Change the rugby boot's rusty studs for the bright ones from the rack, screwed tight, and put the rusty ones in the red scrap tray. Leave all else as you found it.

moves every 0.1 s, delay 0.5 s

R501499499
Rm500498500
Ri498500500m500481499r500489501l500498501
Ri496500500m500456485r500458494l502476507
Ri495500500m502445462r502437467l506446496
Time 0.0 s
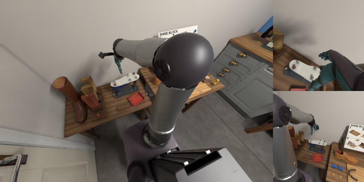C555 R469615385500600500467500594096t515488623i521606624m504606625r487607622l472604602e522531288

Rm502460457r503450448l507439468
Ri498500500m502483470l505462455
Rm501496487l501489465
Rm500499494l500500486
Rt500501500i500499500m500500495r500501495l500502494
R500501499500502500500t500512501i500489501
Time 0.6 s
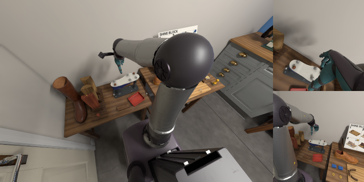C555 R469615385500600500467500594075t515488623i517605624m505552599r488549602l476562605e522531288

R499504499500506500500t500514501i500487501
R497508499500511500500t500515501i500485501
R495513499500517500500t500513500i500486500
R493515498500520500500t500513500i500487500
R492517498500523500500t500513500i500488500
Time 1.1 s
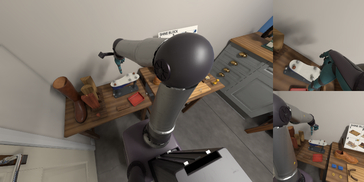C555 R469615385500600500467500594069t515489623i515604624m506543575r490540568l478539561e522531288

R492517498501523500500t500511500i500488500
R492517499501524500500t500509500i500495500
R492517498501524500500t500502500i500496500
R492517498501524500500t500502500
R493517498501524500500t500504499i500494499
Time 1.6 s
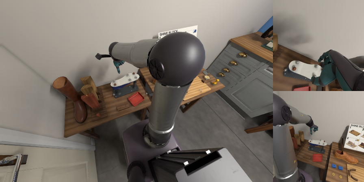C555 R467619384500600500484500599035t515512624i516580625m506544574r490540566l478539560e519531289

R492517498501524500500t501520495i502480495m500500498r500500497l500500498
R493517498500524500500t500508499i500493499m500500499r500500499l500500499
R492517498500524500500t500496501i499506501m500500501
R493518498500524500500r500500501l501500501
R493518497500524500500r500500501
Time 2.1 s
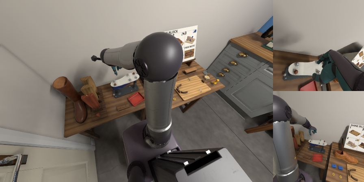C555 R463626384500600500515500599021t515521624i516571625m506543574r490540566l478539560e512533294

R493518497500524500500
R492518498500524500500
R492518498500524500500
R492518498500524500500
R493517498500524500500
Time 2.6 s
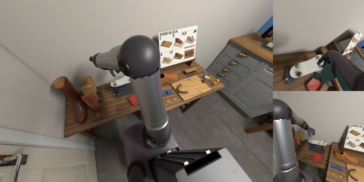C555 R460633383500600500546500589016t515525624i515569625m506543574r490540565l479539559e502537299

R493517498500524500500
R493517498500523500500
R492517498500523500500
R493516498500521500500
R494513498500518500500
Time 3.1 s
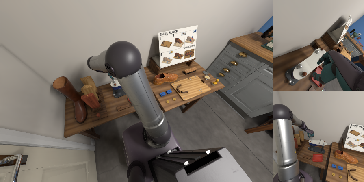C555 R457640383500600500571500570018t515523624i515570625m506543574r490540566l479539559e492542304

R497509498500513500500
R499505499
hold
hold
hold
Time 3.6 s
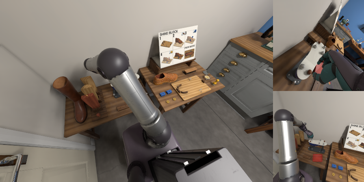C555 R454647382500600500589500545018t515523624i515570625m506543574r490540566l479539559e483550310

hold
hold
hold
R502498499
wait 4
R501502499
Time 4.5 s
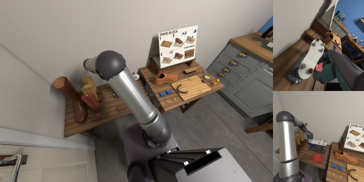C555 R453649382501600500593499537018t515523624i515570625m506543574r490540566l479539559e480553312

R501506499
R502512499501500499500
R502516499
R502518499501500498500
R502519499
R501519499501500498500e492511507
R501519499501501498500
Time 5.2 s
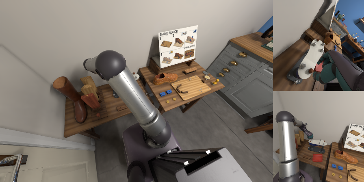C555 R453649382501600500593499537018t515523624i515570625m506543574r490540566l479539559e480553312

R501517499
R502513499
R501508499
hold
hold
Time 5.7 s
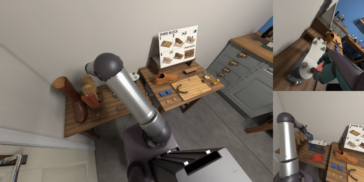C555 R454656382503600501593497537018t515523624i515570625m506543574r490540566l479539559e477556313

hold
hold
R502500499t500505500i500497500
hold
Rt500505500i500497500
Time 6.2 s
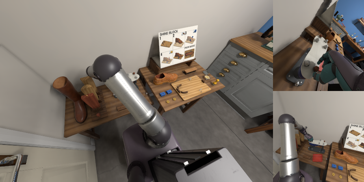C555 R454661381504600502593495537018t515523624i515570625m506543574r490540566l479539559e475559315

R501499499t500504500i500497500
Rt500504500i500497500
Rt500501500i500496500
Rt500498500i500496500
Ri500496500
Ri500496500
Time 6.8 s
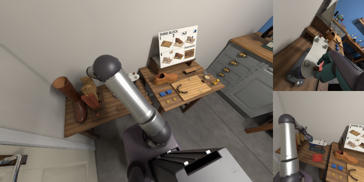C555 R454662381504600502593495536011t515529624i515567625m506543574r490540566l479539559e475559315

Ri500496500
Ri500498500
Rt501512497i502490496m500500499r500500499l500500499
Rt503529490i505474488m500500497r500500497l500500497
Rt505541479i508462476
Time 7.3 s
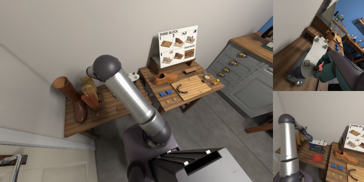C555 R454661381504600502593495536009t515528624i516561625m506543574r490540566l479539559e475559315

R501499500500499500500t506544475i509459472m500500497r500500497l500500497
R501499500500496500500i510458472m500500497r500500497
R501499500500491500500m500500497r500500497l501501498
R502499500500485500500m500500497r500500497l501501498
R502499500500480500500i510457471m500500497r500500497l500501498
R502499500500476500500
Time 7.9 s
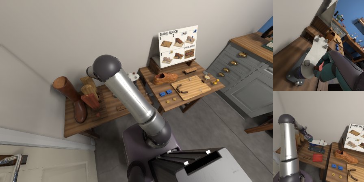C555 R454662381504600502593496536003t516532624i516559625m506544572r490540563l479540557e475559315

R502499500500474500500t504541476m500500497r500501498l500500498
R501499500501474500500
R501499500501473500500t501541476m500500497l500501498
R501499501501473500500t499541477m500501498r499501499
R500499501500474500500
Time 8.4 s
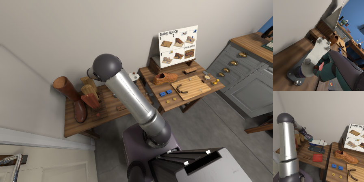C555 R454662381504600502586495550003t518534623i516559625m506544567r491540559l479541553e476557313

R500499501500477500500
R500499501500481500500t495540477i510456470m500500499r500501499
hold
hold
hold
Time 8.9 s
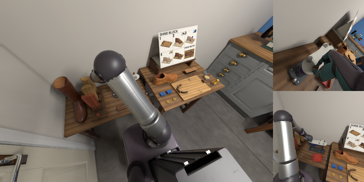C555 R454662381503600504564495576002t523534623i516559625m506545563r490541557l478542551e480551309

Rt494540477r500501500
hold
hold
Rt499539478i510454469
hold
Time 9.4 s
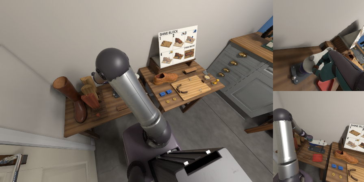C555 R453662382503600504548495587002t523535623i516560625m507545562r490542556l478542551e483548307

Rt509539478i509455469
R505498500500498500500t511533484i506462477
R506498501500495500500t512528488i505467482
R507498501500490500500t512525490i504470485
R506498500500485500500t512524491i503474488e512493500
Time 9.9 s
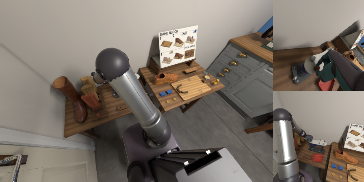C555 R453662382503600504547495588002t507535622i517560625m507545562r490543556l478542551e483548307

R505499500500480500500i503477489
R504499500500478500500t511525491i503478490
R504499500500477500500t510524491i503479490
R504499500500477500500i504480491
R504499500500477500500t506524492
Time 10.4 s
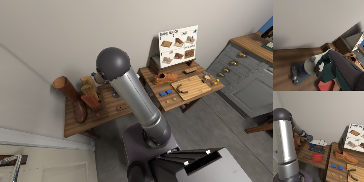C555 R453662382502600505542495591003t507532623i518556624m507545562r490543556l478542551e484548307

R503499500500477500500t504523492i504480491
R503499500500477500500
R503500500500477500500i504481492
R503499500500477500500
R502499500500476500500t501522492
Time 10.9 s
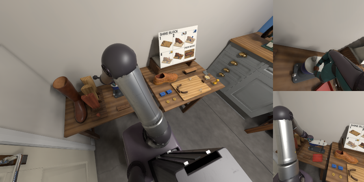C555 R454661382501600505514495599005t515531624i516557625m507545562r490543556l478542551e489545306

R501499500500478500500e502498500
R501499500500481500500t505521493i497480491e502499501
R502499500500487500500
Rt508521492i494480490
Rt511520493i491481490
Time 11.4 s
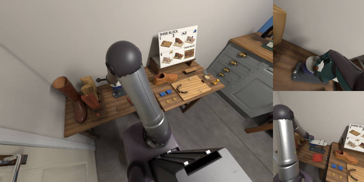C555 R454661382500600505484495599004t515531624i523557625m507545562r490543556l478542551e492543306

hold
Rt510522492i502481491
Rt504523492i503482493
hold
Rt499521493i503481492
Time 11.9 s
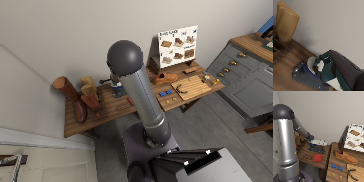C555 R453662382499600504464496593003t512532623i522557625m507545562r490543556l478542551e493542306

R500500500500498501500e505500505
R499500500500494501500
R499501500500489501500
R499501499500483500500t498521493e538500529
R499500499500479500500
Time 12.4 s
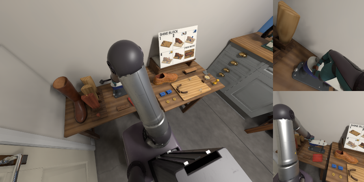C555 R454662382499600504463496593005t522532624i516559625m507545562r490543556l478542551e493542306

R499500499500477500500
R499500500500476501500
R499500500500475501500t498521492i504480491
R499500500500475501500
R500500499500475501500e534510524
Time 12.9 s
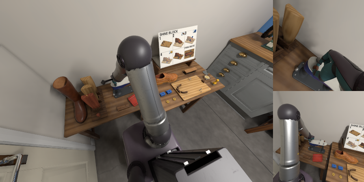C555 R453662382498600504453496588005t521532624i516558625m507545562r490543556l478542551e499542311

R500500499500475501500
R500500499500475501500
R500500499500474500500e521512518
R500500499500474500500
R501500499500474500500e509511514
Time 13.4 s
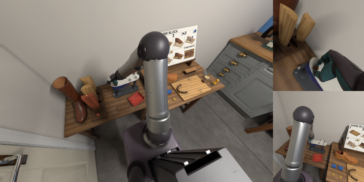C555 R453662382497600503428496569005t518531624i518559625m507545562r490543556l478542551e514544321

R501500499500475501500
R501500499500475501500
R501500499500475501500
R501500500500475500500e493509511
R501500500500476500500e488509509
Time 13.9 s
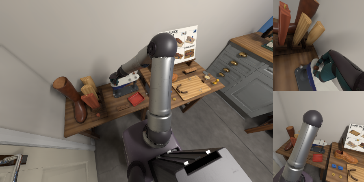C555 R452662382496600502409496542005t517532624i518559625m507545562r490543556l478542551e523547327

R501500499500476500500e483508508
R501500499500476500500
R501500500500475500500
R501500500500475500500e484512511
R501500500500477500500
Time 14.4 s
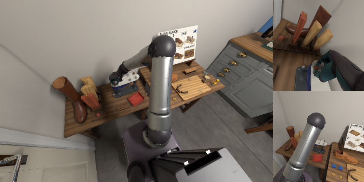C555 R452662382495600501401495510005t517532624i518559625m507545562r490543556l478542551e525551332

R501500500500481500500t502519493e482509506
R501500500500486500500
hold
hold
hold
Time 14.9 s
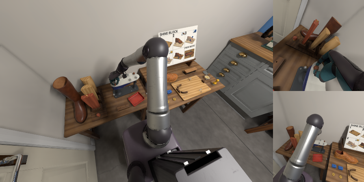C555 R452662382495600499403495478004t517532624i518560625m507545562r490543556l478542551e520554335

hold
hold
R501500498500496500500
R500500497500492500500e491504502
R500500497500486500500e485507503
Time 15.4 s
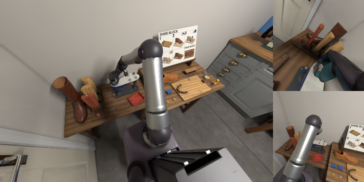C555 R452662381495600498407495463005t517532624i518560625m507545562r490543556l478542551e515557337

R500500498500481500500e479509504
R500500498500478500500e477512505
R500500498500476500500e475514506
R500500498500476500500e474515505
R500500499500476500500e474515505
R501500499499479500500t503520493i501478490
R501500499499483500500e481512503
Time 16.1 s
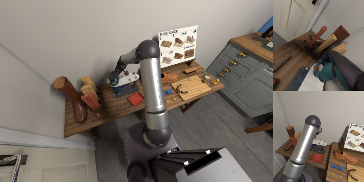C555 R452662381496600498412495453005t517532624i518559625m507545562r490543556l478542551e512558337

R502500499499489499500
R502499498t508520493i492479489
R502499498500497500500t512520493i491479489
hold
Rt514521493i498480491
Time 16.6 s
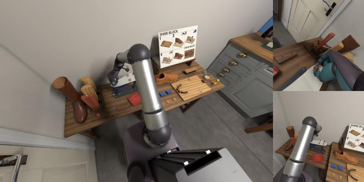C555 R452662381496600497431495428005t517532624i522559625m507545562r490543556l478542551e503563339

Ri501481492
hold
Rt505522492i499478490
Ri501479491
hold
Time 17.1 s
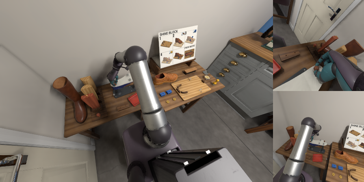C555 R452662381497600496438495422005t515531624i519558625m507545562r490543556l478542551e500565339

Rt501521492i504481492
hold
Rt500520493
Ri501479491
hold
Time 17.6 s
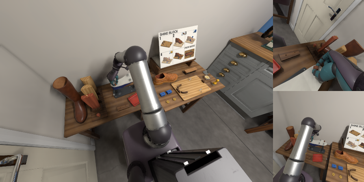C555 R453659377497600496439495421005t522532624i516558625m507545562r490543556l478542551e501562336

hold
Rt500519493i503481492
Rt500509497i502491497
Rt500499500i500501500
Rt500498500i500502500
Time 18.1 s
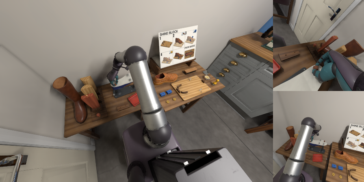C555 R453659377497600496439495421005t521532624i517559625m507545562r490543556l478542551e501562336

Rt500496500i499504500
Rt498493500i499508500m500499503r500498502l500499502
Rt496494500i499508500m500499504r500497504l500499503
Rt496497500i500505500m500499508r500497504l501497504
Rt497500500m500500505r500499506l501499505
Rm500500503
Rt499500500m500500502l500500503
R501499500500503500500r500500502
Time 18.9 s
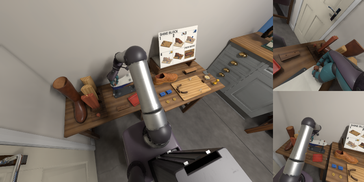C555 R452662380497600496438495422012t520527624i515564625m507544563r490543557l478542551e500565339

R501499500500507500500t499500500m500500502r500500502l500500502
R501497500500513500500m500500502
R501495500500518500500m500500502l500500501
R501492500501523500500m500500502
R501491499501526500500
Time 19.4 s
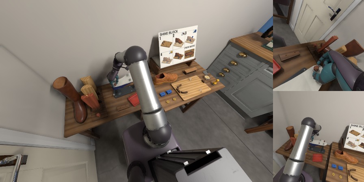C555 R452662380497600496438495422017t516524624i515569625m507543570r490540564l479540558e500565339

R502490499501527500500
R502490499500527500500
R502492500500527501500
R502494500500527501500
R501496500500527501500e509484484
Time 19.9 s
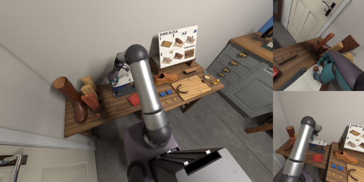C555 R452661381497600496426495433017t515524624i515569625m507543573r490540566l479539560e501561337

R501497499500527500500
R501498499500527500500
R501498499500527500500
R502499499501527500500
R502499500501527500500
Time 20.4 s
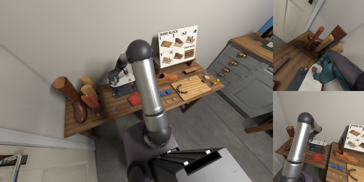C555 R452658381496600498407495463017t515524624i515569625m507543574r490540566l479539560e504554330

R502499500501527500500
R501499500500527500500
R501499499500527500500
R501500499500527500500
R501499499501527500500
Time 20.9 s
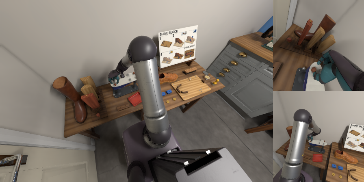C555 R452657381495600500400495498017t515524624i515569625m507543574r490540566l479539560e506548324

R502499499501527500500
R501499499500527500500e500493487
R502499499500527500500
R501499499500527500500
R502499500501527500500
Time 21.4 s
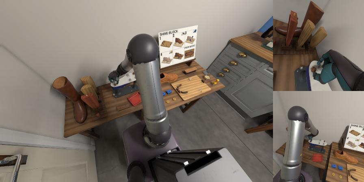C555 R452657381496600501406495534017t515524624i515569625m507543574r490540566l479539560e506544318

R502500499500527500500
R502500499500527500500
R501500499500526500500
R501500499500525500500
R501499499501525500500
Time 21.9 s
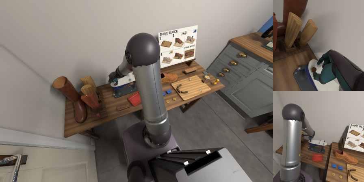C555 R452657382496600503424495565017t515524624i515569625m507543574r490540566l479539560e505541312

R501499500501525500500
R501497500501526500500
R501497500501527499500
R500496500501525499500e424563437
R500495500502521500500
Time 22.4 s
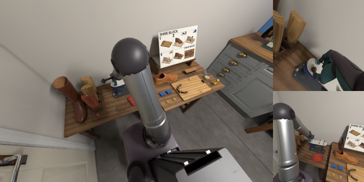C555 R453658382498600503451496587017t515524624i515569625m507543574r490540566l479539560e494541303

R500495500502516500500e456552462
R501497500501513500500e465548471
R504500501500512500500e460566473
R503500500500511500500e456593471
R504499501500509500500e456620476
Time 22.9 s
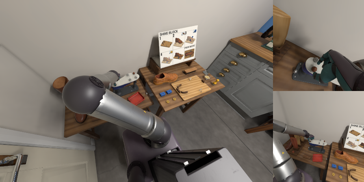C555 R453658382500600504483496598017t515524624i515569625m507543574r490540566l479539560e465556282

R500497500e466637484
R497497498e480615493
hold
R497499497500499501500
hold
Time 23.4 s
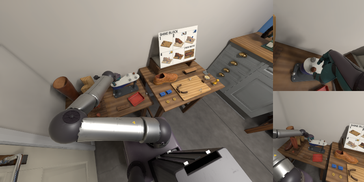C555 R454658382501600504503495600017t515524624i515569625m507543574r490540566l479539560e448578269

hold
hold
hold
R502494500500497500500
R502487500500493500500
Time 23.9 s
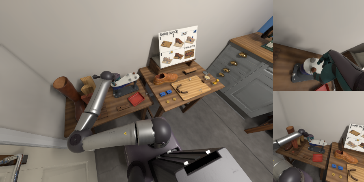C555 R450653383501600505507495600017t515524624i515569625m507543574r490540566l479539560e438612266

R502477499500489500500e500483503
R503469496500486500500
R505463490500486500500
R507460484500487500500
R508458479500489501500
R508457477500490500500e506473486
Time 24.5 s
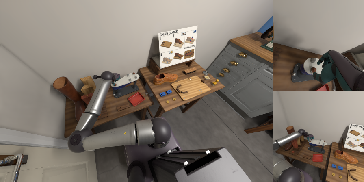C555 R450653383500600505504495600017t515524624i515569625m507543574r490540566l479539560e437612266

R509456477500491500500
R509456477500491500500
R509457477500491500500
R509458477500491500500
R508464479500492500500
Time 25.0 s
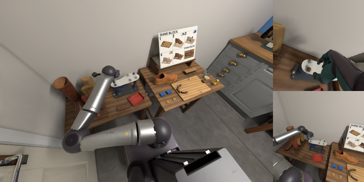C555 R451640379499600505487495599017t515524624i515569625m507543574r490540566l479539560e438602265

R507471483499494500500
R505481489
hold
R502496498500499500500
hold
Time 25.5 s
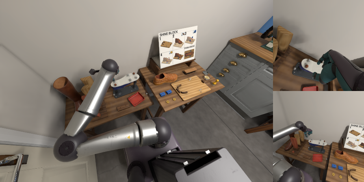C555 R454623370499600505475495597017t515524624i515569625m507543574r490540566l479539560e441591259

hold
hold
R501499500
R501499500500500501500
R501500502501501502500
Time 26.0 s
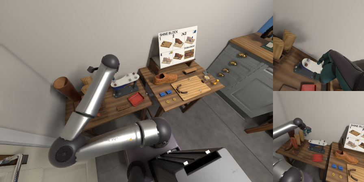C555 R456616366499600505470495595017t515524624i515569625m507543574r490540566l479539560e443586257

R501501505502503503500
R500502508503505505500
R500502511503506507500e501500502
R500502514504508510500
R501503518505510512500e502495502
R502503521507513514500e501495501
R504504523508515516500e502494501
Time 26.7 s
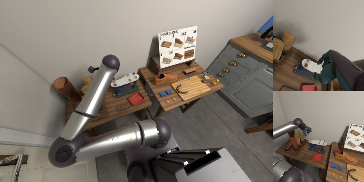C555 R455616367497600506471494595017t515524624i515569625m507543574r490540566l479539560e443586257

R507504524508518518500e502494501
R510505526509520521500e502494502
R515505527509523523500e502494503
R521506527510526524500e502493503
R528506526510529524500e502491504
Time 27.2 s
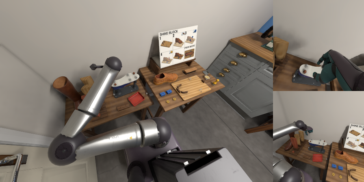C555 R458620373484598513485485598017t515524624i515569625m507543574r490540566l479539560e446589257

R535507524510530521500e504487505
R542507523509528514500e507480508
R546507521508525505500e512471511
R549506518507523498500e516464514
R549505515505521493500e521458516
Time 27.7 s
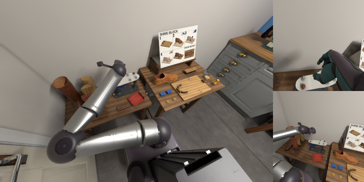C555 R462622384464588531519474595017t515524624i515569625m507543574r490540566l479539560e447586259

R550504511504521490500e525456517
R549503507502520487500
R546502502500519483500e532454518
R536502499497513476500
R522503498492505468500
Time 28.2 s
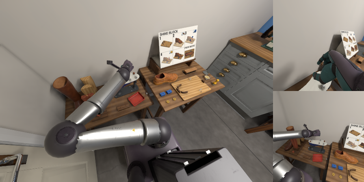C555 R478624393468578553553468579017t515524624i515569625m507543574r490540566l479539560e450577262

R509504499488497462500e518479512
R500504499484492460500e513486511
R497503498482490459500
R496502497481489459500e508492508
R496501496480489459500e508493508
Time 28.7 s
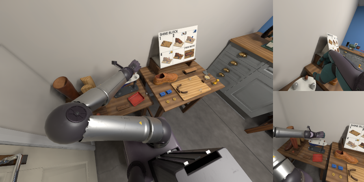C555 R496626396498581559562455565017t515524624i515569625m507543574r490540566l479539560e460561269

R497499494479490459500e506494508
R496497493477490460500e508493508
R496495491476491460500
R496494490475491461500
R495492489475491462500e509492508
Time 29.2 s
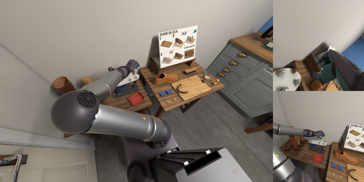C555 R497628395538582543527446580017t515524624i515569625m507543574r490540566l479539560e466554273

R495491488474491463500
R495489488473491464500
R494488487472492465500e509494506
R494486486472492466500
R492488485471492469500
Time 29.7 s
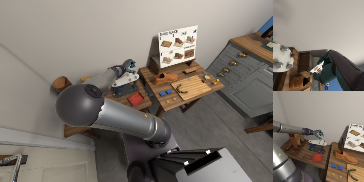C555 R496626391573563527492469595017t515524624i515569625m507543574r490540566l479539560e469551276

R488498483475495484500e518487513
R483513482486502507500e527482519
R479523482498510527500e534479522
R476525483506515539500e538479521
R473520483510519543500e539481518
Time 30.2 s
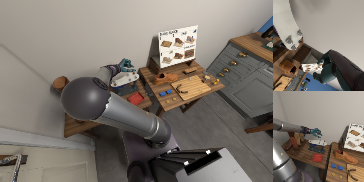C555 R495620386593531519476512596017t515524624i515569625m507543574r490540566l479539560e473548279

R471512483511520542500e539482514
R471505484511520540500e538484510
R471498484510520538500e536486506
R472493485509520536500e534487503
R473489486508519533500e532489501
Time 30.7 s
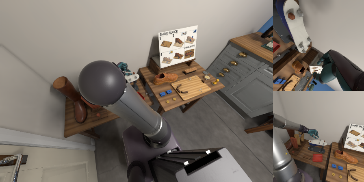C555 R487627380587548510478520595017t515524624i515569625m507543574r490540566l479539560e482542285

R475486487508518531500
R478484488507517528500e527492498
R480483489506515525500
R483483489505514522500e523494498
R485483491505512519500
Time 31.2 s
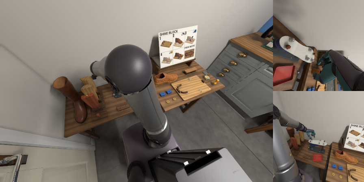C555 R474630373553585501499500600017t515524624i515569625m507543574r490540566l479539560e497536289

R487484492504511517500
R490486493504509514500e514497496
R492488493503508512500
R495491495502506509500
R497493496501504507500
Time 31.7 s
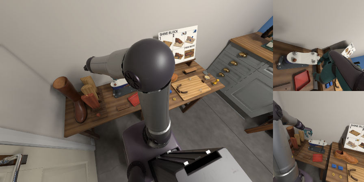C555 R464624369521598501522494597017t515524624i515569625m507543574r490540566l479539560e507533288

R499495498
hold
hold
hold
hold
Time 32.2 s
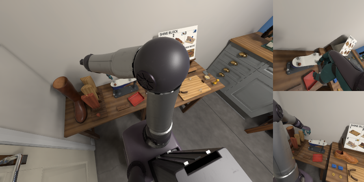C555 R459620367504600504534495594017t515524624i515569625m507543574r490540566l479539560e512532286

R501502499
R501508499e500509502
R501517499e500517502
R501525500e500525502
R501532500e498529502
R502534500e498530502
R502532499e499530501
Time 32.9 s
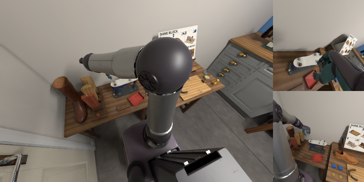C555 R459619367502600504535495594017t515524624i515569625m507543574r490540566l479539560e513531286

R502530499e500529500
R501528499e500529500
R501528499e500529500
R501528500e500529500
R501528500e500529500
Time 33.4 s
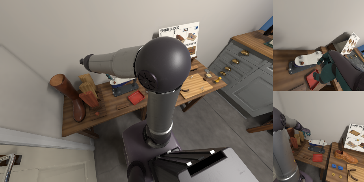C555 R458617367502600504534495594017t515524624i515569625m507543574r490540566l479539560e513528287

R502528500e500529500
R501528499e500529500
R501527499e500529500
R501526499e500529500
R501522500e502528499
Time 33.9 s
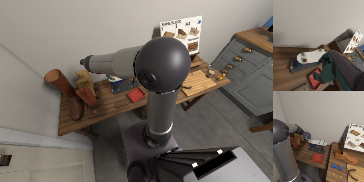C556 R458619364502600504534495594017t515524624i515569625m507543574r490540566l479539560e512529285

R502516500e502523498
hold
hold
hold
hold
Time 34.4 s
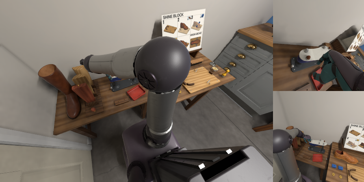C555 R454623366502600504534495594017t515524624i515569625m507543574r490540566l479539560e509533286

R500500502500504500500
R498500506500507500500
R496500511500512500500
R495500516500516500500
R494499518501519500500
R494499520501520500500
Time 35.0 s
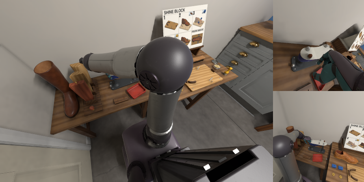C555 R458618365502600504534495594017t515524624i515569625m507543574r490540566l479539560e513530284

R494499520501520500500
R494500520500520500500
R495501520500521500500
R495504518500521500500
R496509515500519500500
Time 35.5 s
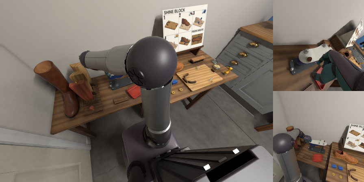C555 R457618369502600504548495587017t515524624i515569625m507543574r490540566l479539560e507532289

R497515511500517500500
R499517506500512500500
R500516503500508500500
R501511500
hold
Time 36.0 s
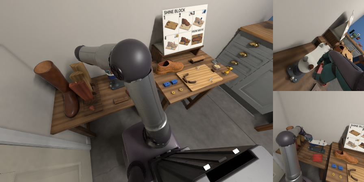C555 R454618377504600504570495571017t515524624i515569625m507543574r490540566l479539560e497537297

hold
hold
hold
R501498500t500504500i500496500
hold
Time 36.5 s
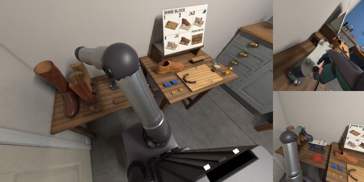C555 R454624380504600503581495559017t515524624i515569625m507543574r490540566l479539560e490542302

R501497500t500504500i500495500
Rt500503500i500495500
Rt500503500i500495500
Rt500503500i501495500
R501499500500497501500t500499500i501495500
R501499499500492500500i501495500
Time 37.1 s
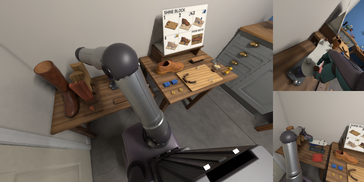C555 R453624380504600503581495558012t515527624i515566625m507543574r490540566l479539560e490542302

R501500499500486500500t501509498i501492497r500500499l500500499
R501500499500480500500t502519495i503483493m500500497r500500497l500500497
R501500499500476500500t502526491i504477489l501500497
R501499500500474501500m500500497r500500497
R501499500501474500500i504476489m500500497r500500497l501501498
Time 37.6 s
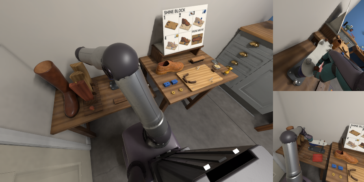C555 R454624380504600503580495559008t515529624i516560626m507543574r490540566l479539560e490542302

R501499500501474500500m500500497l500500498
R501499500501474500500t502524491m500500497r500500497l500500498
R502499500500474500500m500500497l500500498
R502499500500474500500m500500497r500501497l500501498
R502499500500474500500
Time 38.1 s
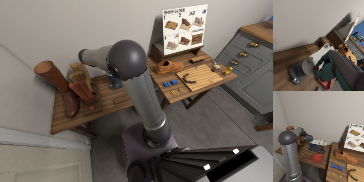C555 R453624380503600504561495579004t516531624i516558625m507543571r490540562l479539556e495538299

R502499499500474500500m500500497l500501498
R502499500500474501500m500501498r500501498
R501499500500474501500
R501499500500474501500
R501499499500474500500t501524491m500501499r499502499l500501499
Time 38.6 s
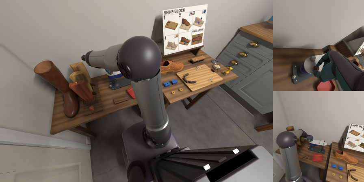C555 R453624380502600505531495595004t516531624i516558625m507543566r490541558l479540553e503534295

R501500499500473500500
R502500499500474500500
R502500500500474501500
R502500500500474501500
R502499500500474501500
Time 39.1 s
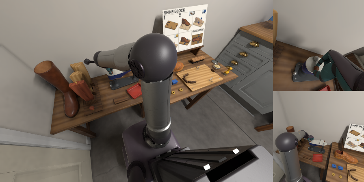C555 R453624380500600505497495600005t516531624i516558625m507544564r490542556l479541551e510532293

R502499500500474500500
R502500500500474500500
R502500500500474500500
R502500500500473500500
R502500500500473501500e531508527
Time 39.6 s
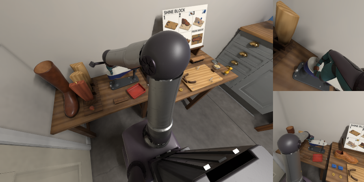C555 R453624380498600504463496593005t516531624i516558625m507545563r490543556l478542551e516531293

R502500500500473501500
R502500500500474501500
R501499500500474501500
R501499500499474500500
R501499500499473500500
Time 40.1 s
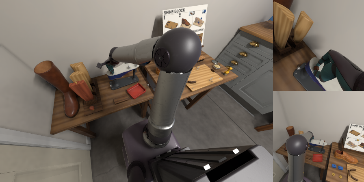C555 R452624380498600504433496574005t516532624i516558625m507545563r490543556l478542551e523532298

R501499500499473500500
R502499500500473501500t500524491
R502499500500474501500
R502500500500474501500
R502500500499474500500
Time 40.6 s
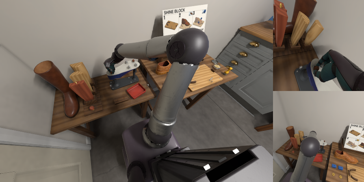C555 R452624380497600503412496547005t516532624i516558625m507545563r490543556l478542551e534536309

R502500500499474500500
R502500500499474500500
R502500500500473500500
R501500500500473500500
R501500500499473500500
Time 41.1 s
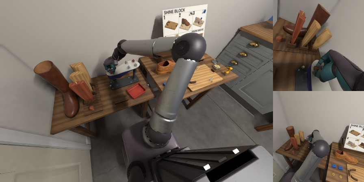C555 R452624380495600502401495514005t515532624i516559625m507545563r490543556l478542551e542543320

R501500500499474499500
R502500500499474499500
R501500500500474499500
R501500500500474500500
R501500500500473500500
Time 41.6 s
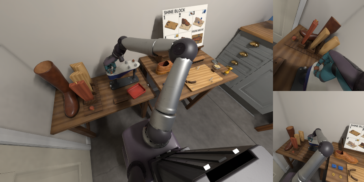C555 R452624379495600500402495479005t515532624i516559625m507545563r490543556l478542551e545552330

R501500500500473499500
R501500499499473499500
R501500499499474499500
R501500499499474499500
R501500499500474499500
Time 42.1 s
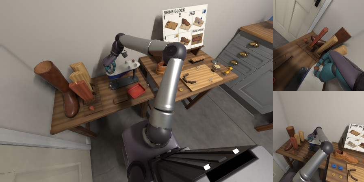C555 R452624379495600498415495447005t515532624i516559625m507545563r490543556l478542551e542560339

R501500499500477499500
R501499499500482499500
R501499500500488500500
R501498500
hold
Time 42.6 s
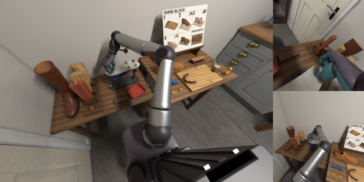C555 R452624379497600496438495421005t515532624i516559625m507545563r490543556l478542551e534567346

hold
hold
Rt501519494i503482493
Rt500506498i501494498
Rt500499500i500501500
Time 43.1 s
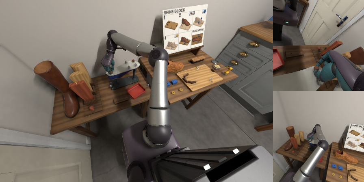C555 R452624379497600496455495411005t514532624i516559625m507545563r490543556l478542551e528571348

Rt500497500i500503500
Rt500495500i500504500
Rt500492500i499508499m500498503r500498504l500498504
Rt500495500i499507500m500499503l500499503
Rt501498500m499499508r500498507l501498506
Rm499499507r500500504l501499503
Rm500498504r500500502l500500503
R501499499500501500500m500500502r500500502l500500502
R501499499500504500500m500500502
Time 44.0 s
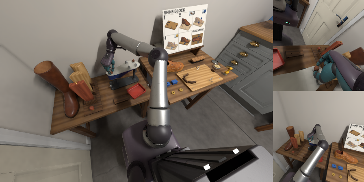C555 R452623379498600496456495411013t514526624i515565625m507545563r490542556l478541551e528571348

R501498499500509500500r500500502
R501496499500515500500m500501502r500500502l500500501
R501494499500521500500e520489492
R501492499500525500500
R501491499500526500500m500501501l501499501
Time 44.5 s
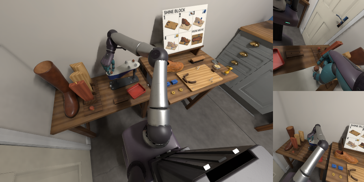C555 R452623379498600496455495411017t515524624i515570625m507542571r490541563l478540557e528571348

R501490499500527500500
R501491500500527501500
R501493500500527501500
R501495500500527501500
R501497499500527500500
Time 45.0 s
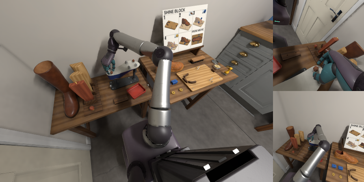C555 R452622379497600497439496421017t515524624i515570625m506543574r490541566l478540559e533568346

R501498499500527500500
R501499499501527500500
R501499499501527501500
R501499499501527501500
R501499499500527501500
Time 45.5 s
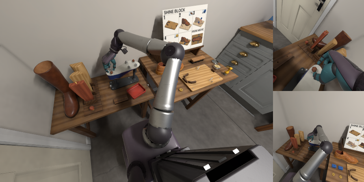C555 R452619379496600498415495447018t515524624i515570625m507544574r490541566l479539560e541560339

R501499499500527500500
R501500499500527500500
R501500499500527500500
R501499499501527500500
R501499499501527500500
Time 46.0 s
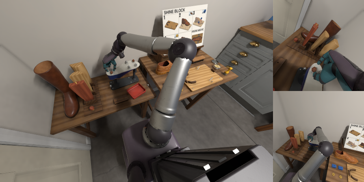C555 R452619379495600499402495481018t515524624i515570625m507544574r490541566l479539560e545551330

R501499499501527500500
R501500499500527500500
R501499499500527501500
R500499499500527501500
R501499499501527500500
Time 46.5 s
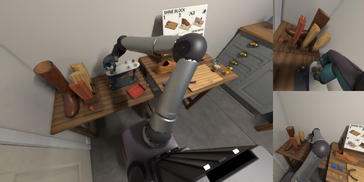C555 R452619379496600501402496517018t515524624i515570625m507544574r490541566l479539560e543543319

R501499499501527500500
R501499499501527500500
R501499500501527500500
R501499500500527500500
R501498500501527500500
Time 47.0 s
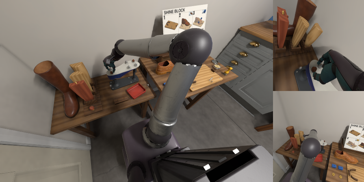C555 R452619380496600502414495550018t515524624i515570625m507544574r490541566l479539560e535535307

R501498499501527500500
R501498499501528500500
R501498499501528501500
R501499500500528501500
R501499500500528501500
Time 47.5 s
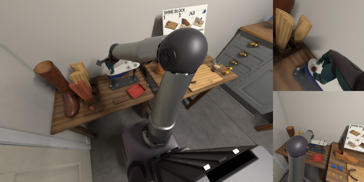C555 R452620380497600504437495577018t515524624i515570625m507544574r490541566l479539560e525531296

R501499500500527500500
R501499499501527500500
R501499499501527500500
R501499499501528500500
R500499499500528500500
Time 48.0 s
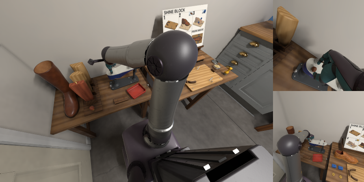C555 R453619380499600505468495595018t515524624i515570625m507544574r490541566l479539560e518531292

R501499500500527500500
R500499499500527500500
R501500499500527500500
R501500499500527500500e482509514
R501499499500527500500
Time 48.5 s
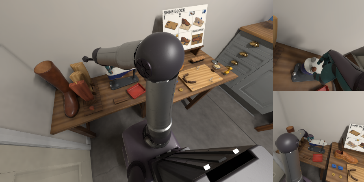C555 R453619380500600505504495600018t515524624i515570625m507544574r490541566l479539560e512532292

R501499500500527500500
R501499500500527500500
R501500499500527500500
R501500499500527500500
R501500499500527500500
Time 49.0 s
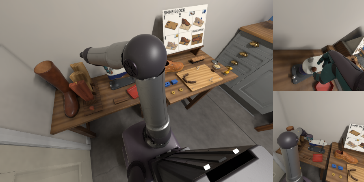C555 R453619380502600505539495592018t515524624i515570625m507544574r490541566l479539560e505534296

R501501499500527500500
R501503499500527500500
R501506499500527500500
R501508499500527500500
R501509499500527500500
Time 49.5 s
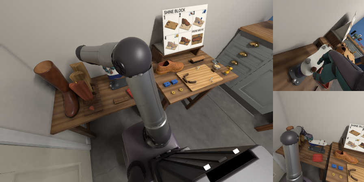C555 R453619380503600504569495572018t515524624i515570625m507544574r490541566l479539560e498538301

R501508500500527500500
R501507500500526500500
R501505500500523500500
R501503499499518500500
R502501499499512500500
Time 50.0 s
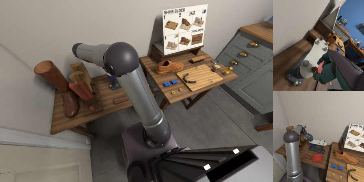C555 R453621379504600503590495543018t515524624i515570625m507544574r490541566l479539560e490544307

hold
hold
hold
hold
Rt500504500i500494500
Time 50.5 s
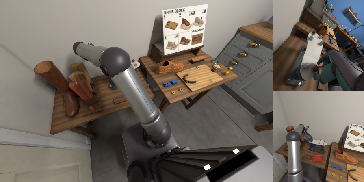C555 R453624379505600501599495511018t515524624i515570625m507544574r490541566l479539560e484550312

hold
R501500500i501494500
Rt500503501i501494500
Rt500503500i501494500
Rt500504500i500494500
Ri500498500
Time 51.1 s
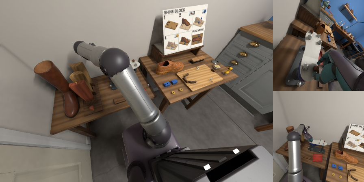C555 R453624379505600500600495506016t515525624i515569626m507544574r490541566l479539560e483552313

R501499499t501509498i502490497m500500499r500500499l500501499
Rt502519494i504481492m500500497r500500497l500500498
Rt503526490i505475488l501500497
Rm500500497r500500497l501500497
Rt502525490i504475488m500500497r500500497
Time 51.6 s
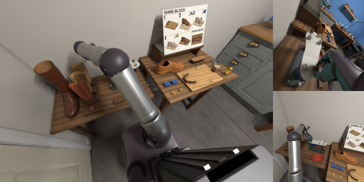C555 R453624379505600500600495506007t515529625i516560626m507544574r490541566l479539560e483552313

Ri505475489m500500497l500500498
Rm500500497r500500497l500500498
R501499499500498500500
R501499499500494500500t503525491m500500497r500501497l500501498
R501499499500488500500
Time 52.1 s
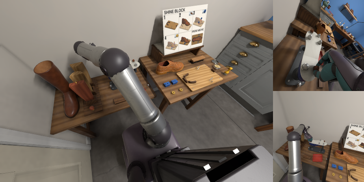C555 R453624379505600500600495506004t515531624i516558625m507544571r490541563l479539557e483552313

R501498499500482500500m500500497r500501498l500501498
R501499500501478500500
R501499500501475500500m500501497r500501498l500501499
R501499500500474500500e516484488
R501499499500474500500
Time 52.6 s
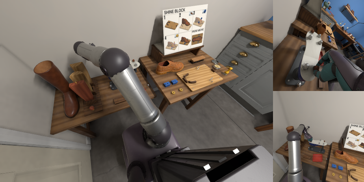C555 R453624379505600500599495509004t515532624i516559625m507544566r490541558l479540553e483551313

R501499500500474500500
R501499499500474500500
R501499499500474500500
R500499499500474500500
R501499499500474500500
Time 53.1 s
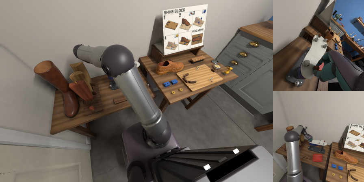C555 R453624380505600502593495538005t516532624i516559626m507545563r490542556l478541551e487546309

R500499500500474500500
R501499500500473501500
R501499500500473501500
R501499499500473501500
R501499499500474500500
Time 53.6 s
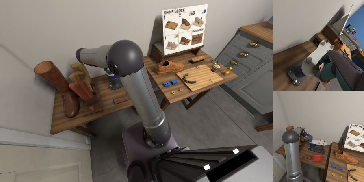C555 R453624380504600503574495567005t516532624i516559626m507545563r490542556l478541551e494541304

R501499499501474500500
R500498500501474500500t501524491i505474488r499501500l500501499
R501498500500474500500
R501498500500474500500
R501498500500474500500
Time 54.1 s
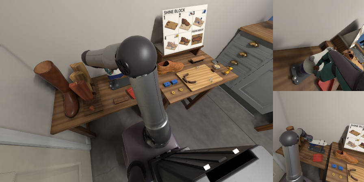C555 R453624380502600504547495588005t516532624i516559626m507545563r490542556l478541551e501536299

R501499499500474501500
R501499499500474501500
R501499499500474501500
R501499499500474500500
R501499500500474500500
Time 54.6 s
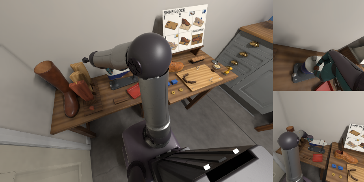C555 R453624380501600505514495599005t514532624i516559626m507545563r489543556l478542551e508533296

R501499499500474500500
R501499499500474500500
R501499500500474500500
R500499500500474500500t504524491
R501499500500473501500
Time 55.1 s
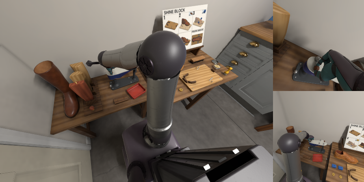C555 R452624380500600505479495598005t514532624i516559626m507545563r489543556l478542551e514532294

R501499500500473501500e530506523
R501499500500473501500
R500499499500474500500
R500499499500474500500
R500499499500473500500
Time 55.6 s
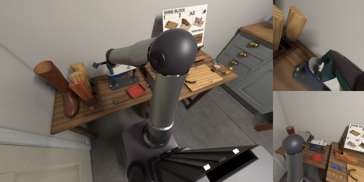C555 R452624380499600504448496585005t514532624i516559626m507545563r489543556l478542551e520532296

R500499499500473501500
R500499499500473501500
R500499499500474501500
R500499499500474501500
R501499499500474501500
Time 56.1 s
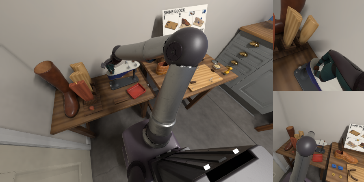C555 R452624380497600503422496562005t515532624i516559625m507545563r489543556l478542551e531534305

R501499499500474500500
R501499499500474500500
R500499499500474500500
R500499499500474500500
R500499499500473500500
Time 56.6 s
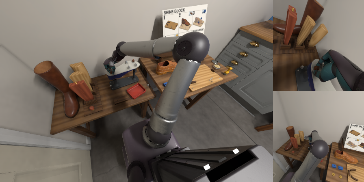C555 R452624380496600502405496531005t515532624i516559625m507545563r489543556l478542551e542542317

R500499499500473500500
R500499499500474500500
R501500499500474500500
R501500499499474500500e492526525
R501499499499474500500
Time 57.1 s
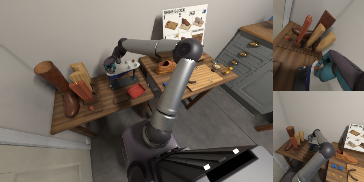C555 R452624379496600501400496497005t515532624i516559625m507545563r489543556l478542551e548551328

R501499499500474500500
R500499499500474500500
R500500499500474500500
R500500499500474499500
R500499499500474499500
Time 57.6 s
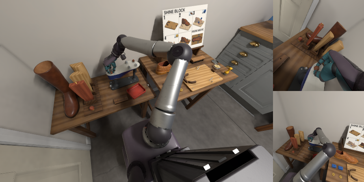C555 R452624379496600499407495463005t515532624i516559625m507545563r489543556l478542551e547560338

R500499498500474499500
R501499498500474500500
R501499498500476500500
R501499499500479500500
R500499499500485500500
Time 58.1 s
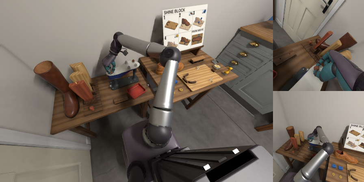C555 R452624379496600497426495433005t516532624i516559625m507545563r489543556l478542551e541569345

R500498499
R501497499
hold
hold
hold
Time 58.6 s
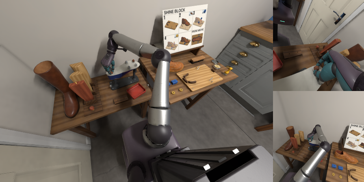C555 R452624379497600496450496413005t516532624i516559625m507545563r489543556l478542551e532574350

Rt500513496i502486495
Rt500501500i500499500
Rt500498500i500502500
Rt500496500i499504500
Rt500492499i499510499m500500502r500499502l500499501
Rm500497504r500500504l501497503
Rt500497500i500506500m500499505r500499504l500499504
Ri500501500m500499508r501497504l501498504
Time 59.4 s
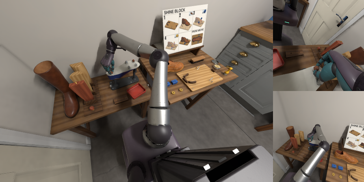C555 R451621376498600496454496411006t516531625i516559626m507545563r489543556l478542551e528572348

Rt499502500r501498504l501499505
Rm499500505r500499505l501499504
R500499499500502500500
R500499499500506500500m500500502l500500502
R501498499500511500500
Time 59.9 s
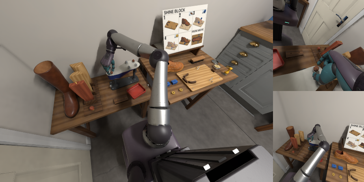C555 R452623379498600496455496411019t515522624i515570625m507543566r490542560l478540553e530575350

R501496499500518500500
R501493500500523500500e522489492
R501491500500526500500
R501490500500527500500
R501490500500527501500
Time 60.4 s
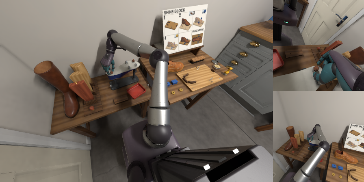C555 R452623379498600496453496412017t515524624i515570625m506543573r490540565l479539559e530574350

R501491499500527501500
R501493499500527501500
R501496499500527500500
R501498499500527500500
R501499500500527500500
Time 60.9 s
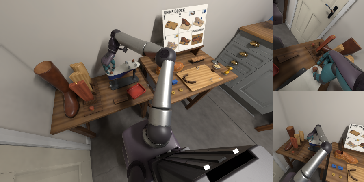C555 R452621379497600497431496428017t515524624i515569625m507543574r490540566l479539560e538570347

R501499499501527501500
R501499499501527501500
R501500499501527501500
R501500499500527501500
R501500500500527500500
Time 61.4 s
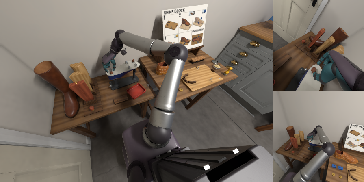C555 R452619379496600498410496457017t515524624i515569625m507543574r490540566l479539560e545562339

R501499499500527500500
R501499499500527500500
R501499499501527500500
R501500499501527500500
R500499499501527500500
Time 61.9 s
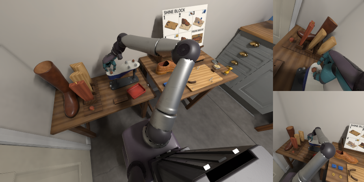C555 R452619379495600500400495492017t515524624i515569625m507543574r490540566l479539560e548552329

R501499499501527501500
R501499500500527501500
R501500499500527500500
R501500499500527500500
R501499499501527500500
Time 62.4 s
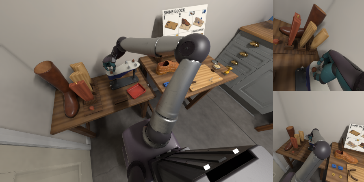C555 R452619379496600501404496528017t515524624i515569625m507543574r490540566l479539560e544543318

R501498499501527500500
R501498499501527500500
R501498499501527500500
R501498500501527501500
R501498500501527501500
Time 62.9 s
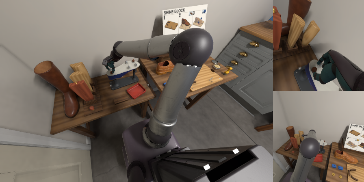C555 R452620380497600503420496560017t515524624i515569625m507543574r490540566l479539560e534535305

R501498499501528501500
R501498499501528500500
R501498499500528500500
R501499500500527500500
R501499500500527500500
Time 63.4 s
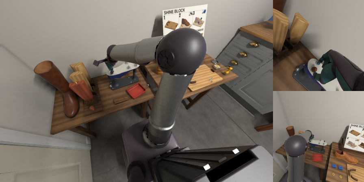C555 R452620380498600504446495584017t515524624i515569625m507543574r490540566l479539560e524531296

R501499500501527500500
R500499499501528500500
R501499499501528500500e485506511
R501499499500527500500
R501499499500527500500
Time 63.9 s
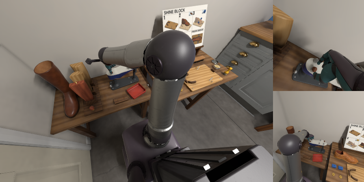C555 R452619380499600505479495598017t515524624i515569625m507543574r490540566l479539560e517531293

R501500499500527500500
R501500499500527500500
R501500500500527500500
R501499500500527500500
R501499499500527500500
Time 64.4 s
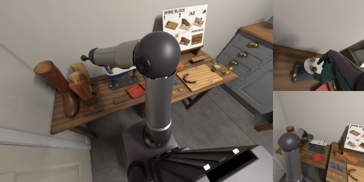C555 R453619380501600505515494599017t515524624i515569625m507543574r490540566l479539560e512533295

R501499499500527500500
R501500499500527500500
R500500499500527500500
R501501499500527500500
R501502499500527500500
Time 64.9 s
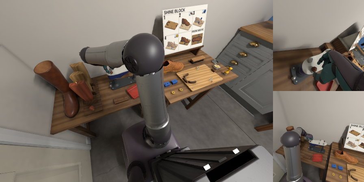C555 R453619380502600505549495587017t515524624i515569625m507543574r490540566l479539560e505535300

R501504499500527500500
R501506500500527500500
R501508499500527500500
R501509499500527500500
R501509499500527500500
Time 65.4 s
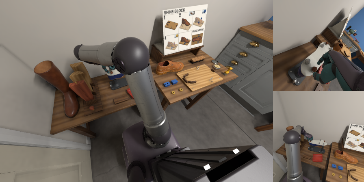C555 R453619379504600504577495564017t515524624i515569625m507543574r490540566l479539560e497540305

R501507500500525500500
R501505500500521500500
R501502500500515500500
hold
hold
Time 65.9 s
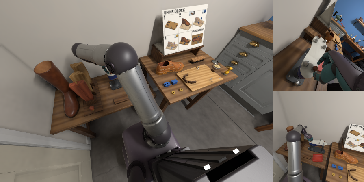C555 R453622379505600502594495532017t515524624i515569625m507543574r490540566l479539560e489546311

hold
hold
R502499500t500504500i500496500
hold
Ri500496500
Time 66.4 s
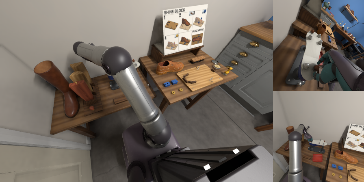C555 R453624379505600501600495507017t515524624i515569625m507543574r490540566l479539560e485551315

Rt500503500i500495500
Rt500503500
Rt500503500i500495500
R501499499500496500500t500503500i500495500
R501499499500492500500t500503500i500499500e505495499
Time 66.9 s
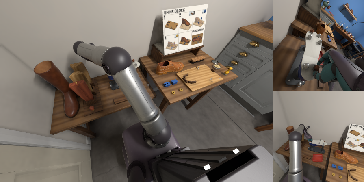C555 R453624379505600501600495506012t515528624i515566625m507543574r490540566l479539560e485552315

R501499499500485500500i501495498
R501500499500480500500t501512496i502486495m500500498r500500498l500501498
R501500499500476500500t502521492i504477491m500500497r500500497l501500497
R500499499500475500500t502524491i504475490m500500497l501500497
R500499500500474500500i505475490m500500497r500500497l501501497
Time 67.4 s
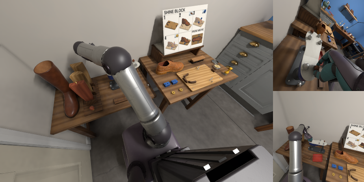C555 R453624379505600501600495507006t515531624i515562626m507543574r490540566l479539560e485552315

R500499500500474500500m500500497r500500497l501500498
R500499500500473500500t505523491m500500497l500500498
R501499499500473500500m500500497r500501497l500500498
R501499499500473500500
R501499499500474500500m500500497r500501497l500501498
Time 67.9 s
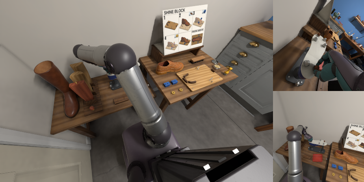C555 R453624379505600502594494534003t515533624i519560626m507543571r490540563l479539557e489547312

R501499499500474500500
R501499500500474500500t503523491i505475489m500500497r500501498l500501498
R501499500500474501500
R501499500500474501500
R501499500500474501500m500501499r500501499l500501499
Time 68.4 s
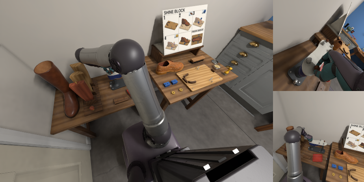C555 R453624380505600503576494564004t515533624i515560626m507543567r490541559l479540553e495542307

R500500499500474500500
R500499499500474500500
R500499499500474500500
R500499499500474500500
R501499499500474500500
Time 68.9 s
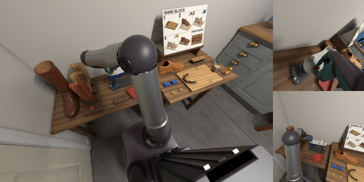C555 R453624380503600504550495586004t515533624i516560625m507544564r490542557l478541551e502537302

R501499499500474500500
R500499499500474501500
R500499499500474501500
R500499499500473501500
R500499499500473500500
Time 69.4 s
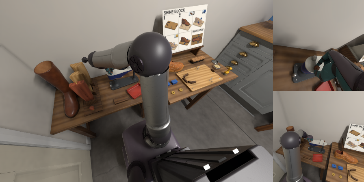C555 R452624380502600505518495598004t515533624i515560625m507545563r490543556l478542550e508534298

R500499499500474500500
R500499499500474500500
R500500499500474501500
R500500499500474501500e523503514
R500500500500474501500
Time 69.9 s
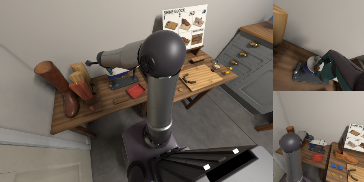C555 R452624380500600505483495598004t514533624i516560625m507545563r490543556l478542550e514532295

R500500500500474500500
R500499500500474500500
R500500499500473500500
R500500499499473500500
R500500499499473501500
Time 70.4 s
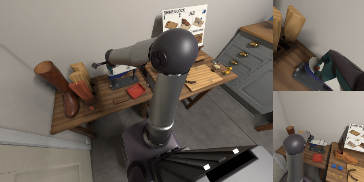C555 R452624380498600505450495587004t514533624i516560625m507545563r490543556l478542550e521532297

R499500499499474501500
R499499499499474501500
R499500499499474500500t505524491i504477490
R500500499499473500500
R500500498499473500500
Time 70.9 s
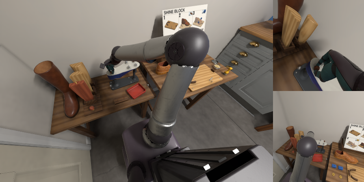C555 R452624380498600504424496564004t514532624i516559625m507545563r490543556l478542550e532535305

R500500498499473501500
R499500498499473500500t506525490
R499500498499474500500
R499500498499474500500
R499500497499474500500
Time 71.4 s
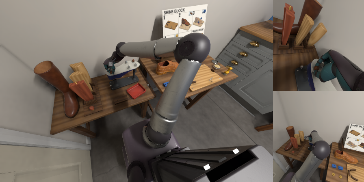C555 R452624380496600503406496535004t514532624i520558625m507545563r490543556l478542550e544543318

R500500497499473500500t507525490
R500500497499473500500
R500500497499473499500
R500500497499473499500
R500500497499473499500t507525490
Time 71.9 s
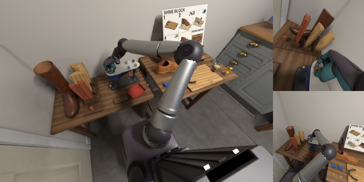C555 R451624380495600501400495501005t514531624i520558625m507545563r490543556l478542550e550554330

R500500498499473499500
R500500497499473499500
R500500497499474499500
R501500497499474499500
R501500497499474499500
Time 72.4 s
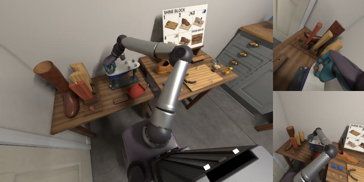C555 R451624379495600499406495466005t516531624i520558625m507545563r490543556l478542550e550563339

R501500498499473499500
R501500498500473499500
R501500498500474499500e472518513
R501500498500477499500t505526490
R501499498499482499500
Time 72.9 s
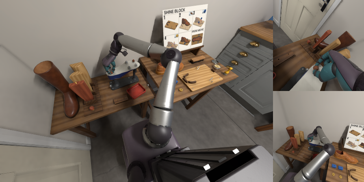C555 R451624379496600498423495436005t518531624i520558625m507545563r490543556l478542550e543571346

R501498498499488499500
hold
R502497499
hold
hold
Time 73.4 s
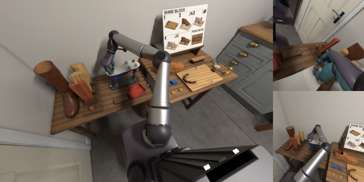C555 R451624379497600497448496415005t519531624i520558625m507545563r490543556l478542550e534577351

hold
hold
hold
hold
R502496499
R503495499
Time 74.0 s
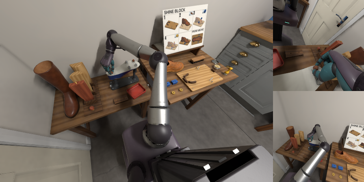C555 R450621376498600496455495411005t520531624i520558626m507545563r490543556l478542550e529576350

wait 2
Rt502520493i499481491
Rt501507498i499494498
Rt501499500i501501500
Rt501497500i503503500
Rt500495500i501504500
Rt497492500i499509500m500499505r500500503l500498504
Rt497496500i498508500m499500506r500499504l500499503
Rt496498500i497505500m499500506r500498507l501498505
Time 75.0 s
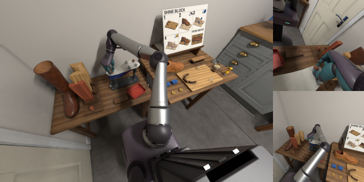C555 R451620376498600496455495411006t519531624i517559626m507545563r490543556l478542550e529576350

Rt497501500m500500506r500499504
Ri498500500m500499505r500500504l500500502
R501499499501501500500m500500502r500500502l500500502
R501499500500504500500m500500502r500500502
R502498500500508501500r500500502l500500502
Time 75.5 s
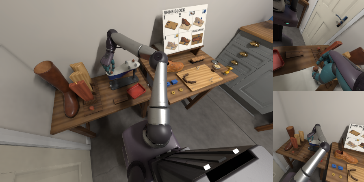C555 R452623379498600496455495411018t518524624i518569626m506544568r490542559l478540554e530578352

R502497501500514501500l500500502
R502495500500520501500r500499501
R501492499500524500500
R501491499500526500500
R501490499500527500500
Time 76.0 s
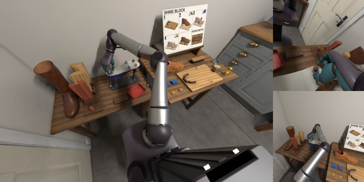C555 R452623379498600496453496412017t515524624i515570626m506543574r490541564l478539558e530578352

R501491499500527501500
R501492499500527501500
R501494500500527501500
R501497500500527500500
R501498500500527500500
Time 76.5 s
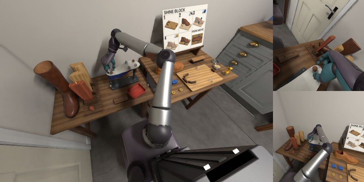C555 R452621379497600497431496428017t515524624i515570626m506543574r490540566l478539559e538574349

R501499499500527500500e516480479
R502499499500527500500
R501500499500527501500
R501500499500527501500
R501500499501527501500
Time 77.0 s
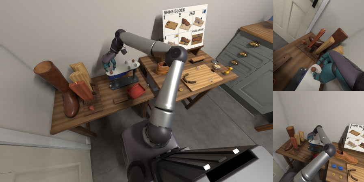C555 R452618379496600498410495456017t515524624i515570626m506543574r490540566l478539559e546566342

R501499499501527500500
R501499499501527500500
R501499499500527500500
R501499499500527500500
R501500500500527500500
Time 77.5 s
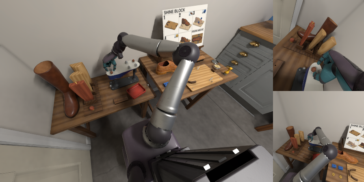C555 R452619380495600499401495491017t515524624i515570626m506543574r490540566l478539559e551557334

R501500500500527500500
R501499499501527500500
R501499499501527500500
R501499498501527500500
R500499499500527500500
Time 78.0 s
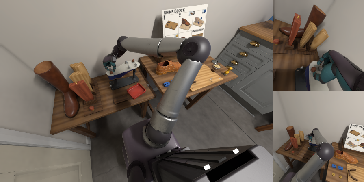C555 R452618380496600501404496527017t515524624i515570626m506543574r490540566l478539559e549547322

R500499499500527500500
R501499499501527500500
R501499499501527500500
R501498499501527500500
R501498500501528501500
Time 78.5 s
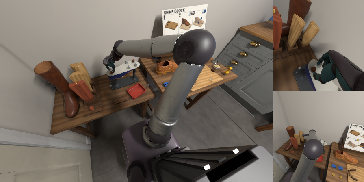C555 R452619380496600503419496559017t515524624i515570626m506543574r490540566l478539559e539537309

R501498500501528500500
R501498500501528500500
R501498499501527500500
R501498500501527500500
R501499499500527500500
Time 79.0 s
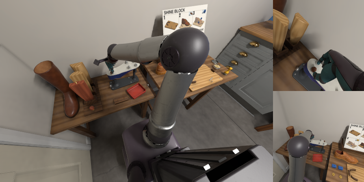C555 R453619380498600504445496584017t515524624i515570626m506543574r490540566l478539559e527532298

R501499499500528500500
R501499499500528500500
R501499499501527500500
R501499500501527500500e486505512
R501499499501527500500
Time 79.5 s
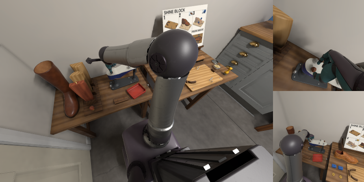C555 R453619380499600505478495598017t515524624i515570626m506543574r490540566l478539559e520531294

R501500499500527500500
R500500499500527500500
R501500499500527500500
R501499499500527500500
R501499499500527500500
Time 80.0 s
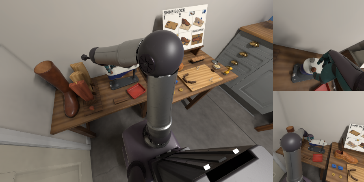C555 R453619380501600505514495599017t515524624i515570626m506543574r490540566l478539559e514532296

R501500499500527500500
R501500499500527500500
R501500499500527500500
R500500499500527500500
R501501500500527500500
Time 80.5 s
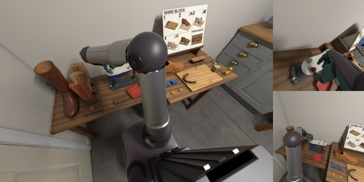C555 R453619380502600504549495587017t515524624i515570626m506543574r490540566l478539559e507535301

R501503500500527500500
R501506499500527500500
R501508499500527500500
R501509499499527500500
R501508500499527500500e484520520
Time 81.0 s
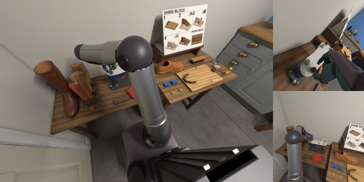C555 R453619380503600503576495564017t515524624i515570626m506543574r490540566l478539559e500539306

R501507500500526500500
R501505500500523500500
R501503499500518500500
R501501499500512500500
hold
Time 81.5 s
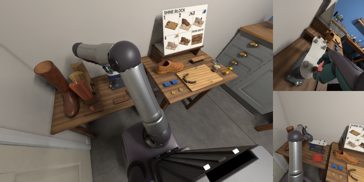C555 R453622380504600502594495533017t515524624i515570626m506543574r490540566l478539559e492545312

hold
hold
hold
R502500500t500505500i500494500
R502501499
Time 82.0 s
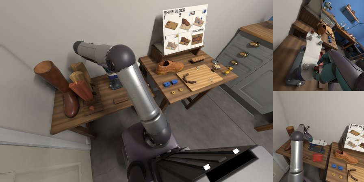C555 R453623379505600501600495508017t515524624i515570626m506543574r490540566l478539559e488551317

Rt500505500i500494500
Rt500504500i501494500
Rt500504500i501494500
R501499500500499500500t500499500i501494500
R502499500500496500500t500505499i500494498
R502499500500491500500t501515495i502485494m500500497r500501498l501500498
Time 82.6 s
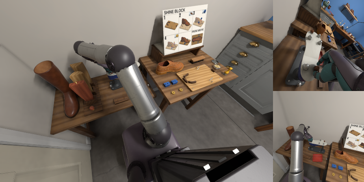C555 R453624379505600501600495506010t515529624i515565626m507543574r490540566l478539559e488552318

R501499499500485500500t502525491i504478490r500500497
R501498499500480500500t502527490i504477489m500500497l501500497
R502498500500476500500i503476489m500500497r500500497
R502498500500475500500t506525490m500500497r500500497l500500498
R502498499500474500500t508525490m500500497r500500497l500500498
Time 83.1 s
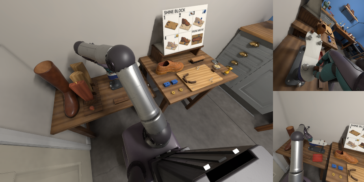C555 R454624379505600501600495508007t515530625i516560626m506543574r490540566l478539559e488551318

R502498499500474500500i503478490m500500497r500500497l500500498
R502498499500474500500
R502498499500474500500m500500497r500501497l500501498
R502498499500474500500
R501498500500474500500t504526490m500500497l500501498e521487489
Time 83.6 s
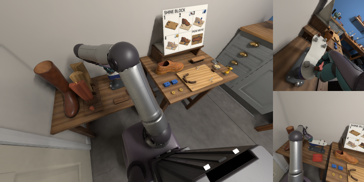C555 R454624380505600502594495535004t512531624i517558625m507544569r490540561l479540555e491547314

R501498500500474501500m500501498r499501499
R501498500500474501500
R501498500501473501500
R501498500501473500500t501525490m500501499r500502499l500501499
R501498500501474500500
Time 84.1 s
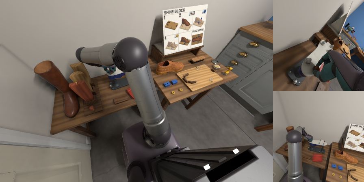C555 R454624380504600503576495565005t517531624i516558625m507544565r491541557l479541552e497541308

R501499500500474500500
R501498500500474500500
R501498499500474500500
R501499499500474501500
R502499499500474501500
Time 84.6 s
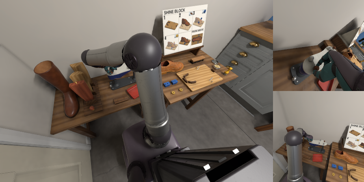C555 R453624380502600504549495587005t517531624i516558625m507545563r490543556l478542551e505537304

R502499499500474501500
R502498499501474500500
R501498500501474500500
R501499499500474500500
R501499500500474501500
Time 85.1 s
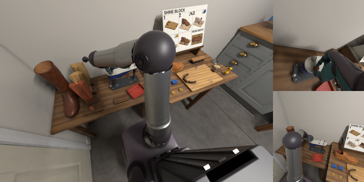C555 R453624380501600504517496598006t517531624i516558625m507546563r490543556l478542551e511534300

R501499500500474501500
R501499500500473501500
R501499500500473500500
R501499500500474500500
R501499499500474500500t500525491i504476490
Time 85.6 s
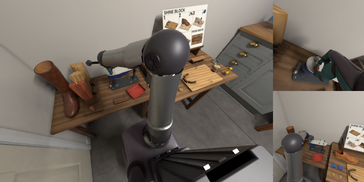C555 R453624380500600504482496598005t517532624i516559625m507546563r490543556l478542551e517532297

R501499499500474501500e531508522
R501499499500473501500
R501499500500473501500
R502499500500473501500t505524491i501476489
R502499500500474500500
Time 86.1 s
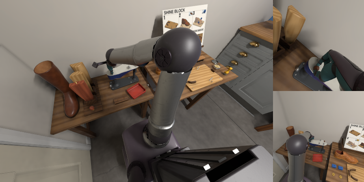C555 R452624380498600504450496586005t517532624i516559625m507546563r490543556l478542551e523532298

R502499500500474500500t507525490
R502499500500474500500
R502499500500474500500
R502499500500473501500
R501499500500473501500
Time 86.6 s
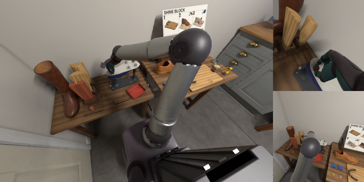C555 R452624380496600503423496564005t513532624i518558626m507546563r490543556l478542551e536536308

R501499500500473501500
R501499499500474500500t501524490
R501499499500474500500
R501499499500474500500
R501499499500474500500
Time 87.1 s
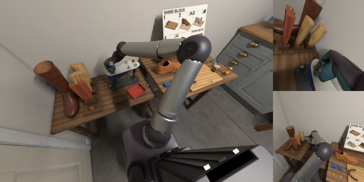C555 R452624380496600501406495534005t517532624i516559626m507546562r490543556l478542551e548545320

R501499499500474500500
R501499499500474500500
R501499499500473500500e492529526
R501499499500474500500
R501499499500474500500t500523491
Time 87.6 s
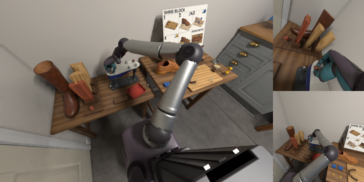C555 R452624380495600500400495500005t517532624i516559626m507546562r490543556l478542551e554557332

R501499499500474500500
R501499499500474500500
R501499499500473500500
R501499499500474500500
R501499499500474499500
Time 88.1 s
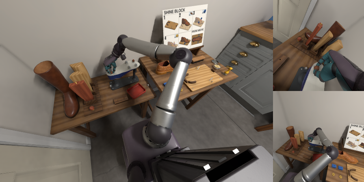C555 R452624379495600499406495465005t517533624i516560626m507546562r490543556l478542551e552568342

R501499499500474499500
R501499499500474499500
R501499499500474500500
R501499499500477500500
R501499499500482500500
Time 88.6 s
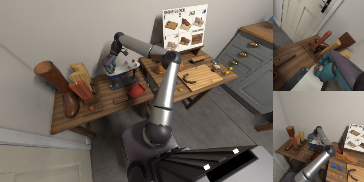C555 R452624379496600497424495435005t516533624i516560626m507546562r490543556l478542551e545575348

R501498500500488500500
R501496500
hold
hold
hold
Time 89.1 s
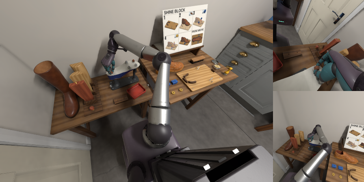C555 R452624379497600496449495414005t515533624i516560626m507546562r490543556l478542551e535580352

hold
R501497499t500512496i502486495
Rt500501500i500499500
Rt500498500i500502500
Rt500496500i499504500
Rt500492500i500509499m500500502r500499502l500499501
Ri500509499m500498506r500497504l501497503
Rt500497500i500505499m500499504r500499505l500499504
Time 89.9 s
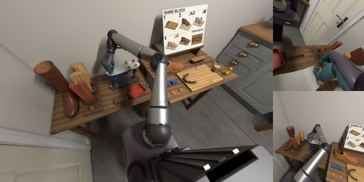C555 R451621377497600495456495411005t515532624i516560626m507546562r490543556l478542551e530578351

Ri500501500m500499508r500499503l500499503
Rr500500502l500499506
Rm499500505r500500502
R501499499500502500500r500500502l501500504
R501499499500506499500m500500502r500500502
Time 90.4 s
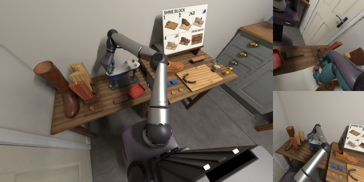C555 R452623379497600496456495410017t515524624i515569625m507545565r490542558l478540552e531580353

R501497500500512499500m500500501r500500502
R501495500500519500500r500500502e519495496
R501493499500523500500r500500502
R501492499500526500500
R500490499500527500500r500499501
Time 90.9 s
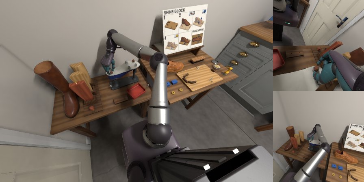C555 R452623379497600496456495410017t515524624i515570625m506544573r490541562l478539559e531581353

R500490499500527500500
R501492500500527501500
R501494499500527501500
R502496499501527501500
R501498499501527500500
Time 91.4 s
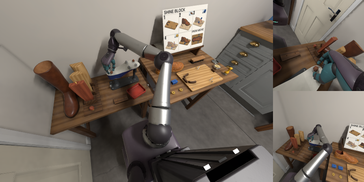C555 R452621379498600496437495423017t515524624i515570625m506544574r490541565l479539560e538577351

R501499499500527500500
R501499499500527500500
R501499500500527501500e514479479
R501499500501527501500
R501500499501527501500
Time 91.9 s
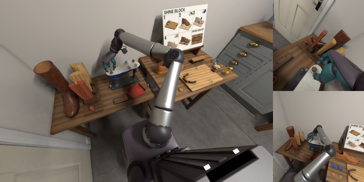C555 R452619379496600497413495450017t515524624i515570625m506544574r490540566l479539560e547570345

R501500499500527500500
R501500499500527500500
R501499499500527500500
R501499499501527500500
R500499499501527500500
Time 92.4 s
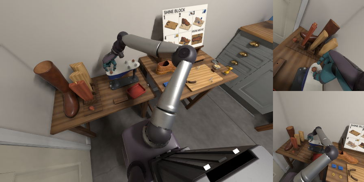C555 R452618379496600499401495484017t515524624i515570625m506544574r490540566l479539560e553561337

R500499499501527500500
R501499499500527500500
R501499499500527500500
R501500499500527500500
R500500499501527500500
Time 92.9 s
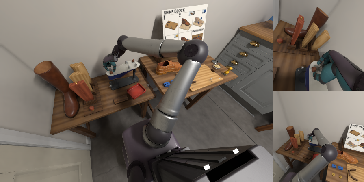C555 R452619380496600501402496520017t515524624i515570625m506544574r490540566l479539560e552550325

R500499499501527500500
R501499499501527500500
R501498500501527500500
R501498499501527500500
R501497500501527501500
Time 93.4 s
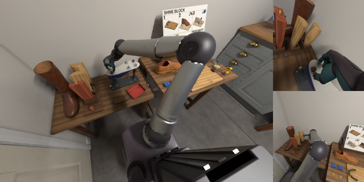C555 R452619380497600502415496553017t515524624i515570625m506544574r490540566l479539560e543539312

R501498499501527501500
R501498499501528500500
R501499499500528500500
R501499500500528500500
R501499500500527500500
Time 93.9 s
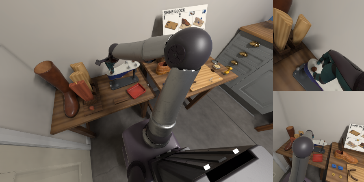C555 R452619380498600503439496580017t515524624i515570625m506544574r490540566l479539560e529533300

R501499500501527500500
R501499499501527500500e487504508
R501499499501527500500
R501499499500527500500
R501499499500527500500
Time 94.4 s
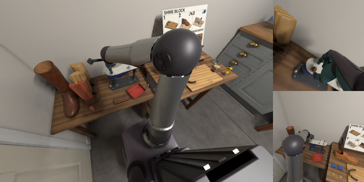C555 R453619380499600504472496596017t515524624i515570625m506544574r490540566l479539560e521531295

R501499499500527500500
R501499499500527500500
R501499499500528500500
R501500499500528500500
R500500499500527499500
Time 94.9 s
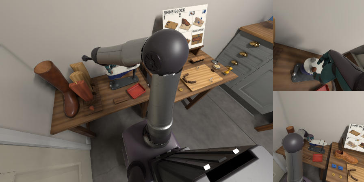C555 R453619380500600505507495600017t515524624i515570625m506544574r490540566l479539560e516532298

R501500499500527499500
R501499499500527499500
R501500500500527500500
R501500500500527500500
R501501500500527500500
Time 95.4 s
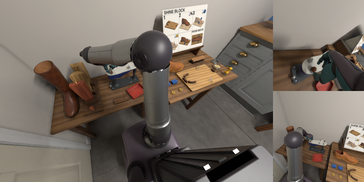C555 R453619380502600504542496590017t515524624i515570625m506544574r490540566l479539560e509535302

R501502499500527500500
R501504499500527500500e482516518
R500506499500527500500
R501508499500527500500
R501509500500527500500
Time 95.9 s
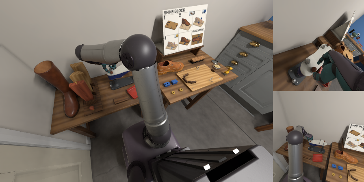C555 R453619380503600503572495570017t515524624i515570625m506544574r490540566l479539560e502539308

R501509499500527500500
R501507499500524500500
R501505499500521500500
R501502499500515500500
hold
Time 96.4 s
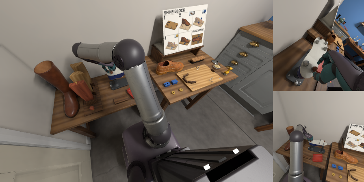C555 R453621380504600502592495540017t515524624i515570625m506544574r490540566l479539560e495545314

hold
hold
hold
R502499500t500504500i500496500
hold
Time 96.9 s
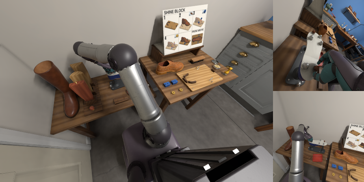C555 R453624379505600501599495510017t515524624i515570625m506544574r490540566l479539560e489551319

Ri500496500
Rt500503500i500495500
Rt500503500
Rt500503500i500495500
R501499500500496500500t499501500i500495500
R502499500500492500500t499498500i500495500
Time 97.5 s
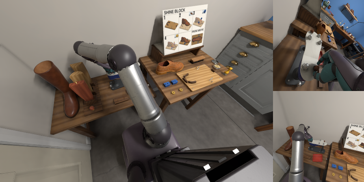C555 R453624379505600500600495506013t515527624i515567625m506544574r490540566l479539560e489552319

R502499500500485500500t500501500i500498500
R501499499500480500500t501511497i501491496m500500499r500500499l500500499
R501499499500476500500t502520494i503481492m500500497r500500497l500500497
R501499499500475500500t502526491i504476489
R501498499500474500500t502524491m500500497r500500497l501500497e517485489
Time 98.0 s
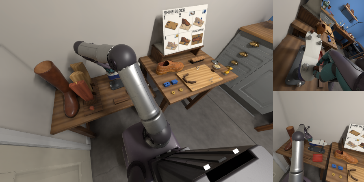C555 R453624379505600500600495507008t515530624i516561626m506544574r490540566l479539560e489552319

R501498500500474500500t502524491m500500497r500500497l501501498
R501498500500474500500i500477489m500500497r500500497l501501498
R501498500500474500500t507523491m500500497r500500497l500500498
R501498500500473501500
R501498499500473501500t509524491m500500497r500501497l500500498
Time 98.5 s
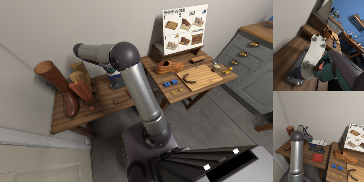C555 R454624379505600501595495531005t515531624i516559625m506544572r490540563l479539557e492547315

R501498499501474501500
R501499499501474500500i503478490m500500497l500501498
R501499499501474500500
R501499500500474500500m500501498r499501499l500501499
R501499500500474500500
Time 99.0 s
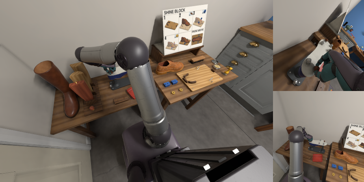C555 R453624380504600502579495562004t513532624i518558625m506544567r490540559l479540554e499542311

R501499500500474500500
R501499500500474500500t502525491r500502499l500501499
R500499499500474501500
R501499499500474501500
R501499499500474501500
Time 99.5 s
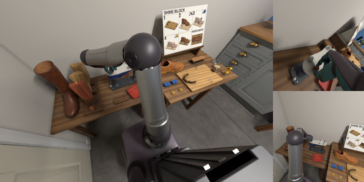C555 R453624380503600504553495585005t517531624i516558625m506544564r490541557l479541552e506537305

R501499499501473500500
R500499500501473500500
R501499500501474500500
R501499500500474501500
R501499499500474501500
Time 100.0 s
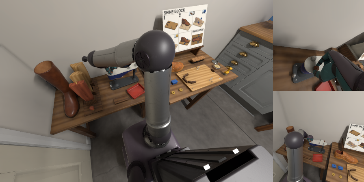C555 R453624380501600504521496598005t517531624i516559625m506545563r490543556l478542551e512534301

R501499499500474501500t501524491e519500502
R501499499500474500500
R501499499500474500500
R501499499500474500500
R501499500500474500500
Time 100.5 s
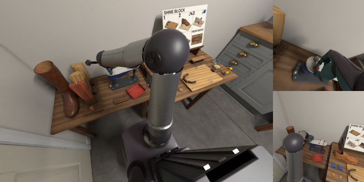C555 R453624380500600505486495599005t517531624i516559625m506545563r490543556l478542551e518532298

R501499500500474500500
R500499500500473501500
R501499500500473501500
R501499500500473501500
R501499500500474501500
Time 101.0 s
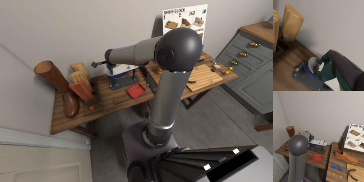C555 R452624380498600504453496588005t516532624i516559625m506545563r490543556l478542551e525532299

R501499500500474501500
R501499499500474500500
R501499499500474500500
R501499499500474500500
R501499500500473501500
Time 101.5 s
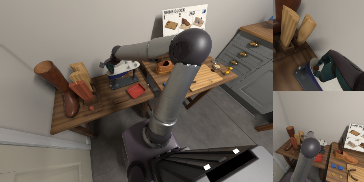C555 R452624380497600503426496567005t516532624i516559625m506545563r490543556l478542551e537537309

R501499500500473501500e521537536
R501499500500473501500
R501499500500474500500t500524491
R501499499500474500500
R501499499500474500500
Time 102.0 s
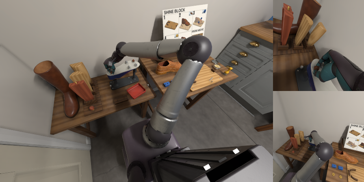C555 R452624380496600502407496537005t516532624i516559625m506545563r490543556l478542551e549547322

R501499499500474500500
R501499500500474500500
R501499500500474500500
R500499500500474500500
R500499500500474500500
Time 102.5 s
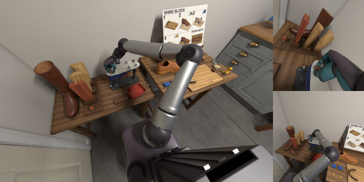C555 R452624380496600500400496503005t516532624i516559625m506545563r490543556l478542551e555560334

R500499499500474500500e481524520
R501499499500474500500
R501500499500474500500
R501499499500474500500
R500499499500474499500
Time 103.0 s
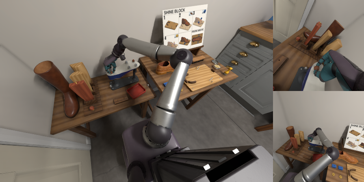C555 R452624379495600499405495469005t515532624i516559625m506545563r490543556l478542551e553570343

R500499499500474499500
R500499499500473499500
R501499499500474500500
R501499499499477500500
R500499499500482500500
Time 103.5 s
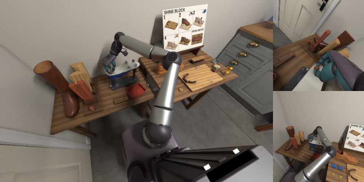C555 R452623379496600497421495438005t515532624i516559625m506545563r490543556l478542551e546577349

R500497499
R501496499500494500500
R501496499
R501496499
hold
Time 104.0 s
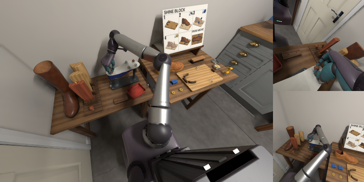C555 R452623379497600496447495416005t515532624i516559625m506545563r490543556l478542551e535582353

hold
Rt502518493i503482493
Rt501506498i501494498
Rt500499500i500501500
Rt500497500i500503500
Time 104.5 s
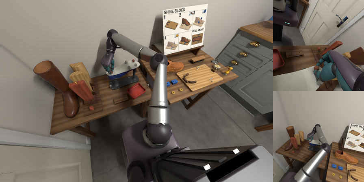C555 R451620377498600496455495411005t514532624i516559625m506545563r490543556l478542551e530580351

Rt500496500i500505500
Rt500493500i499509500m500498503r500498503l500498504
Rt500495500i499507500m500499504l500499503
Rm500499508r500498507l501498506
Rt501500500r500500504l500500503
Rm500500505r500500503l500500503
R501499499500501500500r500500502l500500502
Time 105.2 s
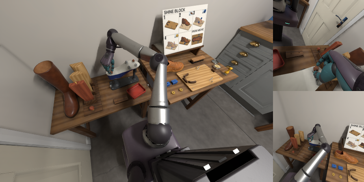C555 R452622379498600496456495411012t514528624i516564625m506545563r490543556l478542551e531582354

R501499499500504500500m500500502r500500502
R501498500500508500500m500500502r500500502
R501497500500515500500r500500502l501500501
R501495500500521500500e522493495
R501492499500525500500r500499501l500499501
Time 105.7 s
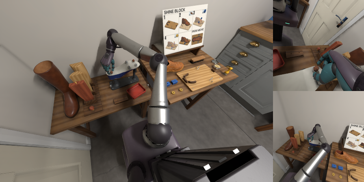C555 R452622379498600496456495411017t515524624i515570625m506543572r490541563l478540557e531582354

R501490500500526500500l500499501
R501490499500527500500
R501491499500527500500
R501493499500527501500
R501495499501527501500
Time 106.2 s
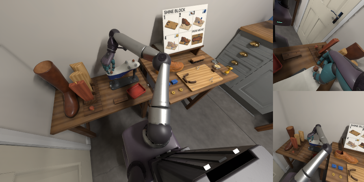C555 R452622379497600496442495419017t515524624i515570625m506543574r490541566l479540559e535581353

R501497499501527501500e524483483
R501498499500527500500
R501499499500527500500
R501499499500527500500
R501499499500527501500
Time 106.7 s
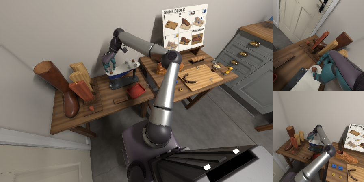C555 R452619379496600497417495444017t515524624i515570625m506543574r490540566l479539560e545575348

R501500499500527501500
R500500499500527501500
R501500499501527500500
R501499499501527500500
R501499499501527500500
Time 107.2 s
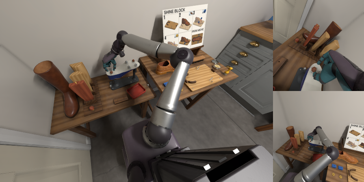C555 R452618379496600499403496477017t515524624i515570625m506543574r490540566l479539560e553567341

R501499500500527500500
R501499500500527500500
R501499500500527500500
R500499499501527500500
R500499499501527500500
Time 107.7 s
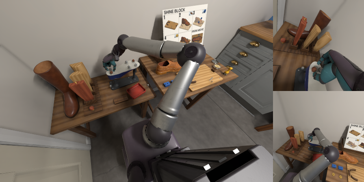C555 R452618379496600501401495513017t515524624i515570625m506543574r490540566l479539560e555556331

R500500499501527500500
R501500499501527500500
R501499499500527500500
R501499499500527500500
R501498499501527501500
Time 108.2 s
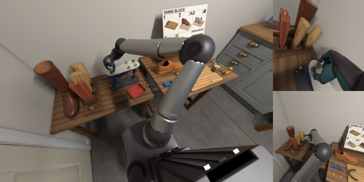C555 R452618380496600502412496547017t515524624i515570625m506543574r490540566l479539560e548544318

R501498499501527500500
R501497499501527500500
R501497499501527500500
R501498499501528500500
R501499499501528500500
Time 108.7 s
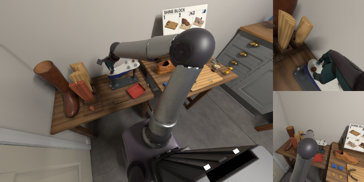C555 R452619380497600503434496575017t515524624i515570625m506543574r490540566l479539560e535534304

R501499500501528500500e486500502
R501499500500527500500
R501499500500527500500
R501500499500527500500
R501499499501527500500
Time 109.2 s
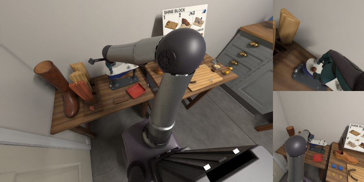C555 R453618380499600504465495593017t515524624i515570625m506543574r490540566l479539560e524531296

R501500499501527500500
R501499499501527500500
R501499499500527500500
R501499499500527500500
R501500499500527500500
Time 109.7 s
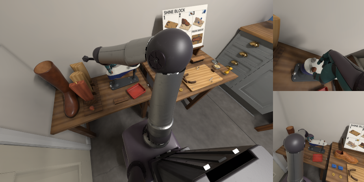C555 R453619380500600504500496600017t515524624i515570625m506543574r490540566l479539560e519532298

R501500499500527500500
R501500499500527500500
R501499499500527500500
R500500499500527500500
R501500500500527500500
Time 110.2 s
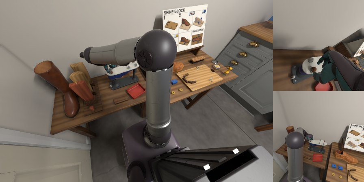C555 R453619380502600505535495593017t515524624i515570625m506543574r490540566l479539560e513534302

R500500500500527500500
R501501500500527500500e481516519
R501503499500527500500
R501505499500527500500
R501507499500527500500
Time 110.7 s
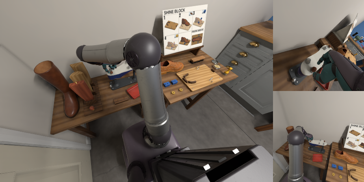C555 R453619380503600504566495575017t515524624i515570625m506543574r490540566l479539560e505538307

R501508500500527500500
R501509500500527500500
R502508500500527500500
R501506499499523500500
R501503499499518500500
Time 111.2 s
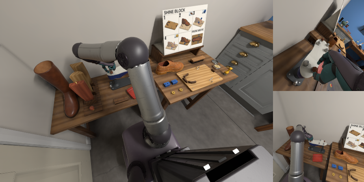C555 R453620380504600503588495547017t515524624i515570625m506543574r490540566l479539560e498544313

R501501499500511500500
R501500499500506500500
hold
hold
hold
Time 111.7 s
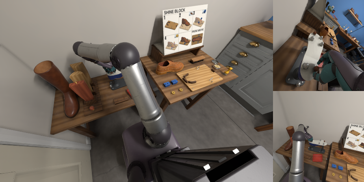C555 R453623379505600501599495514017t515524624i515570625m506543574r490540566l479539560e492550319

R502499500t500504500i500495500
R503499500
Rt500504500i500495500
Rt500503500i500495500
Rt500503500i501495500
R501500499t500503500i501495500
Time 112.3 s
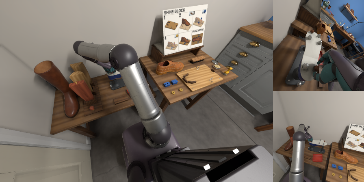C555 R453623379505600500600495506017t515524624i515570625m506543574r490540566l479539560e490552321

R501499499500496500500t500499500i501495500
R500499499500492500500i500495500
R500499499500485500500t501509498i501492497m500500499r500500499l500500499
R500499499500480500500t501519495i502483493m500500497r500500497l501500497
R500500499500476500500t502526491i504476488e513487491
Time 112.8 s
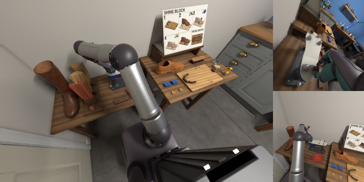C555 R454623379505600500600495506008t515529624i515562625m506543574r490540566l479539560e490552321

R501499500500474500500t502524491i505476489m500500497r500500497l501501497
R501499500500474500500t502524491i505475488m500500497r500500497l501500497
R501499500500474500500m500500497
R501499499500474500500i505475489m500500497r500500497l500500498
R501499499500474500500
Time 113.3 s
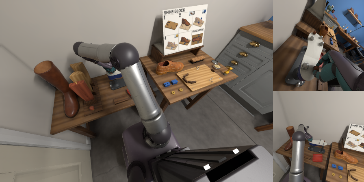C555 R453623379505600501598495518005t516531624i516559625m506543573r490540565l479539559e491550319

R501499499500474500500i505476489m500500497r500501497l500500498
R501499499500473501500
R501499499500473501500i505475489m500500497l500501498
R501499499501474501500
R501499499501474500500m500501498r499501499
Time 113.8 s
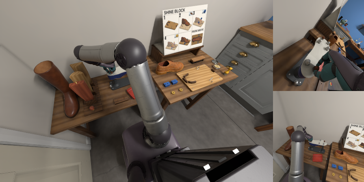C555 R453624380505600502586495550004t515532624i516559625m507544568r490540560l480539554e497544315

R501499499501474500500
R501499500500474500500m500501499r500501499l500501499
R501499500500474500500
R501499500500474500500
R501499499500474500500r499502499l500501500
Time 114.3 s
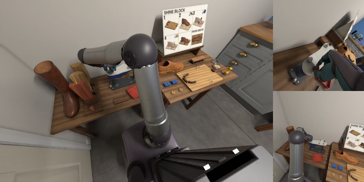C555 R453624380503600503564495577004t515532624i516559625m507544564r490541557l479540552e504539309

R501499499500474500500e520493490
R501499499500474501500
R501499500500474501500
R501499500500474501500
R501499500500473500500
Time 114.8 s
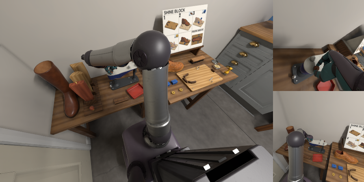C555 R453623380502600504534495594005t515532624i516559625m507545563r490542556l478541551e511535304

R501500500500474500500
R501500499500474500500
R501500499500474501500
R501500499500474501500
R502500500500474501500
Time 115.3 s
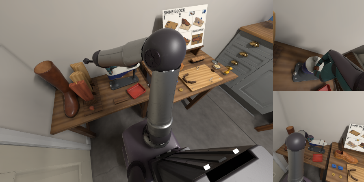C555 R453623380500600504500496600005t515532624i516559625m507545563r489543556l478542551e517533300

R501500500500474500500
R501500500500474500500
R501500500500474500500
R501500500500473501500e536514528
R501500500500473501500
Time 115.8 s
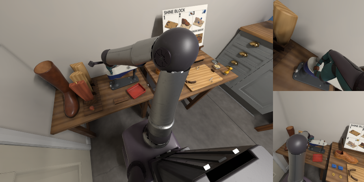C555 R452624380499600504465496594005t515532624i516559625m507545563r489543556l478542551e523532299

R501500500500473501500
R501499500500474501500
R501499500500474500500
R501499500500474500500e536533539
R501499499500474500500
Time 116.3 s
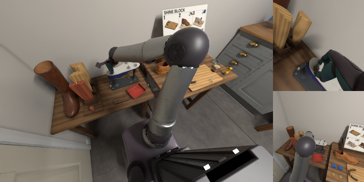C555 R452624380498600503436496576005t515532624i516559625m507545563r489543556l478542551e533535305

R501499500500474501500
R501499500500474501500
R501499500500474501500
R501500500500474500500
R501500499500473500500
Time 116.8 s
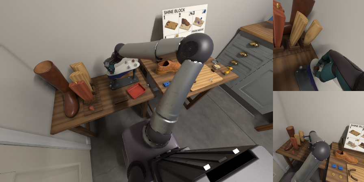C555 R452623380497600502413496550005t515532624i516559625m507545563r489543556l478542551e547543318

R500500499500473500500
R500499499499474500500
R500499500499474500500
R500499499500474500500
R500500499500474500500
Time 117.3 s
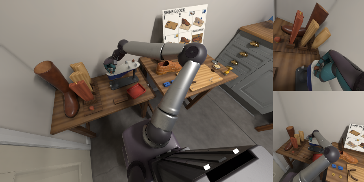C555 R452623380495600501402495517005t515532624i516559625m507545563r489543556l478542551e556557331

R501500499500474500500
R501500499500474500500
R501500499500474500500
R500500499500474500500e477521518
R500500499500474500500t503524491i504476490
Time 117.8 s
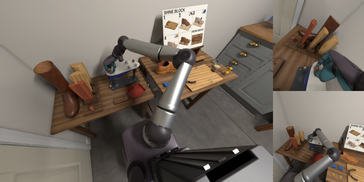C555 R452623379495600499402495482005t515532624i516559625m507545563r489543556l478542551e555569341

R500499499500474500500
R500499499500474499500
R500500499500473499500t505524491i502475489
R501500499500473499500
R501500499500474500500
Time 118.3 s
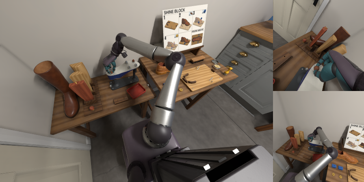C555 R452623379496600498414495450005t515532624i516559625m507545563r489543556l478542551e549577348

R501500499500478500500
R500499499500482500500
R501498499
R501497499
R501497499
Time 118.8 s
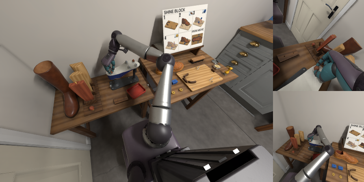C555 R452623379497600497436495423005t515532624i516559626m507545563r489543556l478542551e539582353

hold
hold
hold
R500498499
R500497499
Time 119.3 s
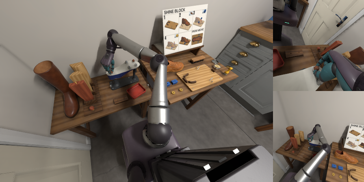C555 R452623379498600496455495411005t516532624i516559626m507545563r489543556l478542551e532584354

R500495499
R500495499
hold
hold
hold
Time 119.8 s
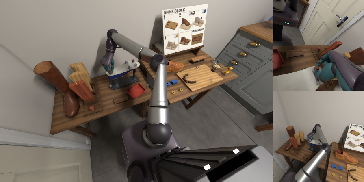C555 R452623379498600496455495411005t516532624i516559626m507545563r489543556l478542551e531584354

hold
R501496500
R501494500
R501491499
R501490499
R501490499
R501490499
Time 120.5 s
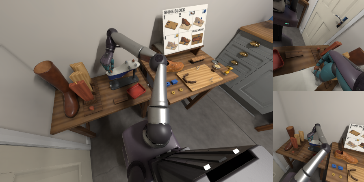C555 R452621379498600496455495411005t516532624i516559626m507545563r489543556l478542551e531583354

hold
R501495499
hold
hold
hold
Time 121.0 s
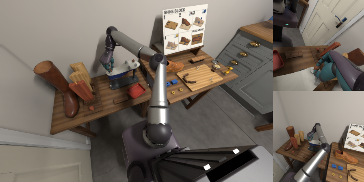C555 R452619379498600496455495411005t516532624i516559626m507545563r489543556l478542551e530582354

R503495497500503500500e505501500
R506491494500507500500t503525490i505476489
R512489491500513500500
R518489490500518500500
R522492489500521500500
R524495490499522500500
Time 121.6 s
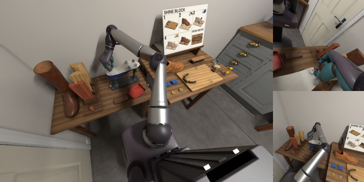C555 R452617379498600496455495411005t516532624i516559626m507545563r489543556l478542551e530582354

R525497490499522501500
R525498491500523501500
R525498491500523501500
R525498491500523500500e543487475
R525499491500523500500
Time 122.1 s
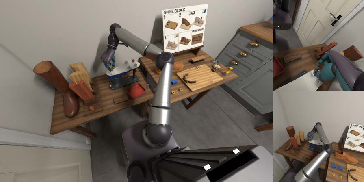C555 R456614376498600497441496419005t516532624i516559626m507545563r489543556l478542551e540578351

R525499491500523500500
R525499491500523500500
R524498491500523500500
R524499491500523500500
R524498491500522500500
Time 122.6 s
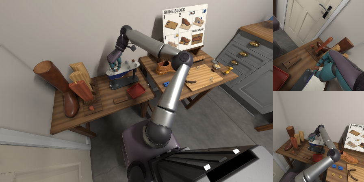C555 R465613373496600497420495440005t516532624i516559626m507545563r489543556l478542551e558572342

R525499491500522500500t502525490
R525499491500523500500
R525499491500523500500
R525499491500523500500
R525499491500523500500
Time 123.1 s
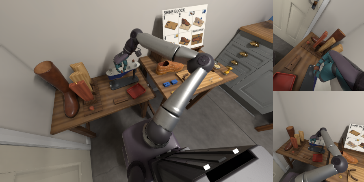C555 R474613370496600499406495467005t516532624i516559626m507545563r489543556l478542551e571567330

R524499491500523500500
R524499491500523500500
R523499491500522500500
R520499492500519500500
R516499493500515500500
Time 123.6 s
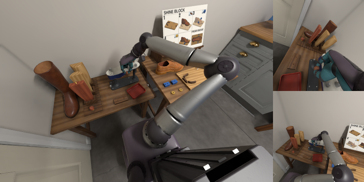C555 R484613367495600500400495497005t515532624i516559626m507545563r489543556l478542551e580560313

R511500496500510500500
R506500498
hold
hold
hold
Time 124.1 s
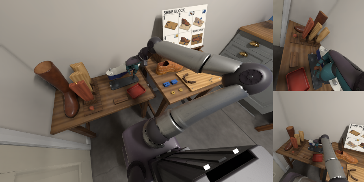C555 R493612364495600501404495527005t515532624i516559626m507545563r489543556l478542551e583553296

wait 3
R499499499
hold
hold
R500501499e502504501
R500504499e502508501
R500510499e502514501
R500517499e501519501
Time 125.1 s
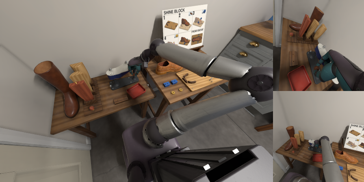C555 R496613364496600502406495535005t515532624i516559626m507545563r489543556l478542551e582551290

R500524500e501524501
R500531500e501528501
R500534500e500530501
R500534499e500531501
R500532499e500530500
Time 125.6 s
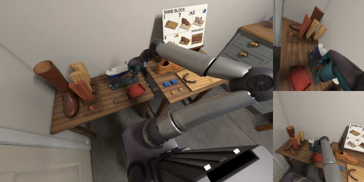C555 R495613364496600502406495535005t515532624i516559626m507545563r489543556l478542551e583552291

R500531499e500530500
R500530499e500530500
R500529499e500530500
R500529499e500530500
R500529499e500530500
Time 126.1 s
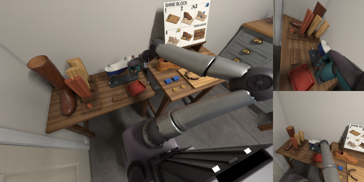C555 R495613363496600502406495535005t515532624i516559626m507545563r489543556l478542551e583551290

R500530500e500530500
R500530500e500530500
R500529500e500530500
R500528499e500530500
R500528499e500530500
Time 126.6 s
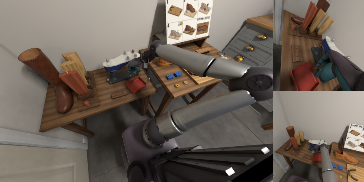C555 R501614363496600502406495535005t515532624i516559626m507545563r489543556l478542551e589551290

R500528499e500530500
R500529500e500530500
R500530500e500530500
R500528500e500529499
R500523499e499528498
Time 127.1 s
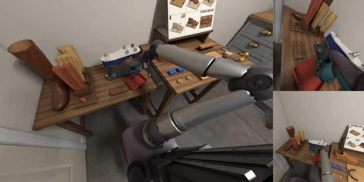C555 R495613367496600502406495535005t515532624i516559626m507545563r489543556l478542551e582551295

R500516499
hold
hold
hold
hold
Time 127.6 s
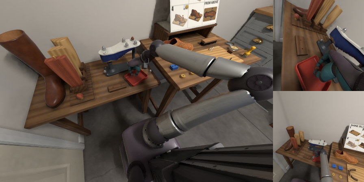C555 R491610365496600502406495535005t515532624i516559626m507545563r489543556l478542551e579548292

hold
hold
R500503500
R500505500
R500507500
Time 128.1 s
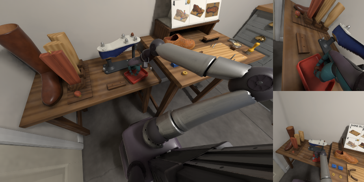C555 R493616360496600502407495536005t515532624i516559626m507545563r489543556l478542551e580554286

R500507499
Ri504477490
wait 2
Rt505524491i501476489
hold
Rt509523491i501477489
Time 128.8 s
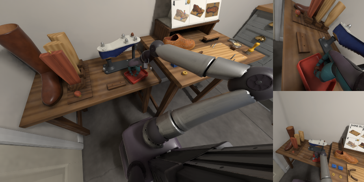C555 R493618360496600502407495536005t515532624i516559626m507545563r489543556l478542551e580555287

R500500500t506519493i503482493
Rt500507498i501494498
Rt496499500i499501500
Rt496497500i499503500
Rt498495500i499504500
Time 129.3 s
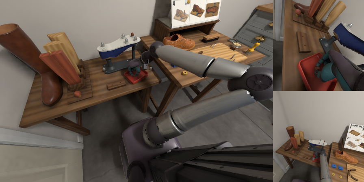C555 R493618360496600502407495536004t513532624i516559626m507545563r489543556l478542551e580555287

Rt501491500i500510499m500499505r500498504l501498503
Rt502495500i500508499m500499504r500499503l500499503
Rt502498500i500504500m500499507r500498506l500499504
Rm499500506l500499502
Rm499500506r500500504l501498504
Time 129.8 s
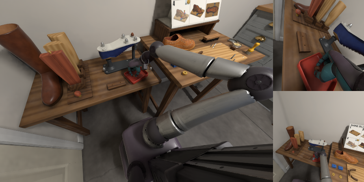C555 R493618360496600502407495536008t513530624i515562626m507545563r489543556l478542551e580555287

R500499499m500500502r500500502
R500494499m500500502r500500502l501499503
R500488499r500500502
R500478499
R499471499r500499501l500501501
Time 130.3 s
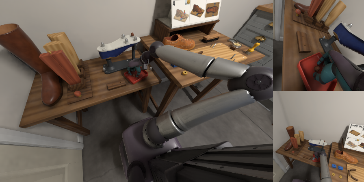C555 R493618360496600502407495536017t514524624i515570626m507543570r490541562l478540555e580555287

R493467499500501500500
R488467499500503500500
R482468499500504500500
R481469498500505500500
R483473499500504500500
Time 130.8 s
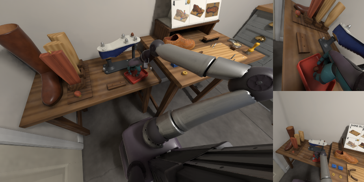C555 R493616360496600502407495536017t514524624i515570626m506543574r490541565l479539559e580554286

R486478498500503500500
R491486499
hold
R498497500500501500500
hold
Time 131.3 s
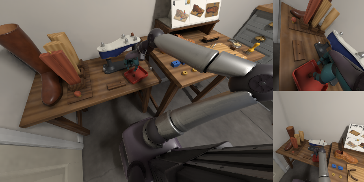C555 R489603360496600502408495539017t514524624i515570626m506543574r490540566l479539559e575550284

hold
hold
hold
Re489494490
Re478486481
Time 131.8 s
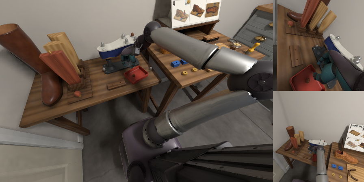C555 R485598359496600502409495541017t514524624i515570626m506543574r490540566l479539559e572548284

Re467480475
R500499499e462477474
Re459478475
Re457479476
Re461483481
hold
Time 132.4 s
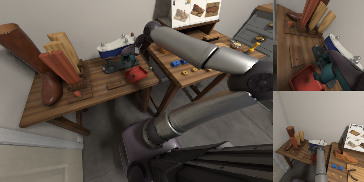C555 R485598360496600502409496542017t514524624i515570626m506543574r490540566l479539559e569546281

hold
hold
hold
hold
R495500497503501499500t501500500i500498499
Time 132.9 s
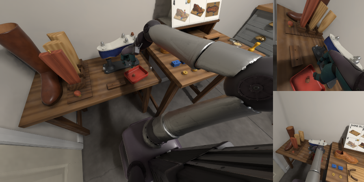C556 R489594362496600502409496540017t514524624i515570626m506543574r490540566l479539559e560534276

R488501494507502497500t502507499i501492498l500500499
R479501490512503494500t501500500i500499500l500499500e506502490
R472501488516504492500t501510498i501490498m500500499r500500499l500500499e511504493
R467501485519504490500t500498501i500502501m500500501r500500501l500500501e513505496
R464500484520504490500t501508498i501492498m500500499r500500499l501500499
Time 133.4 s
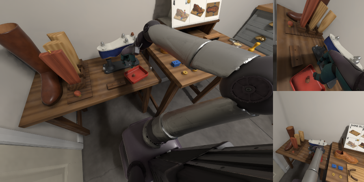C556 R489595362496600502409496540017t514524624i515570626m506543574r490540566l479539559e556533274

R463500484521504490500t499495501i499506501m500500501r500500501l501500501
R463501485521504490500
R462502486521504490500
R460505488521504490500
R456508491520505490500
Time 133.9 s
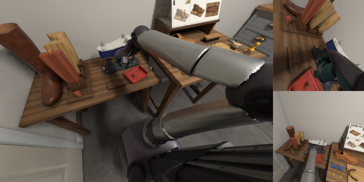C556 R481595359506598519410497544009t516529624i516563625m506543574r490540566l478539559e559534272

R453513494519505490500
R450516496519505490500
R451517500518504491500
R457516510514503493500
R465516522509502496500e432500491
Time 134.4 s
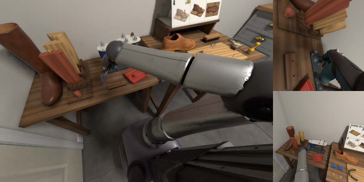C556 R467596354521588544412497548014t515526624i515568625m506543574r490540566l479539560e555533271

R472516532
R475515536e432509483
R480512534e439512484
R485508529
R491504519
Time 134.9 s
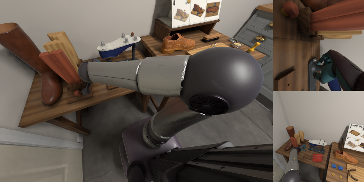C556 R450601355534572560415496552015t515526624i515568625m506543574r490540566l479539560e532529273

hold
hold
hold
hold
R502501502
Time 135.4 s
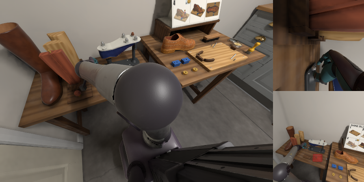C556 R441607368535571561415496553015t515526624i515568625m506543574r490540566l479539560e508532268

R503504504
R505507507
R506509509e496501507
R507511510e498500511
R507511511e500499514
R506510510
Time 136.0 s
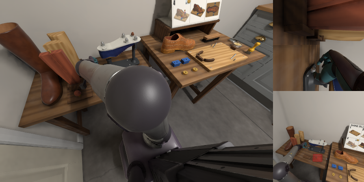C556 R440607370535571562415496553015t515526624i515568625m506543574r490540566l479539560e504533268

R505508508e500500510
R504505505
hold
hold
hold
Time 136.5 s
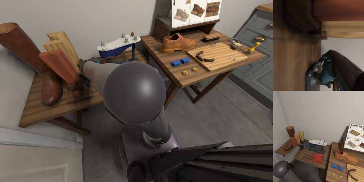C556 R442611373535571562415496553015t515526624i515568625m506543574r490540566l479539560e503533270

hold
Rt500505500i500496500
hold
R500500499t500505500i500496500
Rt500504500i500496500
Rt500503500i500496500
Rt500501500i500495500
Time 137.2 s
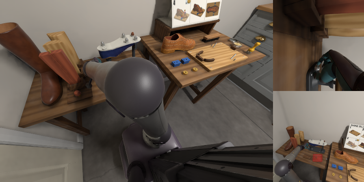C556 R443613375535571562415496553015t515526624i515568625m506543574r490540566l479539560e503533273

Rt500502499i500497499
Rt501507498i501494498m500500498r500501498l500500498
Rt501509497i501493497m500500497r500500497l500500497
Rt501509498i501493498m500500497
Rm500500497r500500497l501500497
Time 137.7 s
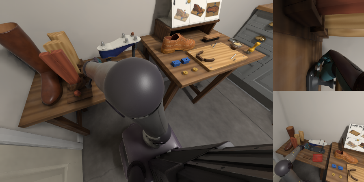C556 R443613375535571562415496553006t515531624i515563626m506543574r490540566l479539560e502533273

Rm500500497r500500497
Rm500500497l501501498
Rm500500497r500500497l500500498
hold
R500497499t501512496i502488496m500500497r500501497l500500498
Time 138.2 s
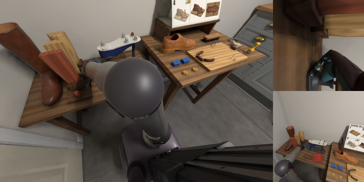C556 R443613375535571562415496553005t515532624i515561625m506543572r490540564l479539557e502533273

R499492496t501515495i502486495m500500497l500501498
R496485491i502485495m500500497r500501498
R492479484m500501498r500501498l500501499e512496492
R493474480500499500500m500501498l500501499
R499471478500497500500r500501499e526493490
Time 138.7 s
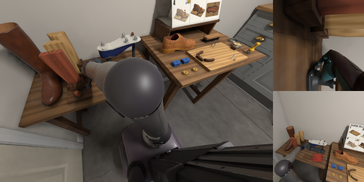C556 R443613375535571562415496553005t515532624i515561625m506544567r490540560l479539554e502533273

R506469478500494500500
R512469478500492500500
R515469478500491500500
R516469479500491500500
R516470480500490500500
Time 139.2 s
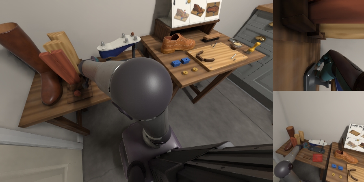C556 R441608371534571562415495552005t515533624i515561625m507545563r490541557l478541552e506532271

R515470482500489500500e561502520
R514470487500486500500
R513471493500483500500
R512472498499481500500
R511472501499480500500
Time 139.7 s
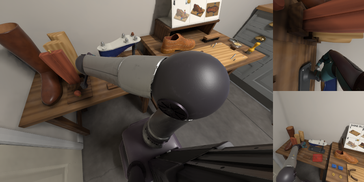C556 R444596363528571565410495544005t515533624i515561625m507545563r490542556l478541551e524529271

R510471502500479500500e546517531
R510471502500479500500
R510471502500479500500
R510471502500479500500
R510474503500479500500
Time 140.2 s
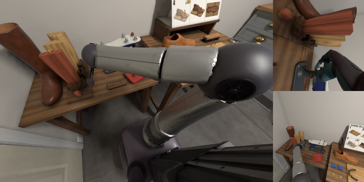C556 R448585358515571569404495526005t515533624i515561625m507545563r490542556l478541551e546531280

R509477505500479500500
R508483508500479500500
R506489512500479500500
R505494515500478500500
R504497517500478500500
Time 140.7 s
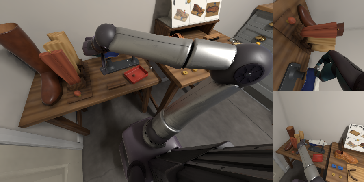C556 R451574359496571571400495499005t515533624i515561625m507545563r490542556l478541551e563539294

R504498517500479500500
R504499517500479500500
R504498517500479500500
R504498517500479500500
R504498518500479500500
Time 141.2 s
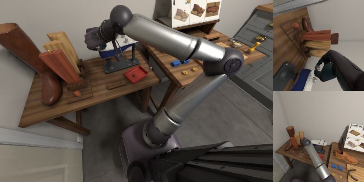C556 R453568362477571567404496471005t515533624i515561625m507545563r490542556l478541551e572552312

R504498517499479500500
R504500518500479500500
R504502518500479500500
R503507517500480500500
R501499501500500500500
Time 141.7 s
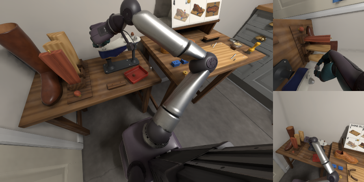C556 R454567368459571558416496445005t515533624i515561625m507545563r490542556l478541551e572566330

hold
R501499500
hold
hold
Re502494495
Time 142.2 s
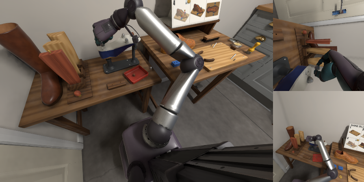C556 R454567372449571549427495431005t515533624i515561625m507545563r490542556l478541551e568573338

Re504480483
Re505466471
Re504457462
Re499455458
Re494455457
Re489457457
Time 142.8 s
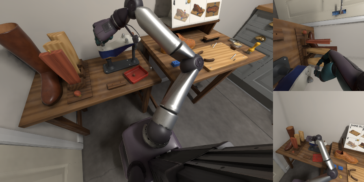C556 R454567373449571549428495431005t515533624i515561625m507545563r490542556l478541551e568573338

Re485459458
Re480461458
Re476463459
Re471466460
Re467468462
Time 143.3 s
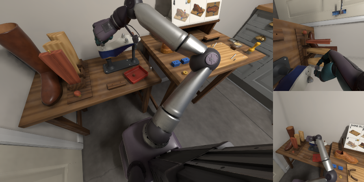C556 R454567372449571549428496431005t515533624i515561625m507545563r490542556l478541551e569559325

Re464471463
Re462474465
Re460478468
Re460482472
Re465487477
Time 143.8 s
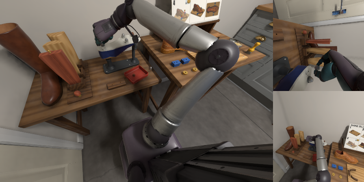C556 R454567372449571549428495431004t515533624i515561625m507545563r490542556l478541551e562544309

hold
hold
hold
hold
hold
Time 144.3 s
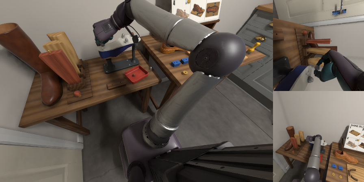C556 R454567373449571549428495431004t515533624i515561625m507545563r490542556l478541551e547534296

hold
R501500501499497500500
R501501504498494500500
R502503507497490500500
R502504510496487500500
R502505512495484501500
R502506513494484501500
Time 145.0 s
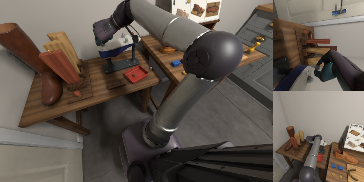C556 R454567373449571549428495431004t515533624i515561625m507545563r490542556l478541551e542532292

R502509511495486500500
R501510507497490500500
R501510504
R501509502499497500500
hold
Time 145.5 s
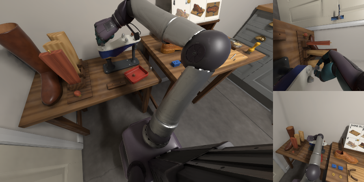C556 R454568375443572539437493423004t515533624i515561625m507545563r490542556l478541551e545536303

hold
hold
hold
R500500498
hold
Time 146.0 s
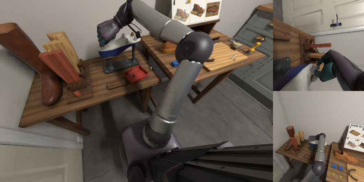C556 R454571377439574528448489416004t515533624i515561625m507545563r490542556l478541551e546542315

R500501498
R500502498
hold
R500502499
R500502499
R500502499
hold
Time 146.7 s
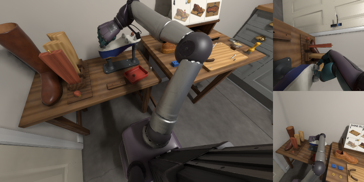C556 R454572377439574527448488415004t515533624i515561625m507545563r490542556l478541551e546542315

hold
R500501499500503500500
R500501498500506500500
R500501498500511500500
R499501497500515500500
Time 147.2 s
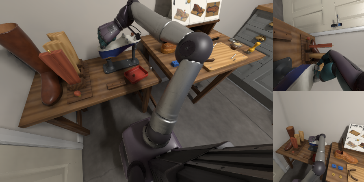C556 R454573377439574528448488415005t515533624i516560625m507545563r490542556l478541551e546542315

R499500497500517500500t503515495r500501499l500501500
R499500497500518500500
R499500497500519500500
R499501497500519500500
R499501497501519500500
R499501498501519500500
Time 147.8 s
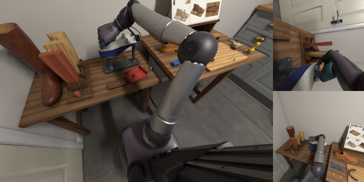C556 R454574377441574533441488420005t514533624i516560625m507545563r490542556l478541551e546540311

R498500498500519500500
R498500498500519500500
R499500498500519500500
R499500498500519500500t504515495
R499500498500516500500
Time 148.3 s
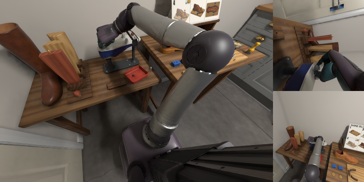C556 R454574377451574546423488437005t514533624i516560625m507545563r490543556l478542551e544534298

R499500498500513500500
hold
R500500499501505500500
hold
hold
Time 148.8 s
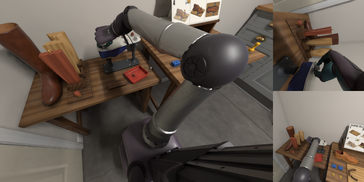C556 R454574377464574557410488458005t514533624i516560625m507545563r490543556l478542551e537530285

R500500500500500500500
hold
hold
hold
hold
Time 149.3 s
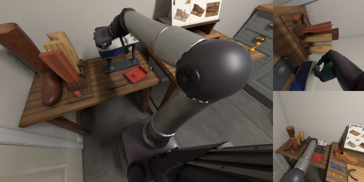C556 R454574377471574561406488469005t514533624i516560625m507545563r490543556l478542551e533529278

R500500499500503500500
R500500499500506500500
R499500499500511500500
R499500498500515500500
R498500498500518500500
R498500498500519500500
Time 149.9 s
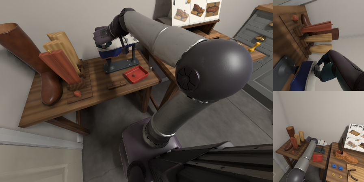C556 R454574377471574561406489469005t514533624i516560625m507545563r490543556l478542551e533529279

R498500499500519500500
R498500499500519500500
R498500499500519500500t504516495i502487495
R498500499500519500500
R498500499500520500500
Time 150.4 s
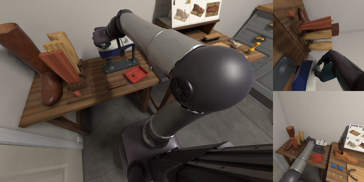C556 R454574377480574564402489482005t514533624i516560625m507545563r490543556l478542551e529529272

R498500499500520500500e481503484
R498500499500520500500e478504484
R498500500501519500500e476505485
R498500500501519500500e470508484
R497500500501520500500e468509485
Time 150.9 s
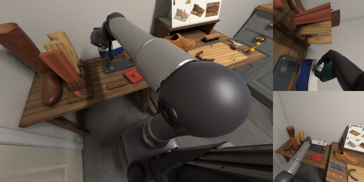C556 R454574377496574567401489507005t514533624i516560625m507545563r490543556l478542551e523529265

R497501500500520500500e474508490
R498501500500520500500e482505497
R498501500500519500500t505515496e489502502
R498500500500519500500e492501506
R498500500500520500500e493500509
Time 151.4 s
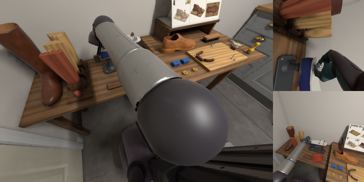C555 R450576376515574566407489534004t514533624i516561625m507545563r490543556l478542551e509534256

R498500501500519500500e493500511
R499500501500517501500e493500511
R499500500500514501500e494500509
hold
hold
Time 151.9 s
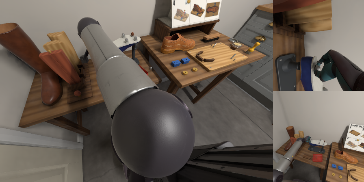C556 R454574377530574560417489555004t514533624i516561625m507545563r490543556l478542551e508533257

hold
hold
hold
R500498500e502499502
R500497500
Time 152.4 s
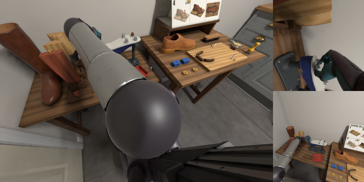C556 R453574378542574552431489571004t514533624i516561625m507545563r490543556l478542551e505533261

R500497500500500500500e505499504
hold
hold
hold
hold
Rt503512496i501490497
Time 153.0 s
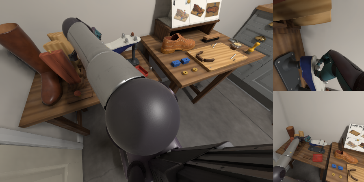C555 R450576376543574551433489573005t515533624i516561625m507545563r490543556l478542551e500535259

Rt501504499i500496499
Rt500499500i500501500
R501498499t500497500i500503500
Rt500495500i500505500
Rt501493500i500506500m500499505r500498504l501498503
Rt500495500i499503500m500499506r500499504l500499503
Rt500498500i500501500m500500506r500498507l500499504
Rm500500506l500499502
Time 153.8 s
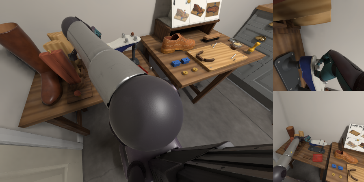C556 R453573378543574552432489572006t515532624i515562625m507545563r490543556l478542551e506532262

Rm500500505r500500504l501498504
R501499500m500499503r500500502
R501497499m499500502r500500502
R500494499r500500502l500500502e505498503
R501490499500497499500
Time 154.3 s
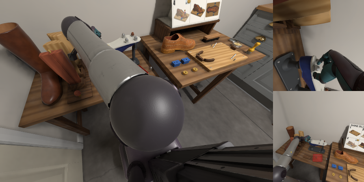C556 R453573377543574552432489572016t515525624i515568625m507544568r490541560l478541554e507532262

R501488499500493499500m500500501e524493512
R502488499499486498500i499500500
R503489499498481498500
R504490499498477497500
R503491499498475497500
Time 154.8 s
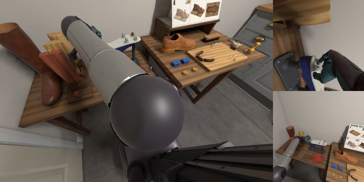C556 R453572377543574552432489572015t515525624i515568625m506543574r490540565l479539558e507532262

R504493499498475497500
R504494499497475498500
R504496500497475499500
R504497500497475500500e524501511
R504497500497474500500
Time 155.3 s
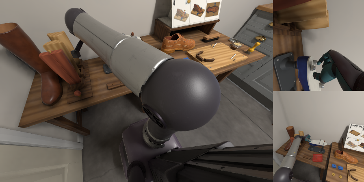C556 R453569377535574557420492560015t515525624i515568625m506543574r490541566l479539559e519529268

R504497500497474500500
R504497500497474501500
R504498500496474501500
R504499500496475501500e538511542
R504499501496475500500
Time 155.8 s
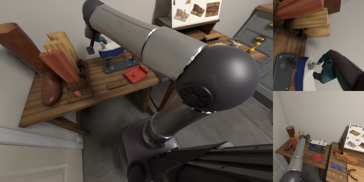C556 R453567377517575564405496530015t515525624i515568625m506543574r490541566l479539559e533529274

R504500501497475500500
R504499501497475500500
R504500501497478500500
R503500500497482500500
hold
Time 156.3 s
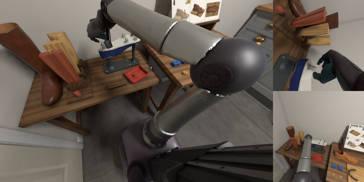C556 R454566377495578562400496497015t515525624i515568625m506543574r490541566l479539559e544531284

hold
R500499499500498500500
hold
hold
hold
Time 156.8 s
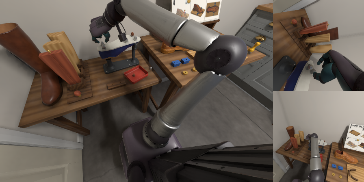C556 R454566377477581555406496467015t515525624i515568625m506543574r490541566l479539559e554538301

hold
R501500499e501497500
hold
Re503491500
Re503489500
Re504486501
Re504484501
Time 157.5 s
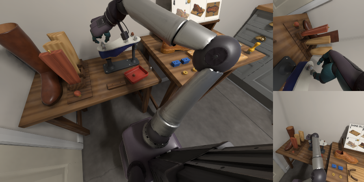C556 R454566377474581553408496462015t515525624i515568625m506543574r490541566l479539559e555539304

Re505482502
Re505480502
Re505479503
Re506478504
Re506477505
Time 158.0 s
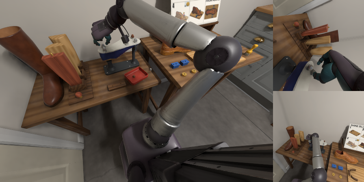C555 R454569382475581553407495463015t515525624i515568625m506543574r490541566l479539559e555539308

Re506476505
Re505476506
Re505476506
Re505476507
Re504476507
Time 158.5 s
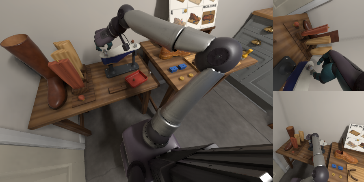C555 R451577378474581553408496462015t515525624i515568625m506543574r490541566l479539559e556539307

Re504476508
Re504476508
Re504476509
Re503476510
Re503476510
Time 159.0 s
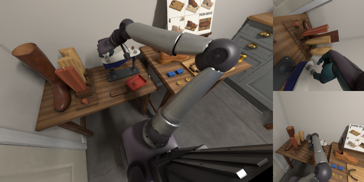C556 R453588377475581553407495464015t515525624i515568625m506543574r490541566l479539559e558541305

Re503477510
Re502478511
Re502479510
Re501481510
Re501484508
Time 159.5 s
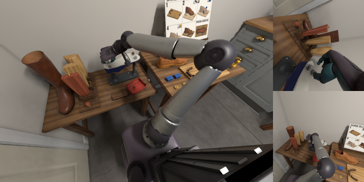C555 R451599379475581553407495463015t515525624i515568625m506543574r490541566l479539559e558543312

R501499499e501487507
hold
Re500492505
hold
R500498499
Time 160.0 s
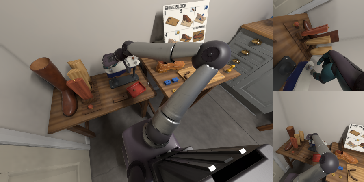C555 R453612384475581553407495463015t515525624i515568625m506543574r490541566l479539559e560548320

hold
hold
R500498500498497499500
R500498501496494497500
R500499502492490494500
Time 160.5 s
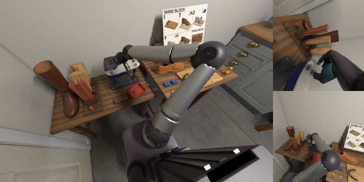C555 R453616379475581553407495463015t515525624i515568625m506543574r490541566l479539559e560548317

R500499502490487491500
R500499501488485490500
R500499502487484489500
R500499502487483489500
R500499503487483489500
R499499502487483489500
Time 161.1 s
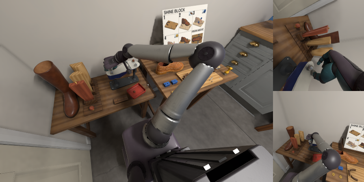C555 R452617379474583549409496459015t515525624i515568625m506543574r490541566l479539559e560550320

R499499502486483489500
R499500502486483488500
R499500502486483488500
R498500502487483488500
R498500502487482489500
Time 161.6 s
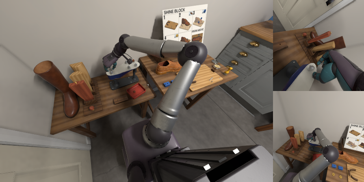C555 R452617379478593530419500441015t515525624i515568625m506543574r490541566l479539559e553555330

R498502501489481491500
R499505501492480492500
R500508500495479495500
R500510499498478497500
R500511499499481499500
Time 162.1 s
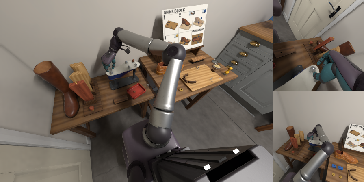C555 R452617379488599508435499424015t515525624i515568625m506543574r490541566l479539559e541563342

R500511499500485500500
R501509499500490500500
R501507498
R501504499500497500500
hold
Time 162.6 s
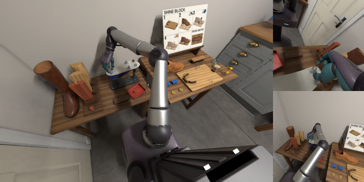C555 R452620379498600496457495410015t515525624i515568625m506543574r490541566l479539559e527572349

hold
R500500499
hold
hold
R501499499t500506500i500496500
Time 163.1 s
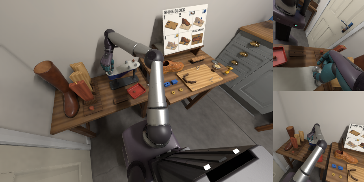C555 R452623379498600495470495405015t515525624i515568625m506543574r490541566l479539559e523575350

hold
R502498499t500505500i500495500
Rt500505500i500495500
Rt500499500i501495500
Ri500495500
R501500499500503500500i500495500
R501500500500508500500t501511498i501493498m500500499r500500499l500500499
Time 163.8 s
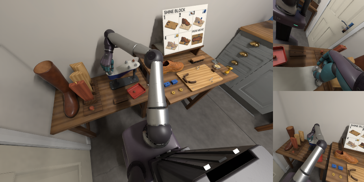C555 R452623379498600495471495405010t515529625i515566625m506543574r490541566l479539559e523575350

R501500500500515500500t502520494i503485494m500500497r500500497l501500497
R501500500500520500500t503526491i504479490
R501499499500523500500t503523491m500500497r500500497l501501497
R501499499500525500500t503524492i503478491m500500497r500500497l501500497
R501499499500525500500m500500497l500500498
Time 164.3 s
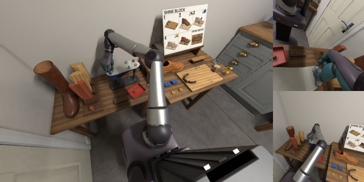C555 R452623378498600495470495405008t515529625i515560626m506543574r490541566l479539559e523575350

R501499499500526500500i504479491m500500497r500500497l500500498
R501499500500525500500
R501499500500526500500t505523491m500500497r500500497l500501498
R501499499500525501500
R501499499501526501500i501478490m500500497r499501498l500501498
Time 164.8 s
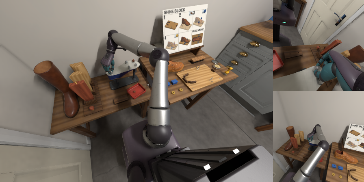C555 R452624379498600495448495415004t514532624i516559625m506544571r490541562l479539555e530571348

R501499499501525501500t507523492m500500497
R501499499501526500500t508523492i502480491m500501498l500501499
R501499500500526500500m500501498r500501499e514482482
R501499499500526500500
R501499499500525501500
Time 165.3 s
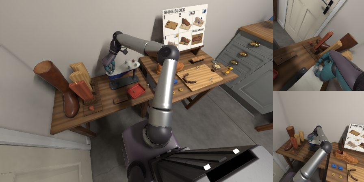C555 R452623379497600496423495437003t512533624i519559625m506544566r491540558l479540552e538565343

R501499499500525500500
R501499499500525500500
R501499499500526500500
R501499498500526500500
R501499498501526501500
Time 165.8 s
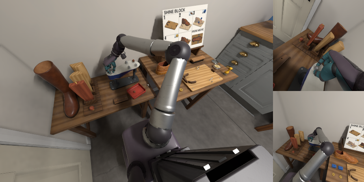C555 R452624379496600498406496467005t516532624i516559625m506545563r490542557l478541551e544557336

R501499498501525501500t503523491i504479491r500501499
R500499498501525500500
R500499499500525500500
R500499499500525500500
R500499499500526500500
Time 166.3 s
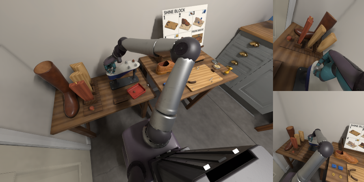C555 R452624379496600499400496500005t516532624i516559625m506545563r490542556l478541551e545549327

R500499498500526500500
R500499498500526500500
R500499498500525500500
R500499498500525500500
R500499498501525500500
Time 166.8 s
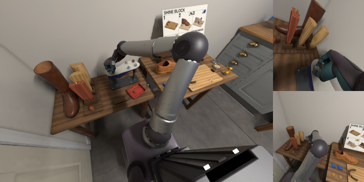C555 R452624380495600501406495533004t515533624i517559625m506545563r490543556l478541551e541541316

R500499499501525499500
R499499499501525499500
R499499499500525500500
R499499499500526500500
R500499498500526500500t506523491
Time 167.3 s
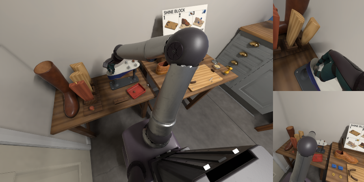C555 R452624380496600502422496563004t514533624i517560625m506545563r490543556l478541551e531534305

R500499498501526500500
R500499499501526499500
R499499499501526499500
R499498499500526499500
R499498499501525500500
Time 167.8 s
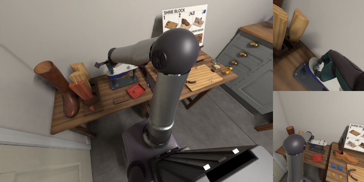C555 R452624380497600503447496585004t514532624i517559625m506545563r490543556l478541551e520531296

R499498499501525500500
R499498499501525500500
R499498499500526499500
R499498499500526499500
R499499499500526499500
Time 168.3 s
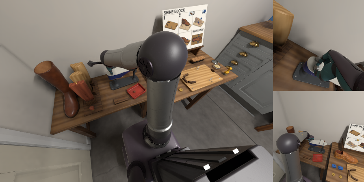C555 R453624380499600504479496598004t515533624i517560625m506545563r490543556l478541551e513531292

R499499499501526499500
R499499499501526499500
R500499499500525500500t506523492i502479492
R500499499500525500500
R500499499500525500500
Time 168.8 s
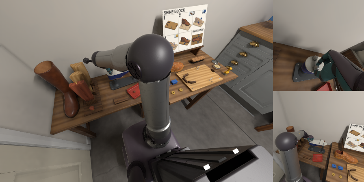C555 R453624380500600504512496599004t515533624i517560625m506545563r490543556l478541551e507533293

R500499499500526499500t504522492i504478491
R500499499500526499500
R500499499500526499500
R500499499500526500500
R500499499500526500500e482514515
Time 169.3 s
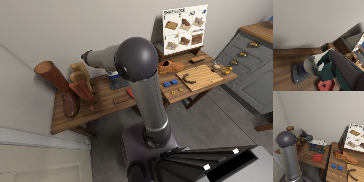C555 R453624380502600504545496589004t517533624i515560625m506545562r490543556l478541551e500535296

R500499500500526500500
R500499500499525499500t501522492
R500499500499525500500
R500499500499525500500
R501499499500526500500
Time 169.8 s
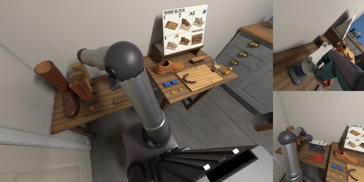C555 R453624380503600504572495569004t518533624i515560625m506545562r490543556l478541551e493540299

R501499499500526500500
R501500499500525499500
R501499500500522500500
R501499500500517500500
R501499500500511500500
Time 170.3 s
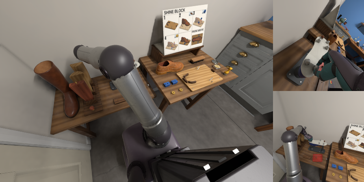C555 R453624379504600502591496541004t516533624i516560625m506545562r490543556l478541551e486545305

hold
hold
hold
hold
hold
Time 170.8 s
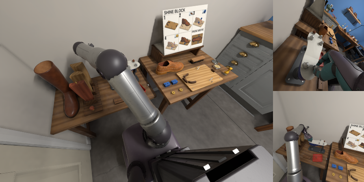C555 R453624379505600501599495511004t516533624i516560626m506545562r490543556l478541551e481551310

hold
R502499500
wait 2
Rt501511497i502488496
R502499500t500501500i500501500
Rt500498500i500502500
Rt500497500i499504500
Rt500492500i499508500m500500502r500499502l500499501
Rt500492499m500499507r500497503l501497503
Rt500495500i500504500m500499505r500498506l500498505
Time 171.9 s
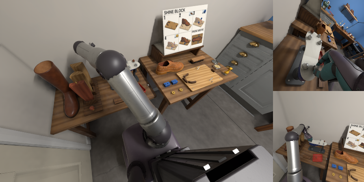C555 R453624379505600500600495506005t516532625i516560626m506545562r490543556l478541551e480552311

Rt499499500m500498505r500499504
Rm500498504r500500503l500500502
Rr500500502l501500502
Rt500501500m500500502r500500502
Rm500501502r500500502l500500502
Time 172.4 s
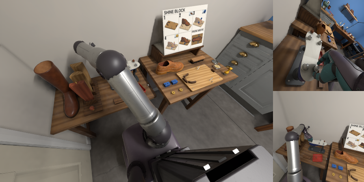C555 R453624379505600500600495506018t516524624i515569626m506544567r490541558l479539553e480552311

R501499500500498500500r500500502l500500502
R501499500500494500500r500500502
R501497499500488500500m500501501r500500502
R502495499500482500500m500501501l500500501
R502493499500477500500m500501501
R502491499500474500500m500501501
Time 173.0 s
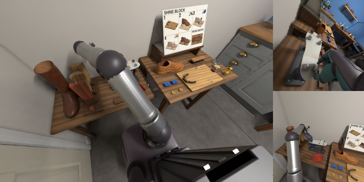C555 R453624379505600500600495506016t515524625i515570626m506542572r490540564l479539558e480552311

R501490499500473501500
R501490499500473501500
R501491499500473500500
R501493500500473500500
R501495500500473500500
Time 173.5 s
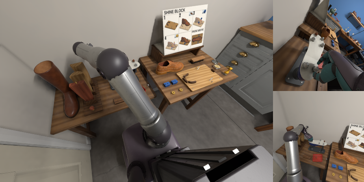C555 R454622380505600501597495525017t515524625i515570626m506543574r490540566l479539560e483549308

R501497500500473500500
R501499499501473500500
R501499499501473500500
R501499499501473501500
R501499499500473501500
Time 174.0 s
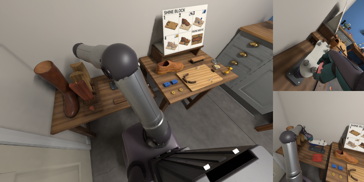C555 R453619380504600502581495558017t515524625i515570626m507544574r490540566l479539560e490542302

R502499499500473501500
R502499499500473500500
R501498499500473500500
R501498499500473500500
R501499500500473500500
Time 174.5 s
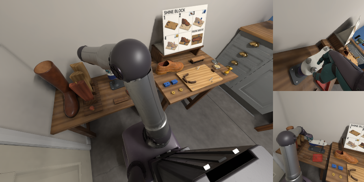C555 R453619380503600504556495583017t515524625i515570626m507544574r490540566l479539560e498537297

R502499500500473501500
R502499500501473501500
R502499499501473501500
R502499499501473501500
R501499499500473500500
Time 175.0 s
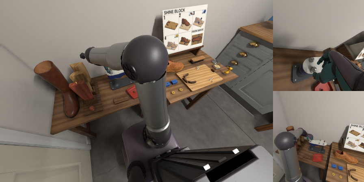C555 R453619380502600504523496597017t515524625i515570626m507544574r490540566l479539560e506533293

R501499500500473500500
R501499500500473500500
R502499500500473501500
R501499500500473501500
R502498500500473501500
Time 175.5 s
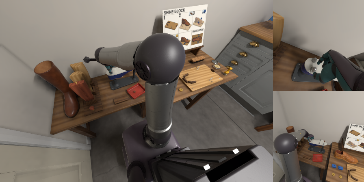C555 R453619380500600505487495599017t515524625i515570626m507544574r490540566l479539560e512531290

R501499500501473501500
R501498500501473501500
R501499500501472500500e523505521
R501499500500472500500
R501499500500472500500
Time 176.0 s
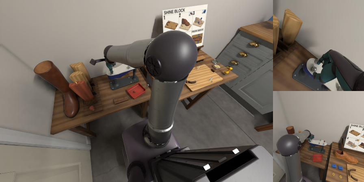C555 R453619380498600504453496588017t515524625i515570626m507544574r490540566l479539560e518531291

R501498500500473501500
R501498500500473501500
R501498499500473501500
R501499500500473501500
R501499499500472500500
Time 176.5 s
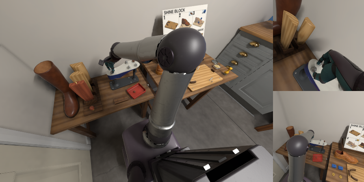C555 R452619380497600503425496566017t515524625i515570626m507544574r490540566l479539560e525532298

R501499500500473500500
R501499500500473500500
R501500500500473501500
R501500499500473501500
R501500500500473500500
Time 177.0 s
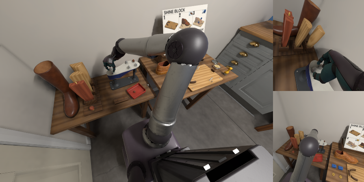C555 R452619380496600502407495535017t515524625i515570626m507544574r490540566l479539560e533536308

R501500499500473500500
R500500499499473500500
R500500499500473500500
R500499500500473500500
R500500500500473500500
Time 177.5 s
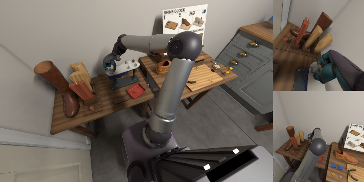C555 R452619380495600500400495500017t515524625i515570626m507544574r490540566l479539560e538542319

R501500499500473500500
R501502499499473500500
R501504499500473500500
R500506499500473500500
R500508500500473500500
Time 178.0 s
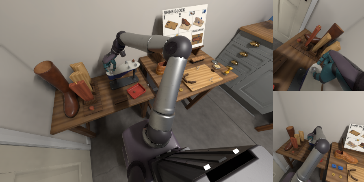C555 R452619379495600499407495464017t515524625i515570626m507544574r490540566l479539560e538550329

R500509499500473500500
R500509499500473500500
R501507499500475500500
R501504499500479499500
R501502499500485499500
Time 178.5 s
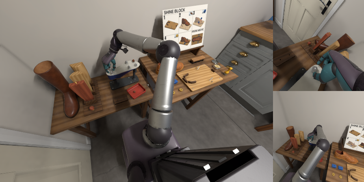C555 R452620379496600497425495434017t515524625i515570626m507544574r490540566l479539560e534558338

R501501499500491499500
hold
hold
hold
hold
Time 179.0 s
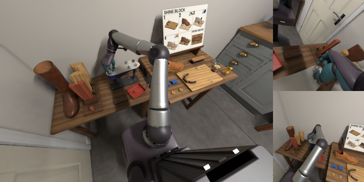C555 R452623379497600496451495413017t515524625i515570626m507544574r490540566l479539560e527566345

hold
R500499499
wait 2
R500499499t500506500i500494500
hold
Rt500506500i500494500
Rt500505500i501493500
Rt500505500i501494500
R501500498500501500500t500500499i501493500
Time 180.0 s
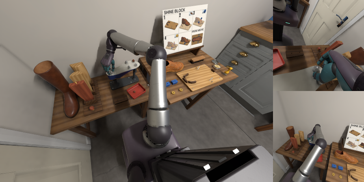C555 R452624379498600496456495410017t515524625i515570626m507544574r490540566l479539560e524567346

R501500498500504500500t501509497i501491497m500500499r500500499l500500499
R501500498500508500500t501518494i502483493m500500497r500500497l501500497
R502499499500515500500t503526491i504478490
R501499499500520501500i504479491m500500497r500500497l501501497
R502499499500524501500i503479491m500500497r500500497l501500497
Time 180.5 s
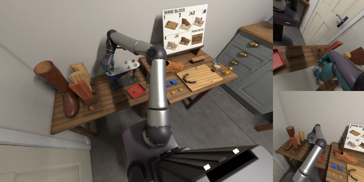C555 R452623379498600496456495410006t515531625i516561626m507544574r490540566l479539560e524567346

R502499499500525500500i500478490m500500497r500500497l500500498
R501499499500526500500t506524491m500500497r500500497l500500498
R501498499500526500500
R502498498500526500500t513522492i491482491m500500497r500501497l500501498
R501497498500526501500t516521492i491481490m500500497l500501498
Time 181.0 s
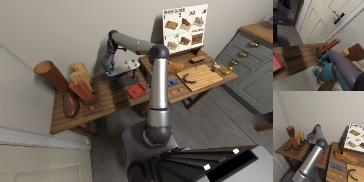C555 R452624379498600496445495417004t514532624i519559626m507544571r490540563l479539557e527565344

R501498498500526501500t510520493i493483492m500500497
R500499499500527500500t508523492i501478490m500501498r499501498l500501499
R501499500500527500500t503524491m500501498
R501499500501527500500t503524491i504476489l500501499
R501499500501526500500t503524492r500502499
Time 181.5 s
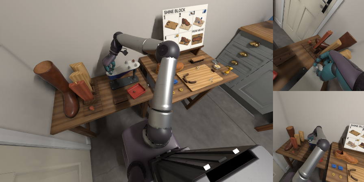C555 R451621377497600497420495440000t507536623i527555625m507544567r490540559l479540553e533555336

R501499500501526500500
R501499501501526501500t504523492i504476489
R501499501500526501500
R502499501500526501500t504522492
R502499502500527500500
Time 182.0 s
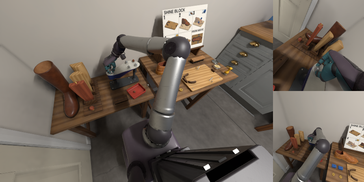C555 R452624379496600498404495471004t508533624i516558625m507545563r490542556l478541551e538550330

R502499502501527500500
R503498502501527500500
R503498502501526500500
R503498502501526499500t508520494i502480491
R504498503501526499500
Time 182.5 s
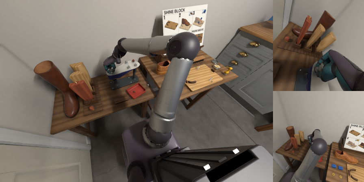C555 R452624379495600499400495505002t503534623i518557625m507545563r490543556l478542551e538543320

R504498502501527499500
R505498503501527499500i504478490
R505499503501527500500
R505499503501527500500
R506499502501527500500
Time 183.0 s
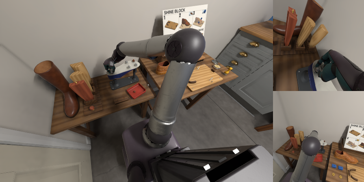C555 R452624379495600501408495539000t500535622i518555625m507545563r490543556l478542551e533537310

R506498502501527499500
R506498501501526499500
R506498501500526499500
R506498501500527499500
R506498501500527499500
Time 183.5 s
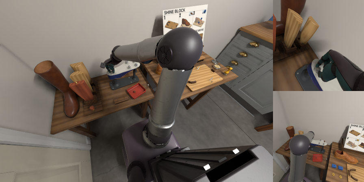C555 R451624379496600502427495568000t499535622i517555625m507545563r490543556l478542551e525532300

R506498501501527498500
R506498501501527498500
R506498501501527498500
R507498500500527498500
R507498500500527499500
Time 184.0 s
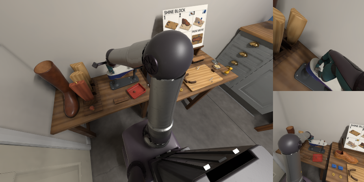C555 R452624379497600503454495589000t499535622i517555625m507545563r490543556l478542551e517531292

R507498500500527498500
R506498499500528498500
R506498499500528498500
R506498498500527498500
R506498498500527498500
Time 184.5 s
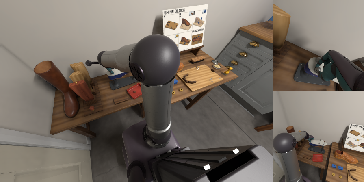C555 R452624380498600504487495599000t499535622i517555625m507545563r490543556l478542551e510532289

R506498497500527498500
R505499497499527498500
R505499496499527499500
R505499496499527499500
R505499496499527499500
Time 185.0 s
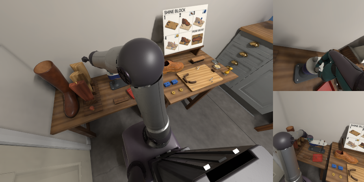C555 R451621378500600505522495597000t500535622i517555625m507545563r490543556l478542551e501531288

R504499496499527498500
R504499495499527498500
R503499495499527498500
R503499495499527499500
R502499495499527499500
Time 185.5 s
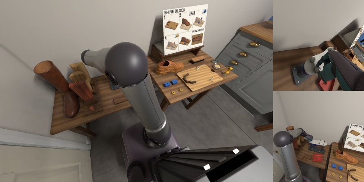C555 R451621378501600505554496584000t500535622i517556625m507545563r490543556l478542551e493534290

R502499494499526499500
R501499494498526499500
R501499494498526499500
R501499494498527500500
R500499494499526500500
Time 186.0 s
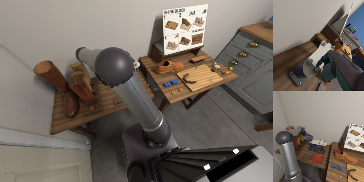C555 R452621378503600504580495560001t500535622i517555625m507545563r490543556l478542551e485539294

R500499494499522500500
R499499494499518499500
hold
R499499494498506500500
hold
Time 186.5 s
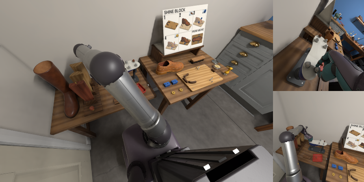C555 R452621378504600502596495529001t500535622i517555625m507545563r490543556l478542551e478545299

hold
hold
Rt506515496i502484493
Rt502505499i501494498
Rt500499500i500501500
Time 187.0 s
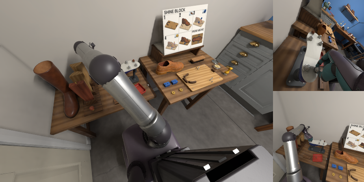C555 R452621378505600502600495507000t500535622i517555625m507545563r490543556l478542551e474550303

Rt499497500i499503500
R499499496t499495500i499503500
Rt507489501i499510499m500499505r500498504l500500503
Rt511491502i498511499m500500505r500499503l500499503
Rt511494502i498510499m500500506r500498507l501498506
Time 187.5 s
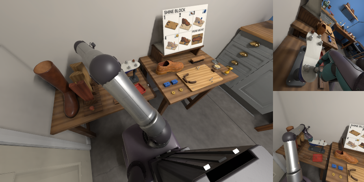C555 R452621378504600501600496506002t501534622i518557625m507545563r490543556l478542551e475550304

Rt507498501i499503500m500500506r500499504l500499504
Rt504500500i500499500m500500505r500500504l500500503
Rt503501500m500499504r500500502l500500502
Rm500500502r500500502
Rt501500500r500500502
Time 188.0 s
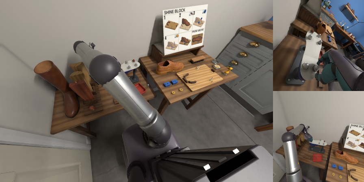C555 R453624379504600500600496507018t508524624i516570625m507544567r490542559l478541554e476553306

R501497499r500500502l500500501
R501495500500499500500r500499501
R501491500500498500500
R502489500500497500500l501499501
R502487500500493500500
R502488500500489500500
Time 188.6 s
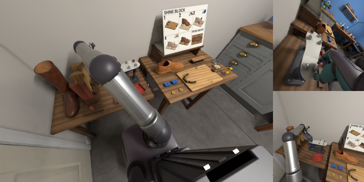C555 R453624379505600500600495507019t515523624i515571625m507544574r490541565l478540558e476553306

R501488499501485500500
R501490499501483500500
R501491499500484500500
R502493500500486500500
R502495500
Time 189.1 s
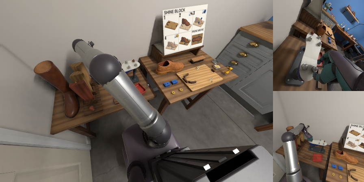C555 R453620379505600500599495511019t515523624i515571625m507544574r490540566l479539560e477552306

hold
R501498499500498500500
hold
hold
hold
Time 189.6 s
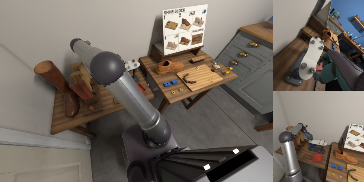C555 R453617380505600501595495531019t515523624i515571625m507544574r490540566l479539560e480547301

Rt500499500i500501501m499500501
Rt500492501i501510502m499500512
Rt500479502i502519502m498510533
Rt500470500i505526500m499539547
Rt501474497i507524497m500559536
Ri506515497m502546516
Rt500493498m502527502
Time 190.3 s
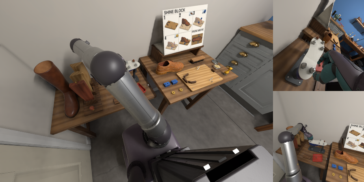C555 R453617379505600501594495534020t515523624i515572626m506544574r490540566l479539560e481546301

Rm501510500
hold
hold
hold
hold
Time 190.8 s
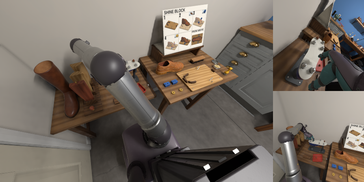C555 R453617380505600501594495534096t515489623i523603625m506599625r490540566l479539560e481546301

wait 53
R501499499500496500500t500513502i500493501m500493500
R501500499500491500500t500518502i500488501m500488500
R501499499500484500500i500487501m500489500
R501500499500479500500t500511500i500489500m500489500
R501499499500475500500t500511500i500489500m500488500
R501499499500474500500t500513500i500490500m500488500
R501499499500473500500t500511500i500489500m500488500
R501499499501473501500t500509500i500489500m500488500
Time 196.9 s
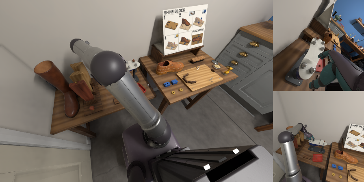C555 R453617380505600502593495536085t515499625i523598626m506599626r490540566l479539560e482546300

R500500499501473501500t500503500
R501499499500473501500t501511498i500494499m500494498r500500499l500500499
R501499499500473500500t500503500i500496500m500496500r500501500l500501500
R501499499500473500500t501513497i500492498m500493498r500500499l500500499
R501499499500472500500t503527490i499484496m499485495r500500497l500500498
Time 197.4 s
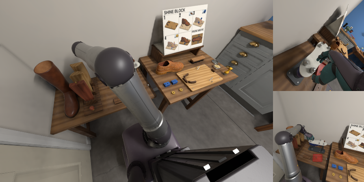C555 R453617380504600503578495563048t515517625i523580626m506581626r490540566l479539560e488540295

R501500498500472500500t500497500i500501500m500500501r500500501l500499500
R501499499501472500500i501506502l500500501
R501499499501473501500t498482505r500500502
R501499499500473501500
R502500499500473501500m500501500
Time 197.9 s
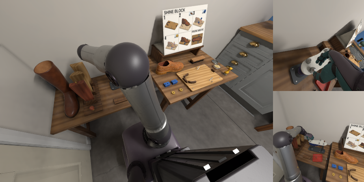C555 R453617380503600504550495586026t515527624i523569625m506569625r490540566l479539559e497536291

R502500500500473500500
R502500500501473500500
R502499500500473500500
R502500499500473501500
R502499500500473501500
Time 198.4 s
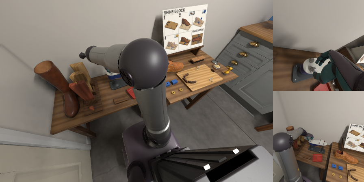C555 R452617380501600505516495599029t515525624i524569625m506569626r490540566l479539560e505532288

R502500500500473501500
R502499500501473501500
R501499500501473501500
R501499500501472500500
R501500500500472500500
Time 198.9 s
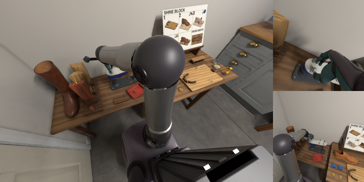C555 R452617380500600504480496598030t515524624i524569625m506569626r490540566l479539560e512531287

R501500500500472500500
R502499500500472501500
R502499499500472501500
R502499500500472501500
R501499500500473501500
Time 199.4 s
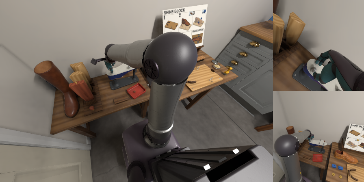C555 R452618379498600504447495585030t515524624i524569625m506569626r490540566l479539560e518530290

R501500500500473500500e514507526
R501500500501473500500
R501500500500472500500
R501500500500472501500
R501500500500472501500
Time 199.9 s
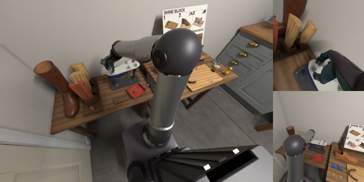C555 R452618379496600502420496560030t515524624i524569625m506569626r490540566l479539560e523532297

R501500500500473501500
R501500499500473500500
R502500500500473500500
R501501499500473500500
R501503500500473500500
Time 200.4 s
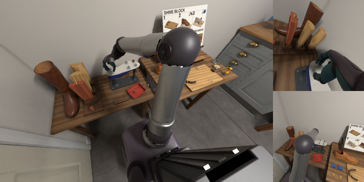C555 R452618379496600501404496527030t515524624i524569625m506569626r490540566l479539560e527535306

R500505500499473500500
R500506500499473500500
R501507499500473500500
R501507499500473500500
R501507499500473500500
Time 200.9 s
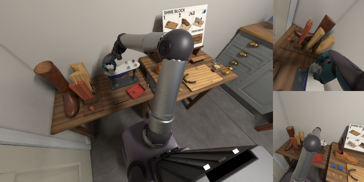C555 R452619379495600500400495491030t515524624i524569625m506569626r490540566l479539560e530540317

R500507500500473500500
R500507500500473500500
R500506500500477500500
R500505499500481500500
R501503499500488500500
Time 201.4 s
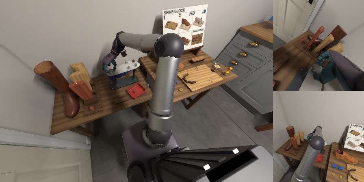C555 R452621379496600498410495457030t515524624i524569626m506569626r490540566l479539560e529547328

hold
hold
hold
hold
R501499500t500505500i500494500m500494500
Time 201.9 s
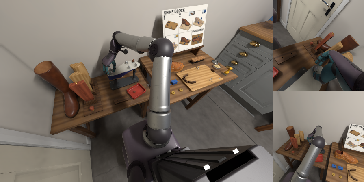C555 R452624379497600497429495430030t515524624i524569625m506569626r490540566l479539560e525555336

R501498500
Rt500505500i500494500m500494500
Rt500504500i500494500m500494500
Rt500504500i500494500m500494500
Rt500501500i500494500m500494500
R501499499500503500500i499498499m500498499
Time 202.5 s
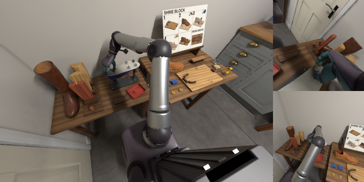C555 R452624379497600497433495426028t515525624i524568626m506568626r490540566l479539560e524556337

R502500500500508500500t501510497i499495498m500495497r500500499l500500499
R502500500500514500500t502519494i498492497m499492495r500500497l500500497
R502499500500519500500t503524491i498489496m499488494l501500497
R502499500500522500500t503522492r500500497
R502499499500523500500t503518494i498491497m500489495r500500497l501501497
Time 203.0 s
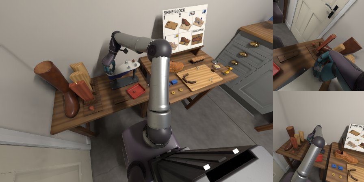C555 R452624379497600497433495426014t515530625i524559626m506560626r490540566l479539560e524556337

R501499499500524500500t503518494i498490496m500488494r500500497
R501499499500524500500t504520493m500487494r500500497l500500498
R501499499500524500500t504521493i497490496r500500497l500500498
R502499499500524500500l500500498
R502499499501524500500t504515496i498494498m498489495r500501498l500501498
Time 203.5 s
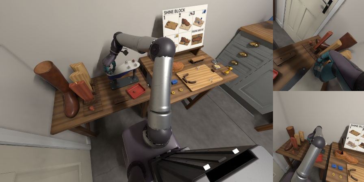C555 R453624379496600497421495438011t514533624i524558625m506560626r490540563l479539557e527553334

R502499500501524500500t505516495
R501499500501524500500t506518494i498492497m499487494r500501499l500501499
R501499500500524500500t505516495i498492497m500489495r499501499
R501499500500524500500l500501499
R502499499500523500500t504514496i499493498r499501499
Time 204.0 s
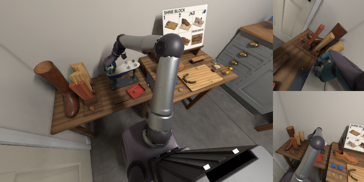C555 R452624379496600498406495466011t513532624i524557625m507560626r490540559l479540553e530546326

R502500499501520500500t504517494i499492497m499488494r500501499
R502500499501516500500t504519494i498491497m499486494r500502499
R502499500501511500500t505521492i498491496m499485492
R502499500500506500500
Rm498484492
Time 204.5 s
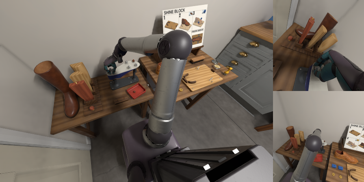C555 R452624379495600499400495497011t514532624i524558625m507560626r490541557l479541551e530541318

Rt505520493i498491497
hold
hold
R501499499500503500500
R501499499500508500500
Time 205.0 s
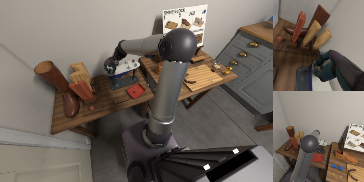C555 R453624379495600501402495517011t514533624i524557625m508561626r490543556l478542551e529537312

R501499498500514500500
R501499498500520499500
R501499498500523499500t501516495i498491497m500487494
R501499498500525499500t501518493i497490496m500486493
R501499499500526500500t502520493
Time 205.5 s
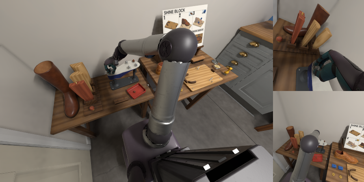C555 R453624379495600501402495519010t516533624i524558625m505560626r490543556l478542551e529537311

R501500499500526500500
R502500499500526500500
R502500499501526500500
R502499499501526500500
R502499499500526500500
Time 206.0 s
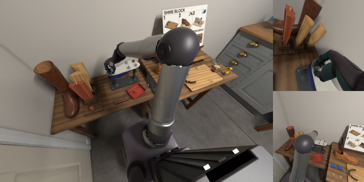C555 R453624379496600502409496542010t515533624i524557625m506560626r490543556l478542551e526534305

R502499499500526500500m499484492
R502499499500526499500
R502499498500526499500
R502499498500526499500
R502499499500527499500t506520493i499492497m498483491
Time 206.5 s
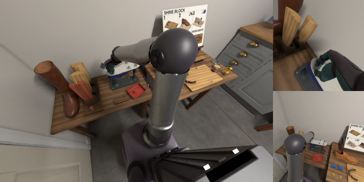C555 R452624379496600503429495570010t514533624i523557625m507561626r490543556l478542551e521532296

R502499499500527499500
R501499499500527499500
R501499499500526499500
R501499499500526499500
R501499499501526499500
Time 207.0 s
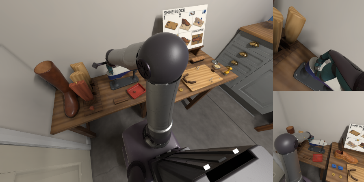C555 R452624379497600504456495590010t513533624i523557625m508562627r490543556l478542551e513531290

R501499499501527500500
R501499499501527500500
R501499499500526500500m497482491
R500499499500526499500
R501499499499526499500
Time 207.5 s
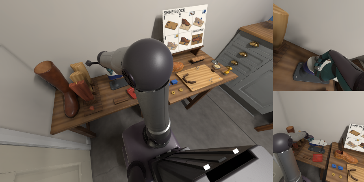C555 R453624379499600504489496599010t515533624i524557625m508561626r490543556l478542551e506532286

R501499498499526499500
R500499498500526500500
R500499499500526500500t504516494i499494498m499485492
R500499499500526500500t504519493m499484491
R500499499500526500500i498493497
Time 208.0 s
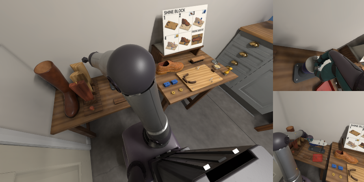C555 R453624380501600505524495597010t514533624i524556625m507561626r490543556l478542551e498534286

R500499499500526500500t503519493
R500499499499526500500m498483491
R500499499499526500500
R500499499499526500500
R500499498500526500500
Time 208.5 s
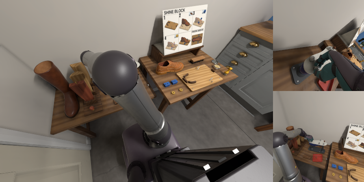C555 R453624379503600505555495583010t517533624i525557625m507560626r490543556l478542551e488538288

R500499499500526500500t501516494i499493498m501486492
R500499499500526501500t500518493i498491497m501485491
R500499499500526501500
R500499499500526501500m499483491
R500499499499525501500
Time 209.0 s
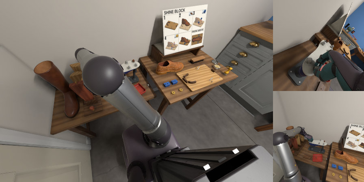C555 R453624379504600503580495560010t517534624i524558625m505560626r490543556l478542551e480544291

R500499499499522501500
R500499499499517501500
R500499499500511500500i498493497m497482490
hold
hold
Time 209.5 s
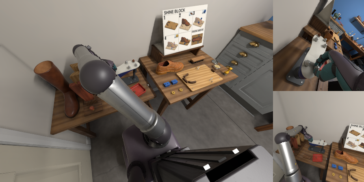C555 R453624379505600502596494529010t517534624i524558625m507561626r490543556l478542551e473551297

R500499498
R500499498499500501500
hold
Rt501514495i499495498m499486493
Rt500505499i500498500m500495498
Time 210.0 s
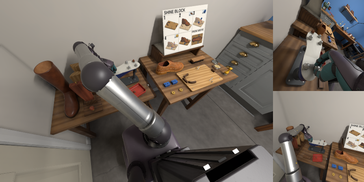C555 R453624379506600501600494507010t516534624i524557625m507561626r490543556l478542551e470556301

Rt500499500i500501500m500501500
Rt500497500i500503500m500503500
Rt500495500i500504500m500505500
Rt499491500i500510500m500509499r500498503l500498504
Rt499494500i499510499m500506499l500499503
Ri499507500r500498506l501498506
Ri500501500l501499504
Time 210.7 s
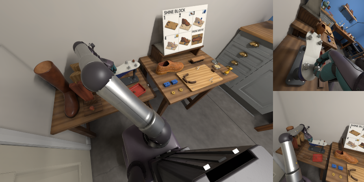C555 R453624379506600501600494506012t516533624i524559625m507561626r490543556l478542551e470556302

Rm500499500l500500503
R501499500500499500500r500500502l500500502
R501499500500496500500r500500502l500500502
R502498500500491501500r500500502
R502496500500485501500r500500502
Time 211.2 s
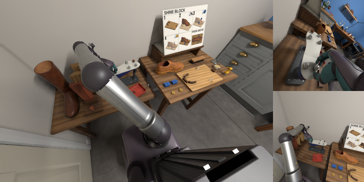C555 R453624379505600500600495506030t515525624i524570625m506570625r490541560l478540555e470556302

R502494500500479501500
R501491499500476500500
R501490499500474500500
R501490499500473500500
R501491499500473500500
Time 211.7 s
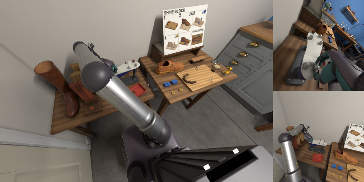C555 R453624379505600500599495511030t515525624i524569625m506569625r490541565l478539559e470555301

R501493499501473500500
R501494499501473500500
R501496499501472500500
R501498499500473500500
R501499499500473500500
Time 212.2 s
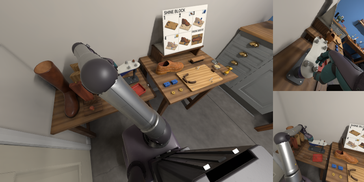C555 R453621380504600501591496542030t515525624i524569625m506569625r490541566l478539559e476548295

R501499499500473500500
R501499498500473501500
R502499498500473501500
R502499499500473501500
R502499499501473500500
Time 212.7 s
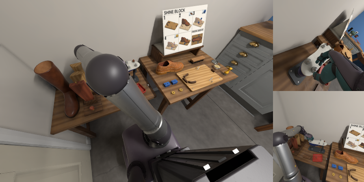C555 R453619380504600503570495572030t515525624i524569625m506569625r490541566l478539559e484541290

R502499499501473500500
R502499499501473500500
R502499499500473501500
R501499499500473501500
R501499499500473501500
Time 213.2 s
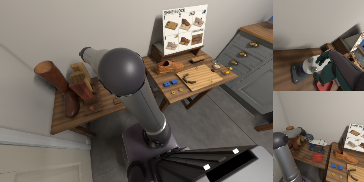C555 R452619380502600504540496592030t515525624i524569625m506569625r490541566l478539559e493536287

R501499499500473500500
R502499500500473500500
R501498500501473500500
R502499500501473501500
R502499499500473501500
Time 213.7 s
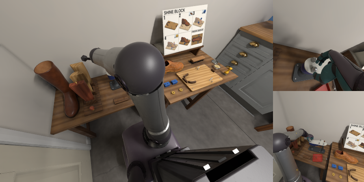C555 R452620380500600504505496600030t515525624i524569625m506569625r490541566l478539559e502533285

R502498500500473501500
R502499500500472501500
R502499500501472500500
R502499500501472500500
R502498499501473500500
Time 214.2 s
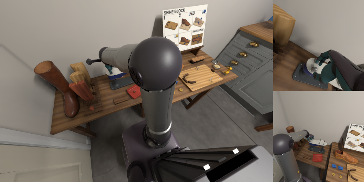C555 R452620379499600504469496595030t515525624i524569625m506569625r490541566l478539559e510531286

R501499499500473501500
R501499499500473501500
R501499500500472501500
R501498500500472501500
R502499500500472501500
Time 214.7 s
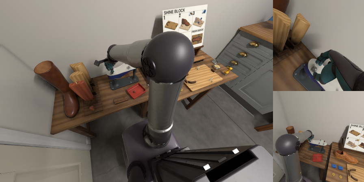C555 R452620379498600504437496578030t515525624i524569625m506569625r490541566l478539559e516531291

R502498500500472501500
R502499500500473500500
R501499500500473500500
R501499500500473500500
R501499500500473500500
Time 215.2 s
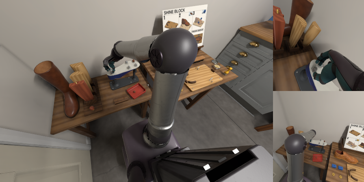C555 R452620379496600502414496551030t515525624i524569625m506569625r490541566l478539559e521532298

R501499500500473501500
R502499499500473501500
R502500499500473501500
R501500500500473500500
R501501500500473500500
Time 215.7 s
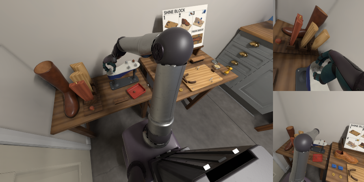C555 R452619379496600501402495517030t515525624i524569625m506569625r490541566l478539559e524535306

R501503500500473500500e493518527
R501505500500473500500
R501508500499473500500
R501509500499473500500
R500509500499473500500
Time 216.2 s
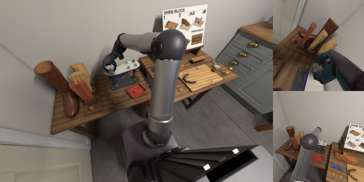C555 R452619379495600499402495481030t515525624i524569625m506569625r490541566l478539559e525540316

R501507500500473500500
R501505500500477500500
R501503499500481500500
hold
hold
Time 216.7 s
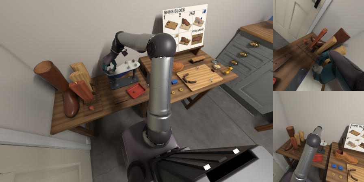C555 R452622379496600497415495447030t515525624i524569625m506569625r490541566l478539559e523546326

hold
R500499500500499500500
hold
hold
R501500499
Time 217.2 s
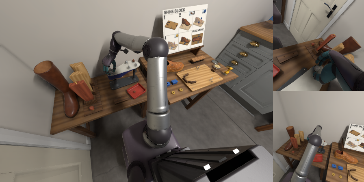C555 R453624379497600496432495427030t515525624i524569625m506569625r490541566l478539559e520553333

Rt500503500i500496500m500496500
hold
Ri500496500m500495500
Rt500502500i500496500m500495500
Rt500502500i500496500m500495500
Rt500503501i500496500m500495500
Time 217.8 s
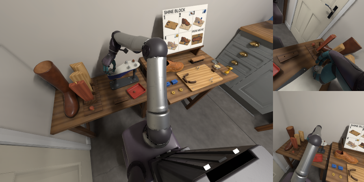C555 R452624379497600496433495426030t515525624i524569625m506569625r490541566l478539559e519553334

R501499500501501500500i500496500m499500500
R501500500501504500500t500503500i500496500m500501499
R502500500500509500500t500505500i500495500m500501500
R501500499500515500500t500505500i499500500
R501500499500520500500t500503499i499498499m500499499
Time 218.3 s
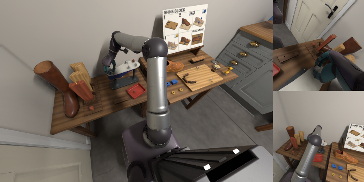C555 R453624379497600496433495426019t515528624i524563625m506562625r490541566l478539559e519553334

R501500499500524500500t502511496i498493497m500494497r500500498l501500499
R501500499500525500500t503518493i498489496m499490496r500500497l501500497
R501499499500526500500t502515495i498491497m499493497
R501498499500526500500r500500497l500500497
R501498499500527500500m500494498r500500497
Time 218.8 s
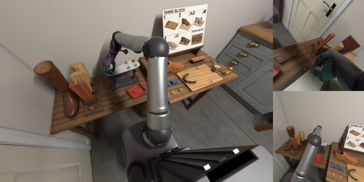C555 R453624379497600496428495431014t515532625i525560626m506563626r490541566l478539559e520552333

R500498499501526500500l500501498
R500498499501526501500r500501497l501501498
R500498499501526501500
R501499499500526500500r500501497l500501498
R501499499500526500500
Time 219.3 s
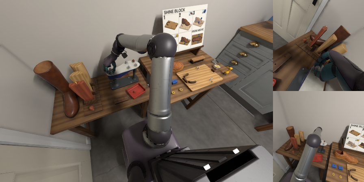C555 R453624379496600497410495458011t515533624i524559625m505561624r490540562l479539556e523546325

R501499499500526500500
R501499499501526500500r500501499l500501499
R501499499501526500500
R500499499500527500500
R500499499500527500500
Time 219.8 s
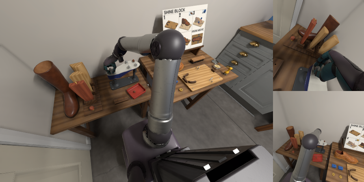C555 R452624379495600499401495491011t514533624i524558625m506561625r490541558l479541553e524539316

R500499499500526500500
R500499499501526500500
R500499499501526500500
R501499499501526500500t503515495m500493497r499501499
R501499499500526500500
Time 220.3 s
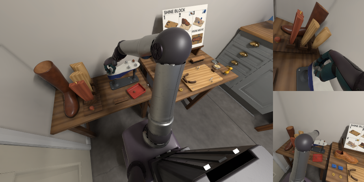C555 R452624379496600501403495526011t514533624i524558625m506561625r490542557l478542551e523535307

R501499499500526500500
R501499499500526500500t502514496i499493498
R501499499500526500500
R501499499500526500500
R501499499500527500500
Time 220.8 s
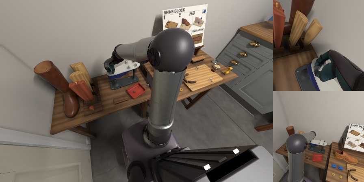C555 R452624379496600503418496557011t514533624i524558625m506561625r490543556l478542551e520532298

R501499499500527500500t504515495i498492497m500491496
R500499499501527500500t503513495i498493497m500492496
R500499500501527500500t503515495i498492497m500491496
R500499500501527500500t503517494i498491497m500490496
R501499500500527500500t503519493i498490496m500489495
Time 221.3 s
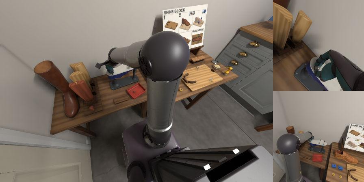C555 R452624379498600503442496581011t514534624i524558625m506562625r490543556l478542551e514531291

R501499500500526500500e473505489
R501499499500526500500t503520493i497489496m499488495
R501498499501526500500t503514496i498493498m499491497
R501498499501527500500
R501499499501527500500m500491496
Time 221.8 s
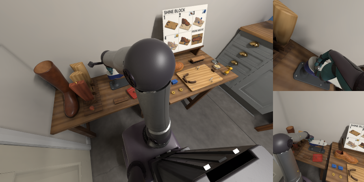C555 R452624379499600504474496596010t514534624i524558625m506561625r490543556l478542551e506532286

R501499500500527500500
R501499500500526500500
R501499500500526500500
R501499500500526500500
R501499500500526500500
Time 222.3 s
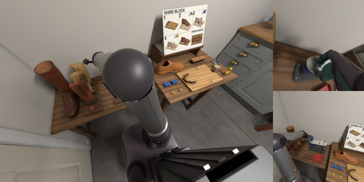C555 R452624379500600505508495600011t514534624i524558625m506562625r490543556l478542551e496534282

R500499500500526500500
R500499499500526500500
R500499499500526500500
R500499499500526500500
R501499499500526500500
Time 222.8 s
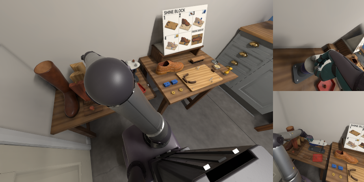C555 R453624380502600505542495591010t515534624i524558625m506561625r490543556l478542551e486539282

R501499499499526500500
R501499499499526500500
R501499500500526500500
R501499500500526500500
R501499500500526500500
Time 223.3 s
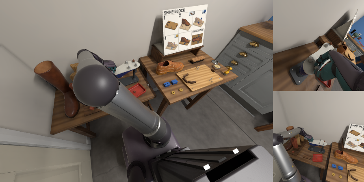C555 R452624380503600504571495571011t515534624i524558625m506562625r490543556l478542551e477545284

R501499500500526500500
R501499499500526500500
R501499499500523500500
R501499499500518500500
R501499499499511500500
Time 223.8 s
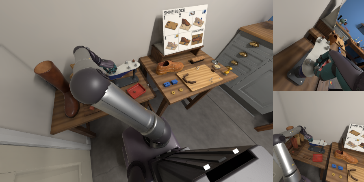C555 R453624380504600502590495542010t515534624i524558625m506561625r490543556l478542551e470552289

hold
Rt501516495i497490497m500490496
Rt502518493i497489496m500489495
Rt502520492i497488495m500488494
hold
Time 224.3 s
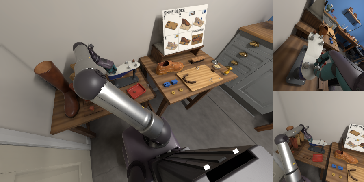C555 R453624379505600501599495511010t515534624i524558625m506561625r490543556l478542551e465559296

Rt501515495i498491497m500491496
Rt500505499i499497499m500497499
Rt500499500i500501500m500501500
Rt500497500i500503500m500503500
R501499499t500495500i500505500m500505500
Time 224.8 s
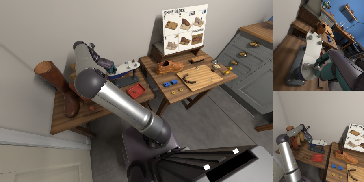C555 R453624379505600500600495506010t515534624i524558626m506562625r490543556l478542551e464560298

Rt500491500i500511500m500509500r500498503l501498503
Rt500493500i500511499m500507500r501497504l500499503
Ri499506499m500502500r500498507l501498505
Ri499501500l500499503
Ri500498500r500499503
Rr500500502l500500502
Ri500499500r500500502
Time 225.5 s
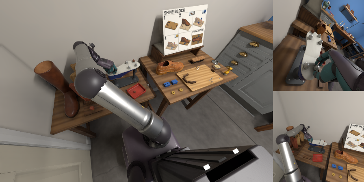C555 R453624379505600500600495507027t515527624i524567626m506569625r490542558l479541553e465560298

hold
R502499499501496501500r500500501l500500501
R502498499501492501500r500500501l500500501
R502496499501485501500
R502494499500480500500l500499501
R501492499500475500500
R501491499500474500500
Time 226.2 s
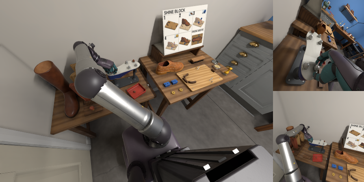C555 R453624379505600500600495507030t515524624i524569625m506570625r490540565l479540558e465560298

R501490499500473500500
R501490499500473500500
R501492499500473500500
R501495499501473500500
R501497499501473500500
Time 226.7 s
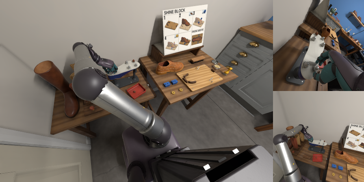C555 R453623379504600501597496525030t515524624i524569625m506570625r490540566l478539559e467555293

R501498498501473500500
R501498499500473500500
R501499499500473500500
R501499499500473500500
R501499498501473500500
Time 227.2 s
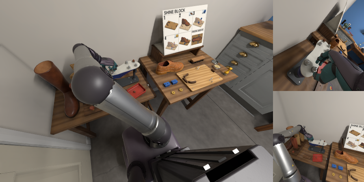C555 R453620380504600502582496558030t515524624i524569625m506570625r490540566l478539560e475547286

R501499498501473500500
R502499499500473501500
R502500499500473501500
R502499499500473500500
R501499499501473500500
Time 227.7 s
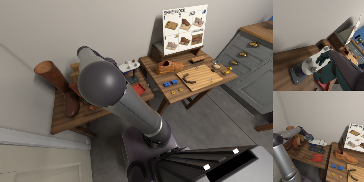C555 R453620380503600504556495583030t515524624i524569625m506570625r490540566l478539560e484540282

R501499499501473500500
R501499500500473501500
R502499499500473501500
R502499499500473501500
R502498499501473500500
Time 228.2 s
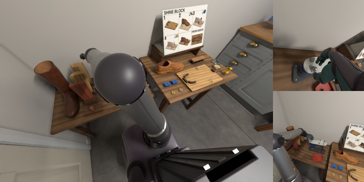C555 R453620380501600504523495597030t515524624i524569625m506570625r490540566l478539560e494535281

R502499500500473500500
R502498500500473500500
R502499500500473501500
R502498499501473501500
R502499500501472501500
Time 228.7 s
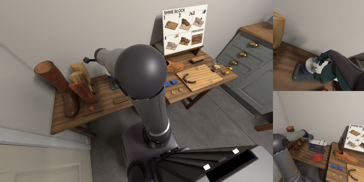C555 R452620379499600505487495599030t515524624i524569625m506570625r490540566l478539560e504532283

R502499500501472500500
R502498500500472500500
R501499500500473500500
R501499500500473501500
R501499500500472501500
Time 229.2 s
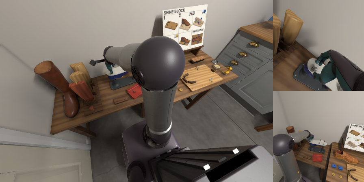C555 R452620379498600504453495588030t515524624i524569625m506570625r490540566l478539560e512531287

R502498500500472501500
R502498499500472500500
R501499500500473500500
R501499499500473500500
R501500499500473501500
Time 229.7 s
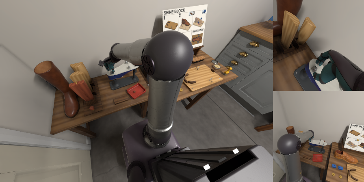C555 R452620379497600503425496566030t515524624i524569625m506570625r490540566l478539560e517531293

R501499499500473501500
R501499500500473501500
R502499500500473500500
R502499500500473500500
R502499500500473500500
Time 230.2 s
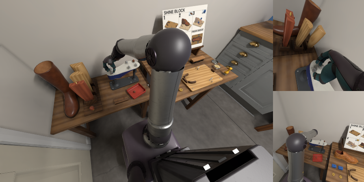C555 R452620379496600502406496535030t515524624i524569625m506570625r490540566l478539560e519533301

R501499500500473500500
R501500500500473500500e494515526
R501500500500473500500
R501500500500473500500
R501500500499473500500
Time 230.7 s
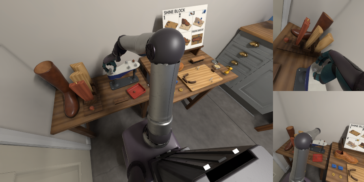C555 R452620379495600500400495499030t515524624i524569625m506570625r490540566l478539560e520537310

R501501500499473500500
R501503500500473500500
R501505500500473500500
R500507499500473500500
R500509499500473500500
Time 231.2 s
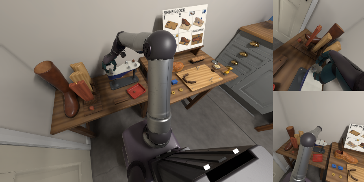C555 R453619379496600499407496464030t515524624i524569625m506570625r490540566l478539560e519542319

R501509500500473500500
R501508500500473500500
R501506500500477500500
R501503499500481500500
hold
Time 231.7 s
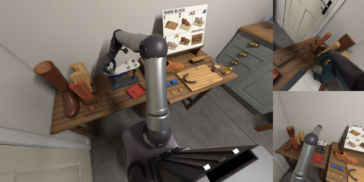C555 R453621379496600497426495433030t515524624i524569625m506570625r490540566l478539560e516549328

R501500499
hold
hold
hold
Rt500504500i500496500m500495500
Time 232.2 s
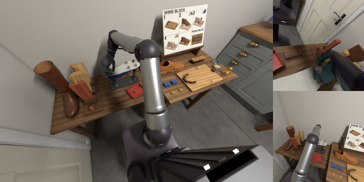C555 R453624379497600496451495413030t515524624i524569625m506570625r490540566l478539560e512556335

R500499500
Rt500504500i500496500m500495500
Rt500504500i500496500m500495500
Ri500496500m500495500
Rt500503500i500495500m500495500
R501499499500504500500t500503500i500495500m500495500
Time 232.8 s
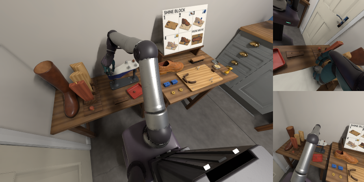C555 R453624379498600496456495410028t515525624i524569625m506569625r490540566l478539560e511557336

R501500499500508500500t500504500i500495500m500500499
R502500500500515500500t500504499i499498499m500498498
R502500500500520500500t501512496i499495498m500493497r500501498l501501498
R501499499500524500500t502515495i498494497m500491497r500500497
R501499499500525500500i499493497r500500497l501501497
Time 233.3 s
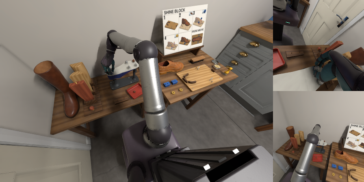C555 R453624379498600496456495410016t515531624i524562625m506561626r490540566l478539560e510557336

R501499499500526500500t503514496i499492498m500491497r500500497
R501499499500526500500t504515495i499493498m499491496r500500497l500500498
R502499499500527500500m499490496r500500497l500500498
R502499499500526500500e506482478
R502499499500526501500t504516495r500501497l500501498
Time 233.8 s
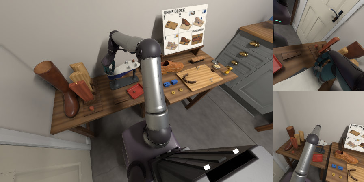C555 R453624379497600496440495420012t514533624i524560625m506560625r490541564l479540558e513554333

R502499499500526501500t504518494i498491497m500489495l500501498
R501499499501526500500t505520493i498490496m500488494r500501497l500501498
R501499499501527500500t505521492l500501498
R501499499500526500500r500501498
R501499498500526500500
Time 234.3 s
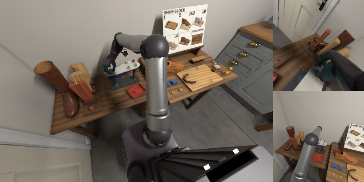C555 R452624379496600497416495445011t514533624i524559625m506560626r490540560l479540555e517547326

R501499499500526500500
R501499498500526500500
R501499499500527500500
R501499499501526500500t507521493m498486494r500501499
R501499499501527500500
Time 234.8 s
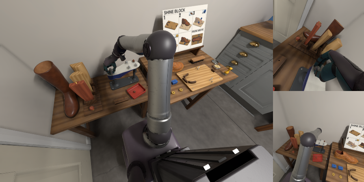C555 R452624379495600499403495477011t514533624i524559625m507560626r490542557l478542552e519541317

R501499499501526500500
R501499498500526500500
R501499498500526500500
R500499498500526500500
R501499498500526499500
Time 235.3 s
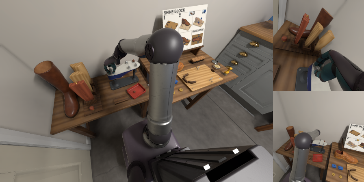C555 R452624379495600500401495512011t513533624i524558625m507561626r490542556l478542551e519536309

R501499498500526499500
R501499498500526500500
R501500498500526500500
R501500499500526500500
R500500499500526500500
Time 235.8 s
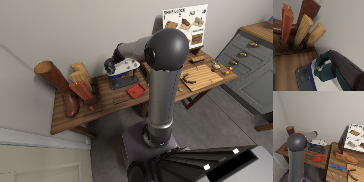C555 R452624379495600502411495545011t515533624i524559625m506559626r490543556l478542551e518533300

R500500499500527500500
R500499498500527500500
R499499498500526499500
R499499499500526499500
R499499499500526499500
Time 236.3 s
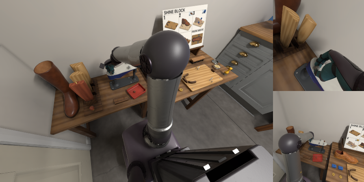C555 R452624379496600503431495572011t515533624i524559625m506560627r490543556l478542551e515531293

R499499499500527500500
R500499499500527500500
R500499499500527500500
R500499499500526499500e467510486
R500499499500526499500
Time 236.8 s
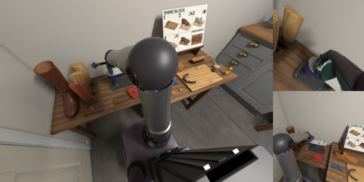C555 R452624379498600504460495592010t516534624i524559625m506559626r490543556l478542551e507531286

R500499499500526499500t503520492m500486492
R500499499500527499500
R500499499500527499500
R500499499500527499500
R500499499500527500500
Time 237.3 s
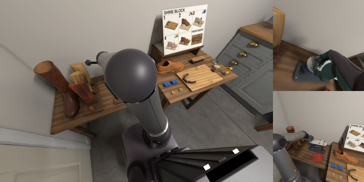C555 R452624380499600505494495600011t516534624i524559625m506560626r490543556l478542551e497534281

R500499499500526500500
R500499499500526500500
R500499499500526500500
R500499499500526500500
R500499499500527500500
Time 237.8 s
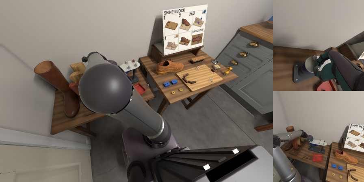C555 R453624380501600505528495596011t515534624i524558625m507561626r490543556l478542551e485539277

R500499499499526500500
R500499499499527500500
R500499499499526500500t505520493i498492497m498484492
R501499499500526500500
R501499499500526500500
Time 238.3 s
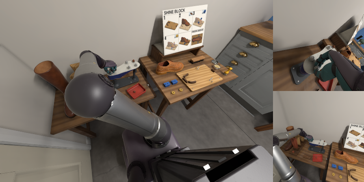C555 R453624380503600504559495580011t515534624i524558625m507561626r490543556l478542551e475545278

R501499500500526500500
R500499500499526500500t501516494i498492498m499486493
R500499500499526500500t501518493i498491497m499485492
R501499500499526500500t501519493
R501499500500523500500
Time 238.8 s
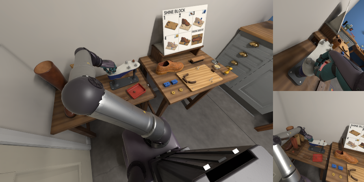C555 R453624379504600503583495555011t516534624i524559625m507561626r490543556l478542551e467553282

R501499500500518501500t501519493
R501499499500511501500t500513496i498495499m498487494
R501499499500506501500t500514495i498495498
Rt501516494i498493498m499486493
Rt501518493i498491497m500485492
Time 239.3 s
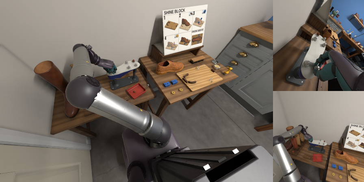C555 R453624379505600501597495523010t518534624i524559625m507560626r490543556l478542551e461560290

Rt501519493
hold
Rt500515495i499493497m500488494
Rt500505498i500498499m500496498
Rt500499500i500501500m500501500
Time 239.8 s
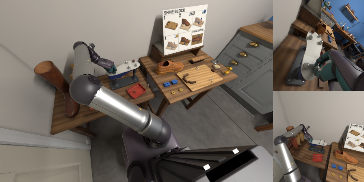C555 R453624379505600501600495507011t517534624i524559625m505560626r490543556l478542551e460563294

Rt500497500i499503500m500503500
Rt500495500i500505500m500505500
Rt499491500i500509500m500509499r500498504l501498502
Rt498494500i500510500m500507499r500499503l501498503
R501499500i499505500m500503500r500498507l500498506
Ri499500500r500499504
Ri500498500
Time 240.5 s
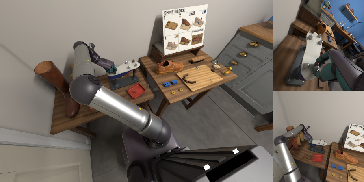C555 R453624379505600501600495507014t517532624i524561625m506562626r490543556l478542551e460563295

R501499500500499500500r500500502l500500502
R501499499500496500500
R502498499500491500500r500500502l500500502
R502497499500485500500r500500502
R501494499500479500500
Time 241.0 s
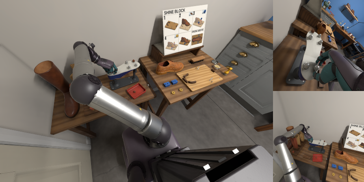C555 R453624379505600501600495507030t515525624i523570625m506570625r490540562l479539557e460563295

R501492499500475500500
R501490499500473500500
R501490499500473500500
R501490499500473500500
R501492499501473500500
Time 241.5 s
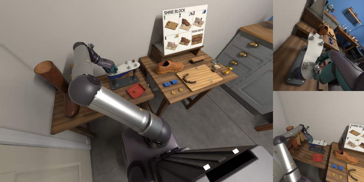C555 R453624380505600501598495517030t515525624i524569625m506569626r490540565l478539560e461562293

R501494499501473500500
R501497499501473500500
R501498499500473500500
R501499499500473500500
R502499499500472500500
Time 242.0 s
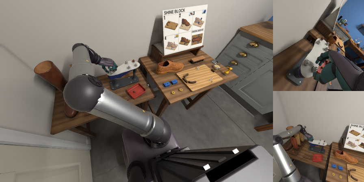C555 R453621380504600502587495550030t515525624i524569625m506569626r490540566l478539560e466554285

R502499498500472500500
R501499498500472500500
R501499498500473500500
R501499499501473501500
R501499499501473501500
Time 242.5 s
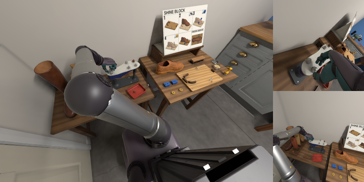C555 R453620380503600503564495577030t515525624i524569625m506569626r490540566l478539560e474546279

R502499499500473501500
R502499499500473500500
R502499499500473500500
R502499499501473500500
R501499499501473501500
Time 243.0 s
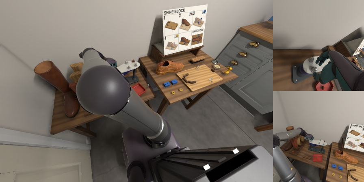C555 R452620380502600504531495595030t515525624i524569625m506569626r490540566l478539560e485539277

R502499499500473501500
R502499500500473501500
R502499500500473500500
R502498500500473500500
R501498500501472500500
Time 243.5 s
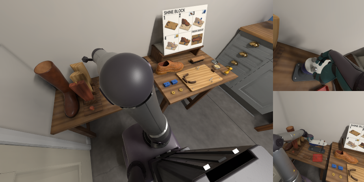C555 R452620379500600505496495600030t515525624i524569625m506569626r490540566l478539560e497534279

R502499500501472501500
R502499500501472501500
R502499500500472501500
R501498500500472500500
R501498499500472500500
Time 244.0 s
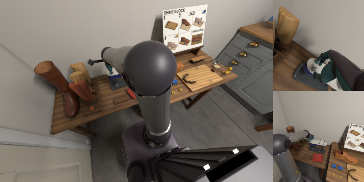C555 R452620379499600504461496592030t515525624i524569625m506569626r490540566l478539560e507531284

R501498499500472500500
R501498500500473501500
R502499500500473501500
R502499500500473501500
R502499500500472501500
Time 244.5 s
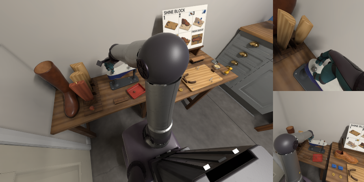C555 R452620379497600503430496572030t515525624i524569625m506569626r490540566l478539560e514531290

R501499500500472500500e498507521
R501499500500472500500
R501500499500473500500
R502500500500473500500
R502500500500473501500
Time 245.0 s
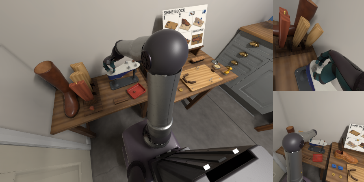C555 R452620379496600502410496543030t515525624i524569625m506569626r490540566l478539560e516532297

R501499500500472501500
R501499500500473500500
R501499499500473500500
R501500500499473500500
R501500500499473500500
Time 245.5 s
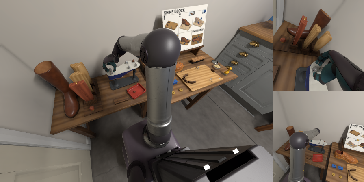C555 R452620379496600501400496507030t515525624i524569625m506569626r490540566l478539560e516535305

R501501500499472500500
R501503500500473500500
R501505499500473500500
R501508499500473500500
R501509500500473500500
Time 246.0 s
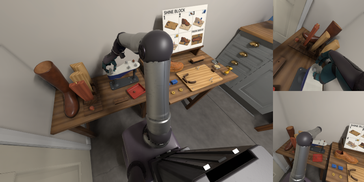C555 R452620379496600499404495471030t515525624i524569625m506569626r490540566l478539560e515540315

R501508500500473500500
R501507500500473500500
R501505499500476500500
R500503499500481500500
R501501499500488500500
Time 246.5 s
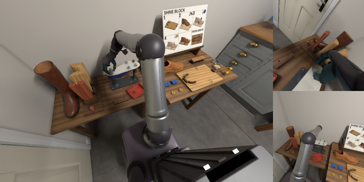C555 R452621379496600497421495439030t515525624i524569625m506569626r490540566l478539560e513546324

R501500500
hold
hold
hold
Rt500503501i500496500m500494500
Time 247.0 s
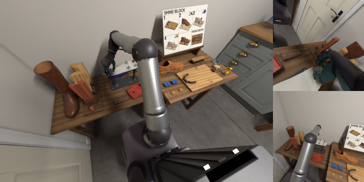C555 R453624379497600496444495417030t515525624i524569625m506569626r490540566l478539560e509553331

hold
Rt500504500i500495500m500494499
Rt500505500i500495500m500494500
Rt500505500i500495500m500495500
Rt500504500i500495500m500495500
R501500499500504500500i500495500m500501499
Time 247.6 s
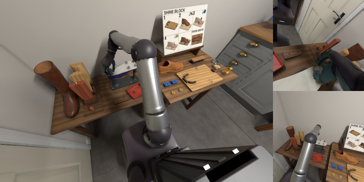C555 R453624379498600496447495415028t515525624i524568625m506568626r490540566l478539560e508554332

R501500499499508500500t499500500i500495500
R502500499499515500500t501519494i498492497m500490496r500500499l501500499
R501500499500520500500t504533486i497486494m499483493r500500497l501500497e506487487
R501500499500524500500
R501499499500526500500t505534483i497486493m499482491r500500497l501500497
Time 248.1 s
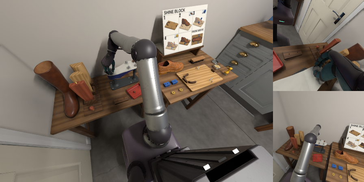C555 R453624379497600496447495415015t515531625i524561625m506561626r490540566l478539560e508554332

R501499499500526500500t505534484r500500497l501500498
R501499499500526500500t506538481i496485493m498479489l500500498
R501499499501526500500t505533484i497487494m496480490r500500497l500500498
R501499499501526500500t506536482i497486494m496479489l500500498
R501500500501526500500r500501497l500501498
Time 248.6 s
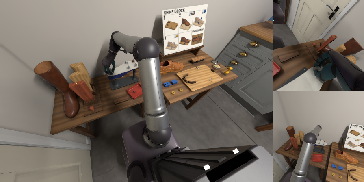C555 R453624379497600496432495427010t514533624i524557625m506560625r490540563l479539557e510551329

R500499500500527500500t503537480i498485493m504481489l500501498
R501499500500527500500t502540476i498481491m505480487r499501498
R501499499500526500500t500539477i497482491m503479487r499501499l500501499
R502499499500526500500t498533484i499485494m500480489r499501499l500501499
R502499501501526500500t496534482i502481492m500479488r500501499
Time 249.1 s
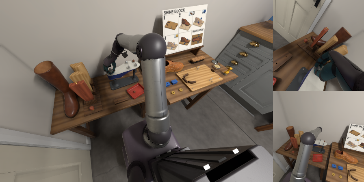C555 R452624379496600497411495454006t517535624i523556624m501558625r491540559l479539554e514544322

R502499500501526500500t497538478i499481491m499476486r500502499l500501499
R502500501501527500500t498540476m499475485
R502500501500527500500i498485492m499474484
R502500501500527499500
R502500501500526499500t499540476i498488495m498475485
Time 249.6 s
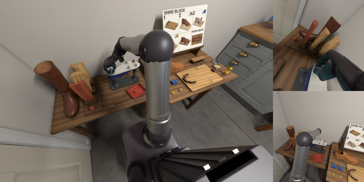C555 R452624379495600499401495487006t521537623i521557624m505559625r490541557l478541552e516539313

R502500502500526499500i499499500m498472482
R502500502500527499500t500540475i500504502m497470481
R502500502500527499500
R502500502501527499500t501539476i500502502m498468480
R502501502501527499500
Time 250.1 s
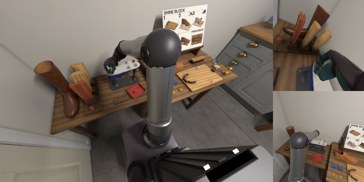C555 R452624379494600501403494522001t518537623i522546620m507561626r490543556l478542551e516535305

R502501502501527499500
R503501503500527499500i500503501m498468478
R503501503500526499500
R503500503500526499500t501541475i500500501m498465477
R503500502500522499500
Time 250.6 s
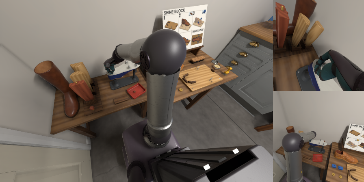C555 R452624379495600502416495554001t516538623i521545620m507563626r490543556l478542551e515532297

R504500502500518499500i501501502m498465478
R504500502500512499500i501502502m497464476
hold
Rt500540475i500502501m497465477
hold
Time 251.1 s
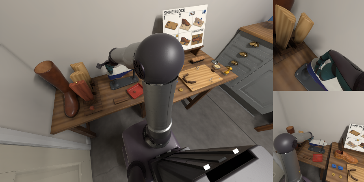C555 R452624379496600503439495579001t516538623i521545620m506563626r490543556l478542551e512531290

hold
hold
Rt499532484m498473484
Rt499512496i500501500m499489496
Rt500499500m500501500
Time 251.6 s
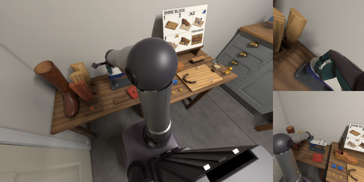C555 R452624379497600504452495588001t516539623i522545621m507563626r490543556l478542551e508531287

Rt500497500i500504501m501503500
Rt499496499i501506501m501505500
Rt499487500i502521504m500511499r500498504l500498504
Ri503527505m500509499r500499504l500499503
Rt499492501i503531505m499507499r500498507l501498505
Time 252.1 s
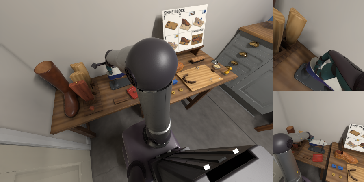C555 R452624379497600504453495588002t516538624i521545621m506563627r490543556l478542551e508531286

Ri501523502r500499504l500500503
Ri500502501m499507501r500500503l500500503
Ri499493500r500500502l500500502
Ri499490500m499508501r500500502
Ri500495500m499509502r500500502l500500501
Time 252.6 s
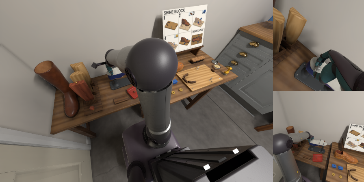C555 R452624379497600504453495588028t515525624i524566624m507569625r490542559l478541554e508531287

Rr500500502l500500501
Rm499510502r500499501l501499502
R502500502499497499500m499510502
R502498502499493499500
R502495502500487499500m499511503
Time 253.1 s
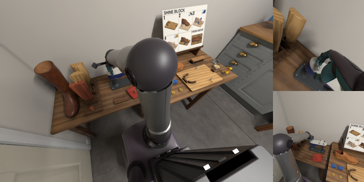C555 R452624379497600504453495588031t515524624i523571625m507569624r490541564l478540558e508531286

R502492502500482500500
R501490501500478500500
R501489501500476500500m500506501
R501492500500475500500m501503500
R501495500500474500500m501500500
R501498499500474500500m501492499
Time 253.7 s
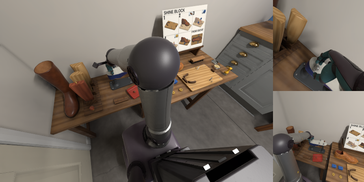C555 R452623379498600504448495585033t515524624i524570625m505573625r490540566l479539560e509531287

R501498500500474501500m500491499
R501499500500474501500m500493499e500505518
R501499500500474501500
R501500499500473501500
R502500500500474500500
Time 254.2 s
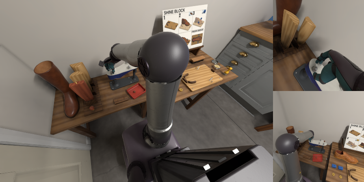C555 R453620379497600503425496566036t515524624i524570625m506579627r490540566l479539560e515531292

R502500500500474500500
R502500500499475500500
R501500500499478500500
R501500500500482500500
R501500500500488500500
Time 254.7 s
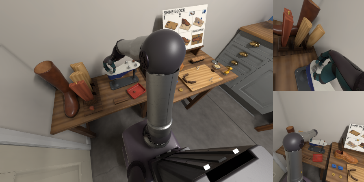C555 R452620379496600502407495537031t515524624i524570625m506570626r490540566l479539560e515533298

hold
R501500499
hold
hold
R501500499500497501500
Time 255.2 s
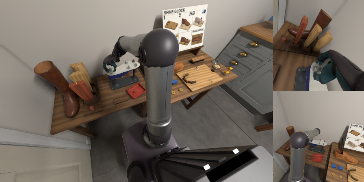C555 R453620379496600500400496506031t515524624i524570625m506570626r490540566l479539560e515536306

R501501499500494501500
R501502500500488500500
R501503500500484500500
R501503500500481500500
R501504500500480500500
R501505499500482500500
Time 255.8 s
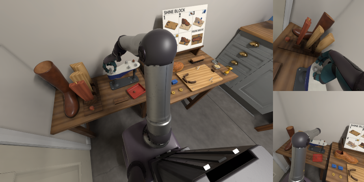C555 R453620379496600500400496500031t515524624i524570625m506570626r490540566l479539560e515536308

R501506499500485500500
R500506499500489500500
R500505500500492500500
R500504499500495500500
hold
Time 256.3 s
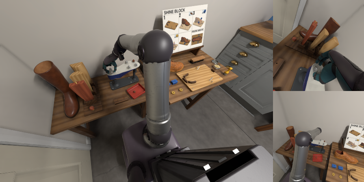C555 R453622379495600499402495480031t515524624i524570625m506570626r490540566l479539560e514539314

R501500499
hold
hold
R501498500t500504500i500495500m500495500
R502498500
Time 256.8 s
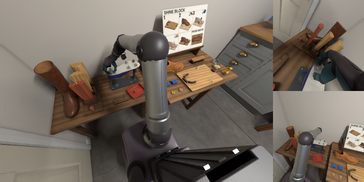C555 R452624379496600498406496466031t515524624i524570625m506570626r490540566l479539560e514542318

Rt500504500i500494500m500494500
Rt500504500i500494500m500494500
Ri500494500m500494500
Rt500504501i500494500m500499500
Rt500504500i500494500m500500499
Rt500505500i500493500
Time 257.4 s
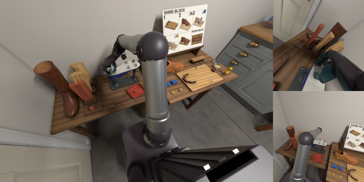C555 R453624379496600498407496465023t515527624i524566626m506566626r490540566l479539560e514542318

R501499500500502500500t500501499i499493499
R501499499500504500500t501509497i498494497m500495498l500500499
R501499500500507500500t503528489i496486494m499486494r500501498l500500498
R501499500500509501500t506542477i494478488m499479489r500500497l500500497
R501498500500510501500t507543475i494477488m499478488r500500497
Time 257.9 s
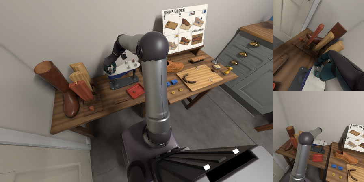C555 R453624379496600498407496465014t515532625i525558626m506563626r490540566l479539560e514542318

R501498500500511500500t506538480i495480490m498479490r500500497l501501497
R501498499500512500500t506535483i494483492m497481491r500500497
R500498500500512500500t508537480i494481491m501479489r500500497l501501498
R499498503501513500500t511541476i496478488m503476487r500500497l500500498
R500498503501512500500t513543474i496478488m501474485l500500498
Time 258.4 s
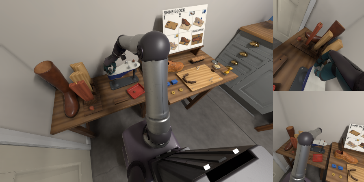C555 R453624379495600499404495471008t514535624i525554625m508562625r490540564l479539557e514541317

R500498500501512500500i493480489r500501497l500500498
R500498500501512500500l500501498
R500498501501512500500
R500498501501512500500
R500498501501511500500t513542474m498472484r499501499l500501499
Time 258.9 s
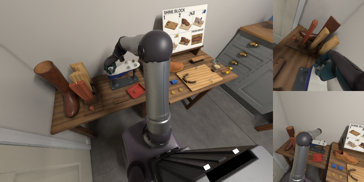C555 R453624379495600498401495486006t512536623i525552625m506563626r490540559l479540554e515539314

R500498501501509500500
hold
Rt516542473i494483490r500502499
hold
hold
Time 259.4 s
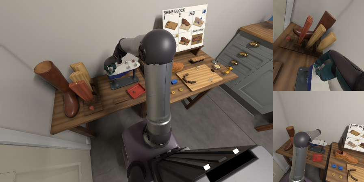C555 R453624379495600499400495501005t510537623i525551624m507564626r490541557l479541551e515537310

Rt509524490i497491496m500485493r500499500
Rt499500500i499500500m500499500
Rt499498500i500502500m500502500
Rt499496500i500504500m500504500
Rt502490500i502514500m500510499r500499502l500499501
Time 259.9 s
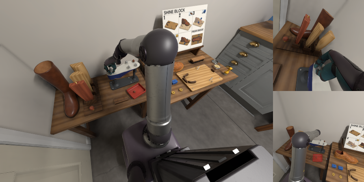C555 R453624379495600499400495507005t509537623i525550624m505564625r490543555l478542551e515536308

Rt505487500i500520500m500512499r500499503l500498505
Rt505491501i500520500m501505500r500499507l500499504
Rt504497501i497510500m501497500r500499506l501498504
Ri498501501l501499504
Ri499496501r500500502l501499504
Rr500500502l500500502
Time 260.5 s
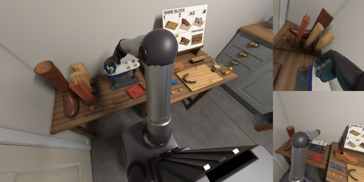C555 R453624379495600500400495508016t509531623i526556624m505569625r490542556l478542551e515536308

Rr500500502l500500502
R501498500r500500502l500500501
R501495500500501500500
R501490500500502500500
R501485499500503500500
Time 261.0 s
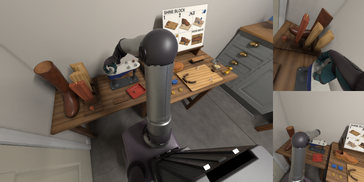C555 R453624379495600500400495508033t514523624i524572625m506571625r490540564l479539558e515536308

R502482500500506500500
R506482503501510500500
R509483506501514500500
R511484507500516500500
R512484508500518500500
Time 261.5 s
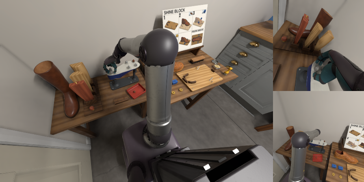C555 R453622379495600500400495509032t514523624i524570625m506571625r490540566l479539560e515536307

R512484508500518500500
R512485508500517500500
R510487506500514500500
R507491504500510500500
R504494502
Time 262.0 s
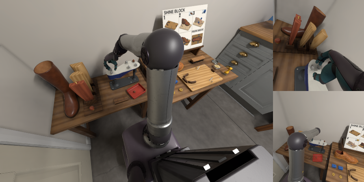C555 R455616381496600501403495523032t514523624i524570625m506571625r490540566l479539560e516534302

hold
hold
hold
hold
Rt501499501i500502501m500499500
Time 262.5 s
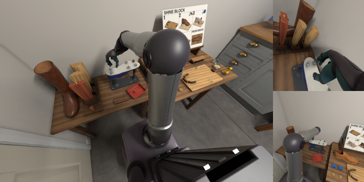C555 R459611384496600502409496542032t514523624i524570625m506571625r490540566l479539560e517532297

Rt500492501i498511502m499491496
Rt500479502i496523502m499478479
Rt500471499i495529498m500474459
Rt501474497i494523496m499483460
Rm501495477
Ri496505498m501500489
hold
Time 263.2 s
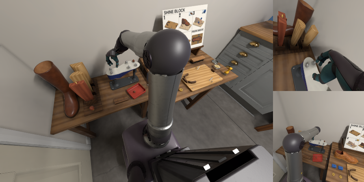C555 R459611384496600502410496543037t515519625i523578627m506565622r490540566l479539560e517532297

Rm500501496
hold
hold
hold
hold
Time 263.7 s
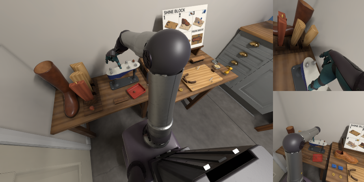C555 R459611384496600502410496543070t515489623i516605624m506543577r490540566l479539560e517532297

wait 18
R504499501500504500500t499516501i500482502
R507499503500509500500
R512499506500515500500t500514501i500485501
R516498509501521500500t500511500i500489500
R518498511501524501500t500513500i500488500
R519498512501526500500t500512500i500489500
R519498512500527500500t500511500i500489500
R519497512500527500500t500509500i500495500
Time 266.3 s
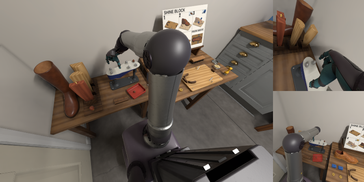C555 R459611385496600502411496546052t515501625i515591625m506544574r490540566l479539560e517532296

R519498512500527500500t500498500i500498500
R519498512501527500500t501510498i501486497m500500499r500500499l500500499
R519498512501527500500t500503500i500497500m500500501r499500500l501500500
R519498512501527500500t501515497i502487497m500500499r500500499l500500499
R519498512500527500500t500498500i500505501m500500501r500500501l500500501
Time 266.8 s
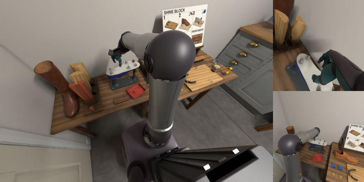C555 R465611389497600503429495570026t515518625i515575626m506544574r490540566l479539560e518531292

R519498512500527500500i499505501
R519497512500527500500
R519497511501527500500t500497501e481503498
R519497511501527500500
R519498512501527500500
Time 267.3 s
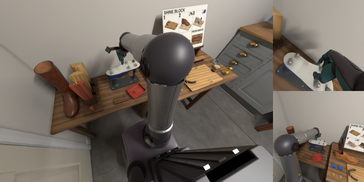C555 R473610394498600504458495591012t515527624i516565625m506544574r490540566l479539559e515530289

R519498512500527500500
R519498512500527500500
R519497512500527500500
R519498512500527499500
R518499511500527499500
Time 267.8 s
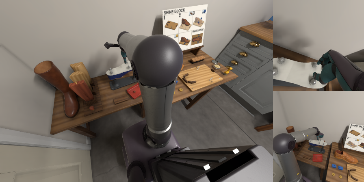C555 R480610399499600505492495600018t515524624i515569626m506544574r490540566l479539560e510531288

R515501510500527499500
R512503509500527500500
R510505508500527500500
R508506507500527500500
R508507506500527500500
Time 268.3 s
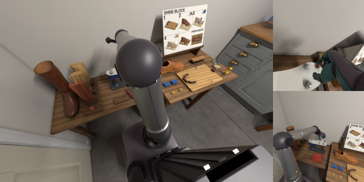C555 R487609404501600504528496596018t515524625i515569626m506544574r490540566l479539560e501534291

R508507506500527500500
R508507507500527500500
R508507507500526500500
R507508506500525500500
R505513504500522500500
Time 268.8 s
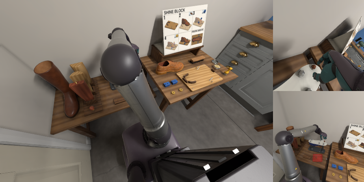C555 R492610407502600504560496580018t515524625i515569626m506544574r490540566l479539560e491539296

R503517502500517500500
R502518500500513500500
R502516499500509500500
hold
R501505500
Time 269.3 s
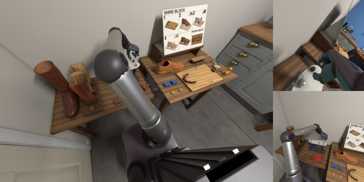C555 R494613410504600502584496554018t515524625i515569626m506544574r490540566l479539560e482547304

R501502500500501500500
hold
R501500499
R501499499
Rt500506500i500494500
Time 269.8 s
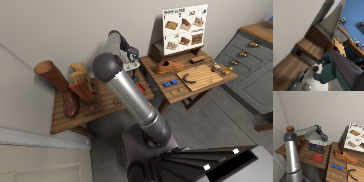C555 R495619410504600502592495538018t515524625i515569626m506544574r490540566l479539560e477553309

hold
R502499499t500506500i500494500
Rt500505500i501494500
Rt500504500i501494500
Rt499500500i501494500
Rt500510497i501490497m500500499r500500499l500500499
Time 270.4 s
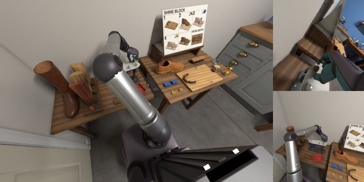C555 R495620410504600502593495537016t515525625i515569626m506544574r490540566l479539560e477553309

Rt503528488i505473487m500500497r500500497l501500497
Rt506543476i509460474
R501499499500497500500t506546473i510457470m500500497r500500497l501501497
R501499500500494500500m500500497r500500497l501500497
R501499500500489500500m500500497r500500497
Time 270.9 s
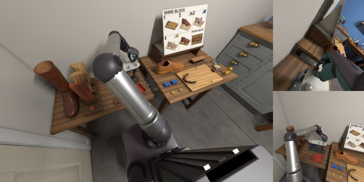C555 R495620410504600502593495537007t515530625i516560627m506544574r490540566l479539560e477553309

R502499500500486500500i510456470m500500497r500500497l500500498
R502499500500483500500t506543474m500500497r500500497l500500498
R502499500500481500500
R502499500500481500500t504543475m500500497r500501497l500501498
R502499500500480500500
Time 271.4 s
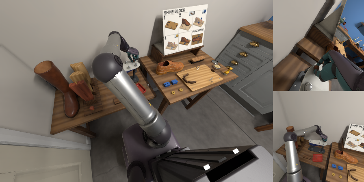C555 R495620410504600502591495540003t516534624i516560625m506544570r490540562l479539556e478553308

R501499500501480500500m500500497
R501499500501480500500
R501499500501480501500t499542475i510455470m500501498r499501499l500501499
R501499501500481501500
R501499501500483500500
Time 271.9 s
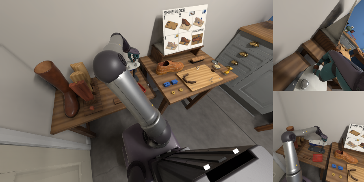C555 R495620410504600502580495559002t519535623i516560625m506544566r490540558l479540552e481548305

R500498501501486500500t496541476i510454469r500502499
hold
hold
hold
Rt494541476i510453468
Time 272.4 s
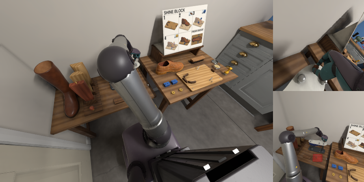C555 R495620410503600503563496577002t523535623i515561625m506545563r490542556l478541551e487543301

hold
hold
R501499501t493535481i509458475l500501500
Rt492530485i508462479
Rt493527488i507465482
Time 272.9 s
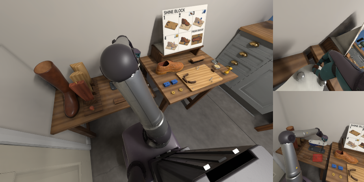C555 R495620410503600504556495583002t523536623i515561625m506545563r490543556l478541551e490541300

R502499500500499500500t497525489i506467484
R503499499499496500500t503524490i505471486
R503499498499492500500t507524491i504473487
R503499498500486500500t508523492i503475488
R503499498500481500500t508522492i503476489
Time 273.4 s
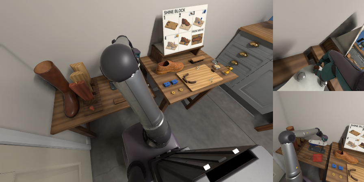C555 R495620410503600504555495583003t511534623i516560625m506545563r490543556l478542551e490541300

R503499498500477500500t508522492
R502499498499476500500i502477490
R502500499500475500500t507522493
R502500499500475500500t507522492
R502500499500475501500
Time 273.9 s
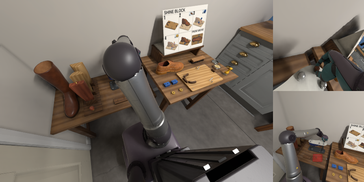C555 R493617408503600504548495588003t508533623i518558625m506545563r490543556l478542551e490537297

R502500499500475501500i503477490
R502499499500475501500
R502500499500475500500
R502499499500475500500
R501499499500475500500
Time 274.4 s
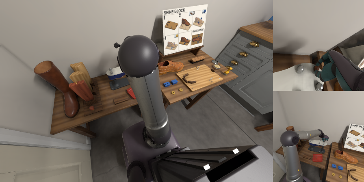C555 R495620411501600505518495598004t512533624i517559625m506545563r490543556l478542551e502536299

R501500499500478500500
R501500499500482501500
hold
hold
hold
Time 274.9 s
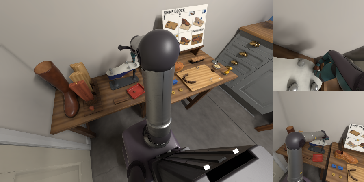C555 R495620411500600504485496599005t515532624i516559625m506545563r490543556l478542551e513534301

R501500499500499500500
hold
hold
R501500499500496500500
R501500499500492500500
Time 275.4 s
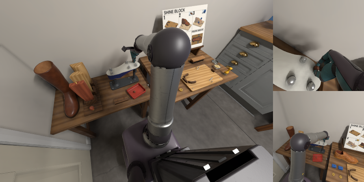C555 R494620411499600504467496594005t515532624i516559625m506545563r490543556l478542551e520534303

R501500499500485500500
R501499499500480500500
R501500499500477501500
R501500499500476501500
R501499499501475501500
R501499499501474501500
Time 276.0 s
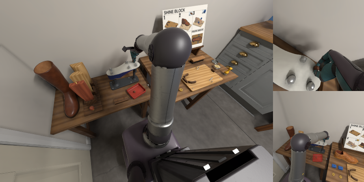C555 R494620411499600504464496593005t515532624i516559625m506545563r490543556l478542551e522534304

R501499499501474501500
R501500499500474501500
R501499499500475500500
R501500499500475500500t503522492i504477490
R501500499500475500500
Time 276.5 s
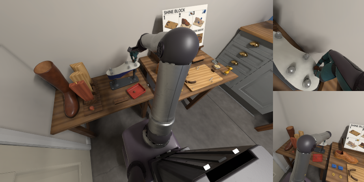C555 R494620411497600503440496580005t515532624i516559625m506545563r490543556l478542551e528536308

R501500499500474500500
R500500498500474500500t506522492
R500500498500474500500
R500500499499475500500t510521492i498477489
R500500499499475500500
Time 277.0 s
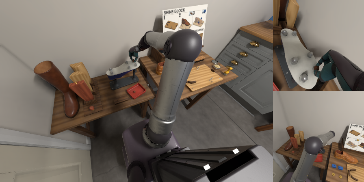C555 R494620410496600503417495555005t514533624i517560626m506545563r490543556l478542551e535539315

R501500499499475500500
R501500499500475500500t509522492i503478491
R501500499500475500500
R501499498500475500500t504522492
R500500498500475500500
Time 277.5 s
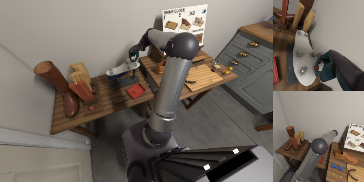C555 R494620410496600502403495524003t512533624i521559626m506545563r490543556l478542551e538545323

R500500498500475500500
R500500498499478500500
R500500498499483500500
R501500498499489500500t501521492
hold
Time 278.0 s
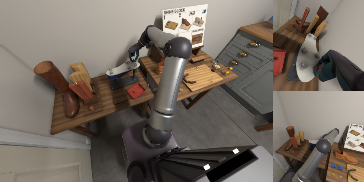C555 R494620410495600500401495491004t519533624i516560626m506545563r490543556l478542551e540552331

hold
hold
hold
Rt501516495i503482493
Rt500505498i501494498
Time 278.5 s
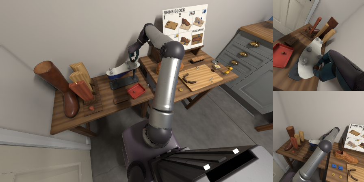C555 R493617408495600498406495465004t518533624i516560626m506545563r490543556l478542551e537556336

Rt500499500i500501500
Rt501497500i500503500
Rt501495500i500504500
Rt499491500i500508499m500499505r500498504l501498503
Rt498494500m500499504l501497504
Ri500504500m500499507r500498507l500499503
Rm500500506r500500504l500499502
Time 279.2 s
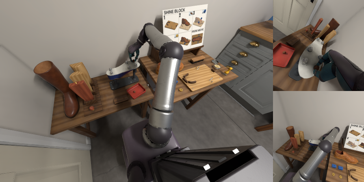C555 R494620410495600498407495462006t517532624i515562626m506545563r490543556l478542551e538560339

Rt499500500i500499500m500500506r500500504l500500502
Rm500500502
R500499499500504500500m500500502r500500502l500500502
R500498500500509500500r500500502
R500496500500515500500l500500502
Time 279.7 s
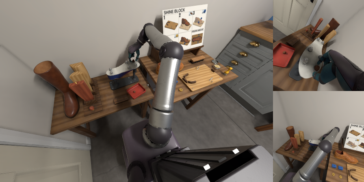C555 R494620410496600498407495463018t516524624i515570625m506544568r490541560l478540554e538560339

R500494499500521500500r500499501
R501492499501524500500
R500491499501526500500l501499501
R501490499501527500500e497476474
R500491499500527500500
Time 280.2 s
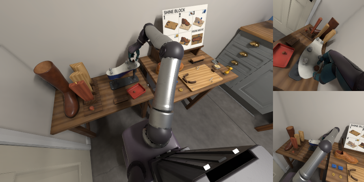C555 R494620410495600498406495466017t515524624i515570625m506544573r490541565l478540557e538559338

R500492499500527500500
R500494498500526500500
R501496499500527500500
R501498499501527500500
R501498499501527500500
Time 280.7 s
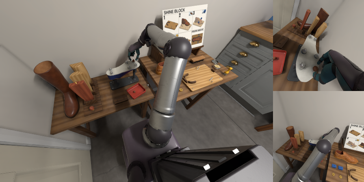C555 R494618410495600500400495495017t515524624i515570625m506544574r490540566l479539559e539551330

R501499499501527500500
R500499499500526500500
R501499499500526500500
R500499499500526500500
R501499499501527500500
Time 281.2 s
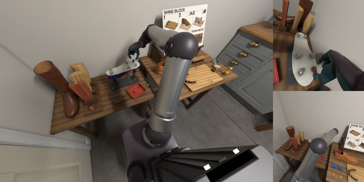C555 R494615410495600501405495530017t515524624i515570625m506544574r490540566l479539559e537543321

R500499499501527500500
R501499499501527500500
R501499499500527500500
R501499499500527500500
R500499499500527500500
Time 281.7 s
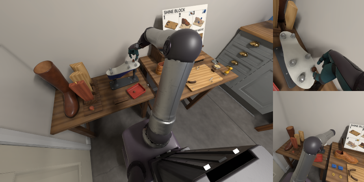C555 R494615411496600502421496562017t515524624i515570625m506544574r490540566l479539559e533538312

R500499499501526500500
R500499499501526500500
R500499499501526500500
R500499499500527500500
R500499499500527500500
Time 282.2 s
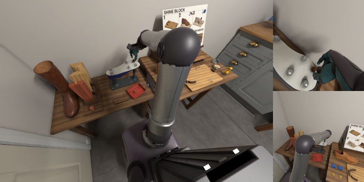C555 R495615411497600504448496585017t515524624i515570625m506544574r490540566l479539559e526534305

R501499499500527499500
R501499499500527499500
R501499499500527500500
R501499500500527500500
R501499500501527500500
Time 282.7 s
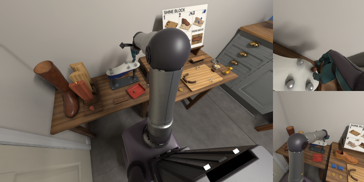C555 R495615411499600505480495598017t515524624i515570625m506544574r490540566l479539559e518533300

R501499500501527499500
R500498499501527500500
R500499499500527500500
R501499499500527500500
R501501499500527500500
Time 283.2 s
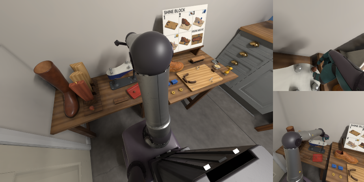C555 R495615411500600504516496599017t515524624i515570625m506544574r490540566l479539559e508534299

R501503499500527499500
R500505500500527500500
R501508499500527500500
R501509499500527500500
R501509499500527500500
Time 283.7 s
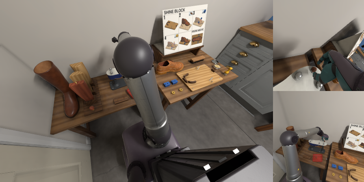C555 R495615411502600504549495587017t515524624i515570625m506544574r490540566l479539559e498537300

R501508499500526500500
R500506500500522500500
R501503499499518500500
R501501500499512500500
hold
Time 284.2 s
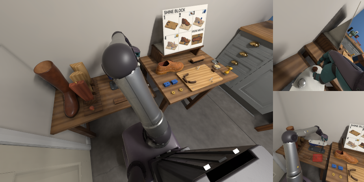C555 R495617410503600503577495564017t515524624i515570625m506544574r490540566l479539559e489543304

hold
hold
hold
Rt500504500i500496500
hold
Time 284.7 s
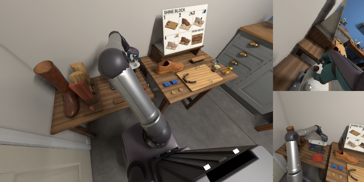C555 R495620410504600502592495539017t515524624i515570625m506544574r490540566l479539559e483550310

Ri500496500
Rt500503500i500496500
Rt500503500i500496500
R501499499500499500500i500496500
R501499499500496500500t499503500i500496500
R501499499501492500500t499498500i500496500
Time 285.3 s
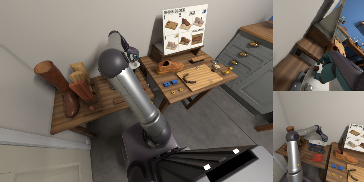C555 R495620410504600501593495537013t515527624i515567625m506544574r490540566l479539559e482550311

R501499499501486500500t499500500i500499500
R501499499500480500500t500508498i501492497m500500499r500500499l500501499
R500500499500477500500t501516496i502485495m500500497r500500497l500500498
R501499499500475500500t501513496i502487495l501500497
R501499499500475500500t501513496i502486495m500500497r500500497l501501497
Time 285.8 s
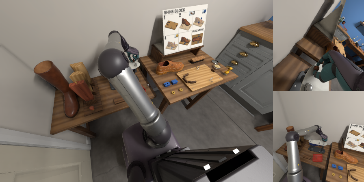C555 R495620410504600501592495538008t516530624i516562625m506544574r490540566l479539559e482550310

R501499499500474500500t501513496m500500497r500500497l501501497
R501499500501474500500t501513496m500500497r500500497
R501499499501474501500t501514496i502485495m500500497r500500497l500500498
R501499499501474501500i503485495m500500497r500501497l500500498
R501499499500475500500m500500497l500500498
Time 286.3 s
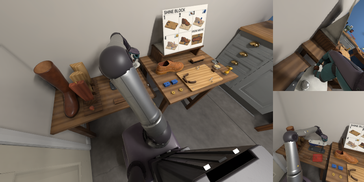C555 R495620410504600502581495559005t515531624i516560625m507544571r490540564l479539557e486545306

R501499499500475500500t501515495i503484494m500500497r500501498l500501498
R501499500500475500500m500500497r500501498
R501499499500474501500t502515495i502483494m500501498
R501499499500474501500t502516495r499501499l500501499
R501499499500474501500r499501499
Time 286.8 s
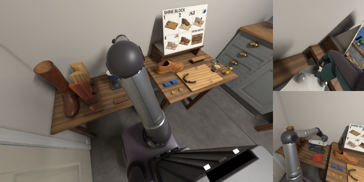C555 R495620410503600504556495583005t515532624i516560625m507544567r490540559l479540553e495539301

R501499499500474500500
R501499499500474500500t502517495i503482493r500501499
R501499499501475500500t502518494i503481492
R501499500501475500500
R501499500500475501500
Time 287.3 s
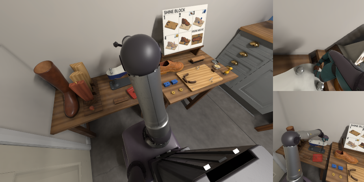C555 R495620411501600504525496597005t515532624i516560625m507545563r490542557l479541551e504536300

R501499499500474501500
R501499499500474501500
R501499499501474500500
R501500500501474500500
R501499500500474500500
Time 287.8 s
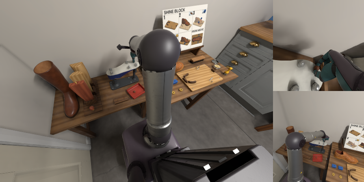C555 R494620411500600504492496600005t515532624i516560625m507545563r490543556l478542551e515534301

R501499500500474501500
R501499500500474501500
R501499500501474501500
R501499500501474501500
R501499500500474500500
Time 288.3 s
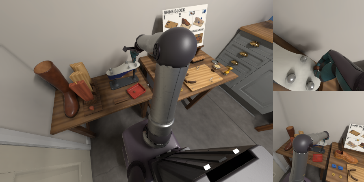C555 R494620411498600504459496591005t515532624i516560625m507545563r490543556l478542551e525534305

R501499500500474500500
R501499499500474500500
R501499499500474501500
R501499499500474501500
R501499499500475500500
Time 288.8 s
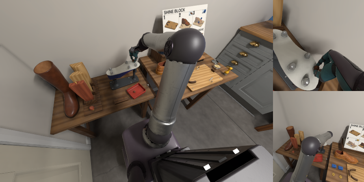C555 R494620411497600503431495572005t515532624i516560625m507545563r490543556l478542551e534537311

R501500499500475500500
R501500499500475500500
R501500499500474500500
R501499499500474500500
R501499500500474500500
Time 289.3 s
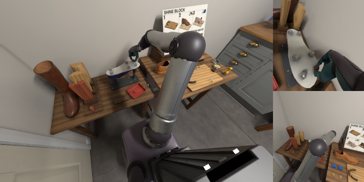C555 R494620410496600502410495544005t515532624i516560625m507545563r490543556l478542551e540542318

R501500500500475500500
R500500499500475500500
R500500499500475500500
R500500499499475500500
R500500499499478500500
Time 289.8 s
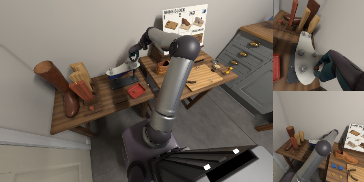C555 R494620410495600501401495512005t515532624i516560625m507545563r490543556l478542551e543549327

R500500499499482500500
R501500499500489500500
R501500499500494500500
hold
hold
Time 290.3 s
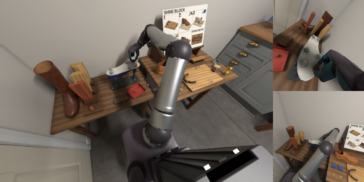C555 R494620410495600499402495478005t515532624i516560625m507545563r490543556l478542551e543557335

hold
Rt501513496i502486495
Rt501505499i501495499
Rt500499500i500501500
Rt500497500i500503500
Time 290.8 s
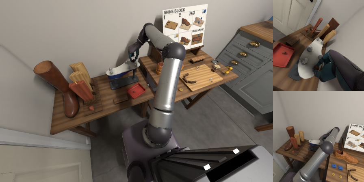C555 R494620410495600498407495463005t515532624i516560625m507545563r490543556l478542551e541561340

Rt500495500i500504500
Rt500493500i500507500m500498503r500500503l500498504
Rt500495500m500499504r500499504l500499503
Rm500498508r500498507l501498506
Rm499500506r500499504l501499503
Rm499500506r500501504l500500502
Rm500500502r500500502l500500502
R500498499500504500500m500500502r500500502
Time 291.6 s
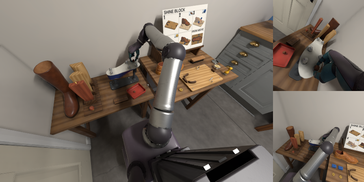C555 R494620410496600498407495463013t515527624i515566625m507545564r490543556l478541551e541561340

R500498499500509500500
R500496499500515500500r500499501l500500502
R500494499500521500500r500499501
R500492499501524500500
R501490499501526500500r500500501
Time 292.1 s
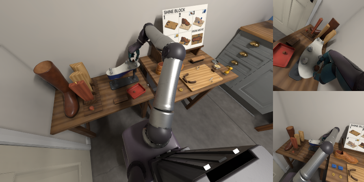C555 R494620410496600498407495463017t515524624i516570625m506543573r490542564l478540557e541561340

R500490499501527500500
R500490499500527500500
R501492499500527500500
R501495499500527500500
R501497499500526501500
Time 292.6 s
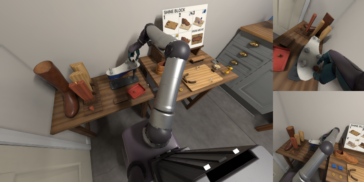C555 R494619410496600499402495481017t515524624i516570625m506543573r490540565l478539560e543556335

R501498499501527500500
R501499499501527500500
R500499498501527500500
R500499498500526500500
R500499499500526500500
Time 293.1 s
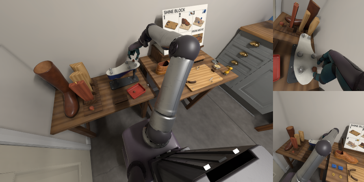C555 R494616410496600500402496517017t515524624i516570625m506543574r490540566l478539560e542547325

R500499499500526500500
R501499499501527500500
R501499499501527500500
R501498499501527500500
R500499499500527500500
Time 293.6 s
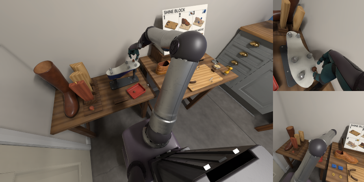C555 R494616410496600502414495550017t515524624i516570625m506543574r490540566l478539560e539540315

R500499499500527500500
R500499499500527500500
R500498499501526500500
R500498499501526500500
R500498499501526500500
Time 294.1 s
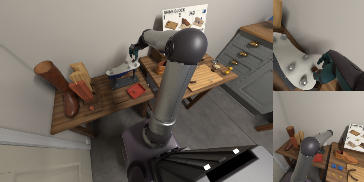C555 R494615411497600504436495577017t515524624i516570625m506543574r490540566l478539560e533536308

R501499499500527500500
R501500499500527500500
R501500500500527500500
R500499500500527500500
R500499500500527499500
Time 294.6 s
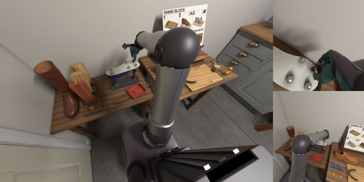C555 R494615411498600504467495594017t515524624i516570625m506543574r490540566l478539560e524533302

R500498499500527499500
R500498499500527499500
R500498499501527500500
R501499499501527500500
R501500499501527500500
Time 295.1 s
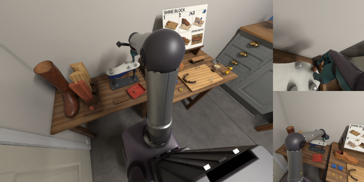C555 R495616411499600504502496600017t515524624i516570625m506543574r490540566l478539560e515533299

R501500500500527500500
R501501500500527500500
R501503500500527500500
R500506499500527500500
R501508499500527500500
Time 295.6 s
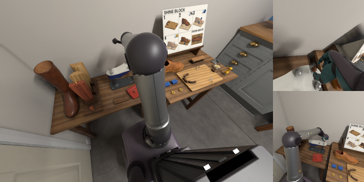C555 R495615410501600504537495593017t515524624i516570625m506543574r490540566l478539560e505535300

R500509499500527500500
R501508499500527499500
R500507499499526500500
R501505499499523500500
R501504499500518500500
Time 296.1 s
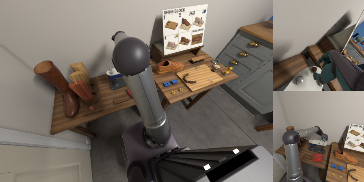C555 R495616411503600504567495574017t515524624i516570625m506543574r490540566l478539560e497539303

R502502499500512500500
R501500499500506500500
hold
R501499500
hold
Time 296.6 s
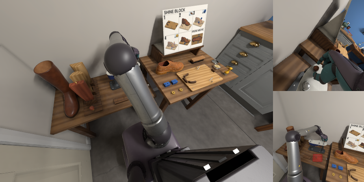C555 R495619410504600502588495546017t515524624i516570625m506543574r490540566l478539560e489546310

hold
Rt500504500i499495500
R502499500
Ri500495500
Rt500503501i501494500
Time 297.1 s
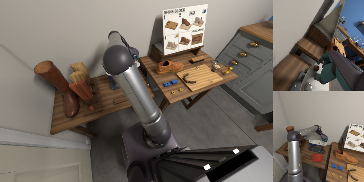C555 R495620410504600502593495537017t515524624i516570625m506543574r490540566l478539560e487548312

Ri501494500
R501499499500499500500t500504500i500494500
R501499499500496500500t500506500i500494500
R501499499500492500500t501508498i501493498r500500499l501500499
R501500499500486500500t501515495i502486494m500500497r500500497l501500497
R501500499500480500500t502521492i504480491
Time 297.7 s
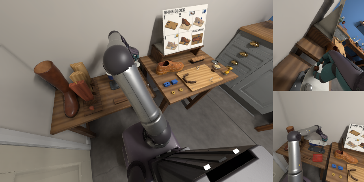C555 R495620410504600502593495537010t515528624i515564626m506543574r490540566l478539560e487548312

R501499499500477500500t501520493m500500497r500500497l501500497
R501499499500475500500t501520493m500500497r500500497l500500498
R500499499501475500500i502480492m500500497l500500498
R501499499501474500500m500500497r500500497l500500498
R501499499501474500500
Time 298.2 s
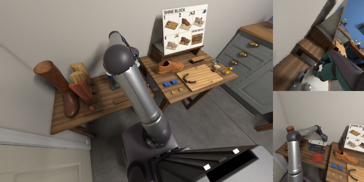C555 R495620410504600502590495543005t516531625i516560626m506543573r490540565l479539559e488547310

R501499499500474500500m500500497r500501497l500501498
R501499499500474500500
R501499499500475501500
R501499499500475501500m500501498r500501498l500501498
R501499499500475501500
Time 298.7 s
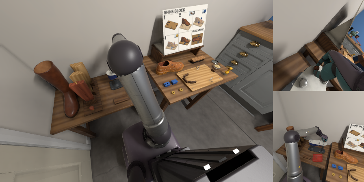C555 R495620410504600503572495569004t515532624i516559625m506543568r490540561l479539555e494541305

R501499499500474500500
R501499499500474500500m500501498r499501499
R502499499500474500500
R502499499500474501500
R502499500500474501500
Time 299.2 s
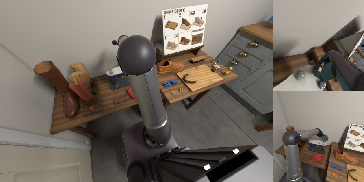C555 R495620410502600504545495589004t515532624i516560625m506544565r490541557l479541552e502537301

R501499500500475501500
R501499500501475500500
R501499499501475500500
R501499499501474500500
R501499499500474501500
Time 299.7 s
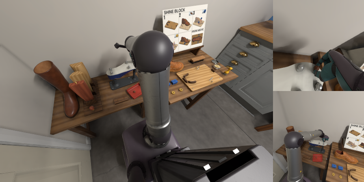C555 R495620410501600504512496599005t515532624i515560625m506545562r490542556l478541551e511534301

R501499500500474501500
R501499500500474501500
R501499500500474501500
R501499500500474500500
R501499499500474500500
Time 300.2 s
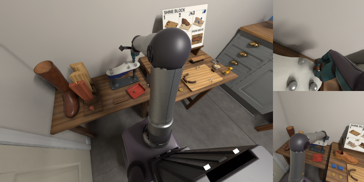C555 R494620411500600505478495598005t515532624i516560625m506545562r490542556l478541551e521534303

R501499499500474500500
R501499499500474501500
R501499499500474501500
R501499500500474501500
R501499500500474501500
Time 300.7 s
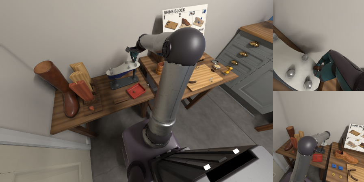C555 R494620411498600504447496585005t515532624i516560625m506545562r490542556l478541551e532535307

R501499500500474500500
R501499500500475500500
R501499499500475500500
R501499499500475500500
R501499499500474500500
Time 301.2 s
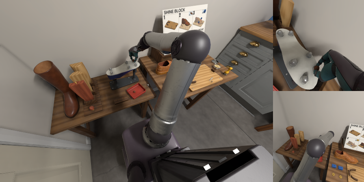C555 R494620410496600503421495562005t515532624i516560625m506545562r490542556l478541551e540540314

R501499499500474500500
R501499499500474500500
R501499499500474500500
R500499499500475500500
R500500500500475500500t500519494r500501500
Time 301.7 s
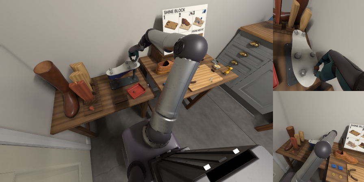C555 R494620410496600501405495532005t516532624i516560625m506545562r490542556l478541551e545546322

R500499500500475500500
R501499500499475500500
R501499499499478500500
R501500499499482500500
hold
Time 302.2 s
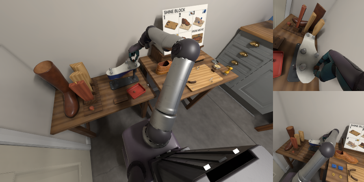C555 R494620410495600500400495498005t516532624i515560625m506545562r490542556l478541551e547553331

R501500499500494500500
hold
hold
hold
Rt501514495i503484494
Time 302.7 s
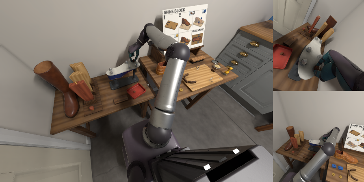C555 R494620410495600498406495468005t515533624i515560625m506545562r490543556l478541551e545561339

Rt500505499i501494499
Rt500499500i500501500
Rt500497500i499503500
Rt500495500i499504499
Rt500492500i499508499m500499505r500498503l500500503
Rt501494500i500507499m500499504r500497504l500499503
Rt501497500i500504500m500499507r500498507l501498506
Rm500500503
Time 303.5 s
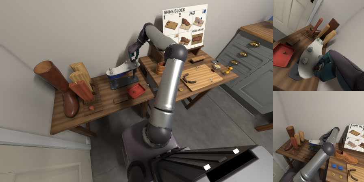C555 R494620410495600498407495463006t514532624i515562626m506545562r490543556l478541551e544563340

Ri500499500m500501504r500500504l500500503
R500499499500501500500i500499500m500501503l500500502
R500498499500504500500m500500502r500500502
R500498499500508500500m500500502
R500496499500515500500l500500501
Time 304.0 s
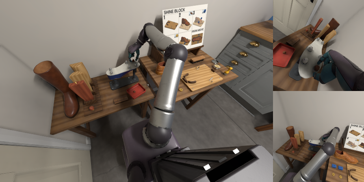C555 R494620410495600498407495463018t515524624i515570625m506544567r490540561l478540555e544563340

R500494499501520500500m500500502
R501492499501525500500
R501490499501526500500
R501490499500527500500m500499501
R500491499500527500500
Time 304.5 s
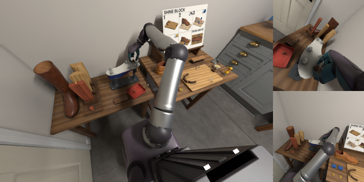C555 R494620410495600498406495466018t515524624i515570625m507544571r490540565l478539559e544562339

R500492499500527500500
R500494499500527500500
R501496499500527500500
R500498499501527500500
R501499499501526500500
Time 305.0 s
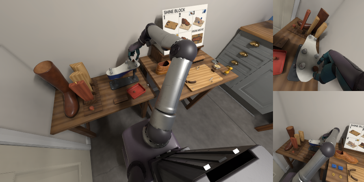C555 R494617410495600500400495495018t515524624i515570625m507544573r490540566l478539559e546554331

R501499499501526500500
R501499499500526500500
R500499499500527500500
R500499499500527500500
R500499499501527500500
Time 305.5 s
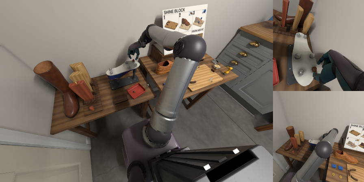C555 R494615410496600501405496530017t515524624i515570625m507543574r490540566l478539559e545545321

R501499499501527500500
R501499499501527500500
R500499498500526500500
R500499499500526500500
R500499499501526500500
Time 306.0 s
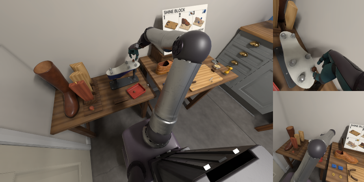C555 R494615411496600502421496562017t515524624i515570625m507543574r490540566l478539559e540539313

R500499499501527500500
R500499499501527500500
R500499499500527500500
R501499499500527500500
R501499499500527500500
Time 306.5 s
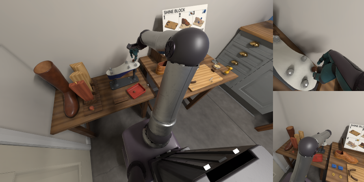C555 R494615411497600503448496585017t515524624i515570625m507543574r490540566l478539559e532535306

R501499499501527499500
R500498499501527499500
R500499499500527499500
R500499500500527500500
R501499500500527500500
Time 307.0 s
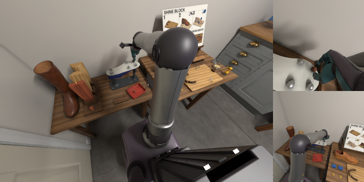C555 R495615411499600504481496598017t515524624i515570625m507543574r490540566l478539559e522533301

R501499500501527500500
R501499499501527500500
R501499499500527500500
R500499499500527500500
R500501499500527500500
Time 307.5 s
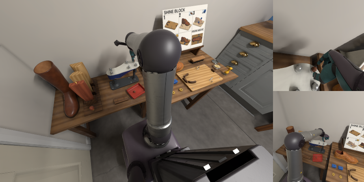C555 R495615410501600504516496599017t515524624i515570625m507543574r490540566l478539559e513534300

R500504499500527500500
R501506500500527500500
R501508500500527499500
R501508499500527499500
R501508499500526499500
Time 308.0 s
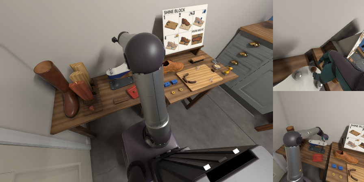C555 R495615410502600504550496587017t515524624i515570625m507543574r490540566l478539559e505536302

R501507499500526500500
R500505499500522500500
R501503499500518500500
R501501499500512500500
hold
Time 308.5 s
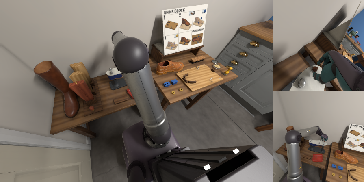C555 R495617410504600503577495564017t515524624i515570625m507543574r490540566l478539559e496541307

R501500500
hold
hold
hold
Rt500505500i500496500
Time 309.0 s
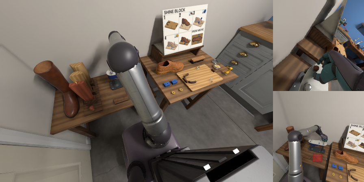C555 R495620410505600502592495540017t515524624i515570625m507543574r490540566l478539559e490546312

R502499500
Rt500505500i500496500
Rt500504500i500496500
Rt500504500i500496500
Rt500499500i501495500
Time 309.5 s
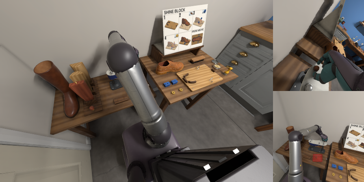C555 R495620410505600502593495537017t515524624i515570625m507543574r490540566l478539559e490547313

R501499499500496500500i501495500
R501499499500492500500i501495500
R500500499500485501500i500495500
R500499499500480501500t500505499i500496499
R500500499500477500500t501513497i502489496m500500498r500500498l501500498
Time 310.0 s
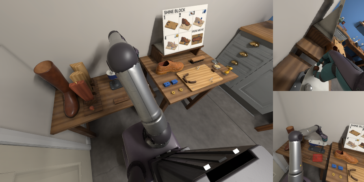C555 R495620410505600502593495537008t515530625i515563625m507543574r490540566l478539559e490547313

R500500499500475500500t501520494i503482492m500500497r500500497
R500500499500475500500t501520494i503481492m500500497l501500497
R501499499500474500500i504480492m500500497r500500497
R501499499500474500500t501513496i502486495m500500497r500500497l501500498
R501499499500474500500t501515495i502485494m500500497l500500498
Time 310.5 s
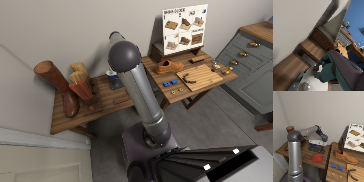C555 R495620410504600502586495551007t515529624i516560626m507543574r490540566l478539559e492545311

R501499499500474500500t502513496i501486495m500500497r500500497l500500498
R501499499500475501500t502515495i503484494m500500497l500500498
R501499499501475501500t502517495i503481493m500500497r500501497l500501498
R501499499501475501500t501511497i502487496m500500497l500501498
R501499499500474500500t501509498i502489497r500501498l500501498
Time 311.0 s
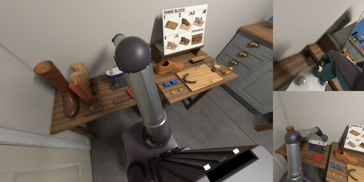C555 R495620411503600503564495577005t515531624i516559625m507544569r490540561l479539556e498539305

R501499499500474500500m500501498r500501499
R501500499500474500500r500501499l500501499
R501500499500474501500t500511497i502487495r500501499
R501500499500474501500t500513496i502485494r500501499
R501500499500474501500t501515495i503483493
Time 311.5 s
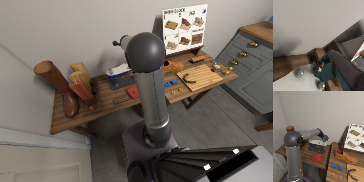C555 R495620411502600504535495593005t515531624i516560626m507544564r490541557l478540552e506536302

R501500499500475500500t501517495i503481493
R501499499501475500500t502519494i504479492r499501500
R501499499501475500500
R501499499500474501500t501518494
R501500499500474501500t502518494i501480492
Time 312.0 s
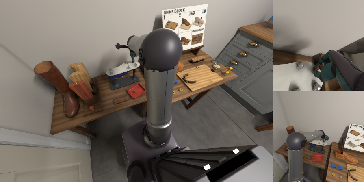C555 R495620411500600504501496600006t515531624i516560625m507545563r490542556l478542551e515534301

R501500499500474501500
R501499500500474500500
R502499500500474500500
R501499500500474500500
R501499500500474501500
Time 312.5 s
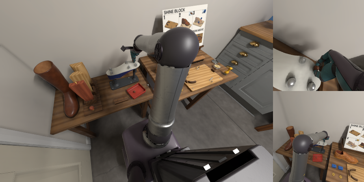C555 R494620411499600504468496595005t514532624i519559626m507545563r490543556l478542551e525534304

R501499500501474501500
R501499499500474501500
R501499499500474501500e525515520
R501499499500474500500
R501499500500474500500t502516495i503483493
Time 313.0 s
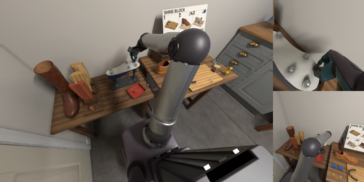C555 R494620411497600503438496579005t515532624i516559625m507545563r489543556l478542551e536536309

R501500500500475500500t502514496i503485495
R501500500500475500500t501511496i502486495
R501500499500475501500t500510497i502488496
R501500499500474501500t499508497i501489496
R501499499500474500500
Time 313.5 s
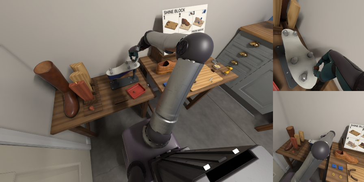C555 R494620410496600502415495553005t516532624i516559626m507545563r489543556l478542551e545542316

R501499499500474500500t499511497i502487495
R501499499500475500500t500513497i503485495
R501499499500475500500t500515496i503483494
R501499499500474500500t500516495i503481493
R500500499500474500500t500510497i502486495
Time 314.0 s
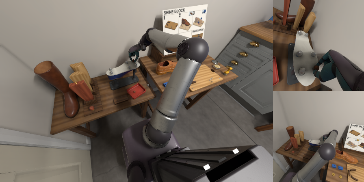C555 R494620410495600501403495522006t516531624i515560626m507545563r489543556l478542551e550549324

R500500499500475500500t500507498i502488496
R500499499500478500500t500506498
R501499500500483500500t500509498i502487496
R501500500499489500500t500507498i502489497
Rt500509497i502487496
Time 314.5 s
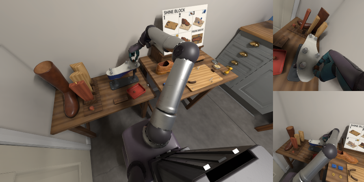C555 R494620410495600500401495488005t516532624i515560626m507545563r489543556l478542551e550557333

Rt500511497i503485495
Rt500513496i503482494
Rt500515496i503480493
Rt500516495i503479492
Rt500513496i503483494
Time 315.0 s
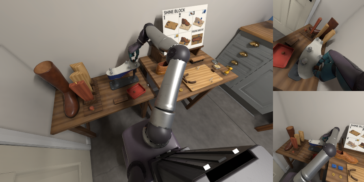C555 R494620410495600498407495464006t516532624i516561626m507545563r489543556l478542551e547564340

Rt500504499i501494499
Rt500499500i500501500
Rt500497500i500503500
Rt500495500i500504499
R500499499t500491500i500508499m500499505r500498503l500499504
Rt500495500m500499504r500499503l500499503
Ri500504500m500498507r500498507l501498506
Rm499500506r500500504l501499503
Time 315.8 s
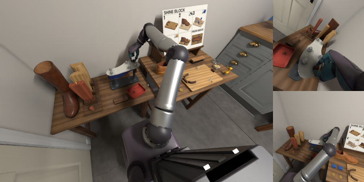C555 R494620410495600497407494463006t516532624i515562626m507545563r489543556l478542551e547565341

Ri500499500m499500506r500500504l500500503
Rt499500500m500500502r500500502l500500502
R500499498501504500500m500500502r500500502
R500498498501508500500
R500496498501515499500r500500501l501500501
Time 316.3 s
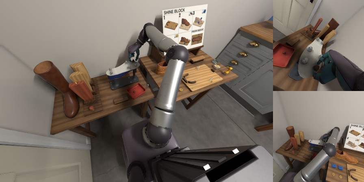C555 R494620410495600497407495463017t516524624i515570625m507543568r490541560l478540555e547565341

R501494498500521500500m500501501
R501493499500525500500r500499501
R501491499500526500500
R501491499500527500500
R500491499500527500500
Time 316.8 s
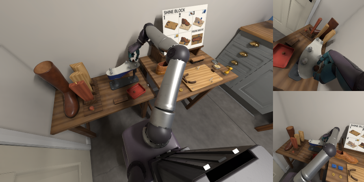C555 R494620410495600498406495466017t515524624i515570625m506543574r490541565l478539559e547564340

R501492499501527500500
R500494499501526500500
R501496499501526500500
R500498499500527500500
R500499499500527500500
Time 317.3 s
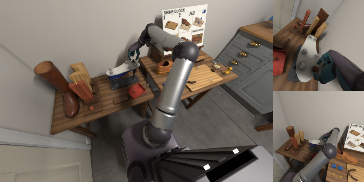C555 R494617410495600499400495495017t515524624i516570625m506544574r490540566l479539559e550555332

R500499499500527500500
R501499499501527500500
R500499499501527500500
R500499498501527500500
R500499498500526500500
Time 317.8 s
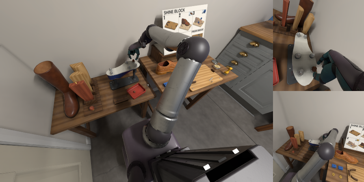C555 R494615410496600501405496530017t515524624i516570625m506544574r490540566l479539559e548547322

R501499499500526500500
R500499499500526500500
R501499499501527500500
R500499499501527500500
R501498499501527500500
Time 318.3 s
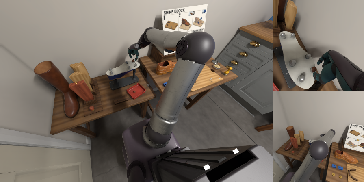C555 R494616410496600503422496562017t515524624i516570625m506544574r490540566l479539559e543540313

R500498499501527500500
R500499499500527500500
R500499499500527500500
R501499499500527500500
R501499499501527499500
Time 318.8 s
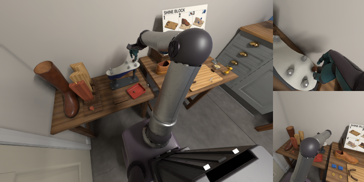C555 R494616410497600504448496585017t515524624i516570625m506544574r490540566l479539559e534535306

R501499499501527499500
R500499499501527500500
R500498499500527500500
R500498500500527500500
R501499500500527500500
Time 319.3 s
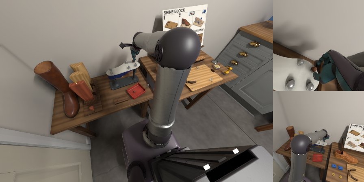C555 R494616410499600504481496598017t515524624i516570625m506544574r490540566l479539559e524533302

R501499500500527500500
R501499499500527500500
R501500499500527499500
R500500499500527499500
R501501499500527499500
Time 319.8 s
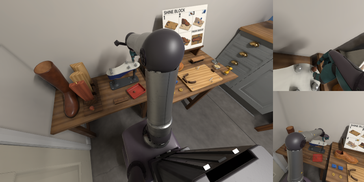C555 R495615410501600504516496599017t515524624i516570625m506544574r490540566l479539559e515533300

R500503500500526500500
R501505500500526500500
R500507500500527500500
R501508499500527500500
R501509499500527500500e483516519
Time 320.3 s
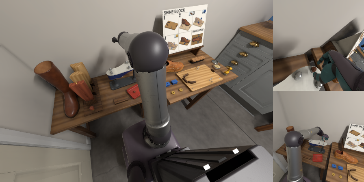C555 R495616410502600504550496586017t515524624i516570625m506544574r490540566l479539559e507536302

R501508499500526500500
R501506499500522500500
R501503499500518499500
R501501499500512500500
hold
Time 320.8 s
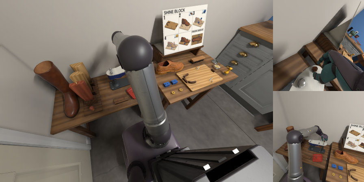C555 R495617410503600503577496564017t515524624i516570625m506544574r490540566l479539559e499540308

hold
hold
hold
R501500500t500504500i499495500
hold
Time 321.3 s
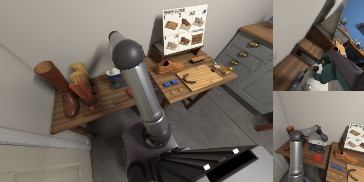C555 R495620410505600502592495539017t515524624i516570625m506544574r490540566l479539559e494545314

R501501500t500504500i500495500
Rt500504500i501494500
Ri501495500
R501499499500499500500t500503500i500495500
R501499499500496500500t500499500
R501499499500492500500t501506498i501493497m500500499
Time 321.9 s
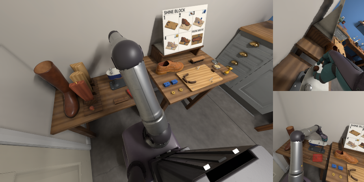C555 R495620410504600502593495537013t515527624i515566625m506544574r490540566l479539559e494546314

R501499499500486500500t501514496i502486495m500500497r500500497l500500497
R500499500500480500500t501520493i503481492
R501498500500476500500t501519494i503482493m500500497r500500497
R501499500501475500500i503482493m500500497r500500497l501501498
R501498499501475500500m500500497l501501498
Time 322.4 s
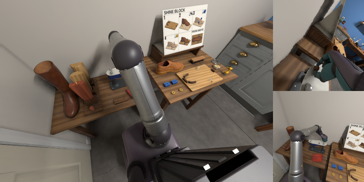C555 R495620410504600502592495538008t515530624i515561626m506544575r490540566l479539559e494546314

R501498499501475500500m500500497r500500497l500501498
R501498499500474500500
R501499499500474500500m500500497r500501497l500500498
R501499499500474500500
R501499500500474500500m500500497r500501498l500501498
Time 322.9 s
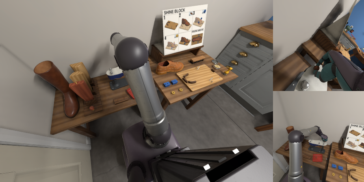C555 R495620410504600502580495559005t515531624i516559625m506544571r490540562l479540556e498542310

R501498500500474501500
R501498500500475501500m500500497r500501498l500501498
R501499499500475501500
R501499499501475500500
R501499499501474500500
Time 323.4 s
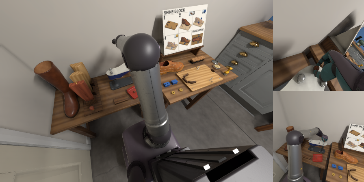C555 R495620410503600504556495583005t515532624i516559625m507544566r490541558l479541553e505537305

R501499499500474500500
R501499499500474501500
R501499500500474501500
R501499500500474501500
R501499500500474500500
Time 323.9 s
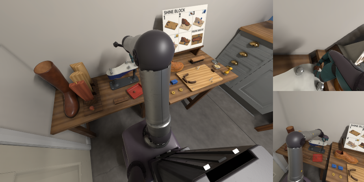C555 R495620411501600504525496597005t515532624i516559625m507544563r490542556l478542551e512535302

R501499499501475500500
R501499499501475500500
R501499499501474501500
R501499500500474501500
R501499500500474501500
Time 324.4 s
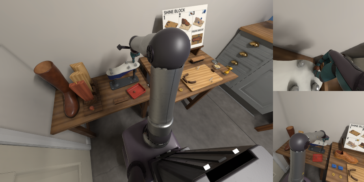C555 R494620411500600504491496600005t515532624i516559625m507544563r490542556l478542551e521534303

R501499500500474500500
R501499500500474500500
R501499500500474500500
R501499500500474501500
R502498499500474501500
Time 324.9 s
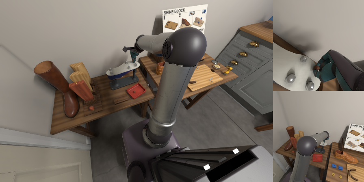C555 R494620411498600504459495591005t515532624i516559625m507544563r490542556l478542551e532535306

R502498499500474501500e527518520
R502499499500474500500
R501499500500474500500
R501499500500474500500
R501499500500475500500
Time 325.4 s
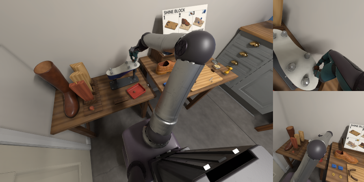C555 R494620411497600503431496572005t515532624i516559625m507544563r490542556l478542551e543539312

R501499499500475500500
R501499499500475500500
R501500499500474500500
R501500499500474500500
R501499499500474500500
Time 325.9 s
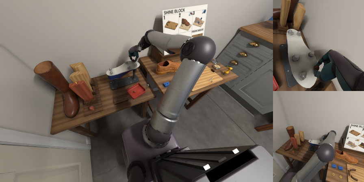C555 R494620411496600502410495544005t516532624i516559625m507544563r490542556l478542551e551546320

R501499499500474500500t499518494i503481493m500501500r500501500
R501499499500474500500
R500500500500474500500
R500499500500475500500
R500499500500479499500
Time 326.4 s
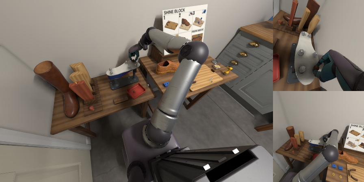C555 R494620410495600501401495512005t516532624i516560625m507544563r490542556l478542551e554554329

R500499499500483499500
R500498499500489499500
R500496499t501516495i504479492
hold
hold
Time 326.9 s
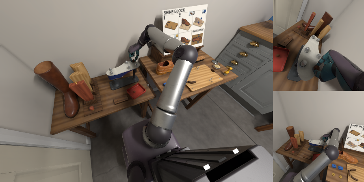C555 R494620410494600499403494478005t514533624i515560626m507545563r490543556l478542551e552563338

hold
hold
Rt501509497i500490496
Rt501500500i499500500
Rt500498500i500502500
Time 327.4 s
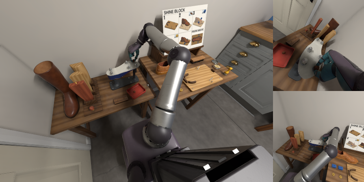C555 R494620410495600498407495463005t514532624i517560626m507545563r490543556l478542551e549566341

Rt500496500i501504500
Rt500492500i500508499m500500502r500499502l500499501
Rt501494500m500498507r500497503l501498505
Ri499504500m500498507r500498506l500499504
Ri499501500m500499507r500499504l501498504
Ri499500500m499500505l500499504
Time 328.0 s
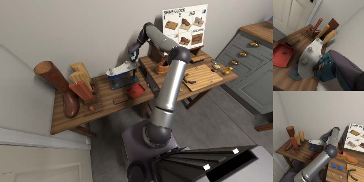C555 R494619410495600498407495463007t514531624i516562626m507545563r490543556l478542551e549566341

Rr500500502l501499504
R501499499500502500500r500500502l500500503
R501499499500506500500r500500502
R501498499500512500500r500500502
R501496498500518500500r500500502
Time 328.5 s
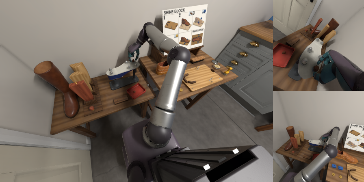C555 R494619410495600498407495463017t515524624i516570625m507543570r490540561l478540555e549566342

R500494498500523500500m500500501r500500502
R500491498500525500500
R500490499500526500500
R500490499500526500500
R501492499500527500500
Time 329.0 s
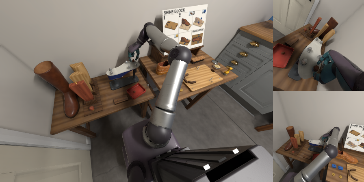C555 R494619410496600498406495467017t515524624i516570625m506543573r490540564l478539559e550565340

R501494499501527500500
R501496499501527500500
R500497499501527500500
R500498499500527500500
R500499499500527501500
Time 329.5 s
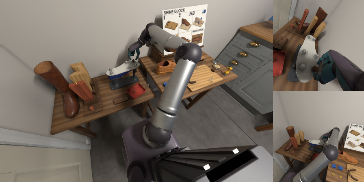C555 R494616410496600499400496499017t515524624i516570625m506543574r490540566l479539559e553557332

R500499499500527500500
R501499499501526500500
R500499499501526500500
R501499499501526500500
R500499499500527500500
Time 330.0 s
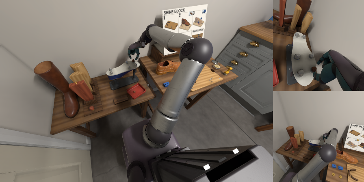C555 R494615410496600501406496534017t515524624i516570625m506543574r490540566l479539559e552548322

R501499499500527500500
R500499499500527500500
R500499499501527500500
R500499499501527500500
R500499499501527500500
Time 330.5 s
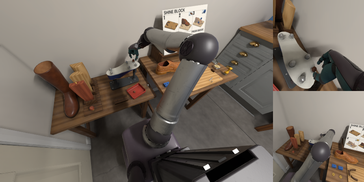C555 R494615411496600503423495564017t515524624i516570625m506543574r490540566l479539559e546540313

R501499499501526500500
R501499499500526500500
R501498499500527500500
R500499499500527499500
R500499499500527499500
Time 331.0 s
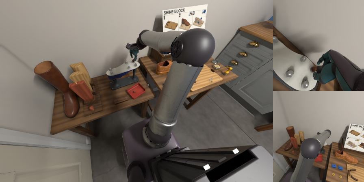C555 R494615411497600504451496587017t515524624i516570625m506543574r490540566l479539559e536535306

R500499499501527499500
R501499499501527500500
R501499499501527500500
R501499499500527500500
R500499500500527500500
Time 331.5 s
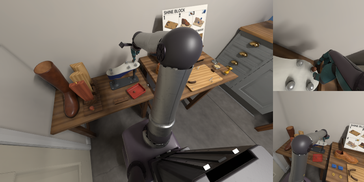C555 R495615411499600504484496599017t515524624i516570625m506543574r490540566l479539559e525533302

R500499500500527500500
R500499500500527500500e484507510
R501500499500527500500
R501500499500527499500
R501502499500527499500
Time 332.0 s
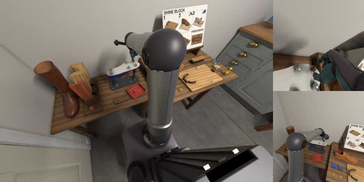C555 R495615410501600504520495598017t515524624i516570625m506543574r490540566l479539559e516533301

R500504499500527499500
R501507499500527500500
R500509499500527500500
R501509499500527500500
R500509499500526500500
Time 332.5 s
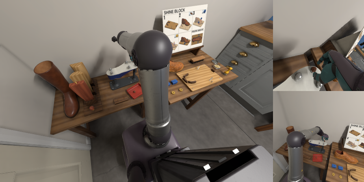C555 R495615410502600504553496585017t515524624i516570625m506543574r490540566l479539559e510536304

R501506500500524500500
R500504499500520500500
R501502500500515500500
hold
hold
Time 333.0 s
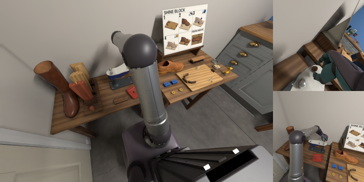C555 R495618410504600503579496561017t515524624i516570625m506543574r490540566l479539559e502540310

hold
R501499499
hold
hold
Rt500504500i499496500
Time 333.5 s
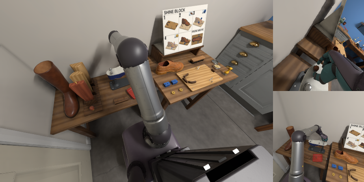C555 R495620410504600502592495539017t515524624i516570625m506543574r490540566l479539559e497545315

hold
Ri500496500
Rt500503500i500495500
Rt500503500i500495500
Rt500503500i500495500
R501500499500497500500t500503500i501495500
R501500499500492500500t500503500i501495500
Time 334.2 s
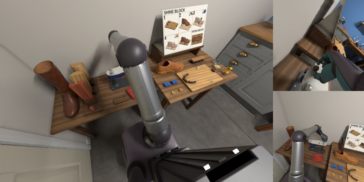C555 R495620410504600502593495538012t515527624i515567625m506543574r490540566l479539559e497545316

R501500499500486500500i500496499
R501500500500480500500t501510497i502489496m500500498r500500498l500500499
R501500500500477500500t501517494i503483493m500500497r500500497l501500497
R501499500501475500500t501519493i503481492m500500497r500500497
R501499499501474500500t501519493i503481492m500500497r500500497l501501497
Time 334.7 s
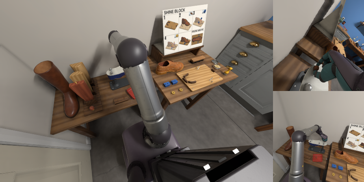C555 R495620410504600502592495539007t515530624i516561626m506543574r490540566l479539559e497545315

R501499499501474500500i503481493m500500497r500500497
R501499499500474500500m500500497r500500497l500500498
R501499499500475500500m500500497r500500497l500500498
R501499499500475500500
R501499499500474500500m500500497r500501497l500501498
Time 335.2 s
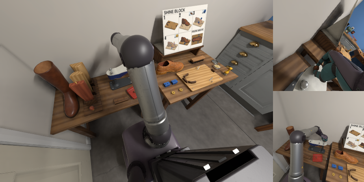C555 R495620410504600503579495562004t515532624i516559625m506543572r490540563l479539557e501541311

R501499499500474501500
R501499499500474501500t501518494m500500497l500501498
R501499499500475501500m500500497r499501499
R501499499500475500500
R501499499500474500500i504480492m500501498r500501499l500501499
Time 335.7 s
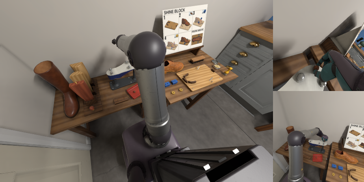C555 R495620410503600504554495584004t516532624i516560625m506544567r490540559l479540553e507537306

R501499499500474500500
R501500499500474501500
R500499499500474501500r499501499
R500499499500475501500
R500499499500475500500
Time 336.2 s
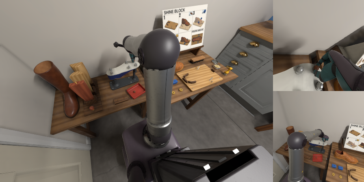C555 R495620411501600504522496597004t516532624i515560626m506544563r490542557l478541551e514534303

R500500499500474500500
R501499499501474500500t504518494
R501499499500474501500e536507513
R501499499500474501500
R500499499500474501500
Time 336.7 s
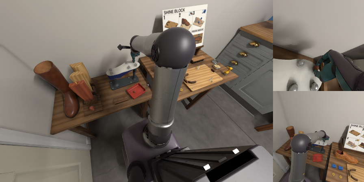C555 R495620411500600504488496599004t514533624i518560626m506545562r490543555l478542550e523534303

R500499499500474500500
R500499499500474500500
R500499499500474500500
R500499499500474501500
R501499499500474501500t505518494
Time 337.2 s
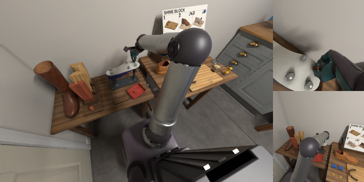C555 R495620411498600504456496590005t515533624i518560626m506545562r490543555l478542550e535535307

R501499499500474501500
R501499499500474501500
R500500499500474500500
R500500499500475500500
R500500498500475500500
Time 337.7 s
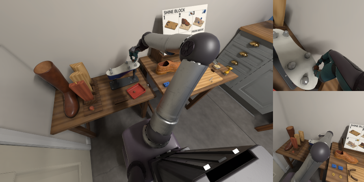C555 R494620411497600503428496569005t515532624i518560626m506545562r490543555l478542550e546540313

R500500498500475500500
R500500498500474500500
R500500498500474500500
R500500498499474500500
R501500498499474499500
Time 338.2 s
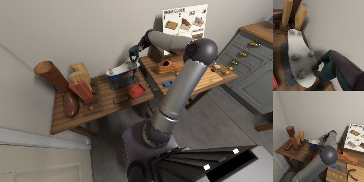C555 R494620411496600502409495541005t517532624i518560626m506545562r490543555l478542550e555548321

R501500498499474499500
R501500498500474499500
R501500498500475499500
R501500498500475499500
R501500498499478499500
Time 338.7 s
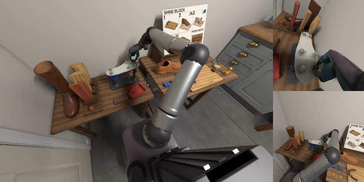C555 R494620410494600501401494508005t516532624i518560626m506545562r490543555l478542550e558556329

R501500499499483499500t505518494
R501498499499489499500
R501497498500494499500
R501497498
hold
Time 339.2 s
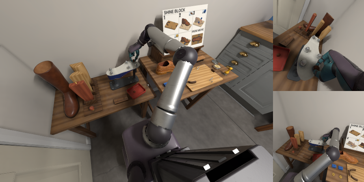C555 R494620410495600499403495475005t516533624i518560626m506545562r490543555l478542550e555565338

hold
hold
Rt502509497i500489496
Rt499500500i500499500
Rt500498500i500502500
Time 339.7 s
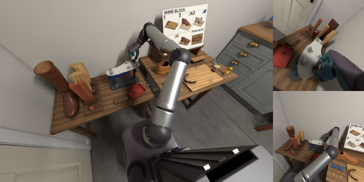C555 R492616408495600498407495463005t517532624i518560626m506545562r490543555l478542550e550566340

Rt501496500i501504500
Rt500492500i500508499m500499503r500499502l500499501
Rt499494500i498508499m500499507r500498506l501498505
Ri498505499m500499509r500499505l500499504
Ri498501500l501498504
Rt499500500m500500505r500499505l500499504
Rm500500502l501499504
R500499499500502500500m500500502
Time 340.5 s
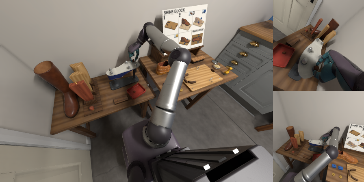C555 R494619410495600498407495462012t517528624i518565626m506545563r490542556l478542551e551568342

R500499499500506500500r500500502
R501497498500512500500l500500501
R501495498500518500500
R500493498500523500500
R500491499500526500500
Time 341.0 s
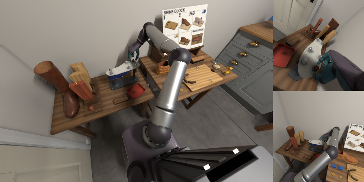C555 R494619410496600498407495463017t515524624i515570625m506543573r490540564l478539558e551568342

R500491499500527500500
R500491499501527500500
R501492499501527500500e507478474
R500494499501526500500
R501495499500526501500
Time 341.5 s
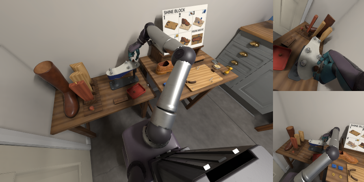C555 R494618410496600499403495478017t515524624i515570625m506543574r490540566l479539560e554564338

R500497499500526501500
R500498499500527500500
R501499499501527500500
R500499498501527500500
R501499498501527500500
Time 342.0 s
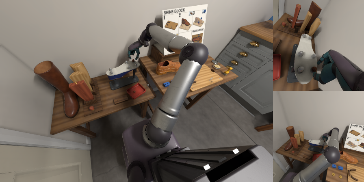C555 R494615410496600500401496513017t515524624i515570625m506543574r490540566l479539560e556555328

R501499498500527500500
R501499499500527500500
R500500499500526500500
R500499499501526500500
R500499499501526500500
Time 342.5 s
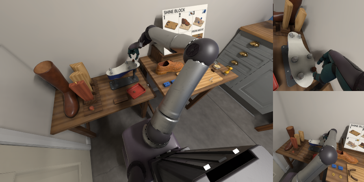C555 R494614410496600502412495547017t515524624i515570625m506543574r490540566l479539560e554546319

R501499499501527500500
R501499499500527500500
R500499499500527500500
R500499499500527500500
R500499499501527500500
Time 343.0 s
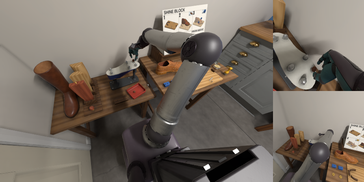C555 R494615410497600503433495575017t515524624i515570625m506543574r490540566l479539560e546539311

R501498499501527500500
R501498499501527499500
R501499499500527499500
R500499499500527500500
R500499500500527500500
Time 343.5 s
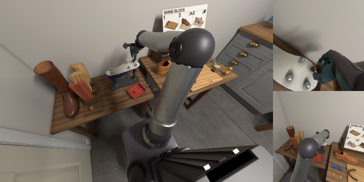C555 R494615410498600504464496593017t515524624i515570625m506543574r490540566l479539560e534534304

R500499500500527500500
R501500500500527500500
R501500499501527500500
R501499499501527500500
R500499499501527499500
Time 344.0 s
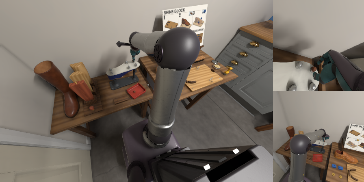C555 R495615410500600504499496600017t515524624i515570625m506543574r490540566l479539560e523533301

R500499499500527499500
R500501499500527499500
R500502499500527500500
R501505499500527500500
R500507499500526500500
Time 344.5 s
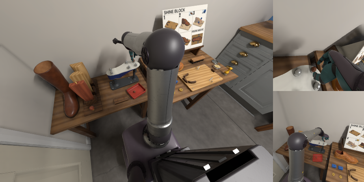C555 R495615410501600504534495594017t515524624i515570625m506543574r490540566l479539560e516534302

R501508499500526500500
R500509500500526500500
R501508500500527500500e484516522
R501507500500525500500
R501504499500521500500
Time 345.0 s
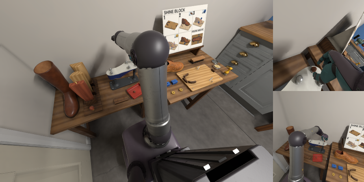C555 R495615410503600504565495576017t515524624i515570625m506543574r490540566l479539560e509537307

R501502499500515500500
hold
hold
hold
hold
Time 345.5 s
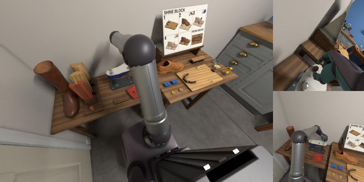C555 R495619410504600503587495549017t515524624i515570625m506543574r490540566l479539560e502542314

Rt500504500i500495500
R502499500
Ri500495500
Rt500503500i500495500
Ri500495500
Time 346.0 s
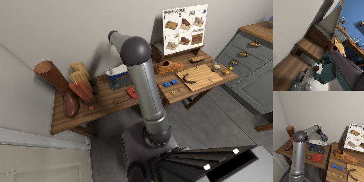C555 R495619410504600502593495537017t515524624i515570625m506543574r490540566l479539560e500545317

Rt499503501i500495500
R501500499500497500500t500498500i501495500
R500500499500492500500i501494500
R500500499500486500500t501506498i501495498
R500500499500480500500t501514497i502488495m500500497r500500497l500501498
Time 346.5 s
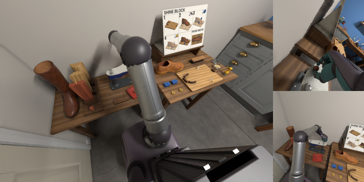C555 R495619410504600502593495538009t515529624i515563626m506543574r490540566l479539560e500545317

R500500499500477500500t501520494i503482492l501500497
R500499499500475500500t501519494i503480492m500500497r500500497l501500497
R501499499500474500500m500500497r500500497l501500498
R501499499500474500500m500500497r500500497l501500498
R501499499500474500500m500500497r500500497l500500498
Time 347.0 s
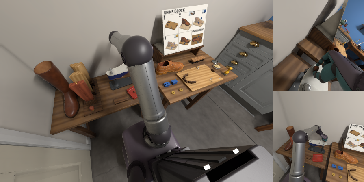C555 R495619410504600502589495545007t516529624i516559626m506543574r490540566l479539560e501544315

R501499499500475501500m500500497r500501497l500500498
R501499499500475501500
R501499499500474501500m500500497r500501497l500501498
R500499499501474500500
R500499499501474500500m500500497r500501498l500501498
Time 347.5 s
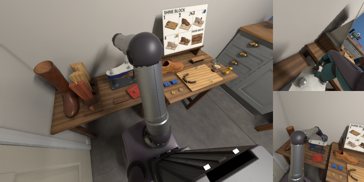C555 R495620410504600503569495572005t516531624i516559625m506544569r490540561l479539555e507539310

R501499499501474500500
R501499499500474500500
R501499499500475501500i504481492m500501499r500501499l500501499
R501499499500475501500
R501499499500475501500
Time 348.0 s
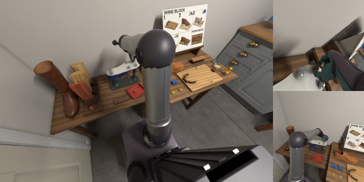C555 R495620411502600504541495591005t516531624i516559625m507544565r490541557l479540552e513535305

R500499499500474500500
R500499499500474500500
R500499499500474500500
R500499499500474500500
R501499499500474501500
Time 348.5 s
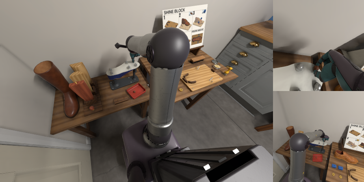C555 R495620411500600505509495600005t515532624i518559625m507545563r490542556l478542551e520534303

R501499499500474501500t505518494i500481492r500501500e536508513
R501499499500474501500
R501499499501474500500
R501499499501474500500t505518494i503482493
R501499499500474500500
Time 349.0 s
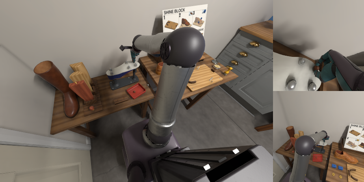C555 R494620411499600504475496597005t513532624i519559625m507545563r490542556l478542551e529534304

R501500499500474501500
R501500499500474501500
R501499499500475501500
R501499499500475501500
R501499499500475500500
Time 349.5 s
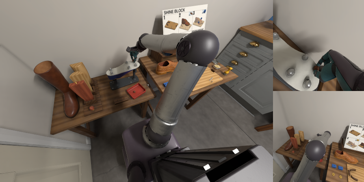C555 R494620411498600504444495583005t516532624i516559625m507545563r490543556l478542551e542538309

R501499499500474500500t501517494i504480492
R500500499500474500500i503481493
R500500499500474500500
R500500499500474500500t501517494i503480492
R500500499500474500500e509526525
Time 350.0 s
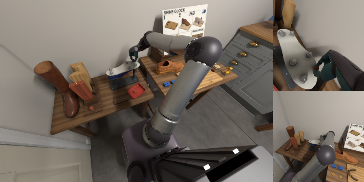C555 R494620410496600503419495559005t517532624i516560625m507545563r490543556l478542551e553545316

R500500499500475500500
R501500499500475500500
R501500499500475500500
R501499499500474500500
R501499499500474500500
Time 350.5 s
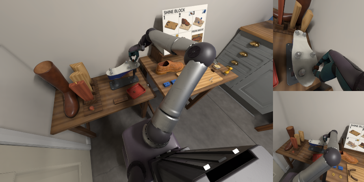C555 R494620410495600502404495528005t517532624i516560626m507545563r490543556l478542551e559553325

R500499499499474500500
R500500499499475500500
R500500499500478500500
R501499499500483500500
R501498499500489500500
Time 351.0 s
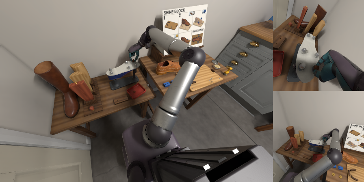C555 R494620410495600500400495495005t516532623i517560626m507545563r490543556l478542551e560562334

R501496499
hold
hold
hold
hold
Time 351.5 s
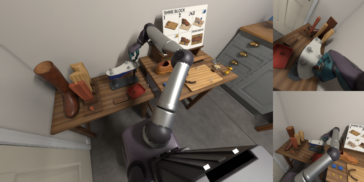C555 R494620410495600498406495466005t516533623i517560626m507545563r490543556l478542551e555570342

Rt500508498i501490497
Rt499500500i500499500
R501497499t500498500i500502500
Rt500496500i500504500
Rt500492500i500508499m500500502r500499502l500499501
Rt500495500i499508499m500499507r500500504l501498505
Ri499504499m500498508r500499503l500499504
Rt499499500i499501500m500499507r500498506l501498504
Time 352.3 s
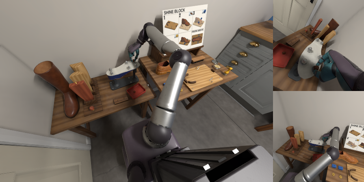C555 R494619410495600498407494463006t516532624i516561626m507545563r490543556l478542551e553571343

Rm500500505l500499504
Rm500500502r499500503l501499504
R500499499500502500500t500500501i500499500m500500502r500500502
R500499498500506500500r500500502
R501498498500512500500
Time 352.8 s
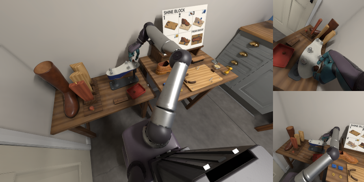C555 R494619410495600498407495463016t516525624i516570625m507543569r490542559l478540554e553571343

R501496498500518500500
R501494499500523500500
R500491499500525500500
R500490499500526500500
R500490499501527500500
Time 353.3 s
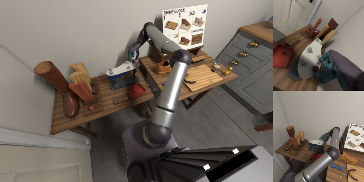C555 R494619410495600498407495464017t515524625i515570625m507543574r490541565l479539559e554570343

R501492499501527500500
R500494499501527500500
R500496499500527500500
R500497499500527500500
R500499499500527500500
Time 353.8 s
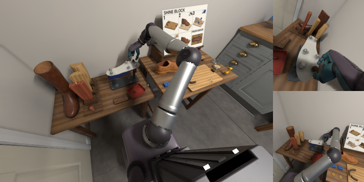C555 R494617410495600499400495492016t515525625i515569625m507543574r490541566l479539559e558563335

R501499499500527500500
R501499499500526500500
R501499499501526500500
R501499499501526500500
R500500499501527500500
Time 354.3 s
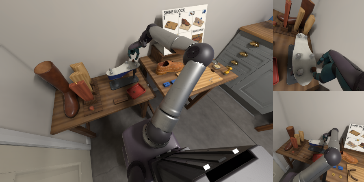C555 R494615410495600501404495527016t515525625i515569625m507543574r490541566l479539559e559553325

R500500498500527500500
R500499499500527500500
R500499499500527500500
R501499499501527500500
R501499499501527500500
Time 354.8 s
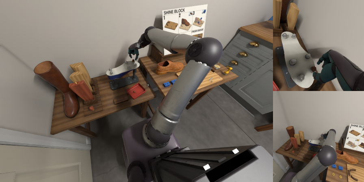C555 R494615411496600502419495559016t515525625i515569625m507543574r490541566l479539559e554545316

R500499499501526500500
R500498499500526500500
R500499499500526500500
R500499499500527499500
R501499499501527499500
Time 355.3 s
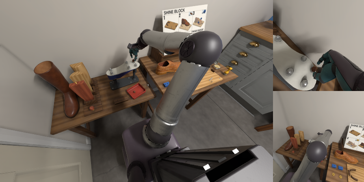C555 R494615411497600503445496584016t515525625i515569625m507543574r490541566l479539559e543537308

R500499499500527499500
R501498499501527500500e479500497
R500499499500527500500
R501499499501527500500
R501500499500527500500
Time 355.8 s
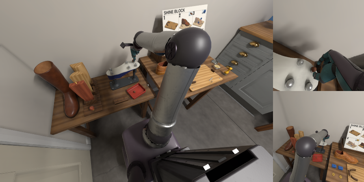C555 R495615411498600504477496597016t515525625i515569625m507543574r490541566l479539559e531534303

R501500500500527500500
R500499500500527500500
R500500499500527500500
R500500499500527499500
R501501499500527499500
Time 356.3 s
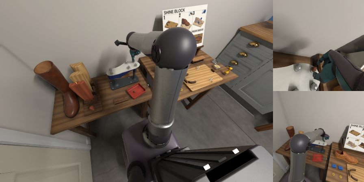C555 R495615411500600504513496599016t515525625i515569625m507543574r490541566l479539559e522533302

R501502499500527499500
R500504499500527500500
R500507499500527500500
R500508499500527500500
R501509500500527500500
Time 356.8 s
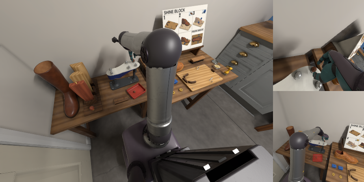C555 R495615410502600504546496588016t515525625i515569625m507543574r490541566l479539559e516535305

R501508500500527500500
R501507500500524500500
R500504499500520500500
R501502499500515500500
hold
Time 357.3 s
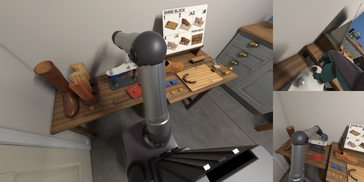C555 R495617410503600503575496566016t515525625i515569625m507543574r490541566l479539559e509539311

hold
hold
hold
Rt500506500i500495500
R501499500
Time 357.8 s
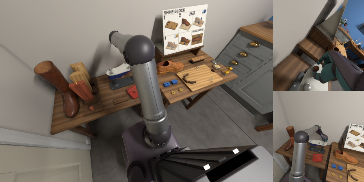C555 R495619410504600502591496541016t515525625i515569625m507543574r490541566l479539559e503544317

Rt500506500i500495500
Rt500505500i500495500
Rt500501499i500495500
R501499499500499499500t500500499i500495500
R501499499500496499500
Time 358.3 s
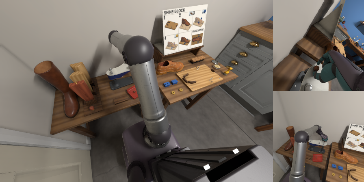C555 R495620410504600502593496537012t515527625i515567625m507543574r490541566l479539559e502545318

R501499499500492500500t501510498i501494498m500500499
R501499499500486500500t501518495i502487495m500500497r500500497l500501498
R501499499500481500500t502523492i503482492l501500497
R501499499500477500500t501521493m500500497r500500497l501500497e517487486
R501499499500475500500i503482493m500500497r500500497l501500497
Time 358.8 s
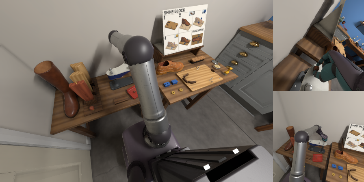C555 R495620410504600502593495538007t515529624i515561626m507543574r490541566l479539559e502545318

R501498499500474501500m500500497
R501499500501474500500m500500497r500500497l500500498
R501499500501474500500m500500497r500500497l500500498
R501499500501474500500
R502499500500474500500m500500497r500501498l500501498
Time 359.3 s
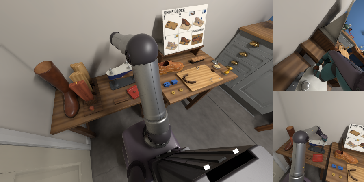C555 R495620410504600502583495556004t516532624i516560625m507543571r490541562l480539556e505542314

R502499499500475501500
R502499499500475501500
R501499500500475501500m500501498r499501499l500501499
R501499500501474500500
R501499500500474500500
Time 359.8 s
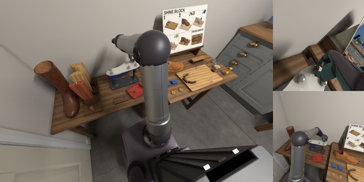C555 R495620411503600504559495581004t515532624i516560625m507544566r490540558l479539553e511537309

R501499499500474500500r500501499l500501500
R502499499500474500500
R502499499500474501500
R502499500501475501500
R501499500500475501500
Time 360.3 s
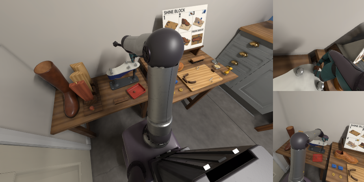C555 R495620411502600504529495596005t515532624i516560625m507545563r490542557l478541551e518535305

R501500500500475500500
R501500500500474500500
R501499499500474500500
R501499499500474501500
R501499499500474501500
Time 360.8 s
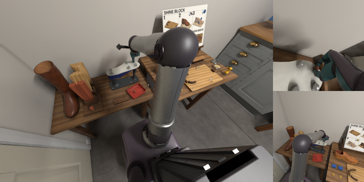C555 R494620411500600504495496600005t515533624i516560625m507545563r490543556l478542551e525534304

R501499500500474501500
R501499500500474501500e540517518
R501499500500474501500
R501499500500474501500
R501499500500474501500
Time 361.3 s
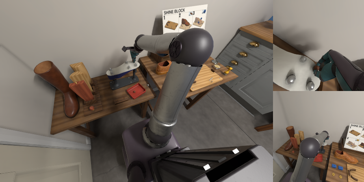C555 R494620411499600504462496592004t515533624i516560625m507545563r490543556l478542551e536535307

R501499500500474501500
R501499500500474501500
R501499499500474500500
R501500499500475500500
R501500499500475500500
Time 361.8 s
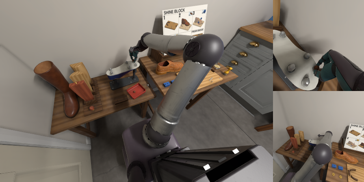C555 R494620411497600504433495574004t515533624i516560625m507545563r490543556l478542551e550541313

R501500500499474500500
R500500500499474500500
R500500499499474500500i504480492
R500500499500474500500
R500500499500474500500
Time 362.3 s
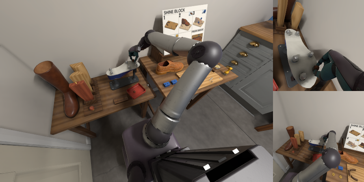C555 R494620410496600503412495548004t516533624i516560625m507545563r490543556l478542551e559550320

R500500499500474500500
R500500499499474500500
R500500498499474500500
R500500499499475500500
R501500499500475500500t504519494
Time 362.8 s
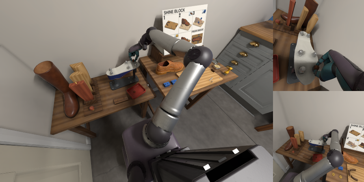C555 R494620410495600501401495515004t515533624i518560626m507545563r490543556l478542551e562559329

R500499499500478500500
R500499499500482500500
R500498499
R500496499
hold
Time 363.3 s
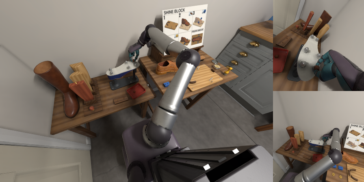C555 R494620410495600499402495481004t514533624i518560625m507545563r490543556l478542551e559568338

R500497499500499500500t505519493
hold
R500499499
hold
hold
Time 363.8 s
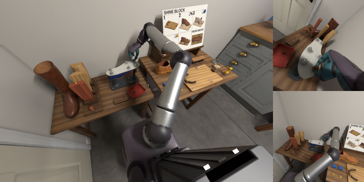C555 R494619410495600498407495463004t514533624i518560625m507545563r490543556l478542551e555572344

R500497499
R500495499
R500491499
R500488498t505519493
R501485498
R501483497
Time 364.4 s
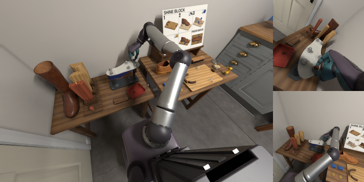C555 R494619410495600498407495463004t516533624i518560625m507545563r490543556l478542551e554572344

R501484496
R501487495
R501491496
hold
hold
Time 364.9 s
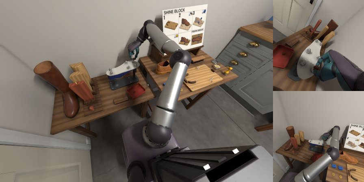C555 R494615410495600498407495463004t517533624i518560625m507545563r490543556l478542551e553572343

hold
hold
hold
Re493494498
R500500499e488487495
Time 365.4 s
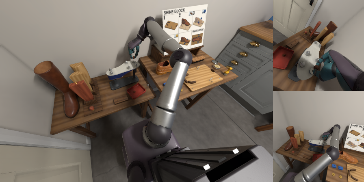C555 R494611409495600498407495463004t518533624i518560625m507545563r490543556l478542551e553570342

Re483482493
Re480481493
Re479483493
Re478484494
Re477486494
Re477487495
Re478489496
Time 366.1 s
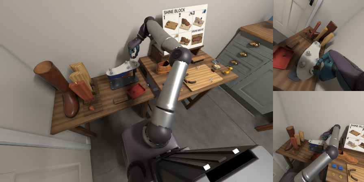C555 R494611409495600498407495463004t518533624i518560625m507545563r490543556l478542551e551567341

hold
hold
hold
R500499499
hold
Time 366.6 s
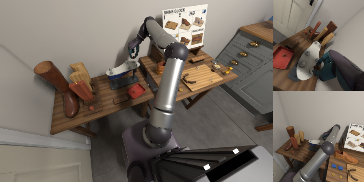C555 R494611409495600498407495463004t518533624i518560625m507545563r490543556l478542551e542560339

hold
R502499494500504500500
R504499487500508500500
R507498477500514500500
R509498469501519500500
R510499465500523500500
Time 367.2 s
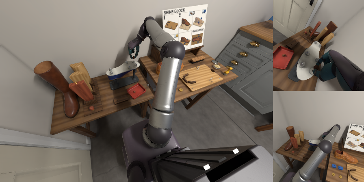C555 R494611409495600498407495463004t518533624i518560625m507545563r490543556l478542551e539558338

R511500465500524500500
R510502468500525500500
R509503473500525500500
R508503476500525500500
R508503478500525500500
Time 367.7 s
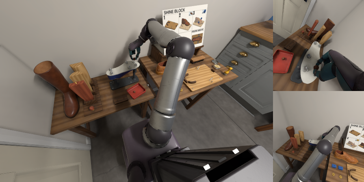C555 R496611403495600499403495476004t518533624i518560625m507545563r490543556l478542551e542551330

R507503478500525500500
R506503478500525500500
R506503478500525500500
R507503479500525500500
R507503479500525499500
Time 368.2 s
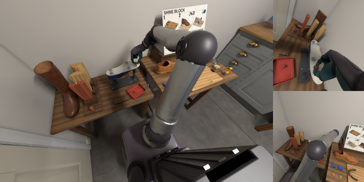C555 R499612392495600500401495509004t518533624i518560625m507545563r490543556l478542551e542538311

R507503478500525499500
R506502478500525500500
R506503478501525500500
R506505482501525500500
R505507485500524500500
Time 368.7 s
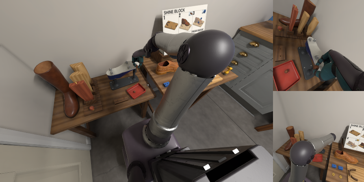C555 R502613384495600502409495541004t518533624i518560625m507545563r490543556l478542551e537532295

R503509488500524500500
R502510491500524500500
R502511492500525500500
R502512493500525500500
R502512493500525499500
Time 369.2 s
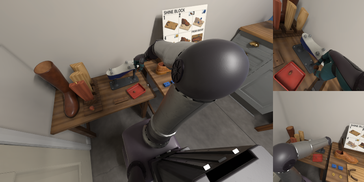C555 R504615377496600504428495569004t518533624i518560625m507545563r490543556l478542551e530529279

R502512493500525499500t502518494
R502512494500525500500
R502512494501525500500
R502511494501525500500
R502511494501524500500
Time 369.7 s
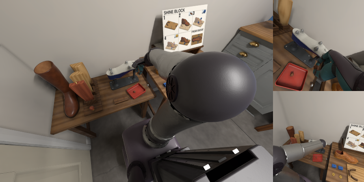C555 R505619374497600504454495589004t518533624i518560625m507545563r490543556l478542551e525528271

R502509495500521500500
R501507496500517500500
R501504498500511500500
hold
R501501499500503500500
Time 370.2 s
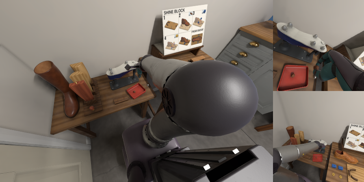C555 R506624371500600504485496599004t518533624i518560625m507545563r490543556l478542551e523529267

R501500499
hold
hold
hold
R501503500e499504499
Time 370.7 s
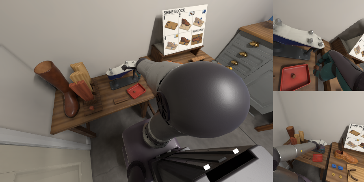C555 R506626370501600505503495600004t518533624i518560625m507545563r490543556l478542551e521529266

R501509500e499510499
R501517500e499518499
R500525500e500524501
R500533500e502527504
R500535500e503529504
R501535500e502530503
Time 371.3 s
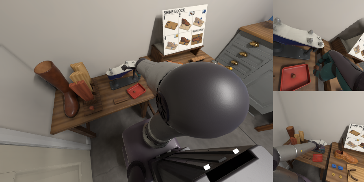C555 R506627370501600505504495600004t518533624i518560625m507545563r490543556l478542551e521529266

R500532500e501531501
R500531500e500531500
R500530500e500531500
R501529500e500530499
R501530500e500530500
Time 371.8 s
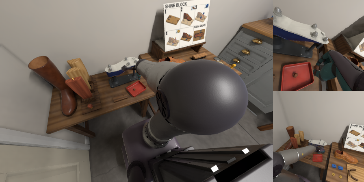C555 R505628371501600504505496600004t518533624i518560625m507545563r490543556l478542551e519528268

R501530500e500530499
R500530500e500531499
R501530500e500531499
R501527500e499531497
R501523500e497530494
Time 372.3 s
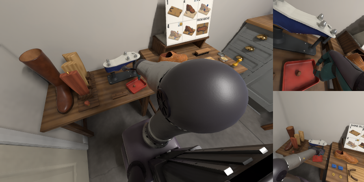C555 R507625368501600504504496600004t518533624i518560625m507545563r490543556l478542551e523525266

R500515499
hold
hold
hold
hold
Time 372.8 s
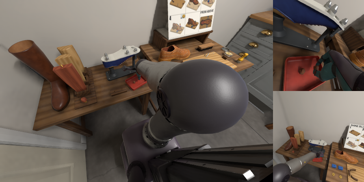C555 R506627374501600504504496600004t518533624i518560625m507545563r490543556l478542551e520526271

R501503500
R501505500
R501507500
R501506500
R500504500
R500502500501500501500
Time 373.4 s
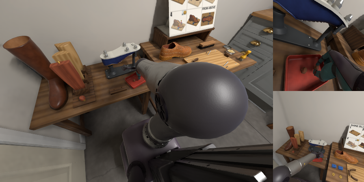C555 R510626373501600505504495600004t518533624i518560625m507545563r490543556l478542551e524528269

hold
hold
R501500500500500500500
hold
hold
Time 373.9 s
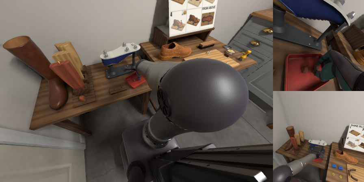C555 R510628373501600504504496600004t518533624i518560625m507545563r490543556l478542551e526528270

Rt501514496i501484494
Rt500505499i500495498
Rt500499500i500501500
Rt500497500i500503500
Rt500496499i500505500
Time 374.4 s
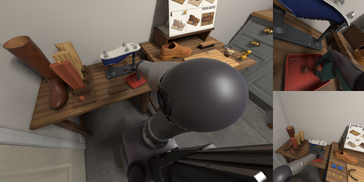C555 R510628373500600505504495600004t518533624i518560625m507545563r490543556l478542551e526528270

Rt499494499i499507500m500499505r500500503l501498502
Rt498496500i498505500m499499506r500499504l501498505
Rm499500507r500498507l500499504
Rm500500506l500499503
Rt499500500i499500500m500500502r500501503
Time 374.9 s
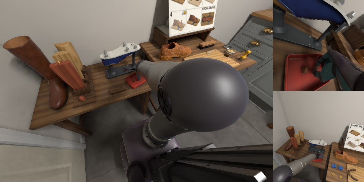C555 R510628373500600505504495600008t518530625i518562625m507545563r490543556l478542551e526528270

Rm500500502r500500502l500500502
R501496499m500500502r500500502l500500502
R501492499
R500484499m500500502r500499501l500500502
R500480500500500499500l501500502
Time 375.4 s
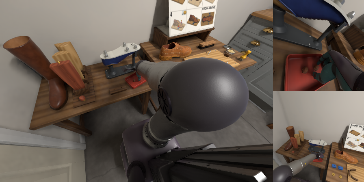C555 R510628373500600505504495600016t516525624i516568625m506544571r490541563l478540556e526528271

R504481502500500495500
R509485503499500489500
R514490505499501484500
R517493507499501480500
R518495508499501478500
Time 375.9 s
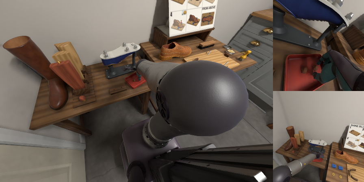C555 R511627373500600505504495600015t515525624i515568625m506543574r490541565l478539558e525528269

R519496508499501478500
R519499509499501478500
R519500511500501480500e554500544
R518502515501501481500
R518503518501501482500
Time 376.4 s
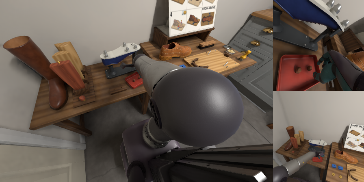C555 R514621374514599504504496600015t515525624i515568625m506543574r490540566l479539560e522529267

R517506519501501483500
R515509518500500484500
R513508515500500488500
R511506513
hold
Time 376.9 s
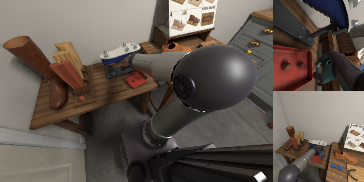C555 R523621377541591501504497600015t515525624i515568625m506543574r490540566l479539560e536528280

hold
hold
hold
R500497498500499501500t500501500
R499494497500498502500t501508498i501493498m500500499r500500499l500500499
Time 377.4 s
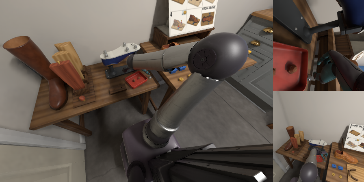C555 R529623384557582501504495600015t515525624i515568625m506543574r490540566l479539560e548532297

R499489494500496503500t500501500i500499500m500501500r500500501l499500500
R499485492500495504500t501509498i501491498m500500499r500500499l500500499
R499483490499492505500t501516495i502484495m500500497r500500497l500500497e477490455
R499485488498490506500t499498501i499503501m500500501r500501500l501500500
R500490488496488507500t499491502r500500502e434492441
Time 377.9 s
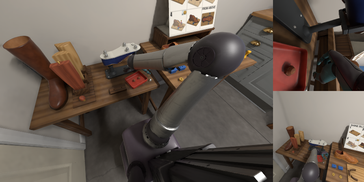C555 R530623385558582502504495600015t515525624i515568625m506543574r490540566l479539560e548533298

R501494489496486507500i498511503r500500502l500500502
R501496491496485508500
R501494492496483509500
R502493491496482510500
R502494489495481510500
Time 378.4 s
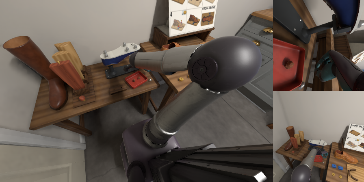C555 R529618382553585505496496600000t516539621i517555622m507543572r490540564l479539558e542529285

R503495489495481509500
R502496489494481509500
R503498489493481509500
R504501489491481509500
R506503489490482509500
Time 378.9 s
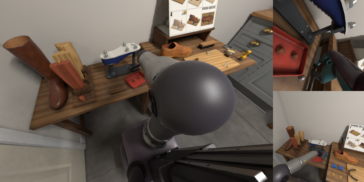C555 R529617378543590508477502597013t515527624i515566625m507544575r490540566l479539560e522529269

R507505489489482508500
R507505489489483507500
R506506489489483507500
R505508492491487506500
R504509495
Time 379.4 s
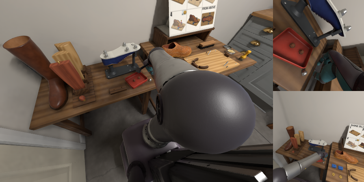C555 R529616374530595509453506588013t515527624i515566625m507544575r490540566l479539560e525529265

R502508497
hold
hold
hold
hold
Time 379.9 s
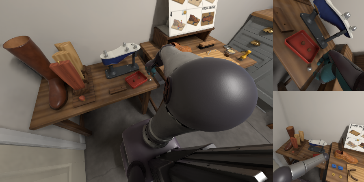C555 R531618369519598501434512574013t515527624i515566625m507544575r490540566l479539560e528528271

R500502500499500500500
R500504500498501501500
R500506500497502502500
R500508499496503503500
R499510499496503503500
R499511499496503502500
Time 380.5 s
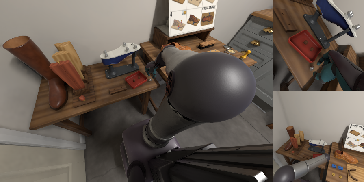C555 R531620369517598499432513572013t515527624i515566625m507544575r490540566l479539560e529528273

R499511499
R500510499499501501500
R500510500
R500510500
R500509500
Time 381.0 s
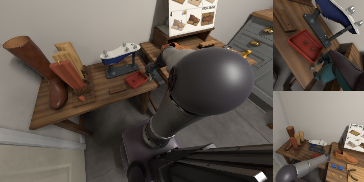C555 R531623368514599494433514573013t515527624i515566625m507544575r490540566l479539560e531528276

R500507499
hold
R500502499
hold
hold
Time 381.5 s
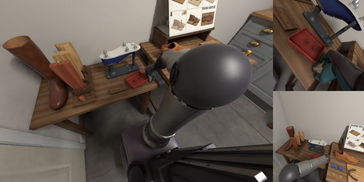C555 R530627368513599493434514574013t515527624i515566625m507544575r490540566l479539560e532528278

hold
R500501500t500504500i500496500
hold
Rt500504500i501495500
Rt500504500i501495500
R501501499t500501500i501495500
Rt500502499i500497499m500500499
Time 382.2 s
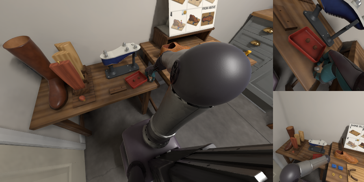C555 R530629368513599493434514574013t515527624i515566625m507544575r490540566l479539560e532528279

Rt500506498i501494497m500500497r500500498l500500498
Rt501508498i501493497r500500497l501500497
Rt501508498i501493498m500500497r500500497
Rm500500497r500500497l501501497
Rt501510498i501492498m500500497r500500497
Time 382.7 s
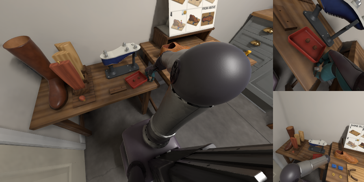C555 R530629368513599493434514574007t515530624i516561626m507544575r490540566l479539560e532528279

Rt501513496i502489496m500500497r500500497l500500498
Ri502488496m500500497r500500497l500500498
R500498500t501514496i502487496m500500497l500500498
R500496500m500500497r500501497l500501498
R500492500m500500497l500501498
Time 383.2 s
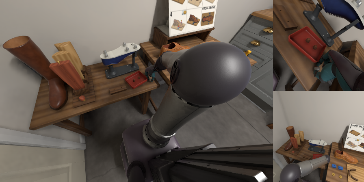C555 R530629368513599493434514574006t515531624i516560625m507544570r490540562l479540556e532528279

R500489500t501513496m500500497
R501486499m500501498r499501499l500501499
R501483499
R501480499
R500478499r500502499
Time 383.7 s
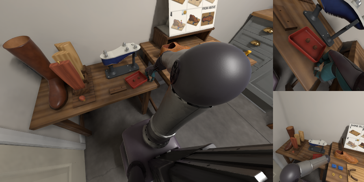C555 R530629368513599493434514574005t515532624i516560625m507544566r490540558l479540552e532528279

R500479500
R500481500
R500487500
hold
hold
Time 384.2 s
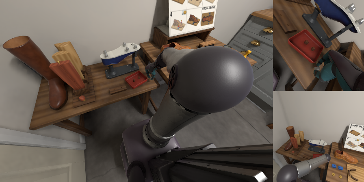C555 R530623368513599493434514574005t516532624i516560625m507545563r490541556l478542551e531528276

hold
hold
R500494502
R499488505
R497478509
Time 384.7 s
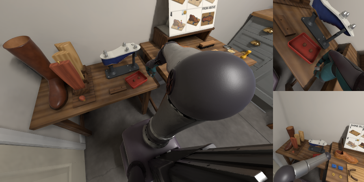C555 R530617368513599493434514574005t516532624i516560625m507545563r490543556l478542551e530528274

R496470513
R495464515
R495462517
R495462518
R494463519
R493464520
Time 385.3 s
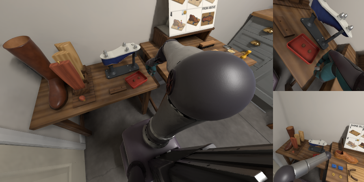C555 R530614369513599493434514574005t516532624i516560625m507545563r490543556l478542551e530528274

R492464520
R491465520
R491465520
R490465521
R490465521
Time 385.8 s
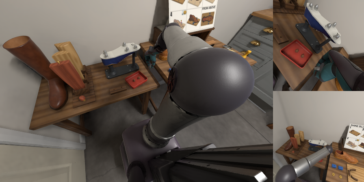C555 R528601376513599493434514574005t516532624i516560625m507545563r490543556l478542551e531528276

R489467521501499500500
R486469522503498499500
R482474523507496499500
R479479524510494499500
R476482525512492498500
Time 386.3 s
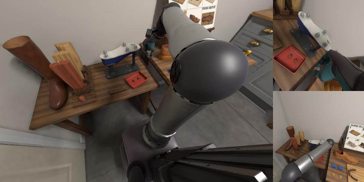C555 R524587384513599493434514574005t516532624i516560625m507545563r490543556l478542551e533528282

R475483526513491498500
R475483526514491498500
R476484526514490498500
R479488521514488499500
R482493516514486499500
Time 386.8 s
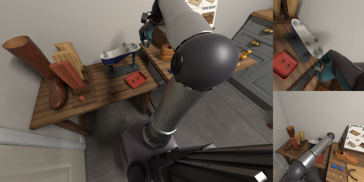C555 R519576393514599498432511572005t516532624i516560625m507545563r490543556l478542551e535529288

R486498511513484500500
R489501507513483500500
R490503505512482500500
R491504504512482500500
R491504504512481500500
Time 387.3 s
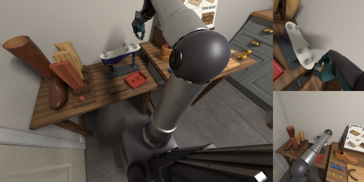C555 R509570404516597517423502564005t516532624i516560625m507545563r490543556l478542551e535530293

R491504504512481501500e509501502
R492504504512481501500
R492505504512481501500
R494508504510481500500
R495511503508480501500
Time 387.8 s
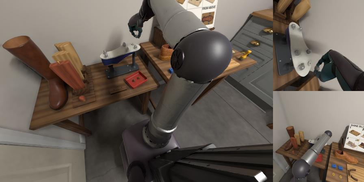C555 R504570408511593536411493545005t516532624i516560625m507545563r490543556l478542551e536530293

R497513502504482501500
R499513501502485501500
hold
hold
hold
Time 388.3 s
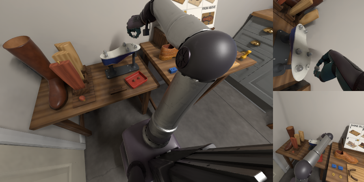C555 R500572410499586551403487520005t516532624i516560625m507545563r490543556l478542551e540530294

hold
hold
R499502500
R499505501
R498508501
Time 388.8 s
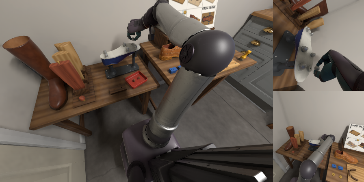C555 R499576411489584553401486501005t516532624i516560625m507545563r490543556l478542551e543532299

R499509500
R499509499
R500508499
hold
hold
hold
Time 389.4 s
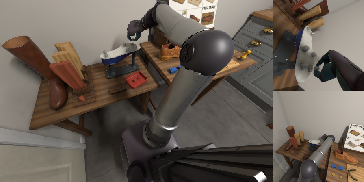C555 R498578412489584553401486501005t516532624i516560625m507545563r490543556l478542551e543532300

hold
R500501499
R500502499
R500503499
R501502499
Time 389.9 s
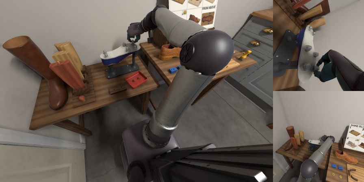C555 R498580412489584553401486501005t516532624i516560625m507545563r490543556l478542551e544532300

R501502499
R501502499
hold
hold
hold
R500500499500503500500
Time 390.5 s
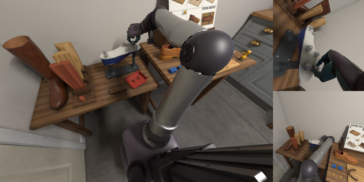C555 R498581412489584553401486501005t516532624i516560625m507545563r490543556l478542551e544532300

R500500499500507500500
R499500499500513500500
R498500499500518500500
R498501499500522499500
R498500499500523499500
R498500500500524499500
R498500500500524500500
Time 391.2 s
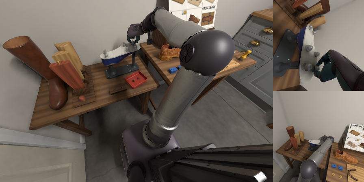C555 R498582412491584554401486505005t515532624i516560625m507545563r490543556l478542551e543532299

R498500500501524500500
R498500500501524500500
R498500501501524500500t503513496
R498500501500524500500
R498500501500524500500
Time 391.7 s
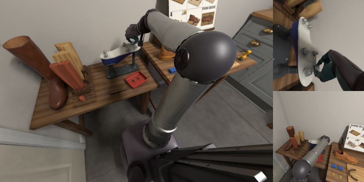C555 R498582412507584554406487532005t514532624i516560625m507545563r490543556l478542551e538530292

R498501501500524500500
R499500501501524500500
R499500501501524500500
R499500501501524500500
R499500502500524500500
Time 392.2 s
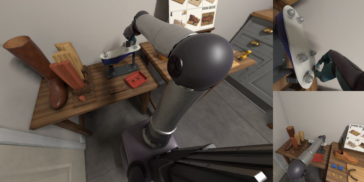C555 R498582412523584549421487560005t514532624i516560625m507545563r490543556l478542551e533529288

R499500502500524500500
R499500502500524499500t504513496
R500500502500525499500
R500500502501525499500
R500500502501525500500
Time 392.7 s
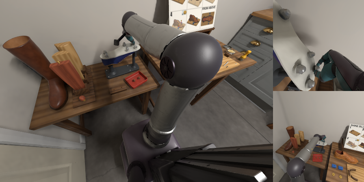C555 R497582412537584540443487581005t514533624i516560625m507545563r490543556l478542551e529529289

R500500502501524500500
R500500502500524500500
R500501502500524499500
R500501502500525499500
R501500502500525499500
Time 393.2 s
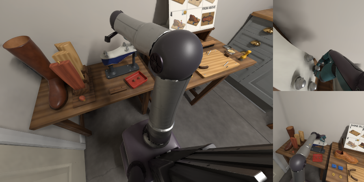C555 R497582413548584526471487595005t515532624i516560625m507545563r490543556l478542551e525530295

R501500502500525500500
R501500502500524500500
R501500502500524500500
R502500502500523500500
R502500502499521500500
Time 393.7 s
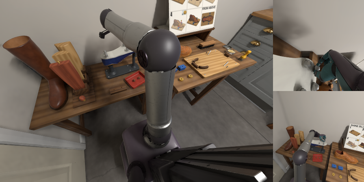C555 R497582413554584510502486599005t515532624i516560625m507545563r490543556l478542551e518533303

R502500501499517500500
hold
R501501500500506500500
hold
hold
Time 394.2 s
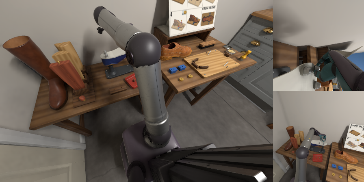C555 R498582413554584494532486594005t515532624i516560625m507545563r490543556l478542551e510539313

R501500499
hold
hold
hold
R501499499
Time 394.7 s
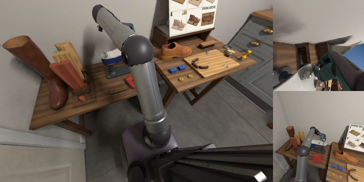C555 R498582413553584486544487589005t515532624i516560625m507545563r490543556l478542551e506543318

R501498499
R501497499
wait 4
Rt501506498i501493498
Rt499500500i500499500
Rt500498500i500502500
Rt500496500i500504500
Rt500493500i500508500m500500502r500499502l500499501
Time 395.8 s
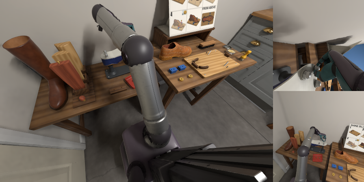C555 R498581413553584486544487589006t516532624i516561625m507545563r490543556l478542551e506543318

Rt500495500m500499506r500497503l500499504
Rm500499504r500498506l500499503
Rt499499500m499500506r500499504l501499505
Rm499500505
Rm500499505r500500502l501499504
R501496499m500499503r500500502
R501490499m500500502r500500502
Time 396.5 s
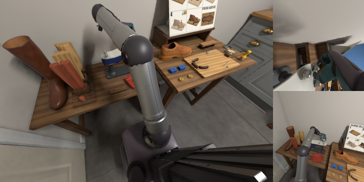C555 R498581413553584486544487589016t516525624i516569626m507544567r490541558l478541554e506543318

R501485499500498500500r500500502l500500501
R501482499499493501500r500500502
R502484499497488503500r500500502e515491492
R502488499496482505500
R502493498495479505500
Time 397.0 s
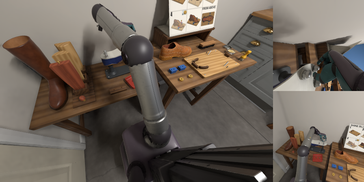C555 R498581413553584486544487589017t515524624i516570626m506543573r490540563l479539559e506543318

R502496498495477506500
R502496497495476506500
R502497498495476506500
R502497498495476506500
R502497498495476506500
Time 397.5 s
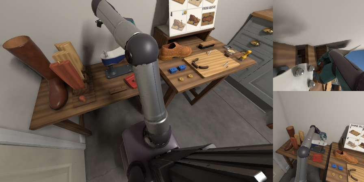C555 R498576413552585490533491594017t515524624i516570626m506544574r490540566l479539560e509541316

R503497498495475507500
R503496498495475507500
R503497498495475507500
R502497499495476506500
R502497499495476506500
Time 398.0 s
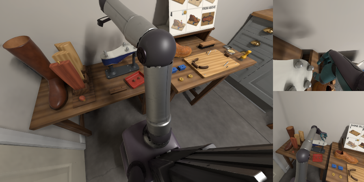C555 R498575413547588500502499600017t515524624i516570626m506544574r490540566l479539560e518535309

R502497499495476506500
R503496499494476507500
R503496498494476507500
R503496499494476507500
R503497499495476506500
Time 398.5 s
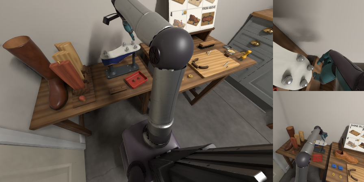C555 R498574413538592507469505595017t515524624i516570626m506544574r490540566l479539560e525533304

R503497499495475506500
R503497499495475506500
R503496499495475507500
R503497499495476507500
R503497499495476507500
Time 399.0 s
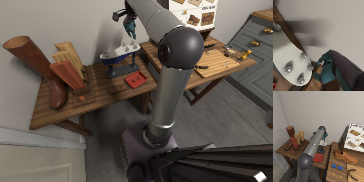C555 R498573413528595511441508580017t515524624i516570626m506544574r490540566l479539560e531533304

R503497499494476506500
R502497499494476506500
R502497499494476506500
R502498500494476506500
R502498500494475506500
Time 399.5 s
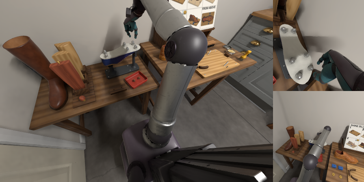C555 R498572413516598512417507556017t515524624i516570626m506544574r490540566l479539560e537535310

R502498500494475506500
R502498500494475506500
R502498500495478506500
R502498499496481505500
R502499499497487504500
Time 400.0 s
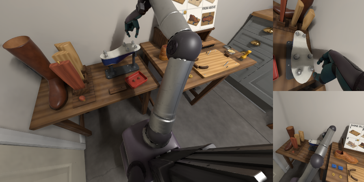C555 R498572412505600507404503527017t515524624i516570626m506544574r490540566l479539560e541541320

R501499498498492502500
R501500499
hold
hold
hold
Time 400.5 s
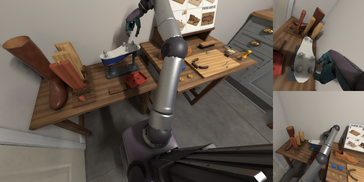C555 R498571412497600501400497497017t515524624i516570626m506544574r490540566l479539560e541552335

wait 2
R500500499
Re505494498
Re508488496
Re510482494
Re509478493
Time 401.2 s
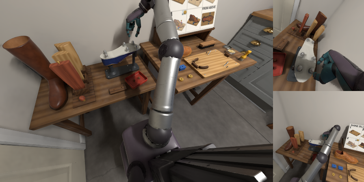C555 R499571412495600500400495492017t515524624i516570626m506544574r490540566l479539560e540555339

Re509475493
Re510472493
R500500499e510470493
Re510468493
Re509468494
Re508468495
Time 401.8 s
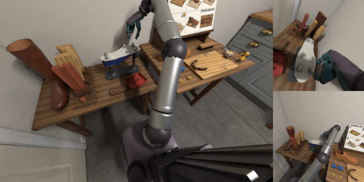C556 R494578412495600500400495492017t515524624i516570626m506544574r490540566l479539560e538558337

Re508469496
Re507470497
Re507471498
Re506472499
Re506472500
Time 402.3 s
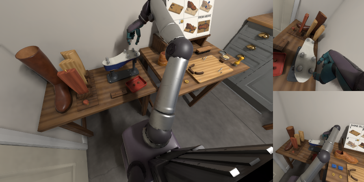C555 R493583410495600500400495492017t515524624i516570626m506544574r490540566l479539560e540552332

Re505473500
Re505475501
Re504479501
R500499499e503482501
Re502486501
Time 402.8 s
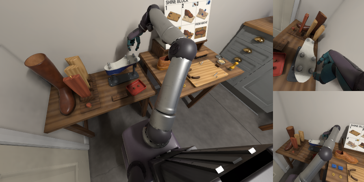C555 R494597409495600499400495491017t515524624i516570626m506544574r490540566l479539560e544553331

R501498499
Re501493501
hold
hold
hold
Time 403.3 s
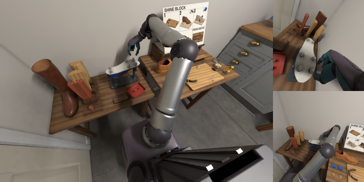C555 R493605411495600500400495492017t515524624i516570626m506544574r490540566l479539560e545553333

hold
hold
Rt500495501i500506501m500500505
Rt500484502i502517502m499505523
Rt500472501i505528500m498528544
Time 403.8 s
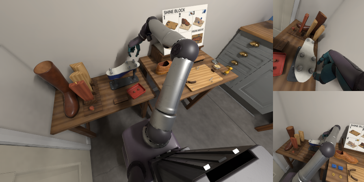C555 R494609410495600500400495492017t515524624i516570626m506544574r490540566l479539560e547553331

Rt500470498i506528497m499551544
Rt500479497i506518497m500556525
Rm502534505
R500499499m502516499
hold
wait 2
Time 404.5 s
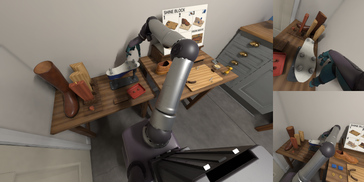C555 R494609410495600500400495492082t515494625i521601625m504581624r490540566l479539560e547553331

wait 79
R501501499t500512502i500493501m500493500
R501503500t500517502i500488501m500488500
R501507500t500515501m500488500
R501511499t500511500m500488500
R500514499t500510500i501494499m500488500
R500517499t500513500i500491499m500488500
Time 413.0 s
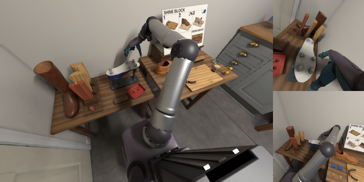C555 R494609410495600500400495492096t515488623i523604625m507606625r490540566l479539560e547553331

R500517499t500512500i500491500m500488500
R500517499t500510500i500489500m500488500
R500515499t500508500i500488500m500489500
R500513499t500502500i500489500m500495500
Rt500503500m500497500
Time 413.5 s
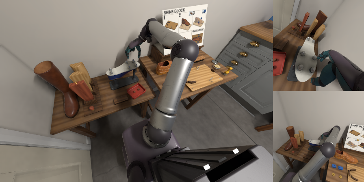C555 R495612410495600500400495492065t515508625i524590626m506588625r490540566l479539560e547554331

Rt500503499i500498499m500498499
R500501499t501508498i500497499m500495499r500500498l500500499
Rt501500500i500499500m500499500r500499500l500499500
Rt500498501r500500501l500500501
Rr500500501l500500501
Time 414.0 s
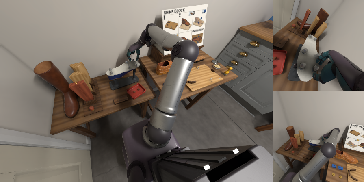C555 R494618410495600500400495492033t515523625i524572626m506571625r490540566l479539560e548555332

Rt500504500i500495500m500496500
Rt500506500
Rt500506500i500495500m500495500
Rt500505500i500495500m500495500
Rt500505500i500495500m499500500
R500500499t500505500m500501500
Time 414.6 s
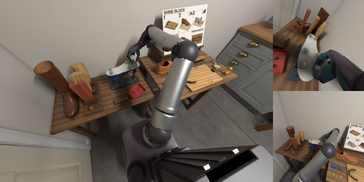C555 R494619410495600500400495492029t515525625i524569625m506569625r490540566l479539560e548555332

Rt500501500i500498500m500499500
R500500499500503500500t500508497i499495498m500494498r500500499l500500499
R500500499500508500500t501517494i498490497m500490497r500500497l501500497
R500500499500514500500t502523490i498488495m500489495
R500499499500520500500t502519493i498491497m500491497r500500497l501501497
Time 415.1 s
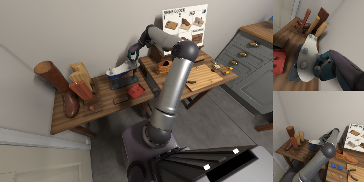C555 R494619410495600500400495492015t515533625i524562626m506564626r490540566l479539560e548555332

R500499498500523500500t502515495i499493497m499493497r500500497l501500497
R500499498500525500500r500500497
R500499499501525500500r500500497l500500498
R500499499501525500500r500500497l500500498
R500499499501525500500
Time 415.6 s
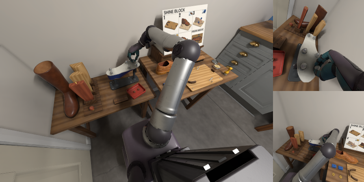C555 R494620410495600500400495500010t515535624i524559625m507562625r490540563l479539557e548554331

R500499499500526500500r500501498l500501498
R500499499500526500500
R500499499500526500500
R500499499501525500500r499501499l500501499
R500498499501525500500
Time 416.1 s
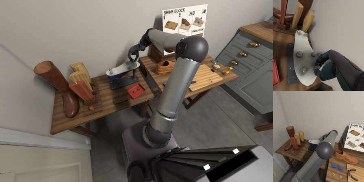C555 R494620410496600502405495532011t515535624i524559625m506562625r490540559l479539554e547547322

R501499499501525500500
R500499499500526500500r500501499l500501499
R501499499500526500500
R500499499500526500500
R501499500500525500500
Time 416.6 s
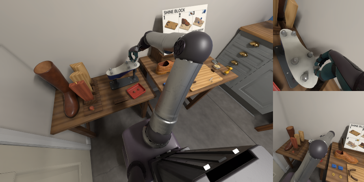C555 R494620410496600503422496562010t515535624i525559625m506562625r490541557l479541552e542540314

R500499500501525500500
R500499500501525500500
R500499500501525500500
R500499500500526500500
R501499499500526500500
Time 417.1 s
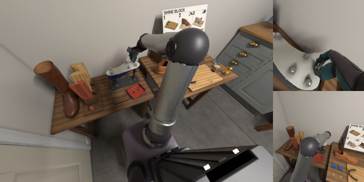C555 R494620410497600504447496585010t515535624i525559625m505562625r490542556l478542551e534536308

R501499499500526500500t501517494i497492498m500492497r500501500
R501499499500525500500t502519492i497491497m500491496
R501499500500525500500t501514495i498493498m501493498
R501499500500526500500i498492497m501493497
R501499500500526500500
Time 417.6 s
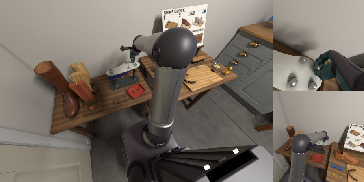C555 R494620410499600504478495597010t516535624i525559625m505562625r490542556l478542551e524534303

R501499500501526499500
R501499500501526499500
R501499500501526499500
R501499500500526500500t501516494
R501499500500526500500
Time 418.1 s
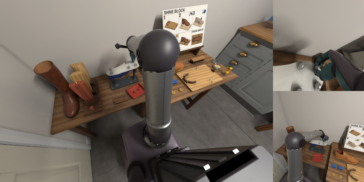C555 R494620410500600504511496599011t516535624i524560625m506562625r490543556l478542551e513534301

R502499499500525500500t501517494m499492497
R502499499500525500500t501519493i498491497m499491496
R501499499500525500500t501521492i498490497m500490496
R501499500500526500500
R501499500500526500500
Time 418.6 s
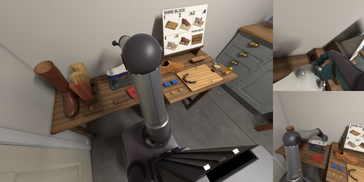C555 R494620410502600504544495590011t516535624i524560625m507562625r490543556l478542551e504536301

R501499500500525500500t500515495i499493498m500493497
R501499500500525500500t501516494m499493497
R501499500500524500500t501517494i499492497m499492497
R501499500500522500500t501515495i498494498m499493497
R502499499500517500500t501517494i498493497m500492497
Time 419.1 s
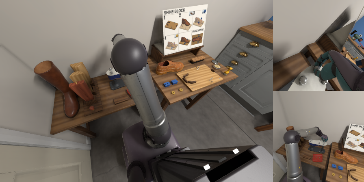C555 R494620410503600503571495570010t516535624i523559625m507562625r490543556l478542551e496540304

R502499499500511500500t501515495i498494498m500493497
hold
Rt501516495i499493498m500492497
Rt501518493i498491497m500491496
Rt502520492i498490496m500490496
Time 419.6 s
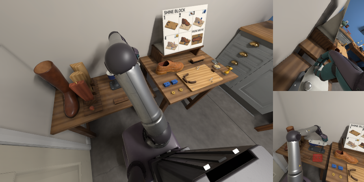C555 R494619410504600503590495544011t515535624i524559625m506562625r490543556l478542551e489546310

Rt502521491
Rt501516494i498493497m500492496
Rt500505498i499498499m500497499
Rt500499500i500501500m500501500
Rt500497500i500503500m500503500
R501499499t500496500i500505500m500505500
Rt499491500i500510500m500509500r500499502l500498504
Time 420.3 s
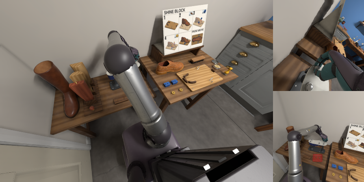C555 R494620410504600502593495537010t516535624i524559625m506562625r490543556l478542551e488548312

Rm500504500r500498506l500499503
Rt500495500i500504500r500499504l501498506
Rl500499503
Rr500500502l500500503
Rl500500502
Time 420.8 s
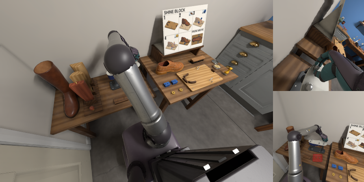C555 R495619410505600502593495537017t516531624i524563625m506565625r490543556l478542551e488548312

R501499500500497500500r500500502
R502499500500492500500r500500502
R502497500500485500500r500500502l501500501
R502494499500479500500r500500502
R501492499500476500500l500500501
R500490499500474500500r500499501
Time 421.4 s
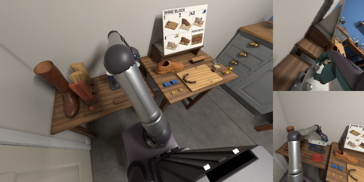C555 R494619410504600502593495537030t515524624i524570625m506569625r490541562l478540557e488548312

R501490499500474500500r500499501
R501490499500473500500
R502492499500473500500
R501495499500473501500
R501497499500473501500
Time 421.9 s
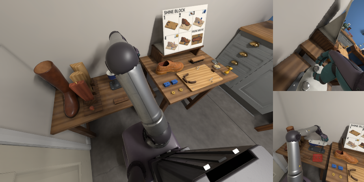C555 R495618410504600503584495554030t515524624i524570625m506569625r490541565l479540559e491544308

R501498499500473501500
R501498499501473500500
R501498499501474500500
R501499499501474500500
R502499499500474500500
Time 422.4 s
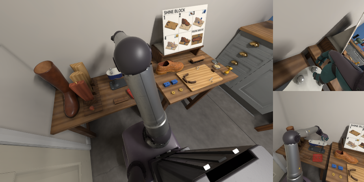C555 R494615410503600503560495580030t515524624i524570625m506569625r490540566l478540559e499538302

R502499499500473501500
R502499499500473501500
R502499499501473501500
R501498499501473500500
R501499499501473500500
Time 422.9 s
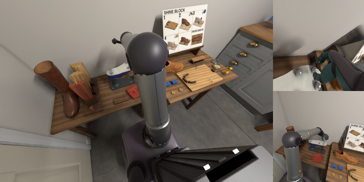C555 R494615410502600504528495596030t515524624i524570625m506569625r490540566l478540559e508534299

R501499499500473500500
R502499500500473500500
R502499500500473501500
R501499500500473501500
R501499499500473501500
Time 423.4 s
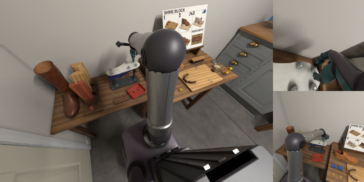C555 R494615410500600505493495600030t515524624i524570625m506569625r490540566l478540559e517533300

R501498499501473500500
R501499499500473500500
R501499500501473500500
R501499500500473501500
R502499500500473501500
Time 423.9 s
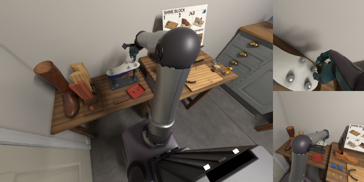C555 R494615410498600504459496591030t515524624i524570625m506569625r490540566l478540559e526534303

R502499499500473501500
R501499499500473501500
R501500499500473500500
R501500500500474500500
R501500500500474500500
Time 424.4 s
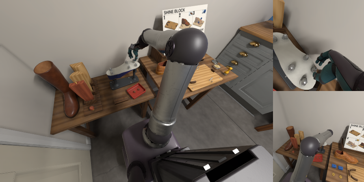C555 R494615410497600503430496571030t515524624i524570625m506569625r490540566l478540559e534536309

R501500499500474500500
R501501499500473500500
R501503499500473500500
R500506500499473500500
R500508500499473500500
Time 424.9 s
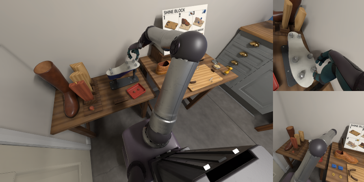C555 R494615410496600502409495542030t515524624i524570625m506569625r490540566l478540559e540541317

R500509500499473500500
R501509500500474500500
R500507499500474501500
R501505499500478500500
R500503499500482500500
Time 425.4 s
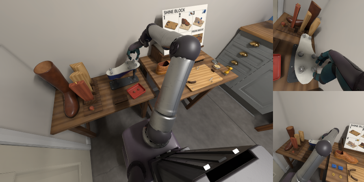C555 R494616410496600501400496507030t515524624i524570625m506569625r490540566l478540559e543549327

R500501499500488500500
hold
hold
R500500499
hold
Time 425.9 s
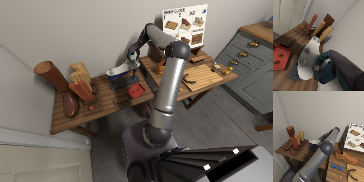C555 R494619410495600499404495473030t515524624i524570625m506569625r490540566l478540559e543558337

hold
hold
Rt500504500i500496500m500496500
hold
Ri500496500m500496500
Rt500503500i500496500m500496500
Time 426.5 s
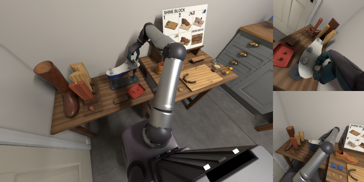C555 R494620410495600498407495463030t515524624i524570625m506569625r490540566l478540559e542561339

Rt500503500i500496500m500496500
R500499499500501500500i500496500m500496500
R500499499500504500500t500503500i500496500m500495500
R501499499500508500500t500503500i500495500m500501500
R501500499500514500500t500503500i500499500
R501500499500520500500t500503499i499498499m500496498
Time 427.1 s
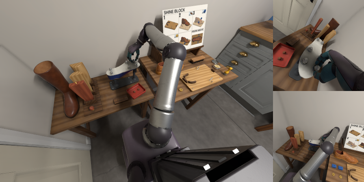C555 R494620410495600498407495463021t515528624i524565625m506564625r490540566l478540559e542561339

R501500499500524500500t501510497i498495498m500492498r500500497l501500498
R501499499500525500500t502512496i498493497m500491497
R501499499501525500500t502514495i499492497r500500497l501500497
R501499499501526500500t502513496r500500497
R501499499501526500500t502515495i498491497m499492497r500500497l500500498
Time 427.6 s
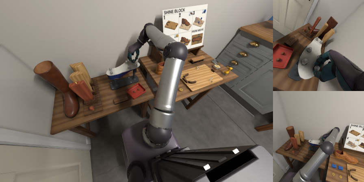C555 R494620410495600498405495469015t515532624i524560626m506563625r490540566l478540559e542559338

R501499499500526500500t502516494r500500497l500500498
R501499499500526500500r500500497l500500498
R500498499500526500500i498490497l500501498
R500498499501525500500m500492497r500501498l500501498
R500498499501525500500
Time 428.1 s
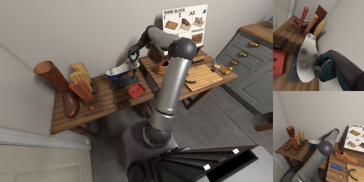C555 R494620410495600500400495501011t515533623i524560625m506560625r490540562l479540556e544551330

R500499499501525500500t503517494m500492496r500501498l500501498
R500499499500526500500t503518494i498489496
R500499498500526500500m500491496r499501499
R500498498500526500500t502519493r499502499
R500499498500525500500
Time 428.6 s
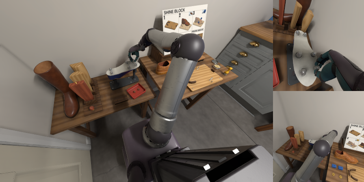C555 R494620410495600501406495535011t515534623i524560625m505559625r490540558l479540553e542544321

R500499499500525500500
R500499499500525500500
R500499499500526500500
R500499499501526499500
R500499499501526499500
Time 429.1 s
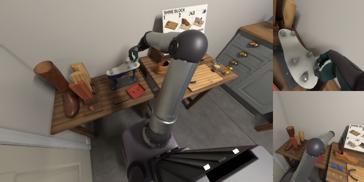C555 R494620410496600503423495564010t515534623i524560625m505559625r490542556l478541551e537538313

R500499499500526499500
R500499499500525500500
R500499499500525500500
R500499499500525500500
R500499499500526500500
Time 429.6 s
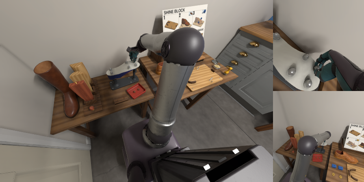C555 R494620410497600504449495586010t515534623i524560625m505559625r490543556l478542551e529535306

R500499499500526500500
R500499499501526500500
R500499500501526500500
R500499500500526500500
R500499500500526500500
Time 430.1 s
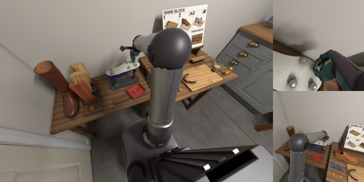C555 R494620410499600504480496598010t515534623i524560625m505559625r490543556l478542551e519533302

R500499500500526500500
R500498500501526500500
R500498500501526500500
R500498500500526500500
R501498500500526500500
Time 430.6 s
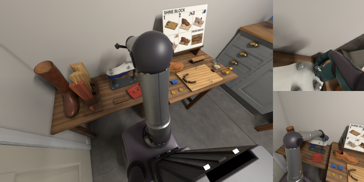C555 R494620410501600505514495599010t515534623i524560625m505559625r490543556l478542551e509534300

R501499499500526500500t504518493i497488495
R501499499500526500500
R501499499500526500500
R500499500500525500500
R501499500500525500500
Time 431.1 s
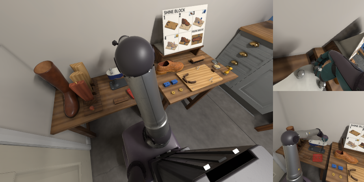C555 R494620410502600505547495588010t514534623i524560625m505559625r490543556l478542551e499537300

R500499500500525500500
R501499500500525500500
R500499500500522500500
R501499499499518500500
R501499499
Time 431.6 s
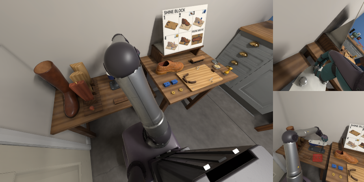C555 R495620410503600504574495567010t516534623i523560625m505558625r490543556l478542551e490543304

hold
R501499499500502500500
hold
Rt501518494
hold
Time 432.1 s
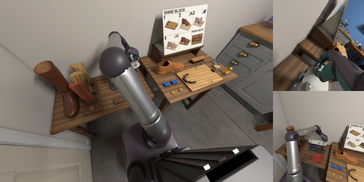C555 R494620410504600503591495542010t516534623i523560625m505558625r490543556l478542551e484549310

Rt501514496i499491497m500494498
Rt501505499i500497499m500498499
Rt500499500i500501500m500501500
Rt500497500i499503500m500503500
Rt500495500i499505500m500505500
Rt500491500i499507500m500510500r500500503l500500503
Rt500494500i500506500m501509500r500499504l500499503
Ri500503500m501505500r500498507l501498506
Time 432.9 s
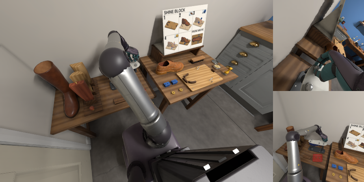C555 R494620410505600502593495537011t516534624i524560625m505558625r490543556l478542551e483550311

Rr500499504l500499503
Rr500501503l500500503
Rr500500502l500500502
R501499500500496500500t499500501r500500502
R502498500500492500500
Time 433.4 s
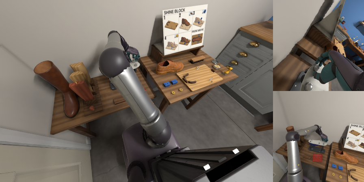C555 R494620410505600502593495537028t516525624i523569625m505568625r490542558l478541553e483550311

R501496499500485500500r500499501l501500501
R502494499500479500500r500499501
R501492499500475500500l500499501
R501491499500474500500r500500501
R500490499500473500500
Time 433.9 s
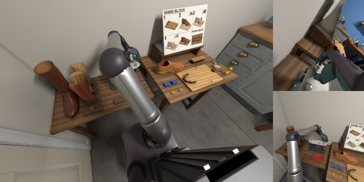C555 R494620410505600502592495538030t515524624i523569625m506570625r490541564l478540558e483550311

R501491499500473500500
R501492499500473501500
R501494499500473501500
R502496499501473500500
R501498499501473500500
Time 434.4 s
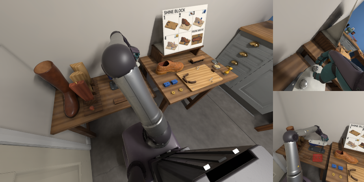C555 R494617410504600503578495563030t515525625i523569625m506570625r490540566l478539560e488544306

R502499499501473500500
R501499499500473501500
R502499499500473501500
R501499499500474500500
R501499499501474500500
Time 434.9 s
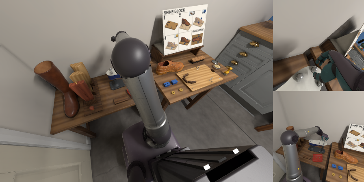C555 R494615410503600504551495586030t515525625i523569625m506570625r490540566l478539560e497538300

R501499499501473500500
R502499499500473501500
R502498499500473501500
R502498499500473501500
R501499499501473500500
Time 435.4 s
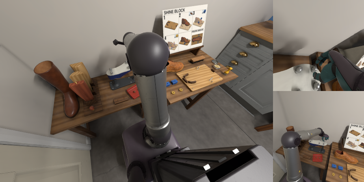C555 R494615410501600504517496598030t515525625i523569625m506570625r490540566l478539560e507534299

R501499500501473500500
R501499500501473500500
R502499500500473500500
R502499499500473501500
R501499499500473501500
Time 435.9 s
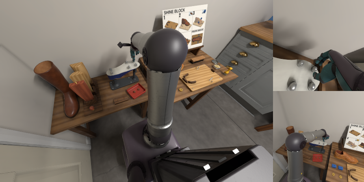C555 R494615410499600504482496598030t515525625i523569625m506570625r490540566l478539560e517533300

R501499499500473501500
R501499499500472500500
R501499499500472500500
R501499500500473500500
R501499500500473501500
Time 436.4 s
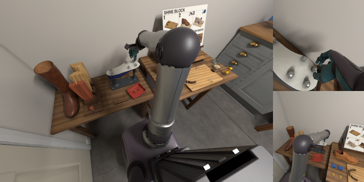C555 R494615410498600504449496586030t515525625i523569625m506570625r490540566l478539560e526534304

R501499500500473501500
R501500499500473501500
R501500499500473500500
R501500499500473500500
R501500500500473500500
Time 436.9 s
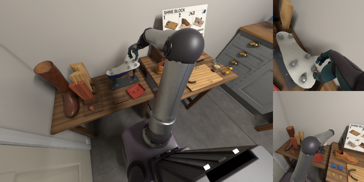C555 R494615410497600503422496562030t515525625i523569625m506570625r490540566l478539560e533537310

R501501500500474500500
R501503500500473500500
R501505499500473500500
R500507499500473500500
R500508499499473500500
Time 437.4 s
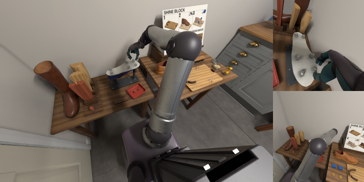C555 R494615410496600502405496530030t515525625i523569625m506570625r490540566l478539560e538542319

R500508499499474500500
R501508500499474500500
R500506500500477500500
R500503500500482500500
R501501499500488500500
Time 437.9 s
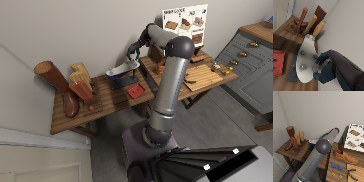C555 R494617410496600500400496495030t515525625i523569625m506570625r490540566l478539560e540550329

hold
hold
hold
hold
Rt500506500i500496500m500496500
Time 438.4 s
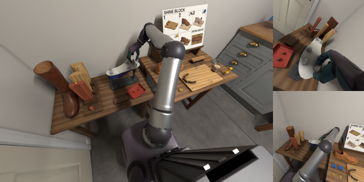C555 R494619410496600498407495465030t515525625i523569625m506570625r490540566l478539560e539558338

R500500499
Rt500506500i500495500m500495500
Rt500505500i500495500m500495500
Rt500505500i500495500m500495500
R500499499500501500500t500505500i500495500m500495500
R501499499500504500500t500500499i500495500m500501500
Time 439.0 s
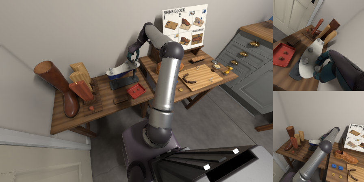C555 R494620410496600498408495461025t515527625i523567625m506568625r490540566l478539560e539560339

R501499499500509500500i500495500
R501500499500515500500t501508498i500498499m500496499
R501500499500520500500t501516496i499495498m500492498r500500498l501501498
R501500499501523500500t502520494i498493497m500490496r500500497
R500499499501525501500t502518494l501501497
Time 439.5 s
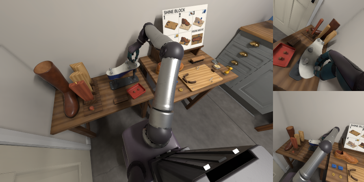C555 R494620410496600498408495462014t515532625i524560626m506563626r490540566l478539560e539560339

R500499499501525501500m499490496r500500497
R500499499500526500500i499492497r500500497l500500498
R500499499500526500500t501516494l500500498
R500499499500526500500r500500497l500500498
R500499499501526500500
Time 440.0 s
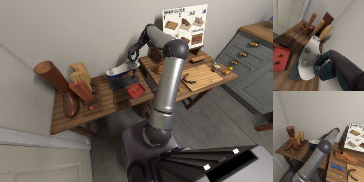C555 R494620410496600499402496482011t515535624i524559625m507563626r490541564l479540558e540555335

R500499499501526500500t500516495i498494498r500501497l500501498
R500499499501526500500
R500499499500526500500
R501499499500525500500r500501498l500501498
R501499499500525500500
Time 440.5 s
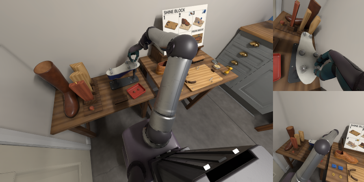C555 R494620410495600500401495516010t516535624i524558625m506563626r490540560l479540554e540547326

R501499500501526500500
R501499500501526500500t499516494r500501499
R501499500501526500500t499517494i499493498m500490496
R501499500500526500500t499520493i499492497m500489495
R501500500500526500500t499522491i498490496m500488494
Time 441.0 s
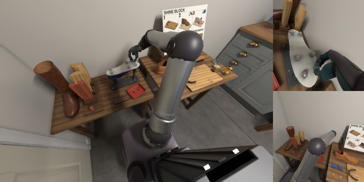C555 R494620410496600502413495549010t516535624i523559625m506562626r490542557l478542552e537541317

R501499500500526500500t499523491i498490496m500487494
R501499500500526500500i498491497
R502499500500526500500
R502500500500526499500
R502499500501526499500
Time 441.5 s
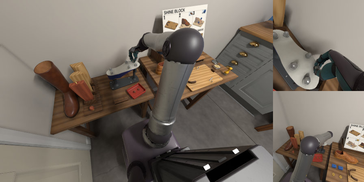C555 R494620410497600503434495575010t516535624i524558625m506563626r490543556l478542551e532536310

R502499500501526499500
R502499500501526500500
R502499500500526500500
R502499500500526500500
R502499500500526499500
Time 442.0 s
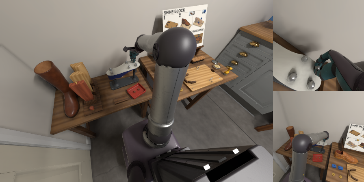C555 R494620410498600504463496593010t515536624i524558625m506563626r490543556l478542551e524534304

R503499500500526499500
R503499500500526499500
R503499500500526499500
R503499500500526499500
R503499500500526499500
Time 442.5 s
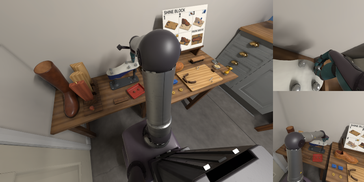C555 R494620410499600505497495600009t515536624i524558625m506563626r490543556l478542551e514534300

R503499500500526499500
R503499500500526499500
R503499500500527499500
R503499500500527499500i499493497m499486494
R503499499500527499500
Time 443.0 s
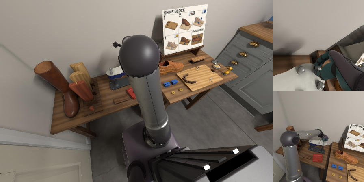C555 R494620410501600505530495595009t515536624i523558625m506563626r490543556l478542551e503536299

R503499499500526500500
R503499499499526500500
R503499499499526500500
R503499499499526499500
R503499499499526499500
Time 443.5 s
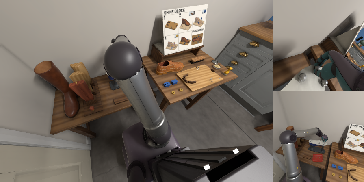C555 R494620410503600505561495579009t515535624i524557625m506562625r490543556l478542551e492540301

R503500499499522499500
R503500499499518500500
R503500498499512500500
hold
hold
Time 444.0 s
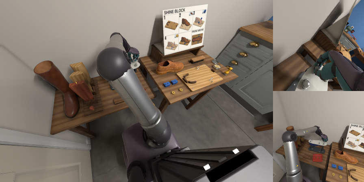C555 R494620410504600504584495555009t515536624i524557625m506562626r490543556l478542551e484546305

hold
hold
Rt500518493i499496498m500489495
Rt500506498i500499499m500496498
Rt500499500i500501500m500501500
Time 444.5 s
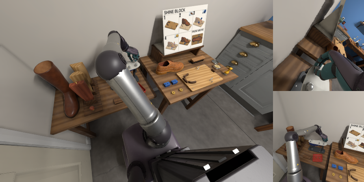C555 R493617408504600503593495537009t515536624i524557625m506562626r490543556l478542551e479548307

Rt500497500i500503500m500503500
Rt499496500i500505500m500505500
Rt499490500i500511501m500509500r500500503l500498504
R501500499t499490499i500511501m500504500r500499504l500499503
Rt500494500i499506501r500498507l501498506
Rt500499500i499501500r500499504l500500503
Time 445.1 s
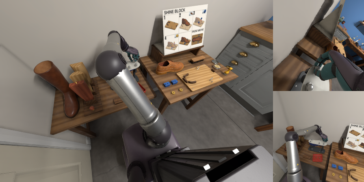C555 R494620410504600503593495537011t515534625i524558624m506563626r490543556l478542551e480551310

Rr500500504l500500503
Rm501500500r500500502l500500502
Rr500500502
R501499499500499500500r500499502l501499502
R501499500500496500500
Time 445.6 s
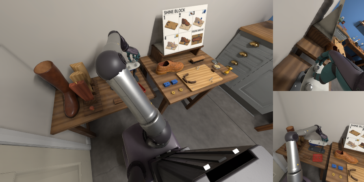C555 R495620410505600502593495537032t515523624i524570626m506570626r490541560l478540555e480552310

R501498500500491500500
R501497500500485500500
R501495499500480500500
R501492499500476500500
R501490499500474500500
R501490499500473500500
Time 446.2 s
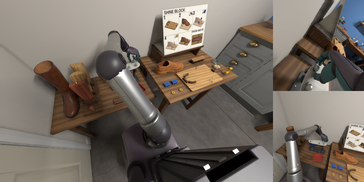C555 R495620410505600502592495538031t515524625i523570625m507570626r490540566l479539559e480551310

R501491499500473501500
R502492499500473501500
R501494499501473501500
R501496499501473500500
R501498498501473500500
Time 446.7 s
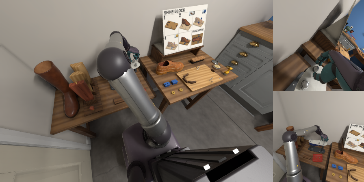C555 R495618410504600502580495560031t515524625i523570625m507570626r490540566l479539560e485546305

R502498499500473500500
R501499499500473500500
R501499499500473500500
R501499499500474501500
R501499499501474501500
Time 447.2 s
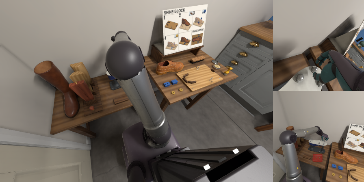C555 R494615410503600504554496584031t515524625i523570625m507570626r490540566l479539560e494539300

R502499499501474501500
R502499499501473500500
R502499499500473500500
R501499499500473500500
R501498499500473501500
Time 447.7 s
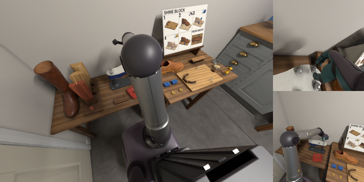C555 R494615410502600504521496598031t515524625i523570625m507570626r490540566l479539560e505535298

R501498499500473501500
R502498500500473501500
R501499500500472500500
R501499500501472500500
R501499499501472501500
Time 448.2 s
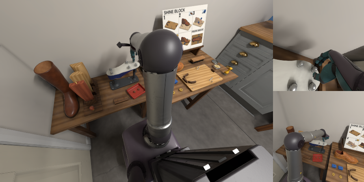C555 R494615410500600504486496599031t515524625i523570625m507570626r490540566l479539560e515533299

R501499499500473501500
R501499500500473501500
R501499500500473500500
R502500500500473500500
R502499499500473501500
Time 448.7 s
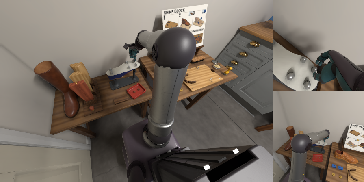C555 R494615410498600504452496587031t515524625i523570625m507570626r490540566l479539560e524534304

R501499499500473501500
R501499499500473501500
R501499499500473500500
R501500499500473500500
R501501500500473500500
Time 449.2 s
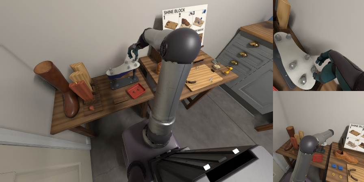C555 R494615410497600503424496565031t515524625i523570625m507570626r490540566l479539560e531537310

R500502500500473500500
R501503500500473500500
R501505499500474501500
R501507499500474500500
R501508500500474500500
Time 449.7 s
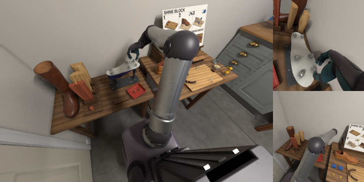C555 R494615410496600502406496534031t515524625i523570625m507570626r490540566l479539560e535542319

R500508500500473500500
R500508500499473500500
R500506499499477500500
R500504499499482500500
R500501499500488500500
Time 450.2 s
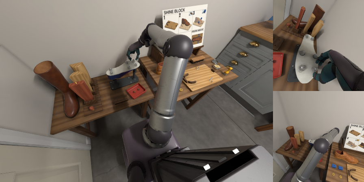C555 R494617410495600500400495499031t515524625i523570625m507570626r490540566l479539560e538549328

hold
hold
hold
hold
R501500499t500506500i500495500m500494500
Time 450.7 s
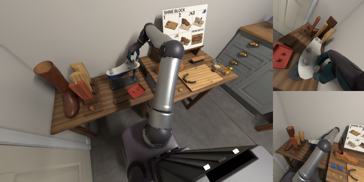C555 R494619410496600498406495467031t515524625i523570625m507570626r490540566l479539560e537558338

hold
Rt500506500i500495500m500494500
Rt500505500i500495500m500494500
Rt500505500i500495500m500494500
R500499499500501500500t500505500i500495500m500499500
R501499499500504500500t500500499i500494500
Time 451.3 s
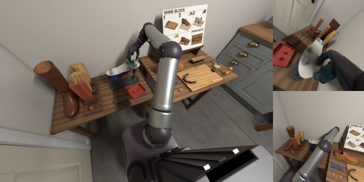C555 R494620410496600498408495461028t515525625i523569625m507568626r490540566l479539560e536559339

R501500499500509500500t501506498i500497499m499495498
R501500499500515500500t501514495i499495497m499490496r500500498l500500498
R501499499500520500500t502518495i498494497m499489496r500500497
R500499499500523500500t502517495i498493498l501500497e501479479
R500499499501525501500r500500497
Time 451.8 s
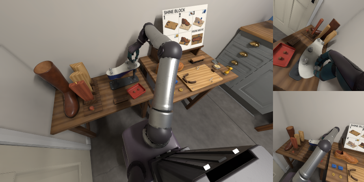C555 R494620410496600498408495461014t515532625i524561626m507562626r490540566l479539560e537559339

R500499499501526500500m500489495r500500497l501500497
R500499499501526500500t501517494i499493497r500500497
R500499499500526500500
R501499499500526500500t501516495r500500497l500500498
R501499499500526500500
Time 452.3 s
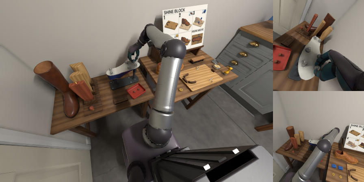C555 R494620410496600498402495479011t515534624i523560625m506561626r490540563l479539557e538555335

R501499499500526500500
R500499499501526500500i499494498r499501499l500501499
R500499499501526500500
R500499499501525500500
R500499499500525500500m499490496r500501499l500501499
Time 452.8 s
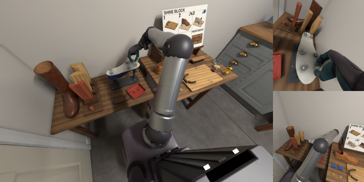C555 R494620410495600500401495513011t515534624i524559625m507561626r491540559l480539554e537547326

R500499499500525500500
R500499499500526500500
R500499499501526500500r500502499l500501499
R500499499501526500500
R500499499500526500500
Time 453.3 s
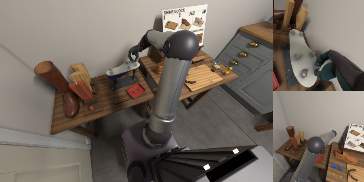C555 R494620410496600502411495546011t515534624i524559625m507561626r490540557l479540552e534540317

R500499499500526500500
R501499499500526500500
R500499499500525500500t501517494m500489495
R500499499500525500500t501518494
R500499499500526500500i498493498
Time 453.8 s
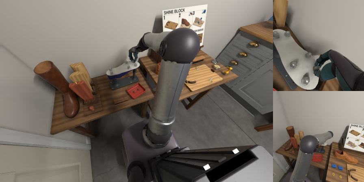C555 R494620410497600503432495573011t515534624i524559625m506561626r490543556l478542551e529536310

R500499499500526500500m499488495
R500499499500526500500t501519493
R500499499501526500500t501520493m499487494
R500499499500526500500t501521492i499492497
R500499499500526500500
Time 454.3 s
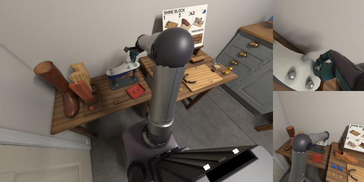C555 R494620410498600504460496592011t515534624i524559625m507561626r490543556l478542551e522534304

R500499500500526500500
R500499500500526499500t502522492i498492497m499485493
R500499500500526499500
R501499500500526499500t503522492
R501499500501526500500t504522492
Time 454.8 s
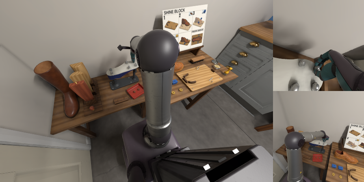C555 R494620410499600505493495600010t515534624i524559625m506561626r490543556l478542551e512534300

R501499500501526500500
R501499500501526500500
R501499500500526500500
R501499500500526500500
R501499500500526500500
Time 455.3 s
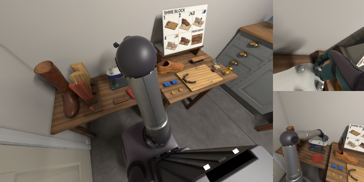C555 R494620410501600504527496596010t514534624i524558625m506561626r490543556l478542551e500537299

R501499500500526500500e473520510
R501499500500526500500
R501499500500526500500
R501499499500526500500
R501499499500525500500t502519493i499494498m500487494
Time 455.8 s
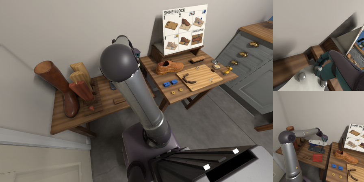C555 R494620410503600504558495581010t515534624i524558625m506561626r490543556l478542551e489542300

R501499499500522500500t502516495i499496499m500488495
R501499499499517500500
R501499499499511500500
Ri498494498
hold
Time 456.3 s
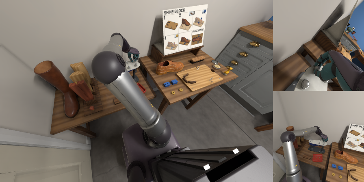C555 R494620410504600503582495557010t514534624i524558625m506561626r490543556l478542551e479549304

hold
Rt500516494m499488494
Rt500519493i499492497m499487493
Rt500515495i499494498m499490495
Rt500505499i500498500m500496499
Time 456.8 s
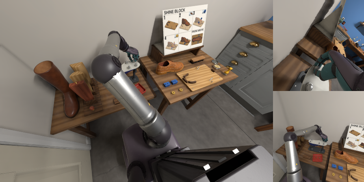C555 R495620410505600502593495538011t515534624i524559625m507561626r490543556l478542551e476554309

Rt500499500i500501500m500501500
Rt500497500i499503500m501503500
Rt500495500i499505500m500505500
Rt499490500i500510500m500509499r500498504l500498504
Rt500493500i500510499m500506499r500499504l500499503
Rt500496500i501505500m500503499r500498507l501498506
hold
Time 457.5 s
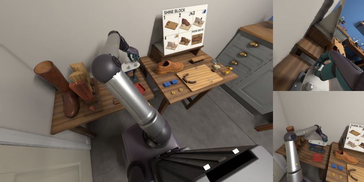C555 R494620410505600502593495537013t516533625i524560626m506562627r490543556l478542551e476554309

Ri500498500m500499500r500500503l500500503
Rr500500502l500500502
Ri500499500r500500502l500500502
hold
R501499500500496500500r500500501
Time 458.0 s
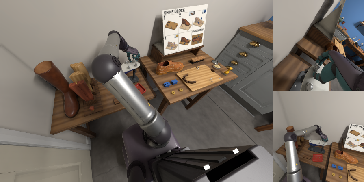C555 R494620410505600501593495537031t515524625i524571625m506570625r490541562l479540556e476554309

R501498500500492500500r500500501
R501497499500485500500
R502495499500480501500
R501492499500476500500
R501491499501474500500
R501490499501473500500
R502491499501473500500
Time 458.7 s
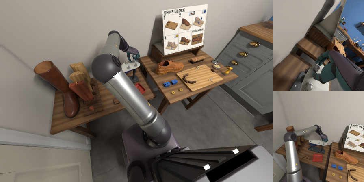C555 R494620410505600502592495540030t515524625i524569625m506569625r490540566l479539559e476554309

R502492499500473501500
R501494499500474500500
R501496499500474500500
R501498499500474500500
R501499499500473500500
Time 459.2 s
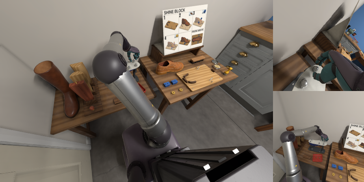C555 R494617410504600503576495565030t515524625i524569625m506569625r490540566l479539559e482546302

R502499499500473501500
R501499499501473501500
R501499499501474501500
R501499499501474501500
R501499499500474500500
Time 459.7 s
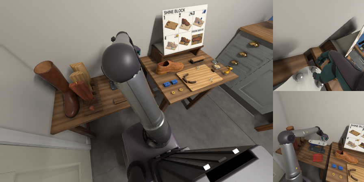C555 R494615410503600504549495587030t515524625i524569625m506569625r490540566l479539559e492539298

R502499499500473500500
R502498499500473500500
R502499499501473501500
R502498499501473501500
R501498499501473501500
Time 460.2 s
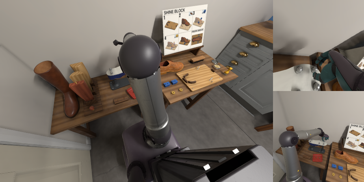C555 R494616410501600504515495599030t515524625i524569625m506569625r490540566l479539559e504535297

R501498500500473500500
R501499500500473500500
R501500499500473500500
R501499499500473501500
R501499499500473501500
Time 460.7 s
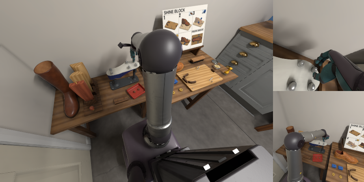C555 R494616410499600504480496598030t515524625i524569625m506569625r490540566l479539559e515533300

R501499500500473501500
R501499500501473501500
R501499499501474500500
R501499499500474500500
R502499499500474500500
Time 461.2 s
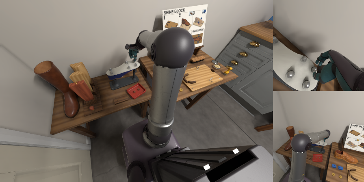C555 R494615410498600504447496585030t515524625i524569625m506569625r490540566l479539559e523534304

R502499500500473501500
R502500500500473501500
R501502500500473501500
R501504499500474500500
R501506499500474500500
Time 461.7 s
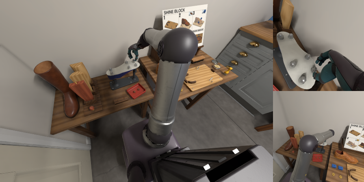C555 R494615410497600503421495561030t515524625i524569625m506569625r490540566l479539559e529537311

R501507499500474500500
R501508499500473500500
R500508499500473500500
R501508499500474500500
R500506500499478500500
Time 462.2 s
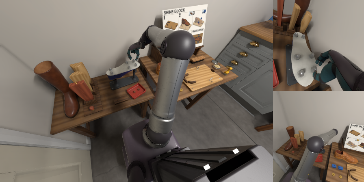C555 R494616410495600502405495530030t515524625i524569625m506569625r490540566l479539559e533542320

R501504500499482500500
R501501500500488500500
hold
hold
R500499499
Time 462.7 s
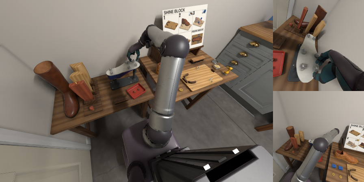C555 R494619410495600500400495495030t515524625i524569625m506569625r490540566l479539559e535549329

hold
hold
Rt500506500i500495500m500495500
R500500500
Rt500506500i500495500m500495500
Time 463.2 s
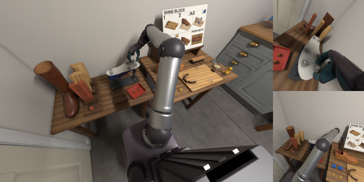C555 R495620410495600499403495478030t515524625i524569625m506569625r490540566l479539559e535554334

Rt500505500i500495500m500495500
R500499499t500505500i500495500m500495500
Rt500505500i500494500m500494500
R500499499500504500500t500504499i499497499m500498499
R501499499500508500500t501513496i499494498m499494497r500500498l500500498e497493494
R501499499500514500500t502521492i498491496m499491495r500500497
R501499498500519500500t502523491i498489496m499490495l501500497
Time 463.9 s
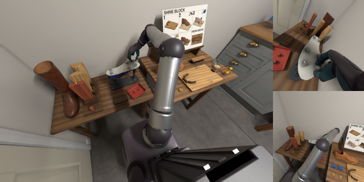C555 R494620410495600499403495478017t515531625i524563626m506563626r490540566l479539559e535554334

R500499498500523500500t503523491i498488496m500488495r500500497
R500498499500525500500r500500497l501501498
R500498499500526500500l500500498
R500499499500526500500t505523491m499487494r500500497l500500498
R500499499500526500500
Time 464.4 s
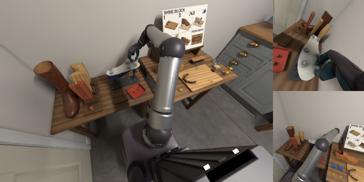C555 R494620410495600499401495484012t515534624i524561626m506561625r490540564l479539558e535552333

R500499499500526500500t507523491m499486493r500501497l500501498
R500499499500525500500
R500498499501525500500
R500498498501525500500t506523491m499487494r499501498l500501498
R500498498501525500500
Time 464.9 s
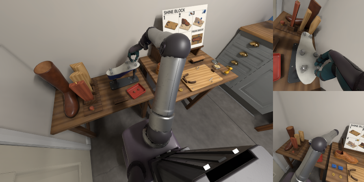C555 R494620410495600500401495516011t512534624i525559625m507562626r490540560l479540554e534546325

R500499499500526500500
R500498499500526500500
R500498499500526500500
R500498499500525499500t507523491i497489496r500501500
R500499499500525499500
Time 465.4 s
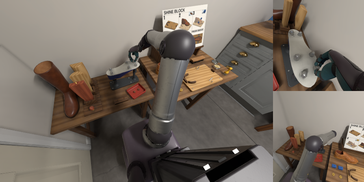C555 R494620410495600502412495548010t514535624i525559625m506561626r490541557l479541552e531540316

R501499499500525499500
R500499499500526500500
R500499499500526500500
R500499499500526500500
R500499499500525500500
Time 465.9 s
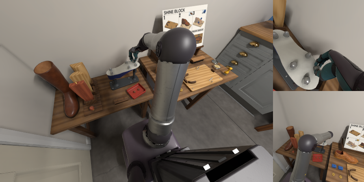C555 R494620410496600503433495574010t514534624i525559625m506562626r490542556l478541551e527536309

R499499499500525500500
R499499499500525500500
R500499499500526499500t503522491
R500499499500526499500
R500499499500526499500
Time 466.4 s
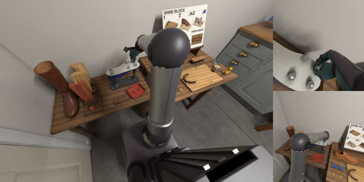C555 R494620410498600504462496592010t517535624i524559625m505560625r490543556l478541551e520534303

R501499500500526500500
R501499500500526500500
R500499500500526500500
R500499500500526500500
R500499500500526500500
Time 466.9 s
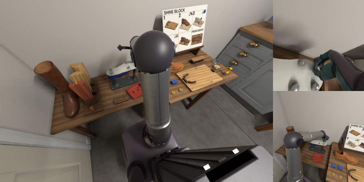C555 R494620410499600504494496600010t516535624i524559625m506561626r490543556l478541551e509534300

R500499500500525500500e465517501
R500499500500525500500
R500499500500525500500
R500499500500526500500
R501499500500526500500
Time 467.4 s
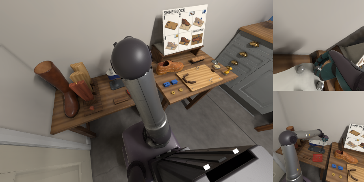C555 R494620410501600504528496596010t516534624i524559625m505560625r490543556l478541551e497537298

R501499499500526500500
R501499499500525500500
R501499500500525500500
R501499500500525500500
R501499500500525500500
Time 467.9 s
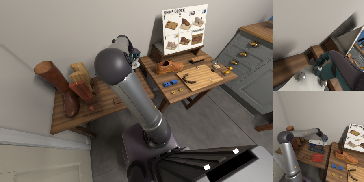C555 R494620410502600504558496581010t516534624i524559625m505561626r490543556l478541551e484544299

R501499500500522500500
R501499500499518500500
Rt502522492
hold
R502499499500502500500
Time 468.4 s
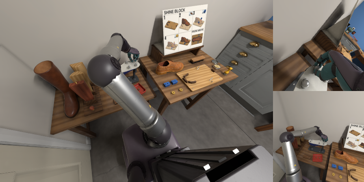C555 R494620410504600503582495557010t516535624i524559625m505561626r490543556l478541551e476551303

hold
hold
hold
hold
Rt502517494i498492497m500490496
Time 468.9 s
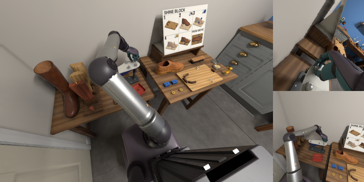C555 R494620410505600502592495538010t515535624i524559625m505561625r490543556l478541551e473557308

Rt501506498i499497499m500497498
Rt500499500i500501500m500501500
Rt500497500i500503500m500504500
R501499499t500495500i500505500m500505500
Rt500491500i500510500m500510500r500499502l500500503
Ri499509500m501506500r500498506l500499503
Rt500496500i499505500m501503500r500500505l501498506
Rr500499503l500499503
Ri500499500m500499500r500500502
R501499500r500500502l500500502
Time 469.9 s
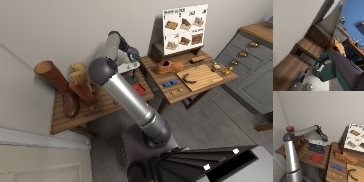C555 R495620410505600502593495537017t515531624i524562625m505564625r490543556l478541551e473557308

Rr500500502
Rr500500502
R501499499500496500500r500500502l500500501
R502498499500492500500r500500502l500500501
R502496499500485500500r500499501
R502494499500480500500r500499501
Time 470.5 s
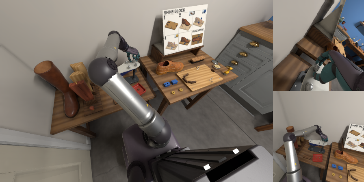C555 R494620410505600502593495537030t515524624i524569625m506569625r490541563l478540558e473557308

R501492499500476500500l501499501
R501491499500474500500
R501491499500473500500
R501491499501473500500
R501492499501473501500
R501494498500473501500
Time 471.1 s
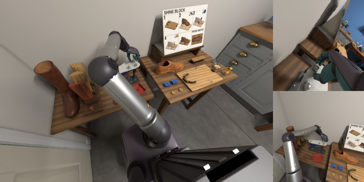C555 R495619410505600502587495548030t515524624i524569625m506569625r490540566l478540559e474554306

R502496498500474500500
R502498499500474500500
R502499499501474500500
R501499499501473501500
R501499499501473501500
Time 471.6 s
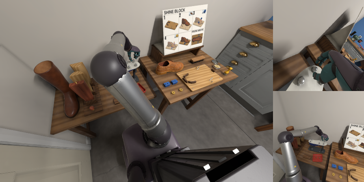C555 R494616410504600503565495575030t515524624i524569625m506569625r490540566l479539560e483545299

R501499499500473500500
R502499499500473500500
R502498500500473500500
R502498499500474501500
R501498499500474501500
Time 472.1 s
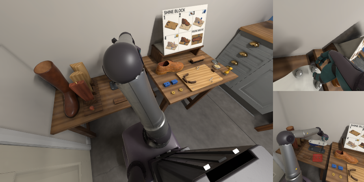C555 R494615410502600504535495593030t515524624i524569625m506569625r490540566l479539560e494538297

R501498499501473501500
R501499499501473500500
R502499499501473500500
R501499500500473500500
R501499500500473501500
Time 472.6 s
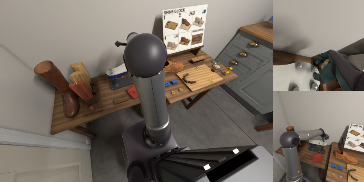C555 R494615410501600504500496600030t515524624i524569625m506569625r490540566l479539560e507534298

R501499500500473501500
R502499499500473501500
R502499499500473500500
R501499499500473500500
R501499499501473500500
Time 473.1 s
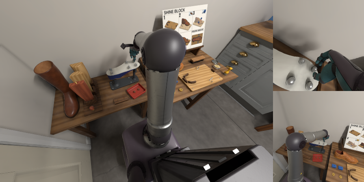C555 R494615410499600504466496594030t515524624i524569625m506569625r490540566l479539560e517533301

R501499500500473501500
R501499500500473501500
R501500500500473501500
R501499499500473500500
R501500499500474500500
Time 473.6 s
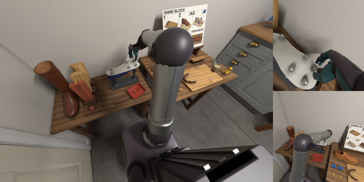C555 R494615410498600503435496576030t515524624i524569625m506569625r490540566l479539560e524535307

R501499499500473500500
R501500500500474500500
R501501499500473501500
R501504499500474501500
R501506499500473500500
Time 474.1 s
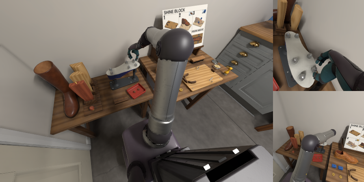C555 R494615410496600502412495548030t515524624i524569625m506569625r490540566l479539560e529539314

R501508500500473500500e500522528
R500508500499473500500
R500509500499473500500
R500507500500474500500
R501505499500478500500
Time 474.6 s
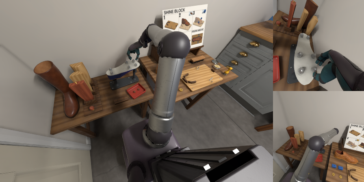C555 R494616410495600501401495515030t515524624i524569625m506569625r490540566l479539560e532544323

R501503499500482500500
hold
R500501499500494500500
hold
hold
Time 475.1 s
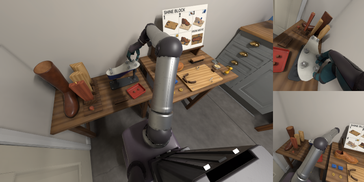C555 R494619410495600499402495479030t515524624i524569625m506569625r490540566l479539560e532553334

hold
Rt500505500i500495500m500495500
R500500500
Rt500505500i500495500m500495500
Rt500505500i500495500m500495500
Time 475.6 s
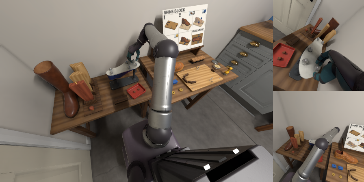C555 R494620410496600499407495464030t515524624i524569625m506569625r490540566l479539560e531557337

Ri500495500m500495500
R501499499t500504500i500494500m500497500
R501499499500503500500t499500500i500494500m500500499
R501499499500508500500t500505498i499497499m500496498
R501499499500515500500t501514495i499495497m500491496r500500497l500500498
R501499499500520500500t502517495i498494497m500490497
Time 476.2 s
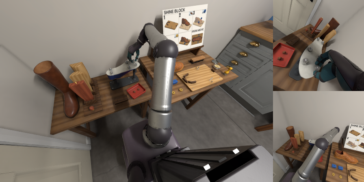C555 R494620410496600498407495463018t515530624i524563626m506563626r490540566l479539560e531557338

R501498499500523500500t502515495r500500497l501500497
R501498499500525500500m499491496r500500497l501501497
R501499499500526500500i499493497r500500497
R501499499501526500500t501515495m499490495r500500497l500500498
R501498499501526500500m500490496r500500497l500500498
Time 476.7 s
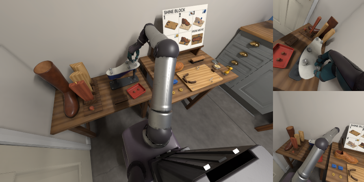C555 R494620410496600498405495469012t515533624i524559625m506562625r490540566l479539559e532556336

R501498499501525500500l500500498
R501498499500526500500r500501497l500501498
R500499499500526500500t502518494i498492498m499488495l500501498
R500499499500526500500t502519493i498491497m499487494
R500498499501525500500r500501499l500501499
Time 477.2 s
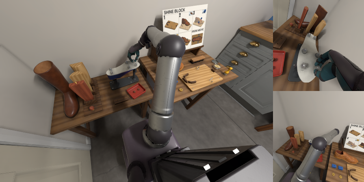C555 R494620410495600500400495501011t516534624i524559625m506561625r490540561l479539555e532548328

R500498499501525500500
R501498499501525500500t501520493r499501499l500501499
R501499499500526500500r499501499
R501499499500526500500r500502499
R501499499500526500500
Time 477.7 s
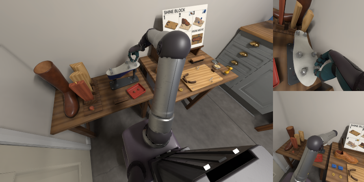C555 R494620410496600501406495535010t516534624i524558625m506561626r490541557l479540552e530542320

R500499499501526500500
R501498499501526500500
R501499499500526500500
R501499499500525500500
R501499499500525500500
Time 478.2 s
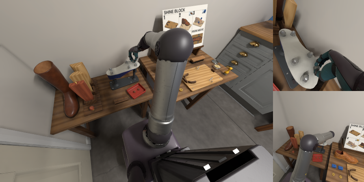C555 R494620410496600503423495564010t516534624i524558625m506561626r490542556l478542551e527537312

R501499499500525500500
R501499500500526500500
R501499500500526500500
R500499500500526500500
R500499500500526499500
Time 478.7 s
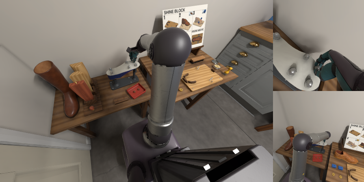C555 R494620410497600504449495586010t516535624i524558625m505561626r490543556l478542551e521534305

R501499500500526499500e463505491
R501499500500526500500
R501499500501526500500
R501499500500526500500
R501499499500526500500
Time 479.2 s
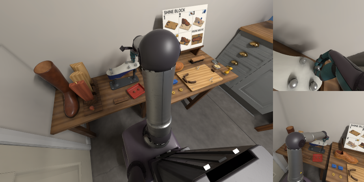C555 R494620410499600504480495598010t516535624i524558625m505561626r490543556l478542551e513534301

R501499499500526500500
R501499499500526500500
R501499500500526500500
R501498500500525499500
R501498500501525499500
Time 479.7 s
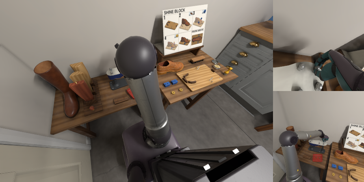C555 R494620410500600505514495599010t516535624i524558625m506561626r490543556l478542551e499536298

R501498500501525499500t500520492m500487494
R501498500501526500500
R501499500500526500500
R501499499500526500500
R501499499500526500500
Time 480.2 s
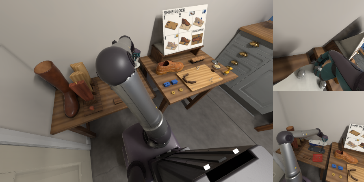C555 R494620410502600504547496588010t516535624i524558625m505561625r490543556l478542551e486542298

R501499499500526500500
R502499499500525500500
R502499499499522500500
R502499499499517500500
R502499499499511500500
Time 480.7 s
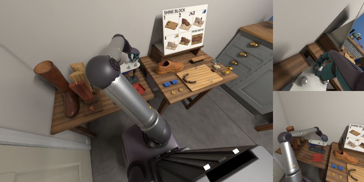C555 R494620410504600504574495567010t515534624i524557625m506561626r490543556l478542551e476550301

R501499499500506500500
hold
hold
hold
hold
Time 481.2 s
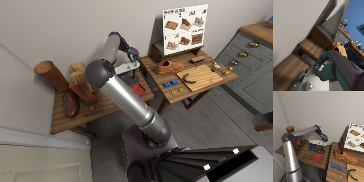C555 R493617408505600502591495541010t515535624i524558625m506561626r490543556l478542551e469555304

Rt500510497i499496499m500493497
Rt500501500i500499500m500499500
Rt500498500i500502500m500502500
Rt500496500i500504500m500504500
R501499499t500492500i500509500m500508499r500499502l500499501
Rt500492500i500510500r500496503l501498505
Ri499508500m500504500r500499505l500499504
Rt500498500i499503500m501500500r500499503l501498504
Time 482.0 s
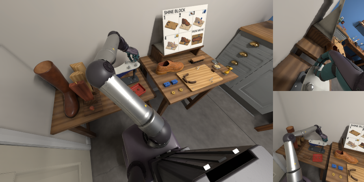C555 R495620410505600502593494536011t515534624i524558625m506562626r490543556l478542551e470559308

Rm500499500r499501505l500499504
Ri500499500m500499500l500499504
R502499499500498501500r500501503
R502499499500494501500r500500502
R502498499500488501500l501500501
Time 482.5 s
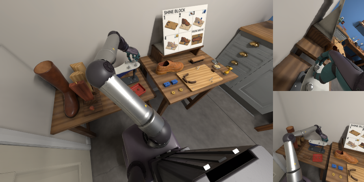C555 R495620410505600502593494537030t515525624i524569625m506570625r490540559l479540554e470559308

R501496499500481500500
R501493499500476500500r500499501
R501491499500473500500
R502490499500473500500e518477482
R501490499500472500500
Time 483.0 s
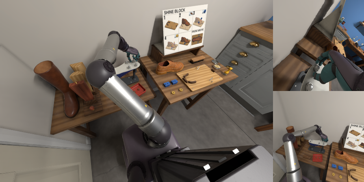C555 R495620410505600502592495538030t515524624i524569625m506569625r490541564l478539559e470559308

R501491499501472500500
R501493499501472500500
R502495499501473500500
R502498499500473500500
R502499499500473500500
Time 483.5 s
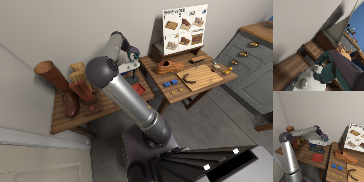C555 R495618410504600503577495563030t515524624i524569625m506569625r490540566l479539560e475551302

R501499499500472500500
R501498499500472501500
R501498499500472501500
R502499499500472501500
R502499499501472500500
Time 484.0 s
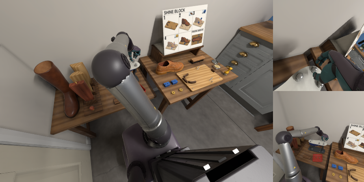C555 R494615410503600504549495587030t515524624i524569625m506569625r490540566l479539560e485542297

R502499499501473500500
R501498499501473500500
R501498499501473501500
R501498499500472501500
R502498499500472501500
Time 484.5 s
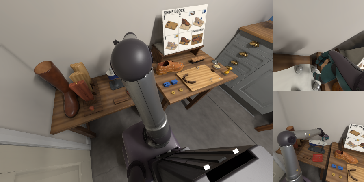C555 R494616410501600504514496599030t515524624i524569625m506569625r490540566l479539560e500536297

R502498499500472500500
R501499500501472500500
R501499500501472500500
R501499500500472501500
R501499499500472501500
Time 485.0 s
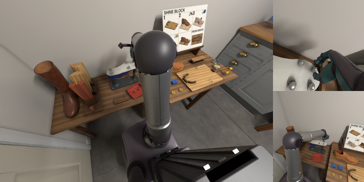C555 R494616410499600504478495597030t515524624i524569625m506569625r490540566l479539560e512533299

R501500499500472501500
R501499499500472500500
R502500499500472500500
R502499500500472500500
R501500500500472501500
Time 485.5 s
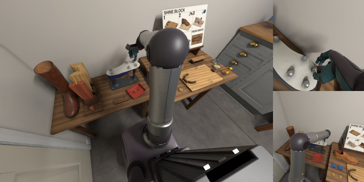C555 R494615410498600504444496583030t515524624i524569625m506569625r490540566l479539560e520534304

R501499500500472501500
R501500500500472501500e505515525
R501500499500472500500
R501502499500473500500
R501504499500473500500
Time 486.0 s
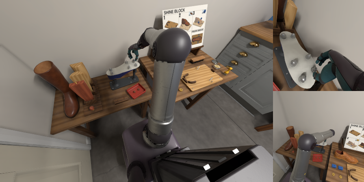C555 R494615410497600503418496557030t515524624i524569625m506569625r490540566l479539560e525537312

R501507500500473500500
R501508500499472500500
R500509500499472500500
R501508500499472500500
R501507499500475500500
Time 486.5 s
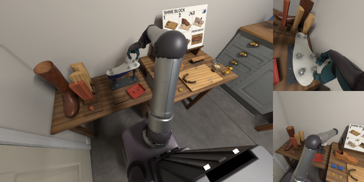C555 R494616410496600502403495523030t515524624i524569625m506569625r490540566l479539560e528543321

R501504499500479500500
R500502499500485500500
R500501499500491500500
hold
hold
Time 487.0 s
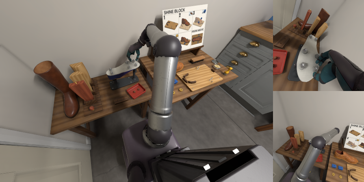C555 R494619410496600499401495486030t515524624i524569625m506569625r490540566l479539560e529551331

hold
hold
R500499500t500505500i500496500m500495500
hold
Ri500496500m500494500
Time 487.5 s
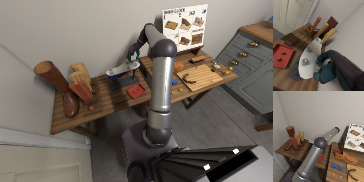C555 R494620410496600499406496467030t515524624i524569625m506569625r490540566l479539560e529556337

Rt500504500i500496500m500494500
Rt500504500i500496500m500495500
Ri500496500
R501499499500504500500t500504500i500496500m500500499
R501499498500508500500t500499500i500496500
R501499498500514500500t500505498i500498499m500495498
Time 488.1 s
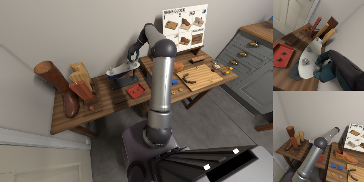C555 R494620410496600498406496467020t515529624i524565625m506563626r490540566l479539560e529556337

R501500498500519500500t501514496i499495498m500490497r500500497l500500498
R501500499500523500500t502519494i498493497m500489496l501500497
R501499499500525500500t503519494r500500497
R500499499500526500500t503520493i498491497m499488495r500500497l501500497
R501499499500526500500t504523491i499490496m499487494
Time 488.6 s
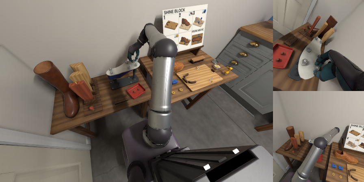C555 R494620410496600499404496471015t515531625i524561626m506562625r490540566l479539560e529555336

R500499499501525500500r500500497l500500497
R501499499501525500500m499486493r500501497
R500499499501525500500t504523491m498485493l500500498
R500499499500526500500t505524491r500501497l500501498
R500499498500526500500
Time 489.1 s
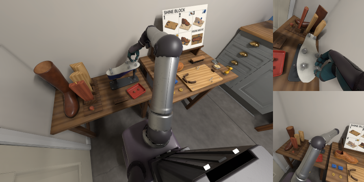C555 R494620410496600499400496501012t514533624i523560625m507561626r490540562l480539556e529549329

R500499498500525500500
R500499499501525500500t504523491r500501499l500501499
R500499499501525500500
R500499499500525500500
R500499499500526500500i497491497r499501499l500501500
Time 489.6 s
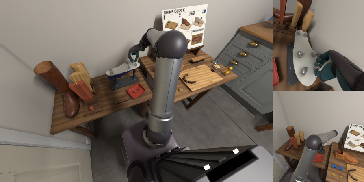C555 R494620410496600501406496534010t515534624i525559624m505560626r490541558l479539552e528542321

R500499499500525500500
R501499499500526500500
R501498499500525500500
R500499499500526499500
R500499499500525499500t502515495i499493498m501489495l500501499
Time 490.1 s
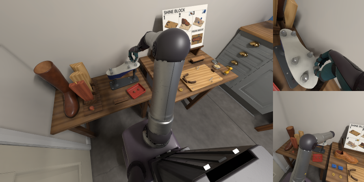C555 R494620410496600503422495563010t515534624i524559624m505561626r490542556l478541551e525538313

R500499499500526499500m501490495
R500499499500525500500r500501500
R500499499500525500500t502517494l501500500
R500499499500525500500t502519493i498491497m500488494
R500499499500526500500e467503489
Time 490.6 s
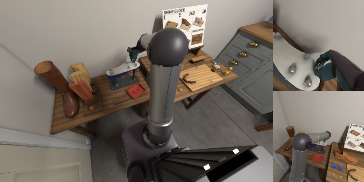C555 R494620410497600504448496585010t516534624i523560625m505560626r489543556l478541551e521535306

R500500499500526500500
R500500499501526500500i498492497m500487494
R500499499500525500500t503521491i498491496m500486493
R501499500500525500500t504522491i498490496m500485492
R501499500500526500500
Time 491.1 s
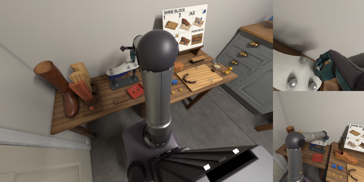C555 R494620410499600504478496598011t515534624i524559625m506561626r490543556l478542550e513534301

R501499500500526499500i498491497
R500499499500526499500
R500499500500526500500
R501499499500526500500
R500499500500525500500t503520492i498492497m497485493
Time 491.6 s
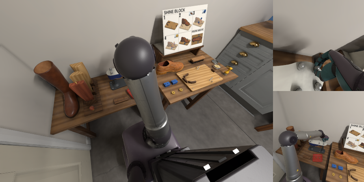C555 R494620410500600504512496599011t515534624i524559624m507562626r490543556l478542550e500536298

R500499500500525500500t502515495i498495498m498487495
R500499500500525500500
R500499500500525500500m500489495
R500499499500525500500t501517494i499493498m499488494
R500499499500526500500
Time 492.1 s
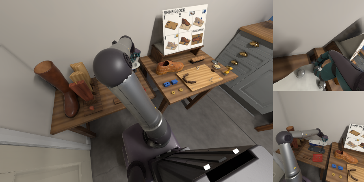C555 R494620410502600504545495589011t516534624i524559625m508562626r490543556l478542550e485542297

R501499499500526500500t500515495i499494498
R501499499500526500500t501517494i499493498m499486494
R501499499500525500500t501515495i499495498m499487494
R501499499500521500500
R501499499500517500500t500515495i499494498m500489495
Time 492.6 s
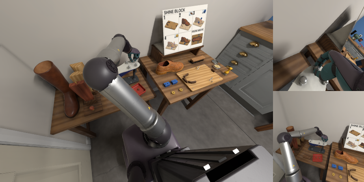C555 R494620410503600503571495570011t517534624i523559625m506561626r490543556l478542550e475551299

R501499499500511500500
hold
hold
hold
Rt499517494i498493497m500487494
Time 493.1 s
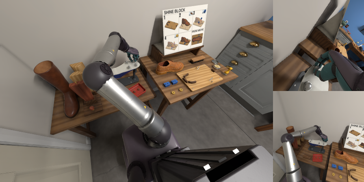C555 R494620410504600502590495544011t517534624i523560625m505561626r490543556l478542550e468559305

Rt499520493i498491497m500486493
Rt499516495i499493498m499489495
Rt500505498i500498499m499496498
Rt500499500i500501500m499501500
Rt500497500i500504500m500503500
Rt500495500i500505500m500505500
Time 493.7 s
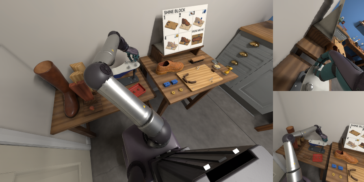C555 R494620410505600502593495537011t517534624i524559625m506561626r490543556l478542550e468561307

Rt499491500i500509500m500508499r500498503l500498503
Rt499493500r500499503
Rt499496500i500504500m500503499r500498506l501498506
Rt499499500r500499503l501499503
Ri500499500r500500502
R501500500500499500500r500500502l500500502
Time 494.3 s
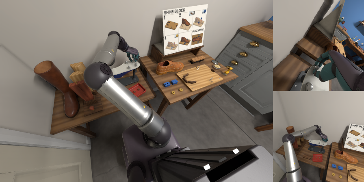C555 R494620410505600502593495537017t517531624i524563625m506564626r490543556l478542550e468561307

R501499500500496500500l500500503
R502499500500492500500r500500502l500500502
R502497499500485500500r500500502l500500502
R501495499500480500500
R501492499500476500500
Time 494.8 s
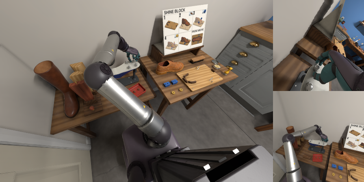C555 R494620410505600502593495537030t516524624i524569625m506570625r490541562l479540556e468561307

R501490499500475500500r500499501
R502490499500474500500
R501490499500474500500
R501492499500474500500
R501494499500474500500
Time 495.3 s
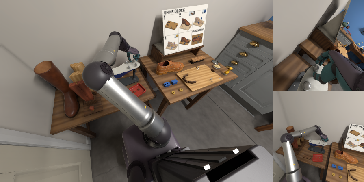C555 R494619410504600502586495551030t515524624i524569625m506570625r490541565l478539559e469558305

R501496499501474500500
R502498499501474500500
R501499499500474501500
R502500499500474501500
R502499499500474501500
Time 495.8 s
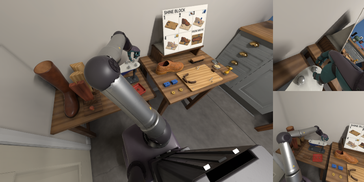C555 R494616410503600503564495577030t515524624i524569625m506570625r490540566l478539560e477549299

R502499499500474500500
R501499499500474500500
R501499499500474500500
R501499499501474501500
R502499499501474501500
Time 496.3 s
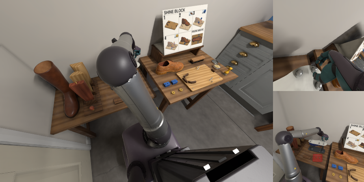C555 R494616410502600504534496594030t515524624i524569625m506570625r490540566l478539560e488540296

R502500499501474501500
R502501499500474500500
R501503499500474500500
R501505500500474500500
R501506500500474501500
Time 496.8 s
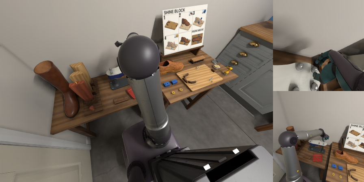C555 R494616410500600504500496600030t515524624i524569625m506570625r490540566l478539560e502535297

R502507500500474501500
R502508499500473501500
R501507499501474501500
R501504500501477501500
R501502500501482501500e507504513
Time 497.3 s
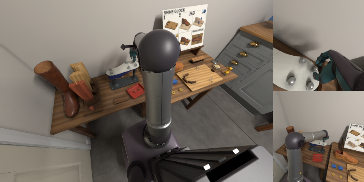C555 R494617410499600504466496594030t515524624i524569625m506570625r490540566l478539560e513534301

hold
R501500499500494500500
hold
R501500499500499500500
hold
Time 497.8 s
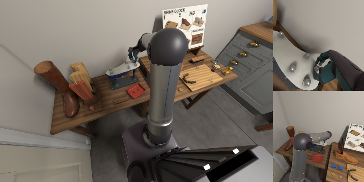C555 R494620410497600504437495578030t515524624i524569625m506570625r490540566l478539560e521535307

hold
Rt500504500i500496500m501496500
hold
R500499500m500496500
Rt499503500i500496500m500496500
Rt499503500m500496500
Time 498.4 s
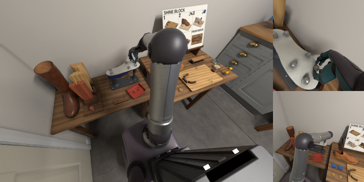C555 R494620410497600504431495573030t515524624i524569625m506570625r490540566l478539560e521536309

Rt500503500i500496500m500496500
Rt500503500i500496500m500496500
Rt500503500i500496500m500496500
Rt501500500i499500500m499500500
Rt502518494i498493497m499493496r500500499l501500499
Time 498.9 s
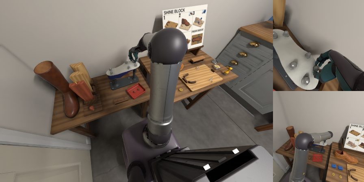C555 R494620410497600503431495573020t515529624i524564625m506564625r490540566l478539560e521536309

Rt504535484i497484493m499484492r500500497l501500497
Rt506544474i496477489m499479488
Rt506542475i496478490r500500497l500500497
R500499499500504500500t506542475m499476486r500500497l500500498
R499498498500508500500i491484493m498475486l500500498
R499498498500514500500t511539477m499474485r500500497l501501498
R499498499500519500500
R499499499499522500500t513538477i491484492m499473484r500501497l500501498
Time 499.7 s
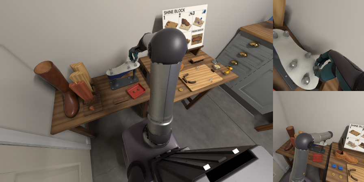C555 R494620410497600504431495573009t515535623i526558624m506561625r490540563l479540557e521536309

R499499499499524500500
R500498500499525499500t515539477i492483491r500501498l500500498
R501499500500525499500
R501499501500525499500t515540475i494480489r500501499l500501499
R501499500500525500500
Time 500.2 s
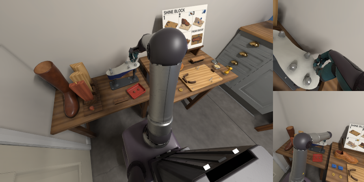C555 R494620410497600504440495580004t509538622i529553623m505561625r490540559l479540554e520535307

R501499500500526500500
R501499500500526500500m499472483r500501499
R501500500500526500500
R501500500499525500500
R502500500499525500500t516540475m498471482r499501500
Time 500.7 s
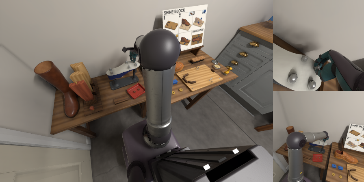C555 R494620410499600505468495595006t511537622i526555624m505562626r490541557l479541551e513534302

R502500500499525500500
R502500500499526499500
R502499500499525499500t517541474i494483491
R502499500499522499500
R503499500499518500500
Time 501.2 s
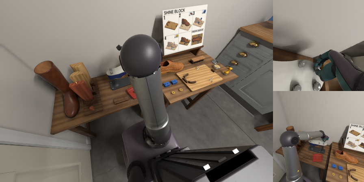C555 R494620410500600505501495600006t510537623i526553623m507563626r490542556l478542551e502536298

R504499499500512500500t518542473i497483491m498471481
R504499499
hold
hold
R503499500499501500500t513541474i496481490
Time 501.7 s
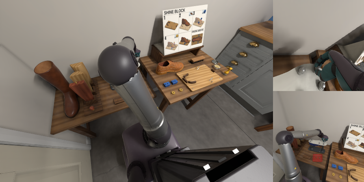C555 R494620410502600505532495595008t511536623i523554624m506563626r489543556l478542551e488541297

hold
hold
R502499500499503500500
R502499500500505500500
R502499500500510500500
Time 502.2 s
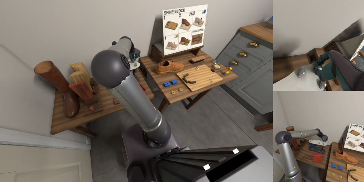C555 R494620410502600505541494591008t516536623i523556624m506562626r489543556l478542551e484543296

R502499500500513500500
R502499500499515501500
R502499500499516501500
R502499500499517501500
R502499500500517500500e479519507
R502499500500515500500
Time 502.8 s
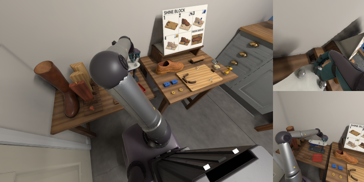C555 R494620410503600505545495589007t516536623i525555624m506562626r489543556l478542551e482544297

R502499500500512500500i495483491m498471480
R503499500499508500500
R503499499499505500500i496484492m498470480
Rt517542474i499485493
hold
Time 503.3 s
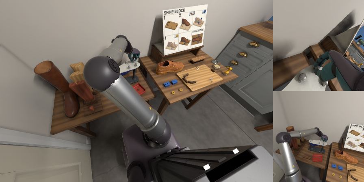C555 R494620410503600504562495579007t515536623i525554623m506562626r489543556l478542551e476549298

hold
hold
R503500499t513534484i497489495m498476486
Rt505512496i498496498m499491496
Rt500499500i500501500m499501500
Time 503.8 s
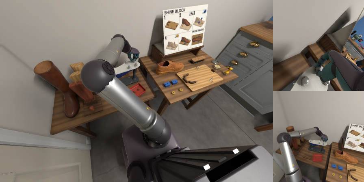C555 R493617408503600504569494572008t510535623i520554623m506562626r489543556l478542551e471550297

Rt500497499i500503500m499504500
Rt500496499i500505500m500505500
Rt502491500i500512501m500508499r500498503l501498502
Rt502492501i500514502m500504500r501497504l500499503
Rt502496502i499513502m500501500r500498506l501498506
Ri499504501l500499504
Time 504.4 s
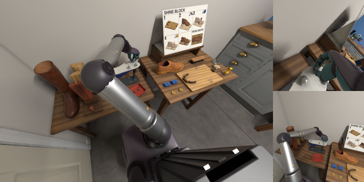C555 R494620410504600504570495571011t512533623i525555623m506563626r489543556l478542551e472553299

Ri499499501l500500503
Rm500499500r500500502l500500502
R501499499500496500500i500498500
R501499499500492500500r500500502
R501499498500486500500r500500502l500500501
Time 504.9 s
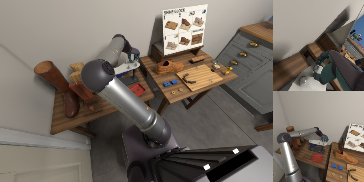C555 R495620410504600504570495571031t515524624i524571625m506569625r490540562l479540556e472553299

R501499499500482500500
R501500499500482500500
R502500499500485500500
R501499499501490501500
hold
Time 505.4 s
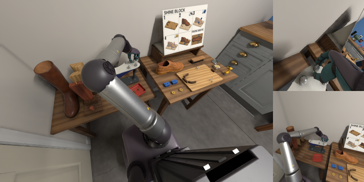C555 R494620410504600503567495574028t515525625i524568626m506568625r490540565l478539559e473552299

hold
R501499500500499500500
hold
hold
R502501499t500506500i500494500m500495500
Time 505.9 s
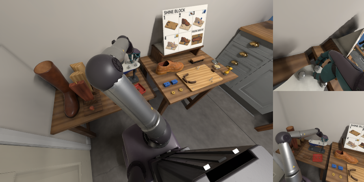C555 R494620410503600504551495586028t515525625i524568626m506568625r490540566l478539559e479546297

R503501499
Rt500506500i500494500m500495500
Rt500505500i500494500m500495500
Rt500505500i500494500m500495500
Rt500500499i499499500m500497500
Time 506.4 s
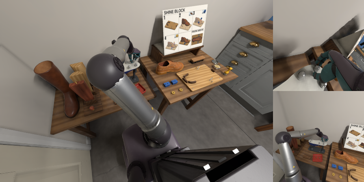C555 R494620410503600504550495587028t515525625i524568626m506568625r490540566l478539559e480546297

Rt502519493i498491496m500492496r500500499l501500499
Rt504536483i496482492m499484491r500500497l501500497
R500500499500502500500t506546473i495475488m499478487
R500499499500505500500t505538480i496480491m499481490r500500497
R501499500500510500500t506536481i496482492r500500497l500500498
R502499500500513500500t508539478i495483492m502478488l500500498
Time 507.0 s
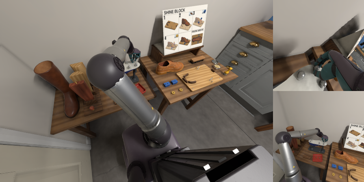C555 R495620410503600504550495587014t515532625i524561626m506561626r490540566l478539559e480546297

R503498501500515501500t509541475i495478489m505480488r500500497l501501498
R502499501500516500500r500501497l501501498
R502499501500517501500t509541474m503478487l500501498
R501499501500517501500i494478489r500501497l500500498
R502499501500517501500
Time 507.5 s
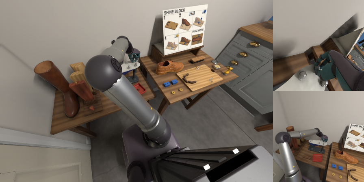C555 R494620410503600504554495584005t513537623i524557625m500558624r490540561l479540555e478547297

R503499501500517501500i494480490m501476486r500501498l500501499
R503499501500515501500
R503499501500512501500
Rt511541475m500476486r500502499
hold
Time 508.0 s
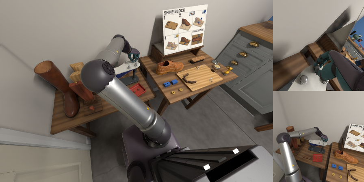C555 R494620410504600503570495571006t512538623i526556625m504561626r490541557l479541552e472552299

hold
hold
Rt512540476
Rt510529485i495488494m500483491r500499502l500499501
Rt507504498i498503499m501498497r500499503l501498503
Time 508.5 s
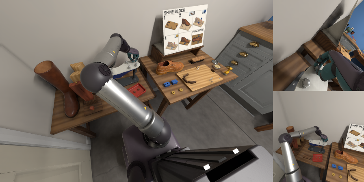C555 R494620410505600503581494559006t509538622i526555624m505562626r490543556l478542551e469557302

Rt506485502i500514501m501509499r500497508l501498507
Rt507483502i501517501m502510500r500499505
Rt506483502i501518502m502510501
R501499499t501493500i498507500m501504500r500500502l500500502
Rt500499500i498501500m501500500
Ri499498500r500500502
Rm500499500r500500502
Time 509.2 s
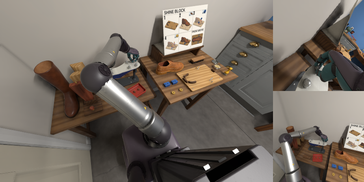C555 R494620410505600503581495558012t511534623i525558624m505565625r490541560l479540555e469557302

R502498499
R502493500t499501500
R502486499
R502477499500499500500
R503470497500497500500
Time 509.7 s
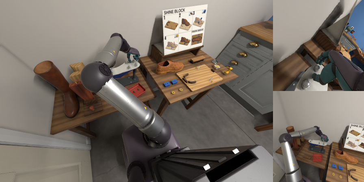C555 R494620410504600503581495558037t516520624i524573625m507573625r490541564l479539559e469557302

R505471494500490500500
R509475490500484500500
R512481487500479500500
R513483486500476501500
R513485486500475500500
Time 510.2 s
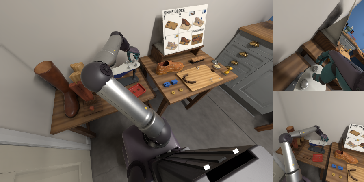C555 R495617410504600503581495558036t515521624i524572625m506573625r490541566l479539559e470556302

R513485486500475500500
R513485486500475500500
R513485486500475500500
R513485486501475500500
R514485486501475500500
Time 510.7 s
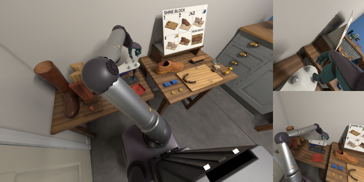C555 R497608407504600503569495573036t515522624i524572625m506573625r490541566l479539559e478547295

R514485486500475500500
R514484486500475501500
R513484486500475501500
R513484486500475501500
R513484486500475500500
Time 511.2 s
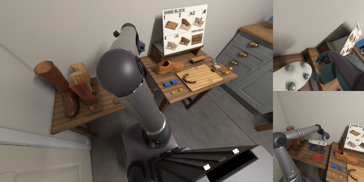C555 R502602402502600504541495591036t515522624i524572625m506573625r490541566l479539559e494536286

R513484486500475500500
R512484485500475500500
R512484485500475500500
R512484485500475500500
R513484486500475500500
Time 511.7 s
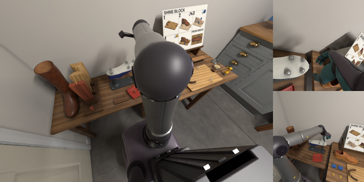C555 R506597397500600505509495600036t515522624i524572625m506573625r490541566l479539559e513530280

R513484486500474501500
R513485486500475501500
R511487488500478501500
R509489490501483500500
R505493493500489500500
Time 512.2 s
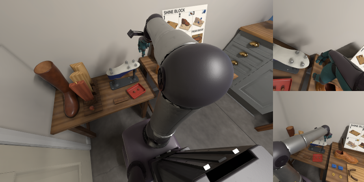C555 R510591392499600504476496597036t515522624i524572625m506573625r490541566l479539559e523528276

R503496496500494500500
hold
hold
hold
hold
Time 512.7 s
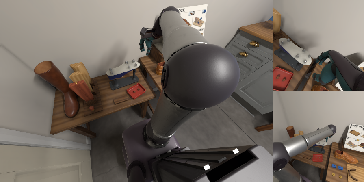C555 R515586387497600504448495585036t515522624i524572625m506573625r490541566l479539559e524528276

hold
hold
hold
hold
hold
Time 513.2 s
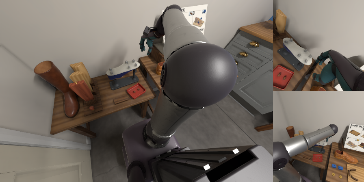C555 R515585386497600504443495582036t515522624i524572625m506573625r490541566l479539559e523528276

hold
hold
hold
hold
hold
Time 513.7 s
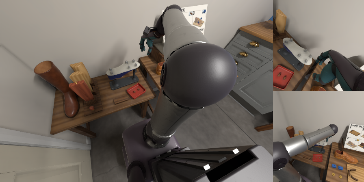C555 R515585386497600504443495582036t515522624i524572625m506573625r490541566l479539559e523528276

done
